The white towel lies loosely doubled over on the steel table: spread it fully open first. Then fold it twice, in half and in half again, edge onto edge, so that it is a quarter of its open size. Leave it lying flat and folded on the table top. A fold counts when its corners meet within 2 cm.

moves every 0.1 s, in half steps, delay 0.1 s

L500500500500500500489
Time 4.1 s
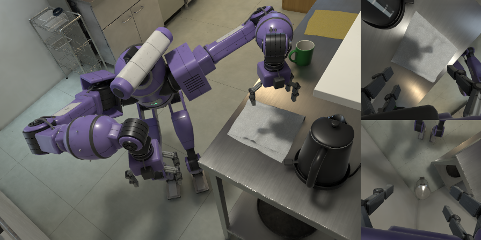C549 R441707363500600500599500516128e361660383 L545710438500600500401500484128e552678517

L495502496500496500500
L486504489500488500471
L477506480500478500500
L474510475500472500460e510506470
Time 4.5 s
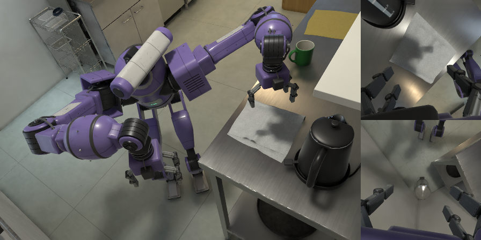C549 R441706363500600500599500516128e361660383 L543711436500600500403500478123e553677516

L467518470500466500460e512510464
L458526466500460500460e510504463
L451536466500454500475e510506463
L447548468499450502489e510512463
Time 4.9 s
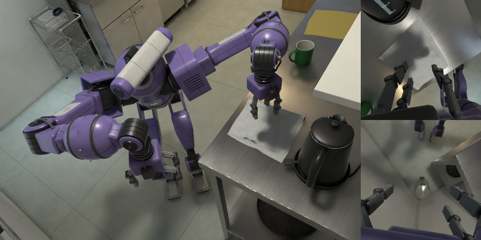C549 R441706363500600500599500516128e361660383 L535716430501600500413501451053e555678508

L451554478499452502500e508512473
L459554492500458500500e507512488
L467546500499468502500e504512495
L476534502499478502500
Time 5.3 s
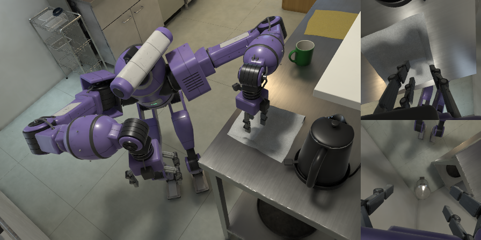C549 R441706363500600500599500516128e361660383 L525727426501600500435501424050e557681502

L486522502500486500500
hold
hold
hold
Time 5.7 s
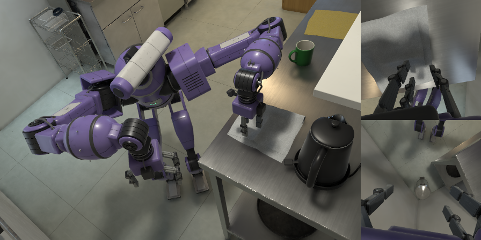C549 R441707363500600500599500516128e361659383 L522731426501600500442501419050e557681501

hold
L500516500
L500534500
L500542500
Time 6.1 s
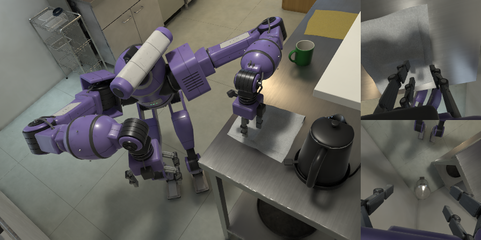C549 R441706363500600500599500516128e361659383 L522734426500600500442500419050e557681502

L500540500e503514502
L500532500
L498522499
L492512491
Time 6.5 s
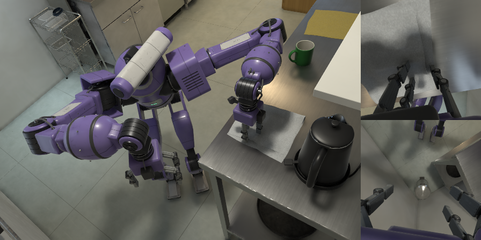C549 R441707363500600500599500516128e361660383 L522742426500600500442500419050e557683502

L483502482
L474500471
L469500464
L464500461
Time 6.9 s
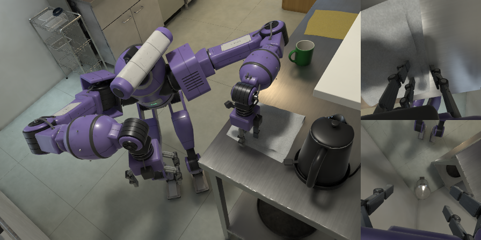C549 R441706363500600500599500516128e361660383 L518743421500600500442501419050e558682496

L463500460
L464500461
L466500465
L473500470
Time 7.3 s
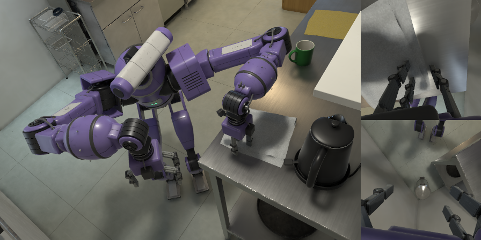C549 R441706363500600500599500516128e361660383 L510743412501600501442501419050e557681483

L480500477
L488500489
hold
hold
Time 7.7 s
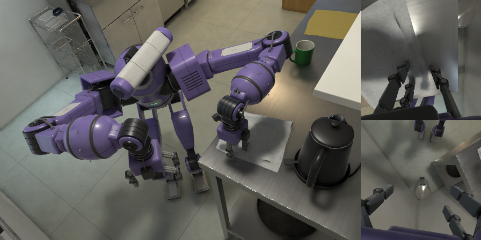C549 R441707363500600500599500516128e361660383 L506743408500600501442501419050e556680475

L502492501499496502500
L503486502499492502500
L507490510500486500500
L509500514500484500500
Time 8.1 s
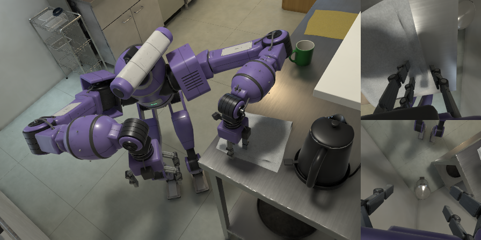C549 R441707363500600500599500516128e361660383 L507741409500600500445500416050e557680476

L507508510500488500500
L505512506500492500500
L500510503
L498506499
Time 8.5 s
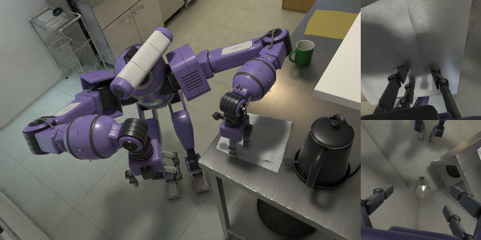C549 R441707363500600500599500516128e361660383 L508743411500600500453500412050e557680479

L495504494501508498500
L491502488500516500500
L490502483500518500500
L492502484500516500500
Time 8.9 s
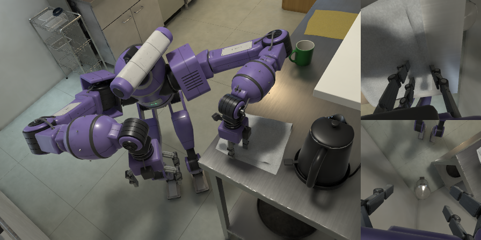C549 R441706363500600500599500516128e361660383 L507743409500600500446500416050e557680477

L494502491500510500500
hold
hold
L500502500500500500490
L500502500501500498490
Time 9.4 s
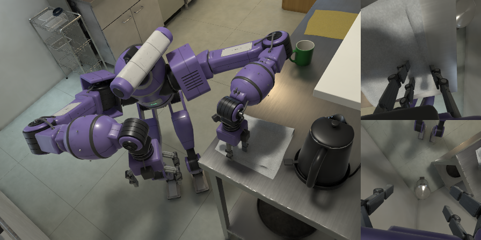C549 R441706363500600500599500516128e361660383 L506743407500600500441501419050e556679474

L502502501501500498490
hold
hold
L500502500500500500490
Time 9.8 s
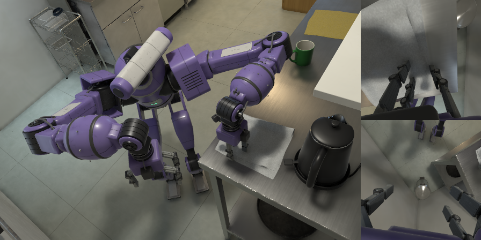C549 R441706363500600500599500516128e361660383 L506743408501600501441502419042e556679474

hold
L500502500
hold
L500502500500500500490
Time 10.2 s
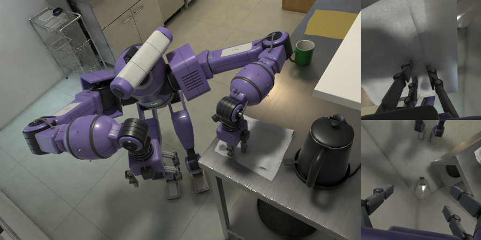C549 R441706363500600500599500516128e361660383 L506743408501600501441502419033e556679474

L502502501500500500490
L502504501500500500490
L502502501500500500505
hold
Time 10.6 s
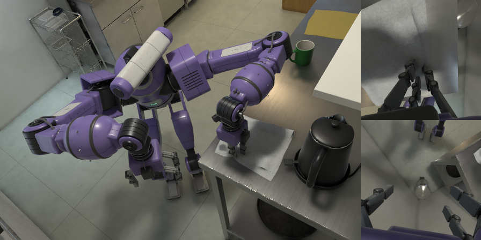C549 R441706363500600500599500516128e361660383 L506743408501600501441502419016e556679474

hold
L502504501500500500493
hold
L500506503500500500490
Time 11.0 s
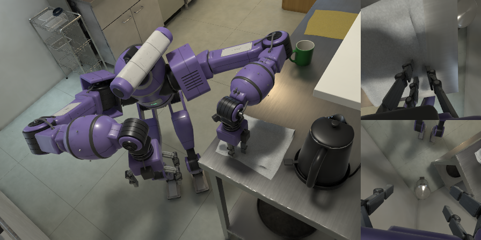C549 R441706363500600500599500516128e361660383 L506743408501600501441502419027e556679474

L502506504500500500490
L503508502500500500490
L500508500500500500491
L500506500500498500491
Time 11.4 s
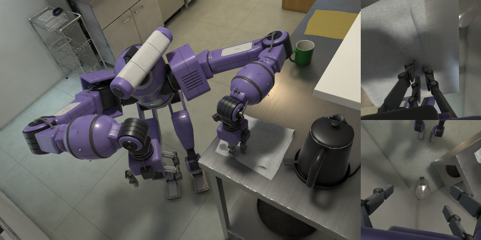C549 R441706363500600500599500516128e361660383 L507743408501600501441502419015e556680475

L501506498500498500494
L502504501500500500500
L502494504499500502495
L504482505
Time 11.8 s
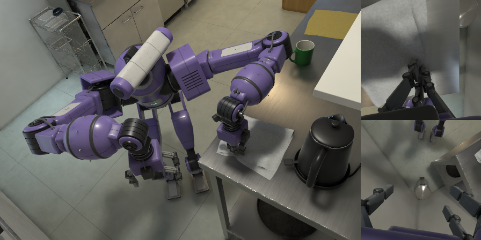C549 R441707363500600500599500516128e361660383 L507743409501600501442502419000e556680475

L505468506
L505462506
L505466506499500502500
L505472504
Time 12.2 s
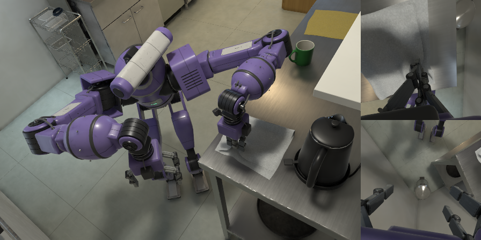C549 R441706363500600500599500516128e361660383 L508736410500600500442501419000e557680477

L503486502
hold
L500500500
hold
L500502500500500500510
L497510498500500500509
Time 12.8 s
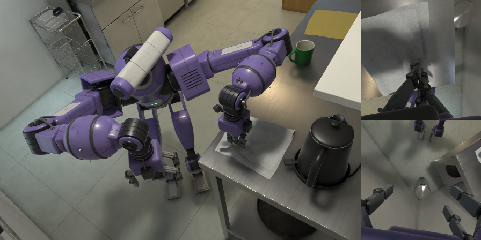C549 R441706363500600500599500516128e361660383 L508734410500600500442500419000e557680479

L495520494500500500528
L495520494
L495514494500500500540
L496502495500500500540
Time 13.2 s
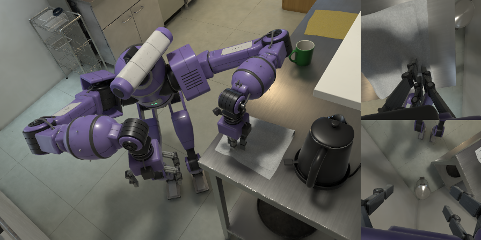C549 R441707363500600500599500516128e361660383 L507737409500600500442500419008e557680477

L498490496500500500534
L498484496
L498484496
L498490499
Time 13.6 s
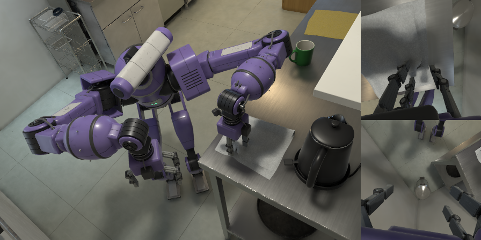C549 R441706363500600500599500516128e361660383 L507736408500600500442500419050e556679476

hold
L500500500
hold
hold
L507512500
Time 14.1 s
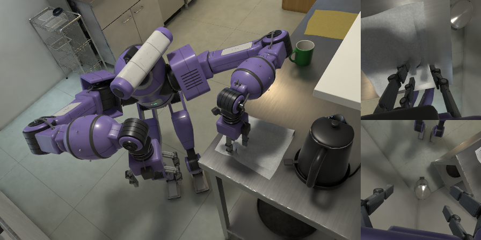C549 R441706363500600500599500516128e361660383 L506734408500600500442500419050e556679476

L512526501
L512532501
L509532502
L505524504
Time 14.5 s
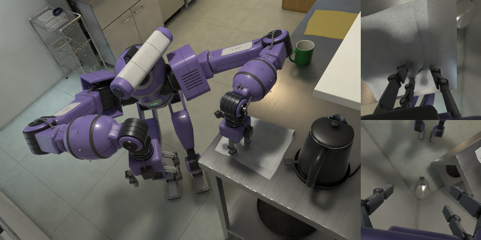C549 R441706363500600500599500516128e361660383 L509740408500600500442500419050e557680477

L502518504
hold
L500502500
hold
L502502501500500500490
hold
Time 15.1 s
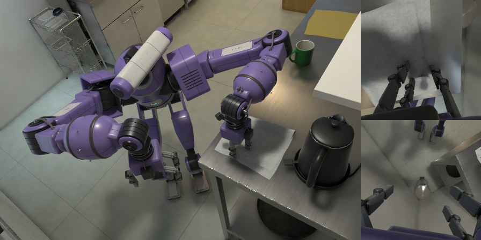C549 R441706363500600500599500516128e361660383 L509743409500600500442500419050e557680478

hold
hold
hold
hold
L500502500500500500490
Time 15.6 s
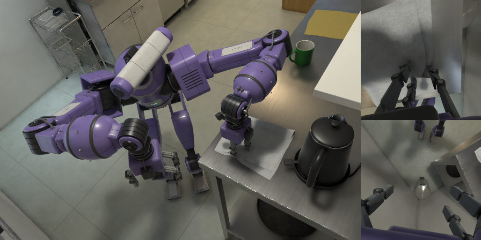C549 R441706363500600500599500516128e361660383 L509743409500600500442500419040e557680478

hold
L502502501499500502490
L502502501499500502490
L502504501500500500490
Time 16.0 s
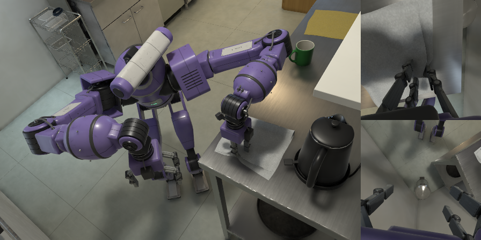C549 R441707363500600500599500516128e361660383 L509743409500600500442500419023e557680479

L502504501500500500490
L502504501500500500493
L502504501500500500495
L502504501
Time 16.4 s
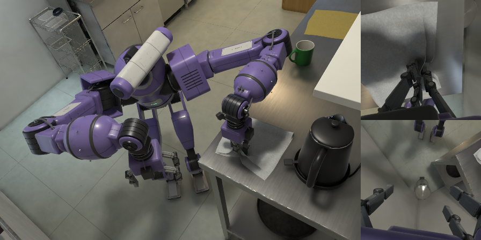C549 R441706363500600500599500516128e361660383 L510743410500600500442500419004e557681479

hold
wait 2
L500498503
L504488505
L505476506
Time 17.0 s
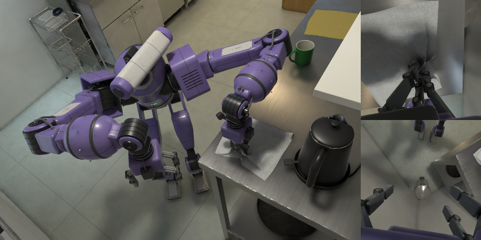C549 R441707363500600500599500516128e361660383 L510743410500600500442500419002e557681479

L505466506
L505464506
L504468505
L502478504
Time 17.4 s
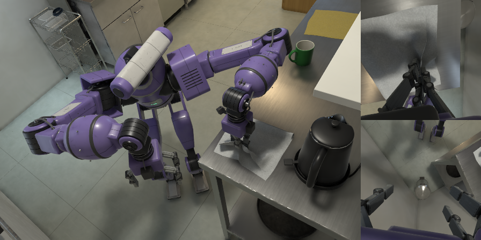C549 R441706363500600500599500516128e361660383 L511736411500600500442500419001e557681482

L502490501
hold
hold
hold
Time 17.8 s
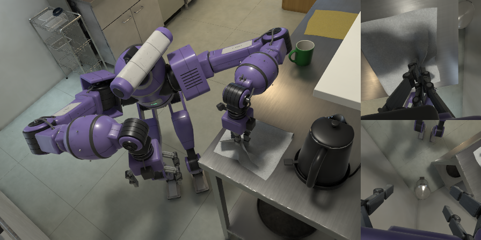C549 R441706363500600500599500516128e361660383 L511733412500600500442500419001e557681482

hold
L509484512496500502500
L516466525492500504500
L525452536490500507500
L530442543487500510500
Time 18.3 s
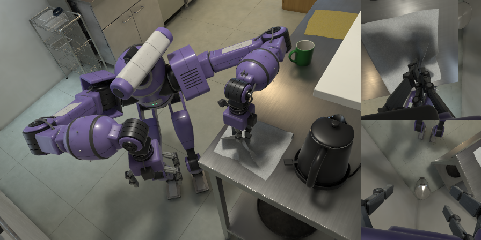C549 R441707363500600500599500516128e361660383 L513730414498600497442497419001e558682487

L538438553486500512500
L545438564483500512500
L551444571482500514500e488552596
L555456577485500514495e477540603
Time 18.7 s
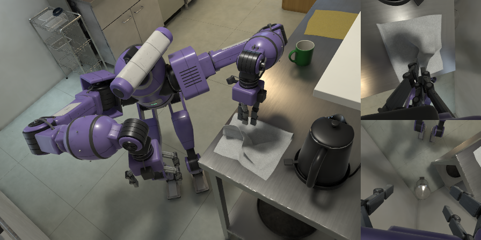C549 R441707363500600500599500516128e361660383 L521716426490598485442482420001e558691506

L557470581486500512500e464526611
L560480583486500512500e449510622
L561494586488500509500e437500620
L561508586491500506500e430492610
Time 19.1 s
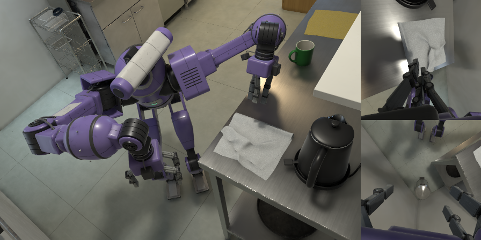C549 R441706363500600500599500516128e361660383 L534709444480594472445466424001e550698531

L559524582494500505500e433498589
L553536575e441508571
L532528547500500500500e464504541
Le488496513
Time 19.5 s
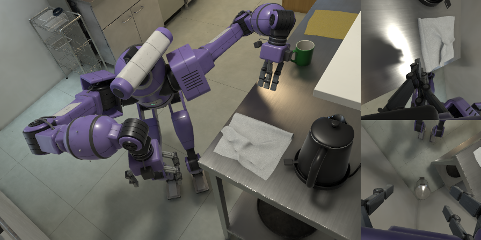C549 R441707363500600500599500516128e361660383 L547714462476591467446459426000e535699551

hold
hold
hold
hold
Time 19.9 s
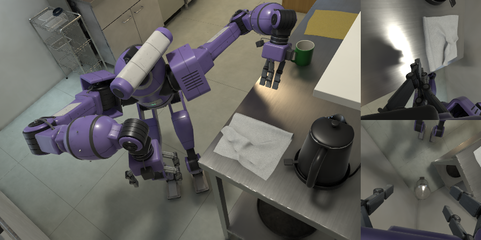C549 R441707363500600500599500516128e361660383 L548715464476591467446459426000e534698553

L500500500
hold
hold
hold
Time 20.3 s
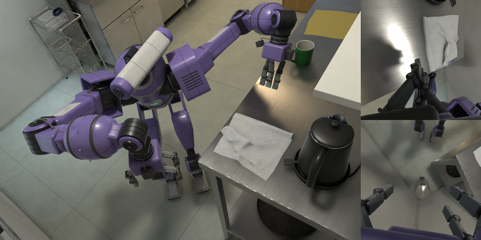C549 R441706363500600500599500516128e361660383 L548715464476591467446459426000e534698553

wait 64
L486498485504500498510
L474496468508500493525
L462496451512500491500
L453496440514500491540
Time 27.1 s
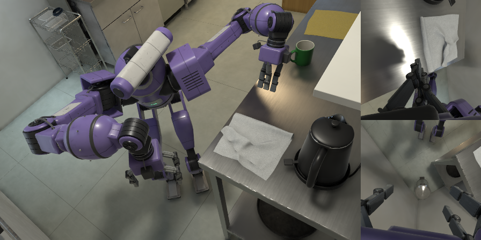C549 R441706363500600500599500516128e361660383 L544714459479593471445464424000e536695551

L443498427517500488540
L434504418518500486540
L429516411518500486532e562466374
L429528411517500488514e561486356
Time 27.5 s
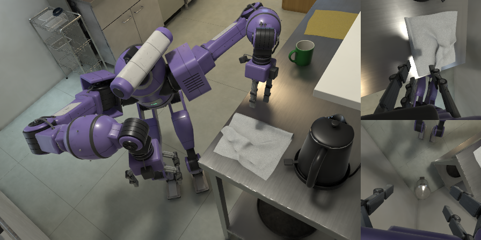C549 R441706363500600500599500516128e361660383 L531715443489598485443481420054e545682535

L435538421514500491500e547498360
L439542431512500491500e531498373
L449538444508500493500
L458534456506500495500
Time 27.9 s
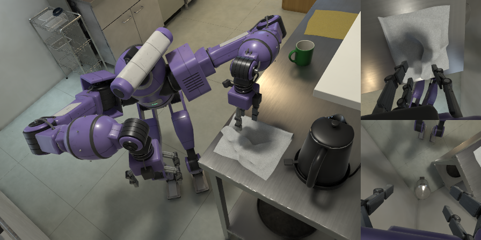C549 R441707363500600500599500516128e361660383 L516723425497600496442495419060e556680503

L470528467505500496500
L480520477
L490508487500500500500
hold
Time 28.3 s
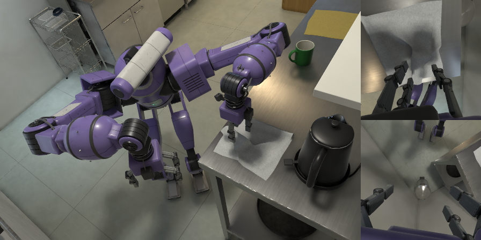C549 R441707363500600500599500516128e361660383 L510729419500600500442500419060e557679488

L500500500
hold
hold
hold
L500506497500508500500
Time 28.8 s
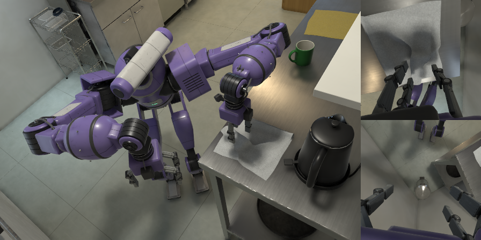C549 R441706363500600500599500516128e361660383 L510729419500600500442500419060e557679488

L502514494500514500497
L503520490500518500500
L504522485500522500495
L504526485500526500500
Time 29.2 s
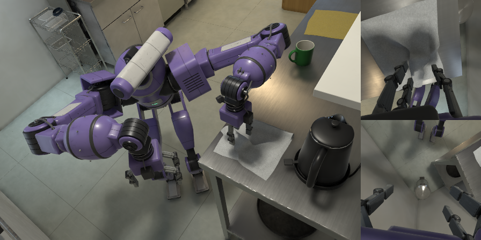C549 R441706363500600500599500516128e361660383 L510731417500600500434500425060e557679487

L504530485500526500500
L501534488500522500500
L500534490498518499500
L502528494498514499500
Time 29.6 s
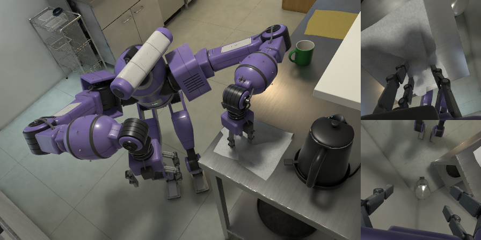C549 R441706363500600500599500516128e361660383 L511738414499600500421500438055e557679484

L501522496500508500500
L500512497e502506497
Le503508500
L500500500500500500497
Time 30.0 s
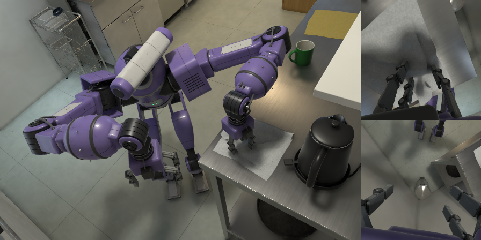C549 R441706363500600500599500516128e361660383 L511743413500600500417500444055e557680483

L500502500500500500500
L500500500500500500496
L500500500500500500509
hold
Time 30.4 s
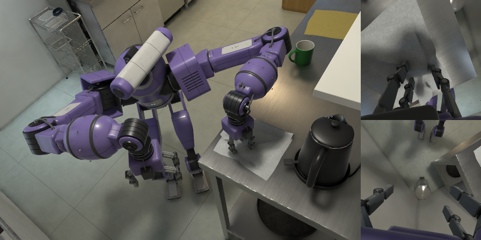C549 R441707363500600500599500516128e361660383 L511743413500600501417500444051e557681483

hold
hold
hold
hold
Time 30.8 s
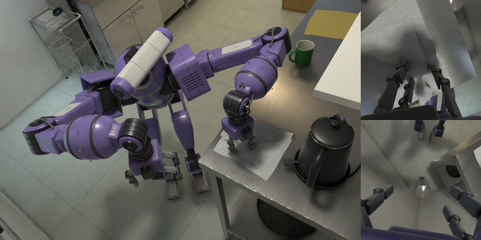C549 R441706363500600500599500516128e361660383 L511743413500600500417500444054e557681483

L500500500500500500490
L500502500501500498490
L502502501500500497490
hold
L502500501500500500490
L500502500500500500490
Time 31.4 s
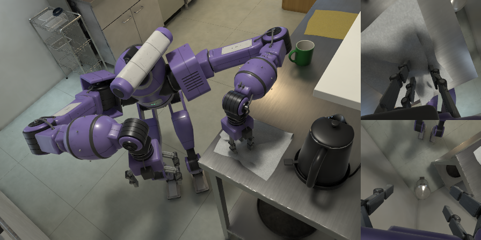C549 R441706363500600500599500516128e361660383 L511743413501600501417501444044e557681483

hold
hold
hold
hold
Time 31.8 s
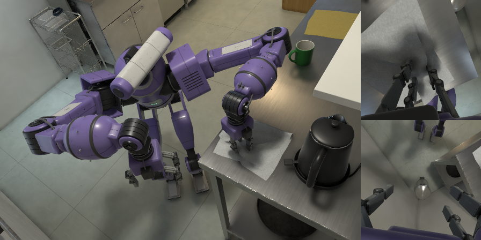C549 R441706363500600500599500516128e361660383 L511743413501600501417502444034e557681482

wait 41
L500500500500500500490
hold
L502502501
hold
hold
hold
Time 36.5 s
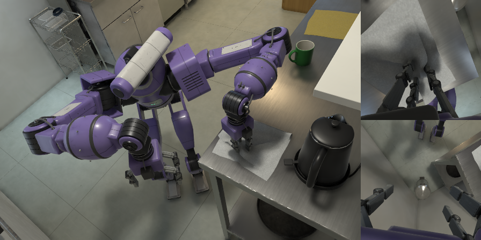C549 R441706363500600500599500516128e361660383 L512743413502600501417502444024e557681483

hold
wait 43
L501502498499500502490
L501502498499500502490
L502502501500500500490
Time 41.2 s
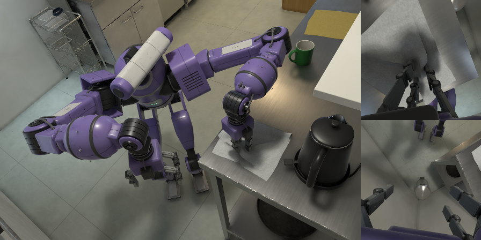C549 R441706363500600500599500516128e361660383 L512743413501600501417501444024e557681483

L502504501500500500490
L502504501500500500493
L502504501500500500493
L502504501500500500493
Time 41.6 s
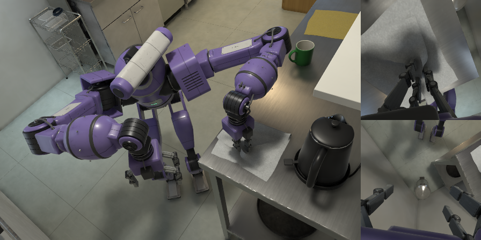C549 R441706363500600500599500516128e361660383 L512743413501600501417501444014e557681483

L502504501
L502502501500500500495
hold
hold
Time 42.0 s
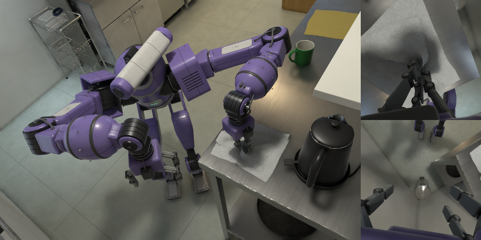C549 R441706363500600500599500516128e361660383 L512743414501600501417501444004e558681483

hold
hold
hold
hold
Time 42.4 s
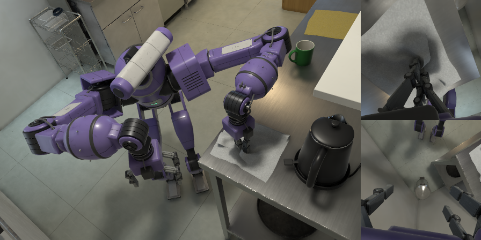C549 R441706363500600500599500516128e361660383 L512743414501600501417501444000e558681483

hold
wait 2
L502492501497496500500
L504478505497494500500
L509466512498492503500
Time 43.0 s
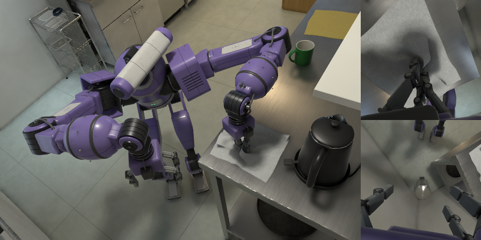C549 R441707363500600500599500516128e361660383 L512743414501600501418501443000e558681484

L511460516496488505500
L514458518494486505500
L516460522491486508500
L514466521491486508500
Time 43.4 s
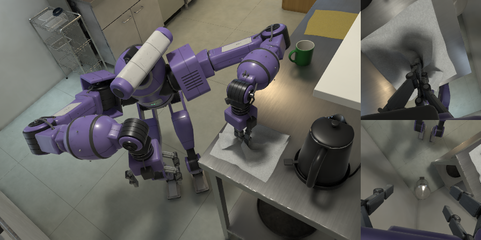C549 R441706363500600500599500516128e361660383 L515734417498600497423496437000e558682491

L512476517494488505500
L507488508
hold
hold
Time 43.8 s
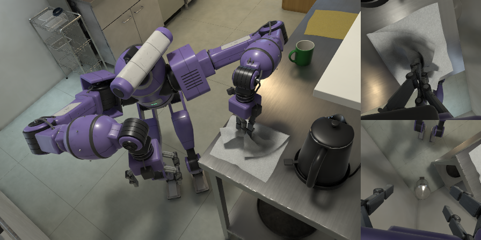C549 R441706363500600500599500516128e361660383 L517729421494599491428490431000e558684500

hold
hold
hold
hold
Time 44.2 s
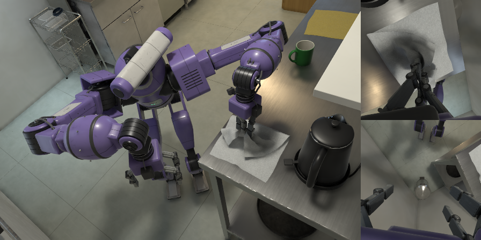C549 R441706363500600500599500516128e361660383 L517729421494599492428490431000e558684499

hold
hold
hold
hold
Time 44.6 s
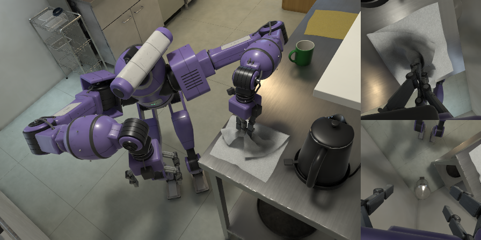C549 R441706363500600500599500516128e361660383 L517729421494599492428490431000e558684499

hold
hold
hold
hold
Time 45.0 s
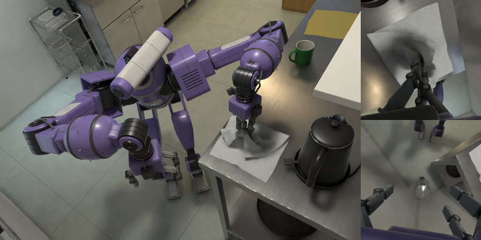C549 R441706363500600500599500516128e361660383 L517729421494599492428490431000e558684499

hold
L505486506498498503500
L512470517494494505500
L518456526491490508500
L523448532490490510500
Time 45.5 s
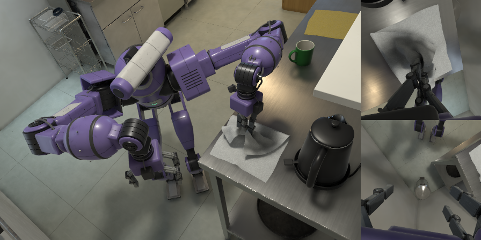C549 R441707363500600500599500516128e361660383 L519725422492599489430487430000e558686503

L528444539489490512500
L532444544488488513500e486524565
L536450552488490513500
L539460557489492512500
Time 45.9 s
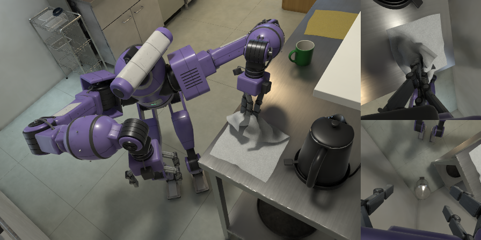C549 R441707363500600500599500516128e361660383 L525713431485597479438474426000e556691516

L543472560490494510500e470518573
L544484561493496510500e459504587
L545498564494496508500e453502585
L546510565494498505500e452508577
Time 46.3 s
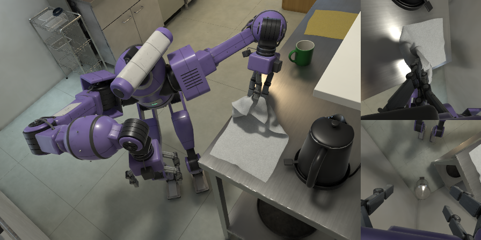C549 R441707363500600500599500516128e361660383 L534707444478593470445463426000e549696533

L545522564e452504567
L544530561e458512556
L539538557e457506550
L539546554e458506546
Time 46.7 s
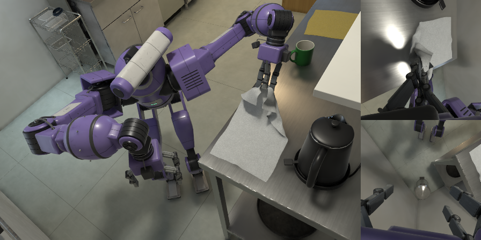C549 R441706363500600500599500516128e361660383 L544711458476591467446459426000e538698548

L536550552504498498500e466514535
L534556548506498495500e471518528
L530562543509500492500e467492528
L525566536513500490500e472486524
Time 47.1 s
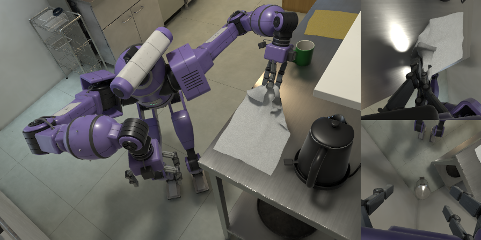C549 R441706363500600500599500516128e361660383 L552722470477592469446461425000e530701557

L518564529516500489500e485496514
L514562521516500489500e490496507
L511550516513500490500e494500505
L507534510509500492500
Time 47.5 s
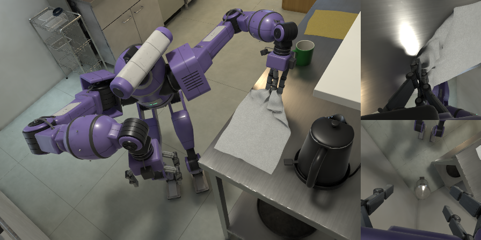C549 R441707363500600500599500516128e361660383 L557737477484596478443473422000e526700560

L504518505506500495500
hold
hold
hold
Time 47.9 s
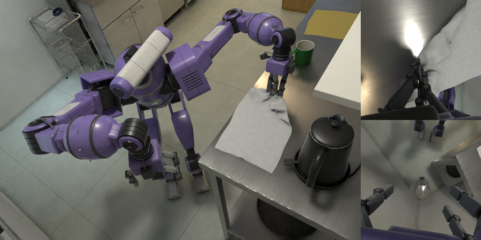C549 R441707363500600500599500516128e361659383 L557742478488598483442479421000e525700561

hold
hold
R516504512500506500494
R535506526500512500482
R551506538500516500500
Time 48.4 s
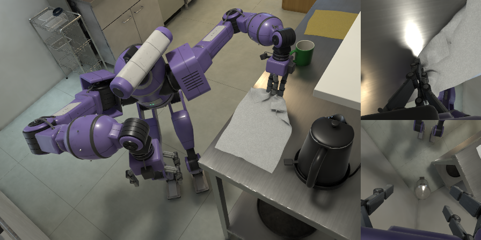C549 R442707364500600500599500514128e362659383 L557742478488598483442479421000e525700561

R561504546500518500468
R572504554500522500500
R581508559500526500467e571482509
R583510560500526500500e575480514
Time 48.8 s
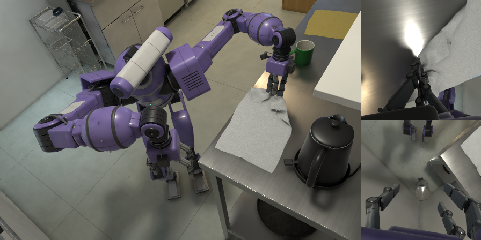C549 R456708374500600500600500499097e373657383 L557742478488598483442479421000e525700561

R583512560501526498488e575486514
R581514559501524498500e576490515
R581520559501524498486e580494517
R582526557498524499500e582510514
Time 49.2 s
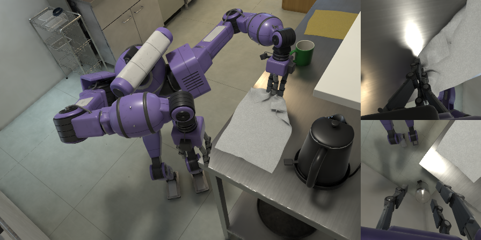C549 R474711387499600500598501479070e390654386 L557742478488598483442479421000e525700560

R583530553498522499494e584526511
R581536549501520498500
R579544545501520498500
R579552542500518497500
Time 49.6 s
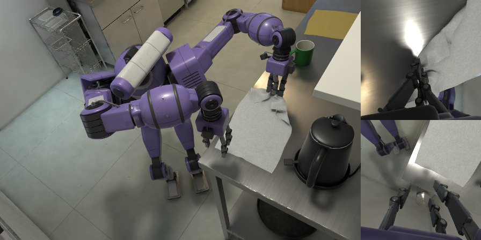C549 R493717399499600500592501462056e409657390 L558742478488598483442479421000e525700560

R577558538500516497500e574552515
R567562531500514497500e569578505
R555564524498510499500e557564511
R536562515498506499500
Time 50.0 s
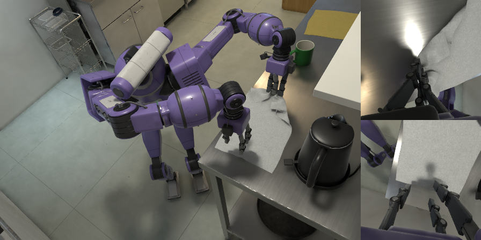C549 R509730408499600500586501450056e426669394 L558742478488598483442479421000e525700560

R518556509 L499500502
R504542501
R498530496501500498500
R491514488501502498500 L500496500495500504500
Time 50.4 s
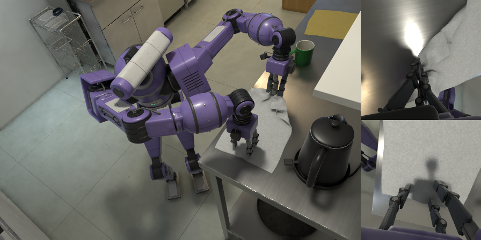C549 R515742411499600499585500447056e432676396 L557742478488598483442479421000e525700561

R484504481500504500500 L502490504488500509500
R478504473500504500500 L502488507484500511500
R474504468500504500500 L502492507484500511500
R472504464502506501500 L504494508486500512500
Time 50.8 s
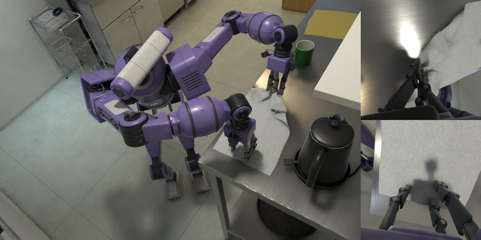C549 R512743407500600500584500445056e429677393 L558740479483595476444470423000e524703562

R472506467502506501500 L506498509485500514500
R477504470500504500500 L504504511484500511500
R481504476499504502500 L504508511487500508500
R486506485 L504506508494500505500
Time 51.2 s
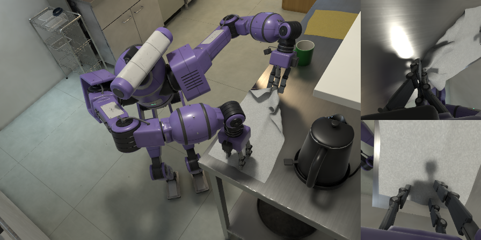C549 R507743400501600500582499442056e423677389 L559739481474590464447456427000e521709563

hold
R497504498
hold
hold
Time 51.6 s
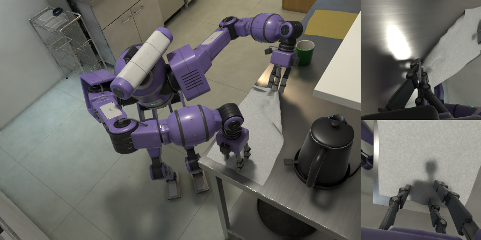C549 R505743399500600500581500441056e422676388 L559740482472588462448453429000e520711564

hold
hold
hold
hold
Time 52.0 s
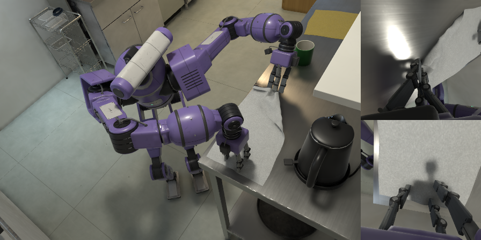C549 R505743399500600500581500441056e421676388 L559740482472588462448453429000e520711564

hold
hold
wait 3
L500504500500500500510
L502508501500500500518
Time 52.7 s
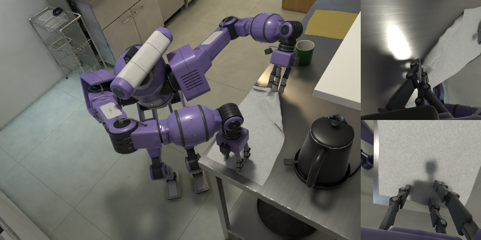C549 R505743399500600500581500441056e421676388 L559740482472588462448453429000e520711564

L503506502504500498500
L506502505506500495526
L508496509510500493500
L511492516513500490528
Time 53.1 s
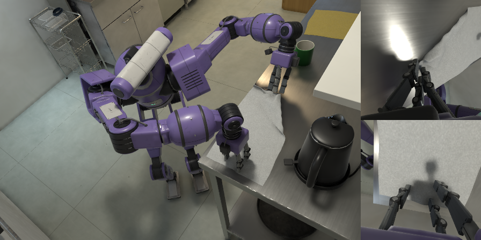C549 R505743399500600500581500441056e421676388 L560741483475590465447457427011e521710564

L516486522516500489500
L518478526516500489506
L517462518511506488500
L510446507511512488507
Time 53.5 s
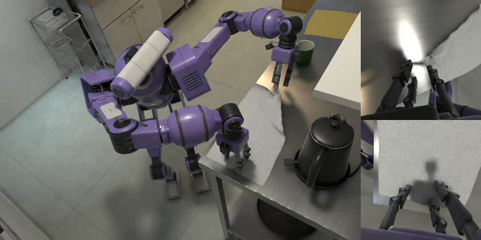C549 R505743399500600500581500441056e421676388 L563737488482595475444470423036e521703564

L502440491514516485500
L492442474515522484507
L483454460515524484500
L476466449515526486504
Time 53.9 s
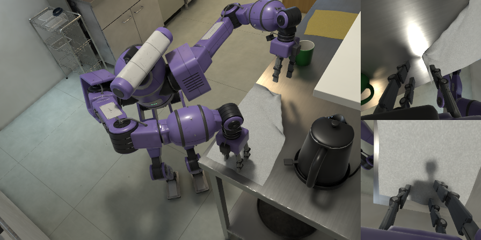C549 R505743399500600500581500441056e422676388 L563724485491599487430485430050e525693560

L472474441514528488500
L470484437511530488500
L469496439508530493500
L468506443504530498500
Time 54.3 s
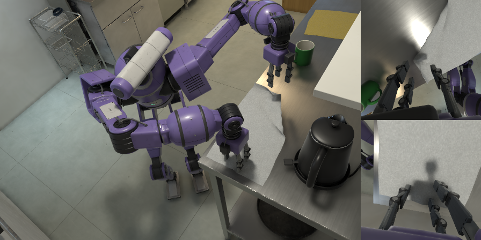C549 R505743399500600500581500441056e422676388 L556719472499600499415499447054e533684551

L470512450501526498500
L474512458500522500500
L480510467499518502500
L487508478499512502500
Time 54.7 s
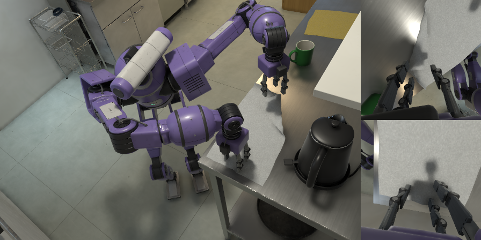C549 R505743399500600500581500441056e421676388 L550721462500600501407500464054e540683542

L494506488
L498502496
hold
hold
L498510499500494500500
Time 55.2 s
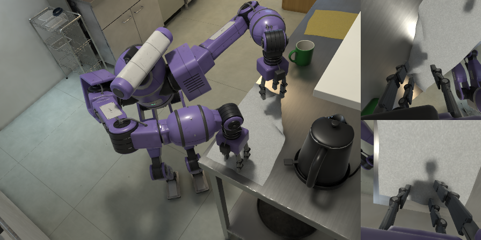C549 R505743399500600500581500441056e421676388 L549722459500600500406500467054e542683540

L498522496500488500500
L498532496501482498500
L498540496501478498500
L495546494498478499500e503516500
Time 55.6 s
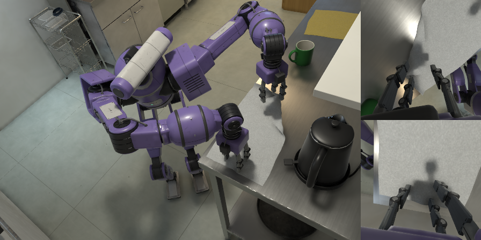C549 R505743399500600500581500441056e421676388 L549727459500600501409501459054e542683540

L495550494498478499500e507532500
L498550496500484500500e506524499
L498546499500490500500e500512503
L498534499
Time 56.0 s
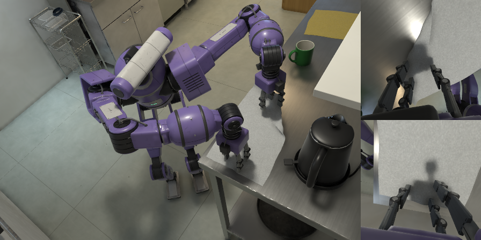C549 R505743399500600500581500441056e421676388 L548738458501600501416501445054e543687541

L500522500500500500491
L502512501
L504504501500500500482
L506500502
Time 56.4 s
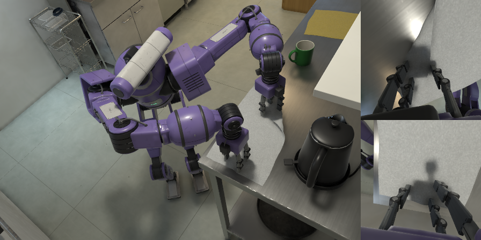C549 R505743399500600500581500441056e421676388 L548743458501600501417501444054e543688541

L508502506500500500490
L508502506500500500490
L509502504500500500490
L509504504500500500490
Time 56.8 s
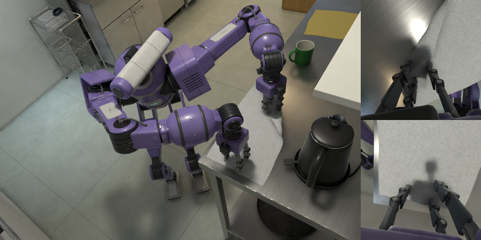C549 R505743399500600500581500441056e421676388 L549743459501600501417501444036e542688542

L506504505
L506504505500500500490
L508504506500500500490
L511506506500500500490
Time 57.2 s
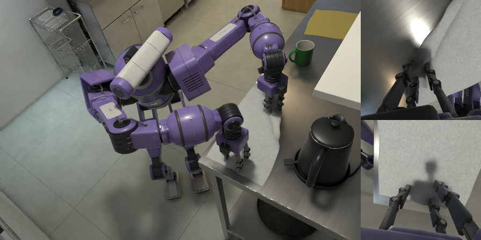C549 R505743399500600500581500441056e421676388 L550743460501600501417501444026e541688543

L511506506
L508506506
hold
L503506502500500500490
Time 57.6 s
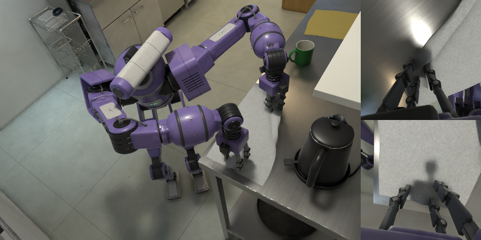C549 R505743399500600500581500441056e421676388 L552743461501600501417501444024e541689543

L503504500500500500492
L501496498500504500493
L500486497499510502500
L498474493499512502495
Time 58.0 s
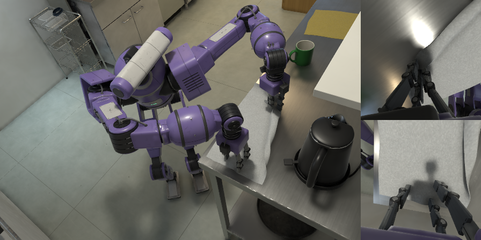C549 R505743399500600500581500441056e421676388 L552743461501600501417501445005e541689543

L496470492500514500500
L498474493500514500500
L499480494499510502500
L501488496499506502500
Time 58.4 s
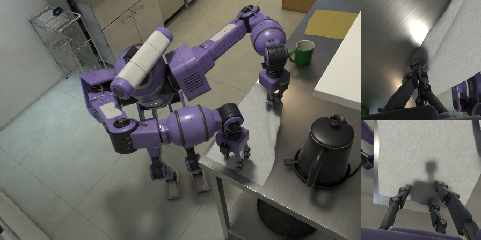C549 R505743399500600500581500441056e421676388 L552737460501600500411501454000e542689542

hold
hold
hold
hold
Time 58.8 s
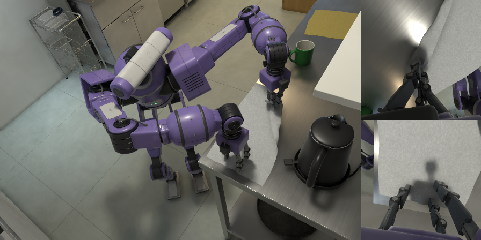C549 R505743399500600500581500441056e421676388 L552736459500600500410500456000e542689542

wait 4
L507492498500508500500
L514484495500516500500
L519478494500522500500
L526476495502528501500
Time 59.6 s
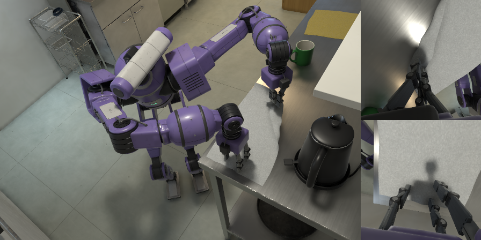C549 R505743399500600500581500441056e421676388 L554733459500600500407500464000e543689541

L529480494502532501500
L530486493502534501500
L530492493503532502500
L532496494502532504500
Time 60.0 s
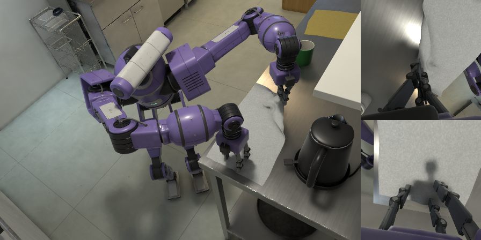C549 R505743399500600500581500441056e421676388 L560729457498600501401498488000e545689537

L532500494502532504500
L531504496502532504500
L532508494502532507500
L535514496502532507500e509496482
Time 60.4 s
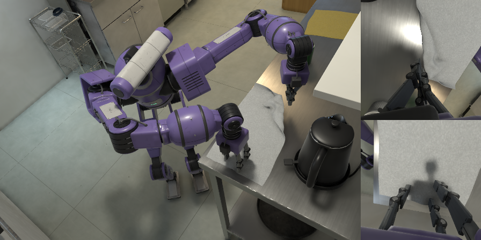C549 R505743399500600500581500441056e421676388 L567729456494600503401494513000e548689533

L537522498502532507500
L537526498502532507500
L537532498502530507500
L534536498502528507500
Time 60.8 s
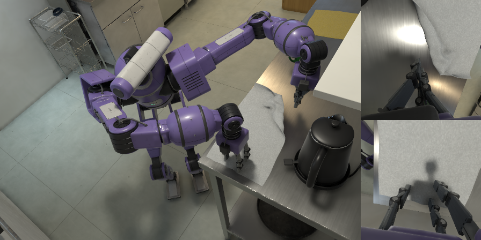C549 R505743399500600499581500441056e421676388 L576734456489599507408487537000e550689528

L526534499501522506500
L516528499499514504500
L507516500500508503500
hold
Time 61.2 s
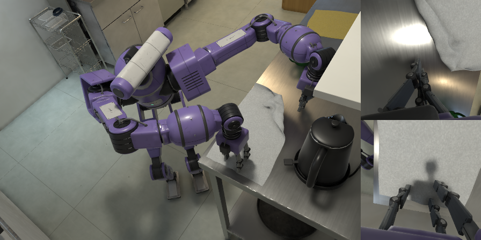C549 R505743399500600500581500441056e421676388 L580741456485598510415482550000e552690524

hold
hold
hold
hold
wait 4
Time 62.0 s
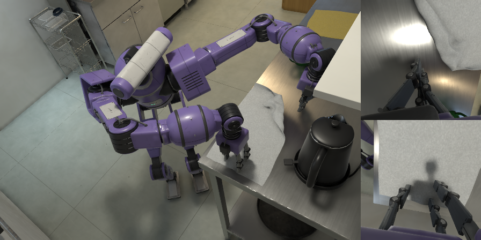C549 R505743399500600500581500441056e421676388 L580741456486598510416482551000e552691524

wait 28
L494484501498494496513
L485466504496486492534
L474452508496480489500
L461446508497472488540e483490532
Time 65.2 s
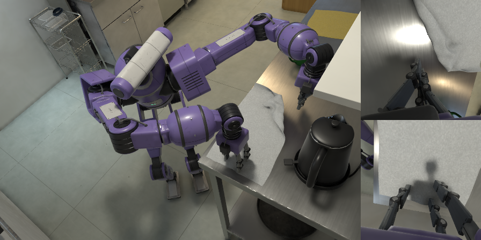C549 R505743399500600500581500441056e421676388 L578736456489599507411487545000e551691526

L439454511496462489540e478490539
L418468516496454489540
L418482516496456492540
L430492513498462496536
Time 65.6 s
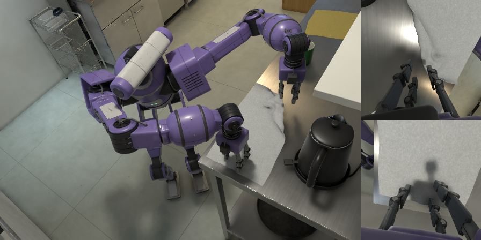C549 R505743399500600500581500441056e421676388 L563727459499600502401498516045e547690535

L447496508498472499500
L461498506497480500500
L479500502
L496500499500498503500
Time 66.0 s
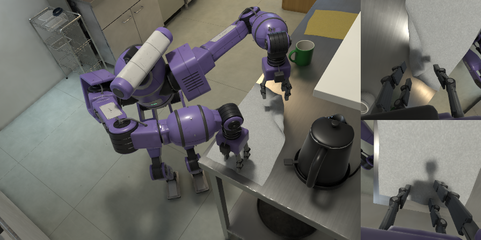C549 R505743399500600500581500441056e422676388 L552726461501600499400501496070e543690541

hold
hold
hold
L498506499500494500497
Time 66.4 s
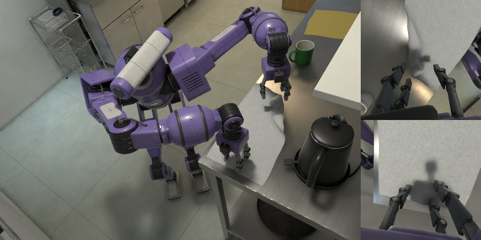C549 R505743399500600500581500441056e421676388 L552726461500600500400500496070e543690541

L498510499500488500494
L500514497500482500500
L499516494500478500500
L498522493501474498493
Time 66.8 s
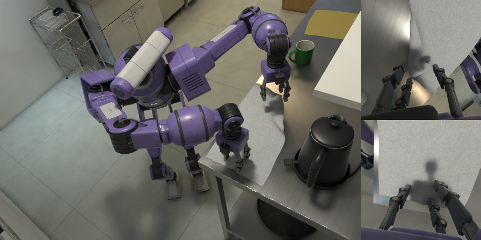C549 R505743399500600500581500441056e421676388 L552728461500600500401500485064e543689541

L496526495501472498491
L498528496498474499500
L500532497498476499500
L500538497500482500500
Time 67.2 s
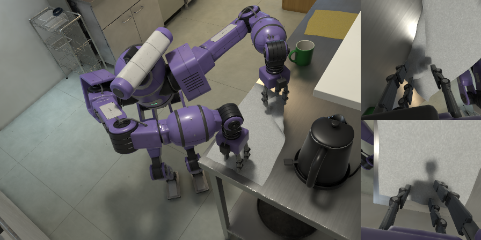C549 R505743399500600500581500441056e421676388 L552734459501600500406501465055e542689541

L500540497500490500500e498500503
L498534499e496498505
L499524502
L500512500
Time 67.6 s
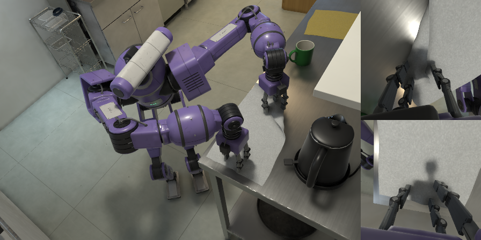C549 R505743399500600500581500441056e421676388 L551742459501600500409501459055e542689542

hold
hold
L501500498500500500488
hold
hold
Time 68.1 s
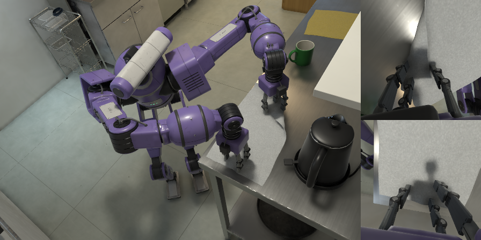C549 R505743399500600500581500441056e421676388 L551743459501600500409501459055e542689542

hold
L502500501
hold
hold
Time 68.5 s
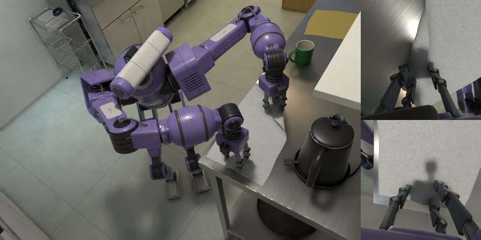C549 R505743399500600500581500441056e421676388 L551743459501600500409501459043e542689542

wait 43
L500502500500500500490
hold
L503500500500500500490
L504502501
hold
L504504501500500500490
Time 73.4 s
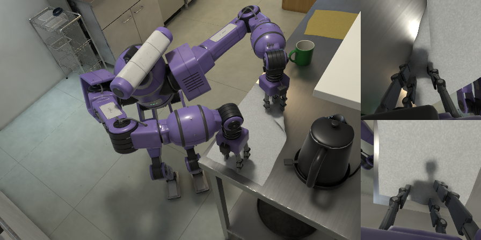C549 R505743399500600500581500441056e421676388 L552743459501600500409501459035e542689542

L504504501500500500490
L503506502500500500490
L503506502500500500490
L503506500500500500490
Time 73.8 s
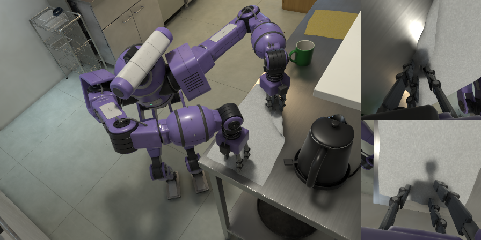C549 R505743399500600500581500441056e421676388 L553743460501600500409501459023e542689543

L503506500500500500490
L501504498500500500493
L500504500500500500495
hold
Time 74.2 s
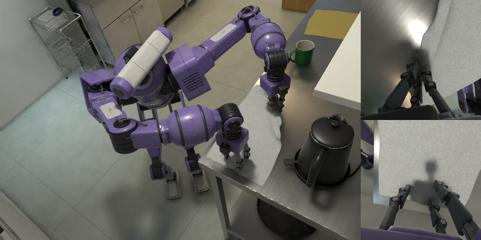C549 R505743399500600500581500441056e421676388 L553743460501600500409501459005e542689543

hold
hold
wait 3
L501492498500502503500
L500478497500504503500
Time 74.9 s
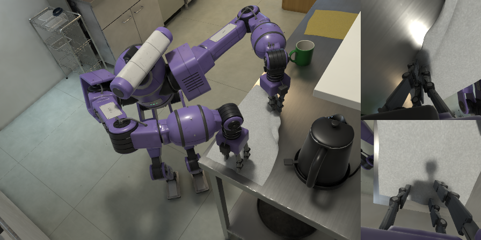C549 R505743399500600500581500441056e421676388 L553743460501600500409501459003e541689543

L502470497499510502495
L508464496500514500500
L516464495502520501500
L522468491502524501500
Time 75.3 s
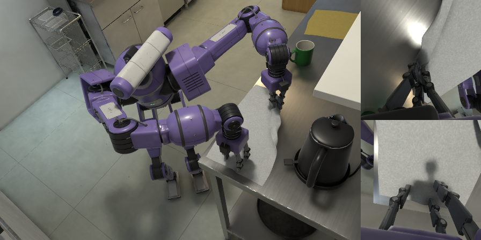C549 R505743399500600500581500441056e421676388 L554737459500600500406500466002e542689542

L522474491500524500500
L518478493500520500500
L511488496500512500500
hold
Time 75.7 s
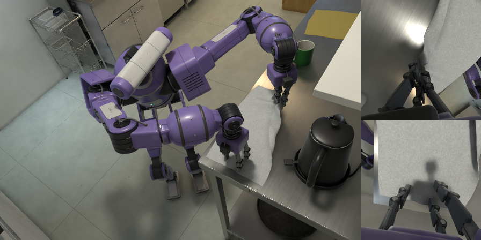C549 R505743399500600500581500441056e421676388 L558730458500600500402500483000e544688538

hold
L500500500
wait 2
L508500499502508501500
L517498498502516504500
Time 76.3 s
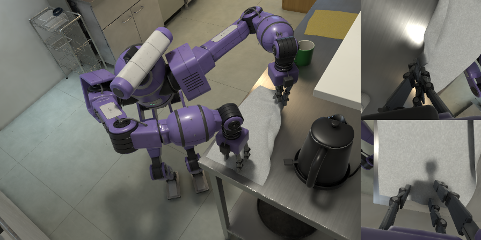C549 R505743399500600500581500441056e421676388 L559730458500600500401500484000e545688538

L524496498502522504500
L528496499504528505500
L531500498504530505500
L534504498502530507500
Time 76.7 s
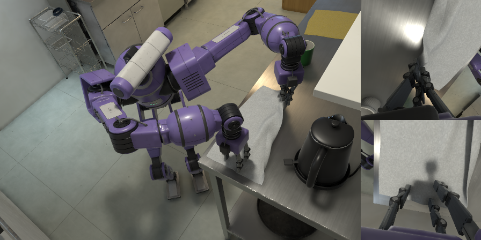C549 R505743399500600499581500441056e421676388 L563729458496600502400496501000e546689535

L534508501504530508500
L536514502504530508500
L538518503503530510500
L536522505503530510500
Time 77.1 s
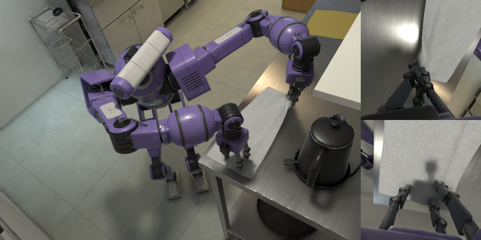C549 R505743399500600500581500441056e421676388 L571731458491599506404490525000e549689531

L535528506503530510500e506496485
L535534506502526507500
L528532506501518506500
L518524506502512504500
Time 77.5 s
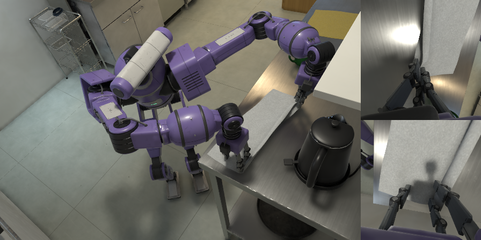C549 R505743399500600500581500441056e421676388 L579737459484598511413481545000e551689526

L509514504502506501500
hold
hold
hold
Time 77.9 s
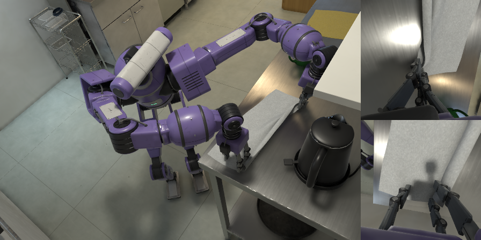C549 R505743399500600500581500441056e422676388 L581741460483598512416479550000e552690525

hold
R501492496500500500493 L500486493500502500500
R506482492500502500490 L500472487
R514480485498504499490 L503466480500504500500
R519486482496504495490 L511466476499508502500
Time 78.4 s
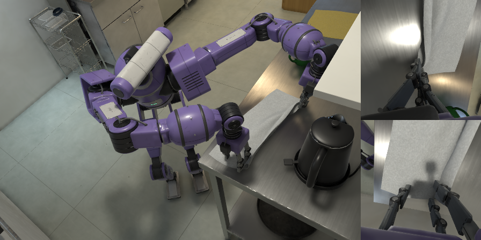C549 R506741398500600500581500441056e422676388 L581738458483598512416479551000e552689524

R525492476495504494500 L522476471499512504500
R528496473493506492471 L530490470501514506500
R529500472494506491500 L533506470501514506500
R529502472493506490470 L533516472501516506500
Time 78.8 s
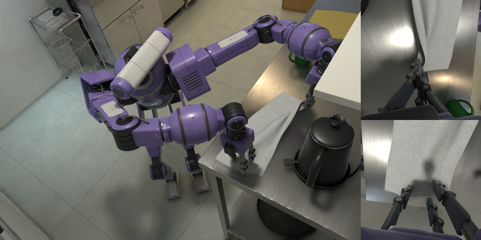C549 R511739393504600496578494438046e424675390 L586732452481597513422477558000e555687515

R529502472493506490500 L532524474501516506500
R526500472493506490500 L527530478499514504500
R524502475494506491500 L520532483500510503500
R520502480496506492500 L515528486500506503500
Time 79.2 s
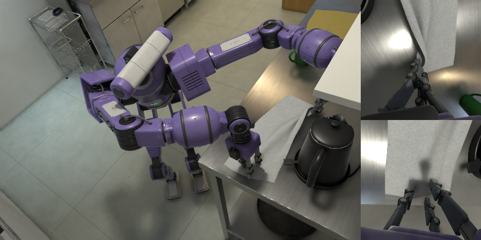C549 R517739387512599491574485435024e426676391 L593737446477596516430472566000e558686504

R511500488 L508516493
R504500495
R500500500498500499500
L500500500
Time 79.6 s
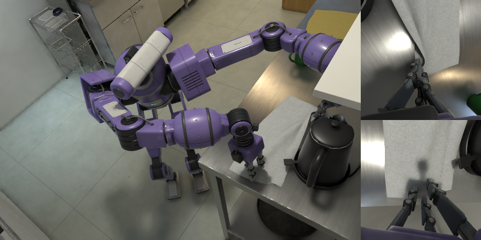C549 R520740384515598489572482433016e427677391 L595741445476596517433471568000e558686501

hold
hold
hold
R495498506504498505511 L497488500500500497500
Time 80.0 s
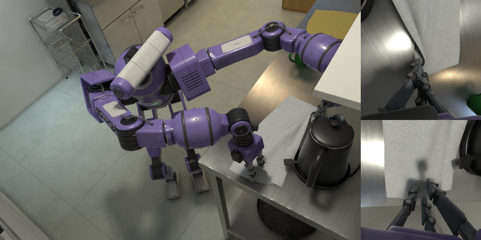C549 R520740384515598489572481433016e426677391 L595741445476596517432471568000e558686501

R492496511506496509523 L496474499498500496500
R493496512507494510500 L494466498496498495500e497492510
R492500514509494512530 L491462498496498495500
R492506514508494513500 L490462500496498495500
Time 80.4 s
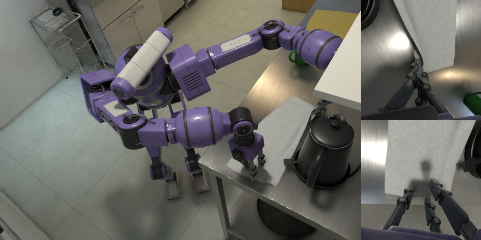C549 R519739386509599494575489435044e428678392 L594735444480597515431475568000e558686503

R493510512506494512504 L490462500496496495500
R494512511506494509500 L490462500496496495500
R495514506505496506500 L488464499496496495500
R499516504 L488468499498498496500
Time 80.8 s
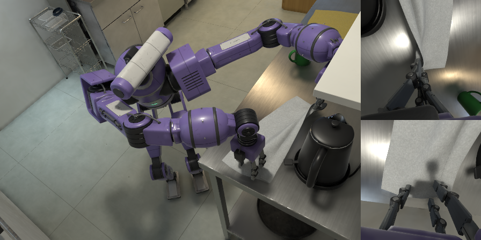C549 R517741389501600499578498438055e432680394 L591727444484598511428481567000e557686506

R498516503502500501500 L492474501500498497500
R490510507 L486476505500496497500e496494512
R482506511500498500500 L478476506e494486515
R476506515 L471472508498496499500e492478517
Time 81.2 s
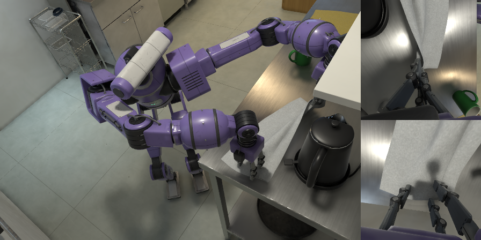C549 R516743390500600500579500438055e432681394 L588720445487599510426484565000e557685508

R475504516 L470468510498494499500e489480524
R473504520502498501500 L469468514498496499500e489478524
R472504521 L466472515501496498500e488478523
R472504521 L464474515501496498500e488482523
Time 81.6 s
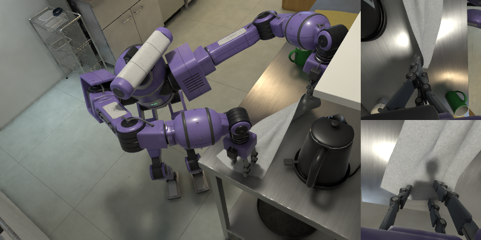C549 R510743394500600500580499440055e426679390 L581714448488599508424485563000e554681513

R471504518 L464476515500496500500e488486526
R471504518502498501500 L463482520499496502500e487490530
R470506520 L462486521500496500500e487492530
R472504521 L462488521e487492528
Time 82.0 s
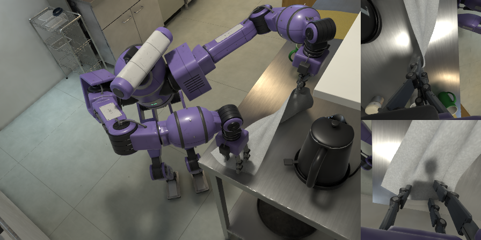C549 R504743398500600500580500440055e421677387 L573709452489599508421486560000e551677519

R472504521 L459492522e486494529
R473504520502498501500e480488493 L460492523500498503500e486498529
R474504518 L460492523e487498528
R478504516 L466494519500498500500
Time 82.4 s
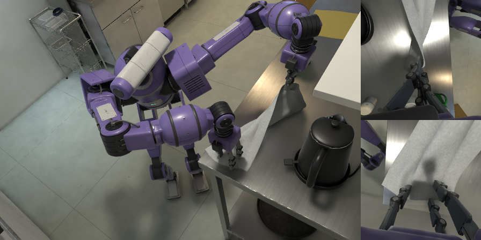C549 R498743402500600500581500441055e416675385 L564707457489599508420486559000e548676526

R480504513 L475496514500498500500
L487498508
L496500502
hold
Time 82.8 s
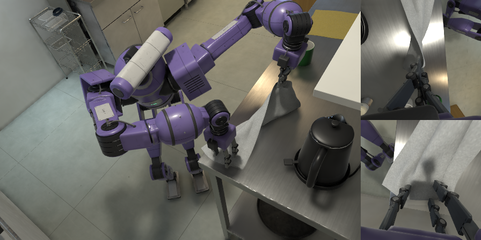C549 R495743404500600500581500441055e413674384 L559706459489599508420487558000e546676530

hold
hold
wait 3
R503506502 L500486503492498501500
R508506506 L501472506482498501500
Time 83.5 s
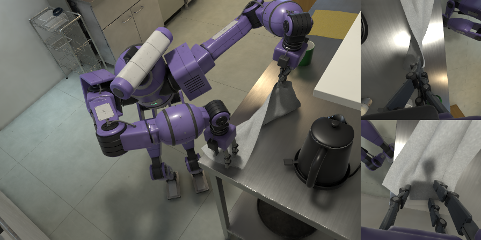C549 R495743404500600500581500441055e413674384 L559706459489599507420487558000e546676530

R511504508 L500464513473498502500
R511504508 L498458516469498504500
R511506508 L494456521469498502500
R513506510 L486460525470498500500e475526546
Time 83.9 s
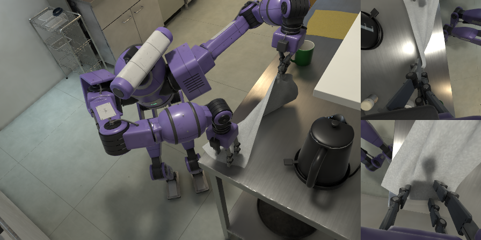C549 R497743406500600500581500441055e415674385 L558697462487598486419498559000e544681537

R516506509500500500500 L480466530474500501500e463510552
R516506509 L474472535480500500500e456502555
R516506509 L468478536486498499500e460506547
R517506510 L464484535488498499500
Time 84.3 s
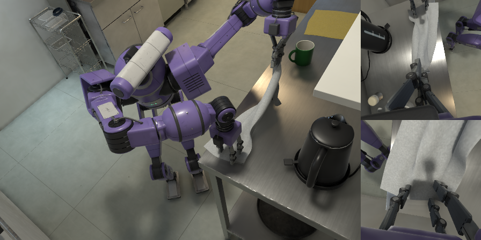C549 R500743408500600500581500441055e418674387 L553690469488594468419509557000e536684548

R517506510 L462490534490500500500
R516506509 L462496534494500501500e461508538
R512504507 L463500532497500500500e448490543
R510506507 L460500530
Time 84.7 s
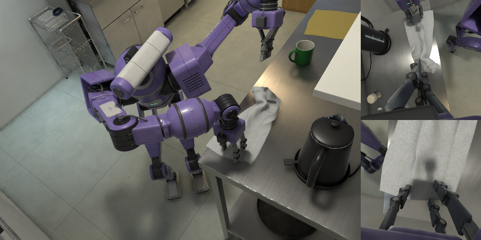C549 R504743409500600500581500441055e422674389 L544688477490592462418514556000e528688557

R510506507 L466500525
R511504506 L478502516
L488504509
hold
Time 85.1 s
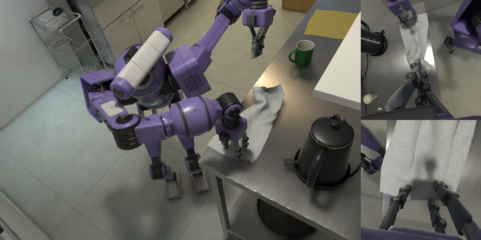C549 R505743411500600500581500441055e424675390 L538688482490592462418514556000e520688563

hold
hold
hold
hold
hold
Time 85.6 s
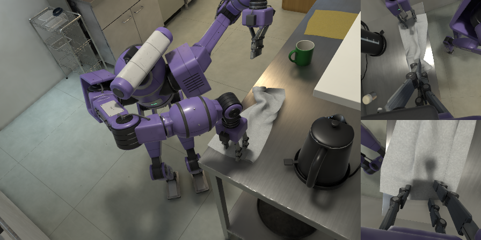C549 R505743411500600500581500441055e424675390 L538688482489592462418514556000e520688563

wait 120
L510514497504494501500
L519530494510490503510
L529542492515484504507
L534552491517480500509
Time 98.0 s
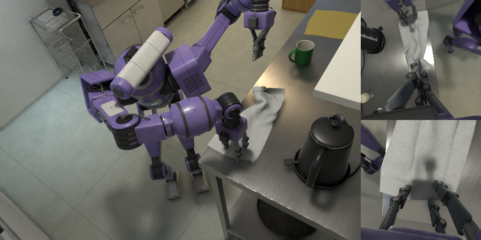C549 R505743411500600500581500441055e424675390 L540692482490593465416511553000e520688563

L540562490520476500500
L544568491523474500508
L546572489523472500500
L544572488522472497505
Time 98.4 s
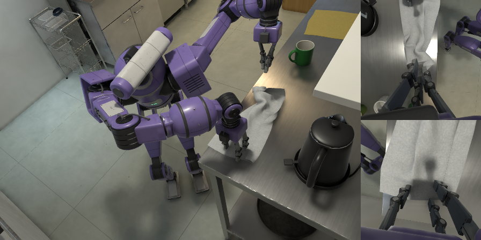C549 R505743411500600500581500441055e424675390 L548705479493597478408502539009e522684561

L546576489524472495500
L544580488521472496500e536510472
L536586489516476495500e534528478
L526588492511484496500
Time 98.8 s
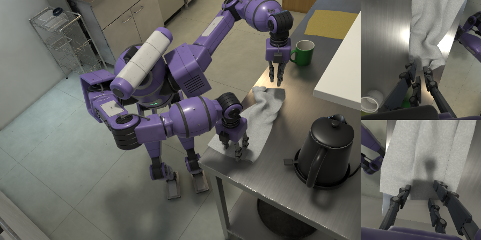C549 R505743411500600500581500441055e424675390 L558722477497600495402498518014e528682555

L512576497505492496500
L503562500502498497503e506532502
L500546500e506544505
L500532500e505538504
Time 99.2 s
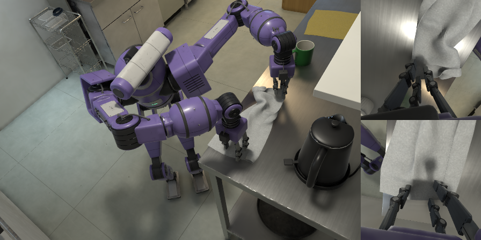C549 R505743411500600500581500441055e424675390 L562739476500600500401500511014e531688554

L500516500e502518501
Le501504498
hold
hold
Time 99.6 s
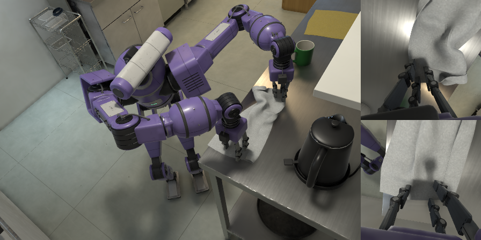C549 R505743411500600500581500441055e424675390 L562743476500600500401500511017e532692554

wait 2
R500506493 L516504489499510502500
R502506484 L532504477499522502500
R502506477 L541504468502528501500
R502506474 L544504465500530500500
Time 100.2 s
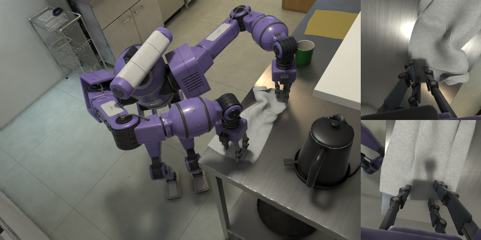C549 R505743409500600500581500441055e424675390 L565743474500600499402500519017e535693552

R500506473 L544504465500530500500
R502506474 L544504465500532500500
R501506476 L545504464500532500500
R501506478 L542504464500530500500
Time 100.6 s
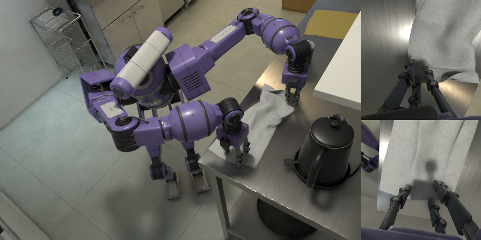C549 R506743404500600500581500441055e423676389 L574743467499600500409499541017e542693543

R502506481 L536504469498524499500
R502506484 L528504476500520497500
R500506490 L517504488
L506504495500504500500
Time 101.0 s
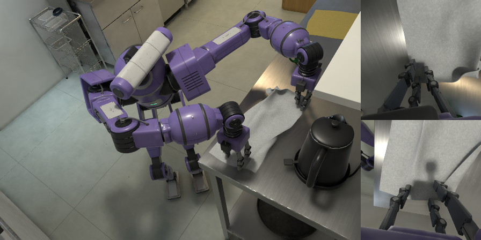C549 R506743400500600500581500441055e423677389 L582743460500600500418500557017e547693536

hold
hold
hold
L501504498
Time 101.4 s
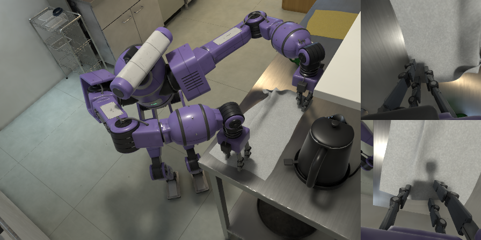C549 R506743400500600500581500441055e423677389 L583743460500600500419500559017e547693535

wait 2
L501494498
L498476499500500500507
L490456503
L480444507500500500528
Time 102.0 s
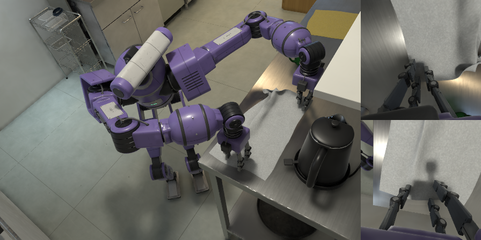C549 R506743400500600500581500441055e423677389 L583741460500600500419500559017e547692535

L460444513e489486514
L438450519502500501533e481488528
L425460526
L423474529500500503509
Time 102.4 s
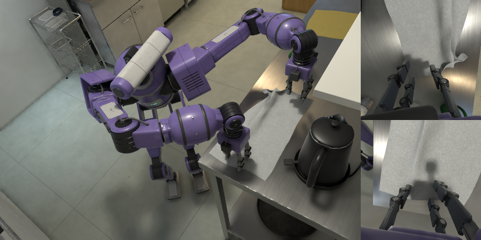C549 R506743400500600500581500441055e423677389 L574729463501600500419501559059e545690538

L430486527
L438496523
L451502518502500501503
L465502514e482490521
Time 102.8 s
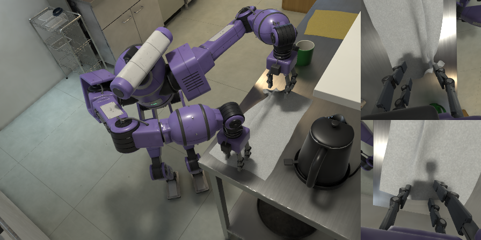C549 R506743400500600500581500441055e423677389 L558725469501600500419501559067e539691546

L477502508500500503500e481478518
Le487478510
L498500499
hold
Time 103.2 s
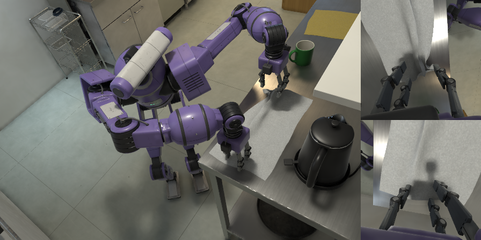C549 R506743400500600500581500441055e423677389 L552725471501600500419501559070e536688549

hold
L495514486500500500494
L489530474500500500487
L487544468e512498484
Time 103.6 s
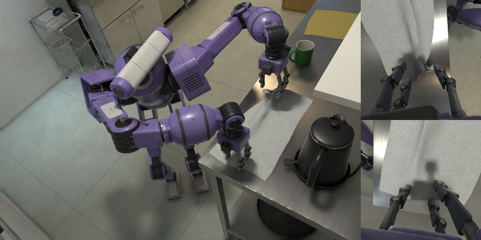C549 R506743400500600500581500441055e423677389 L552726470500600500419500559070e536688549

L487552468
L491554478
L496552489
L498542496
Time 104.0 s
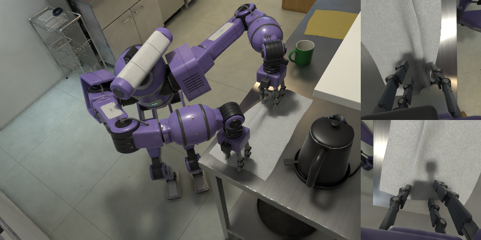C549 R506743400500600500581500441055e423677389 L549737463500600501419500559058e539688546

L498528499
L500514500
hold
R501506498
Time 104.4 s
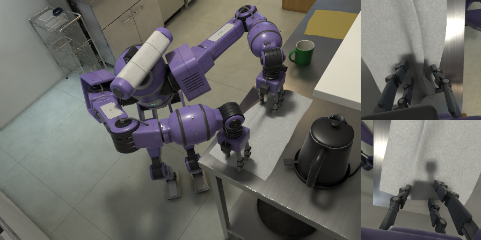C549 R506743400500600500581500441055e423677389 L549743463500600500419500559058e539690546

hold
L500506500500500500506
L499506502
L496506505500500500513
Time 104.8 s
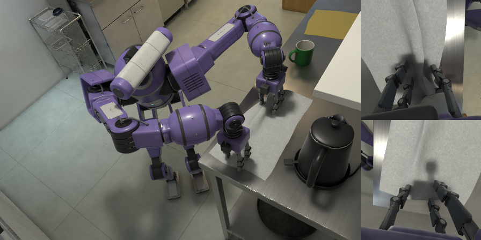C549 R506743400500600500581500441055e423677389 L549743463500600500419500559058e539690546

L494508505
L494508505500500500512
L494506505
L495506504500500500507
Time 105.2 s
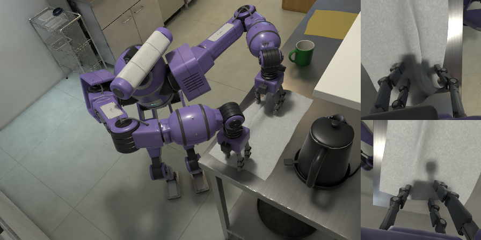C549 R506743400500600500581500441055e423677389 L548744464500600500419500559078e538690547

L494506505
L494506505500500500507
L494506505
L495506504500500500507
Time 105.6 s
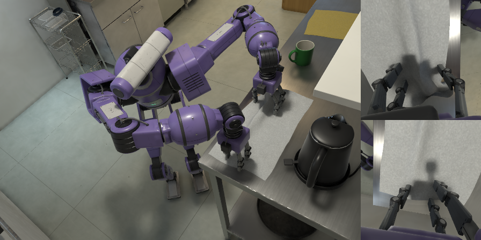C549 R506743400500600500581500441055e423677389 L546745465500600500419501559092e537691548

L495508504
L494506505500500500507
L494508505
L495506504500500500507
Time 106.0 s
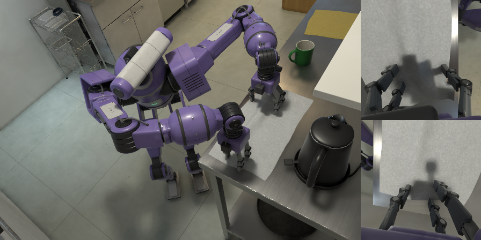C549 R506743400500600500581500441055e423677389 L545746466500600500419500559107e536691549

L495508504
L495508504
hold
hold
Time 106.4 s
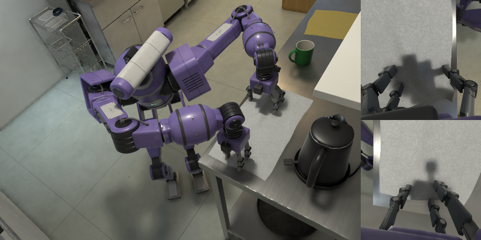C549 R506743400500600500581500441055e423677389 L543747467501600500419501559114e535692550

hold
R500492500 L500484500
R500478500 L503464500500500503490
R504464501 L513446502499500502484
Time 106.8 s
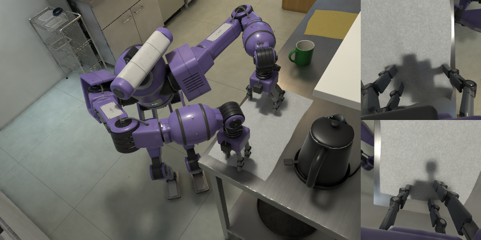C549 R506742400500600500581500441055e423677389 L544744467500600500419500559113e535691551

R506456502 L525436506500500500460
R509454504 L539440512500500500460
R512458507 L548450513502500501460
R517464508 L551462516503500500460e501482496
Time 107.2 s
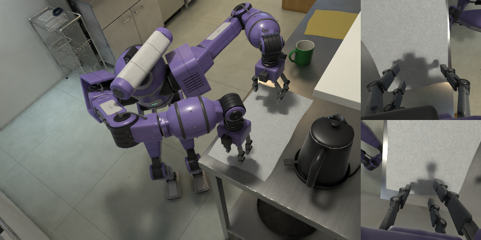C549 R507732400500600500581500441055e423672391 L550731469500600499419500559094e535689550

R517470508 L551474516501500498472
R517480508 L544486515
R517488508 L533496512
Re509512502 L518500506
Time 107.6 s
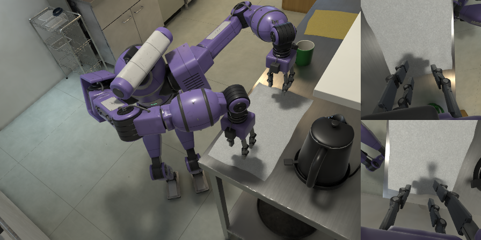C549 R511726402500600500581500441055e427670394 L560726472500600500419500559056e535687549

hold
hold
R500498500
hold
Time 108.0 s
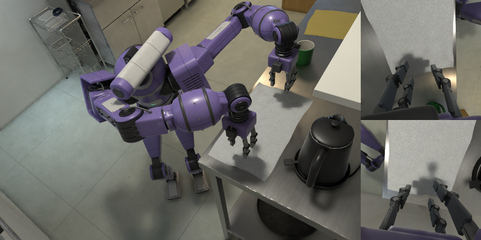C549 R512726402500600500581500441055e428671394 L562726473500600500419500559056e535687549

R502500501
R500504500500498500500 L500502500
R500516500500496500500 L500516500500498500500
R501532498500494500500 L500534500500496500500
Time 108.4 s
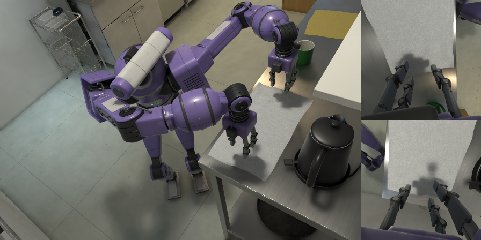C549 R512727402500600500581500442055e428671395 L562726473500600500419500559056e535687549

R503548500500492500500 L502548501500496500500
R501556498500492500500 L500554500500496500500
R500552500500494500500 L500550500
R500544500 L500542500
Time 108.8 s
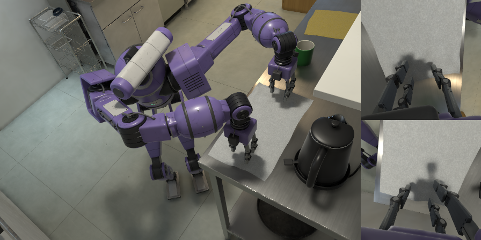C549 R512737402500600500585500447055e429676393 L562737473500600500417500556056e535690551

R500532500 L500532500
R500522500 L500522500
R500510500 L500510500
hold
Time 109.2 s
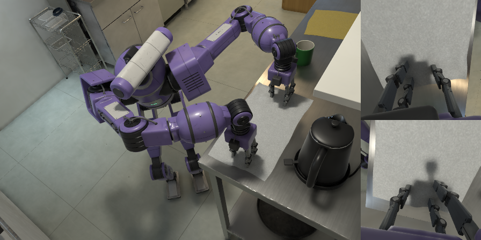C549 R512743402500600500585500447055e429680392 L562743473500600500417500556056e535693551

R500506500
R500506500500500500493 L500504500499500502490
L500504500499500502490
L500504500502500501490
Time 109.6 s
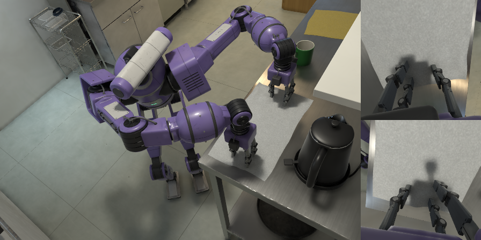C549 R512743402500600499585499447055e429680392 L562743473500600499417501556057e534693552

R500506500502500501504
hold
R502506501
hold
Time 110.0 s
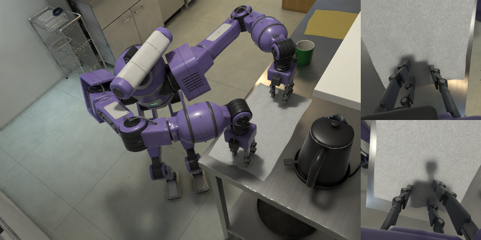C549 R512743402500600500585500447048e429680392 L562743473500600500417500556047e535693551

hold
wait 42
R500506500500500500492 L500506500499500502495
R502506501
R502506501502500501490 L498504499502500501490
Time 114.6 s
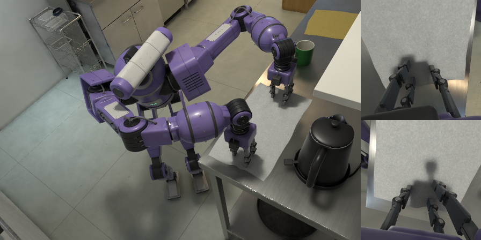C549 R512743402500600499585499447049e429680392 L562743473500600499417501556047e535693552

R503506502 L500504497502500501490
R503506502500500500490 L500506497499500502490
R502506504500500500490
R502506504502500501490 L498504499502500501492
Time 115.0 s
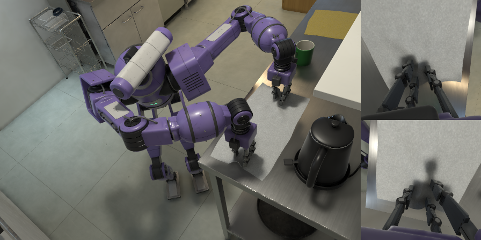C549 R513743403500600499585499447036e429680392 L561743472500600499417501556026e535693551

R502506501502500501490 L500506497
R502506501500500500490 L500504497500498500493
R502506501500500500492 L498506499
R503506502502500501491 L498506499499500502495
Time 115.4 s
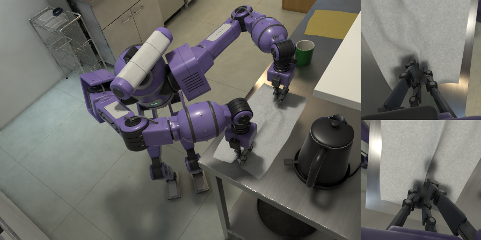C549 R513743403500600499585500447016e429680392 L561743472501600500417501556013e535693551

R503506502
R502506501500500500495 L500504497502500501495
R500506503 L500506497
R502506501 L500506497
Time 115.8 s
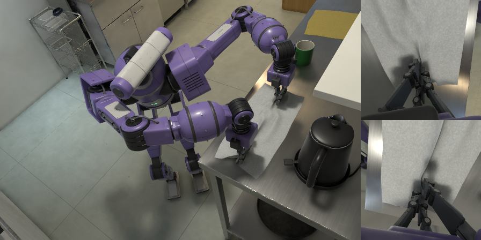C549 R513744404500600499585500447000e430681392 L561744471500600500417500556000e535693551

L498504499
R500504500
hold
hold
hold
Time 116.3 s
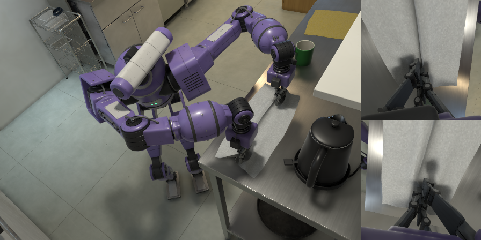C549 R513744404500600500585500447000e430681393 L561744471500600500417500556000e536693550

R496488502 L496486502
R489470504 L491468506
R481454508 L482454511
R473446512 L475448514
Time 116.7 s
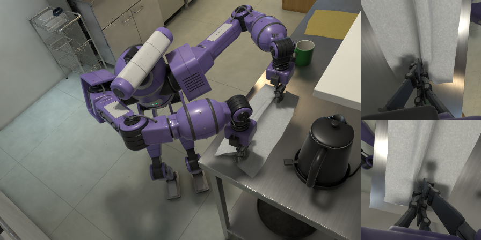C549 R512740405500600500585500447000e429679392 L559739472500600500417500556000e535692551

R465446516500502500500 L468450516500502500500e484484515
R458450519 L463452520e480482517
R452454521502504501500 L458454523
R450456523502504501500 L455456524502502501500
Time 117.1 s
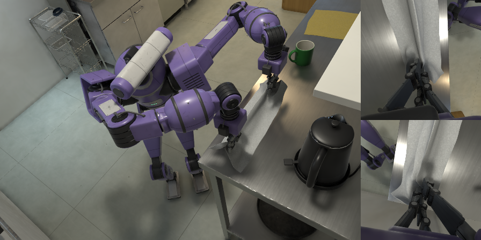C549 R504728409500600500584499446000e423672390 L551728476501600500417501556000e531689554

R450460523502504501500 L454458525
R449462524502504501500 L455462526499502502500
R452464521499504502500 L458466523
R458468519499504502500 L462468521502502501500
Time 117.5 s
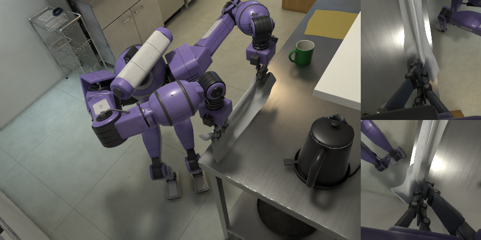C549 R493719414501600500582499443000e414666388 L541719481500600499418501558000e526687558

R466476515 L470474517
R476484509502502501500 L478482513
R488492503 L488490509
R494498501
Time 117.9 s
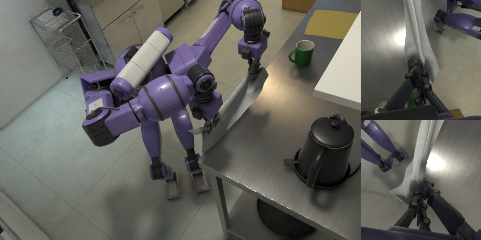C549 R486714417501600500581499441000e408662387 L535714484500600500419501558000e522685561

R498500499500500503500
hold
L500500500
hold
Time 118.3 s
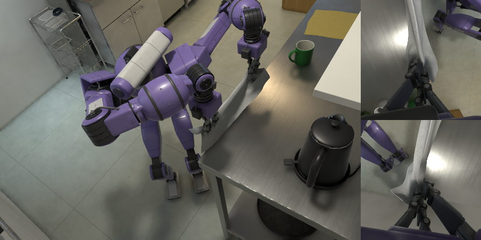C549 R486714417500600500581500441000e407662387 L535714484500600500419500558000e522685561

hold
hold
hold
hold
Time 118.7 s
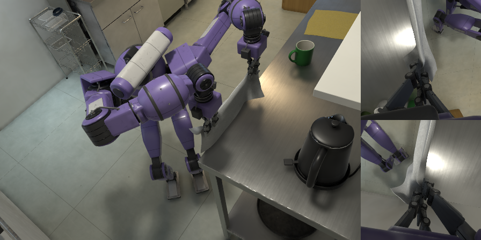C549 R486714417500600500581500441000e407662387 L534714484500600500419500558000e522685561

hold
hold
hold
hold
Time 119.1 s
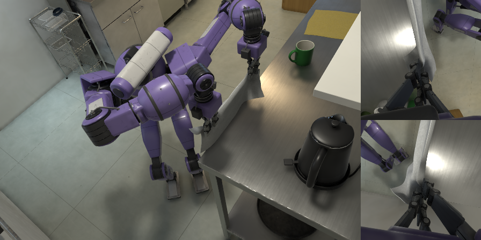C549 R486714417500600500581500441000e408662387 L534714484500600500419500558000e522685561

hold
hold
hold
hold
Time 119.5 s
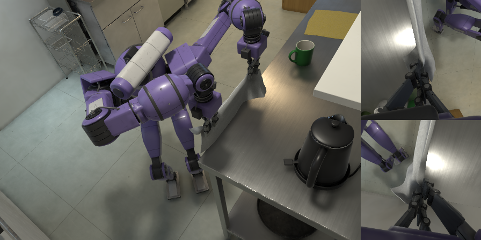C549 R486714417500600500581500441000e408662387 L534714484500600500419500558000e522685561

hold
hold
hold
hold
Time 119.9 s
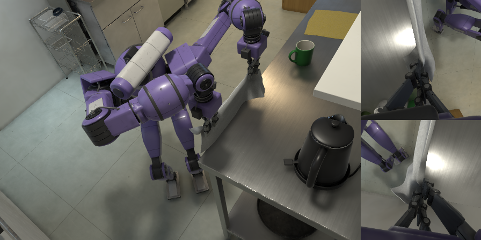C549 R486714417500600500581500441000e408662387 L534714484500600500419500558000e522685561

hold
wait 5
R483502510500500503500 L485502514505502506500
R465504524504500505500 L465502526511502516500
R451504536505500506500 L452504537516500522500
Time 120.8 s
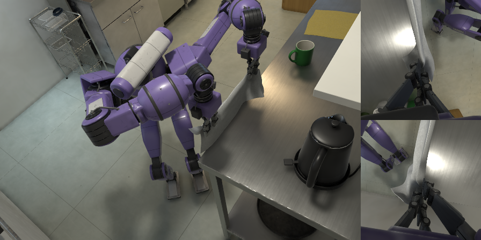C549 R485714418499600500581501441000e407661387 L533714485498600501419497559000e522685561

R443508539506500509500 L446510542521500526500
R444522538507498510500 L450522540523500530500
R453536532507498510500 L459538532523500530500
R476550515507500510500 L482552514522500527500
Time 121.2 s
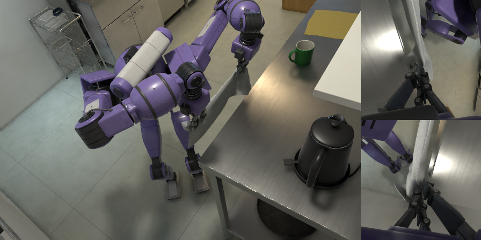C549 R473717427494600504581508442000e402662385 L522717493479597515422474557000e518682563

R502558497507500510500e516530492 L508558496518500523500
R531546476 L535542476511500516500
R550524463502500504500 L555522464505500506500
R558512456 L560512457
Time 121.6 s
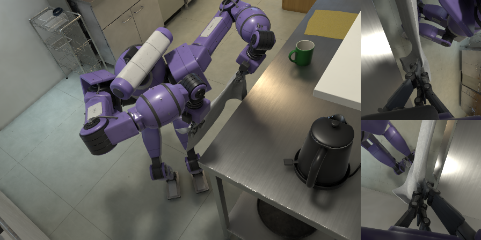C549 R473727426488599509580515442000e405668383 L522728493462589526428454552000e525683558

R559510455 L560508457
R560510453 L562508457501502498500
R560512453 L562512457
R559516455 L562516457
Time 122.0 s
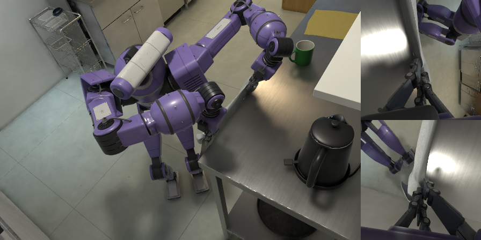C549 R486729417487599510580516442000e414672385 L536730483461588527429453552000e536682547

R559520455 L560518457
R558524456 L558522459
R555528457 L557528461
R553530460 L556532462e526496452
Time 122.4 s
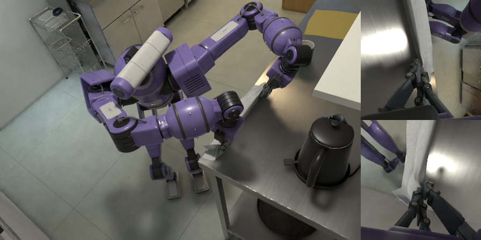C549 R499733408487599510580517442000e424676390 L549734474461588528429452552000e544683536

R549532462 L551532466
R537530470 L539526474
R526522479 L529520482
R512512487 L516512489
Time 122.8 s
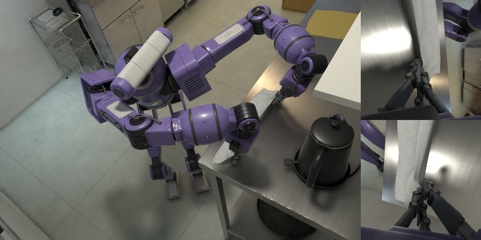C549 R509740400486599510580517442000e433682395 L559740466461588528429452552000e550682527

hold
R501502496
hold
hold
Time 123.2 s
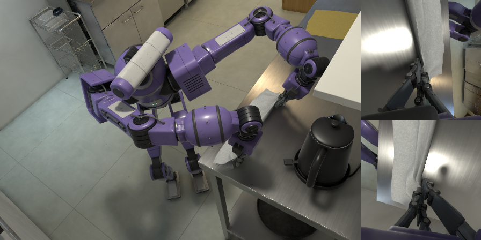C549 R511741399487599510580516442000e435683396 L561741465462588528429453552000e551683525

hold
R500500497500500500516 L499498502500500500514
R500498497498500499526 L496494505500500500522
R502494497497500498500 L498490503
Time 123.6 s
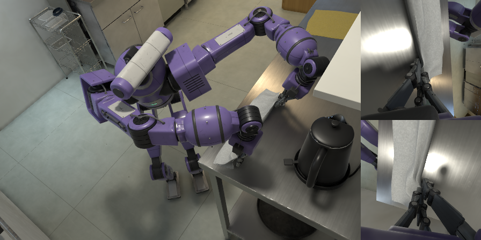C549 R511741399487599510580516442000e435683396 L561741465462588527429453552000e550683525

R505490494495500494528 L502486501501500498528
R510488493494500491500 L505482496
R516488489493500490500 L509480492500500500500
R526492482490500487500 L517480488
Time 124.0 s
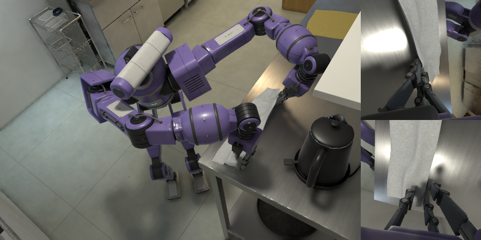C549 R513739397493600506581509441028e433681395 L561737465462588528428453552000e550682525

R531492478489500484500 L521480486
R521484486493500490500 L514476488496500495500
R506474495496500495503 L506472495493500490525
R496468502498500499500 L500468500488500486500e489496524
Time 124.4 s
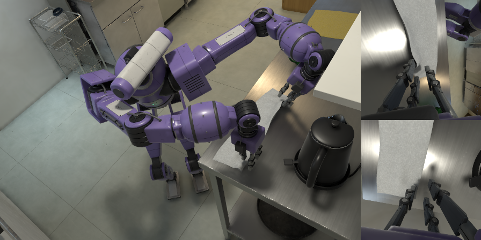C549 R518736394501600499581499441028e433679395 L565732462464590526427456553030e551682522

R491466506500500500507 L496466502488500483508
R488464506 L487470508486500479500
R484464508502500501516 L476474512482500477509
R479468514 L471478516482500477500
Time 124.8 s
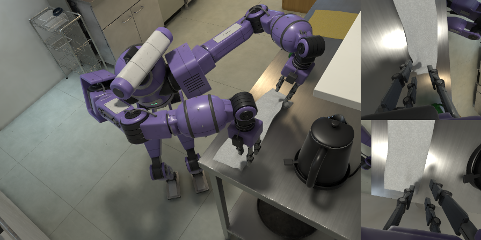C549 R516728395501600499581498441039e431675395 L563725463478596516422473557040e548682530

R474476518500500500507 L470484517484500478507
R474484515502500501500 L474488515486500482500
R476486512500500503505 L478490513488500486503
R482488511 L483492510491500488500
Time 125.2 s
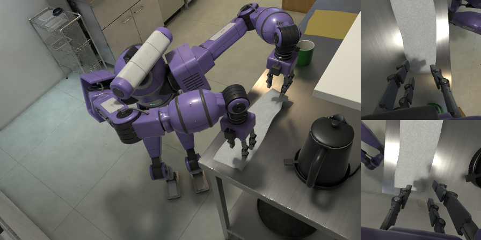C549 R510723398501600500581499441053e427671393 L556722467495600504419494559055e542686541

R486490509502500501500 L487496508493500492500
R491496506 L493498502
hold
hold
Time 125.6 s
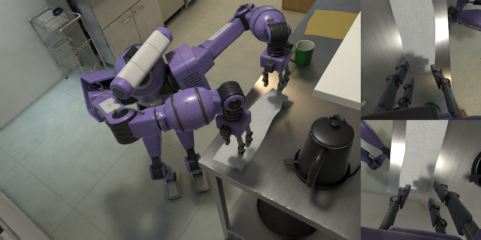C549 R507721400500600500581500441056e424670392 L554721468500600500419500559056e539688546

L500500500
hold
hold
R501510498500500500494e500500500 L508502496500484500495
R502522497500500500487e501504498 L518502493500466500486
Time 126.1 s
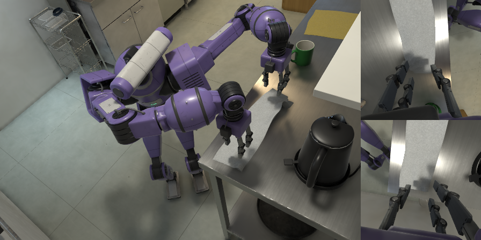C549 R507721400500600500581500441056e424670392 L554721468500600500418500557056e539688546

R504528498 L523502492500452500500
R503530500500500500480 L527504490500440500478
R501534498 L531506486500430500500e499470492
R502538497500500500480 L532508484500422500482
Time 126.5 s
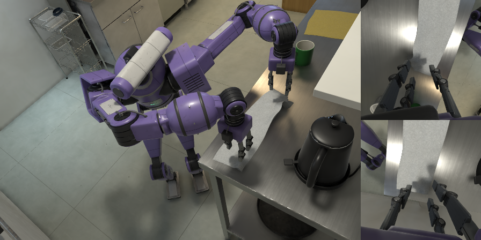C549 R508728399500600500581500441044e424672392 L560722466500600500402500520040e539684544

R504540498 L530510483501418498500e512494481
R503538500 L529512482501418498500e516506482
R503536500 L523514482498424499500e512502484
R500530500 L519514484498428499500e514514485
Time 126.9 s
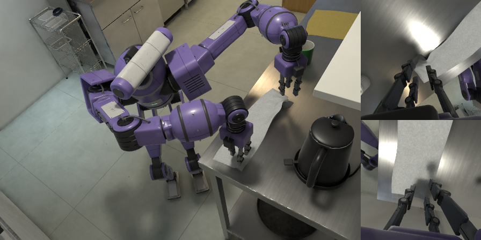C549 R509736399500600500581500441031e425676390 L566724462500600500409500458030e541681540

R497526500 L515512486500440500500e514514485
R501520498 L514508488500452500500
R501518498 L509506492501464498500
R500514500 L505504496500476500500
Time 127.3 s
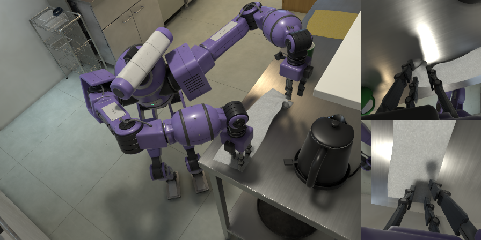C549 R509742399500600500581500441031e425679389 L570727459500600500435500424030e544682537

R500508500 L502502497498488499500
hold
hold
L508514493
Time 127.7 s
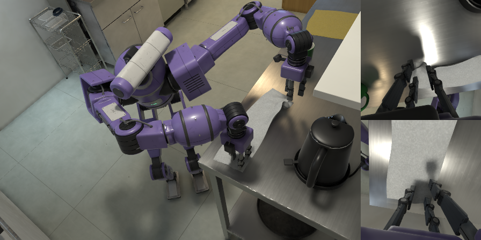C549 R509743399500600500581500441031e425680389 L570727459500600500442500419030e544682537

L514530488
L516542485e515528486
L516548485e518536483
L511546488
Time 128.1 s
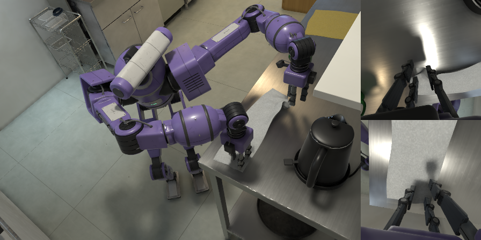C549 R509743399500600500581500441031e425680389 L573734456500600500441500419030e546685535

L506542495500500500500
L501532498
L501522498
L506510505
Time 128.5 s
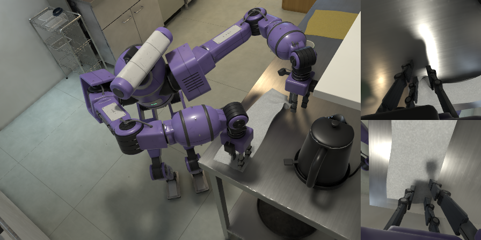C549 R509743399500600500581500441031e425680389 L574742455500600500441500419030e547688534

L512504511
L516504515
L516504515
L516502515
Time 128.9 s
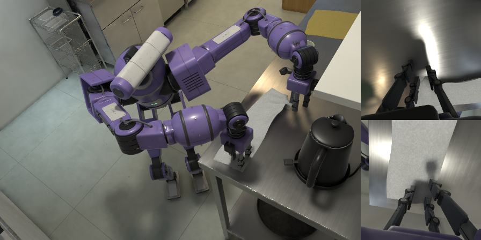C549 R509743399500600500581500441031e425680389 L577743457500600500441500419029e547689535

L518502513
L518502513
L513502512
L508502506
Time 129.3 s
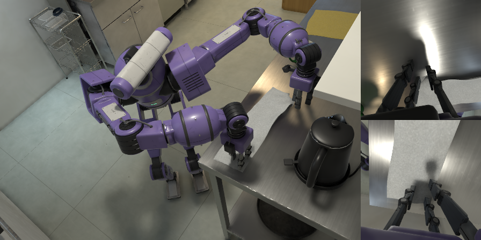C549 R509743399500600500581500441031e425680389 L580743460500600500442500419029e546689536

hold
hold
hold
hold
L502484501
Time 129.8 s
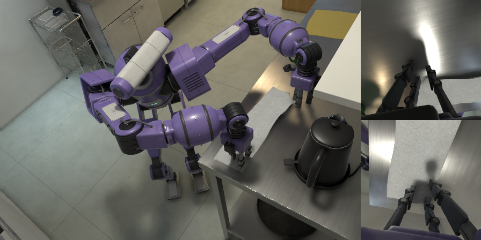C549 R509743399500600500581500441031e425680389 L580743461500600500442500419029e546689537

L503468500500500500517
L507460500
L512462501500500500532
L513470502
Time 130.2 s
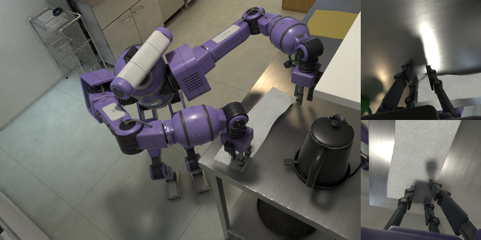C549 R509743399500600500581500441031e425680389 L581737461500600500442500419030e546688536

L513480502500500500531
L512488501
L510490500
hold
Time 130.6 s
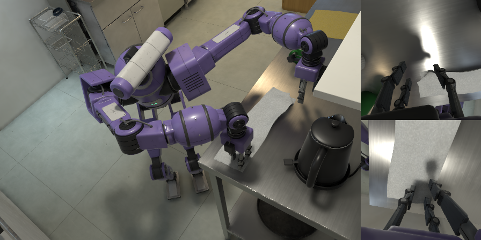C549 R509743399500600500581500441031e425680389 L584732461500600500441500419070e546687535

hold
hold
hold
R500486500 L485498494500500500497
R497464500 L470494490500500500495e496494505
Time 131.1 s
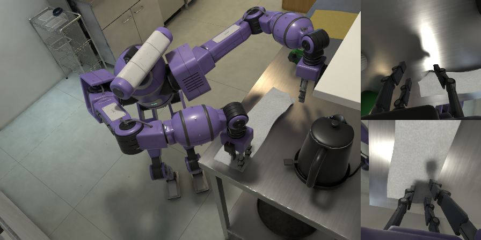C549 R509743399500600500581500441031e425680389 L585731461500600500441500419070e546687534

R484446501 L460492487e496488502
R468438503500500500509 L450490483e498492499
R445440503 L443488479500500500493
R425446503500500500516 L438488476500500500493
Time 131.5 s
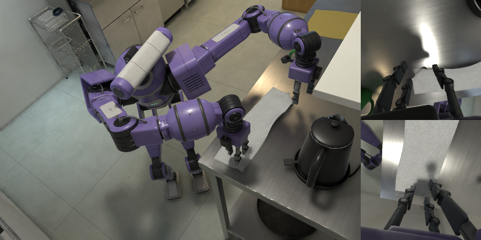C549 R505732399500600500581500441031e422674389 L576730458500600500442500419065e546685535

R412454504 L432490474
R409460504502500501513 L428490473
R406466505e416474482 L426494472
R404470505 L427498470
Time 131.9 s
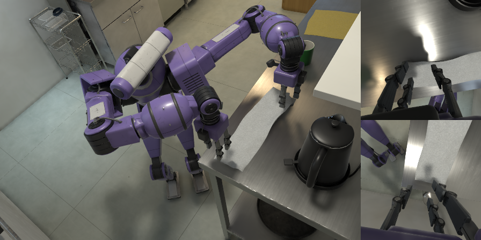C549 R487722400501600499581499441053e404668383 L561727453501600500442501419058e547685533

R404474505 L429500471
R404480505502500501503 L432502471500500503497
R404486505 L438504473
R408490503e414494501 L442504474
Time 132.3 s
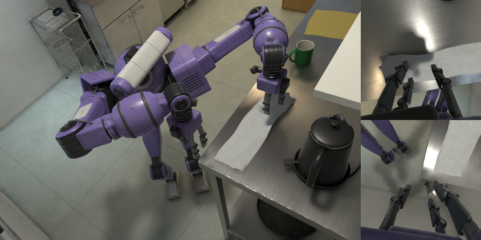C549 R466716401501600499581499441056e384664380 L545727446501600500442501419058e549684528

R420494503 L450504477499502502500
R433496502 L458504483
R450496503 L468504486
R464498501 L476504489
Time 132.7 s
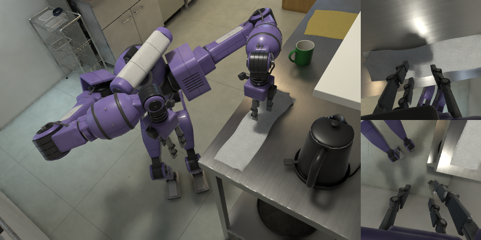C549 R448714402501600500581499441056e366664380 L533728441500600500441500419055e552683522

R482500501 L488502493
Le498492499
hold
R500500500
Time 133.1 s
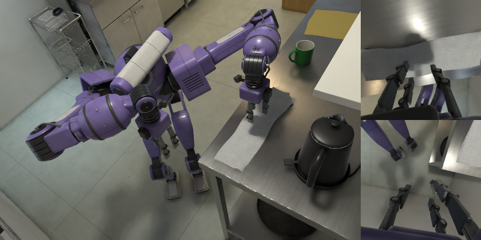C549 R443714402501600500581500441056e362664381 L530728440500600500441500419055e552682519

hold
hold
L499514502500500500503
L500530503500500500505e501512506
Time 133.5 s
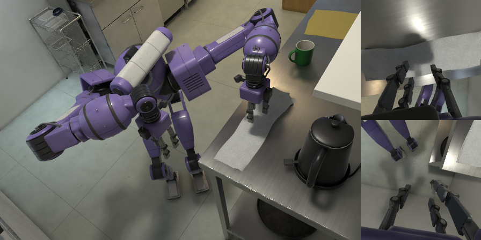C549 R443714402500600500581500441056e362664381 L530728440500600500441500419055e552681520

L500540503e501516506
L499546504
L500544503e501516508
L500536503e503522502
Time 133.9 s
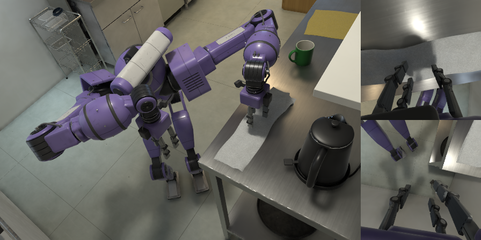C549 R443714402500600500581500441056e362665381 L530737440500600500441500419060e552684521

L500526500e503516502
L500518500
L500510500
hold
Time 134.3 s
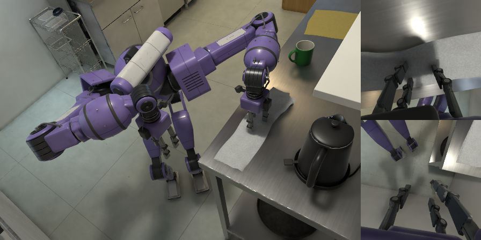C549 R443713402500600500581500441056e362664381 L530743441500600500441500419060e553687522

L500506500500500500492
hold
L500504500498500499492
hold
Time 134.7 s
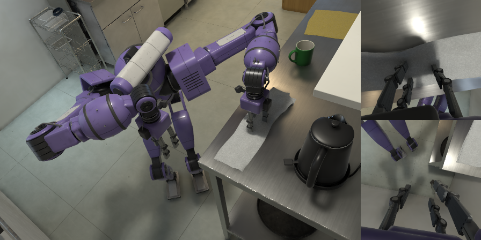C549 R443714402500600500581500441056e362665381 L530743440500600501441500419060e553687521

hold
L500506500499500502500
hold
hold
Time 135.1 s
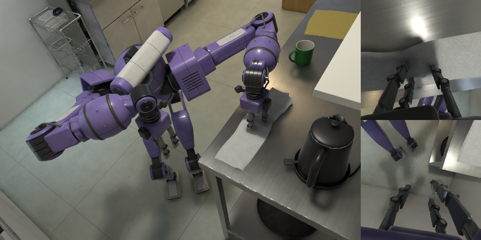C549 R443714402500600500581500441056e362665381 L530743441500600500441500419053e553687521

L500506500498498499493
hold
hold
L500506500499500502504
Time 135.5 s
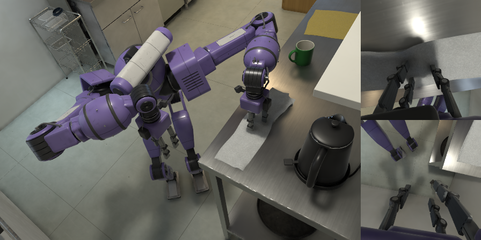C549 R443714402500600500581500441056e362665381 L530743441500600500442500419053e553687521

hold
hold
L500506500498500499493
hold
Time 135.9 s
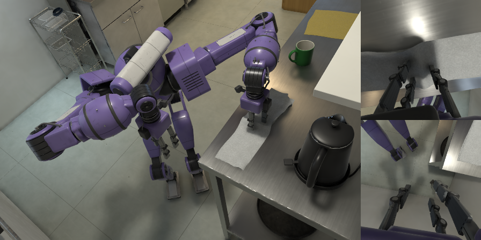C549 R443714402500600500581500441056e362665381 L530743441500600500441500419047e553687521

hold
hold
hold
hold
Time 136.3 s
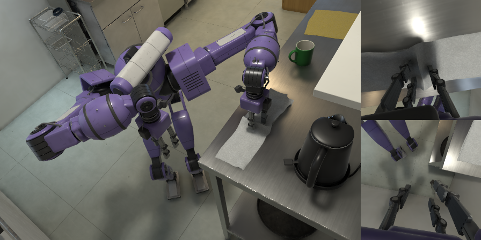C549 R443713402500600500581500441056e362665381 L530743441500600500441500419039e553687521

L500506500499500502493
hold
hold
L500506500498500499500
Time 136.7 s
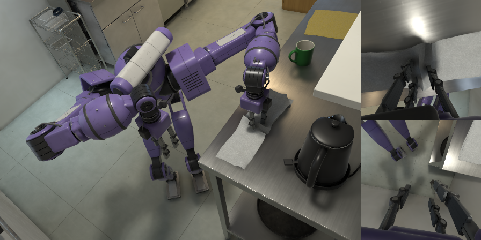C549 R443713402500600500581500441056e362665381 L530743441500600500441500419032e553687521

L500506500498500499493
hold
hold
hold
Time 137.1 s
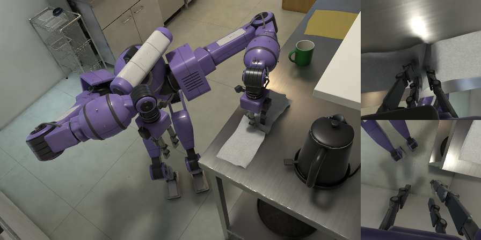C549 R443713402500600500581500441056e362665381 L530743441500600500441500419026e553687521

hold
hold
L501506498500500500493
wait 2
L500506500497500500504
hold
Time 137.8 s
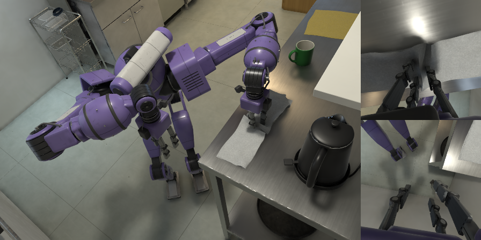C549 R442713402500600500581500441056e362665381 L530743441500600501441501419026e553687521

hold
L500506500500500500494
L500506500
L500506500498500499493
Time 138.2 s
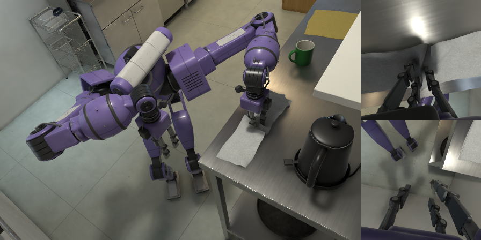C549 R442714402500600500581500441056e362665381 L530743441500600500441500419020e553687522

hold
hold
L501506498500500500500
hold
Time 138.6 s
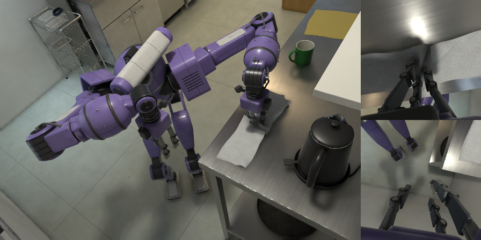C549 R443713402500600500581500441056e362665381 L530743441500600500441500419012e553687522

hold
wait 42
L500506500498500499495
hold
hold
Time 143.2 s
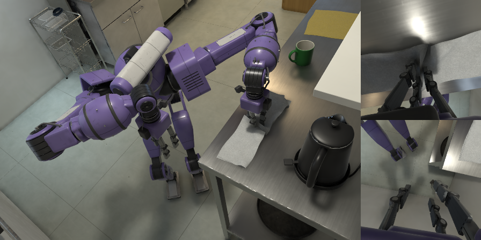C549 R443713402500600500581500441056e362665381 L530743441500600500441500419012e553687521

L500508500500500500504
hold
hold
hold
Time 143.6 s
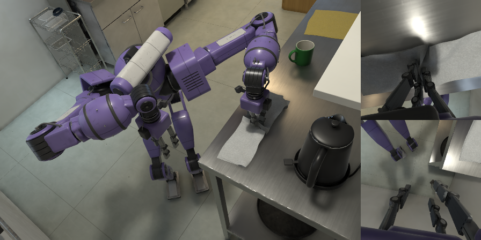C549 R443713402500600500581500441056e362665381 L530743441500600500441500419005e553687521

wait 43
L500506500500500500495
hold
hold
hold
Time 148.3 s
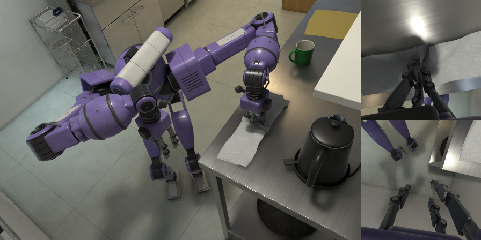C549 R443714402500600500581500441056e362665381 L530744441500600500441500419000e553687521

L500506500
hold
hold
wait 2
L502490501495500504500
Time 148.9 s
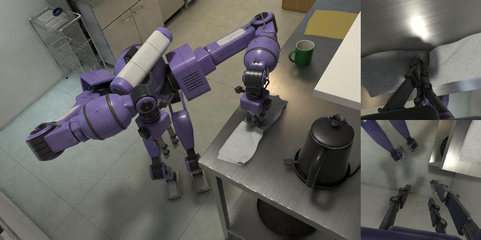C549 R443713402500600500581500441056e362665381 L530744441500600500441500419000e553687521

L502472501490500507500
L500452500486500509500
L500438500482500514500
L498432499477500518500
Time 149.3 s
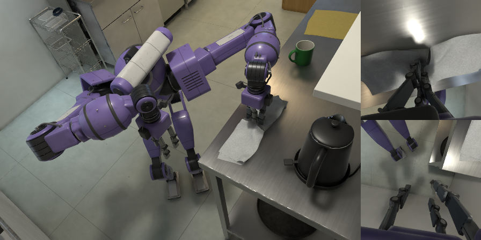C549 R443714402500600500581500441056e362665381 L530738441495600493441492419000e551690526

L498430496474500518500
L498430496473500520500
L496432495473500522500
L496432492473500522500e492528521
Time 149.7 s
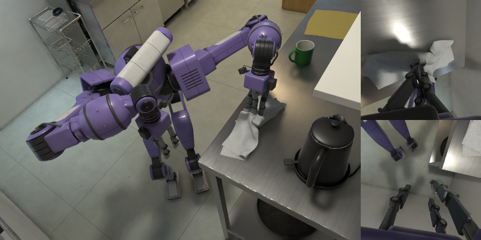C549 R443714402500600500581500441056e362665381 L530722440482595474444468423000e549697533

L494432491472500521500e493524512
L491434488472500521500e497530508
L491434486472500521500e498528506
L489436484472500521500
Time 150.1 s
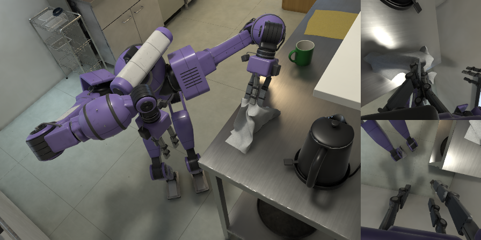C549 R443713402500600500581500441056e362664381 L528707438467583455451444433000e547703536

L489440484476500519500
L491452486479500514500
L493466490484500511500
L496482495492500507500
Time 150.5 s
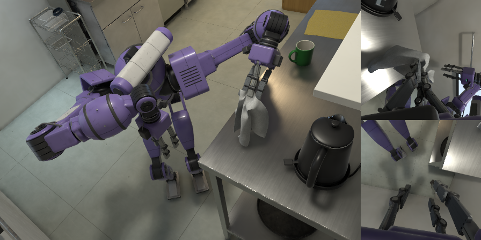C549 R443714402500600500581500441056e362664381 L526694435457568440460426445000e548707535

hold
L498500499
hold
hold
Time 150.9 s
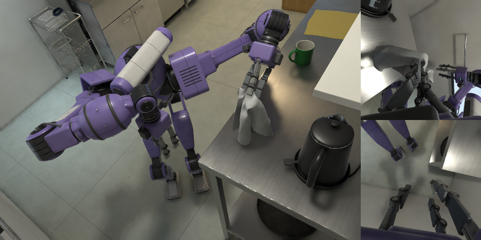C549 R443714402500600500581500441056e362664381 L526692434455564438462423448000e548708535

hold
hold
hold
hold
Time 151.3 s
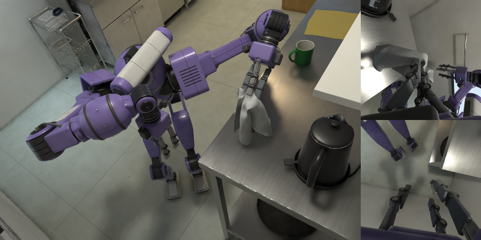C549 R443714402500600500581500441056e362664381 L526692434455564438462423448000e548708535

hold
hold
hold
hold
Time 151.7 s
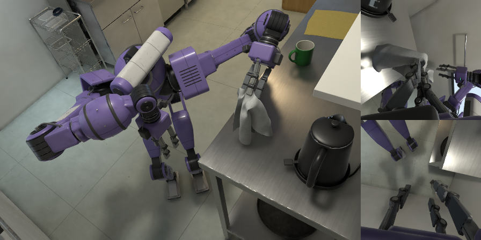C549 R443714402500600500581500441056e362664381 L526692434455564438462423448000e548708535

hold
hold
hold
hold
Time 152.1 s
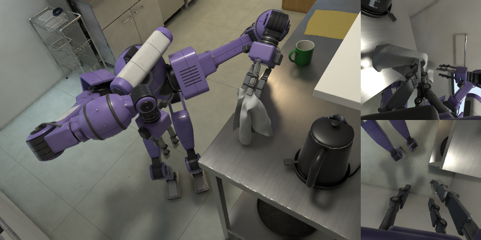C549 R443714402500600500581500441056e362664381 L526692434455564438462423448000e548708535

hold
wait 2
L493500490499500502500
L486498479
L477498470496500502500
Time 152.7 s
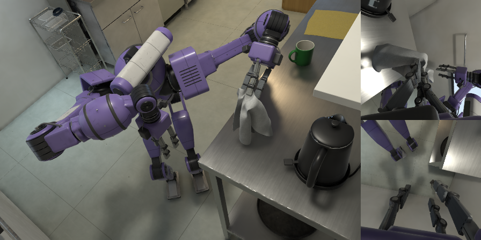C549 R443713402500600500581500441056e362664381 L525692433455564438463423448000e548708535

L472496461
L466494452495500504500
L460494447494500505500
L458494443494500505500
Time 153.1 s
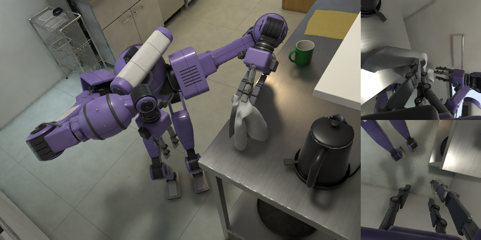C549 R443713402500600500581500441056e362664381 L519691425454562436464421450000e551705530

L457494440492500504500
L456496439492500504500
L456496442494500505500
L456496442494500505500
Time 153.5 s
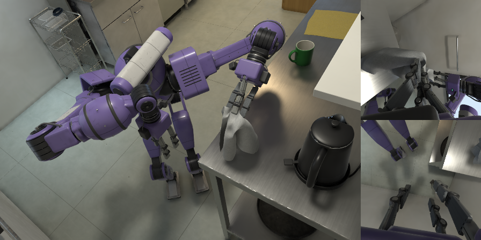C549 R443714402500600500581500441056e362664381 L509690411452557434466418454000e555701521

L456496439493500502500e511466458
L456498439493498502500
L456498442494498505500
L457500440494500505500
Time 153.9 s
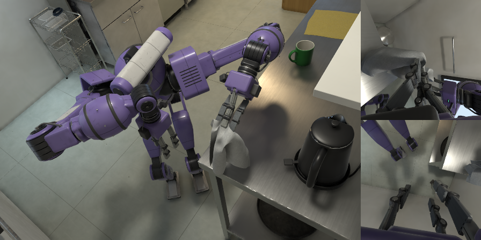C549 R443713402500600500581500441056e362664381 L499689398450553431469415457000e557693511

L457502440494500505500
L457508440494500505500
L458516443493500502500
L463530450493498502500
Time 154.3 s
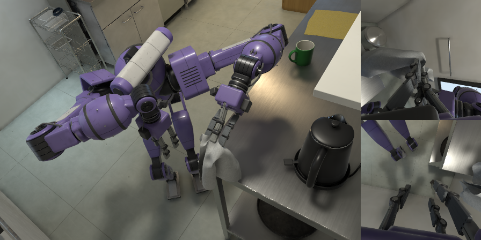C549 R443714402500600500581500441056e362664381 L490690385448548430472412461000e559687499

L470546457494498505500
L482558474494500505500
L492568487495500504500
L500574497496498502500
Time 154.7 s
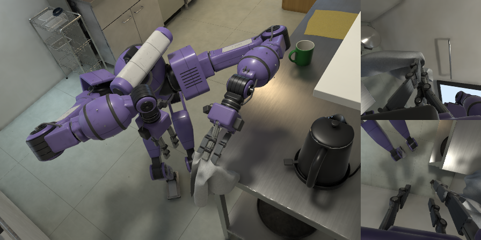C549 R443714402500600500581500441056e362664381 L483700375447544428474410464000e559684491

L503574502496498502500
L504574505496500502500e498498509
L504574505e497494500
L504574508499500502500e498496499
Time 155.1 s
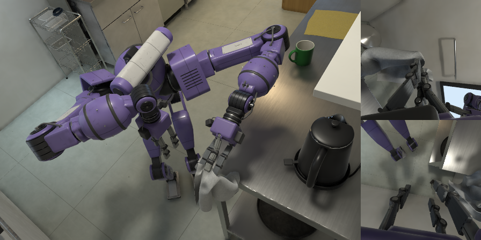C549 R443714402500600500581500441056e362665381 L483716375447540426476409467000e559685493

L510570513
L521560526499500502500
L530546537497500500500
L533526542
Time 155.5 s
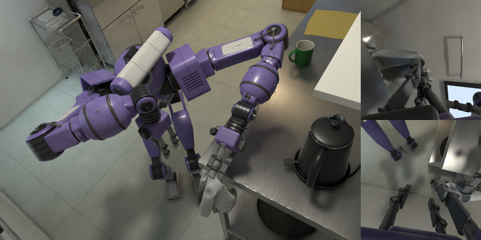C549 R443714402500600500581500441056e362665381 L485731378446539425477408468000e559685495

L532512544499500502500
L529506542
L527502538499500502500
L525502536
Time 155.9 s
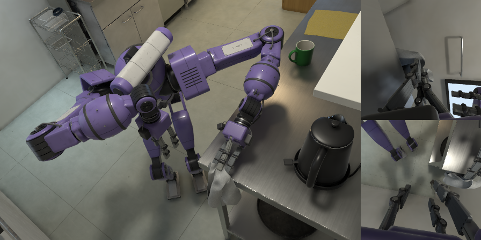C549 R443714402500600500581500441056e362665381 L492735388446537424478407470000e558698511

L525502536499502502500
L526504535
L528502536
L528502536
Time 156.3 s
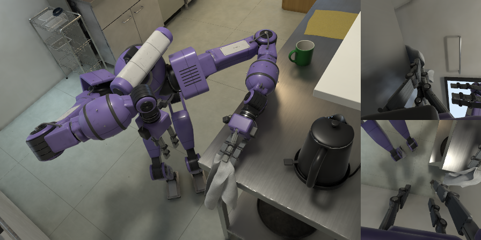C549 R443714402500600500581500441056e362665381 L498736396445536424479407471000e553710524

L525504536
L526504535
L528504536501500498500
L527506538504500498500
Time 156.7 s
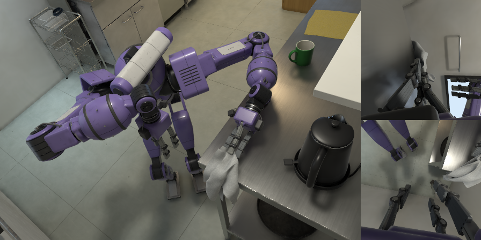C549 R443714402500600500581500441056e362665381 L504737404445536424479407471000e547718535

L527506538505500496500
L528506536506500495500
L526508535508500496500
L526510535509500494500
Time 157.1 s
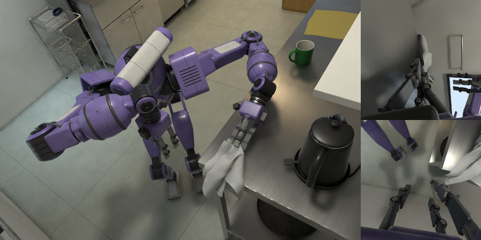C549 R443714402500600500581500441056e362665381 L510738413446540426476408468000e541721543

L528508536510500493500e485482524
L527508538510500493500e486476519
L525508536510500493500
L526506535512500491500
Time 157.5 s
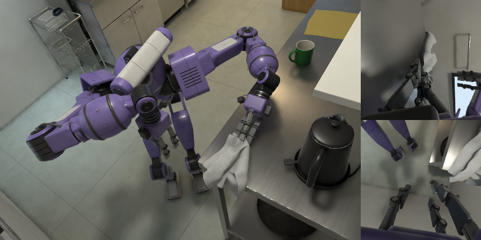C549 R443714402500600500581500441056e362665381 L516740421449548429472412461000e537717548

L528506536512500491500
L528506536510502493500
L527506538510502493500
L526504535510500493500
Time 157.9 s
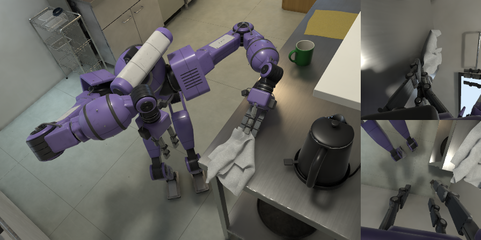C549 R443714402500600500581500441056e362665381 L522741429452557433467418454000e534713553

L522502531509500494500
L518502523506500495500
L514502518505500496500
L507502510
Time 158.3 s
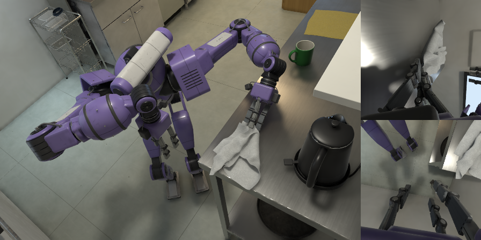C549 R443714402500600500581500441056e362665381 L527742436455563437463422449000e531710555

hold
hold
hold
R518502503500502500500
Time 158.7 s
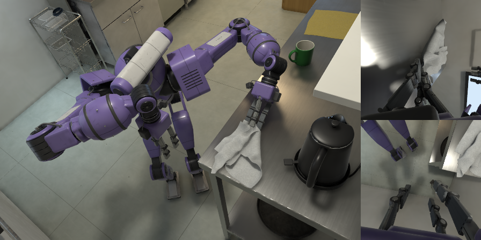C549 R443714402500600500581500441056e362665381 L528742438455564438462423448000e531710556

R537502508500504500500e538490499
R553504510500506500500e553486500 L503500500
R564506511500508500503
R575508514500510500500 L500500500
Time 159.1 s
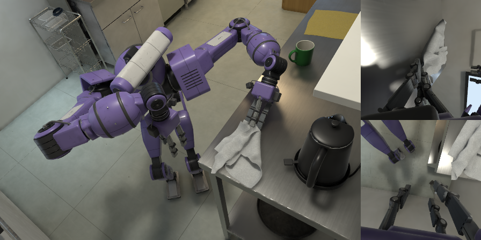C549 R452714404500600500579500438056e369663380 L528742438455564438462423448000e531710556

R584510515500512500500
R589514515498512499500
R590518513498512499500e585498514
R584524511498512499500e578500516
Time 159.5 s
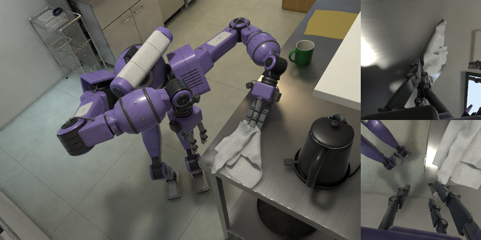C549 R471717407499600500573501431059e388663381 L528742438455564438462423448000e531710556

R577528508500512497500e569508515
R564530505500510497500
R553526502500508497500
R542520501500506497500
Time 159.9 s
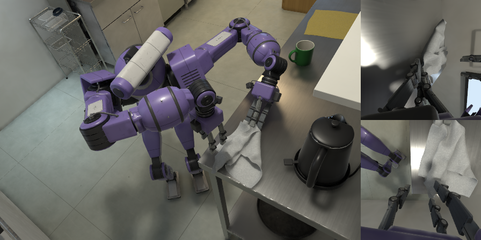C549 R487723409499600500567501425059e405664385 L528742438455564438462423448000e531710556

R529514502498504499500
R513506500
hold
R498500499
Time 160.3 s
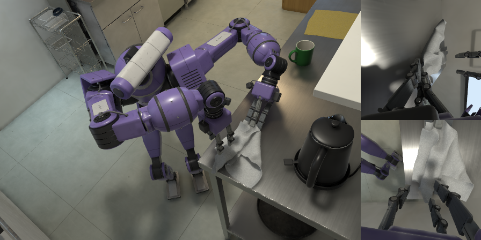C549 R492726409499600500565500424059e411666387 L528742438455564438462423448000e531710556

hold
hold
hold
R498494499506500495500 L502486501
R497490498512496491500 L500468503497500500500
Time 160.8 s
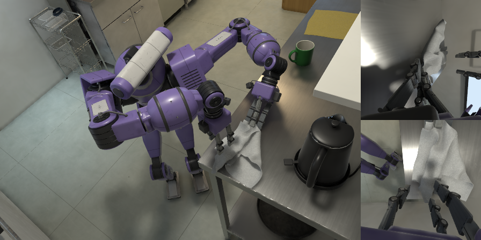C549 R492726409500600500565500424059e411666386 L528742438455564438463423448000e531710556

R495486496517494488500 L502454504
R495484496522492484500 L504446505499500502500e500482503
R495482496524490481500 L505436506498500503500e501478498
R495480496526490479500 L507428508e502484501
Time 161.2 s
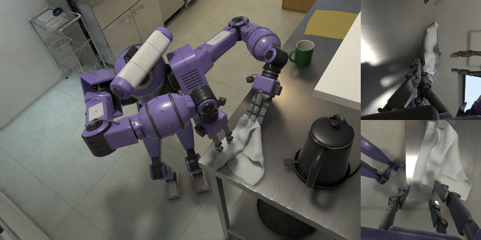C549 R491723408509599512568503427059e404670382 L529732439455563437463423449000e530707556

R496482499527492478500 L509424512496500502500e502486497
R500484500526492475500 L510426513495502504500e502482497
R500490503527492478500 L509426514
R502488504527492478500 L510424513498500503500
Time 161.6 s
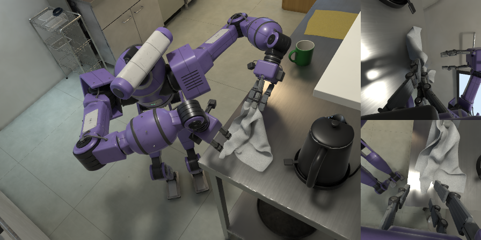C549 R490719408524591533574504433059e394680376 L531716441454561436464421451000e531703556

R505490504526492475500 L512426514495500504500
R504494505525492474500 L512428517495500504500
R507494508526494475500e474558491 L512426517496500505500e518502483
R508494509526494475500 L514426515496500505500e522508481
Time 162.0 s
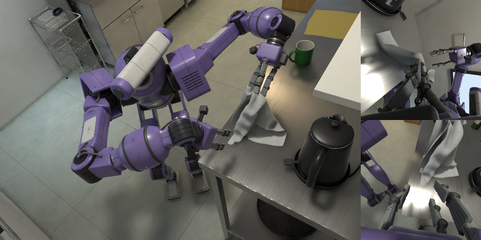C549 R491716409538577552579503438059e387693373 L533699445453559434466419453000e532699555

R512498511525496476500 L514430515495500504500
R515498516527498478500 L512432514495502504500e518492479
R515498516524500481500 L509440514e525508474
R516500512521500486500 L507450510496500502500
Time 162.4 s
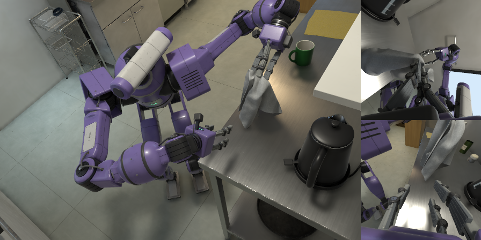C549 R493715412548557567581500441059e384706372 L536683449451555432468417455000e536699551

R513498512517500488500 L507462508496500502500
R510500510512500491500 L505474506498500503500
R504500505 L503486502
hold
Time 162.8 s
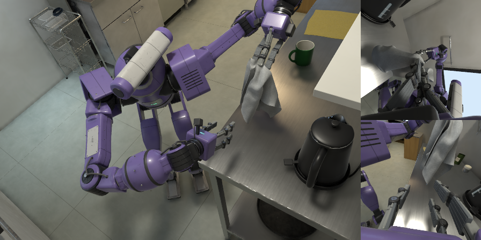C549 R496715414553543573581500441059e384716373 L537674451450553431469415457000e539698548

R500500500
L498500499
hold
hold
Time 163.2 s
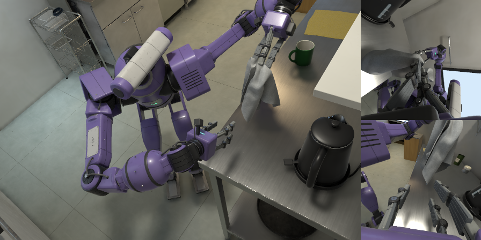C549 R496715414553543573581500441059e384716373 L538674451450553431469415457000e539698548

hold
hold
hold
hold
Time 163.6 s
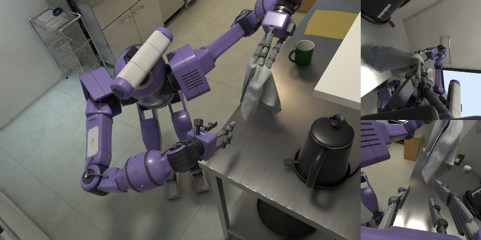C549 R496715414553543573581500441059e384716373 L538674451450553431469415457000e539698548

hold
hold
hold
hold
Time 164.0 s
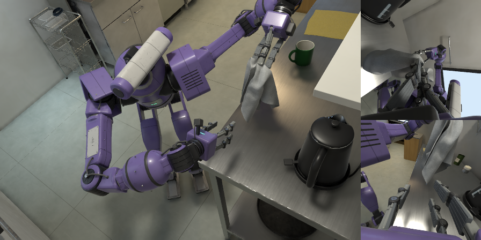C549 R496715414553543573581500441059e384716373 L538674451450553431469415457000e539698548

hold
hold
hold
hold
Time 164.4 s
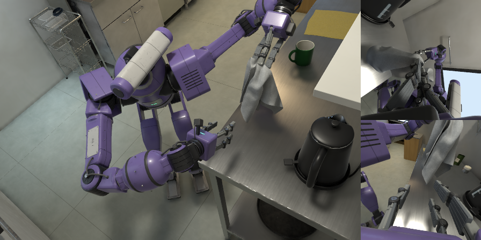C549 R496715414553543573581500441059e384716373 L538674451450553431469415457000e539698548

hold
hold
hold
hold
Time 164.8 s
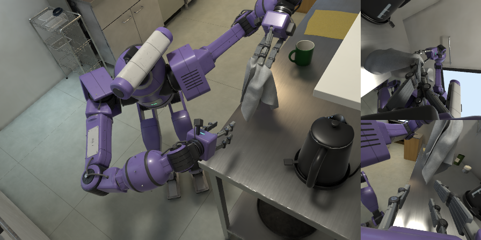C549 R496715414553543573581500441059e384716373 L538674451450553431469415457000e539698548

hold
hold
hold
hold
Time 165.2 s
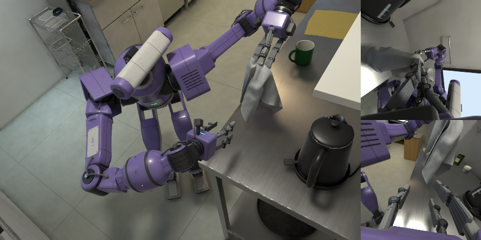C549 R496715414553543573581500441059e384716373 L538674451450553431469415457000e539698548

hold
hold
hold
hold
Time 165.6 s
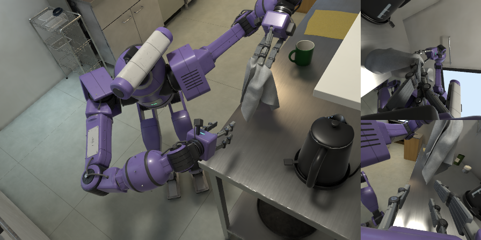C549 R496715414553543573581500441059e384716373 L538674451450553431469415457000e539698548

hold
hold
hold
hold
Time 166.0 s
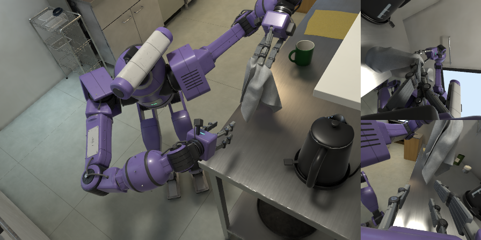C549 R496715414553543573581500441059e384716373 L538674451450553431469415457000e539698548

hold
hold
hold
hold
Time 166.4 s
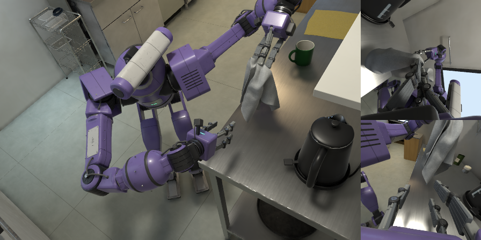C549 R496715414553543573581500441059e384716373 L538674451450553431469415457000e539698548

hold
hold
hold
hold
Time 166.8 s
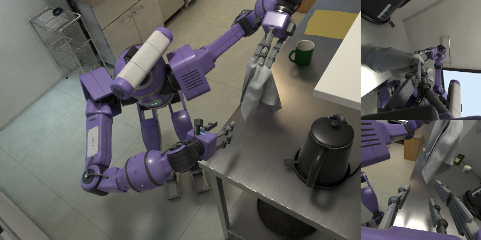C549 R496715414553543573581500441059e384716373 L538674451450553431469415457000e539698548

hold
hold
hold
hold
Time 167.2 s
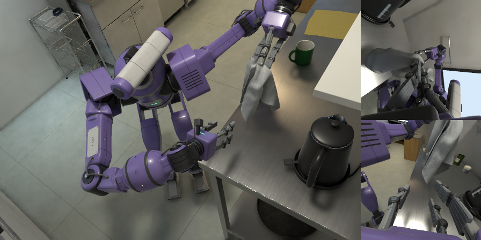C549 R496715414553543573581500441059e384716373 L538674451450553431469415457000e539698548

hold
hold
hold
hold
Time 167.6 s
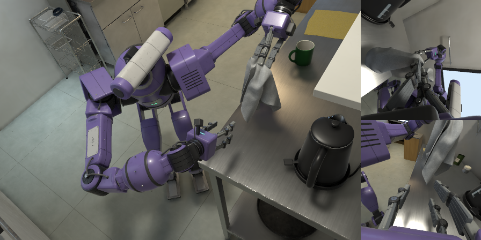C549 R496715414553543573581500441059e384716373 L538674451450553431469415457000e539698548

hold
hold
hold
R500500497501502498500 L500500497503496500500
R501500496502504497500 L499500494504494498500
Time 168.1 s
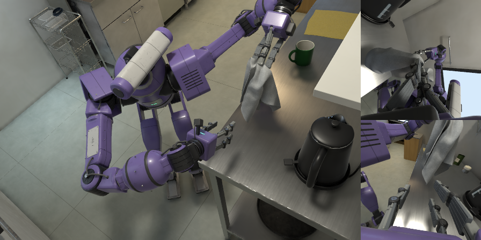C549 R497715414553543573581500441059e384716373 L538674451451553431469415457000e539698548

R500500493501504498500 L497498490504490498500e500496500
R500500493501506498500 L497498488507486498500e502496497
R502500491502508497500 L496500485507484498500e502498497
R500500490502508497500 L496498482507480498500e498488499
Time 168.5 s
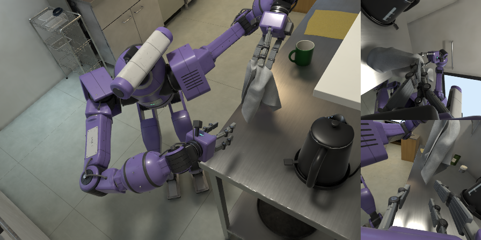C549 R497715413557541571578499438059e382717373 L537673448458557430472418450000e539696548

R500500490502508497500 L496498479510478497500
R501500488502508494500 L496498479510476497500
R502500487503510492500 L494498478505474496500e494482505
R501500486505512494500 L494500478504474498500e502494497
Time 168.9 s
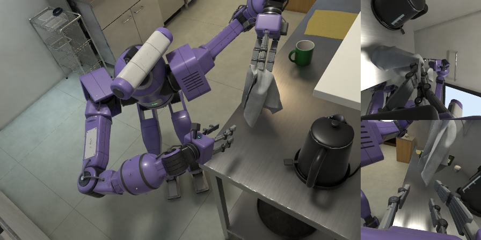C549 R497715410563537568574498433059e379719373 L536673444472563427480422440000e537691548

R502500484505512494500 L495500476504474498500e500488497
R502500484505512494500 L496500479504474498500e498482496
R502500484506512495500 L494498478502474497500e496478499
R502500484506512492500 L494498478500472497500e500486497
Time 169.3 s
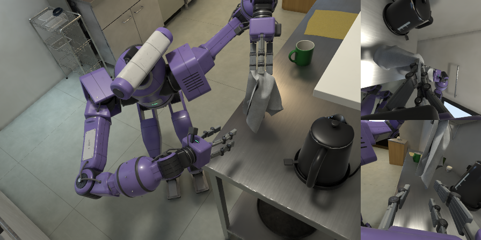C549 R497715407571531563567497426059e374722374 L535673438488566425491425435000e537688548

R502502484506512492500 L494500478500472497500e507492490
R502500484506512492497 L495500476497474498500e512496484
R502500484508512493497 L495500476497474498500e513494482
R504502485508510493500 L494500478496474499500e516496479
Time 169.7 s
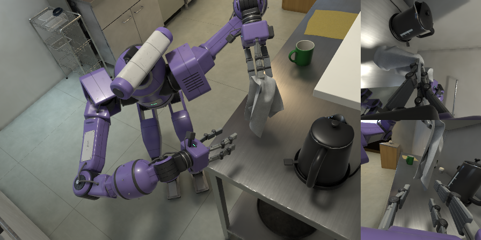C549 R498715403578524558560497420059e370726375 L534673433506565424504424435000e538685546

R504500485506508492500 L494502478494474498500e518498476
R502500487506508492500 L495502476492476497500e518494469
R501500488505508494500 L495500476491476498500e520494467
R501502488505508494500 L494500478491476498500e522494464
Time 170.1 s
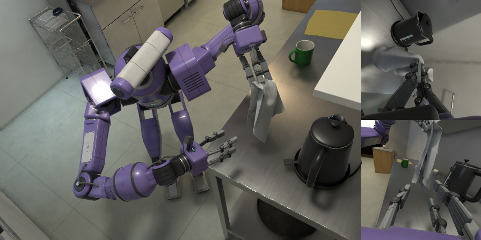C549 R499715400583517553554498416056e368731376 L533673428522561424515421441000e542684540

R503500490506506495500 L496500479491478498500e523494460
R502502491505504496500 L496502482491480498500e521496458
R502502494502504497500 L498502486493484500500e518498463
R501500496502504497500 L497500488494488498500e514498471
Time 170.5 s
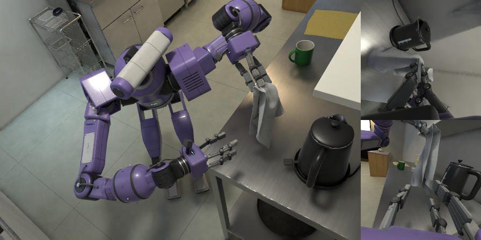C549 R499716398586512550551500414056e367734377 L532673424536556425523417449000e547683532

R501500496502504497500 L497500490494490498500e512498474
R501500496502502497500 L498500493496492499500e512502477
L500502497
L501502498e509510484
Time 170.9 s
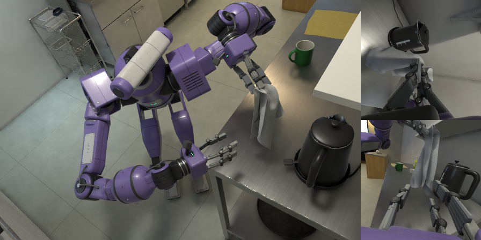C549 R499716397587509549549500413056e366736378 L531673422541553426526415454000e550683526

hold
hold
R498500499
hold
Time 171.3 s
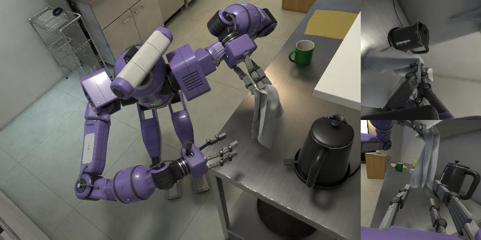C549 R499716397587509549549500413056e366736378 L532674422541553426526415454000e551684524

hold
hold
hold
hold
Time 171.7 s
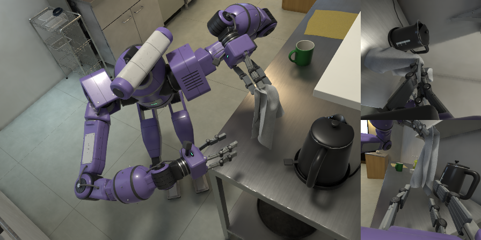C549 R499716397587509549549500413056e366736378 L532674422541553426526415454000e551684524

hold
hold
hold
L500500500505500504500
L498500499511500506500e511494468
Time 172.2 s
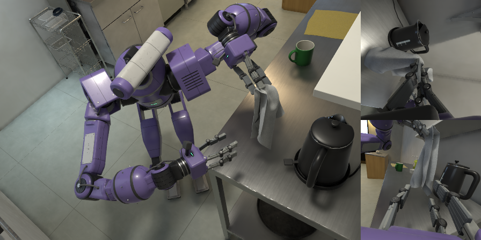C549 R499716397587509549549500413056e366736378 L532674422541553426526415454000e551684524

L498500496514500508500e518496453
L501500496516500509500
L501502496520500510500
L500502497522500511500
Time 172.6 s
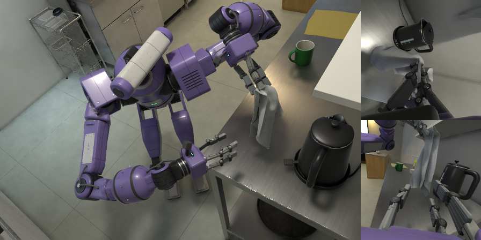C549 R499716397587509549549500413056e366736378 L531674421537562431530422446000e554683516

L501502496523500512500
L501502496523498512500e510488440
L501502496522498511500
L499502494520500510500
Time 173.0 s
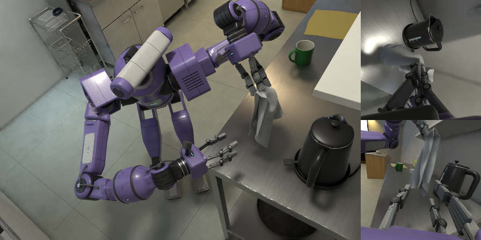C549 R499716397587509549549500413056e366736378 L531674420531577444538436433000e556679506

L501502496518500509500e504496451
L500502497517500508500
L500500497512500507500
L500500497509500504500e498490489
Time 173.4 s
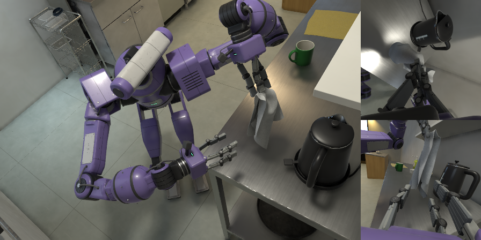C549 R499716397587509549549500413056e366736378 L532674420524586455542449425000e557677496

hold
hold
hold
hold
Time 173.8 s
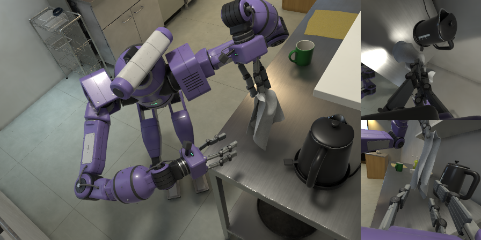C549 R499716397587509549549500413056e366736378 L531674419523588459543453423000e556676494

L500500500
hold
hold
hold
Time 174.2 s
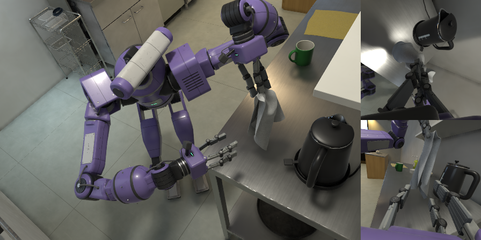C549 R499716397587509549549500413056e366736378 L532675419523588459543453423000e556676494

hold
hold
R513502510500500500494
R528504519500500500485
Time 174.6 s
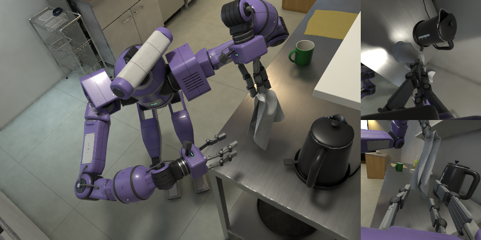C549 R499716397587509549549500413056e366736378 L531675419523588459543453423000e556676494

R540504527
R546506532500500500478
R543506530
R538504526500502500497
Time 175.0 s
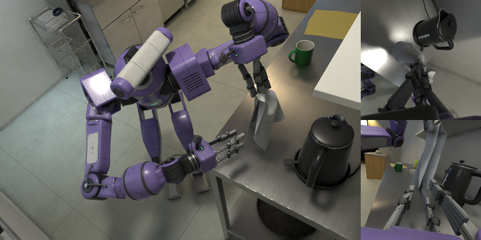C549 R509717404587509549549500413034e373736377 L532675419523588459543453423000e556676494

R529504522
R519502514
R510502507
hold
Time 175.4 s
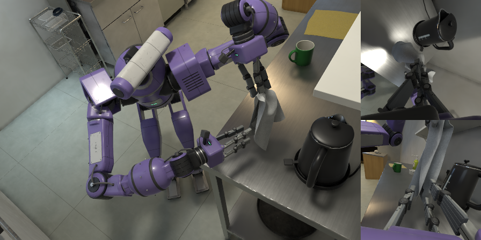C549 R514717408587509548549500413030e379735377 L532675419523588459543453423000e556676494

R500500500
hold
R502500501
R514500508
R526500515
R533500520
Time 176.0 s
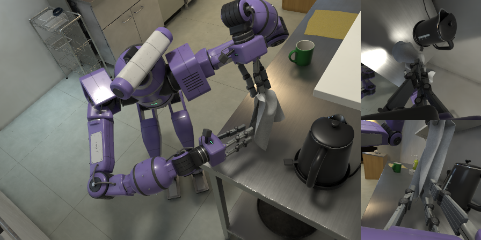C549 R517717409587509548549500413030e381734377 L531674419523588459543453423000e556676494

R533500520
R528500516
R522500514
R512500507
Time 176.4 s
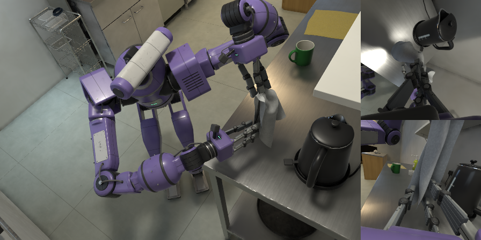C549 R523718413587509548549500413030e387733377 L532675419523588459543453423000e556676494

hold
hold
R500500500500500500490
hold
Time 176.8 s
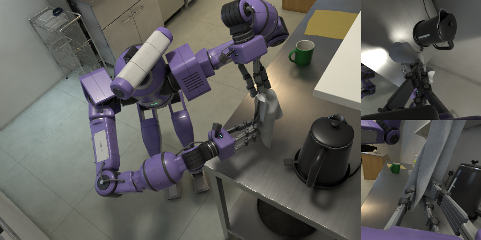C549 R524718414587509548549500413030e389732377 L532675419523588459543453423000e556676494

hold
hold
hold
hold
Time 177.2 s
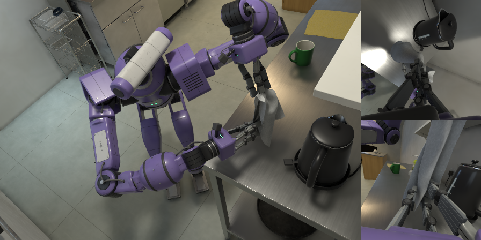C549 R524718414587509548549500413020e389732377 L532675419523588459543453423000e556676494

hold
hold
hold
hold
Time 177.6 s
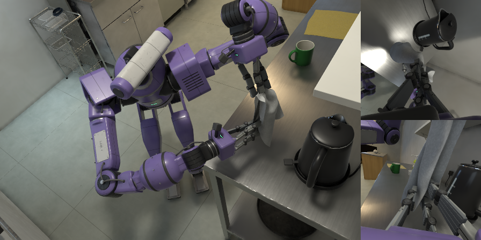C549 R524718414587509548549500413020e389732377 L532675419523588459543453423000e556676494

hold
hold
hold
hold
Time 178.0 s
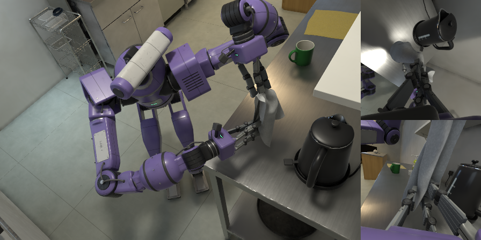C549 R524718414587509548549500413020e389732377 L532675419523588459543453423000e556676494

hold
hold
hold
hold
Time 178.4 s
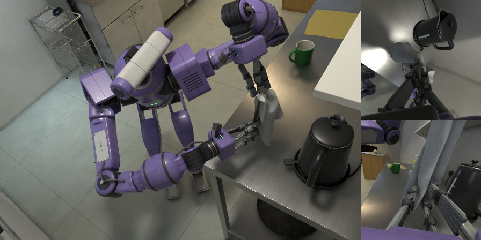C549 R524718414587509548549500413020e389732377 L532675419523588459543453423000e556676494

hold
hold
hold
hold
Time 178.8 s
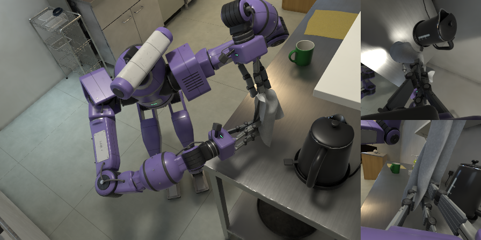C549 R524718414587509548549500413020e389732377 L532675419523588459543453423000e556676494

hold
hold
hold
hold
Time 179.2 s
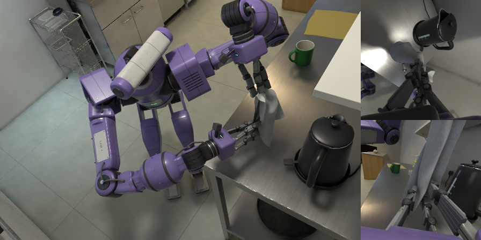C549 R524718414587509548549500413020e389732377 L532675419523588459543453423000e556676494

hold
hold
hold
hold
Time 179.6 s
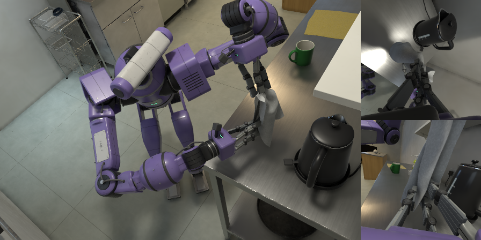C549 R524718414587509548549500413020e389732377 L532675419523588459543453423000e556676494

hold
hold
hold
hold
hold
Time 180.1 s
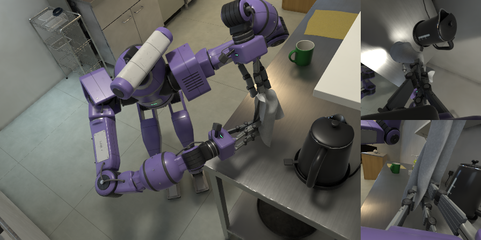C549 R524718414587509548549500413020e389732377 L532675419523588459543453423000e556676494

hold
hold
hold
hold
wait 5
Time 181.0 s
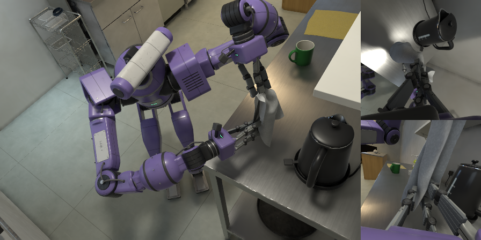C549 R524718414587509548549500413020e389732377 L532675419523588459543453423000e556676494

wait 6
R500500500500500500490
R502500501
R502500501500500500490
R503500502
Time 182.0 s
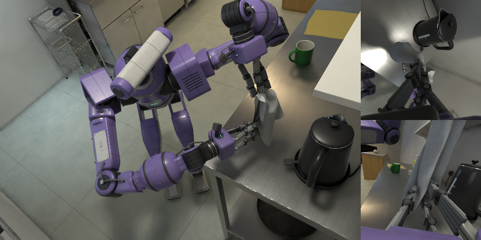C549 R524718414587509548549500413020e389732377 L532675419523588459543453423000e556676494

R503500502500500500491
R503500500500500500495
R500500497500500500495
R498500499
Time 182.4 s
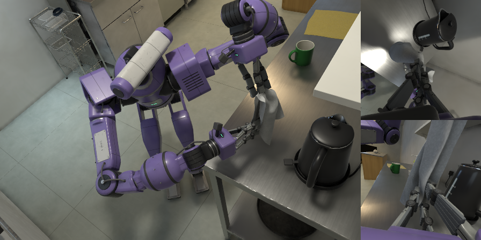C549 R525718414587509548549500413002e390732377 L532675419523588459543453423000e556676494

hold
hold
hold
hold
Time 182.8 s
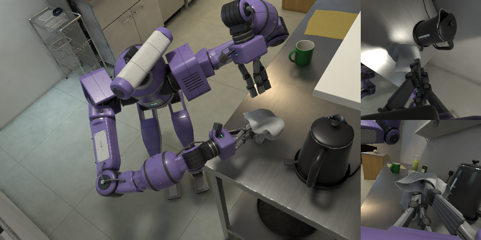C549 R525718414587509548549500413000e390732377 L532674419523588459543453423000e556676494

hold
hold
hold
hold
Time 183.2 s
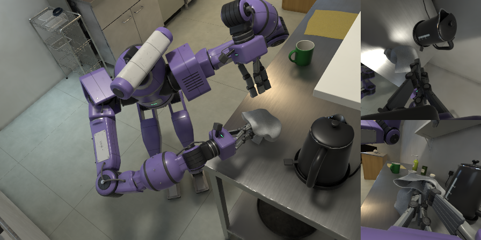C549 R525718414587509548549500413000e390732377 L532674419523588459543453423000e556676494

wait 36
R497498500493502502500 L503500510496500505507
R493496500487502508500 L507500518492500511509
R490492500480504510500 L511502528486500515500
R488492499476504512500e486402479 L513504532485498516514
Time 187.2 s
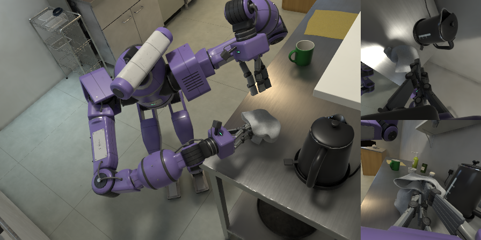C549 R524717414587515546548496412000e388727376 L532675422518587455545452425000e556677499

R485490496472504514500e488390483 L514504535486500519500
R484490495470504517500 L514506535485500524508e486534582
R485490496468504516500 L515508536484498525500
R485488496468504516500 L514510538486498525504
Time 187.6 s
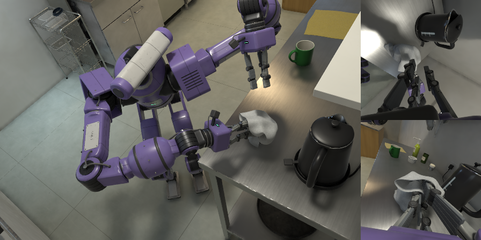C549 R521715413586534538546481413000e385704372 L536676429505583444554451431019e554684517

R484490495468504516500 L514514535488498526500
R485488496469502514500 L513516532490498527503
R484486498468500513500 L513518532491498528500
R483484500468500513500 L513518532491498528503
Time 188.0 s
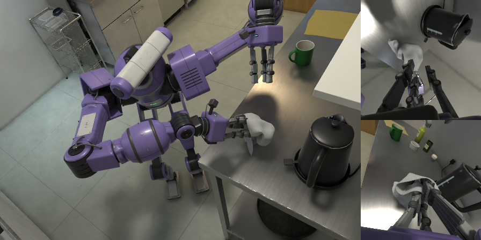C549 R517712412582551525547465419000e385683374 L538679437489577437564457437026e550694530

R483482500468502513500 L513520532494498528500
R483480500466500512500 L513520530496498529500
R483480500467498510500e502434527 L513520530496498529500
R482478501467498510500e504438528 L512522531496498529505
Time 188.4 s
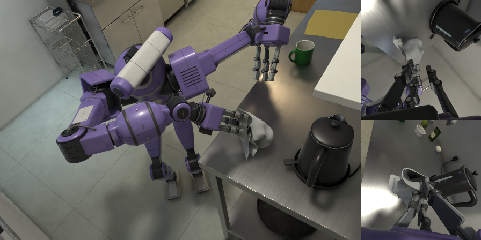C549 R513708412577563510550449430000e385668379 L541684444473569432574470440030e546705538

R483478502466498512500e507444528 L510522530496500529500
R483476502467496510500 L511522528496500529500
R483478502467496510500e507464520 L512522527497500528503
R482478501467496510500e510480513 L511520526496500525504
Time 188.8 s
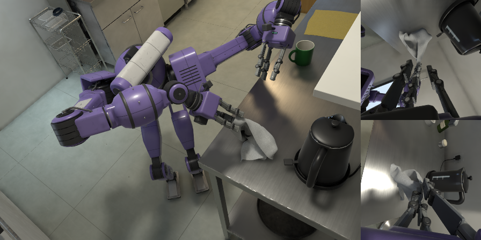C549 R509703412572569495556437446000e386656385 L544689451459558430579485441037e542715543

R484482501473496510500e512492507 L508518523499500522500
R489482502476496509500e514496505 L507516520498500519500
R492486501481498506500e513500502 L506512515499500514500
R493492502486500505500e507500500 L504510511500500510500
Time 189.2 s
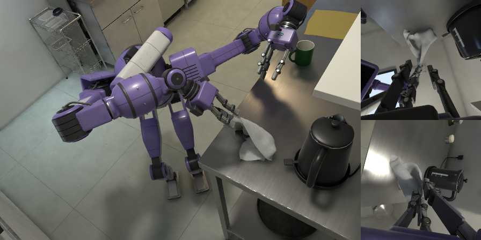C549 R506699412568571482562432462000e388653387 L545693456450549428581497441039e539722545

R496496502e508498503 L501506506501500506500
R498498499499500502500e503502500
Re500500500
L500500500500500500500
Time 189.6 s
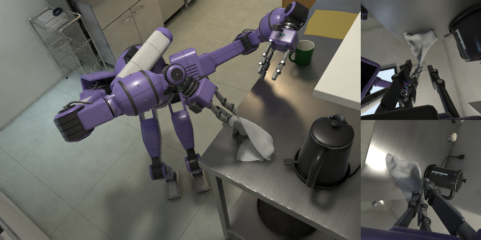C549 R505698412566572479563431465000e389653387 L546694457448547429581500441039e538723546

L500500500
hold
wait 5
L491508488495500504509
L482520474490500507521
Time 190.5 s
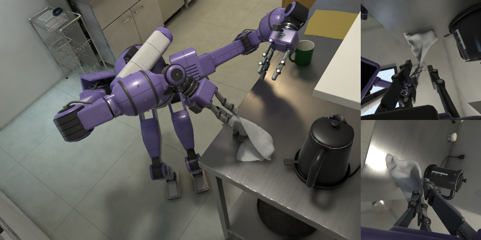C549 R505698412566572479563431464000e389653387 L546694457448547429581500441039e538723546

L473530462487500510500
L466536455483500512536
L460540447480500513500
L456544439479500514538
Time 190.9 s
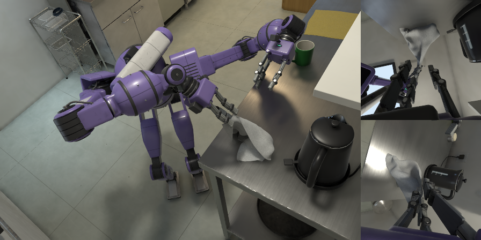C549 R505698412566572479563431464000e389653387 L540700449445536424581500441049e535734545

L454542435481500516500e476580475
L451540433482498514508e477574470
L447532430486498509500e483558470
L446524429490500507500
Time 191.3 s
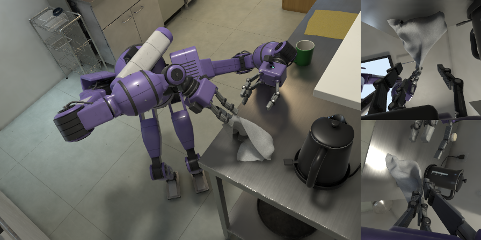C549 R505698412566572479563431464000e389653387 L530709434442518420581500441094e530751539

L446518429494500505500
R500502500 L447512430
L501502498500500500500
L498502496500500500503
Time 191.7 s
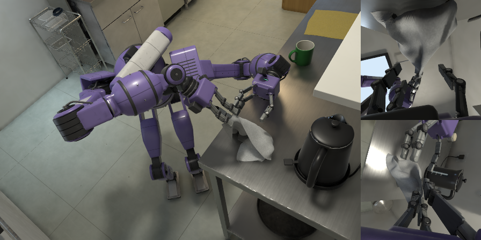C549 R505698412566572479563431464000e389653387 L523712426442512420581500441094e529755536

L500502497500500500503
R502500497 L502502497500500500503
hold
Le501494506
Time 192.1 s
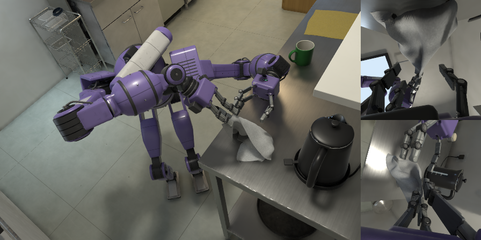C549 R505698413567572479563431465000e389653387 L523712426442512420581499441097e529755536

Le501482516
L502500501e502478517
Le501482516
hold
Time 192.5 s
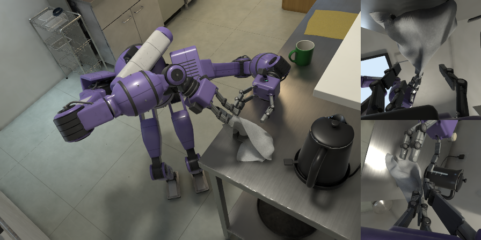C549 R505698412566572479563431464000e389653387 L523712426442512420581500441097e530752538

hold
hold
hold
hold
Le502486511
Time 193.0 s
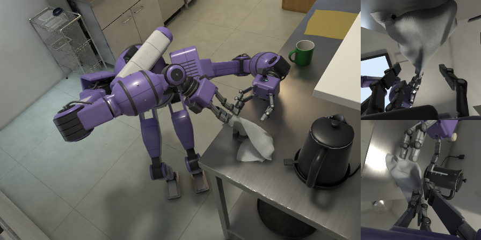C549 R505698412566572479563431464000e389652387 L523712426442512420581500441097e530751539

Le503454532
Le505432544
Le506422542
Le504418541
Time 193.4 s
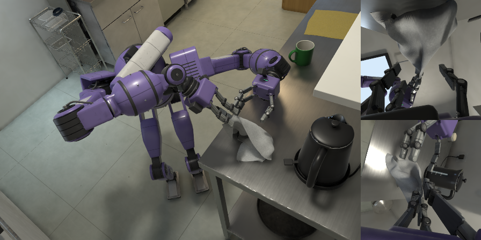C549 R505698412566572479563431464000e389652387 L523712426442512420581500441097e530742545

Le503422532
Le502424527
Le503426520
Le502426517
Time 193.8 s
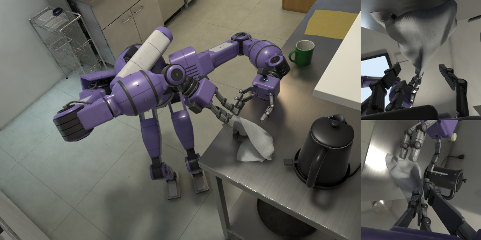C549 R505698412566572479563431464000e389652387 L523712426442512420581500441097e531725552

Le500436513
hold
L500500500
hold
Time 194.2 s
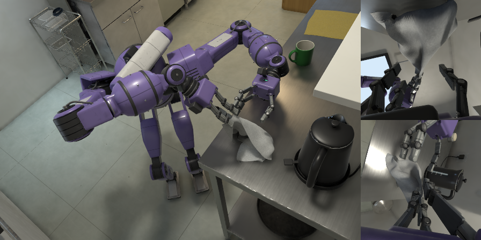C549 R505698412566572479563431464000e389652387 L523712426442512420581500441097e532712555

hold
hold
L490502487
L479504472e517522480
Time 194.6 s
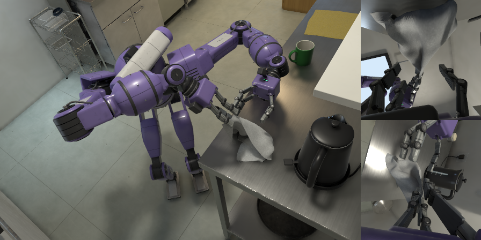C549 R505698412566572479563431464000e389652387 L523712425442512420581500441097e532713555

R500500500e501504498 L468504459e522544471
Re500498500 L465504454499500502500e524548465
L463504452e526542462
L465506456499498502500e522540461
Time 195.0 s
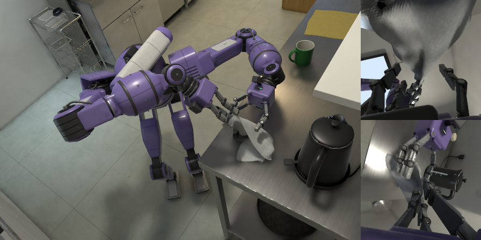C549 R505698412566572479563431464000e389652387 L516713416441511420581500441097e537720548

L472504464e517534468
L480502473500500500479e515524474
L490502490e505516486
L499500504500500500460e496508502
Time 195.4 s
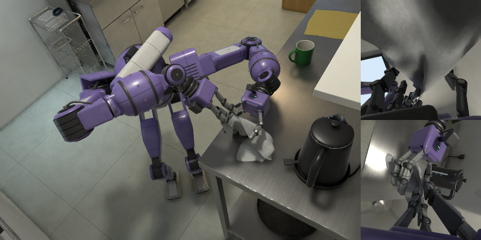C549 R505698412566572479563431464000e389653387 L510714409441511420581500441097e541727540

L503498510500500500460
L502500507500500500460
L500500503500500500460
L499500502500500500460
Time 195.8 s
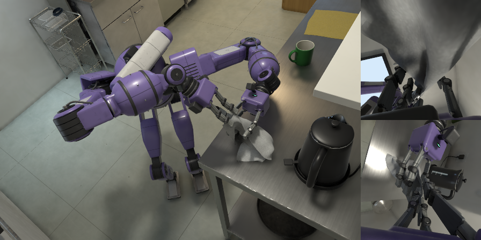C549 R505698412566572479563431464000e389652387 L510714410442511420581500441049e540728541

L497500500
L496500499500500500490
L494500498500500500490
L494500498500500500492
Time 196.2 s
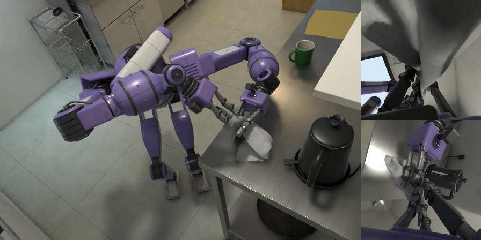C549 R505698412566572479563431464000e389652387 L510714410442511420581500441014e540728541

L496500499500500500495
L497500500
hold
L497500500
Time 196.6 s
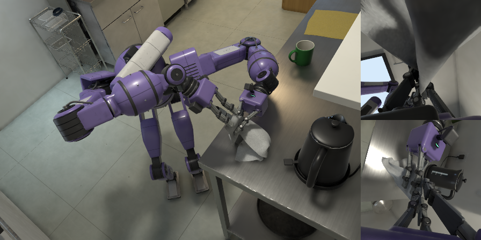C549 R505698412566572479563431464000e389652387 L509714410442511420581500441000e540728541

hold
L497500500
hold
hold
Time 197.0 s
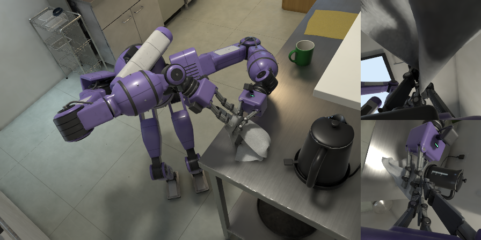C549 R505698412566572479563431464000e389652387 L508714410442510420581500441000e540728541

hold
R500496500500500500510e502506497
R501494498500500500520e505512494
R504492498
R505492496
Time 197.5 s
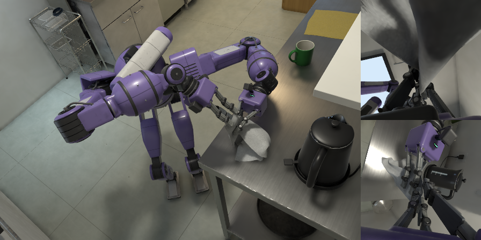C549 R505697412566572479563431464000e390654386 L508714410442510419581500441000e540728541

R503490500
R497490500
R492486501
R485480504 L500500500
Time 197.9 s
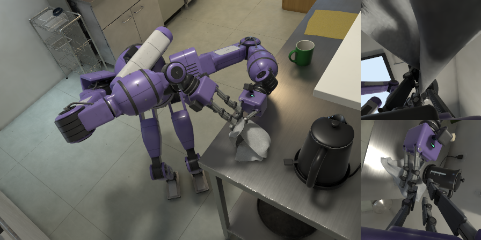C549 R506695412566572479563431464020e390653386 L508714410442511419581500441000e540728541

R478474506
R470470507501500498505e477500498
R460470503508500496500e458512489
R453476492517502490509
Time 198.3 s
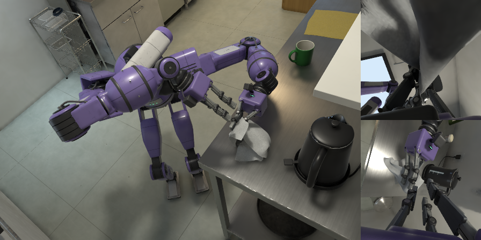C549 R501689413567571479563431464020e385652386 L508714410442510420581500441000e540728541

R452486484525502486500
R456498479529502484506
R460504477529502484500
R461506476529502484500
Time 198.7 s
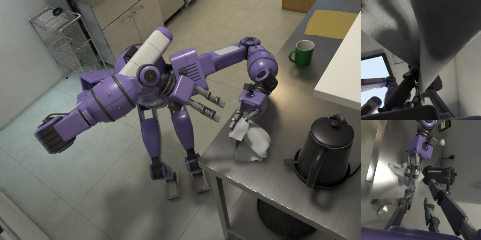C549 R491686410573567490555432451032e370660382 L508714410442511420581500441000e540728541

R464510475531502486500
R468512476530500487500
R481506486519500492500
R495502496507500498503
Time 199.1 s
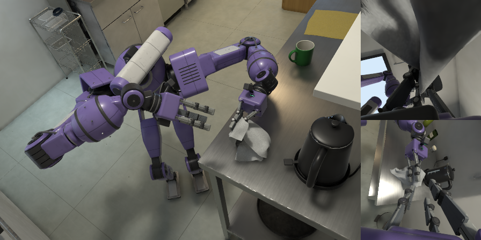C549 R482688405580559504547440436032e355674379 L508714410442511420581500441000e540728541

R503500502500500500500
hold
R498500499
hold
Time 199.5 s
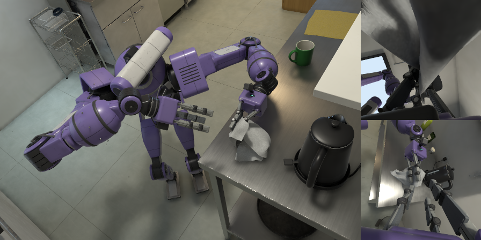C549 R482688405581558505547441434035e354675379 L508714410442511419581500441000e540728541

hold
hold
R500506497507500498500 L500480503496500495500
R498512493511500496500 L502456507491502488500
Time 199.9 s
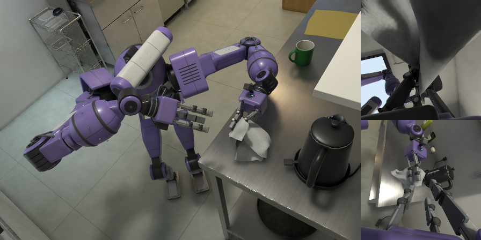C549 R482688405581558506546441434035e353675379 L508713410442510419581499441000e540728541

R494516491515498494500 L503438510486504482500
R494518491519498494500 L504426511482504477500
R494520488520498493500e478540499 L503420512480502473500
R494520488522498491500e478542499 L502420514479504472500
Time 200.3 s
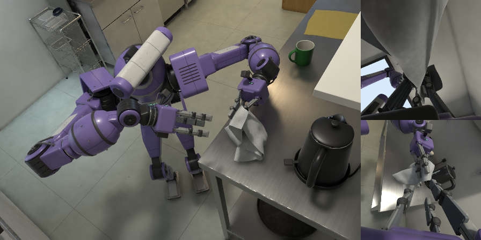C549 R481692403584553514545448427035e350682378 L509699413442511420578480441000e542726540

R494522488524498491500e484550498 L501426516478504473500
R495526486524498491503e481556498 L502430514478504473500
R495524486524498491500 L502430514477504470500
R494524488526496492500 L501432516477506470500
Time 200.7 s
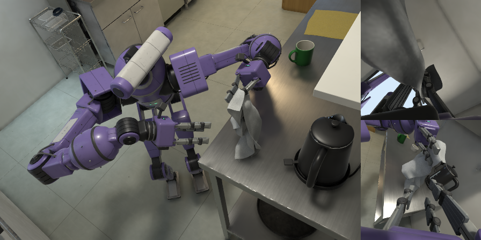C549 R479697400587544524543459419035e346693377 L510682416442511419569454444000e545724536

R494524488525496494500 L501434516478506473500
R495526486523496492500 L502436514478504473500
R495524486524496491500 L502434514479504472500
R494524488526496492500 L501432516479504472500
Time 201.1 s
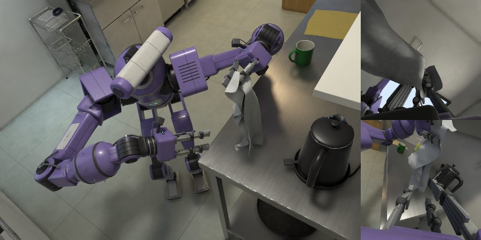C549 R478703397588533534543473414038e344706378 L510667420442511419554431452000e549721529

R494524488525496494500 L501428516479504472500e519470472
R496524489523496492500 L502426514478504473500
R496524489522496494500 L502422514478504473500
R496522489522496494500 L500418513479504472500
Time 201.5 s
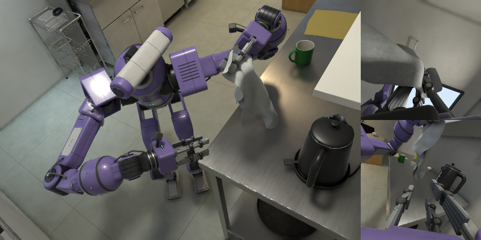C549 R477708394588521542545487412038e343721379 L511651423442511419535414463000e554714522

R497520490519496494500 L500422510482504477500
R496518492516496495500 L501430508484502481500
R498514493512496497500 L501444506488502486500
R498510496510498497500 L499460504492502491500
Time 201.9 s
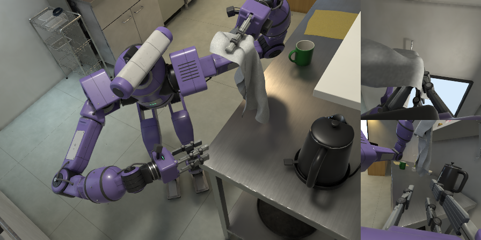C549 R476712392588511547547498412038e344731382 L511634426442511419518405474000e558704512

L500480503
L502494501498500499500
hold
hold
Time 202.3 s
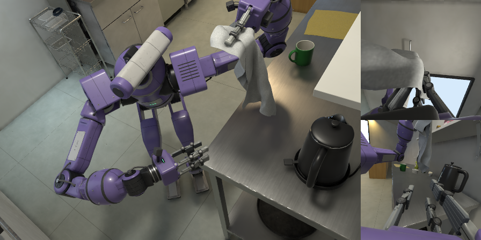C549 R476713392587509548548500412038e345734383 L511630426442511420515404476000e559701508

hold
hold
hold
hold
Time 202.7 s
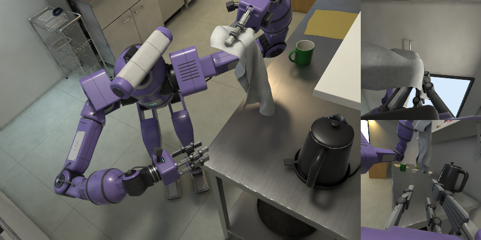C549 R476713392587509548548500412038e344734383 L511631426442511420515404476000e559701508

hold
hold
hold
hold
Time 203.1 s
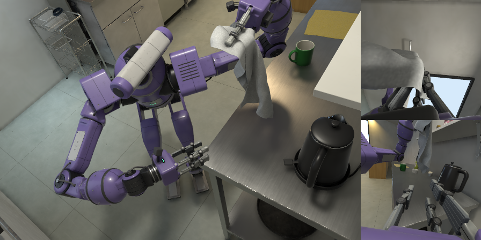C549 R476713392587509548548500412038e344734383 L511631426442511420515404476000e559701508

hold
hold
hold
hold
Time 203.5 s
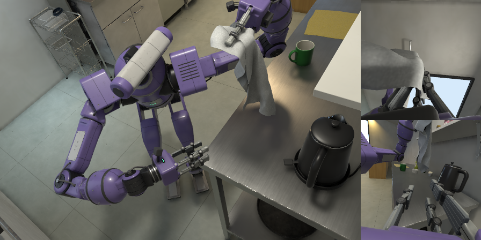C549 R476713392587509548548500412038e344734383 L511631426442511420515404476000e559701508

hold
hold
hold
hold
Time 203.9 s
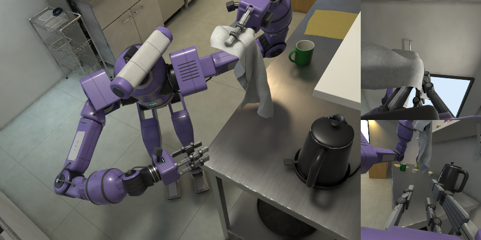C549 R476713392587509548548500412038e344734383 L511631426442511420515404476000e559701508

hold
hold
hold
hold
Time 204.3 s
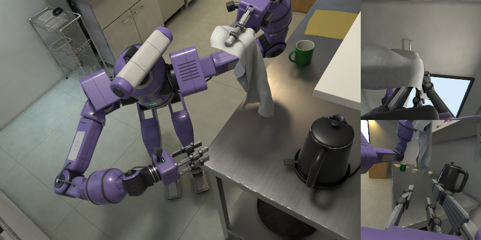C549 R476713392587509548548500412038e344734383 L511631426442511420515404476000e559701508

hold
hold
hold
hold
hold
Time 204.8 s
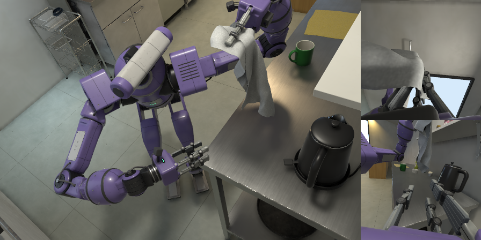C549 R476713392587509548548500412038e344734383 L511631426442511420515404476000e559701508

hold
hold
R504492511499506502504
R509480524500512503508
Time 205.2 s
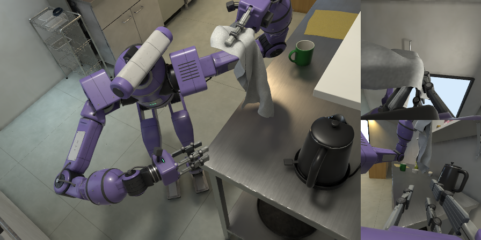C549 R476713392588509547547500412038e344734383 L511631426442511420515404476000e559701508

R514470535499518504500
R513468540498522503513
R509472534499520502500
R508480526500516500500
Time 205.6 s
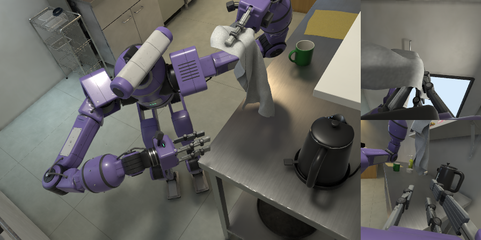C549 R479707400593512534534500406038e340722381 L511631426441511420515404476000e559701508

R507482520500514500500
R512484521499512502500
R509484524500510500503
R509486532
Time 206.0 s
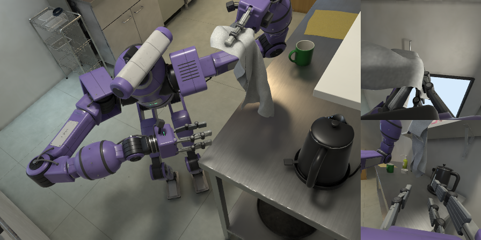C549 R481703405596512524524500403053e338702380 L511631426442511420515404476000e559701508

R508490529500502500500
R503492510500508500500e528352533 L500500500
R497490498500510500500e524376538
R499488502500508500500e515424526
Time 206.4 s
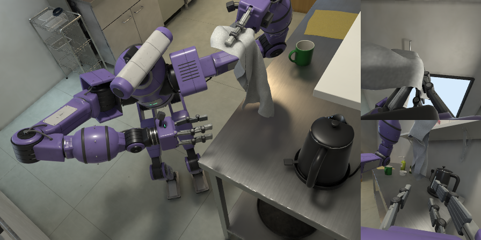C549 R482700409598510520520500402054e342670384 L511631426441511420515404476000e559701508

R502492507500508500500e516458515
R506492509500508500500e516464512
R508488516500508500500e522460514
R506488515498510499500e522462514
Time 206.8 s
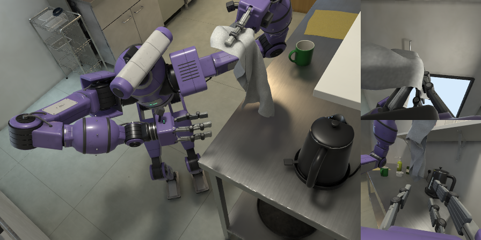C549 R482698410599509514514501401054e346657389 L511631426442511420515404476000e559701508

Re513478510
R500500503
hold
hold
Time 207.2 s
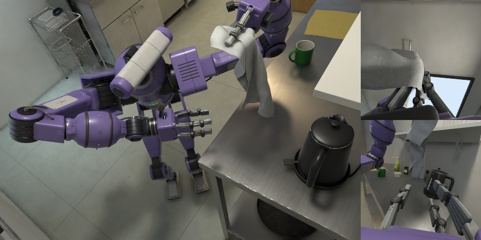C549 R483697412599509510510500401054e349652391 L511631426442511420515404476000e559701508

hold
hold
hold
hold
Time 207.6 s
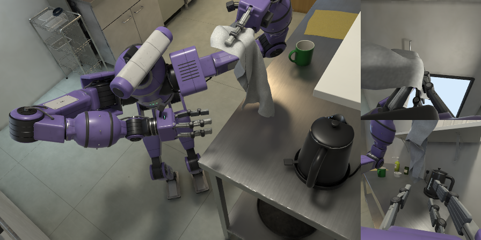C549 R483697412599509510510500401054e349652391 L511631426442511420515404476000e559701508

hold
hold
hold
R507496498500494503500
R514494495499486504497
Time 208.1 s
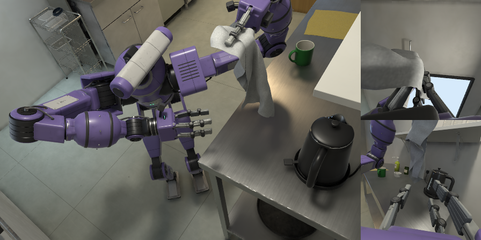C549 R483697412599509511511500401054e349652391 L511631426442511420515404476000e559701508

R515494494499484504500
R515494496499484504500
R515494496499484504494
R520498497499484504500e504656445
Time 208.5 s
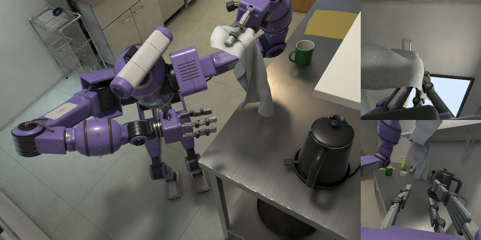C549 R487695412596513523523500403049e347663385 L511630426442511420515404476000e559701508

R518498493499486502500e520682450
R509492484500488500500e524666468
R508488483501490498500e529612484
R512490491501486498497
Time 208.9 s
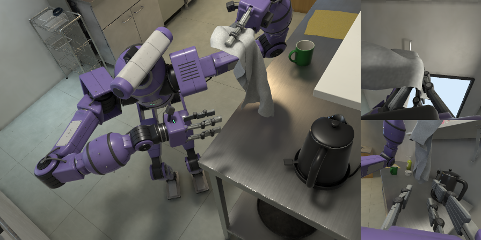C549 R490694409593516532533500405048e350697376 L511631426442511420515404476000e559701508

R524490495501478498500
R532490491501470498497
R537488490502466497500
R540486493504466495497
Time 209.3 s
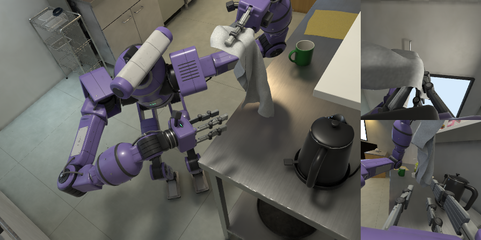C549 R495692407586515550550501413042e362714373 L511631426442511420515404476000e559701508

R544486501505468494500
R547488508505468494500
R546488515501472496500
R543490520501478498497
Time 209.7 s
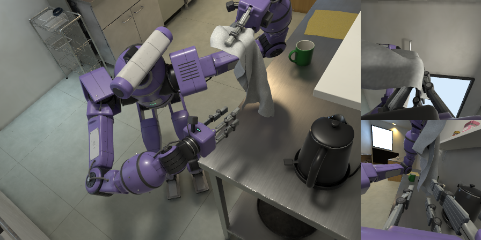C549 R505689407570510570571501429039e385722374 L511631426442511420515404476000e559701508

R534492518501484498500
R525496514501490498500
R514496508500494500500
hold
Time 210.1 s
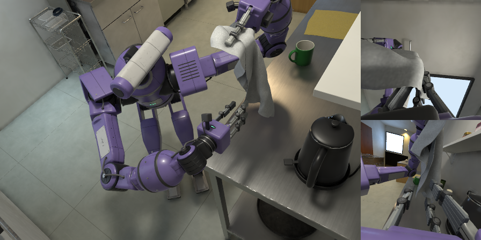C549 R512687411561509578579500438036e399720377 L511631426442511420515404476000e559701508

hold
hold
hold
hold
R511500516
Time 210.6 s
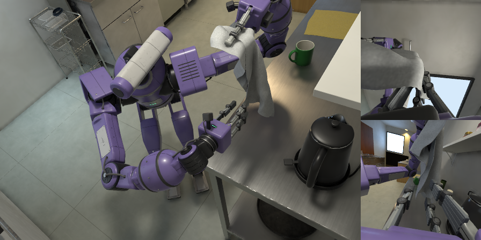C549 R512687411561509579579500439036e400719377 L511631426442511420515404476000e559701508

R523500532
R532500541
R532500541
R526500535
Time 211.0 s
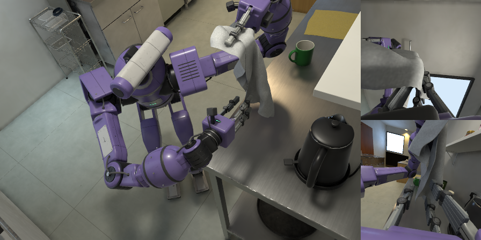C549 R516687417561509579579500439036e404719378 L511631426442511420515404476000e559701508

R518500526500502500486
R511500516
R504498505500500500474
R502498501
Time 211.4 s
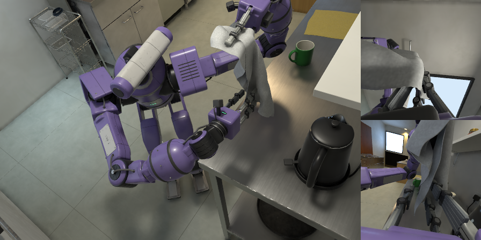C549 R521687423562509578579500438036e407719379 L511631426442511420515404476000e559701508

R502498501501500498464
R503498502
R502498504500500500500
hold
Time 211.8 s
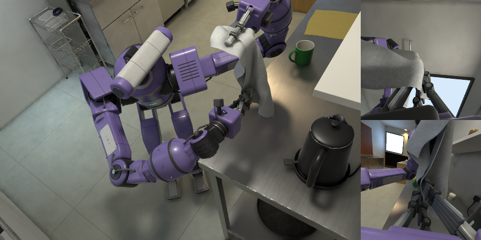C549 R521687424561508578579500438000e408719379 L511631426442511420515404476000e559701508

R502498501
hold
R500498500
hold
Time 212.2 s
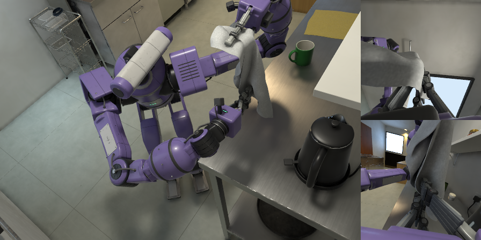C549 R522686424561509578579500438000e408718379 L511631426442511420515404476000e559701508

hold
hold
hold
hold
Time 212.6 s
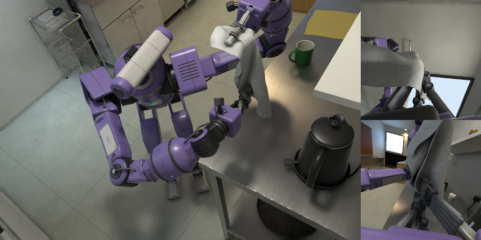C549 R522686424561509578579500438000e408718379 L511631426442511420515404476000e559701508

hold
hold
hold
hold
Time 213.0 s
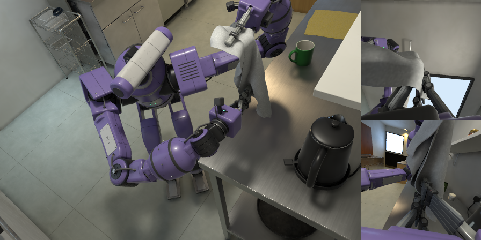C549 R522686424561509578579500438000e408718379 L511631426442511420515404476000e559701508

R498498496491504498500 L505508504501500496500
R493494490485508496500 L510516507503500490500
R489490484481512496500 L512518511506500489500
R490492483476514495500 L513520510506502489500
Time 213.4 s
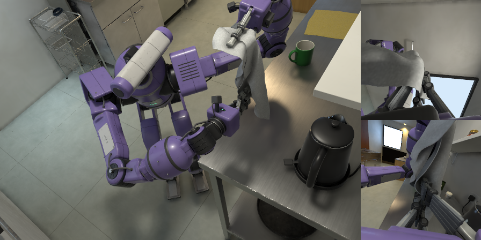C549 R521685422565513575576494435000e406716378 L512633427442515420511404475000e559701509

R489492482475516494500 L514522511505502486500
R489490482473516492500 L517526510508502483500
R489490482473514492500e464458488 L516526512508502483500
R489492482475514494500e463456490 L518526513508502483500e498496509
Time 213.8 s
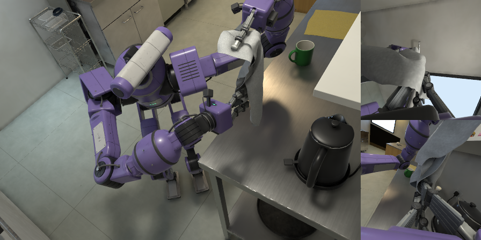C549 R518683418574523563567476430000e399708375 L516638430443525422500405470000e558701509

R489492482475516494500 L519528514508502483500
R489490482475516494500 L518528513508502483500
R489490482475514494500 L518528513506504485500
R489492482474514495500 L518528513506504485500
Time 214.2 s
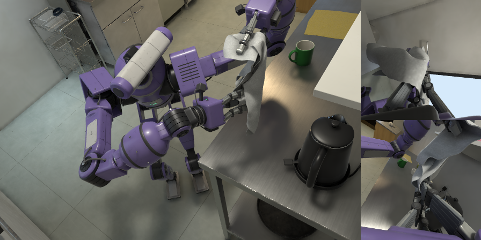C549 R516681414582530548557459428000e390699373 L520644433445535424488407466000e558701510

R492492481474514495500 L519530512508504483500
R492492481474514495500 L518530513506504482500
R490492480472514497500 L519528514505504484500
R490492480473514500500 L522528514505506484500
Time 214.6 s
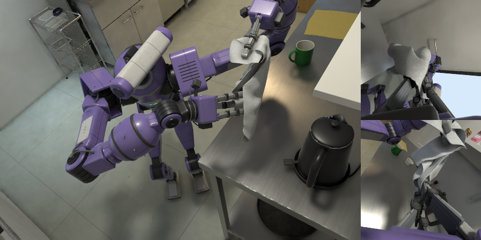C549 R514680410588535532547443433000e383689373 L524651436448545428475411462000e558701511

R490492480473514500500 L522530514505506484500
R491492478472514501500 L519530514505506484500
R493492480472512504500 L519528514505506484500
R493492480474512505500 L519528514505506484500
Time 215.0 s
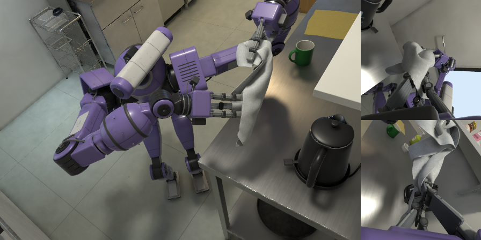C549 R512678405590540514541429442000e378679375 L528658439450554432462416461000e558703512

R491492478472514504500 L519530514505506484500
R491492478472514504500 L519530514504506485500
R493494480474512505500e494458515 L519528514504508485500
R494492478474512505500 L520526513504508485500e495498516
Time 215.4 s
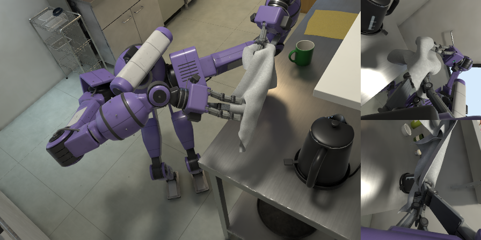C549 R510676401590544496538419455000e377670377 L533664442453561436451422461000e558704513

R492492477474514505500 L517522510504504488500e493494522
R493492480474512505500 L513516510504504491500e493496522
R493498482479510504500 L511514508502504491500e494492518
R497496488486508502500 L510512507500502493500e494498518
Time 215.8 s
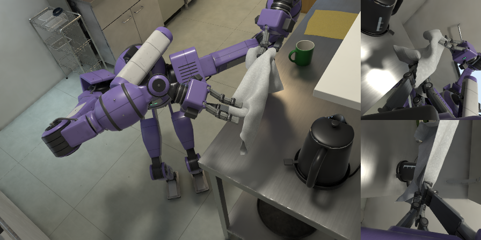C549 R509674396587544480537413468000e377662381 L536669444456567440442428462000e556704516

R498500493493504502500 L506508505501500496500e496500512
hold
hold
hold
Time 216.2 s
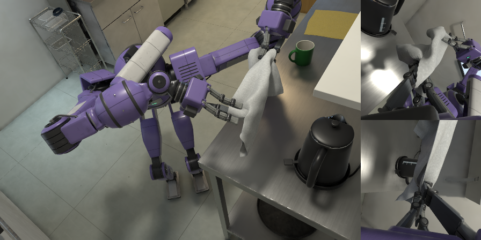C549 R509674395586544476537412471000e377659382 L537671445457568441440430462000e556703519

hold
hold
hold
hold
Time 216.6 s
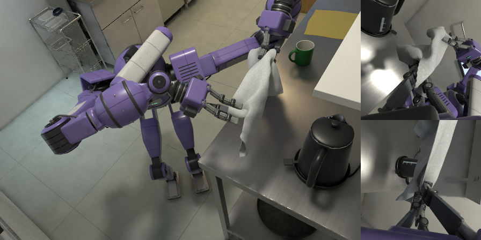C549 R509674395586544476537412471000e377659382 L537671445457569441440430462000e556703519

hold
hold
hold
hold
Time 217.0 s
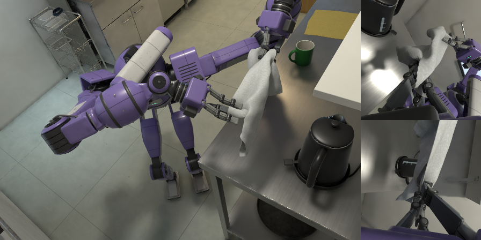C549 R509674395586544476537412471000e377659382 L537671445457569441440430462000e556703519

hold
hold
hold
hold
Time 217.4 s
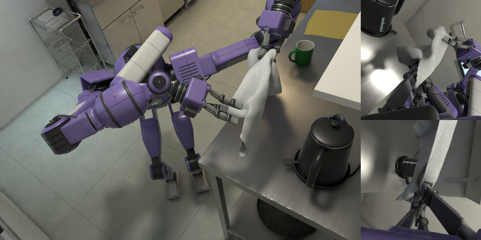C549 R509674395586544476537412471000e377659382 L537671445457569441440430462000e556703519

hold
hold
hold
R500504503506498499500 L496490499499496504500
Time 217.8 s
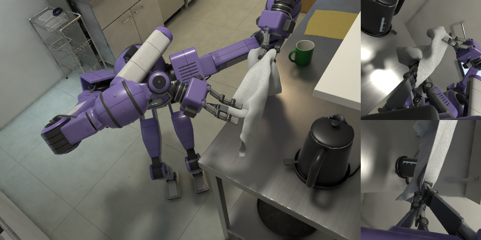C549 R509674395586544476537412471000e377659382 L537671445457569441440430462000e556703519

R501506508514494498500 L491480496498494509500
R503508512521490498500 L487476490496494512500
R505508516525488496500 L484474488496494512500
R506508522529486494500 L484472488495492514500
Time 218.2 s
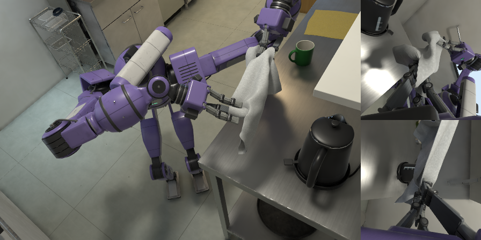C549 R509675397588545485537415462000e377662380 L535667443455565439446426461000e556702518

R506508525531484496500 L481468486494492515500
R506508525531484496500 L478466486495492516500
R506508522532484494500 L476466485497492518500
R508508523532484494500 L475464484496492519500
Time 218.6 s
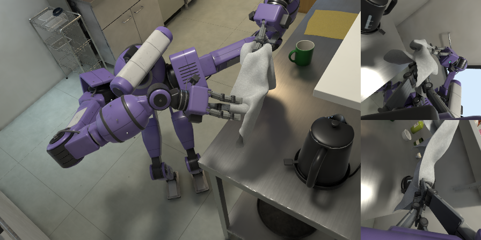C549 R511677403590543506540425448000e377671377 L530660440452557434457419460000e556701517

R509510522531486496500 L476464482494492518500
R509510522531486498500 L478464483494492518500
R509508522530484500500 L476464485494494521500
R510508520530484503500 L478464483493494520500
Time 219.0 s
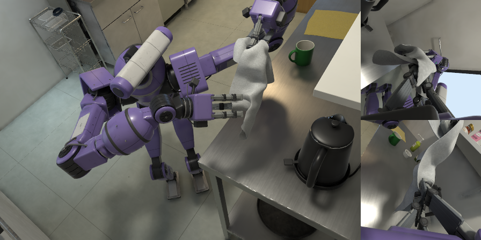C549 R512679407589537526545438435000e379682374 L525652436449548429472412461000e557699515

R510508520530484503500 L479466484493494520500
R510510520529484504500 L479466484493496520500
R510510520531484506500 L479466484493496520500
R510510520531482506500 L479468484493496520500
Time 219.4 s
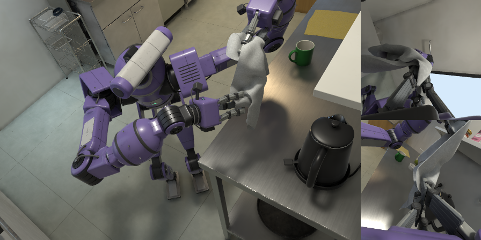C549 R515681412583532545555456429000e386694373 L520644433445536425487407465000e557698514

R510508520530482507500 L479470484491496518500
R511508518530484507500 L481472486491496518500
R511508518528484506500 L481472488492498517500e498498506
R511512518527482508500 L483474490494500515500
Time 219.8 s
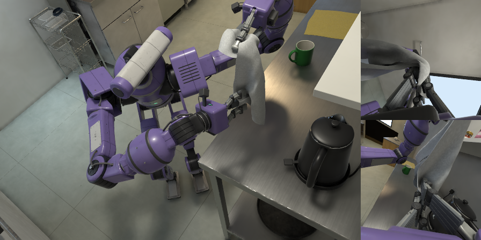C549 R517683416575523562566476429000e394705374 L515637429443524421501405470000e557698513

R510510520527482508500 L486478489492498514500
R511508518525486506500 L487482490493498512500
R511508516524488505500 L490484493494500511500
R506506512518490503500 L492486494494500508500
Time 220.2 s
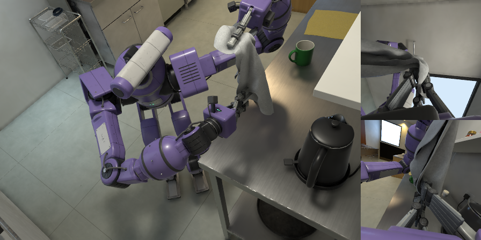C549 R519685420565513575576494435000e403713376 L512632427442515420511404474000e557698514

R504504508512494504512 L494490495495500506500
R500504503506496502500 L495494496
R498504496502498501526 L498498499499500502500
R496502495500500500500
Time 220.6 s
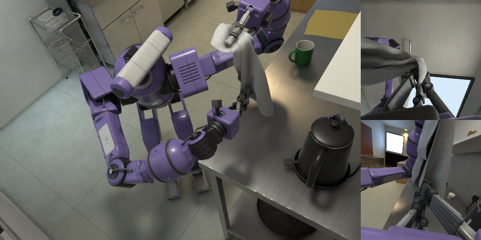C549 R520686422561508579579500438000e406717378 L511631426441511420515404477000e557699513

R496502495500500500530
hold
R497502498
hold
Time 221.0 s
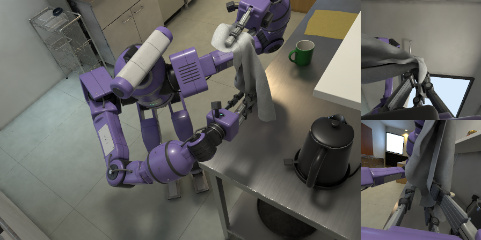C549 R519686421561508579579501438030e406717378 L511631426441510420515404477000e557699514

R498502499
hold
hold
hold
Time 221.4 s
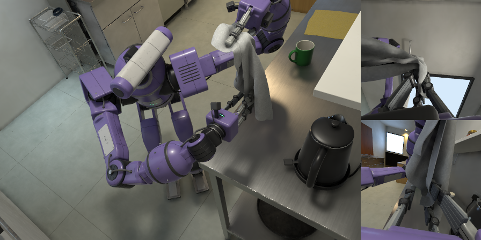C549 R519686420561509579579501438030e405718378 L511631426441510420515404477000e557699514

hold
hold
hold
hold
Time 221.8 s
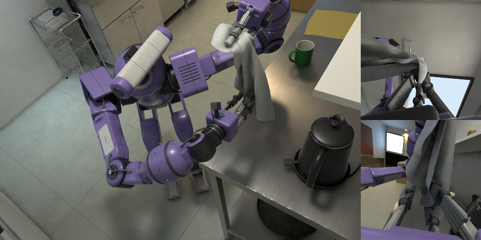C549 R519686420561509579579501438030e405718378 L511631426441510420515404477000e557699514

hold
hold
hold
hold
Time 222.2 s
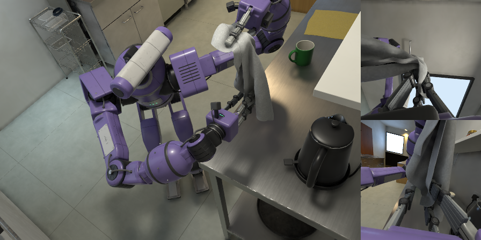C549 R519686420561509579579501438030e405718378 L511631426441510420515404477000e557699514

hold
R490502487500500500503e485494494
R479502472500500500504e479498492
R472502464
R472502467500500500506
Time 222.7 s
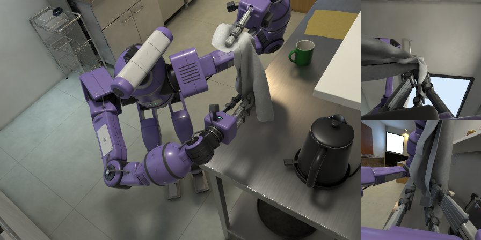C549 R517687417561509578579501438030e403717377 L511631426441510420515404477000e557699513

R477504470
R482502477
R490500487
R496500495
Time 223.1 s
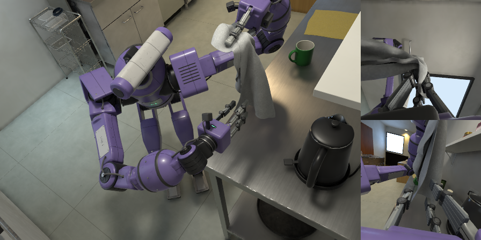C549 R511687411561509578579501438036e399718376 L511631426441510420515404477000e557699513

hold
hold
hold
hold
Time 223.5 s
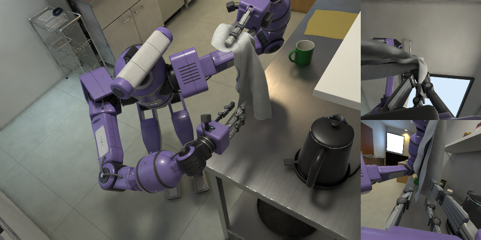C549 R511687410561509578579501438036e398719376 L511631426441510420515404477000e557699513

hold
hold
hold
hold
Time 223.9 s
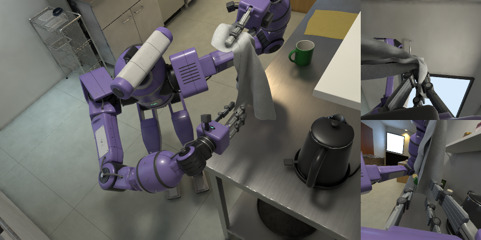C549 R511687410561509578579501438036e398718376 L511631426441510420515404477000e557699513

hold
hold
hold
hold
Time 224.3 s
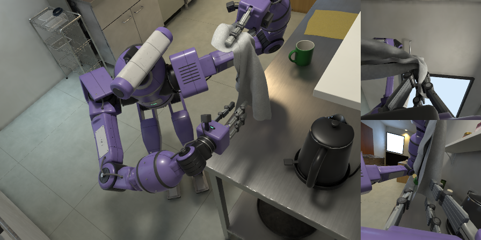C549 R511687410561509578579501438036e398718376 L511631426441510420515404477000e557699513

hold
hold
hold
hold
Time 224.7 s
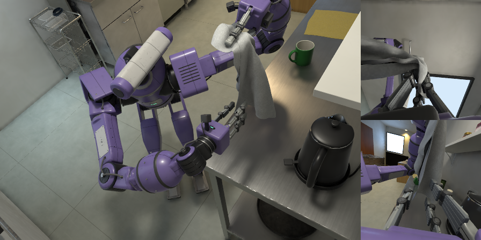C549 R511687410561509579579501438036e398718376 L511631426441510420515404477000e557699513

hold
hold
hold
hold
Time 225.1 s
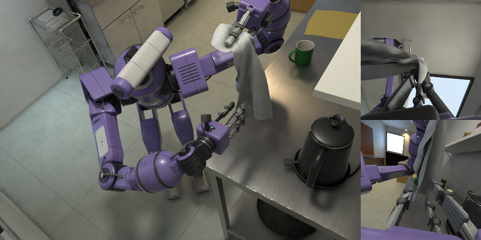C549 R511687410561509578579501438036e398718376 L511631426441510420515404477000e557699513

hold
hold
hold
hold
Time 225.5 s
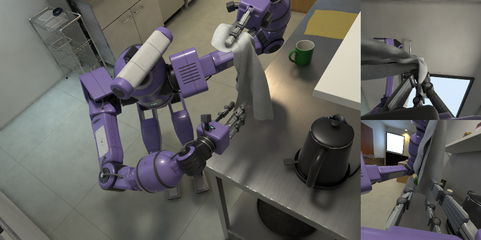C549 R511687410561509578579501438036e398718376 L511631426441510420515404477000e557699513

hold
hold
hold
R506496512
R513492522
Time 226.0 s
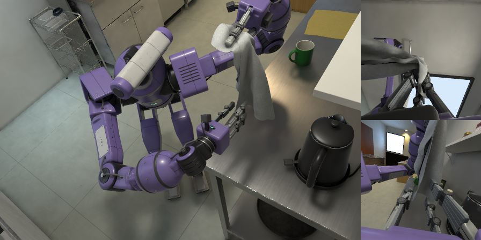C549 R511687410561509578579501438036e398718376 L511631426441510420515404477000e557699513

R514492525
R510494520500500500486
R506496512
R501498506500500500473
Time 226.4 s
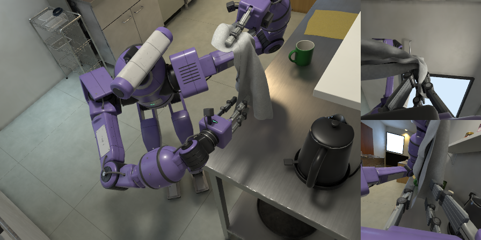C549 R513686415561509578579500438036e400717376 L511631426441510420515404477000e557699513

R499498504
R500498503500500500473
R500500503
R502500504
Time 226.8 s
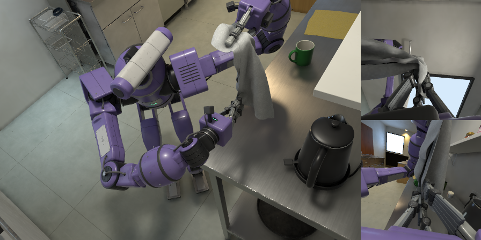C549 R514685416561509578579501438000e401717376 L511631426441510420515404477000e557699513

R499500504
hold
R499498502
R499498502
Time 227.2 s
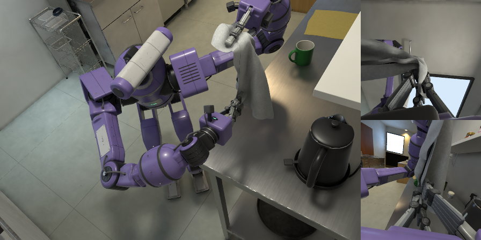C549 R514685417561509578579501438000e401717376 L511631426441510420515404477000e557699513

hold
hold
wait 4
R498496496492504497500 L503506502502500497500
R496492489484510495500 L508512506503500492500
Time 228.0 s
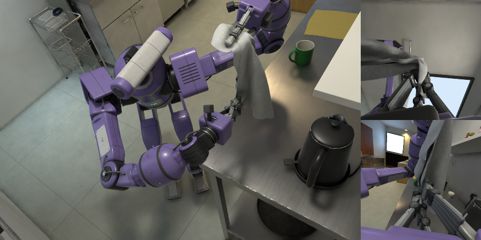C549 R513685417561509578579501438000e400717376 L511631426441510420515404477000e557699513

R492488484479512494500 L508514509504500491500
R489488482476514495500 L510516510504500491500
R490488480475516494500 L513518510506502489500
R490488483475516494500 L514522511505502486500
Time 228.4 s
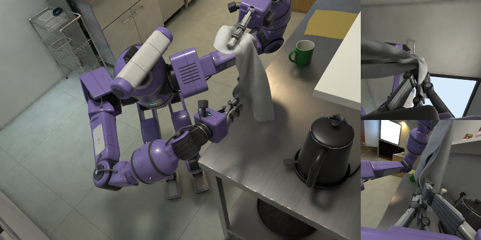C549 R512683414569517571573488432000e395711374 L513634428442516420509404474000e557699514

R490490483475514494500 L514524511506502485500
R492488481473514492500 L514522511508502486500
R492488481473516492500 L514522508507502488500
R489488482475516494500 L513522510507502488500
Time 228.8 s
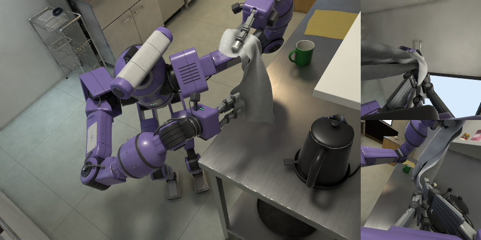C549 R510680410577526558563470429000e388704373 L516639430443526422499405469000e557699514

R490488483476514492500 L513520512507502488500
R490490483474514491500e467462500 L513520510507502488500
R490490483476514492500 L511518506506500489500
R492490484478514493500 L508512506503500492500
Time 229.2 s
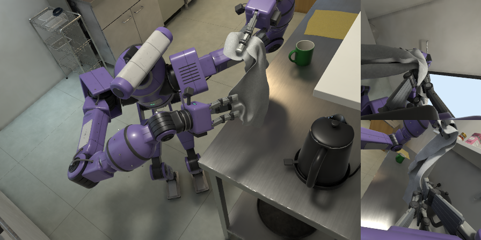C549 R508678406585531542552452430000e380696372 L519644432445535424489407465000e557699514

R495492486482512494500 L506510505503502492500
R496494489488508496500 L508510503503502492500
R496498495492504497500 L504508501
R498500499
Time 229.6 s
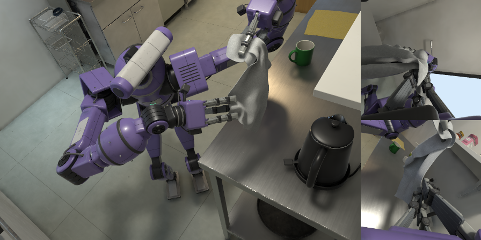C549 R507676403590532530544440433000e375690373 L521646434446540426483409463000e557698514

hold
hold
hold
hold
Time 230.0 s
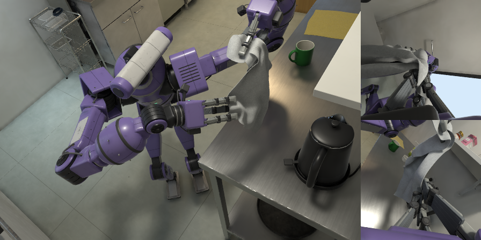C549 R506676402590531529543439433000e374690373 L521647434446541426483409462000e557698514

hold
hold
hold
hold
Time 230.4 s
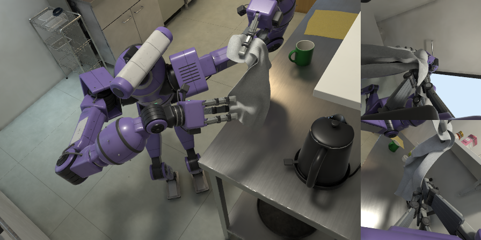C549 R506676402590531529543439433000e374690373 L521647434446541426483409462000e557698514

hold
hold
hold
hold
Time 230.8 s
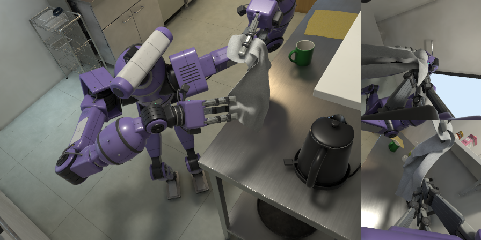C549 R506676402590531529543439433000e374690373 L521647434446541426483409462000e557698514

hold
hold
hold
R507504490493504502500 L514514501503502492500
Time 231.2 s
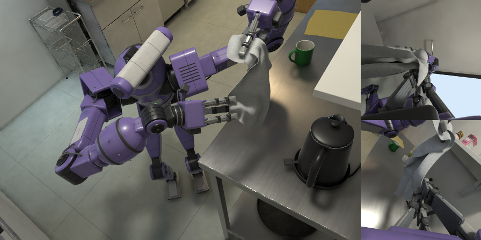C549 R506676402590531529543439433000e374690373 L521647434446541426483409462000e557698514

R514510481485508504500 L531532498504504485500
R520512477479510502500 L545544496506508479500
R523514472474514501500 L552552497506510475500e498498506
R524516468472516504500 L552556497508510473500
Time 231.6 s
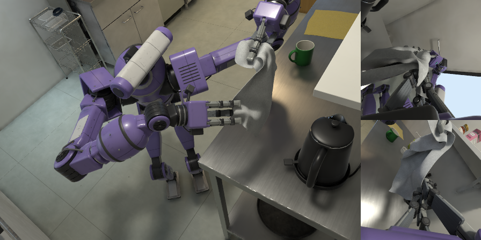C549 R510678398591536520540432439000e375686373 L529654433449549430470413461000e557699514

R523518470472514504500 L554560498508510473500
R523520470472514504500 L551562498509512472500
R523522470472514504500 L546566499509512472500
R519524474472514504500 L532570501509514472500
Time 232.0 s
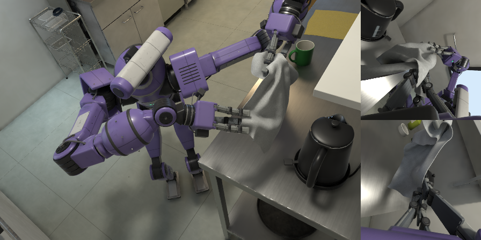C549 R515682391591541501536421451000e378679375 L540668433454563438449424459000e557699515

R514532478471514506500e517476508 L517574508509514474500
R503544490474512508500 L500574513509516474500e491512528
R490558500479510512500 L488572519509518474500e487502538
R476562512485510514500 L482568521511520476500e486500539
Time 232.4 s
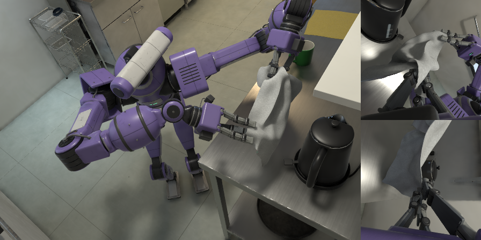C549 R517691388588544484536414464000e382675376 L543685435461576447431438463000e556702519

R467562520490508513500 L480564523510522477500e484492538
R461558526494506511500 L479558524508524479500e484486535
R457556528497506510500 L476556525509526482500e482484537
R457556528499506512500 L476556525510526483500e487492528
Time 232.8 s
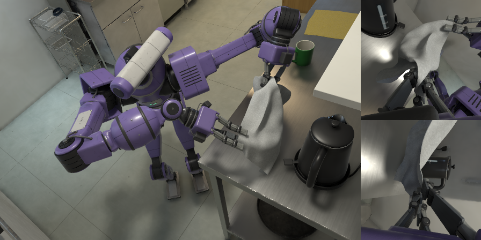C549 R510704392583550476542415468000e380676375 L538699440467585460416454473000e552701527

R458558529500504513500 L478558526510526483500e486490525
R458556529500504513500 L480558527509528484500e485490526
R457554528499506512500 L480558530508530489500e486494522
R458556529500504510500 L482558531509530492500e483490530
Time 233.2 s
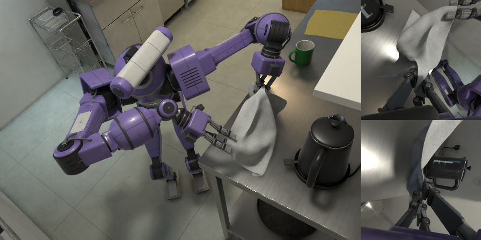C549 R500717399578557472548418467000e378678375 L533712446471592473406467489000e549699534

R460558527502504511500 L484558531507530490500e484492525
R460558527503504512500 L484558531509530492500e491506516
R461558528503504512500 L483558532508532493500e492510511
R464556525504504511500 L487556530508530493500e487490518
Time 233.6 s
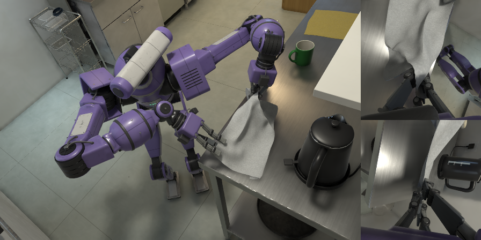C549 R491730405572563471553423464000e378682374 L529726453472595486404473510000e545699539

R466550522504502511500 L490552530509526494500e487480518
R474540515504502508500 L492544524508520496500e492490511
R484532511502502507500 L495532516506514499500
R494518505 L500516510503508500500
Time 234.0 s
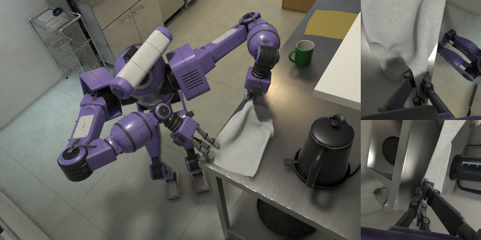C549 R484740409567568471557427461000e378686373 L527737458473596496407475526000e543697542

R497504500500500503500
R498500499
hold
hold
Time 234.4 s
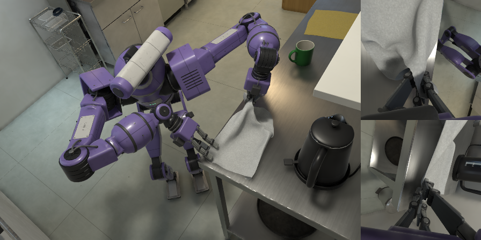C549 R483741409566569471558428461000e379687373 L527738459473596498407475528000e543698543

R491488506506500502500 L493490510502500504500
R480476513511498506500 L486478519501500508500
R475470514512498507500 L481472526502500511500
R474470515514498508500 L481472528502500511500
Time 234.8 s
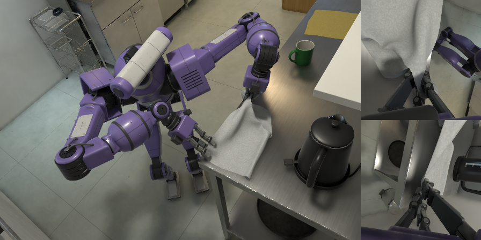C549 R481738411564572476560432458000e377684373 L525735462469595499408471528000e542698544

R472474517516498509500 L478476529500502513500
R470476517516498509500 L473482530502502514500
R466482519517498510500 L472488531500502513500e475492526
R466488519519500512500 L473492530499504512500e469478532
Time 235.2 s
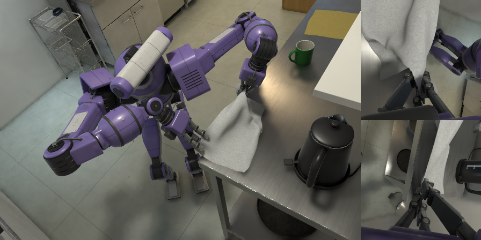C549 R475732416560579486565442451000e370678375 L519730468461592500412463529000e539699548

R470494517516500512500 L475494526499502512500e472488527
R476498512513500510500 L480494520498502509500e481500518
R486500505508500506500 L492496511
hold
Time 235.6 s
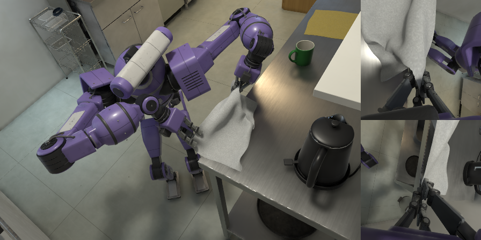C549 R469731420555583495568452445000e365676376 L513729473455589500415458531000e534696553

hold
hold
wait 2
R498516493500500503500 L503500502
R498532489502500504500e500512497 L503500502499498502500
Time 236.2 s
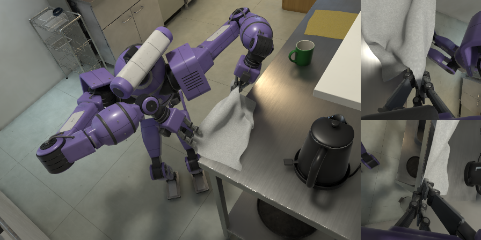C549 R469731420554584496569453445000e365676376 L513729473455589500415457531000e533696553

R500536487505500504500
R500530487503500502514
hold
R494504491499500502528
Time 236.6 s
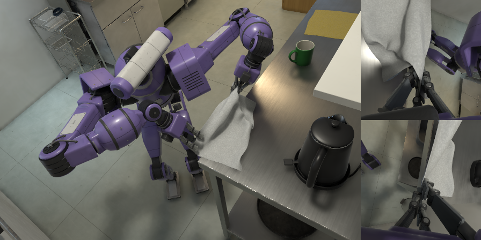C549 R470737419553585499570455444000e365680375 L513729473455589500415457531000e533696553

R492498494 L505498504499500502500
R494494501500500500520
R492494501
R487490500502500501500
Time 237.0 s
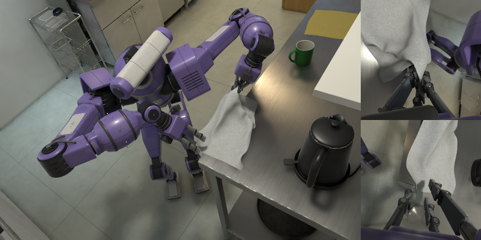C549 R468737418553585499570456444031e364680375 L514729473454589500415456531000e533697554

R483482500506500502500
R480472497511500506500
R484460491514500511500
R495450486514500515496
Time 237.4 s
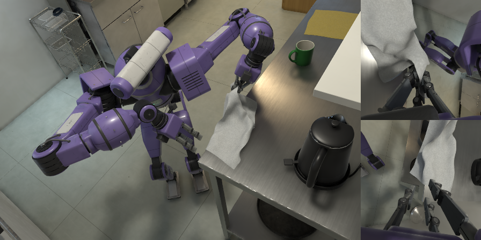C549 R465733417551586502571460442031e359678376 L514729473454589500415456531000e533697554

R521444478510500523500
R547446470504498528492
R568458469499498532500e617450508
R580474467496500532494e626454515
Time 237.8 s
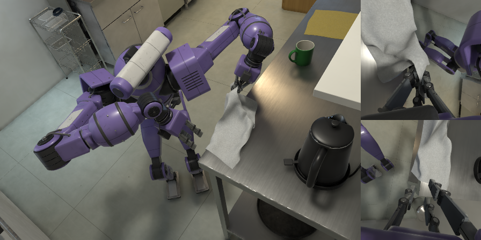C549 R469721412536593509576476440026e368671377 L514729473454589500415457531000e533697554

R584492468494500528500
R586510469492500524500
R582522471490500520500
R578524473491500516496
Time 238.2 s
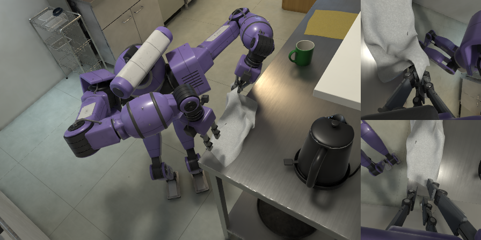C549 R487718406514599507580492441020e396665382 L514729473454589500415457531000e533696554

R567522478492502514500
R554520481493502512500
R542516487494500508500
R530514490495500504500
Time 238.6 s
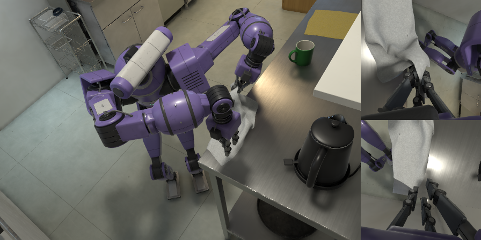C549 R502723401502600503581500441016e417667389 L514729473454589500415457531000e533697554

R516508492
hold
hold
hold
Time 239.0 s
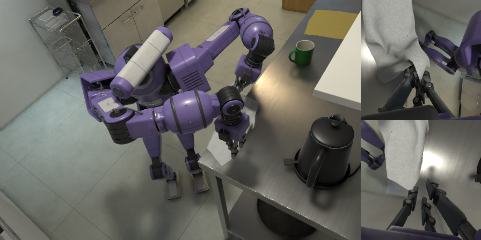C549 R506725399500600501581500441016e422668391 L514729473454589500415457531000e533697554

hold
hold
hold
R498502503499508502500
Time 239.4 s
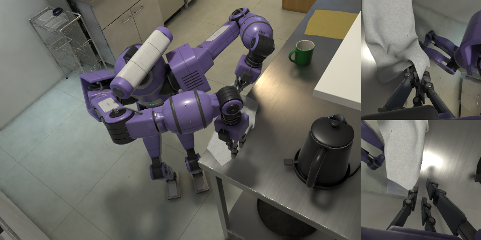C549 R506725399500600500581500441016e422668391 L514729473454589500415456531000e533697554

R494504505499516502500
R491506506500520500500
R489508504500526500500
R490510507500532500500
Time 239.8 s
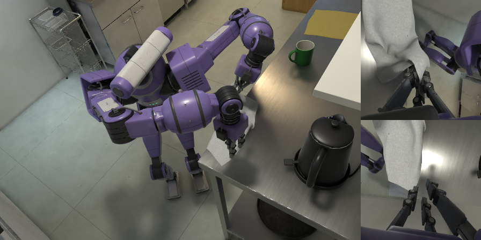C549 R504726400500600500574500433016e421667391 L514729473454589500415456531000e533697554

R487510510500534500500e488488499
R486510509500536500500e484486498
R486510509500536500500
R486510509500536500500
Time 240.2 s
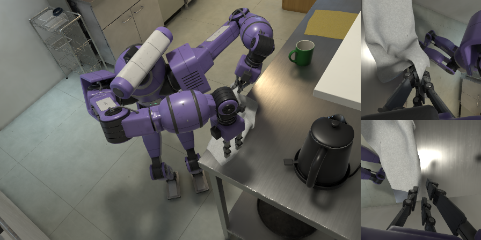C549 R502728402500600500554500416016e418665390 L514729473454589500415456531000e533697554

R486512509500536500500
R487512508500536500500
R487510508501534498500
R486510509502534501500
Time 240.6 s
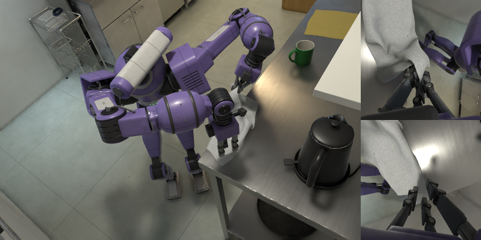C549 R498731404500600499528500404016e416664390 L514729473454589500415456531000e533697554

R486512509502536501500
R487514510500536500500
R486514509500536500500
R486516509500534500500e492490501
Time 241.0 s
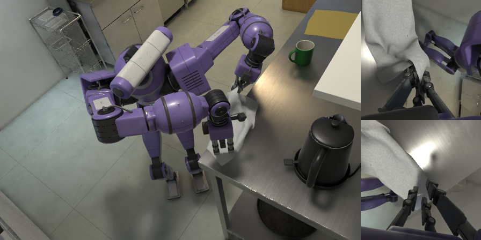C549 R495733406500600500501500400016e413662389 L514729473454589500415456531000e533697554

R487520508500530500500e493490502
R491526506500526500500
R492532504500520500500
R495532504500510500500
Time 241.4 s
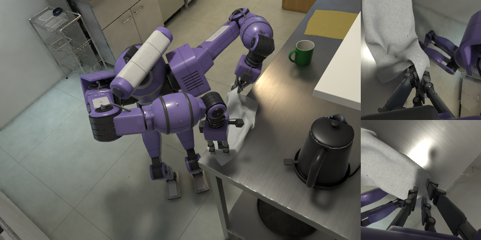C549 R492738408500600500477500403016e412661389 L514729473454589500415456531000e533697554

R499528502
R500516500
R500504500
hold
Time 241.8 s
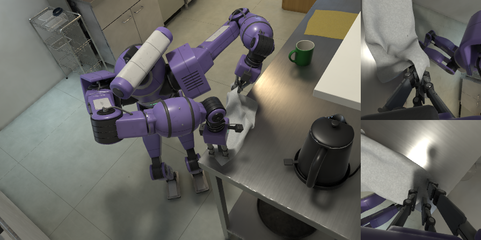C549 R492743408500600500472500404016e412663388 L514729473454589500415457531000e533697554

hold
R514504485502496501500 L508502489501500496500
R527504468500490500500 L518506479500500490500
R537504458500484500500 L522508474498500489500
R540504453500482500500 L523508472498500489500
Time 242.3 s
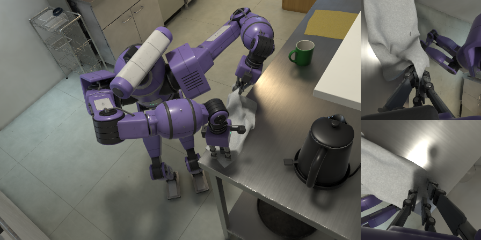C549 R495743405500600500476500403016e414665388 L516730471458591500414460531000e535696552

R543504450500482500500 L526510472500500487500
R543504450500482500500 L527512470499500484500
R543504450500482500500 L527512470496498485500
R543504450498482499500 L526512472496498485500
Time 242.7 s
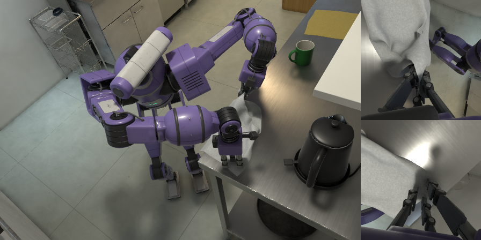C549 R504743394500600501489501401016e421671390 L521732465467594500410469531000e539694547

R543504452498482499500 L522512474498500486500
R539504454500484500500 L520512477498500489500
R533504462500486500500 L519510482497500490500
R526504472498490499500 L515508484497500490500
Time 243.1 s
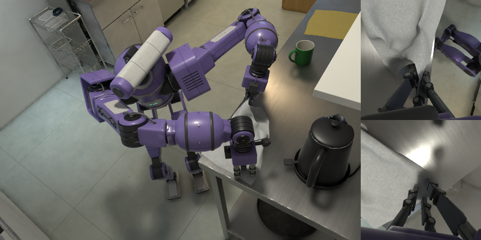C549 R513743384500600501502501400016e430677393 L526735459477597498407478531000e542692542

R514504485 L507504490
hold
R500504497499498502500
hold
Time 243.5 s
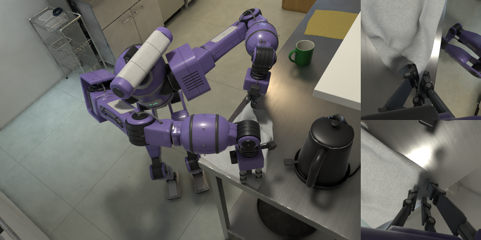C549 R516743380500600500506500400016e433679396 L528736457481598497407482531000e543692541

R501504498
hold
R500504500500500500500 L502502501
L507510508502496497500
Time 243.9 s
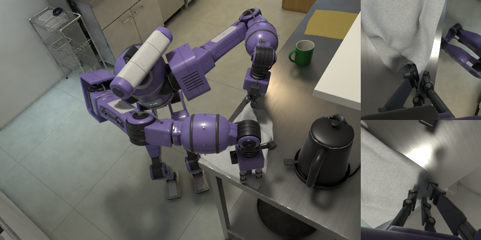C549 R516743380500600500507500400016e434679396 L528736457481598497407483531000e543692541

L511520516505492494500
L512522517503490492500
L511520516503492492518
L507512510
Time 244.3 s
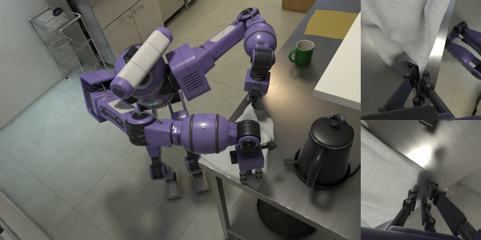C549 R516743380500600500507500400016e434679396 L531740460485599498404486525000e541692544

L503506502501498498540
L503504500
L502504501500500500540
L502504501500500500540
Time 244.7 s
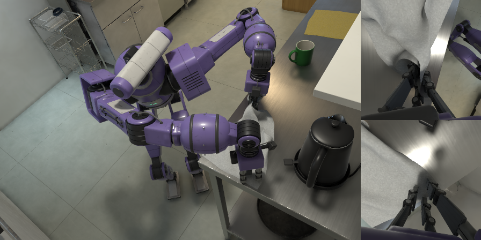C549 R516743380500600500507500400016e434679396 L531741461487599499404487524010e540692545

L500502500500500500540
L500496500500500500533
L500488500
L503476500499500502500
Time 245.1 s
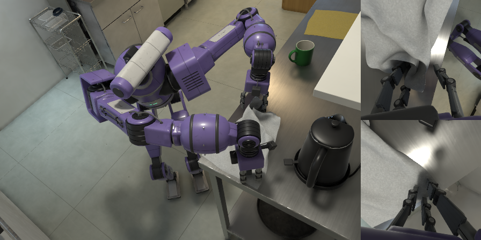C549 R516743380500600500507500400016e434679396 L531741461487599499404487524070e540693545

L506462499
L508444499498500503500
L510432497495500504494e501484496
L516424495493498502500
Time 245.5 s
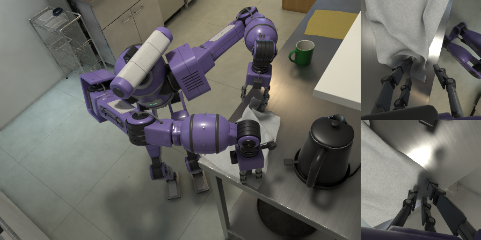C549 R516743380500600500507500400016e434679396 L533730461485599497404486524070e541691545

L523422492492496501485
L531434488492494501500
L532448487492494501492
L528462489492496501500
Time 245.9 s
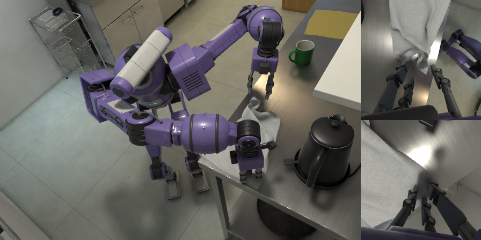C549 R516743380500600500507500400016e434679396 L538715459484598490403487522053e541688543

L522474491493496500500
L512488494
hold
L500500500
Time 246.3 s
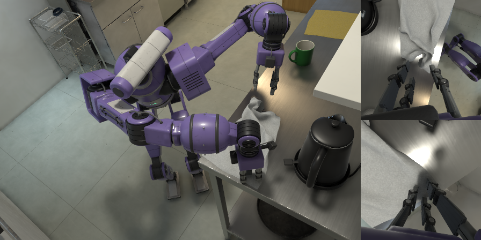C549 R516743380500600500507500400016e434679396 L542710458485598485403488520050e542688541

hold
L501502498500500500494
L507514490502494497500
L513528480506490495484
L516540472509486494500
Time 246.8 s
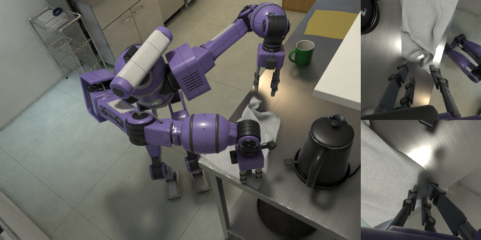C549 R516743380500600500507500400016e434679396 L543712457487598486402489517044e542687541

L519550464510482493486
L523560460513478490500
L525570456514476488488
L524574461511478488500e522498457
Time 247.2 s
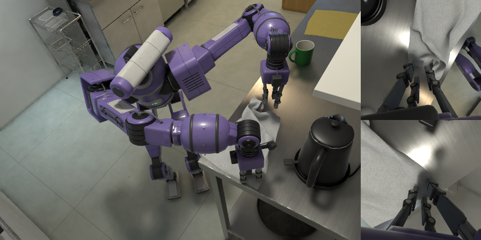C549 R516743380500600500507500400016e434679396 L548724449494600494400494501020e546684535

L520572470509482492500e523520462
L512562481505488494500e516522479
L504552491
R500504500 L500538497
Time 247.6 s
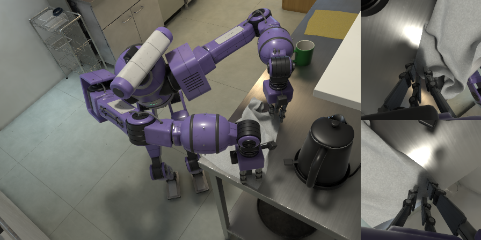C549 R516743380500600500507500400016e434679396 L551739443500600500401500490014e550685527

L502526501498502499497
L518514506500512500509
L532506511500522500500
L541506516500528500500
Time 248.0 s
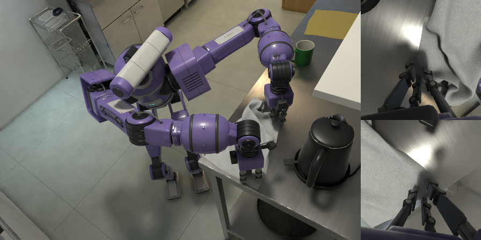C549 R516743380500600500507500400016e434679396 L553743443500600500400500496014e550686527

L547506518500532500500
L548504519500534500500
L548506519501534498500
L548506519501534498500e496500509
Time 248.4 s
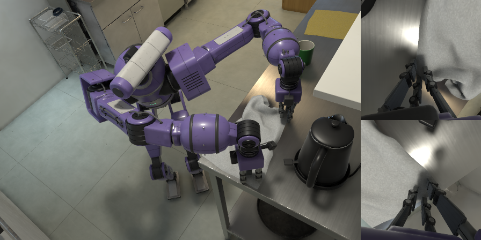C549 R516743380500600500507500400016e434679396 L563743447500600500402500520013e549688530

L548506519500534500500
L549506522500532500500
L549506522501532498500
L541506518501528498500
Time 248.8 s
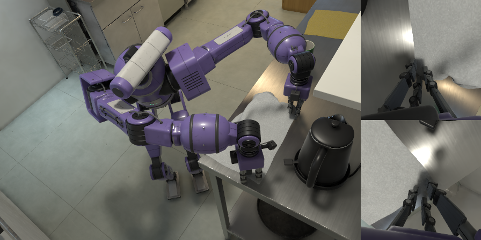C549 R517743380500600500507500400016e434679396 L573743451499600500410499544013e549689531

L532502514501520498500
L520486510501512498500
L508466506501504498503
L494446508498498499500
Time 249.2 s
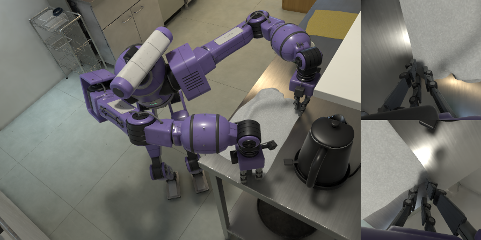C549 R517743381500600501507501400016e434679396 L578741453499600500417500556013e549690531

L480436513497494500509e492488511
L466432519496490505500e487490520
L458432526495488506511e485494524
L459440524495488506500e485494524
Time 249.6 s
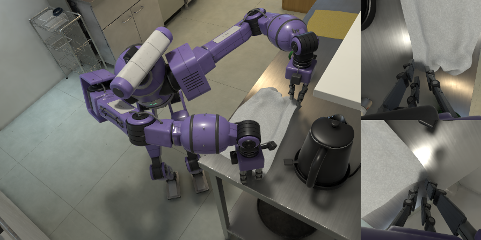C549 R517743380500600500507500400016e434679396 L573727457498600497414500551024e547688534

L463452520496490505500
L471464516496492505503
L479476512
L490488507500498503500
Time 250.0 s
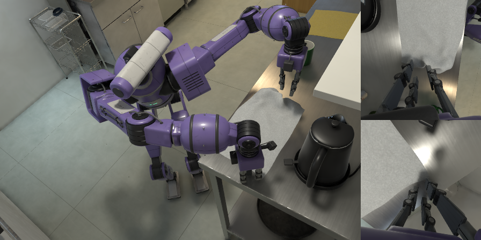C549 R516743380500600500507500400016e434679396 L565717461496600493410500545030e544688539

L497496500
hold
hold
R500484500 L503504500500492500500
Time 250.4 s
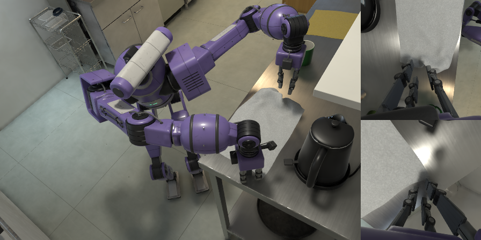C549 R517743380500600500507500400016e434679396 L564716461495600493410499544030e544688539

R499466504500502500500 L503506500502486501504
R496462525500512500500 L503508500502480501500
R492468547500522500500 L504508498502474501507
R493476560500526500500 L506510499503470500500
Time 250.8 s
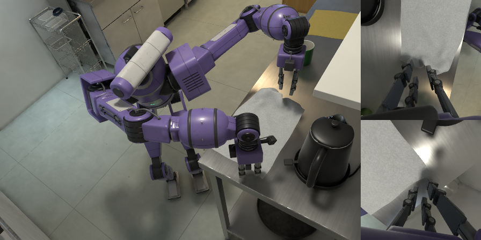C549 R516737384500600500500500400016e433676396 L565717461495600493405498532030e543687539

R493486562502528501500e491484498 L506512499503468500510
R492492557502526501500e491494496 L506514499504466501500
R492496547502522501500e491498496 L507514498504466501503
R495496536500518500500e497500498 L507512498503466500500
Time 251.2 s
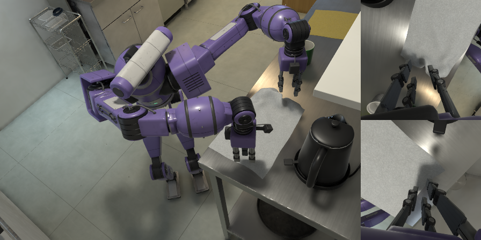C549 R514734397500600500480500402016e430671396 L566720461496600496400497507042e543685540

R496496525500512500500e498498499 L506514499503466500504
R498498513502506501500e497498500 L506514499503466500500
R499500504 L507514498503466500500
R500502500 L507514498503466500503
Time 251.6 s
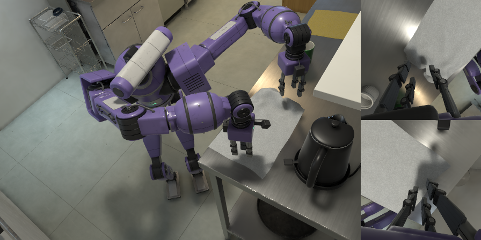C549 R513733402500600500472500404016e429671395 L567723460497600497402497480047e543683539

L506514499501466498506
L506516499501466498500e503508500
L506518499503466500503e508520496
L507520498503468500500e505512496
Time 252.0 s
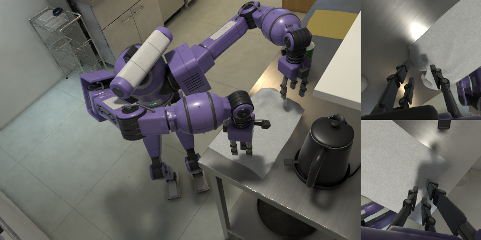C549 R513733402500600500472500404016e429671396 L569726460499600498411498455055e543682539

L506522499501468498503
L503526500501468498500
L506534499501470498500
L506546499501480498500e504520501
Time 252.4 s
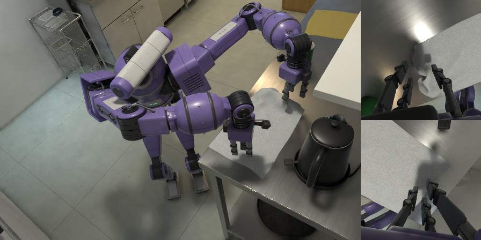C549 R513733402500600500472500404016e429671396 L570732460500600499425499434059e543684539

L503550500500488500500e507538500
L500542500e504530501
L500530500
L498514499
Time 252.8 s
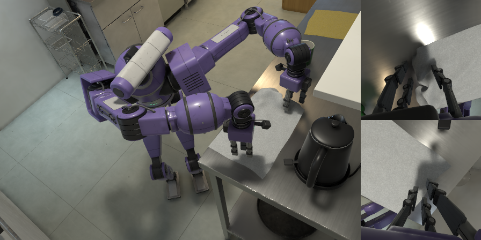C549 R513733402500600500472500404016e429671396 L571742460500600500431500428060e544689539

hold
hold
L502500501500500500491
hold
hold
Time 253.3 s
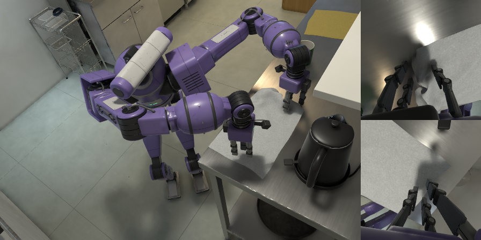C549 R513733401500600500472500404016e429671396 L571743460500600499431500428060e544690539

hold
hold
hold
L500500500500500500490
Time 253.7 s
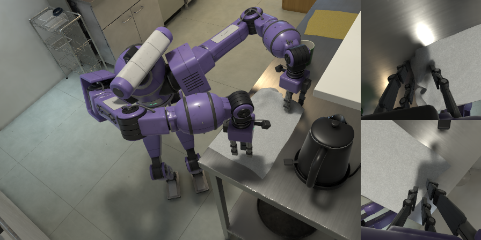C549 R513733401500600500472500404016e429671396 L571743460500600499431500428051e544690539

hold
hold
hold
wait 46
L500500500501500498490
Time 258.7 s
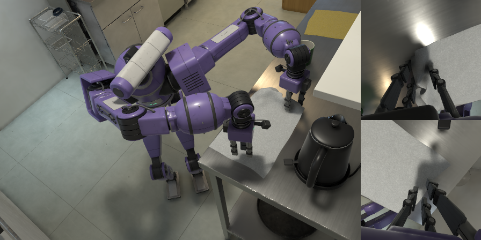C549 R513733402500600500472500404016e429671396 L571743460500600499431499428041e544690539

hold
hold
hold
hold
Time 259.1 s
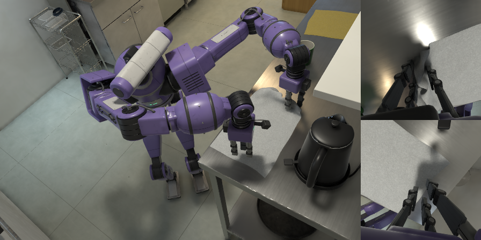C549 R513733401500600500472500404016e429671396 L571743460501600500431500428031e544690539

L500502500500500500497
hold
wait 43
L502500501502500501490
L502500501502500501490
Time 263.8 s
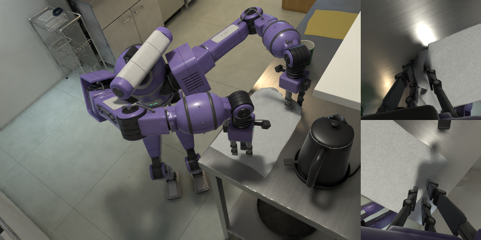C549 R513733402500600500472500404016e429671396 L571743460501600500431500428028e544690539

L500502500500500500490
hold
hold
hold
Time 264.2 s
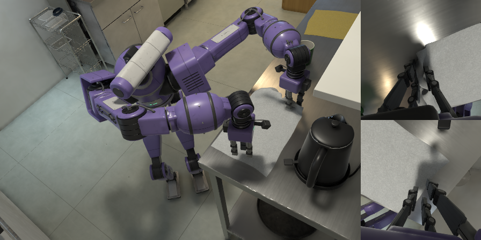C549 R513733402500600500472500404016e429671396 L571743460500600500431500428018e544690539

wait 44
L500500500500500500491
L500502500
L500504500500500500491
hold
L500504500
L500504500500500500495
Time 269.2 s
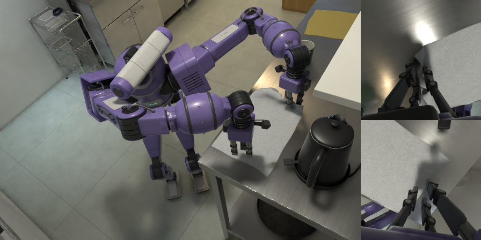C549 R513733402500600500472500404016e429671396 L571743460500600500431500428008e544690539

hold
hold
L502498501
L501482498
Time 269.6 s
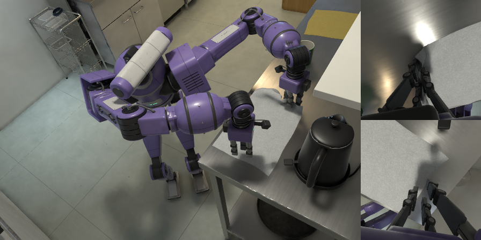C549 R513733402500600500472500404016e429671396 L570743460500600500431500428001e544690539

L500460497
L497444498499500502500
L495436496495498504500
L495434496494496505500
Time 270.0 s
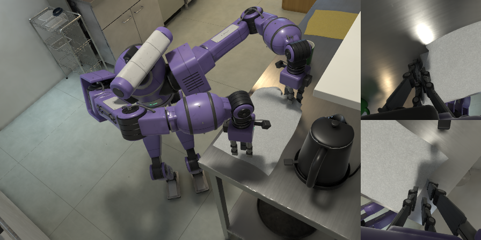C549 R513733401500600500472500404016e430671396 L570736460500600499431499428001e544688539

L495432496492496507500
L496434495491496508500
L496438495491496508500
L497450498492496507500
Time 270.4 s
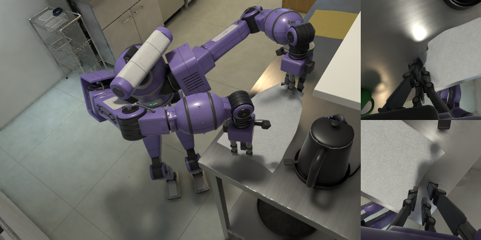C549 R513733401500600500472500404016e430671396 L569720459495600493433492426001e545687537

L497464498495496504500
L498482499
Le498490499
hold
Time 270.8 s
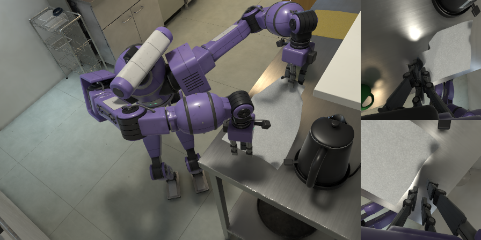C549 R513733402500600500472500404016e430671396 L569712458492599489435486425000e545686536

L500500500499500502500
hold
hold
hold
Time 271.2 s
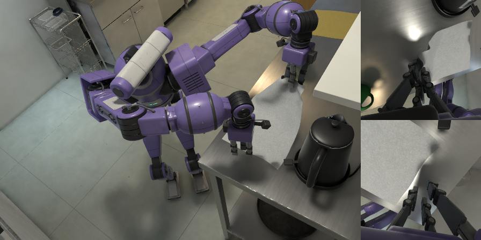C549 R513733402500600500472500404016e429671396 L569712458492599488435486425000e545685536

hold
hold
hold
hold
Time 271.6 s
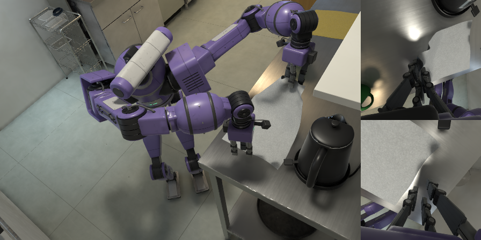C549 R513733402500600500472500404016e429671396 L569712458492599488435486425000e545685536

hold
hold
hold
hold
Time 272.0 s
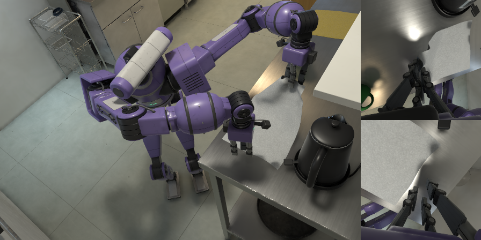C549 R513733401500600500472500404016e429671396 L569712458492599488435486425000e545685536

hold
hold
hold
hold
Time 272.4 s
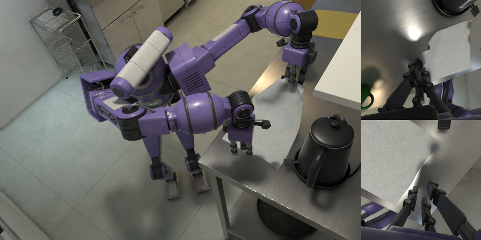C549 R513733401500600500472500404016e429671396 L569712458492599488435486425000e545685536

hold
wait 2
R502506521500504500500e501508498
R502510544500508500500e508516499
R503514562500512500500e512512504
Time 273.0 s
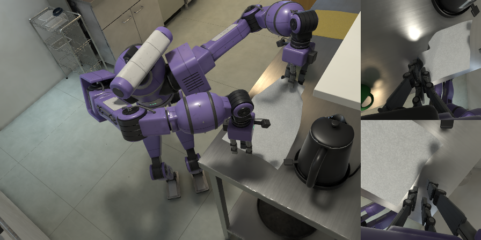C549 R513734405500600500470500405016e430672395 L569712458492599488435486425000e545685536

R504518571500514500500
R505526566500514500500
R503532552500510500500
R501532528500506500500
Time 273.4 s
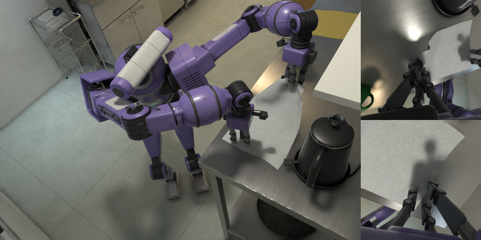C549 R514739419500600500461500408016e433673397 L569712458492599488435486425000e545685536

R501526508
R500516500
hold
R500504500
hold
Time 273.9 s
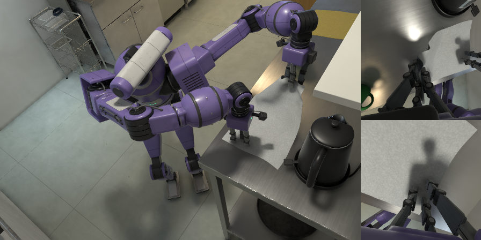C549 R515743421500600500459499409016e434675398 L569712458492599488435486425000e545685536

hold
hold
hold
hold
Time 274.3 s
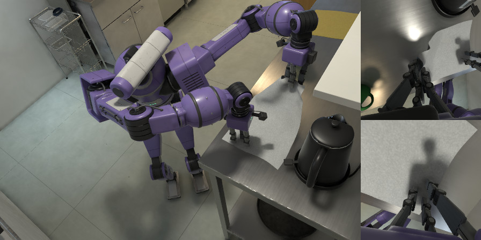C549 R515743421500600500459499409016e434675398 L569712458492599488435486425000e545685536

hold
R488504489 L506518499502510497500
R478504476 L511536498505522494500
R472504467 L512542497506528492500
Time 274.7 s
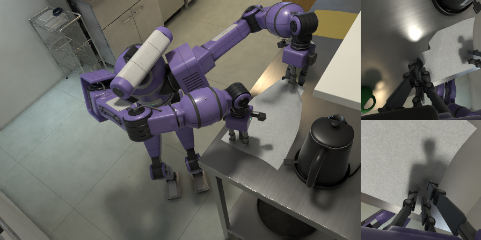C549 R513743420500600500459499409016e433675397 L570715458493599490431488429000e545686536

R470504467 L511544498506528492500
R470504467 L507544498506528492500
R471504468 L500544497505530494500
R470504467 L492544494505530494500
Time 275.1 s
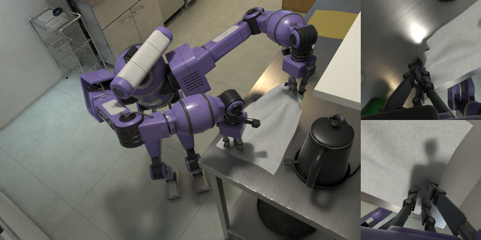C549 R507743413500600500459500409016e426675392 L571725458497600496416495446000e546688536

R471504466 L485542494505530494500
R471504466 L480538493504526498500
R470504467 L478538493501520498500
R470504467 L473536492501516498500
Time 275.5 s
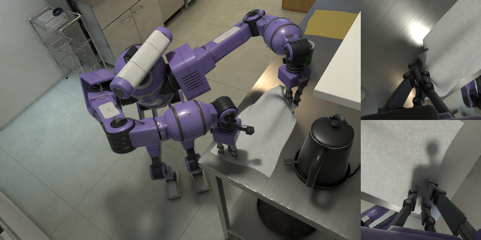C549 R501743406500600500459500409016e420675387 L568734456499600499406499465000e547691536

R470504467 L472534491501514498500
R473504470 L476530492500512500500
R478504473 L480524493500508500500
R485504484 L490514497500504500500
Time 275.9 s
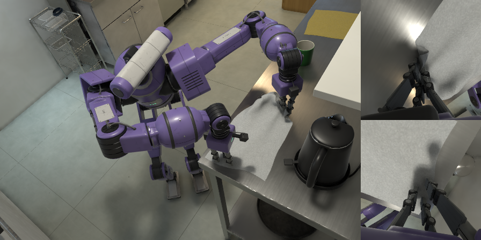C549 R495743400500600500459500409016e413675384 L562741454500600500403500475000e547693536

hold
hold
hold
hold
L500504500
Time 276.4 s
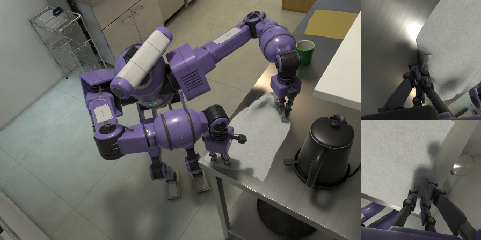C549 R494743399500600500459500409016e411675383 L561743454500600500403500476000e547693536

L500508500
L501508498
L501508498500500500511
L496506499
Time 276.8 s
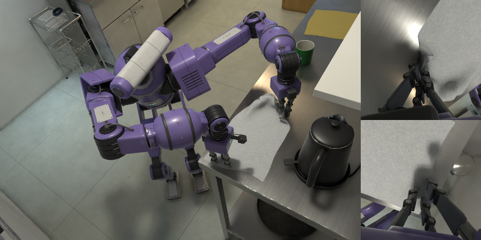C549 R494743399500600500459500409016e411675383 L561744454500600499403500475000e547693536

L491504498502500501522
L490502497e501490496
L487502498500502500530
L487504498
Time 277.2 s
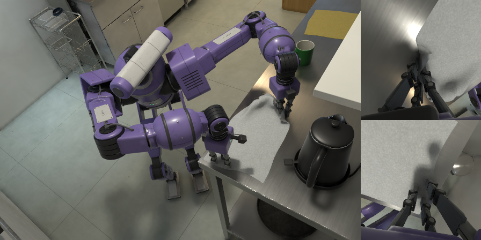C549 R494743399500600500459500409016e411675383 L559743453500600500403500475013e547692536

L490506497500500500513
L488506496
L488506496502500501514
L487506498
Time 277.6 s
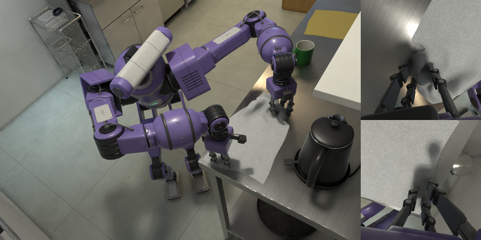C549 R494743399500600500459500409016e411675383 L557743453501600500403501476043e547692536

L487506498499500502514
L487508498
L487508498500500503514
L487508498
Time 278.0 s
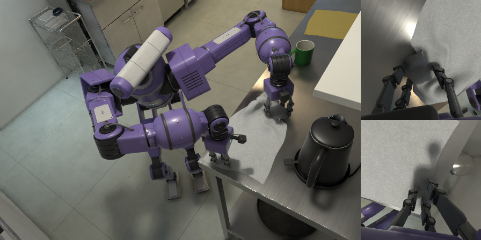C549 R494743399500600500459500409016e411675383 L554743452501600500403501476065e547692536

L490504497
L491486498
L497466500499498502496
L504448511499496502500
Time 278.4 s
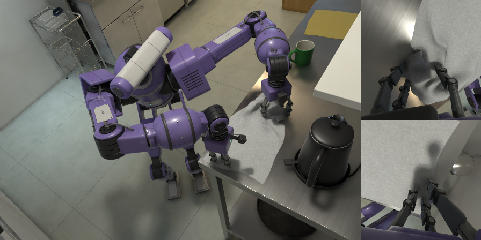C549 R494743399500600500459500409016e411675383 L552742452500600500403500476076e547692535

L508436523498494503489
L514434541496488505500
L518438553496484505494e473492540
L518446553496484505500e465472544
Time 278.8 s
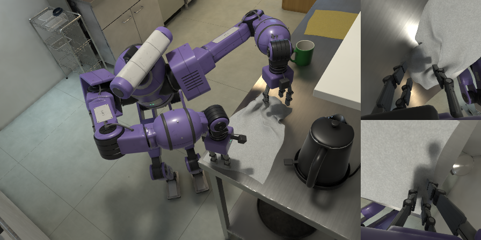C549 R494743399500600500459500409016e411675383 L554729457499600498405498470065e545692538

L515456546498488503500e467470538
L512468534498490503497e476482525
L509476524499492502500
L506488512
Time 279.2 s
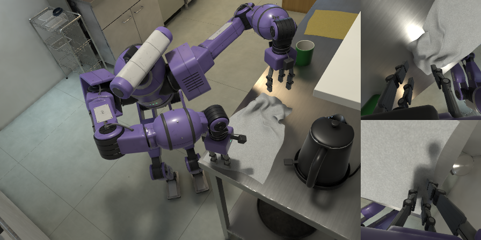C549 R494743399500600500459500409016e411675383 L557719467496600494408494461056e538687547

hold
hold
hold
L500500500
L505504496500504500495
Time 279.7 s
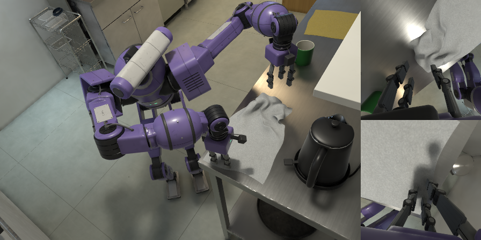C549 R494743399500600500459500409016e411675383 L558717469496600495409494460056e537687547

L513512490500510500500
L522520481501516498485
L529526474502524497500
L534530468504528495480
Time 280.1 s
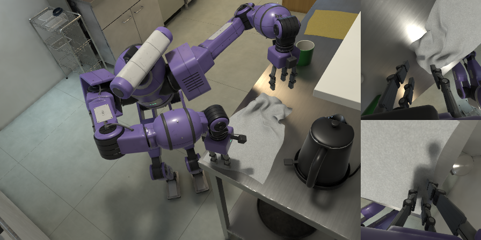C549 R494743399500600500459500409016e411675383 L560720467496600495406495466048e539688545

L538536466504532495500
L541546466504532495484
L540556467504530495500
L529560474501524496496
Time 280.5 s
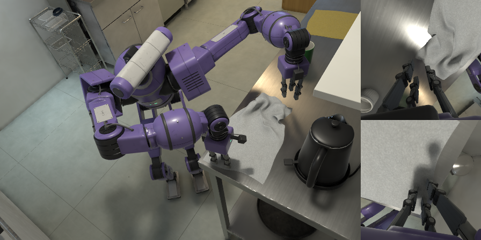C549 R494743399500600500459500409016e411675383 L568728460498600499401498489020e545689538

L515560486500514497500
L505552496500506497500
L503538500
L510522500500502500500
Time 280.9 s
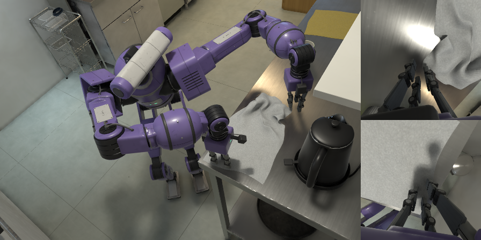C549 R494743399500600500459500409016e411675383 L573741456500600500400500502017e547691535

L523510500500506500500
L537504500500510500500
L544504501500512500500
L544504501501512498500e506494489
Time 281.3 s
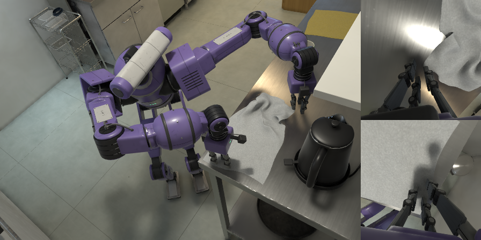C549 R494743399500600500459500409016e411675383 L577743456499600500400499507017e548692534

L544504501500512497500e506494489
L542504501500512497500e506500489
L537504500500510500500e506500489
L526494499500506500500
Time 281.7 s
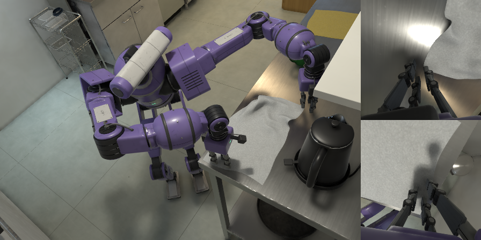C549 R494743399500600500459500409016e411675383 L587743456500600500401500516017e549692531

L511476498
L496458502500500497504
L482444507498496499500
L465442516499490502516
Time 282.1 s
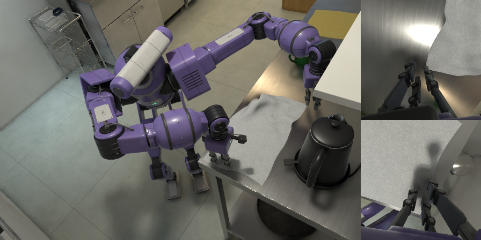C549 R494743399500600500459500409016e411675383 L589738457500600499402500519017e550691530

L446446525498484503500
L433450529496482505522e476494539
L429454531496480505500
L434462528498480506511
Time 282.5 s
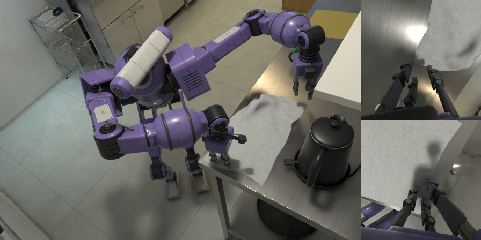C549 R494743399500600500459500409016e411675383 L578726462499600497400499508041e546690536

L443470522498484506500
L456478519499488504505e481492526
L466484515499492504500e478472523
L478490509499494504500e481470516
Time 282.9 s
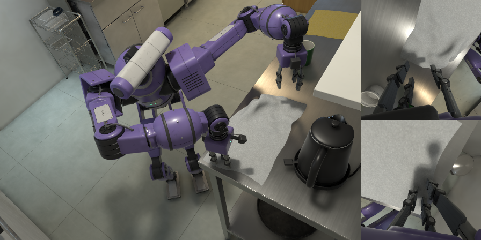C549 R494743399500600500459500409016e411675383 L566719467498600495400497496056e541689543

Le492484504
hold
hold
L500500500
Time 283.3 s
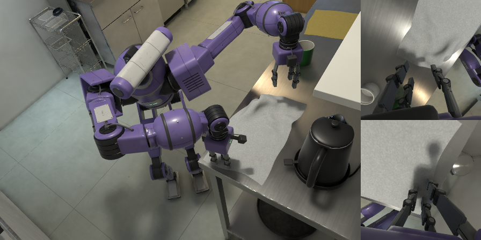C549 R494743399500600500459500409016e411675383 L563717468496600494400496493056e538685546

L497502500500504500500
L490506503501510498500
L484512505501516498500
L478516506501520498500
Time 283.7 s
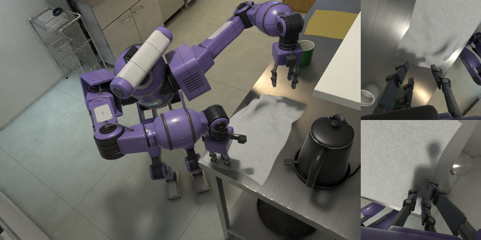C549 R494743399500600500459500409016e411675383 L562718469496600495400496497056e538686546

L474518508501524498497
L470520510501530498497
L467524510502532497500
L467524510502532497500
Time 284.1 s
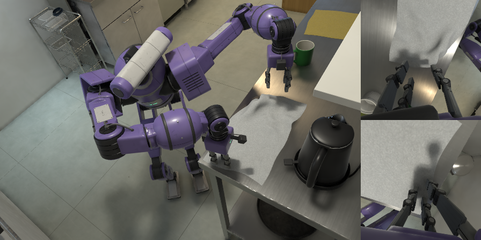C549 R494743399500600500459500409016e411675383 L556722470497600496401498516056e537689549

L467526510501532498500e486508515
L467528510501532498500e480496520
L468532509502532497500e481494518
L470540510503530500500
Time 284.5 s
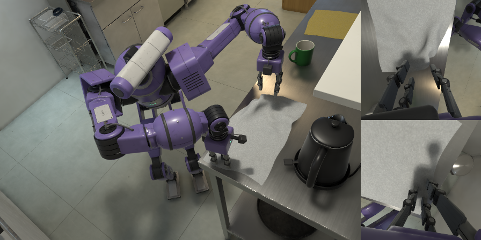C549 R494743399500600500459500409016e411675383 L549728473499600498408500540053e534691553

L477546508503522500500
L488550503500512500500
L494546501500506500500
L499534502
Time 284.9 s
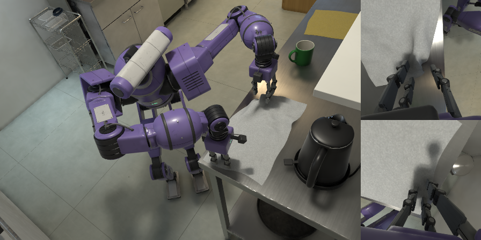C549 R494743399500600500459500409016e411675383 L544738474500600500417500555053e531695555

L500520500
hold
hold
L500500500500500500490
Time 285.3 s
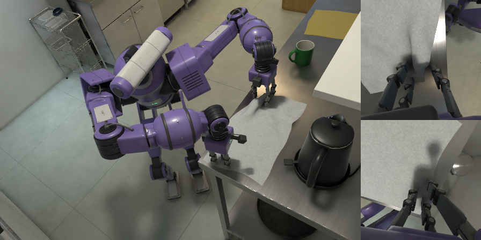C549 R494743399500600500459500409016e411675383 L543743474500600500417500556053e531697556

hold
L501500498
hold
hold
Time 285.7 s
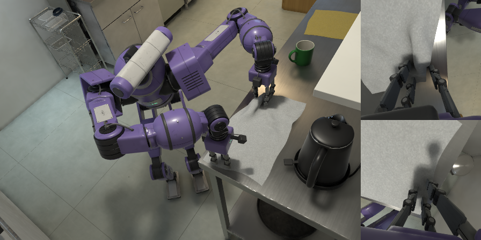C549 R494743399500600500459500409016e411675383 L543743474500600500417500556043e531697556

hold
L501500498500500500492
hold
L503502500500500500497
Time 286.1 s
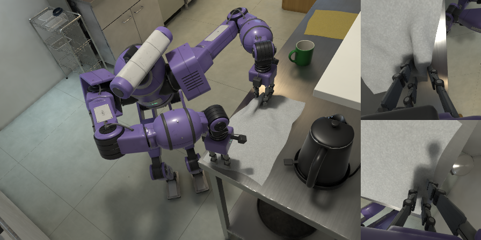C549 R494743399500600500459500409016e411675383 L543743474500600500417500556035e531697556

L503502500500500500490
L500500500500500500505
L500500500500500500509
hold
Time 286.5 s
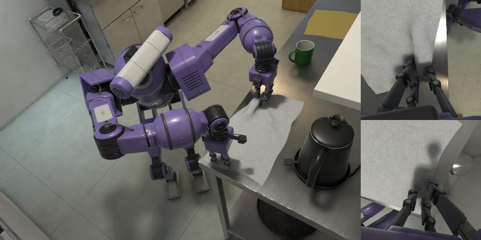C549 R494743399500600500459500409016e411675383 L544743474500600500417501556025e531697556

hold
hold
hold
L500500500502500501491
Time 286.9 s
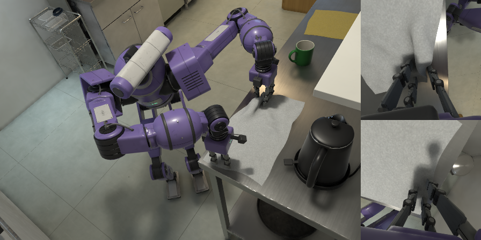C549 R494743399500600500459500409016e411675383 L544743474500600500417501556035e531697556

L501502498
L501502498500500500500
hold
hold
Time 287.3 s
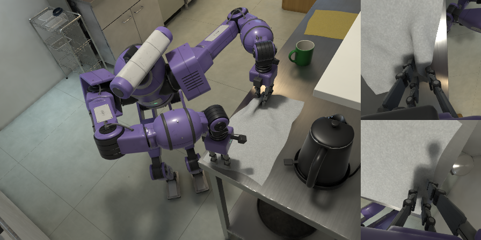C549 R494743399500600500459500409016e411675383 L544743474500600500417500556026e531697556

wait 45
L501500498500500500490
L501502498500500500490
L501502498500500500490
L501502498
L501504498
L501504498500500500492
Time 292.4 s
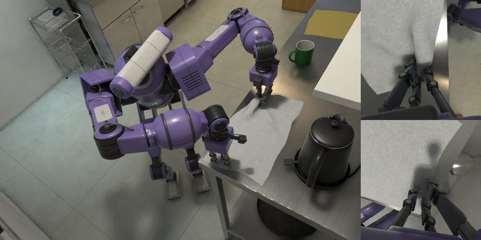C549 R494743399500600500459500409016e411675383 L544743474500600500417500556016e531697556

L503504500500500500492
L503504500500500500492
L501504498
L501504498500500500493
L500500500
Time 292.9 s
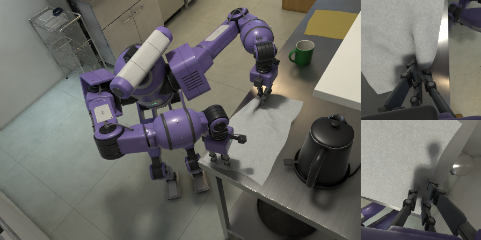C549 R494743399500600500459500409016e411675383 L544743474501600500417501556006e531697555

L499486502
L495472506500498503495
L492462514
L487458520503496502500
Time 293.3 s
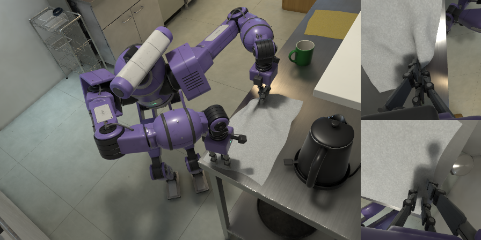C549 R494743399500600500459500409016e411675383 L544740474500600500417500556000e531696556

L481460526505492506500
L477464530507488508500
L476470535507488508500
L476474535507488508500
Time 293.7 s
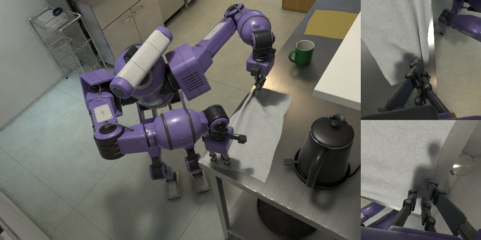C549 R494743399500600500459500409016e411675383 L540731480496600502414496550000e528692558

L481478528506490505500
L486484522505494504500
L493494512
hold
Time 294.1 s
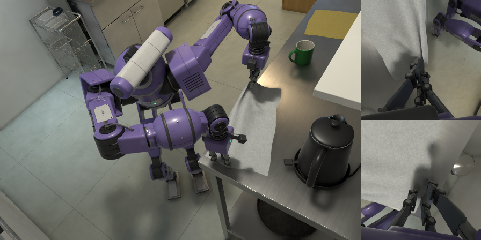C549 R494743399500600500459500409016e411675383 L535726486492600505411491544000e523689561

L500500503502500501500
hold
hold
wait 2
L496516505503496502500
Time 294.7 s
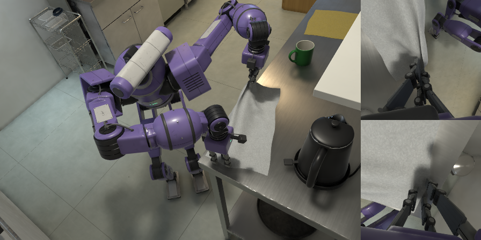C549 R494743399500600500459500409016e411675383 L535726486492600505411490544000e523689561

L490532507505490504500
L488542506504488501500
L490546503503490500500
L498546493
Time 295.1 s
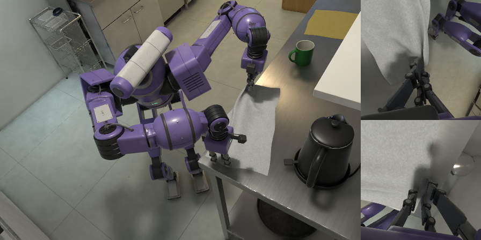C549 R494743399500600500459500409016e411675383 L533733487490599507408488537000e522690563

L509542482498498496500
L520532473496500492500
L526522469494500491500
L524514471493500492500
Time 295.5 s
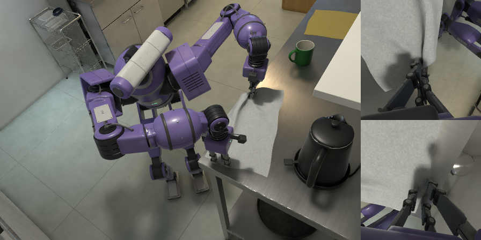C549 R494743399500600500459500409016e411675383 L535741483493600505407492536000e524694562

L520510477495500494514
L508504486496500495500
L497498498500500497530
L493496502
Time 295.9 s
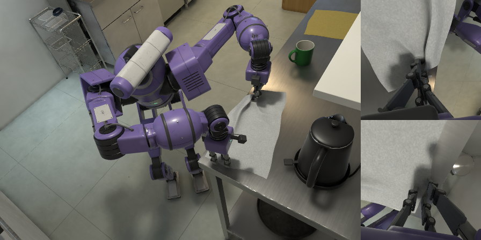C549 R494743399500600500459500409016e411675383 L538743479497600502407496536000e527695559

L492496504500500500540
L492496504498500499540
L493494502500500500530
L494492501
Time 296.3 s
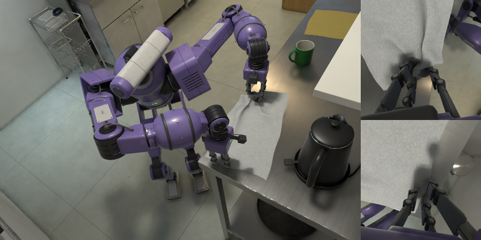C549 R494743399500600500459500409016e411675383 L536741480498600502407497536049e525695560

L497488500
L498474499
L501460498500500500497
L506446499499498502500
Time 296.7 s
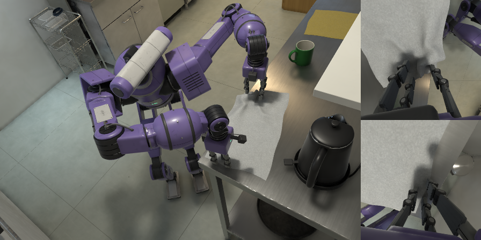C549 R494743399500600500459500409016e411675383 L536737480497600502407497536050e526693560

L514436498497496500491
L536438495497490500500
L557448491496484502489
L563462490494484501500
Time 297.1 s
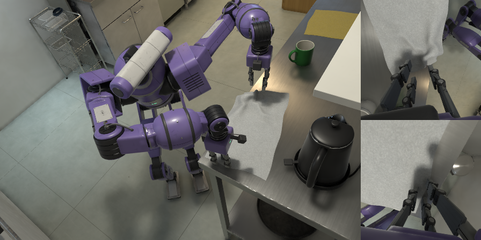C549 R494743399500600500459500409016e411675383 L542723479497600500405497530039e527688558

L558474493496486499496
L545482494496488499500
L534488495497490500500
L518494496
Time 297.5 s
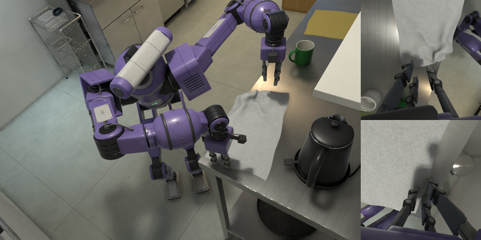C549 R494743399500600500459500409016e411675383 L553717478496600496402497520030e529685555

hold
L500500500
hold
L501504498501500498497
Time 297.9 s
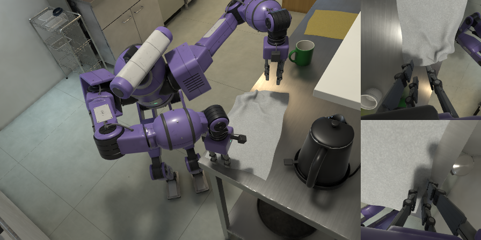C549 R494743399500600500459500409016e411675383 L554717478496600496402497519030e530684554

L509516494501502498500
L519530492501506498492
L527546490502510497500
L531556488504512495493
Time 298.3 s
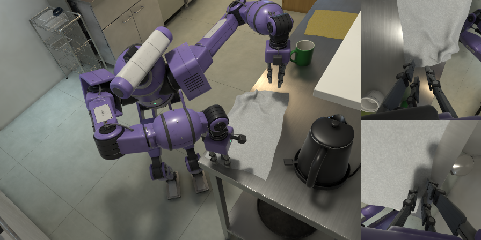C549 R494743399500600500459500409016e411675383 L557722476497600497403498522021e531685554

L530564487504512495500
L527566488502510497500
L516560492501506498500
L508552496501502498500
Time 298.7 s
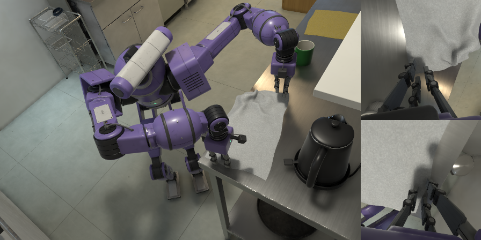C549 R494743399500600500459500409016e411675383 L563736474499600500405499530016e534690551

L503538500
L503524500
L513512490500506500500
L527504480500510500500
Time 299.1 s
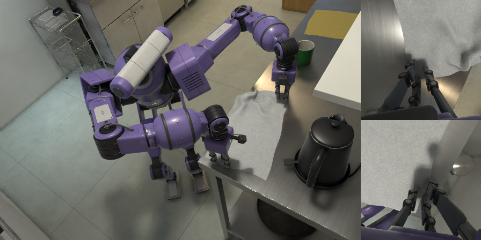C549 R494743399500600500459500409016e411675383 L564743473500600500405500531016e535692551

L539504472500514500500
L544504468500516500500
L545504466501516498500
L546504465500518497500
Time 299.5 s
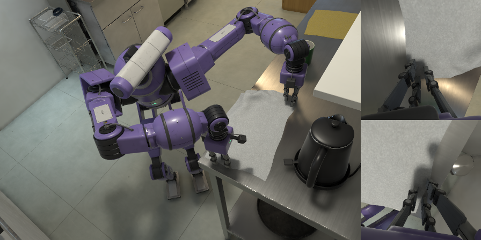C549 R494743399500600500459500409016e411675383 L573743467499600500409499542016e540692545

L544504465498518499500
L540504467500516500500
L533504472501512498500
L524502478501510498500
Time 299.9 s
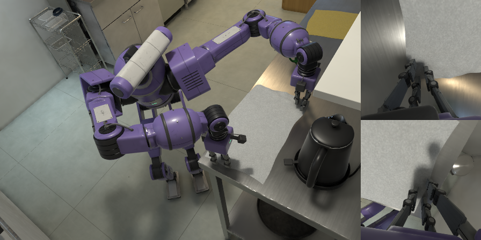C549 R494743399500600500459500409016e411675383 L582743460499600500415500553016e546692537

L513486490
L502464497e500488497
L487448508498496499500e494484505
L470440517497490500506
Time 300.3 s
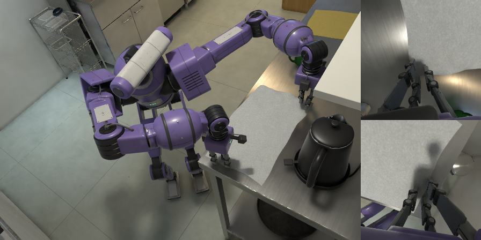C549 R494743399500600500459500409016e411675383 L583738458500600500417500555016e548690533

L450442530498484503500
L436450539498480503510
L428456543498476503500
L428460543499476504512
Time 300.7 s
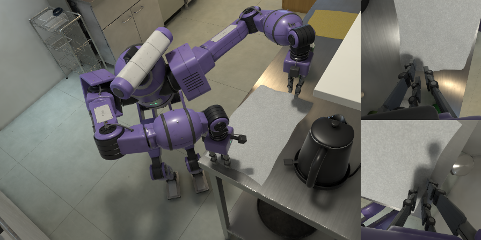C549 R494743399500600500459500409016e411675383 L571726466500600498410501544019e543689540

L438466539499480504500
L449472532498484506500e470490533
L460480523499488504500e478490523
L472486514500492503500
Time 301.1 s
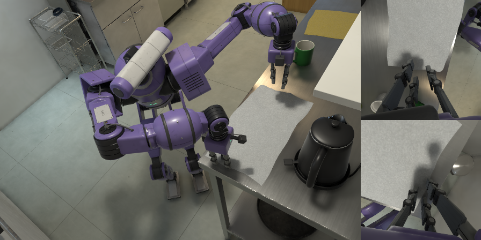C549 R494743399500600500459500409016e411675383 L558718473498600496405500530028e536688549

L485494506500496503500
L496498502500498503500
hold
hold
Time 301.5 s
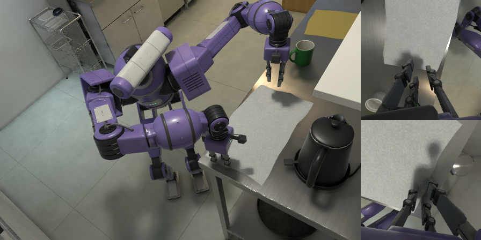C549 R494743399500600500459500409016e411675383 L556717475497600496404499528028e534688551

R500484497502498501500 L503506500500502500504
R501466498502496501504 L504510498500506500505
R506462499500486500500 L504510495500506500500
R509470502500476500508 L504510495501506498508
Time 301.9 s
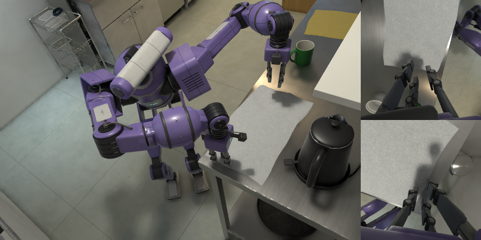C549 R494739399500600500462500408016e411674383 L556718475497600496405498530029e534689551

R513480500500470500500 L505512496501508498500
R514486501500468500509 L506514495501510498503
R514488501500466500500 L506514495501510498500
R513490500500466500505 L506514495501510498504
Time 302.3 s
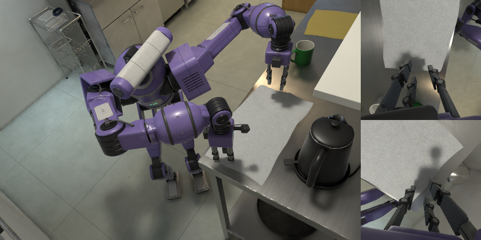C549 R497734399500600500484500401029e413673385 L557721474498600497407499536039e535690550

R513492500500466500500 L508518493501512498500
R514494501500466500504 L506520492501514498504
R514496501500466500500 L508522493501514498500
R514498501500466500503 L508524493501512498503
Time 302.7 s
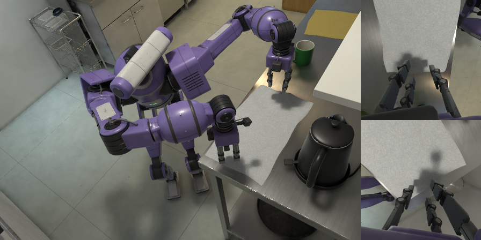C549 R500732399499600500511500401039e416674386 L559725472499600498411500545048e537691549

R513500502498466499500e511500506 L508524493501512498500
R513500500498466499503e511500506 L508526493501512498500
R513500500500466500500e509506504 L506528495500512500500
R512504501500466500503e512508504 L505528496501510498505
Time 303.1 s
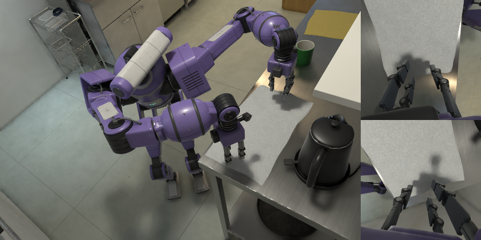C549 R503732399500600500537500407045e419674387 L561731471499600499415500553051e538693548

R513504502500466500500 L505528496501508498500
R513504502500466500503 L504526495500506500500
R513508502500466500500 L502524497500504500500
R512510501500466500503 L500522500
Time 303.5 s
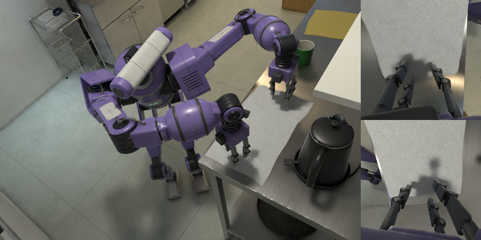C549 R506733399500600500561500421052e422676388 L562737470499600500419499558056e538695548

R513514500500468500500 L500520500
R512518501500472500500 L500520500
R509530502500478500500 L500516500
R504538501500486500500 L500510500
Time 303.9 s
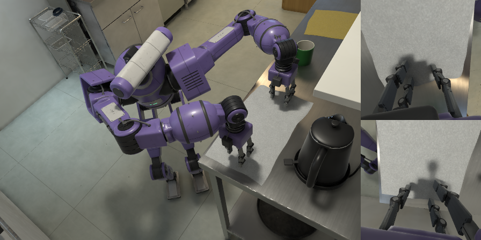C549 R508737400499600500578501437055e425679389 L562742470500600500419499559056e538697548

R501534498501492498500 L500508500
R500524500501498498494 L500508500498500499493
R500512500 L500506500
R500504500498500499487 L498504499500500500490
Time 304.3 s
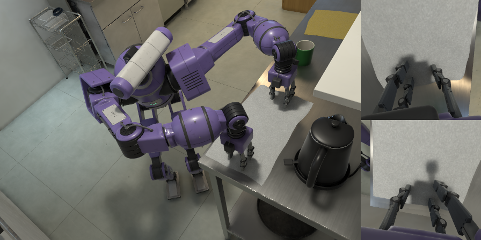C549 R509743400500600501581500441055e425684388 L562743470500600500419501559056e538698549

R500504497500500500500 L498504496
R496504495502500501490 L496504495502500501490
R496504495502500501490 L498504493500500500490
R498504496500502500490 L498504493499500502490
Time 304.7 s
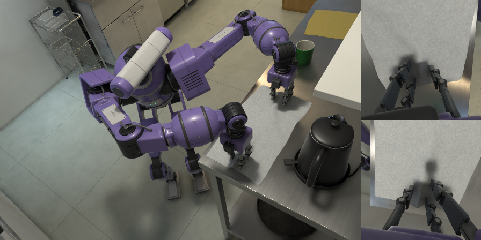C549 R508743399500600500581500441036e425684388 L561743469501600500419500559043e538697548

R498504496 L498506496499500502490
R496504495502500501492 L496506495500500500490
R496504495 L496506495502500501491
R498504496502500501492 L496506495500500503490
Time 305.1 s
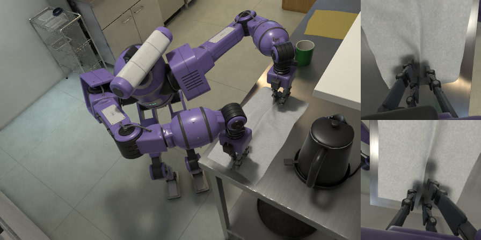C549 R508743399500600500581500441019e424684388 L560743468501600500419501559023e539697548

R499504494 L496506495
R498504496500500500496 L496504495500500500493
R496506495 L496506495
R496504495500502500495 L496506495
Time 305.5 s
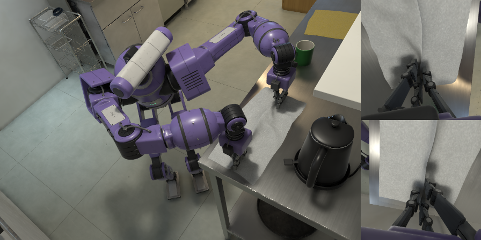C549 R507744398500600500581500442007e424684387 L560744467501600500419500558005e539697547

R498506496 L495506494499502502495
R500504497 L496506495
R498504496 L498506496
L498506496
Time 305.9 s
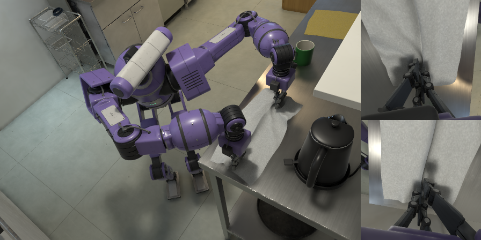C549 R507744397500600500581500441000e423684387 L559744466500600500419500559000e540697547

hold
hold
L500504500
hold
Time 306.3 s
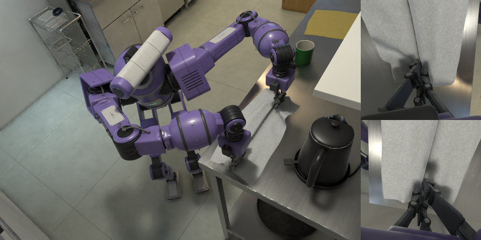C549 R507744397500600500581500441000e423684387 L559744465500600500419500559000e540697546

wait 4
R493484502 L495484504
R487464508 L487462510
R479444514 L478444519502498501500
R470436520 L470438523e488478513
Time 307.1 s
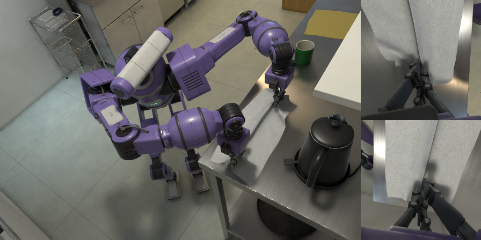C549 R505740398500600500581500441000e422682387 L557740466500600500419500559000e539696547

R462440527 L463440530503500502500e476456522
R457444530 L455444536505500506500e470450523
R452448534 L451448538507500508500e473466522
R451450536 L450452540505500506500e476480519
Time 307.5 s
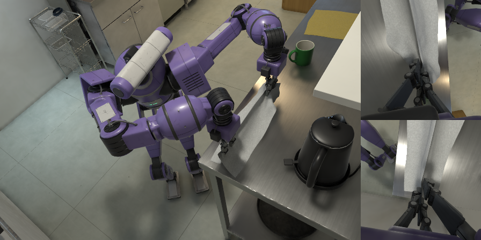C549 R498727403501600500581499441000e415674385 L549727473498600501419498558000e534689551

R452454534 L451456538505500506500
R455458534 L455460536505500506500
R464468525 L464468528505500506500
R474476518 L474476521504500505500
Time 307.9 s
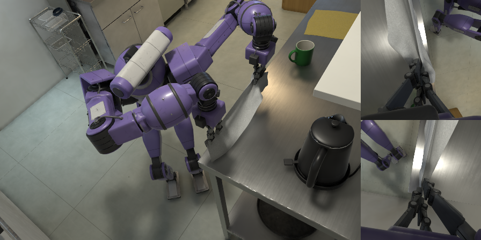C549 R487717411501600500581499441000e408668384 L538717481494600504419493558000e529685556

R486488509 L487488510502500504500
L496496505
hold
hold
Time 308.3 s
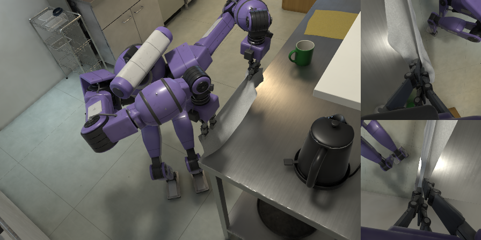C549 R484713414500600500581500441000e406666384 L534714484492600505419490558000e527684557

hold
hold
hold
hold
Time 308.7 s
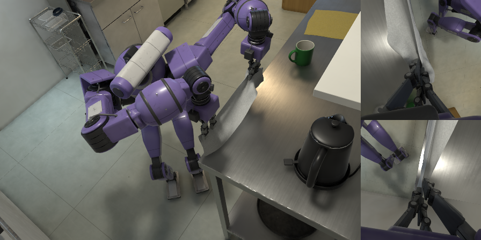C549 R484713414500600500581500441000e406666384 L534714484492599506419490558000e527684557

hold
hold
hold
hold
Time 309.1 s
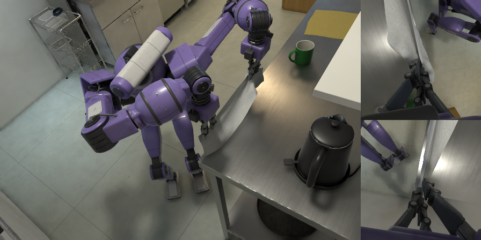C549 R484713414500600500581500441000e406666384 L534714484492599506419490558000e527684557

hold
hold
hold
hold
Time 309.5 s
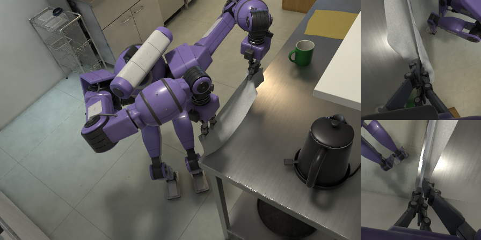C549 R484713414500600500581500441000e406666384 L534714484492599506419490558000e527684557

hold
hold
hold
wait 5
R487500508500500503500 L486500512504500505500
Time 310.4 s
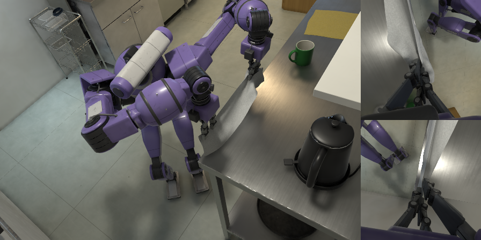C549 R484713414500600500581500441000e406666384 L534714483492599506419490558000e527684557

R474502518504500505500e490492500 L469502524509500512500
R464502525505500506500 L458502533512500514500
R458504529504500508500 L448504539514500518500e471482518
R453508532506500509500 L443510542516500522500e464476521
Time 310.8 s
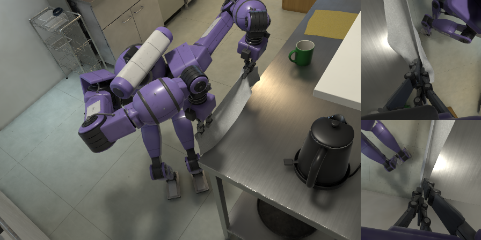C549 R479714417497600502581504441000e403665384 L529714488485598511420481558000e525683559

R453514532509500512500 L445518543518500523500e466480519
R458524529510500513500 L452532537519500524500e479490512
R465536524509500514500 L463548530519500524500
R474546518509500514500 L476560519518500523500
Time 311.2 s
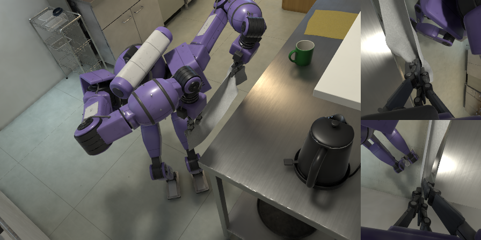C549 R469717425490599508580513441000e400666382 L516719497468592523425461554000e518680563

R483554512509500512500 L486566512514500521500
R490558507507500510500 L496570505510502513500
R495556504506500509500 L503570500507502508500
R498552499504500505500 L506564499505500504500
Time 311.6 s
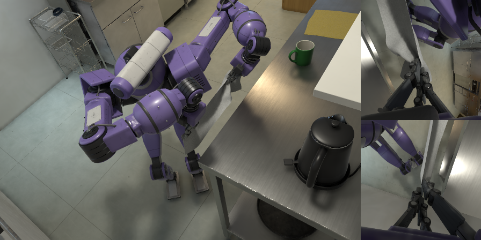C549 R465728428481597514578523442000e402674380 L513733499455583532433445549000e521684561

R502548497502500504500 L507558498503500502500
R502538497 L505546496
R502528497502500501500e506512499 L505534496
R500514497 L503518500
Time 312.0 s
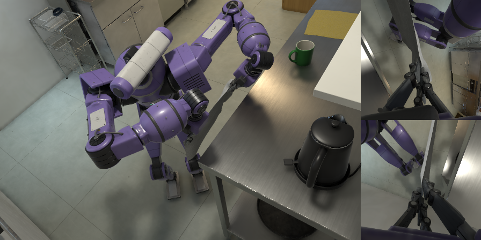C549 R465739428478596516578527443000e404681379 L514746498452581534435441547000e526689559

hold
hold
L502500501500500500500
hold
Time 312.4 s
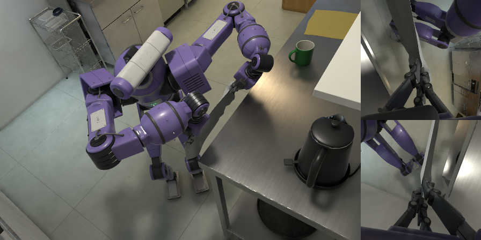C549 R465740427478596517578528443000e404681378 L514748498452581534434441548000e526690559

hold
hold
hold
hold
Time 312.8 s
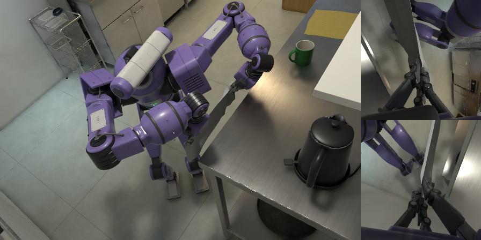C549 R465740427478596517578527443000e403681378 L514748498452581534435441547000e526690559

hold
hold
hold
hold
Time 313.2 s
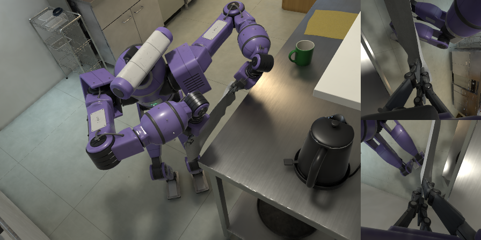C549 R465740427478596517578527443000e403681378 L514748498452581534435441547000e526690559

hold
hold
hold
hold
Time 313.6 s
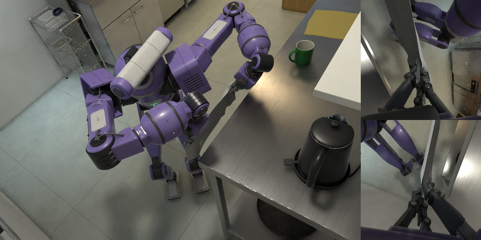C549 R465740427478596517578527443000e403681378 L514748498452581534435441547000e526690559

hold
hold
hold
hold
R513488490498500499500 L512486494498500496500
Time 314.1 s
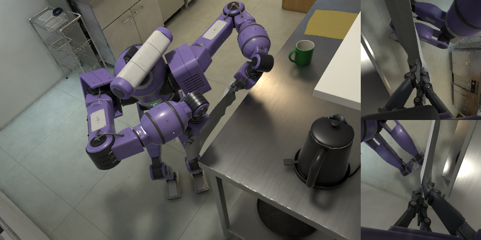C549 R465740427478596517578527443000e403681378 L514748498452581534435441547000e526690559

R524478481495500496500 L522472487496500492500
R531472476494498495500 L530464480493500490500
R534472471495498494500 L535460476491502488500
R538476469495500494500 L538460473492502487500
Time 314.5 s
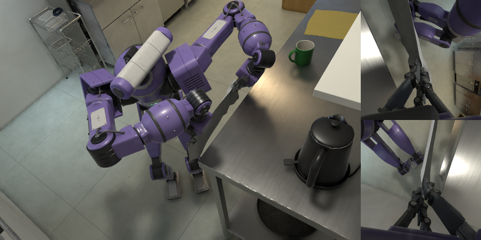C549 R470736424480597514578524443000e405679380 L518743495456585531431447549000e526689558

R542482467495500494500 L540462473492500487500
R545488466495500494500 L544468471490500487500
R545494466 L547476468490500487500
R544502465497500498500 L548486466491500486500
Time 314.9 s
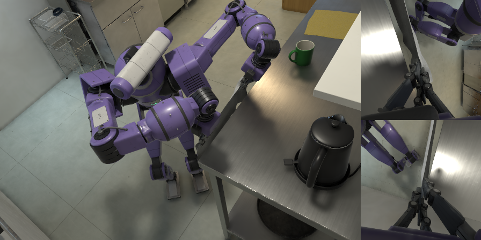C549 R479732417485598511579518442000e409677381 L527734489465590525427457553000e529687556

R545506464 L552496464491500486500
R546508465497500498500 L552502464492500487500
R545512466 L552508464492500487500
R542518467 L549514464491500488500
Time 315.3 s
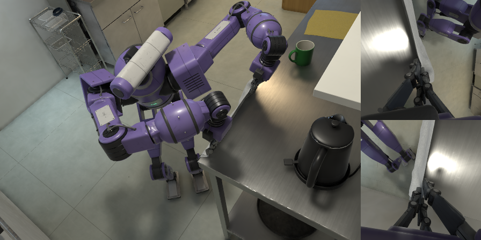C549 R489733410487599510580517442000e415678384 L538733481474595518423468556000e534687551

R540522467 L548518466491500488500
R538526469 L547524468491500488500
R536526472 L542528471493502490500e512504487
R528522479 L534526478496500492500
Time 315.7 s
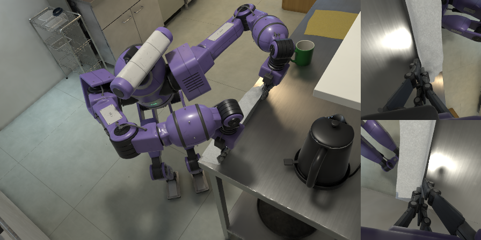C549 R498737403487599510580517442000e423682387 L548737474482598512421478557000e538689547

R520518483 L525518484
R511512488 L513510492
hold
hold
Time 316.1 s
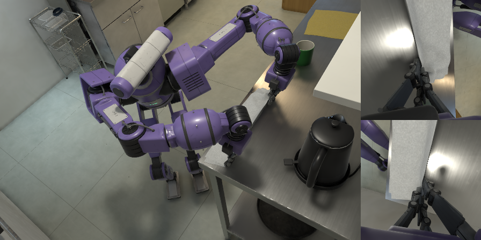C549 R503741400487599510580516442000e427684389 L553741470485598511420482557000e541689544

hold
hold
R500498497500500500516 L503498500498500499516
R501494496498500499526 L504494498498500499526
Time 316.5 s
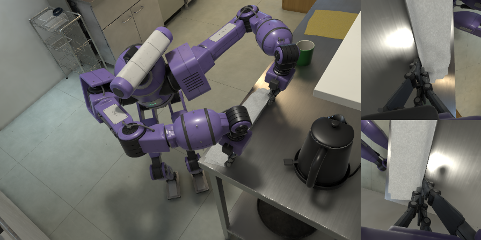C549 R503741400487599510580516442000e427684389 L553741470485598510420482557000e540689544

R504492495497500498500 L507492498498500496500
R506492495495500494528 L511492498498500493528
R510490493493500492500 L515490496495500494500
R513490490495500494500 L521490496493500492500
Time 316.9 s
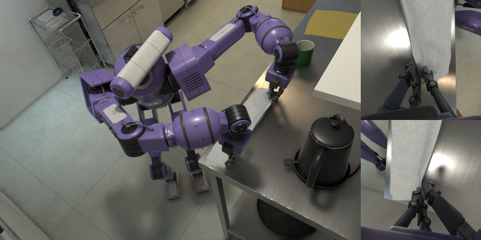C549 R504740399490599508580513441000e426683389 L555740470488599509420485558024e540690545

R520492487494500491500 L529494492493500490500
R521494486493500490500 L531496488493500490500
R519494484492500491500 L529496484493502490500
R517494488495500494500 L528494486493500490500
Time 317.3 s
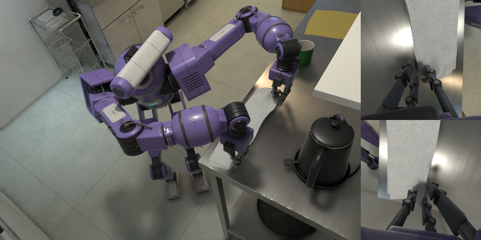C549 R507738396496600503580505441027e426681389 L561738468495600503419494558028e540691545

R510484493498500496500 L517484490495500494500
R504472498 L506470495
R500464500 L502456497
R500462500 L504450498
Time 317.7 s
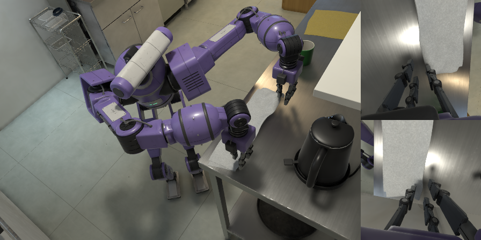C549 R510734395499600500581501441028e426679390 L565734465500600500419500559028e541691544

R500460500 L504450498
R500462500 L502456497
R500470500 L501464498
R500476500 L501474498e501486496
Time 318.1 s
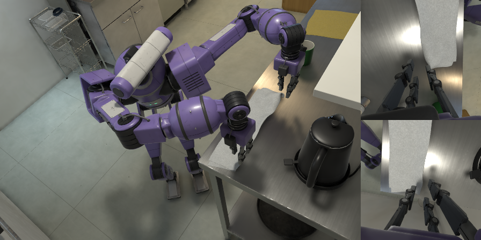C549 R510725395500600500581501441028e426675392 L565723465500600500419500559028e542688542

L501488498
L500496500
hold
R500500500
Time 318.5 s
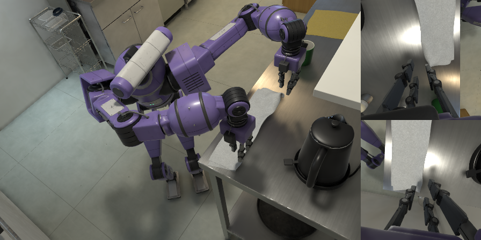C549 R510722395500600500581501441028e427673392 L566719465500600500419500559028e542686541

R499500502500498500500 L500502500500498500500
R493500502500490500500 L496502505500486500500
R488502503500484500497 L493502510500472500497
R482502504500480500500 L489502514500458500500
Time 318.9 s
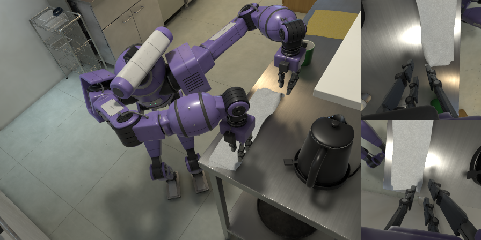C549 R509722395499600500583501444028e426673392 L565720465500600500416500555028e542686541

R478502506500476500496 L487502518500448500495
R477502508502472501500 L484502521500436500500
R474502508502468501500e475500486 L482504524500426500493
R468504509502464501500e474498485 L480506527500420500500e466478532
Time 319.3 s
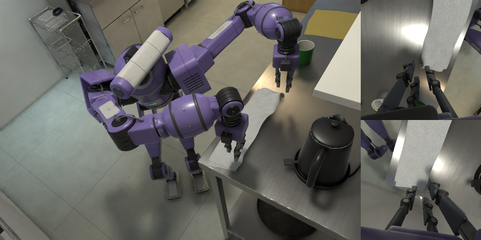C549 R505723396499600500592501460024e422674389 L562720469500600500402500518023e538684546

R464506511502460501496 L480506527500418500500e463470530
R463506512503456502500 L480506527500418500500e470486527
R462506511503454502500 L480508527499416502496e479514524
R460510513503454502500 L481510528499416502500e474506525
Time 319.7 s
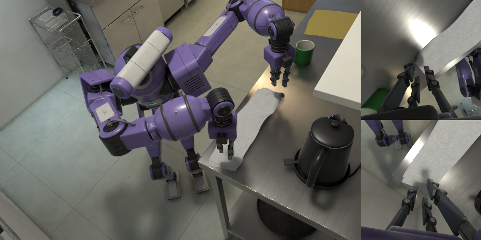C549 R497724398499600501599502490020e416675385 L558722475501600500410501456020e530679552

R459514514503452502497 L483512530502416501500e472498524
R458514513503450502500 L482514527502416501500e472498524
R459518512504452501500 L484518525500416500500e478518523
R463520510504456501500 L485522526500416500500e475516524
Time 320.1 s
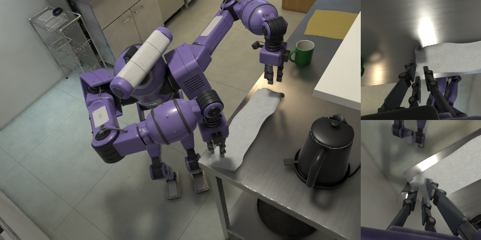C549 R488727401497600502596502528017e409678381 L554724481500600500456500410016e524680558

R464520511503458502500 L485524526500416500500e470504523
R467518510502460501500 L484524528501416498500e476520522
R470520510503464500500 L485526526501418498500e474516521
R474518508504468501500 L488526523500424500500e471504518
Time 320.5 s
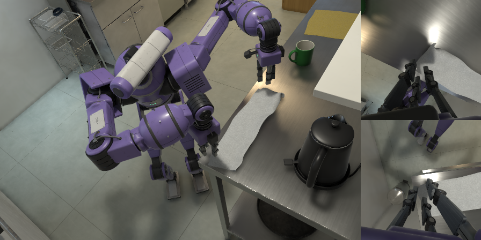C549 R480731404496600503582502558017e402682378 L550730487501600501520500402016e519685564

R477516508503472502500 L489524522500430500500e481522516
R481514506502478501500 L491520518500442500500e485524514
R485512506502480501500 L494516515500452500500e483508512
R486510505502484501500 L493512512500464500500
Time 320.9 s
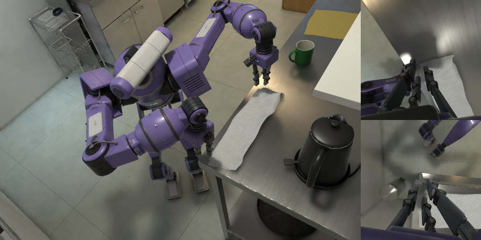C549 R474735405495600504567501574017e399686376 L548735492501600501567500426016e513688567

R489508502502486501500 L496508509500474500500
R494506501 L499504504500486500500
R499502502500498500500
L500500500
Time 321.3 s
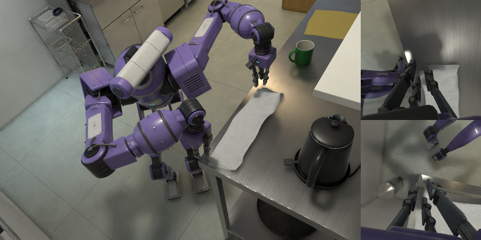C549 R472736406494600504559500581017e397688375 L546737494501600501581500441016e511688569

hold
R500502500 L500502500
R502516501 L500516500
R500530503 L502532501
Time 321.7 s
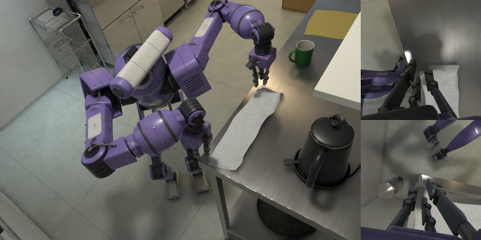C549 R472737406494600504559500581017e397688375 L547738494501600501581500441016e511688569

R500532503 L502532501
R502522504 L502522501501500498494
R500512503 L499512502
L498506503500500500492
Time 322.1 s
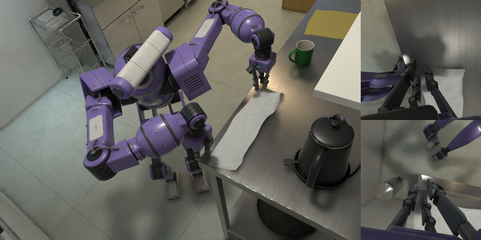C549 R472743407494600504559500581017e398691375 L547743494501600501581500441016e510690569

L496506505
L496506502
L496506502502500501495
L496506502
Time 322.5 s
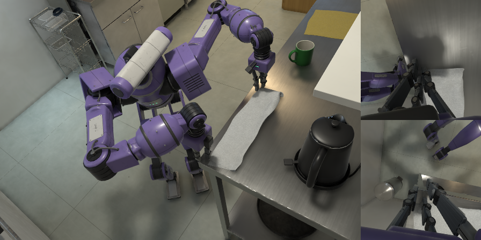C549 R472743407494600504559500581017e397692375 L546744495501600501581500441003e509691570

L498504503501500498500
hold
hold
hold
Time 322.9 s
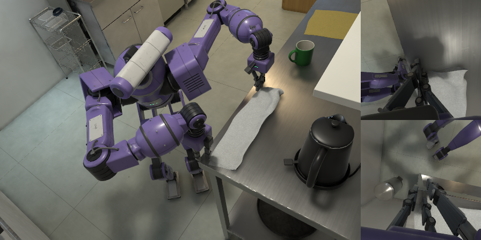C549 R472743407495600504559500581017e397692375 L545744496501600501581500441000e509691570

L498500499508500496500
L498496496514500491500
L498496496517500488500e523476482
L498496496516500489500e526494485
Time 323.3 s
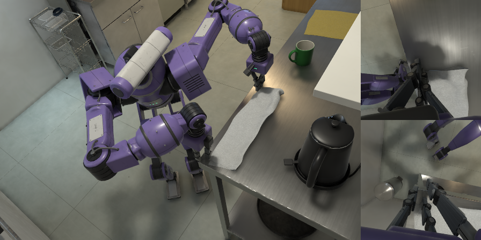C549 R472743407494600504559500581017e397692375 L545743495506599508581500441000e511688569

R498502496 L500498497510500493500
R498502493
R496502492
R494502491
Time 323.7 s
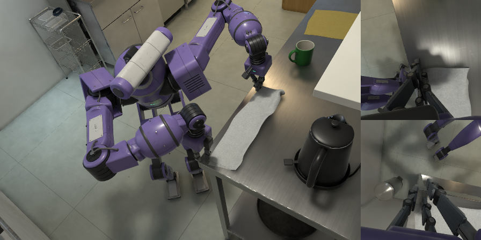C549 R472743406495600504559500581017e397692375 L545743495510598514581500442000e514687567

R493502490
R493502490
R493502490
R494502491
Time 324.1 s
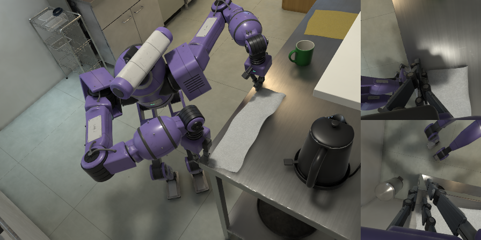C549 R471743404495600504559500581017e395692374 L545743495510598514581500442000e514687566

R498502493
R498500496 L502500501
R498490499 L502490501e507520500
R498478499 L500476500
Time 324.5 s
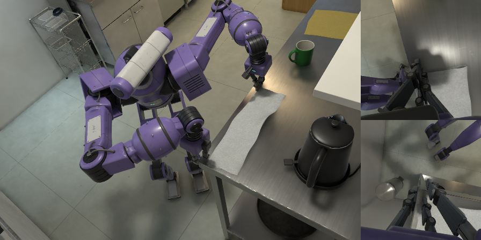C549 R470743403494600504559500581017e394692374 L545742495510598514581500442000e514687567

R501468498 L500468500
R500466500e496460505 L500466500
R500470500e494458505 L500472500
R500478500e495468504 L500480500
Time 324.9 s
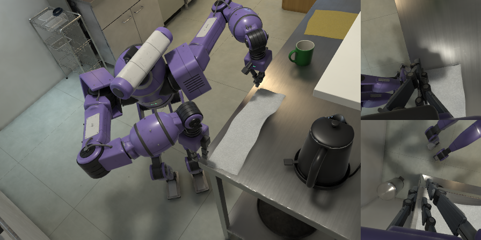C549 R470736403494600504559500581017e394687375 L545736495510598514581500441000e515687566

R500488500e495482504 L500490500
hold
hold
hold
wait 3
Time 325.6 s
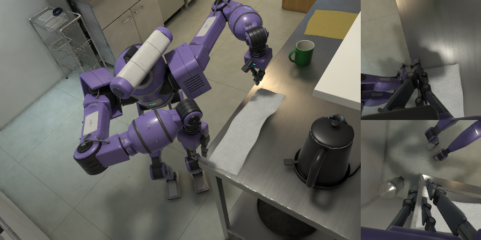C549 R470733403494600504559500581017e394682376 L545734495510598514581500442000e515685566

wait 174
R506500499500514500500 L500490493498514503510
R511498498497530500500 L498480486496528509509
R516496499497542500500 L497472480494538511500
R520496500497552500500 L498468476493548512512
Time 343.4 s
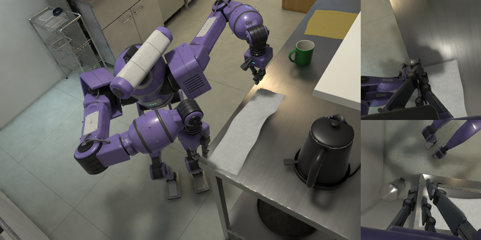C549 R471733403494600504568501574017e394682376 L545731493508599512574501433000e516686565

R523496500496564502500 L495468474490554513500e525522486
R528496499496572502500 L496470472489556512505e529528484
R530496500494578501500 L496474472490556510500e521504486
R528494499494582501500 L494478471491556508500e513488490
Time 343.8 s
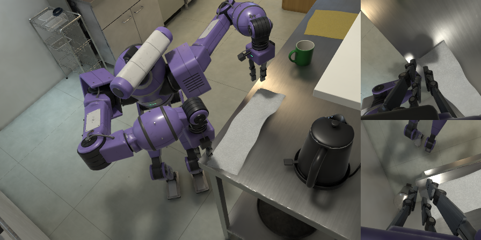C549 R476732403495600504594503534017e399678378 L544724488502600502542501409015e521690563

R528496499496584499500e518474513 L491482468490556507500
R530498500496584499500e521474516 L491486468488556506500e525518484
R530500500497584500500e522478514 L493488470488558503500e513500490
R528500499497584500500 L493488470486558502500e514500488
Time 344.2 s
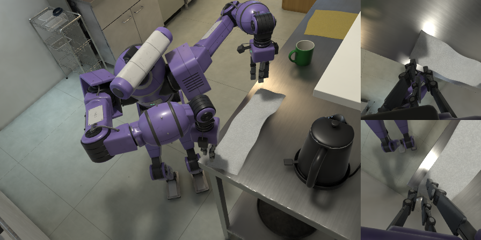C549 R483732403496600503595504470017e403673381 L542720481496600495499495400015e526690559

R524502498496584499500 L490488470486556502500e524518481
R526506499496584499500 L491490468486556502500e522514484
R527508500497584500500 L493492470486556499500e514502488
R526508499497584500500 L493492470484554498500e518510483
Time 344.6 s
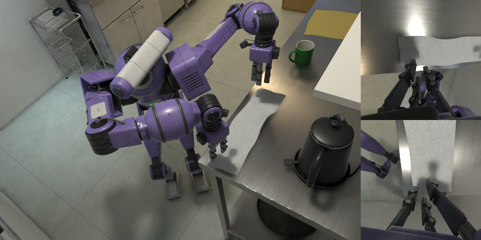C549 R489732403497600502557503418017e408668384 L540717474490599487456484411015e530692556

R524510498497584498500 L490492473484550498500e518516483
R523510500497582498500 L494494475487544498500e509500492
R521508498498576499500 L494494481490534497500e506494492
R520510500498570499500 L495496486491524498500
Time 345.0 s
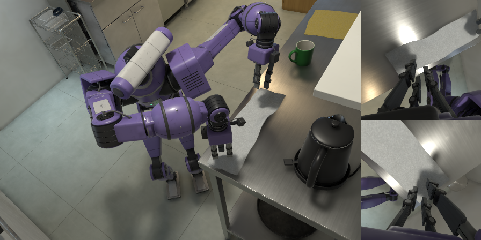C549 R495735402499600501496501400017e413665388 L539716467486597481426477437015e533693553

R516510499498558499500 L498498493496512499500
R513506500498548499500
R510504500498536499500
R507506500498526499500 L500500500
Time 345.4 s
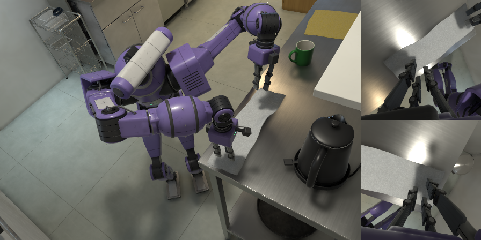C549 R498736402499600501451500413017e416663390 L538715466485597479419476447015e534694552

R504516501500514500500
R500528500
R498530499
R498524499
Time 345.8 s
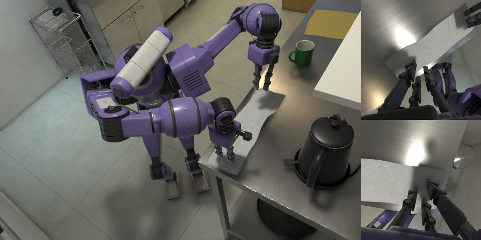C549 R499740402500600500441500419017e417665390 L538715466485597479419476447015e534694552

R493514490
R486504479
R477504470
R475504466
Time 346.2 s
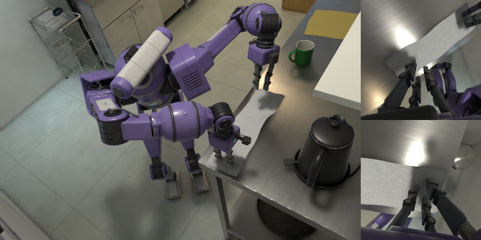C549 R498743400500600500441500419017e416666389 L538715466485597479419476447015e534694552

R477504470
R482500477
R489486484501500498500
R494468491506500495503
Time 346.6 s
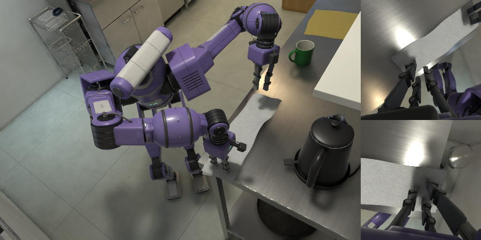C549 R493743394500600500441500419017e411666386 L538715466485597479419476447015e534694552

R491454488516500489503
R484450478526500482508
R474464465539500472500
R468482456549500464507
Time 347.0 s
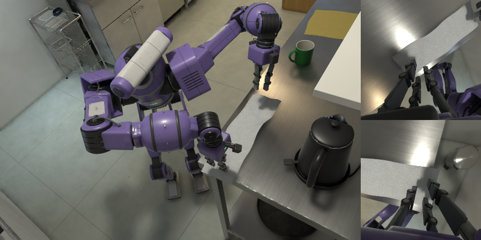C549 R491734391508599512441514420025e402667382 L538715466485597479419475447015e534694552

R464496451554500461500
R464506451557500458506
R466520455557500458500e428620479
R470534460557500458500e447622490
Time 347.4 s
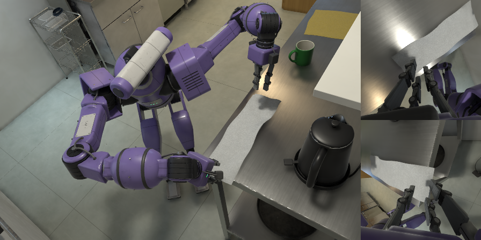C549 R484732381535580548453560435038e381687373 L538715466485597479419475447015e534694552

R477542468553500462503
R484546475548500466505
R488544483540500470500
R490538487532500477500
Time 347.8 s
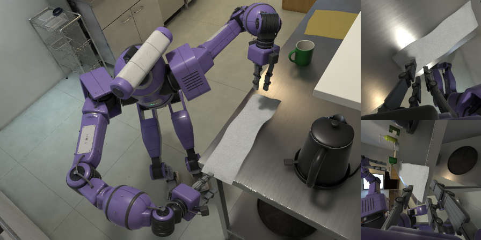C549 R478740373553542573475591466043e373713372 L538715466485597479419476447015e534694552

R493528492525500484500
R496520495517500488500
R498512499509500492500
R500504500
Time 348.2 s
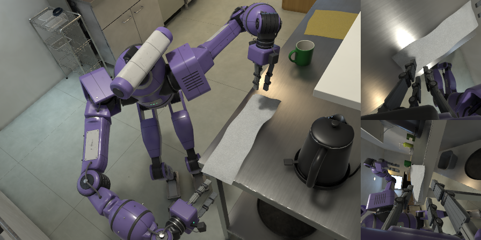C549 R476746371558519579488598485043e375727375 L538715466485597479419476447015e534694552

R500500500
hold
R502502501 L498502499
R509506512 L494510491503496500500
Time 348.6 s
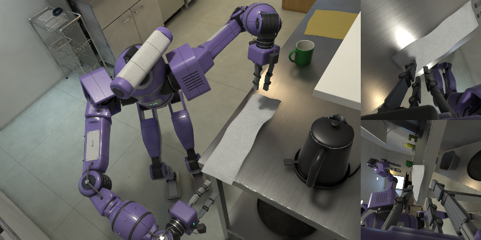C549 R476747371558517579490599486043e376728375 L538715466485597479419476447015e534694552

R520510523 L490520483506490499500
R527512530 L488528476507486498500
R526510535 L486532472507484498500
R526504535 L484536468508482499500
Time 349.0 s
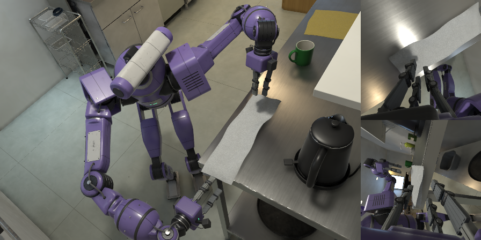C549 R481749376558517579490598486043e376729376 L536720461487598482423479439015e535691551

R525500534 L481540466510480497500
R520500527 L480540463510482497500e526480462
R514500518500500500487 L481538466510482497500e535502454
R507496508 L484534471508482496500e530504460
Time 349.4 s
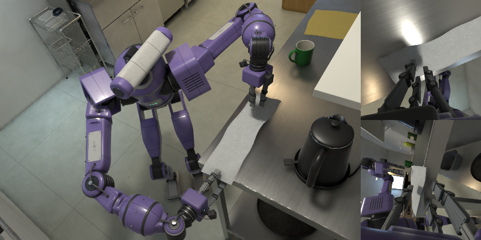C549 R486749383558517579490598486043e377731376 L532729454491599489433486427015e540686544

R503492502500500500473 L486530475505486496500e521494466
R498488499 L487522480504490498500e517496470
R498490499500500500460 L494516485504492498500e516504479
R502494501 L496508492
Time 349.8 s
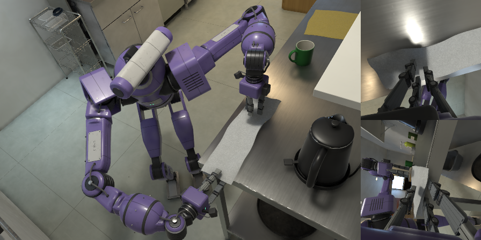C549 R486748383558517579490598486019e377730376 L529735448494600493440491420015e546686535

hold
R497504498 L500500500
R493504492
R491504486
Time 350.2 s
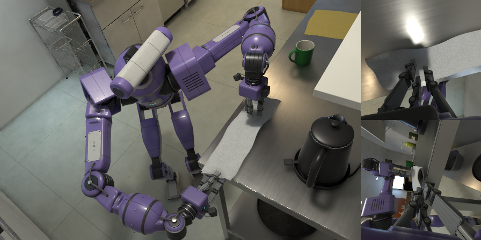C549 R486747383558517580490599486000e377730376 L529736448495600493441492420015e547686534

R489504484
R493504490
R496502495499500502512
hold
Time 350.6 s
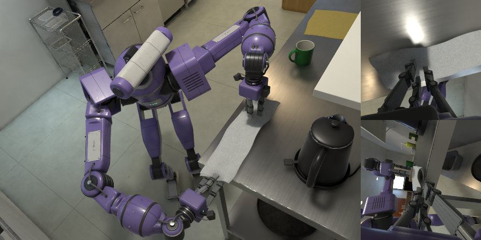C549 R484747381558517580490599486000e377730376 L529736448495600493441492420015e547686534

hold
R502502504500500500500
R507502508
R510498513
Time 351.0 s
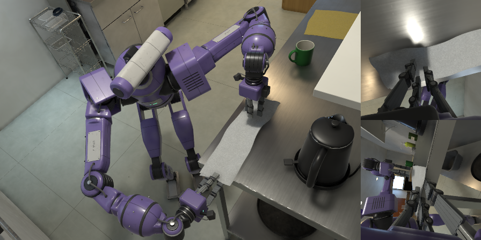C549 R485747381558517580490599486013e377729376 L529736448495600493441492420015e547686534

R509498514
hold
R502500501500500500487
R502500501
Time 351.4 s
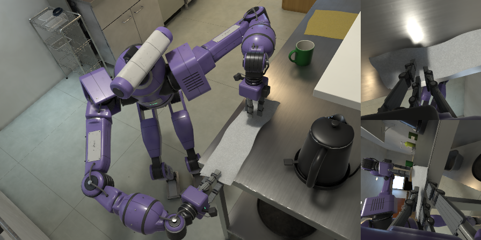C549 R486747383558517580490598486012e377730376 L529736448495600493441492420015e547686534

hold
R502500501
hold
hold
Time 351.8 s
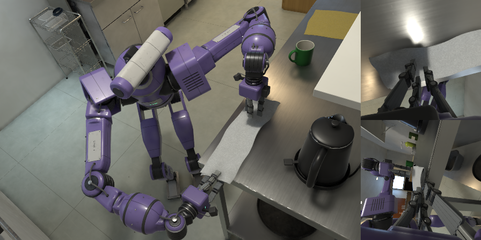C549 R487746384558517580490599486000e377730376 L529736448495600493441491420015e547686534

hold
hold
hold
L500518500
L500536500
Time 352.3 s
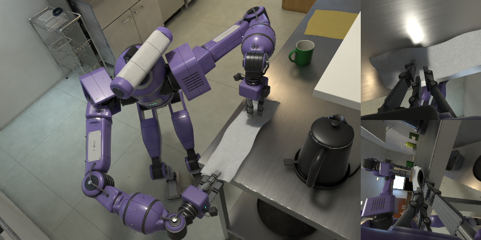C549 R487746384558517580490599487000e377730376 L529736448495600493441491420015e547686534

L500536500e501514506
R498504499 L501528498e503520502
R498496499 L498516496e506518495
R497484498 L493504492e510516487
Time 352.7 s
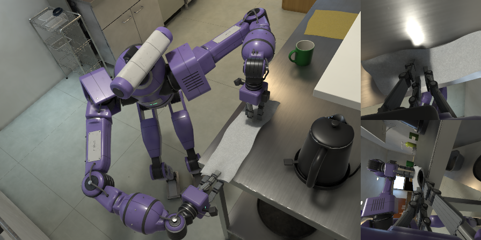C549 R486746384558517580490599487000e377730376 L529743448495600493441491420015e547689534

R496474495498500503500 L489504484
R496468495496500502500 L486504479
R497458498495500504500 L482504474
R497452498494500505500 L477504468
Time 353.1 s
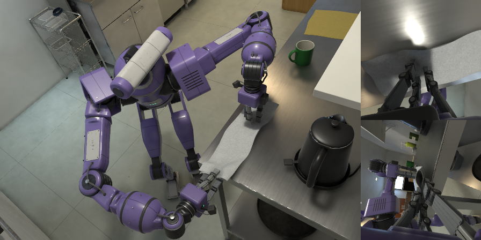C549 R486741383558519579489598485000e376726375 L527743445495600494441492420015e550690530

R497446498492500507500 L473504462
R495442496491500506500e496444489 L468504459
R497438498491498506500 L466504455
R496438499490500507500 L468504453
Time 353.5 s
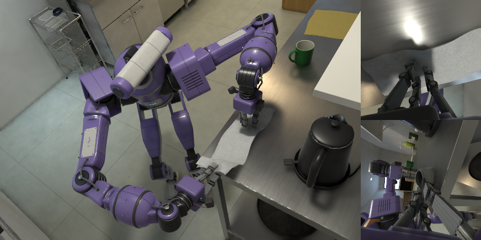C549 R485729383557526578485597479000e374716373 L521743437495600494441492420015e554688519

R496438499490500507500 L468504453
R496440499491500508500 L465504454
R498442499491500508500 L466504455
R498444499491500506500 L468504456
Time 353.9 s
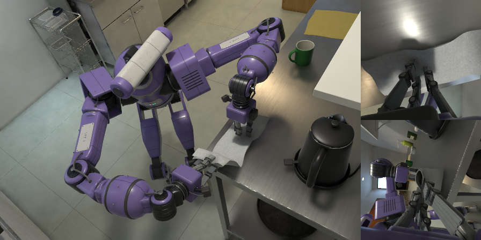C549 R484715383555535576479594472000e374704372 L514743427495600494441492420015e557685504

R499448502491500506500 L470504460
R499452502492500507500 L474504465
R500460500494500505500 L477504470497498500500
R500470500495500504500 L482504474
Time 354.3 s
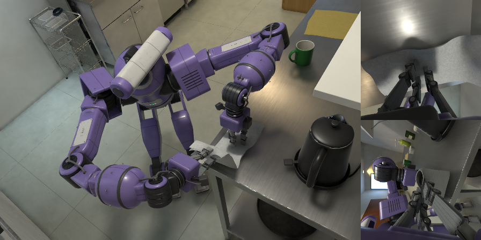C549 R483703383553543573474590465000e376694372 L507743418495600494441492420015e558682492

R498478499496500502500 L487504480
R498484499 L492502487
L496484495
L502462504
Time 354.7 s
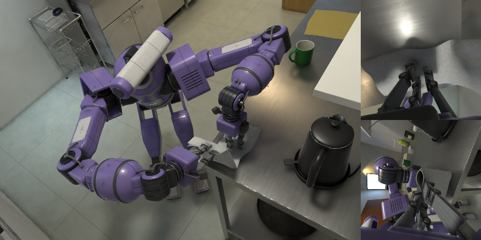C549 R483698383552546571472589463000e376690373 L505743414495600493442492419015e558681486

R500500500499500502500 L514446521499496502500
L526442539499492502500
R502500501 L540448560498486503500e499514587
L551458576498482506500e489516607
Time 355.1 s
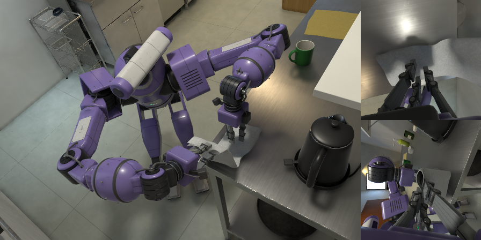C549 R483697383552547571472588462000e377689373 L507732419495600492444490418015e558683492

L555466584499478504500e483522615
L556472585499476504500
L558478586502476504500
L559482587502476504500
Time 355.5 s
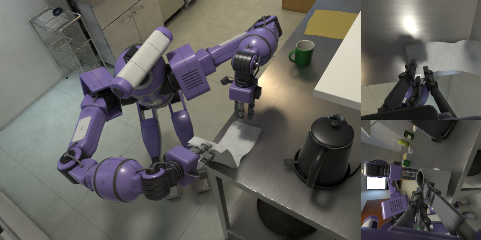C549 R483698383552547571472588462000e377689373 L519724436492599489459486410015e555688518

L558488586503474502500e454520598
L555492584503474502500e441496598
L547492573503476502500e440482583
L540492563504480501500e454490558
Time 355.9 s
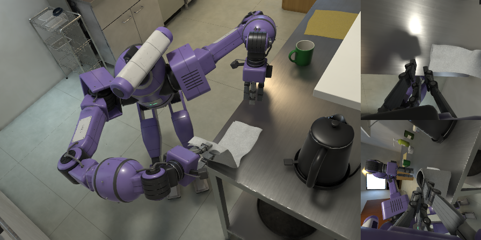C549 R483698383552547571472588462000e377689373 L532721456491599488477486404015e544693540

L532496547504486501500
L523498532502490501500
L512500517
L504500505501498498500
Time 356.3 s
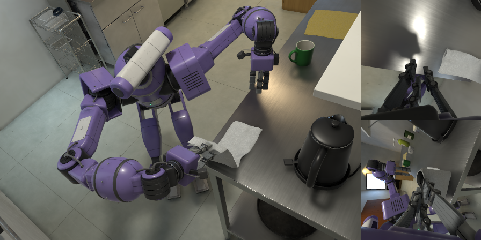C549 R483698383552547571472588462000e377689373 L539720467491599488489487401015e536693550

hold
hold
hold
Re508522496
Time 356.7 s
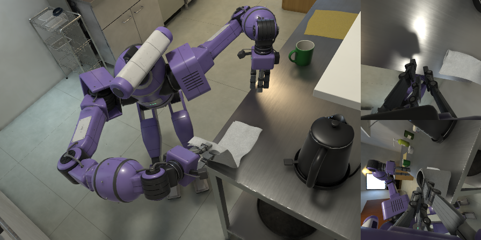C549 R483698383552547571472588462000e377689373 L539720467492599488490488401015e535693551

Re511538496
Re510540497
R502498501e514536498
R509502514495498504500e514520501
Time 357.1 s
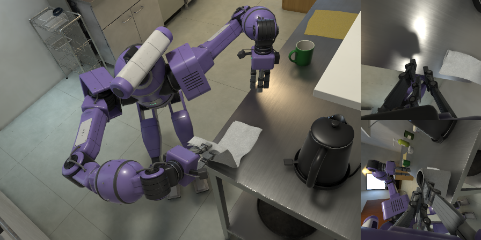C549 R483697382552547571472588462000e378695372 L539720467492599489490488401015e535693551

R520502530488498506500
R529506544483498510500
R536510552480498513500
R538518556476498515500
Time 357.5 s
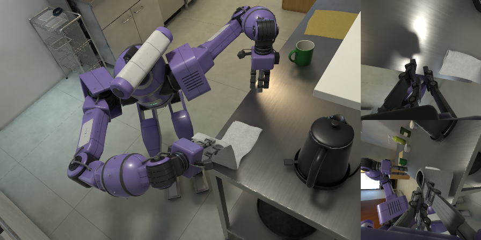C549 R487698389549555568469584455000e383695372 L539720467492599489490488401015e535693551

R538526556476500515500
R536532555476500515500
R536538552476498515500
R534540551475498516500
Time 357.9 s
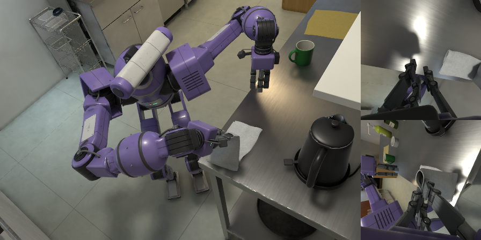C549 R496704401541571557460570441000e391687374 L539720467492599489490488401015e535693551

R534542548475498516500
R532544547475498516500
R531546548474500518500
R531548546474500518500
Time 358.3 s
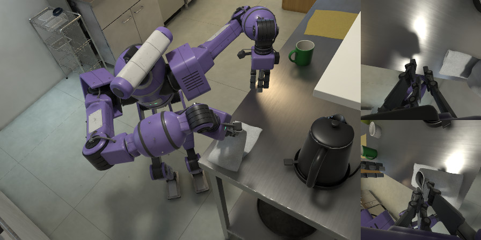C549 R503714412530585542453552428000e403680379 L539720467492599489490488401015e535693551

R531548546472498517500
R530550543471498518500
R529550542473498520500
R527550538474498518500
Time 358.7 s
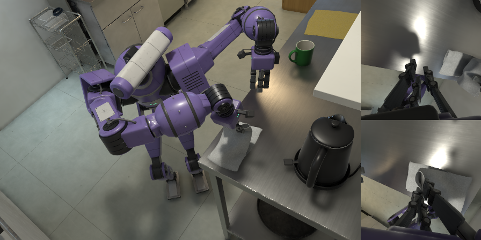C549 R510725422517596523448529419000e418673387 L539720467492599489490488401015e535693551

R523546532476498515500e566506545
R518538526480500513500e555526534
R513528520486500509500e542530524
R507516510e523518512
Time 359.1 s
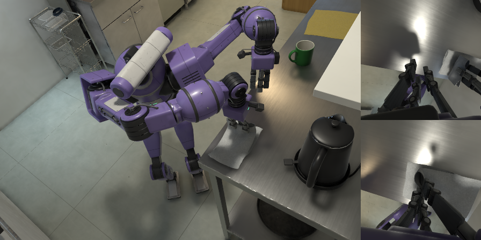C549 R515735430504600506447507416000e433674397 L539720467492599489490488401015e535693551

R502506504499500502500e509508504
hold
hold
R500500500498500499500
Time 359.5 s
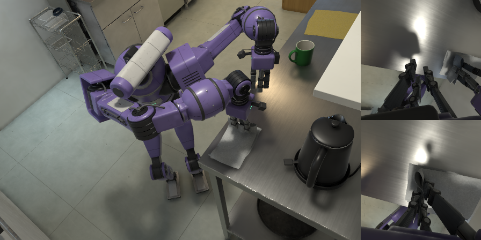C549 R516737431502600503447504415000e436676399 L539720467492599489490488401015e535693551

hold
hold
R498498496500496500500
R495496494500490500500
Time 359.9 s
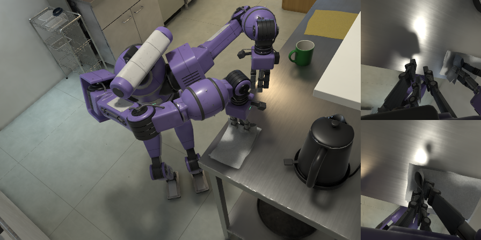C549 R516737431502600503447504415000e436676399 L539720467492599488490488401015e535693551

R495496494500486500500
R494500495500486500500
R495506496499492502500
R498510499
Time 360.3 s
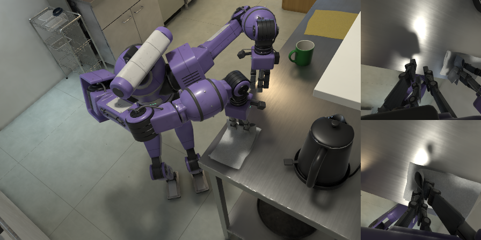C549 R515736430502600503455504411000e435677398 L539720467492599488490488401015e535693551

R502508501500498500500
hold
hold
hold
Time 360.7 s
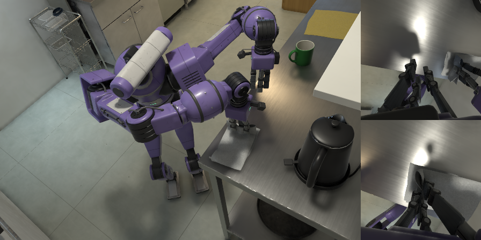C549 R515738430502600503456503410000e435677398 L539720467492599488490488401015e535693551

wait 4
R504500508504500498500
R510498517508500496500
R513498522509500494500
R513496520509500494500
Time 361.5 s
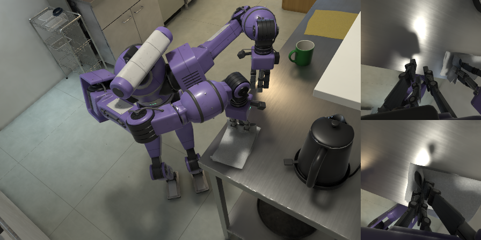C549 R516737432503600506456507410000e435678398 L539720467492599489490488401015e535693551

R502484504512500494500
R491468486513500492500
R481454468517500490500
R477446460521498488500
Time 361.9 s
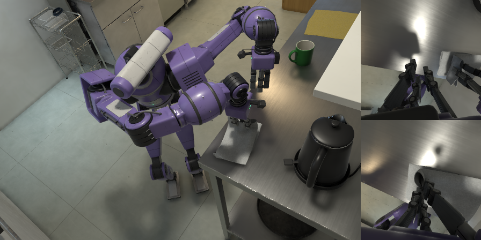C549 R517734433508599515457517411000e432679395 L539720467492599488490488401015e535693551

R475444454524498485500
R472446451525498484500
R470448447526498485500
R470450447528498486500
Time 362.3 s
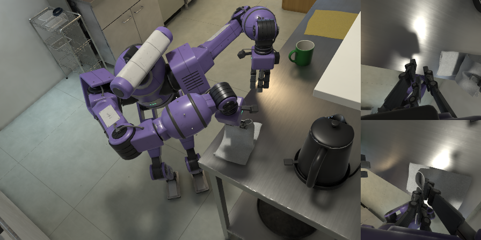C549 R511721423519593532461537416000e419682385 L539720467492599488490488401015e535693551

R470452447529498484500
R468452446528498483500
R468454443528498483500
R468458443526498485500
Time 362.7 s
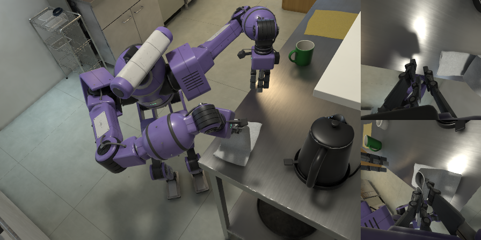C549 R504710411529581551468558426000e407689378 L539720467492599488490488401015e535693551

R469464444524498485500
R473470450521500488500
R477478460516500492500
R485484474512500494500
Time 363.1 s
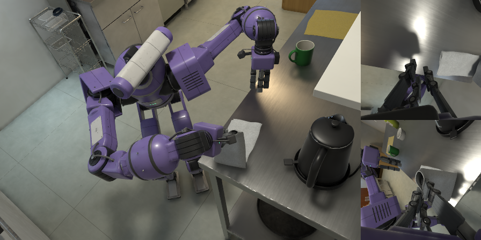C549 R497702398537566565476574438000e399695375 L539720467492599488490488401015e535693551

R492492487
R498498496501500498500
hold
hold
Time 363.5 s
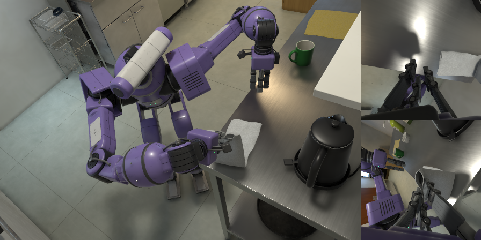C549 R495699394539562568478578442000e397696375 L539720467492599488490488401015e535693551

hold
hold
hold
R512512514491498506500
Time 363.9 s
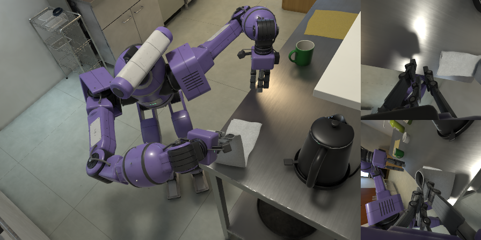C549 R495700394539562568478578442000e397697375 L539720467492599489490488401015e535693551

R521524528483496512500
R532534541476494515500
R534542545472496517500
R531544548470496517500
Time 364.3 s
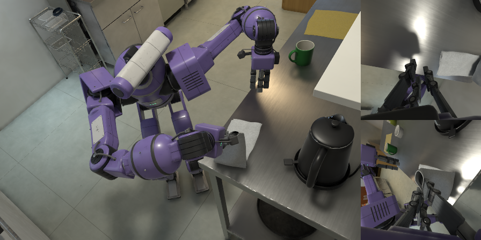C549 R499704400532572562474569433000e403693376 L539720467492599489490488401015e535693551

R530544550471496516500
R527546550470498513500
R526548549470498513500
R524548551472498514500
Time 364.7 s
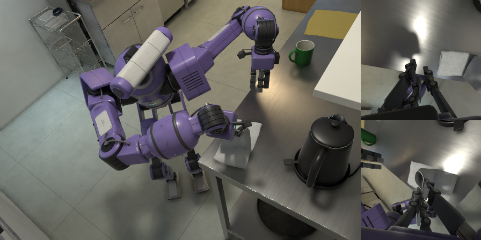C549 R506715411521587544469549418000e412686381 L539720467492599489490488401015e535693551

R524548551473498512500
R526548549472498511500
R524548548473498512500
R521548546476498512500
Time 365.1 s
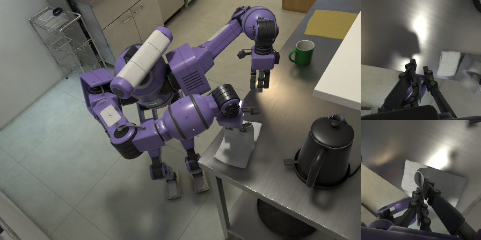C549 R512726422511596524466526410000e424681388 L539720467492599489490488401015e535693551

R520546540478498509500
R516536532482500507500
R510524523488500506500
R504512511493500502500
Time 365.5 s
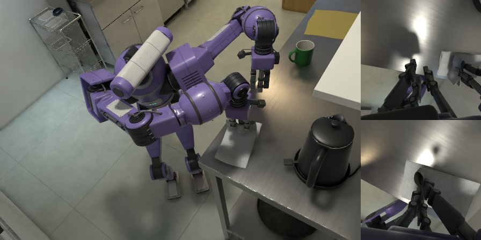C549 R516736431503600508466508406000e435679397 L539720467492599489490488401015e535693551

R500506503
hold
hold
R502500501
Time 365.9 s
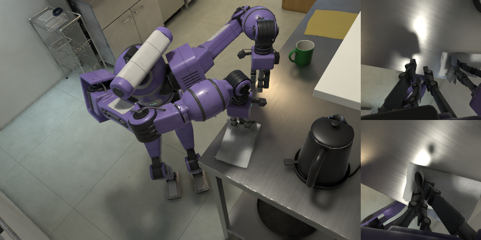C549 R516737433502600505465505406000e437679399 L539720467492599489490488401015e535693551

hold
hold
R501500498501506498500
R506500499502512497500
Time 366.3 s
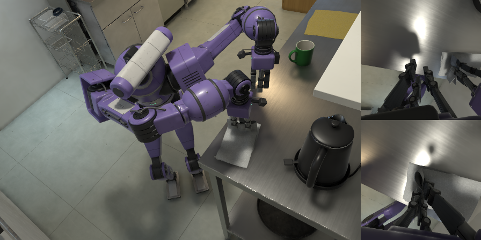C549 R517737433502600505465505406000e437679399 L539720467492599488490488401015e535693551

R507500500502514497500
R507500500504514498500
R507498500503512500500
R504496498503508500500
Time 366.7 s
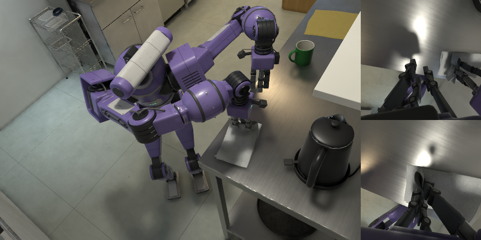C549 R518737433505600507456508410000e436679398 L539720467492599488490488401015e535693551

R496482492507504498500
R489468482512502494500
R481456468518502489500
R476448459522502487500
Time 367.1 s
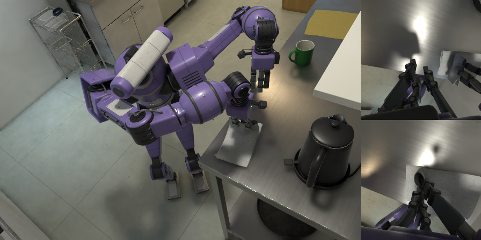C549 R517733431507599512453514413000e433679396 L539720467492599488490488401015e535693551

R472446454525502486500
R470446453525500486500
R468448449525500486500
R468450449526500485500
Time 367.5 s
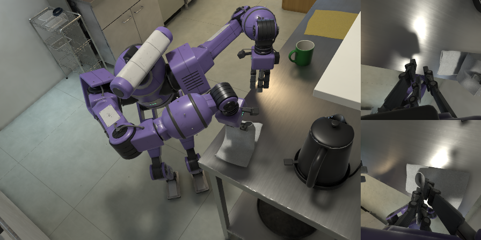C549 R511721421518594530455535418000e420682385 L539720467492599488490488401015e535693551

R468452446526500485500
R468454446525500486500
R467456445522500487500
R465458444521500488500
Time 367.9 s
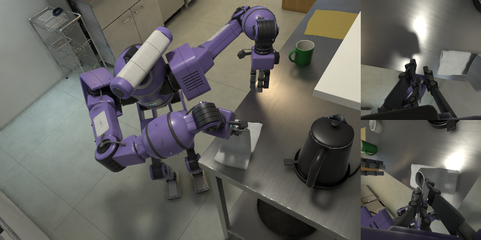C549 R504710409529583547460555427000e407688379 L539720467492599488490488401015e535693551

R465460441521500488500
R465468441518500489500
R468488446512500494500
R474508455505500496500
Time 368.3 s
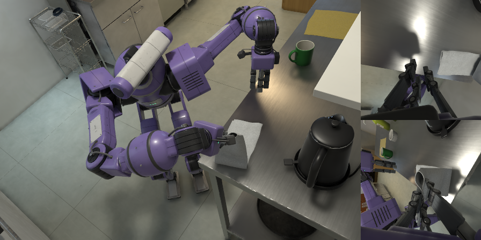C549 R496701396536572559466570437000e399692375 L539720467492599488490488401015e535693551

R486524475500500500500 L500500500
R496528495
R502518504
hold
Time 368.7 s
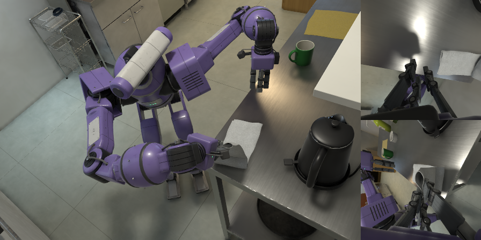C549 R493705390537570561466571438000e396695374 L539720467492599488490488401015e535693551

hold
hold
hold
hold
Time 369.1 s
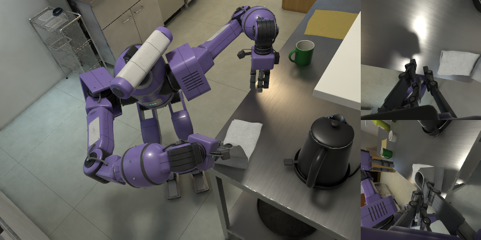C549 R493706390537570561466571438000e396695374 L539720467492599489490488401015e535693551

hold
hold
hold
hold
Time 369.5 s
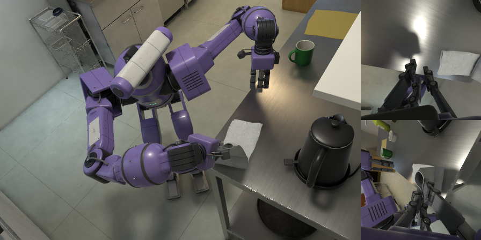C549 R493706390537570561466571438000e396695374 L539720467492599489490488401015e535693551

hold
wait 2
R512504514495496504500
R526508529490492507500
R536512542486490509500
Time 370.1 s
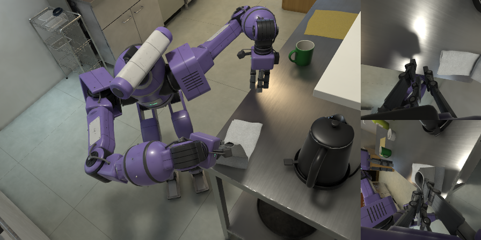C549 R494706392534573560466569436000e397695375 L539720467492599489490488401015e535693551

R537516548483490510500
R534524548481492508500
R531530548478494509500
R528532549477496508500
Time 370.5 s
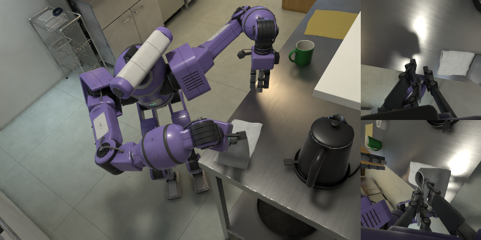C549 R502711402525582551467557425000e407690378 L539720467492599489490488401015e535693551

R526536549477496508500
R524538548478498509500
R522540547478498509500
R522540547478498509500
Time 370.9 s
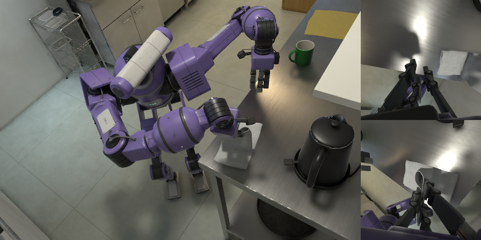C549 R508719413517592536465540415000e415686382 L539720467492599489490488401015e535693551

R522540544479500512500
R522542544479500512500
R522542544478500509500
R520542543478500509500
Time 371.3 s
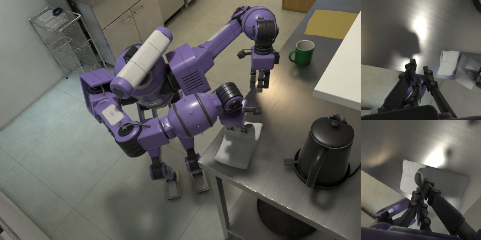C549 R513729424509597521463523410000e425683389 L539720467492599489490488401015e535693551

R518538539481500508500
R514530531485500506500
R512520521489500504500
R506512509
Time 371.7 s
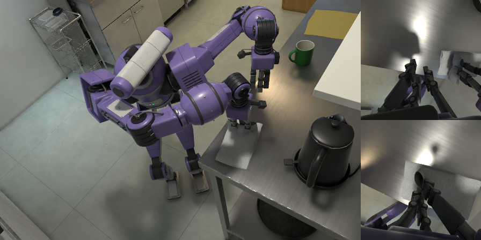C549 R517736431503600507462508408000e435681397 L539720467492599489490488401015e535693551

R500504503
hold
hold
hold
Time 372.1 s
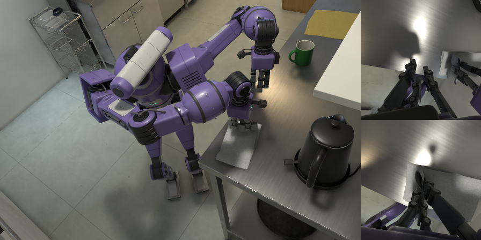C549 R517737432503600506462507408000e437680398 L539720467492599489490488401015e535693551

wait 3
R500500500504500498500 L492502497498504506500
R500500500506500495500 L482506494493508512497
R500500497508500493500 L476508489488510519500e490512513
R498500499506500495500 L470510487484512521495e483506520
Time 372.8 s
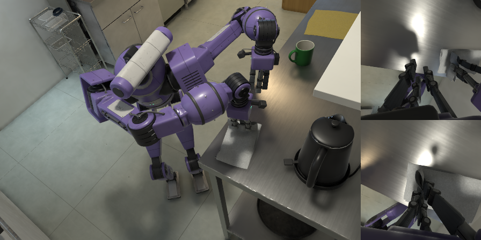C549 R517737432505599509462510408000e435681397 L537720467487598486488485402015e536695551

R498498499508500496500 L466510489483514522500e486516515
R500498500506500495500 L464512488482516524500
L464514485482514524500
L464514485480514523497
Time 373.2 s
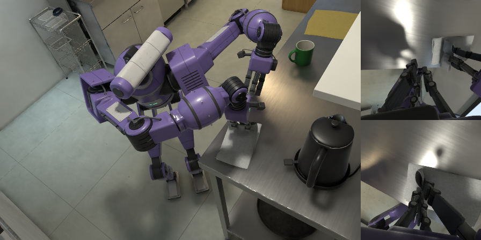C549 R517737432509599514463517409000e432684394 L530723464468592477481470407010e533699554

L462514487479514522500
L459516484478514523495
L454520481478514523500
L454524478479512522500
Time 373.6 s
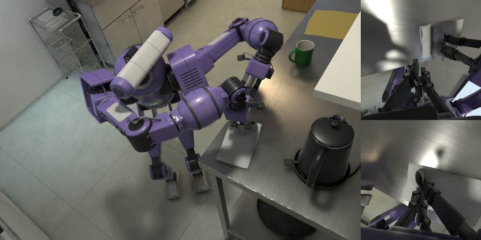C549 R517737432509599514463517409000e432684393 L521726460450580467478452415000e532711555

L450534473484508515500
L451540468489506512500
L460540470
L471538476
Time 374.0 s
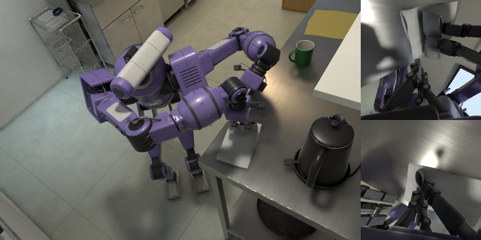C549 R517737432509599514463517409000e432684393 L510734454438568462479438424000e530723554

L481530486
L490522493
L498512496
hold
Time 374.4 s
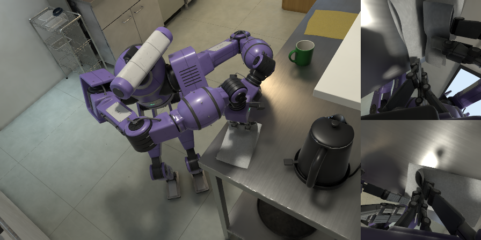C549 R517737432509599514463517409000e432684393 L505741450437567462480438424000e531725553

L500500500
hold
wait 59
L500502500
L500504500
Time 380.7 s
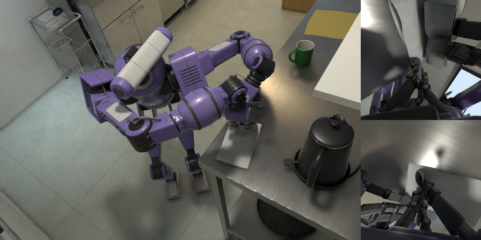C549 R517737432509599514463517409000e432684393 L505741450437568461480438424000e531725553

L500506500
L500506500
hold
hold
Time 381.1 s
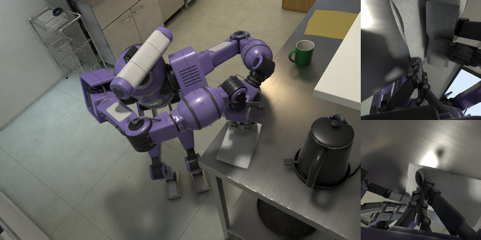C549 R517737432509599514463517409000e432684393 L505742450437568461480438424000e530726553

hold
hold
L500502500
hold
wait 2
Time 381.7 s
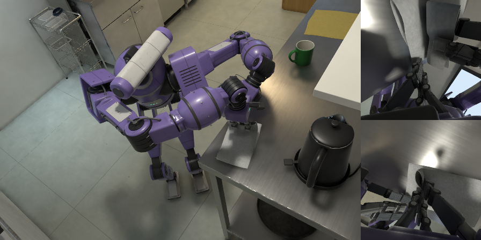C549 R517737432509599514463517409000e432684393 L505742450437568461480438424000e530726553

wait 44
R500498500502500501518
R500496500502500501526
R502494504
R504492508
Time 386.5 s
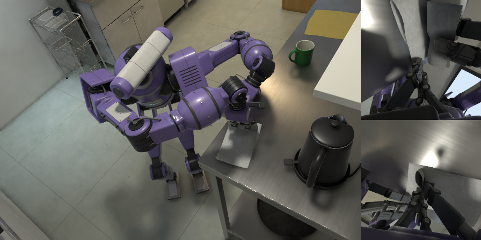C549 R517737432509598515463517409000e432684394 L505742450437568461480438424000e530726553

R504488511
R504484511
R504476511
R504466508
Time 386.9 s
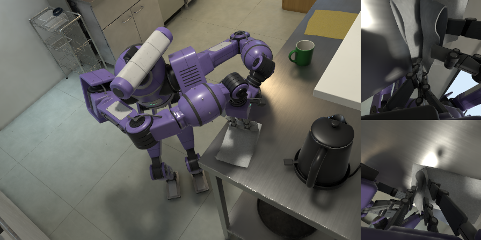C549 R518734434509598515463517409026e434682395 L505742450437568461480438424000e530726553

R500456500
R494450488498498499496
R481456466496498502500
R465470444492498504492
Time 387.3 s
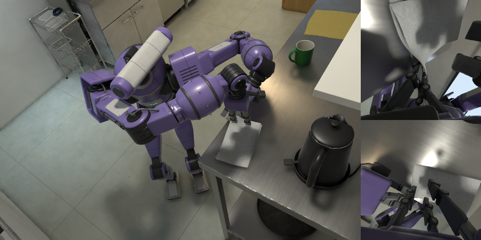C549 R517723433509599514464516408025e433677396 L505742450437568461480438424000e530726553

R454488428491496506500
R449504422490496507500
R451516426490496507500
R453520432491496506500
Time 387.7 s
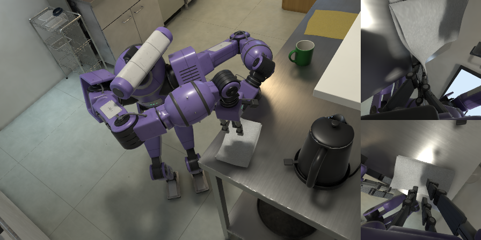C549 R507722417505600507465508407018e425674391 L505742450437568461480438424000e530726553

R459522442491498506500
R466522452494498505497 L498500499500500500500
R475518466496498505500
R484514475496500502497 L500502500
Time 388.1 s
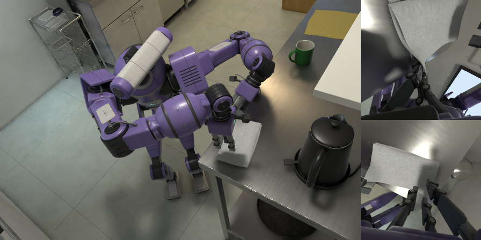C549 R498727405501600502467502406018e417676385 L505742450437568461480438424000e530726553

R491508488
R497502498499500502500
hold
hold
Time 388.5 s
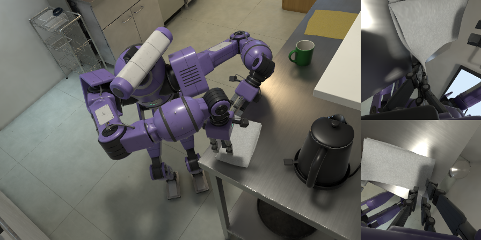C549 R496728403500600500467500405015e415677384 L505742450437568461480438424000e530726553

hold
hold
R504510498500506500508
R507520498500512500517
R510528497500514500500
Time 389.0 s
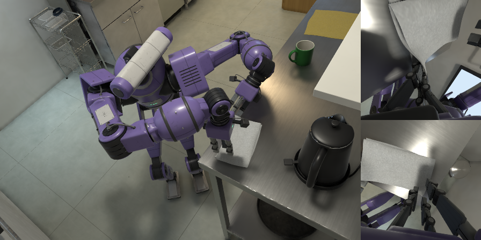C549 R497729402500600500465500406015e415677384 L505742450437568461480438424000e530726553

R510528497500514500521
R508524499500512500500
R506518499500508500500
R503512500
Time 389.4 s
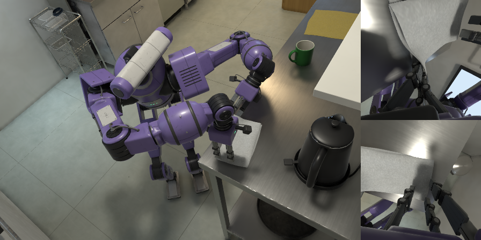C549 R499735402500600500456500410036e417680384 L505742450437568461480438424000e530726553

R500510497
R496508495
R496508492
R496508492
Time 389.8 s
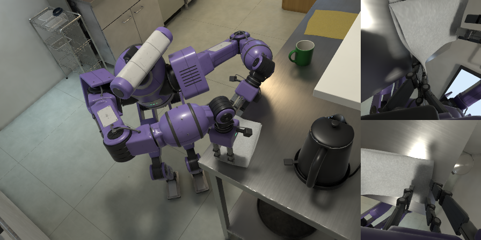C549 R499737401500600500455500411036e417681384 L505742450437568461480438424000e530726553

R496508489
R496506489
R496508489
R496508492
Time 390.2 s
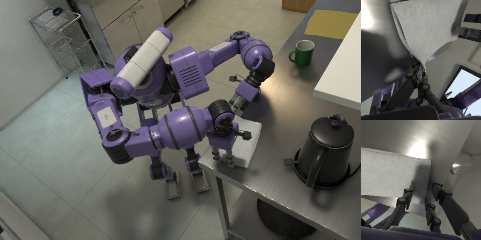C549 R498739399500600500455500411036e415682383 L505742450437568461480438424000e530726553

R496508492
R498506493
R498506493
R498506496
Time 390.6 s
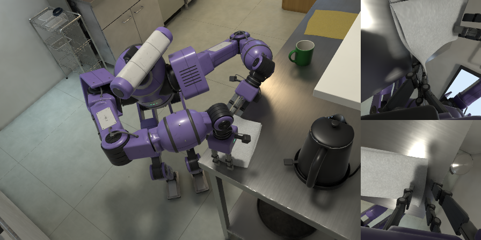C549 R497740398500600500455500411036e414683382 L505742450437568461480438424000e530726553

R500502497
R500484497
R498466499
R498456499
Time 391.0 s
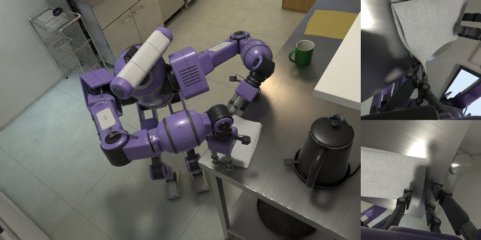C549 R497740397500600500455500411036e414683382 L505742450437568461480438424000e530726553

R500454497
R501462498
R500470500
hold
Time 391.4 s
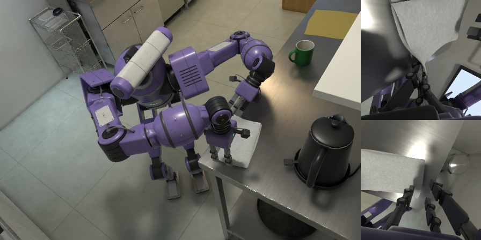C549 R496730396500600500455500411036e414678383 L505742450437568461480438424000e530726553

R500496500
hold
hold
R506510509
R510518520
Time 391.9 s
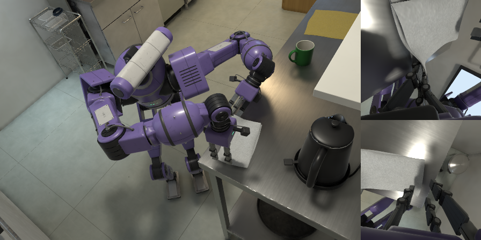C549 R496728396500600500455500411036e414677384 L505742450437568461480438424000e530726553

R512524524e514504505
R510526523e509502504
R505524516e509508502
R504520508
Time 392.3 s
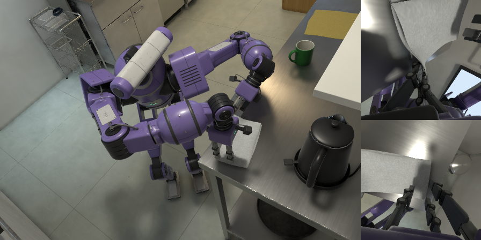C549 R499733401500600500455500411036e416678385 L505742450437568461480438424000e530726553

R502516501
R500512500
R500508497
R498506493
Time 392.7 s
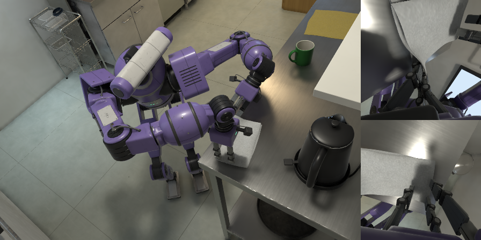C549 R499737402500600500455500411036e417680384 L505742450437568461480438424000e530726553

R496506492
R496506492
R498508493
R498508493
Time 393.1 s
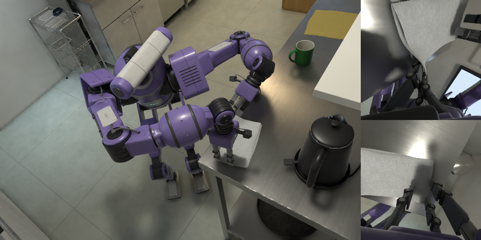C549 R498738401500600500455500411036e416681384 L505742450437568461480438424000e530726553

R496508492
R496508492
R498508493
R498508496
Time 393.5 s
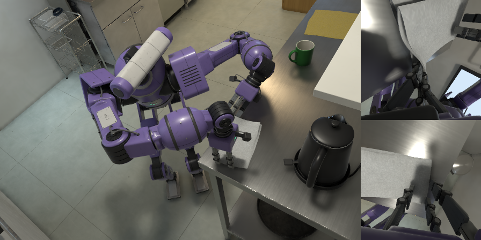C549 R498740399500600500455500411036e415682383 L505742450437568461480438424000e530726553

R498508496
R498506496
R498506496
hold
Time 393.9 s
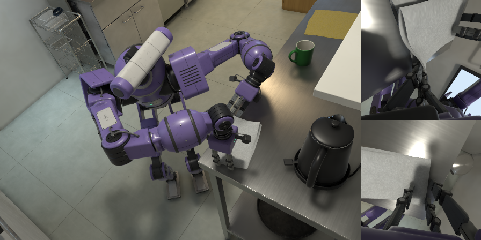C549 R497742398500600500455500411036e415683382 L505742450437568461480438424000e530726553

R500504500
R500502500
hold
hold
hold
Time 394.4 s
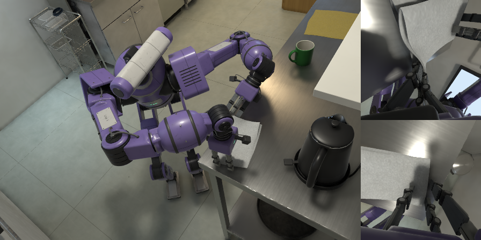C549 R497742398500600500455500411036e414684382 L505742450437568461480438424000e530726553

L500488497
L499476494500500500516
L501480496
L503490500
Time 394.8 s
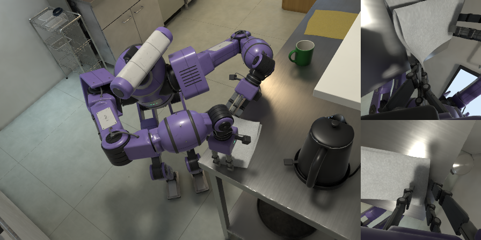C549 R497742398500600500455500411036e414684382 L505739449438568461479438424000e532725552

L506496509
L510498517
L512500521
L512500521
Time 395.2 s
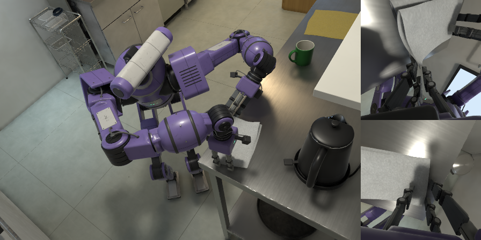C549 R497742398500600500455500411036e414684382 L507738452437568461480438425016e530724553

L510500520
L510500520
L509502522e483510512
L510500520
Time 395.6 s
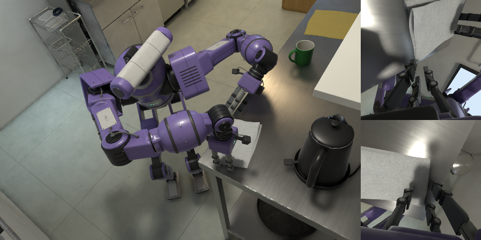C549 R497742398500600500455500411036e414684382 L509738457437568461480438424016e527725556

L506500512
hold
hold
hold
hold
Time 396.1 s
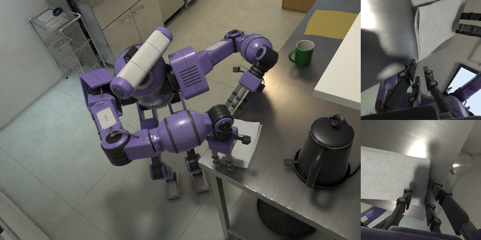C549 R497742398500600500455500411036e414684382 L510738459437568461480438425016e525726558

R500492500 L508492513501500498504
R500482500 L515486526501500496511
R500470500 L519482532502498494500
R498462499 L519482532502498494522
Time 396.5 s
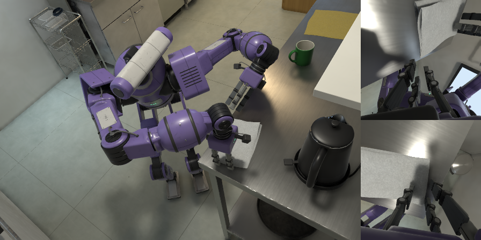C549 R497740398500600500455500411036e414683382 L512736463439569461479439424024e523725559

R497456498 L522482531505498494500
R491450496500500500504 L524482528506496492522
R486448492 L527482528508494493500
R484448491500500500507 L527482528508494493522
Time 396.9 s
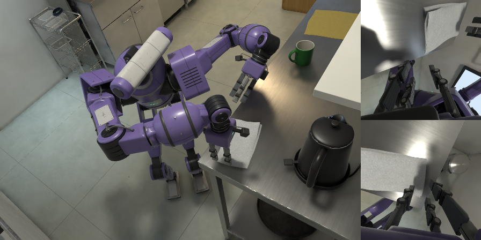C549 R496729397500600500455500411036e413677383 L517732470444574462478443421055e520721563

R484454491 L523484522509494492500
R486462492500500500504 L520488517508494493500
R488470493 L511494508
R490476493 L503500502
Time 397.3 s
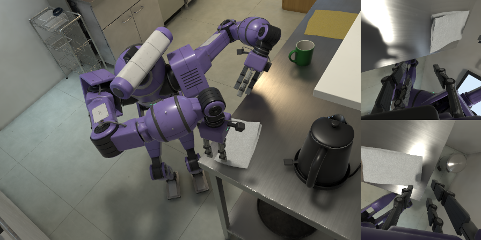C549 R492719395500600500455500411044e410672384 L522728474450579464479448417070e518715565

R495488496
hold
R500500500
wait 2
R499500504501494498500
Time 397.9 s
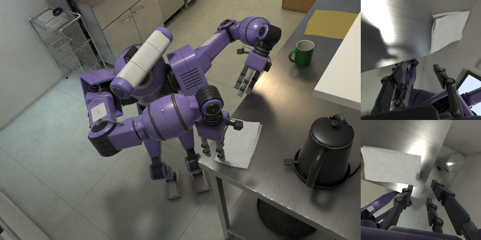C549 R491717394500600500455500411044e409671384 L522729474450579464479448417070e518715565

R497500508502486497500
R494500511504480495500
R493500512505476494500
R492500514504470491500
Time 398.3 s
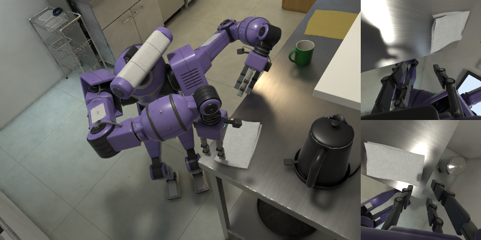C549 R491717396502600502464502407044e408672383 L522729474450579464479448417070e518715565

R491500516503466490500
R490500517503466490500
R491500518504468491500
R492502517503466490500
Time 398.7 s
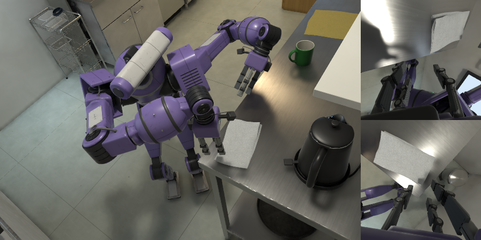C549 R489717400509599505488506401044e403675380 L522729474450579464479448417070e518715565

R492502517501466488500
R491500518501468488500
R491500518501466488500
R491502518501466488500
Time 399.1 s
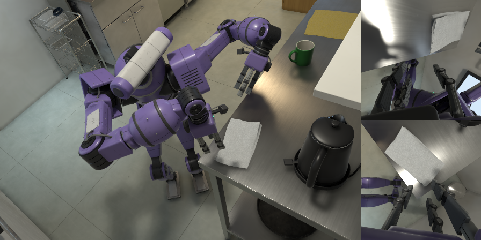C549 R487717404516598510514507401044e398679377 L522729474450579464479448417070e518715565

R494502518500468487500
R493504520500468487500
R493504522500468487500
R494504521498468486500
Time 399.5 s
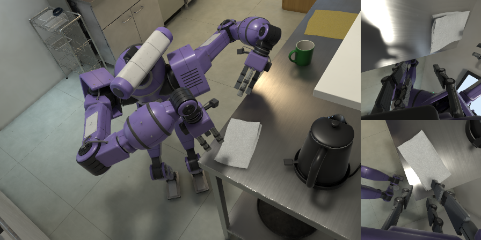C549 R485718408522596514540504408044e395684375 L522729474450579464479448417070e518715565

R496504522496468485503
R496506525496468485500
R496506525496468485504e482520494
R496506525498470483500
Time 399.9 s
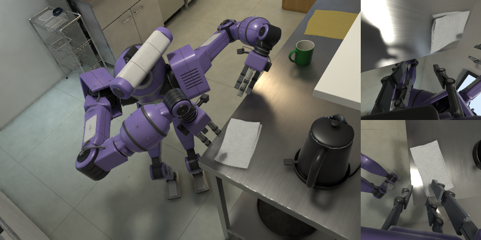C549 R484719413529594518562496422044e392690374 L522729474450579464479448417070e518715565

R498508526495470484500
R500510527493470482500
R501508528493470482503
R498510529493470482500
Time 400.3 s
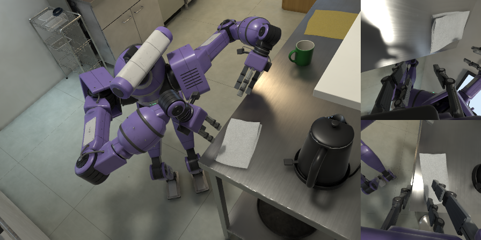C549 R483720419537590522577483439048e389695373 L522729474450579464479448417070e518715565

R500512530492470481500
R502512531492472481500
R503512532492472481504
R503512532490472480500
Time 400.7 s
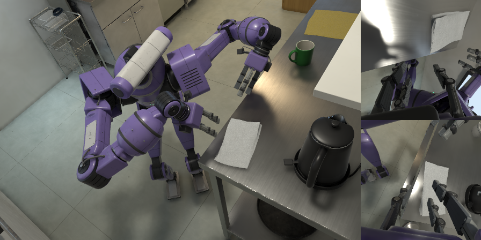C549 R483723426544586526586468459051e388701373 L522729474450579464479448417070e518715565

R503514532490474480500
R503514532490474480500
R504514531488474479503
R506514529487474478500
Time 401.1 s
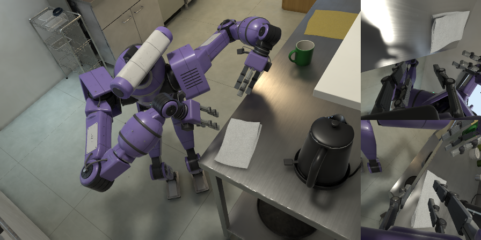C549 R484726433551581529586452481055e387708373 L522729474450579464479448417070e518715565

R505516526487476478500
R507516528486476479500
R510516527486476479500
R511518526486476479500
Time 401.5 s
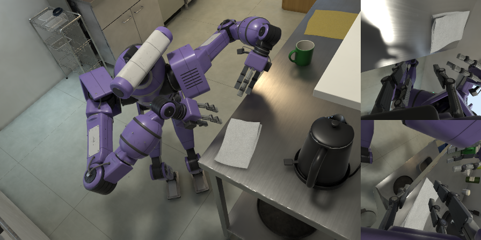C549 R486729439559575531578437503058e387715373 L522729474450579464479448417070e518715565

R509518524485478476503
R510518523485480476503
R513520522482480477503
R514522521482480477500
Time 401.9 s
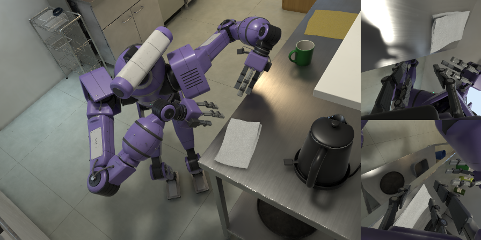C549 R488733445566567534563426524059e387723375 L522729474450579464479448417070e518715565

R516522519483482480500
R514516515484484481500
R510514513488486483500
R507512510490490487500
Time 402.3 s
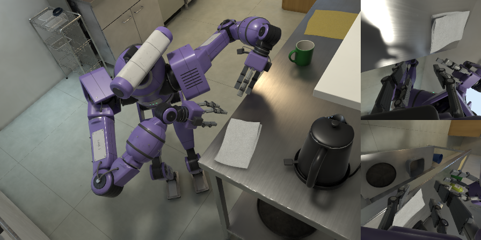C549 R491738449571561535546422542061e387729376 L522729474450579464479448417070e518715565

R506508509493494492500
R503504502496498495500
R500502500
R500500500500500500500
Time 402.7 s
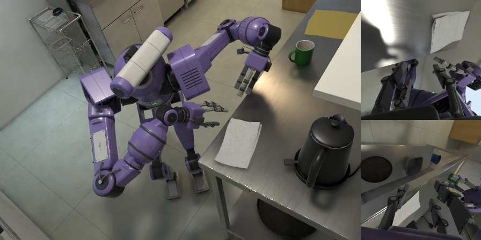C549 R493739451574557536538421549061e387732377 L522729474450579464479448417070e518715565

R500500500
R500502500501498498500
R499516504504494491500
R496530509508490483500
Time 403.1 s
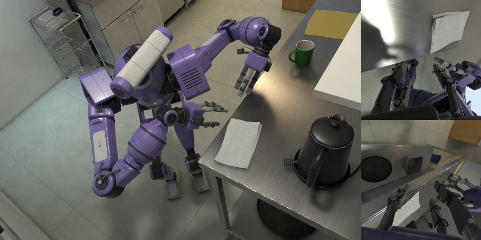C549 R493740451574557536537421549061e386733377 L522729474450579464479448417070e518715565

R494534511510488480500
R496530509509490482500
R499518504504494488500
hold
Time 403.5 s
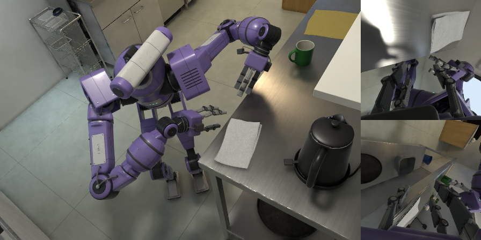C549 R492746453577544546522414546061e376745382 L522729474450579464479448417070e518715565

hold
hold
L506494482504500495491
L516486462507500490475e546474472
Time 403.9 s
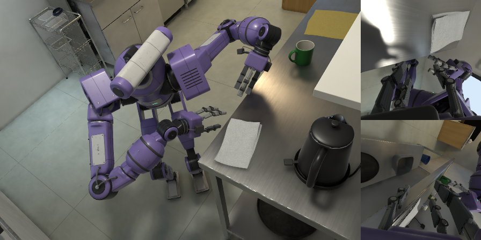C549 R492747453578542546520413546061e375746382 L522729474450579464479448417070e518715565

L522482444507500488500e560460457
Re500494497 L523478430508502486460e568444446
L515478416510502483500e576434429
L505482404509500482480
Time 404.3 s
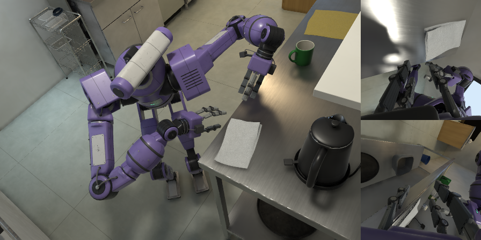C549 R492747453578542546520413546061e375745382 L527725463457585469473456414038e531705556

L491488398506498482500
L480492400506498482489
L468496403505500484500
L462500404502498487497
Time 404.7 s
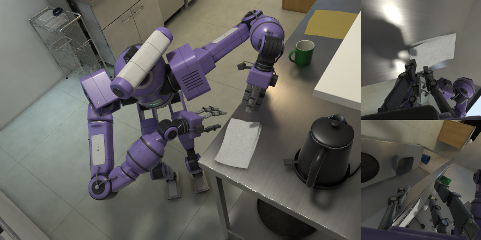C549 R492747453578542546520413546061e375745382 L525722441469592476468466411010e547691535

L455504406501498488500
L451506408502498487495
L446510412502498487500e525482376
L443514417501500488500
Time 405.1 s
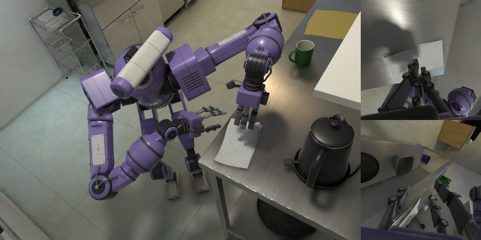C549 R492747453578542546520413546061e375745382 L516722420479596479465473410000e556682510

L437518425500500487500
L432524434500498487500
L438532443500500490500
L451536456500500493500
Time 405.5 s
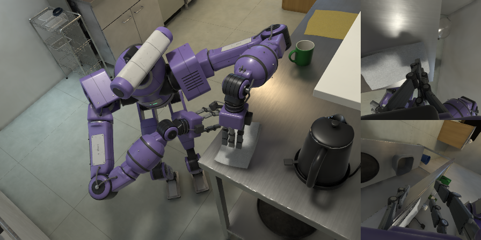C549 R492747453578542546520413546061e375745382 L502726403488597481463478410000e557679482

L472540477498500496500
L490538493
L500522500
L500508500
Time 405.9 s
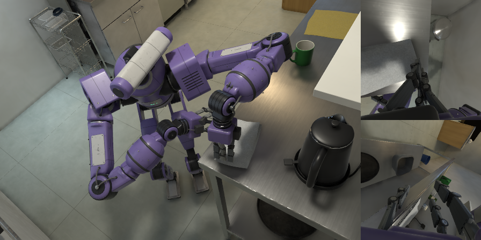C549 R492747453578542546520413546061e375745382 L495735396492598481462479410000e555678471

hold
hold
hold
hold
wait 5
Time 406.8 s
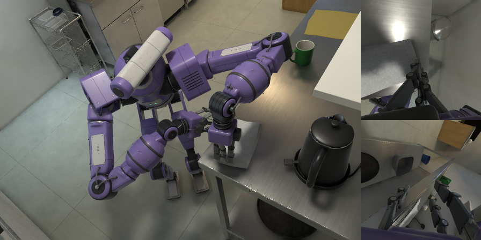C549 R492747453578542546520413546061e375745382 L495736396492598481462479410000e555678471

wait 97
L504504508
L508510516
L506512512
L502510504
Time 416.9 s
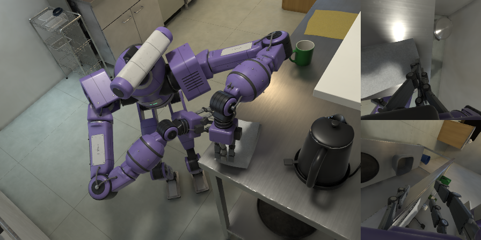C549 R492747453578542546520413546061e375745382 L496737398492598480462479410000e556679473

L500512500
L500512500
L500510500
L500510500
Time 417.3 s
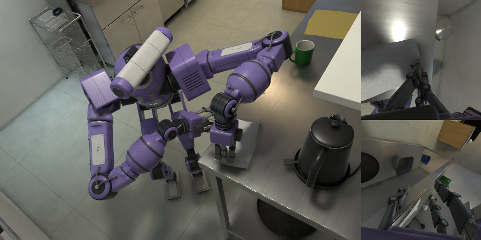C549 R492747453578542546520413546061e375745382 L496740398492598481462479410000e556679474

L500512500
L500510500
L500506500
hold
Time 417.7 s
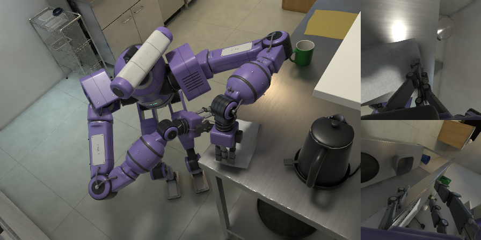C549 R492747453578542546520413546061e375745382 L496742398492598481462479410000e556679474

hold
hold
L500486500
L499470502
L502456507502500501500
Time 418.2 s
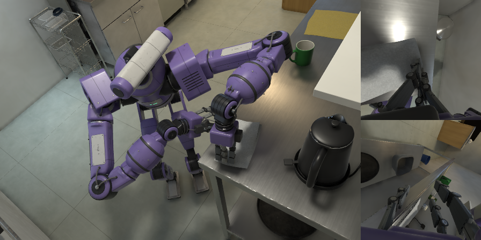C549 R492747453578542546520413546061e375745382 L496740398492598480462479410000e556679474

R497500498 L510450517502504504513
R490500487500498500500 L524454541503508510500
R482500474500496500500 L535462564504512515524
R476500465500496500500 L538474579504518521500
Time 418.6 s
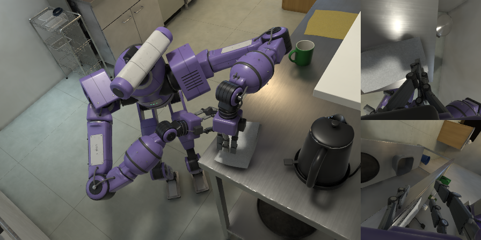C549 R490747451577542547519413546061e373744381 L500730405486597482460478411000e557679481

R475500464500494500500 L537484588506520522529
R475500464 L525490594503520522500
R475500464500496500500 L512494597500520523512
R476500469500496500500 L498498599500520523500e479536602
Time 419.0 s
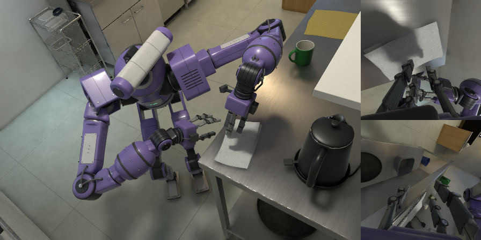C549 R484747443576542550518413547061e363738379 L506726425467594487451472417030e557686506

R482500474500496500500 L488502599502520521500
R491500486 L483506595500520520500
L484512588499518522500
L487524570500514517500
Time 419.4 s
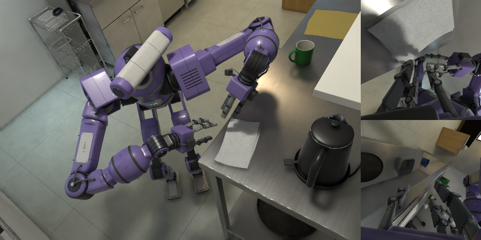C549 R481747438575542552516413547061e357735380 L503727446451587492445462426030e551696528

L490534547500510510500
L495536524501506506500
L500532507
L500518500
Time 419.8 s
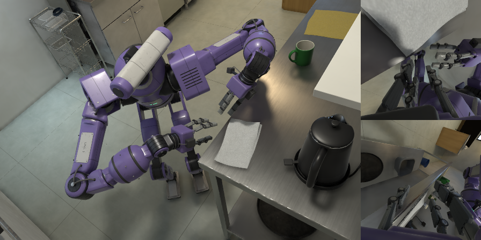C549 R481747438575542552516413547061e357735379 L501734455444583494444457430030e545704539

hold
hold
L500506500
L500512497
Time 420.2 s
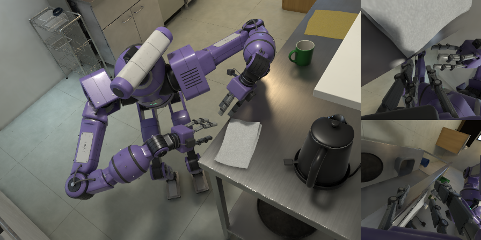C549 R481747438575542552516413547061e357735379 L501735455444583494443457429030e545704539

L501514496
L501512496
L500512497
L500512500
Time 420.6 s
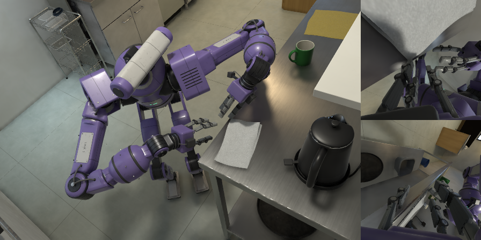C549 R481747438575542552516413547061e357735379 L501738454444583495443457429030e545705539

L500510500
hold
hold
hold
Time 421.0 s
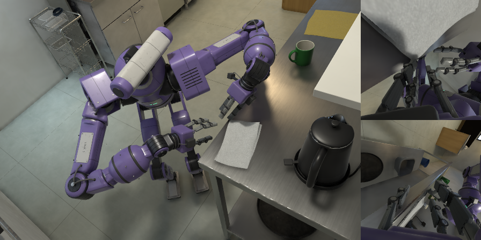C549 R481747438575542552516413547061e357735379 L501739454444583494443457430028e545705539

L500502497
L498500496
L499500494
L499502494
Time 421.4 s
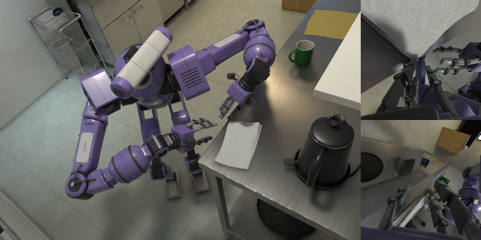C549 R481747438575542552516413547061e357735379 L501739453444583494443457430028e546705539

hold
L498502499
hold
hold
R496488492498496506490
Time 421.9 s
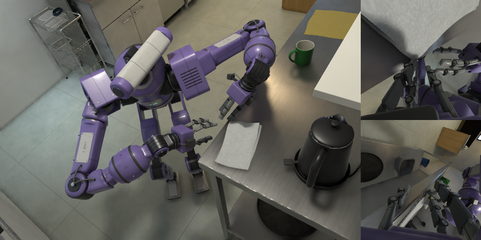C549 R481747438575542552516413547061e357735379 L501739453444583494443457429028e546704538

R490474483494492511476
R491462476492490514500e514436478
R493454472490488517460
R505452466484486521500
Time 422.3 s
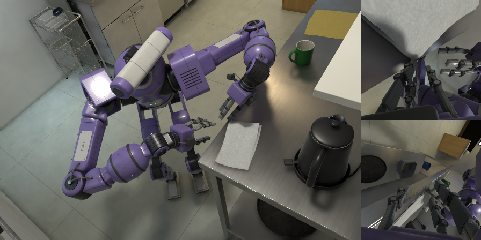C549 R480742435569549553520416551061e358727376 L501739453444583494443457429028e546705538

R522456464483484522460
R549466462486482522473
R572480461484484521490
R584494465486486519500
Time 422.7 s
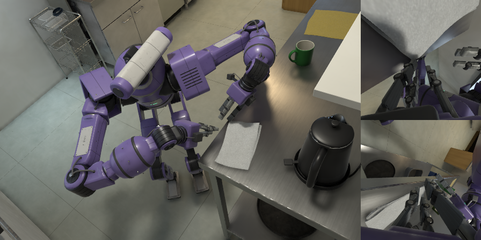C549 R485732427553565554525427563009e373712372 L501739453445583494443457429028e546704538

R583506470487486518495
R566522475489490512500
R546534482492494507500
R524538491495498504500e527502508
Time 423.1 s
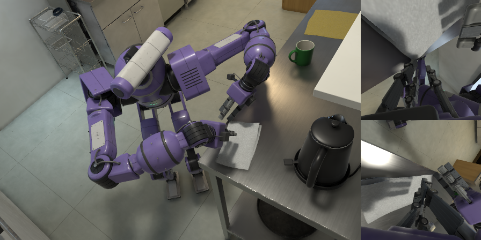C549 R502733420538576553527436572000e397705374 L501739453444583495443457429028e546704538

R508536496
R501528498
R498522499
R500514500
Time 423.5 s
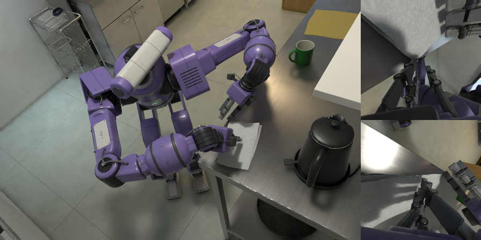C549 R505740419536578552527438574000e401707375 L501739453444583494443457429028e546704538

R500512500
R500508500
R500506500
hold
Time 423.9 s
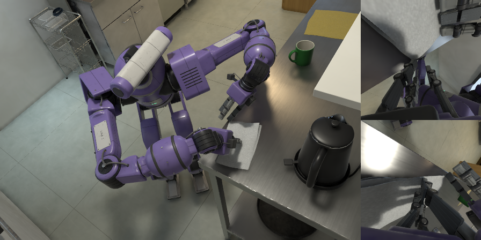C549 R505743419536578552527438574000e400708375 L501739453444583494443457429028e546704538

hold
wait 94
L500500497
L499500494
L498502493
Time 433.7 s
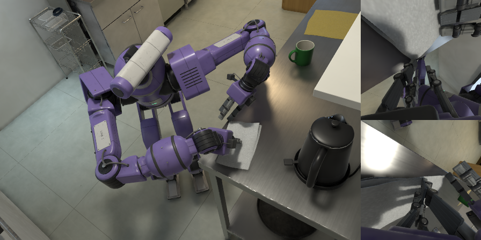C549 R505743419536578552527438574000e400708375 L501739452444583494443457429028e546704538

L498502493
L498502493
L498502493
hold
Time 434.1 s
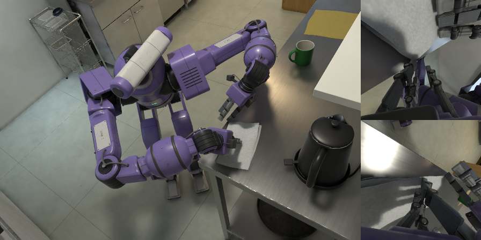C549 R505743419536578552527438574000e400708375 L500739451444583494443457429028e547704536

hold
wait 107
R500490500
R497476500498500499510
R486464505501502496507
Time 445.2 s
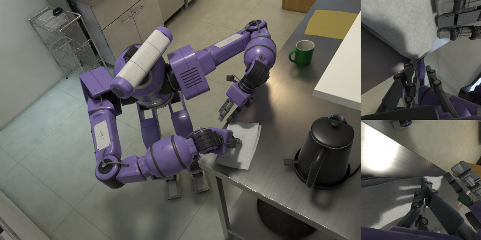C549 R505742419536578552527438574000e400708375 L500739451444583494444457429028e547704536

R469460512505506494516
R443466519510510490500
R421478528512512487530e398518486
R412490534514514481500e380532493
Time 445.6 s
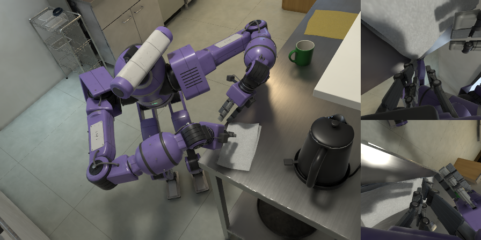C549 R497734422542574552527435571002e391707373 L500739451444583494444457429028e547704536

R415502536517516478525e376550505 L498500499
R436524535520514477500e391568515
R464540531520512477517
R486548525517512480500
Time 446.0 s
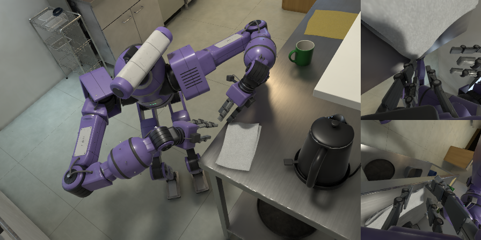C549 R480735429559560554524423559045e364717373 L500739451444583494444457429028e547704536

R499548522513510482508
R502540517511506486500
R503528510507504490500
R502514504504502495500
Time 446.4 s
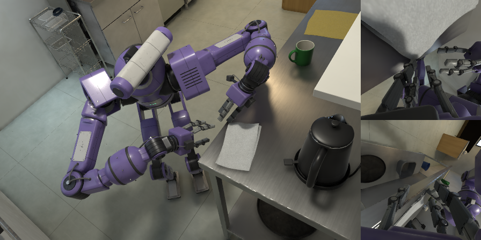C549 R478745434571545554516414549060e355732379 L500739451444583494443457430028e547704536

R500504503
hold
hold
L499490502500498500500
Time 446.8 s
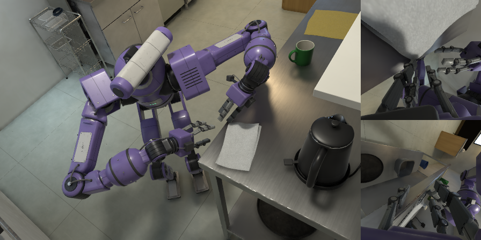C549 R479747435572542555515413547060e354735380 L500739451444583494443457429028e547704536

L499480504497496500500
L502480511490488500500
L502484517484480501500
L501490518483480502500e449532564
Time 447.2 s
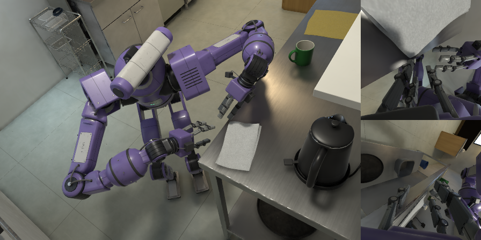C549 R479747435572542555515413547060e354735380 L500736452445583486448454428030e545705540

L502494514488486503500e453502560
L501498508492490504500e449428557
L502498504496494502500e457392540
Le478434519
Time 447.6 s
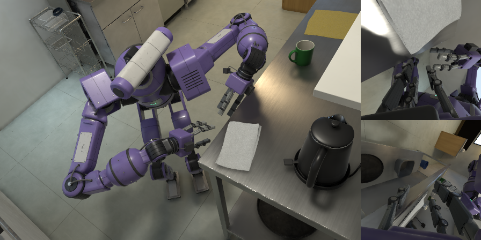C549 R479747435572542555515413547060e354735380 L501734455446580474457447427030e534702553

L503500500
hold
hold
L514488508504496498511e500510500
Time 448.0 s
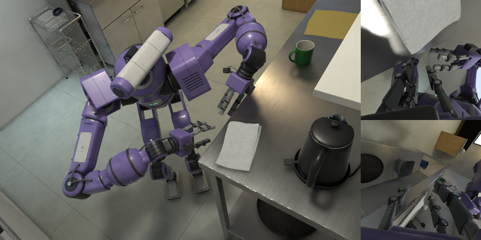C549 R479747435572542555515413547060e354735380 L501734455446580473457446427030e531694555

L532476514508494496528e503516500
L547468520509492494500
R503500502 L556466525513490492540e499492502
R510500513500504500500 L566464532517484488539e495484504
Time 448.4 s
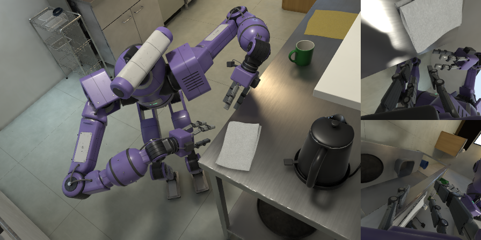C549 R479747435572542555515413547060e354735380 L509729459450583475460452422045e530695556

R519502524499508502500 L576466535518480483535
R524500535499510502500 L577472538517478480500
R526500539499510502500 L572476534513478480508
R525500536499510502500 L561482529512482481500
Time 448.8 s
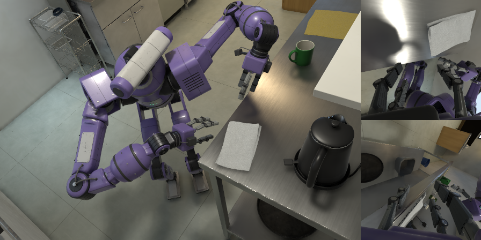C549 R483747441575543550519414547060e359735379 L525721467465591479468467411091e528690558

R525500534499510502500e544518501 L551488526509484484506
R523498530500508500500e540522503 L540490517507488488500
R518498523498506499500e534524505 L528492513504492491500
R509500512500504500500e516516505 L515496506
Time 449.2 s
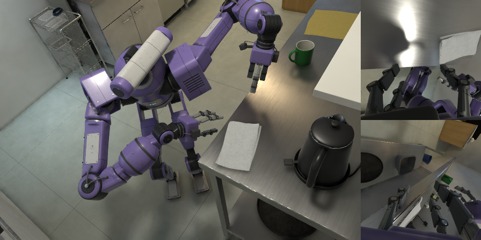C549 R488747448578544545522414546060e369739379 L536718472477596482474476406102e524685559

R502498504e503504502 L504500501501498498500
L500502500
hold
R497500498
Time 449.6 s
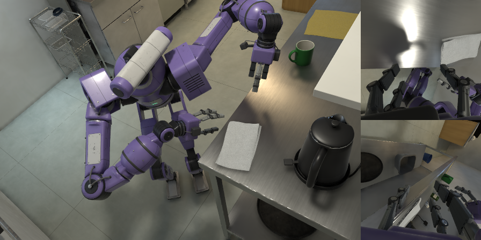C549 R489746449579544544523414546060e371740380 L537718472478596482475477406102e524684560

R487492488498498503500
R474480475496494509500
R463470462494490515500
R455462454494488518500
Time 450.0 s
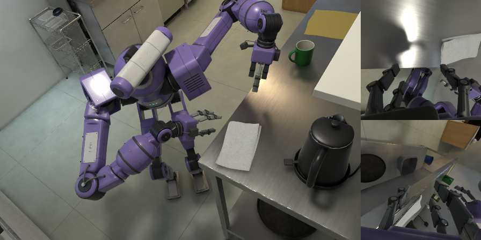C549 R485744445575549545526416548060e368734378 L537718472478596482475477406102e524684560

R445454443493488522500
R437448437492490524520
R433446439492492524500
R435448441492494527540
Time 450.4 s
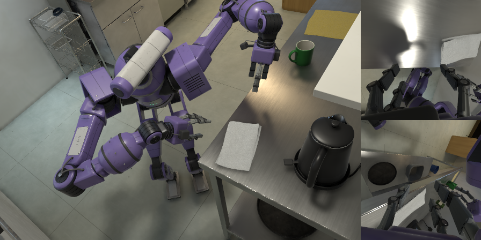C549 R472733433562563547535424555061e358714374 L537718472478596482475477406102e524684560

R438450443491496526539
R440454447492498524540e471434508
R446462455492500521526e471444508
R456472462491500518513
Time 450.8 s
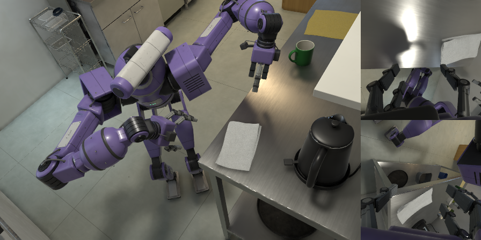C549 R458722420549576543546435560122e350700376 L537718472478596482475477406102e524684560

R467482470494500515500
R477486478496500512500
R487492488
hold
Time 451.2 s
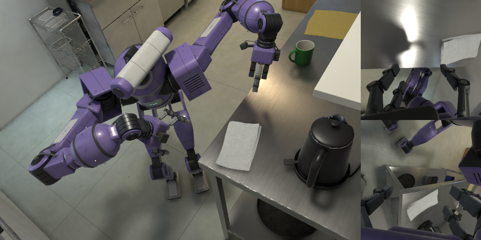C549 R452718415541582540552443563128e347694377 L537718472478596482475477406102e524684560

hold
hold
hold
hold
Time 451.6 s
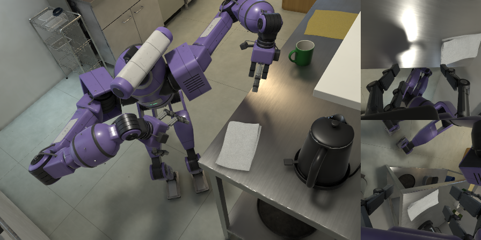C549 R452718414541582540553443563128e347693377 L537718472478596482475477406102e524684560

hold
hold
hold
hold
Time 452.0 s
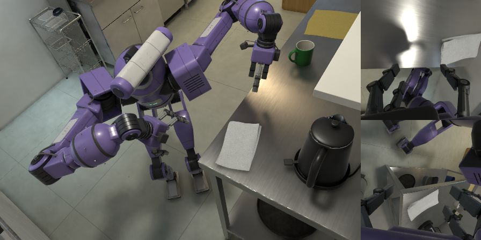C549 R452718414541582540553443563128e347693377 L537718472478596482475477406102e524684560

done
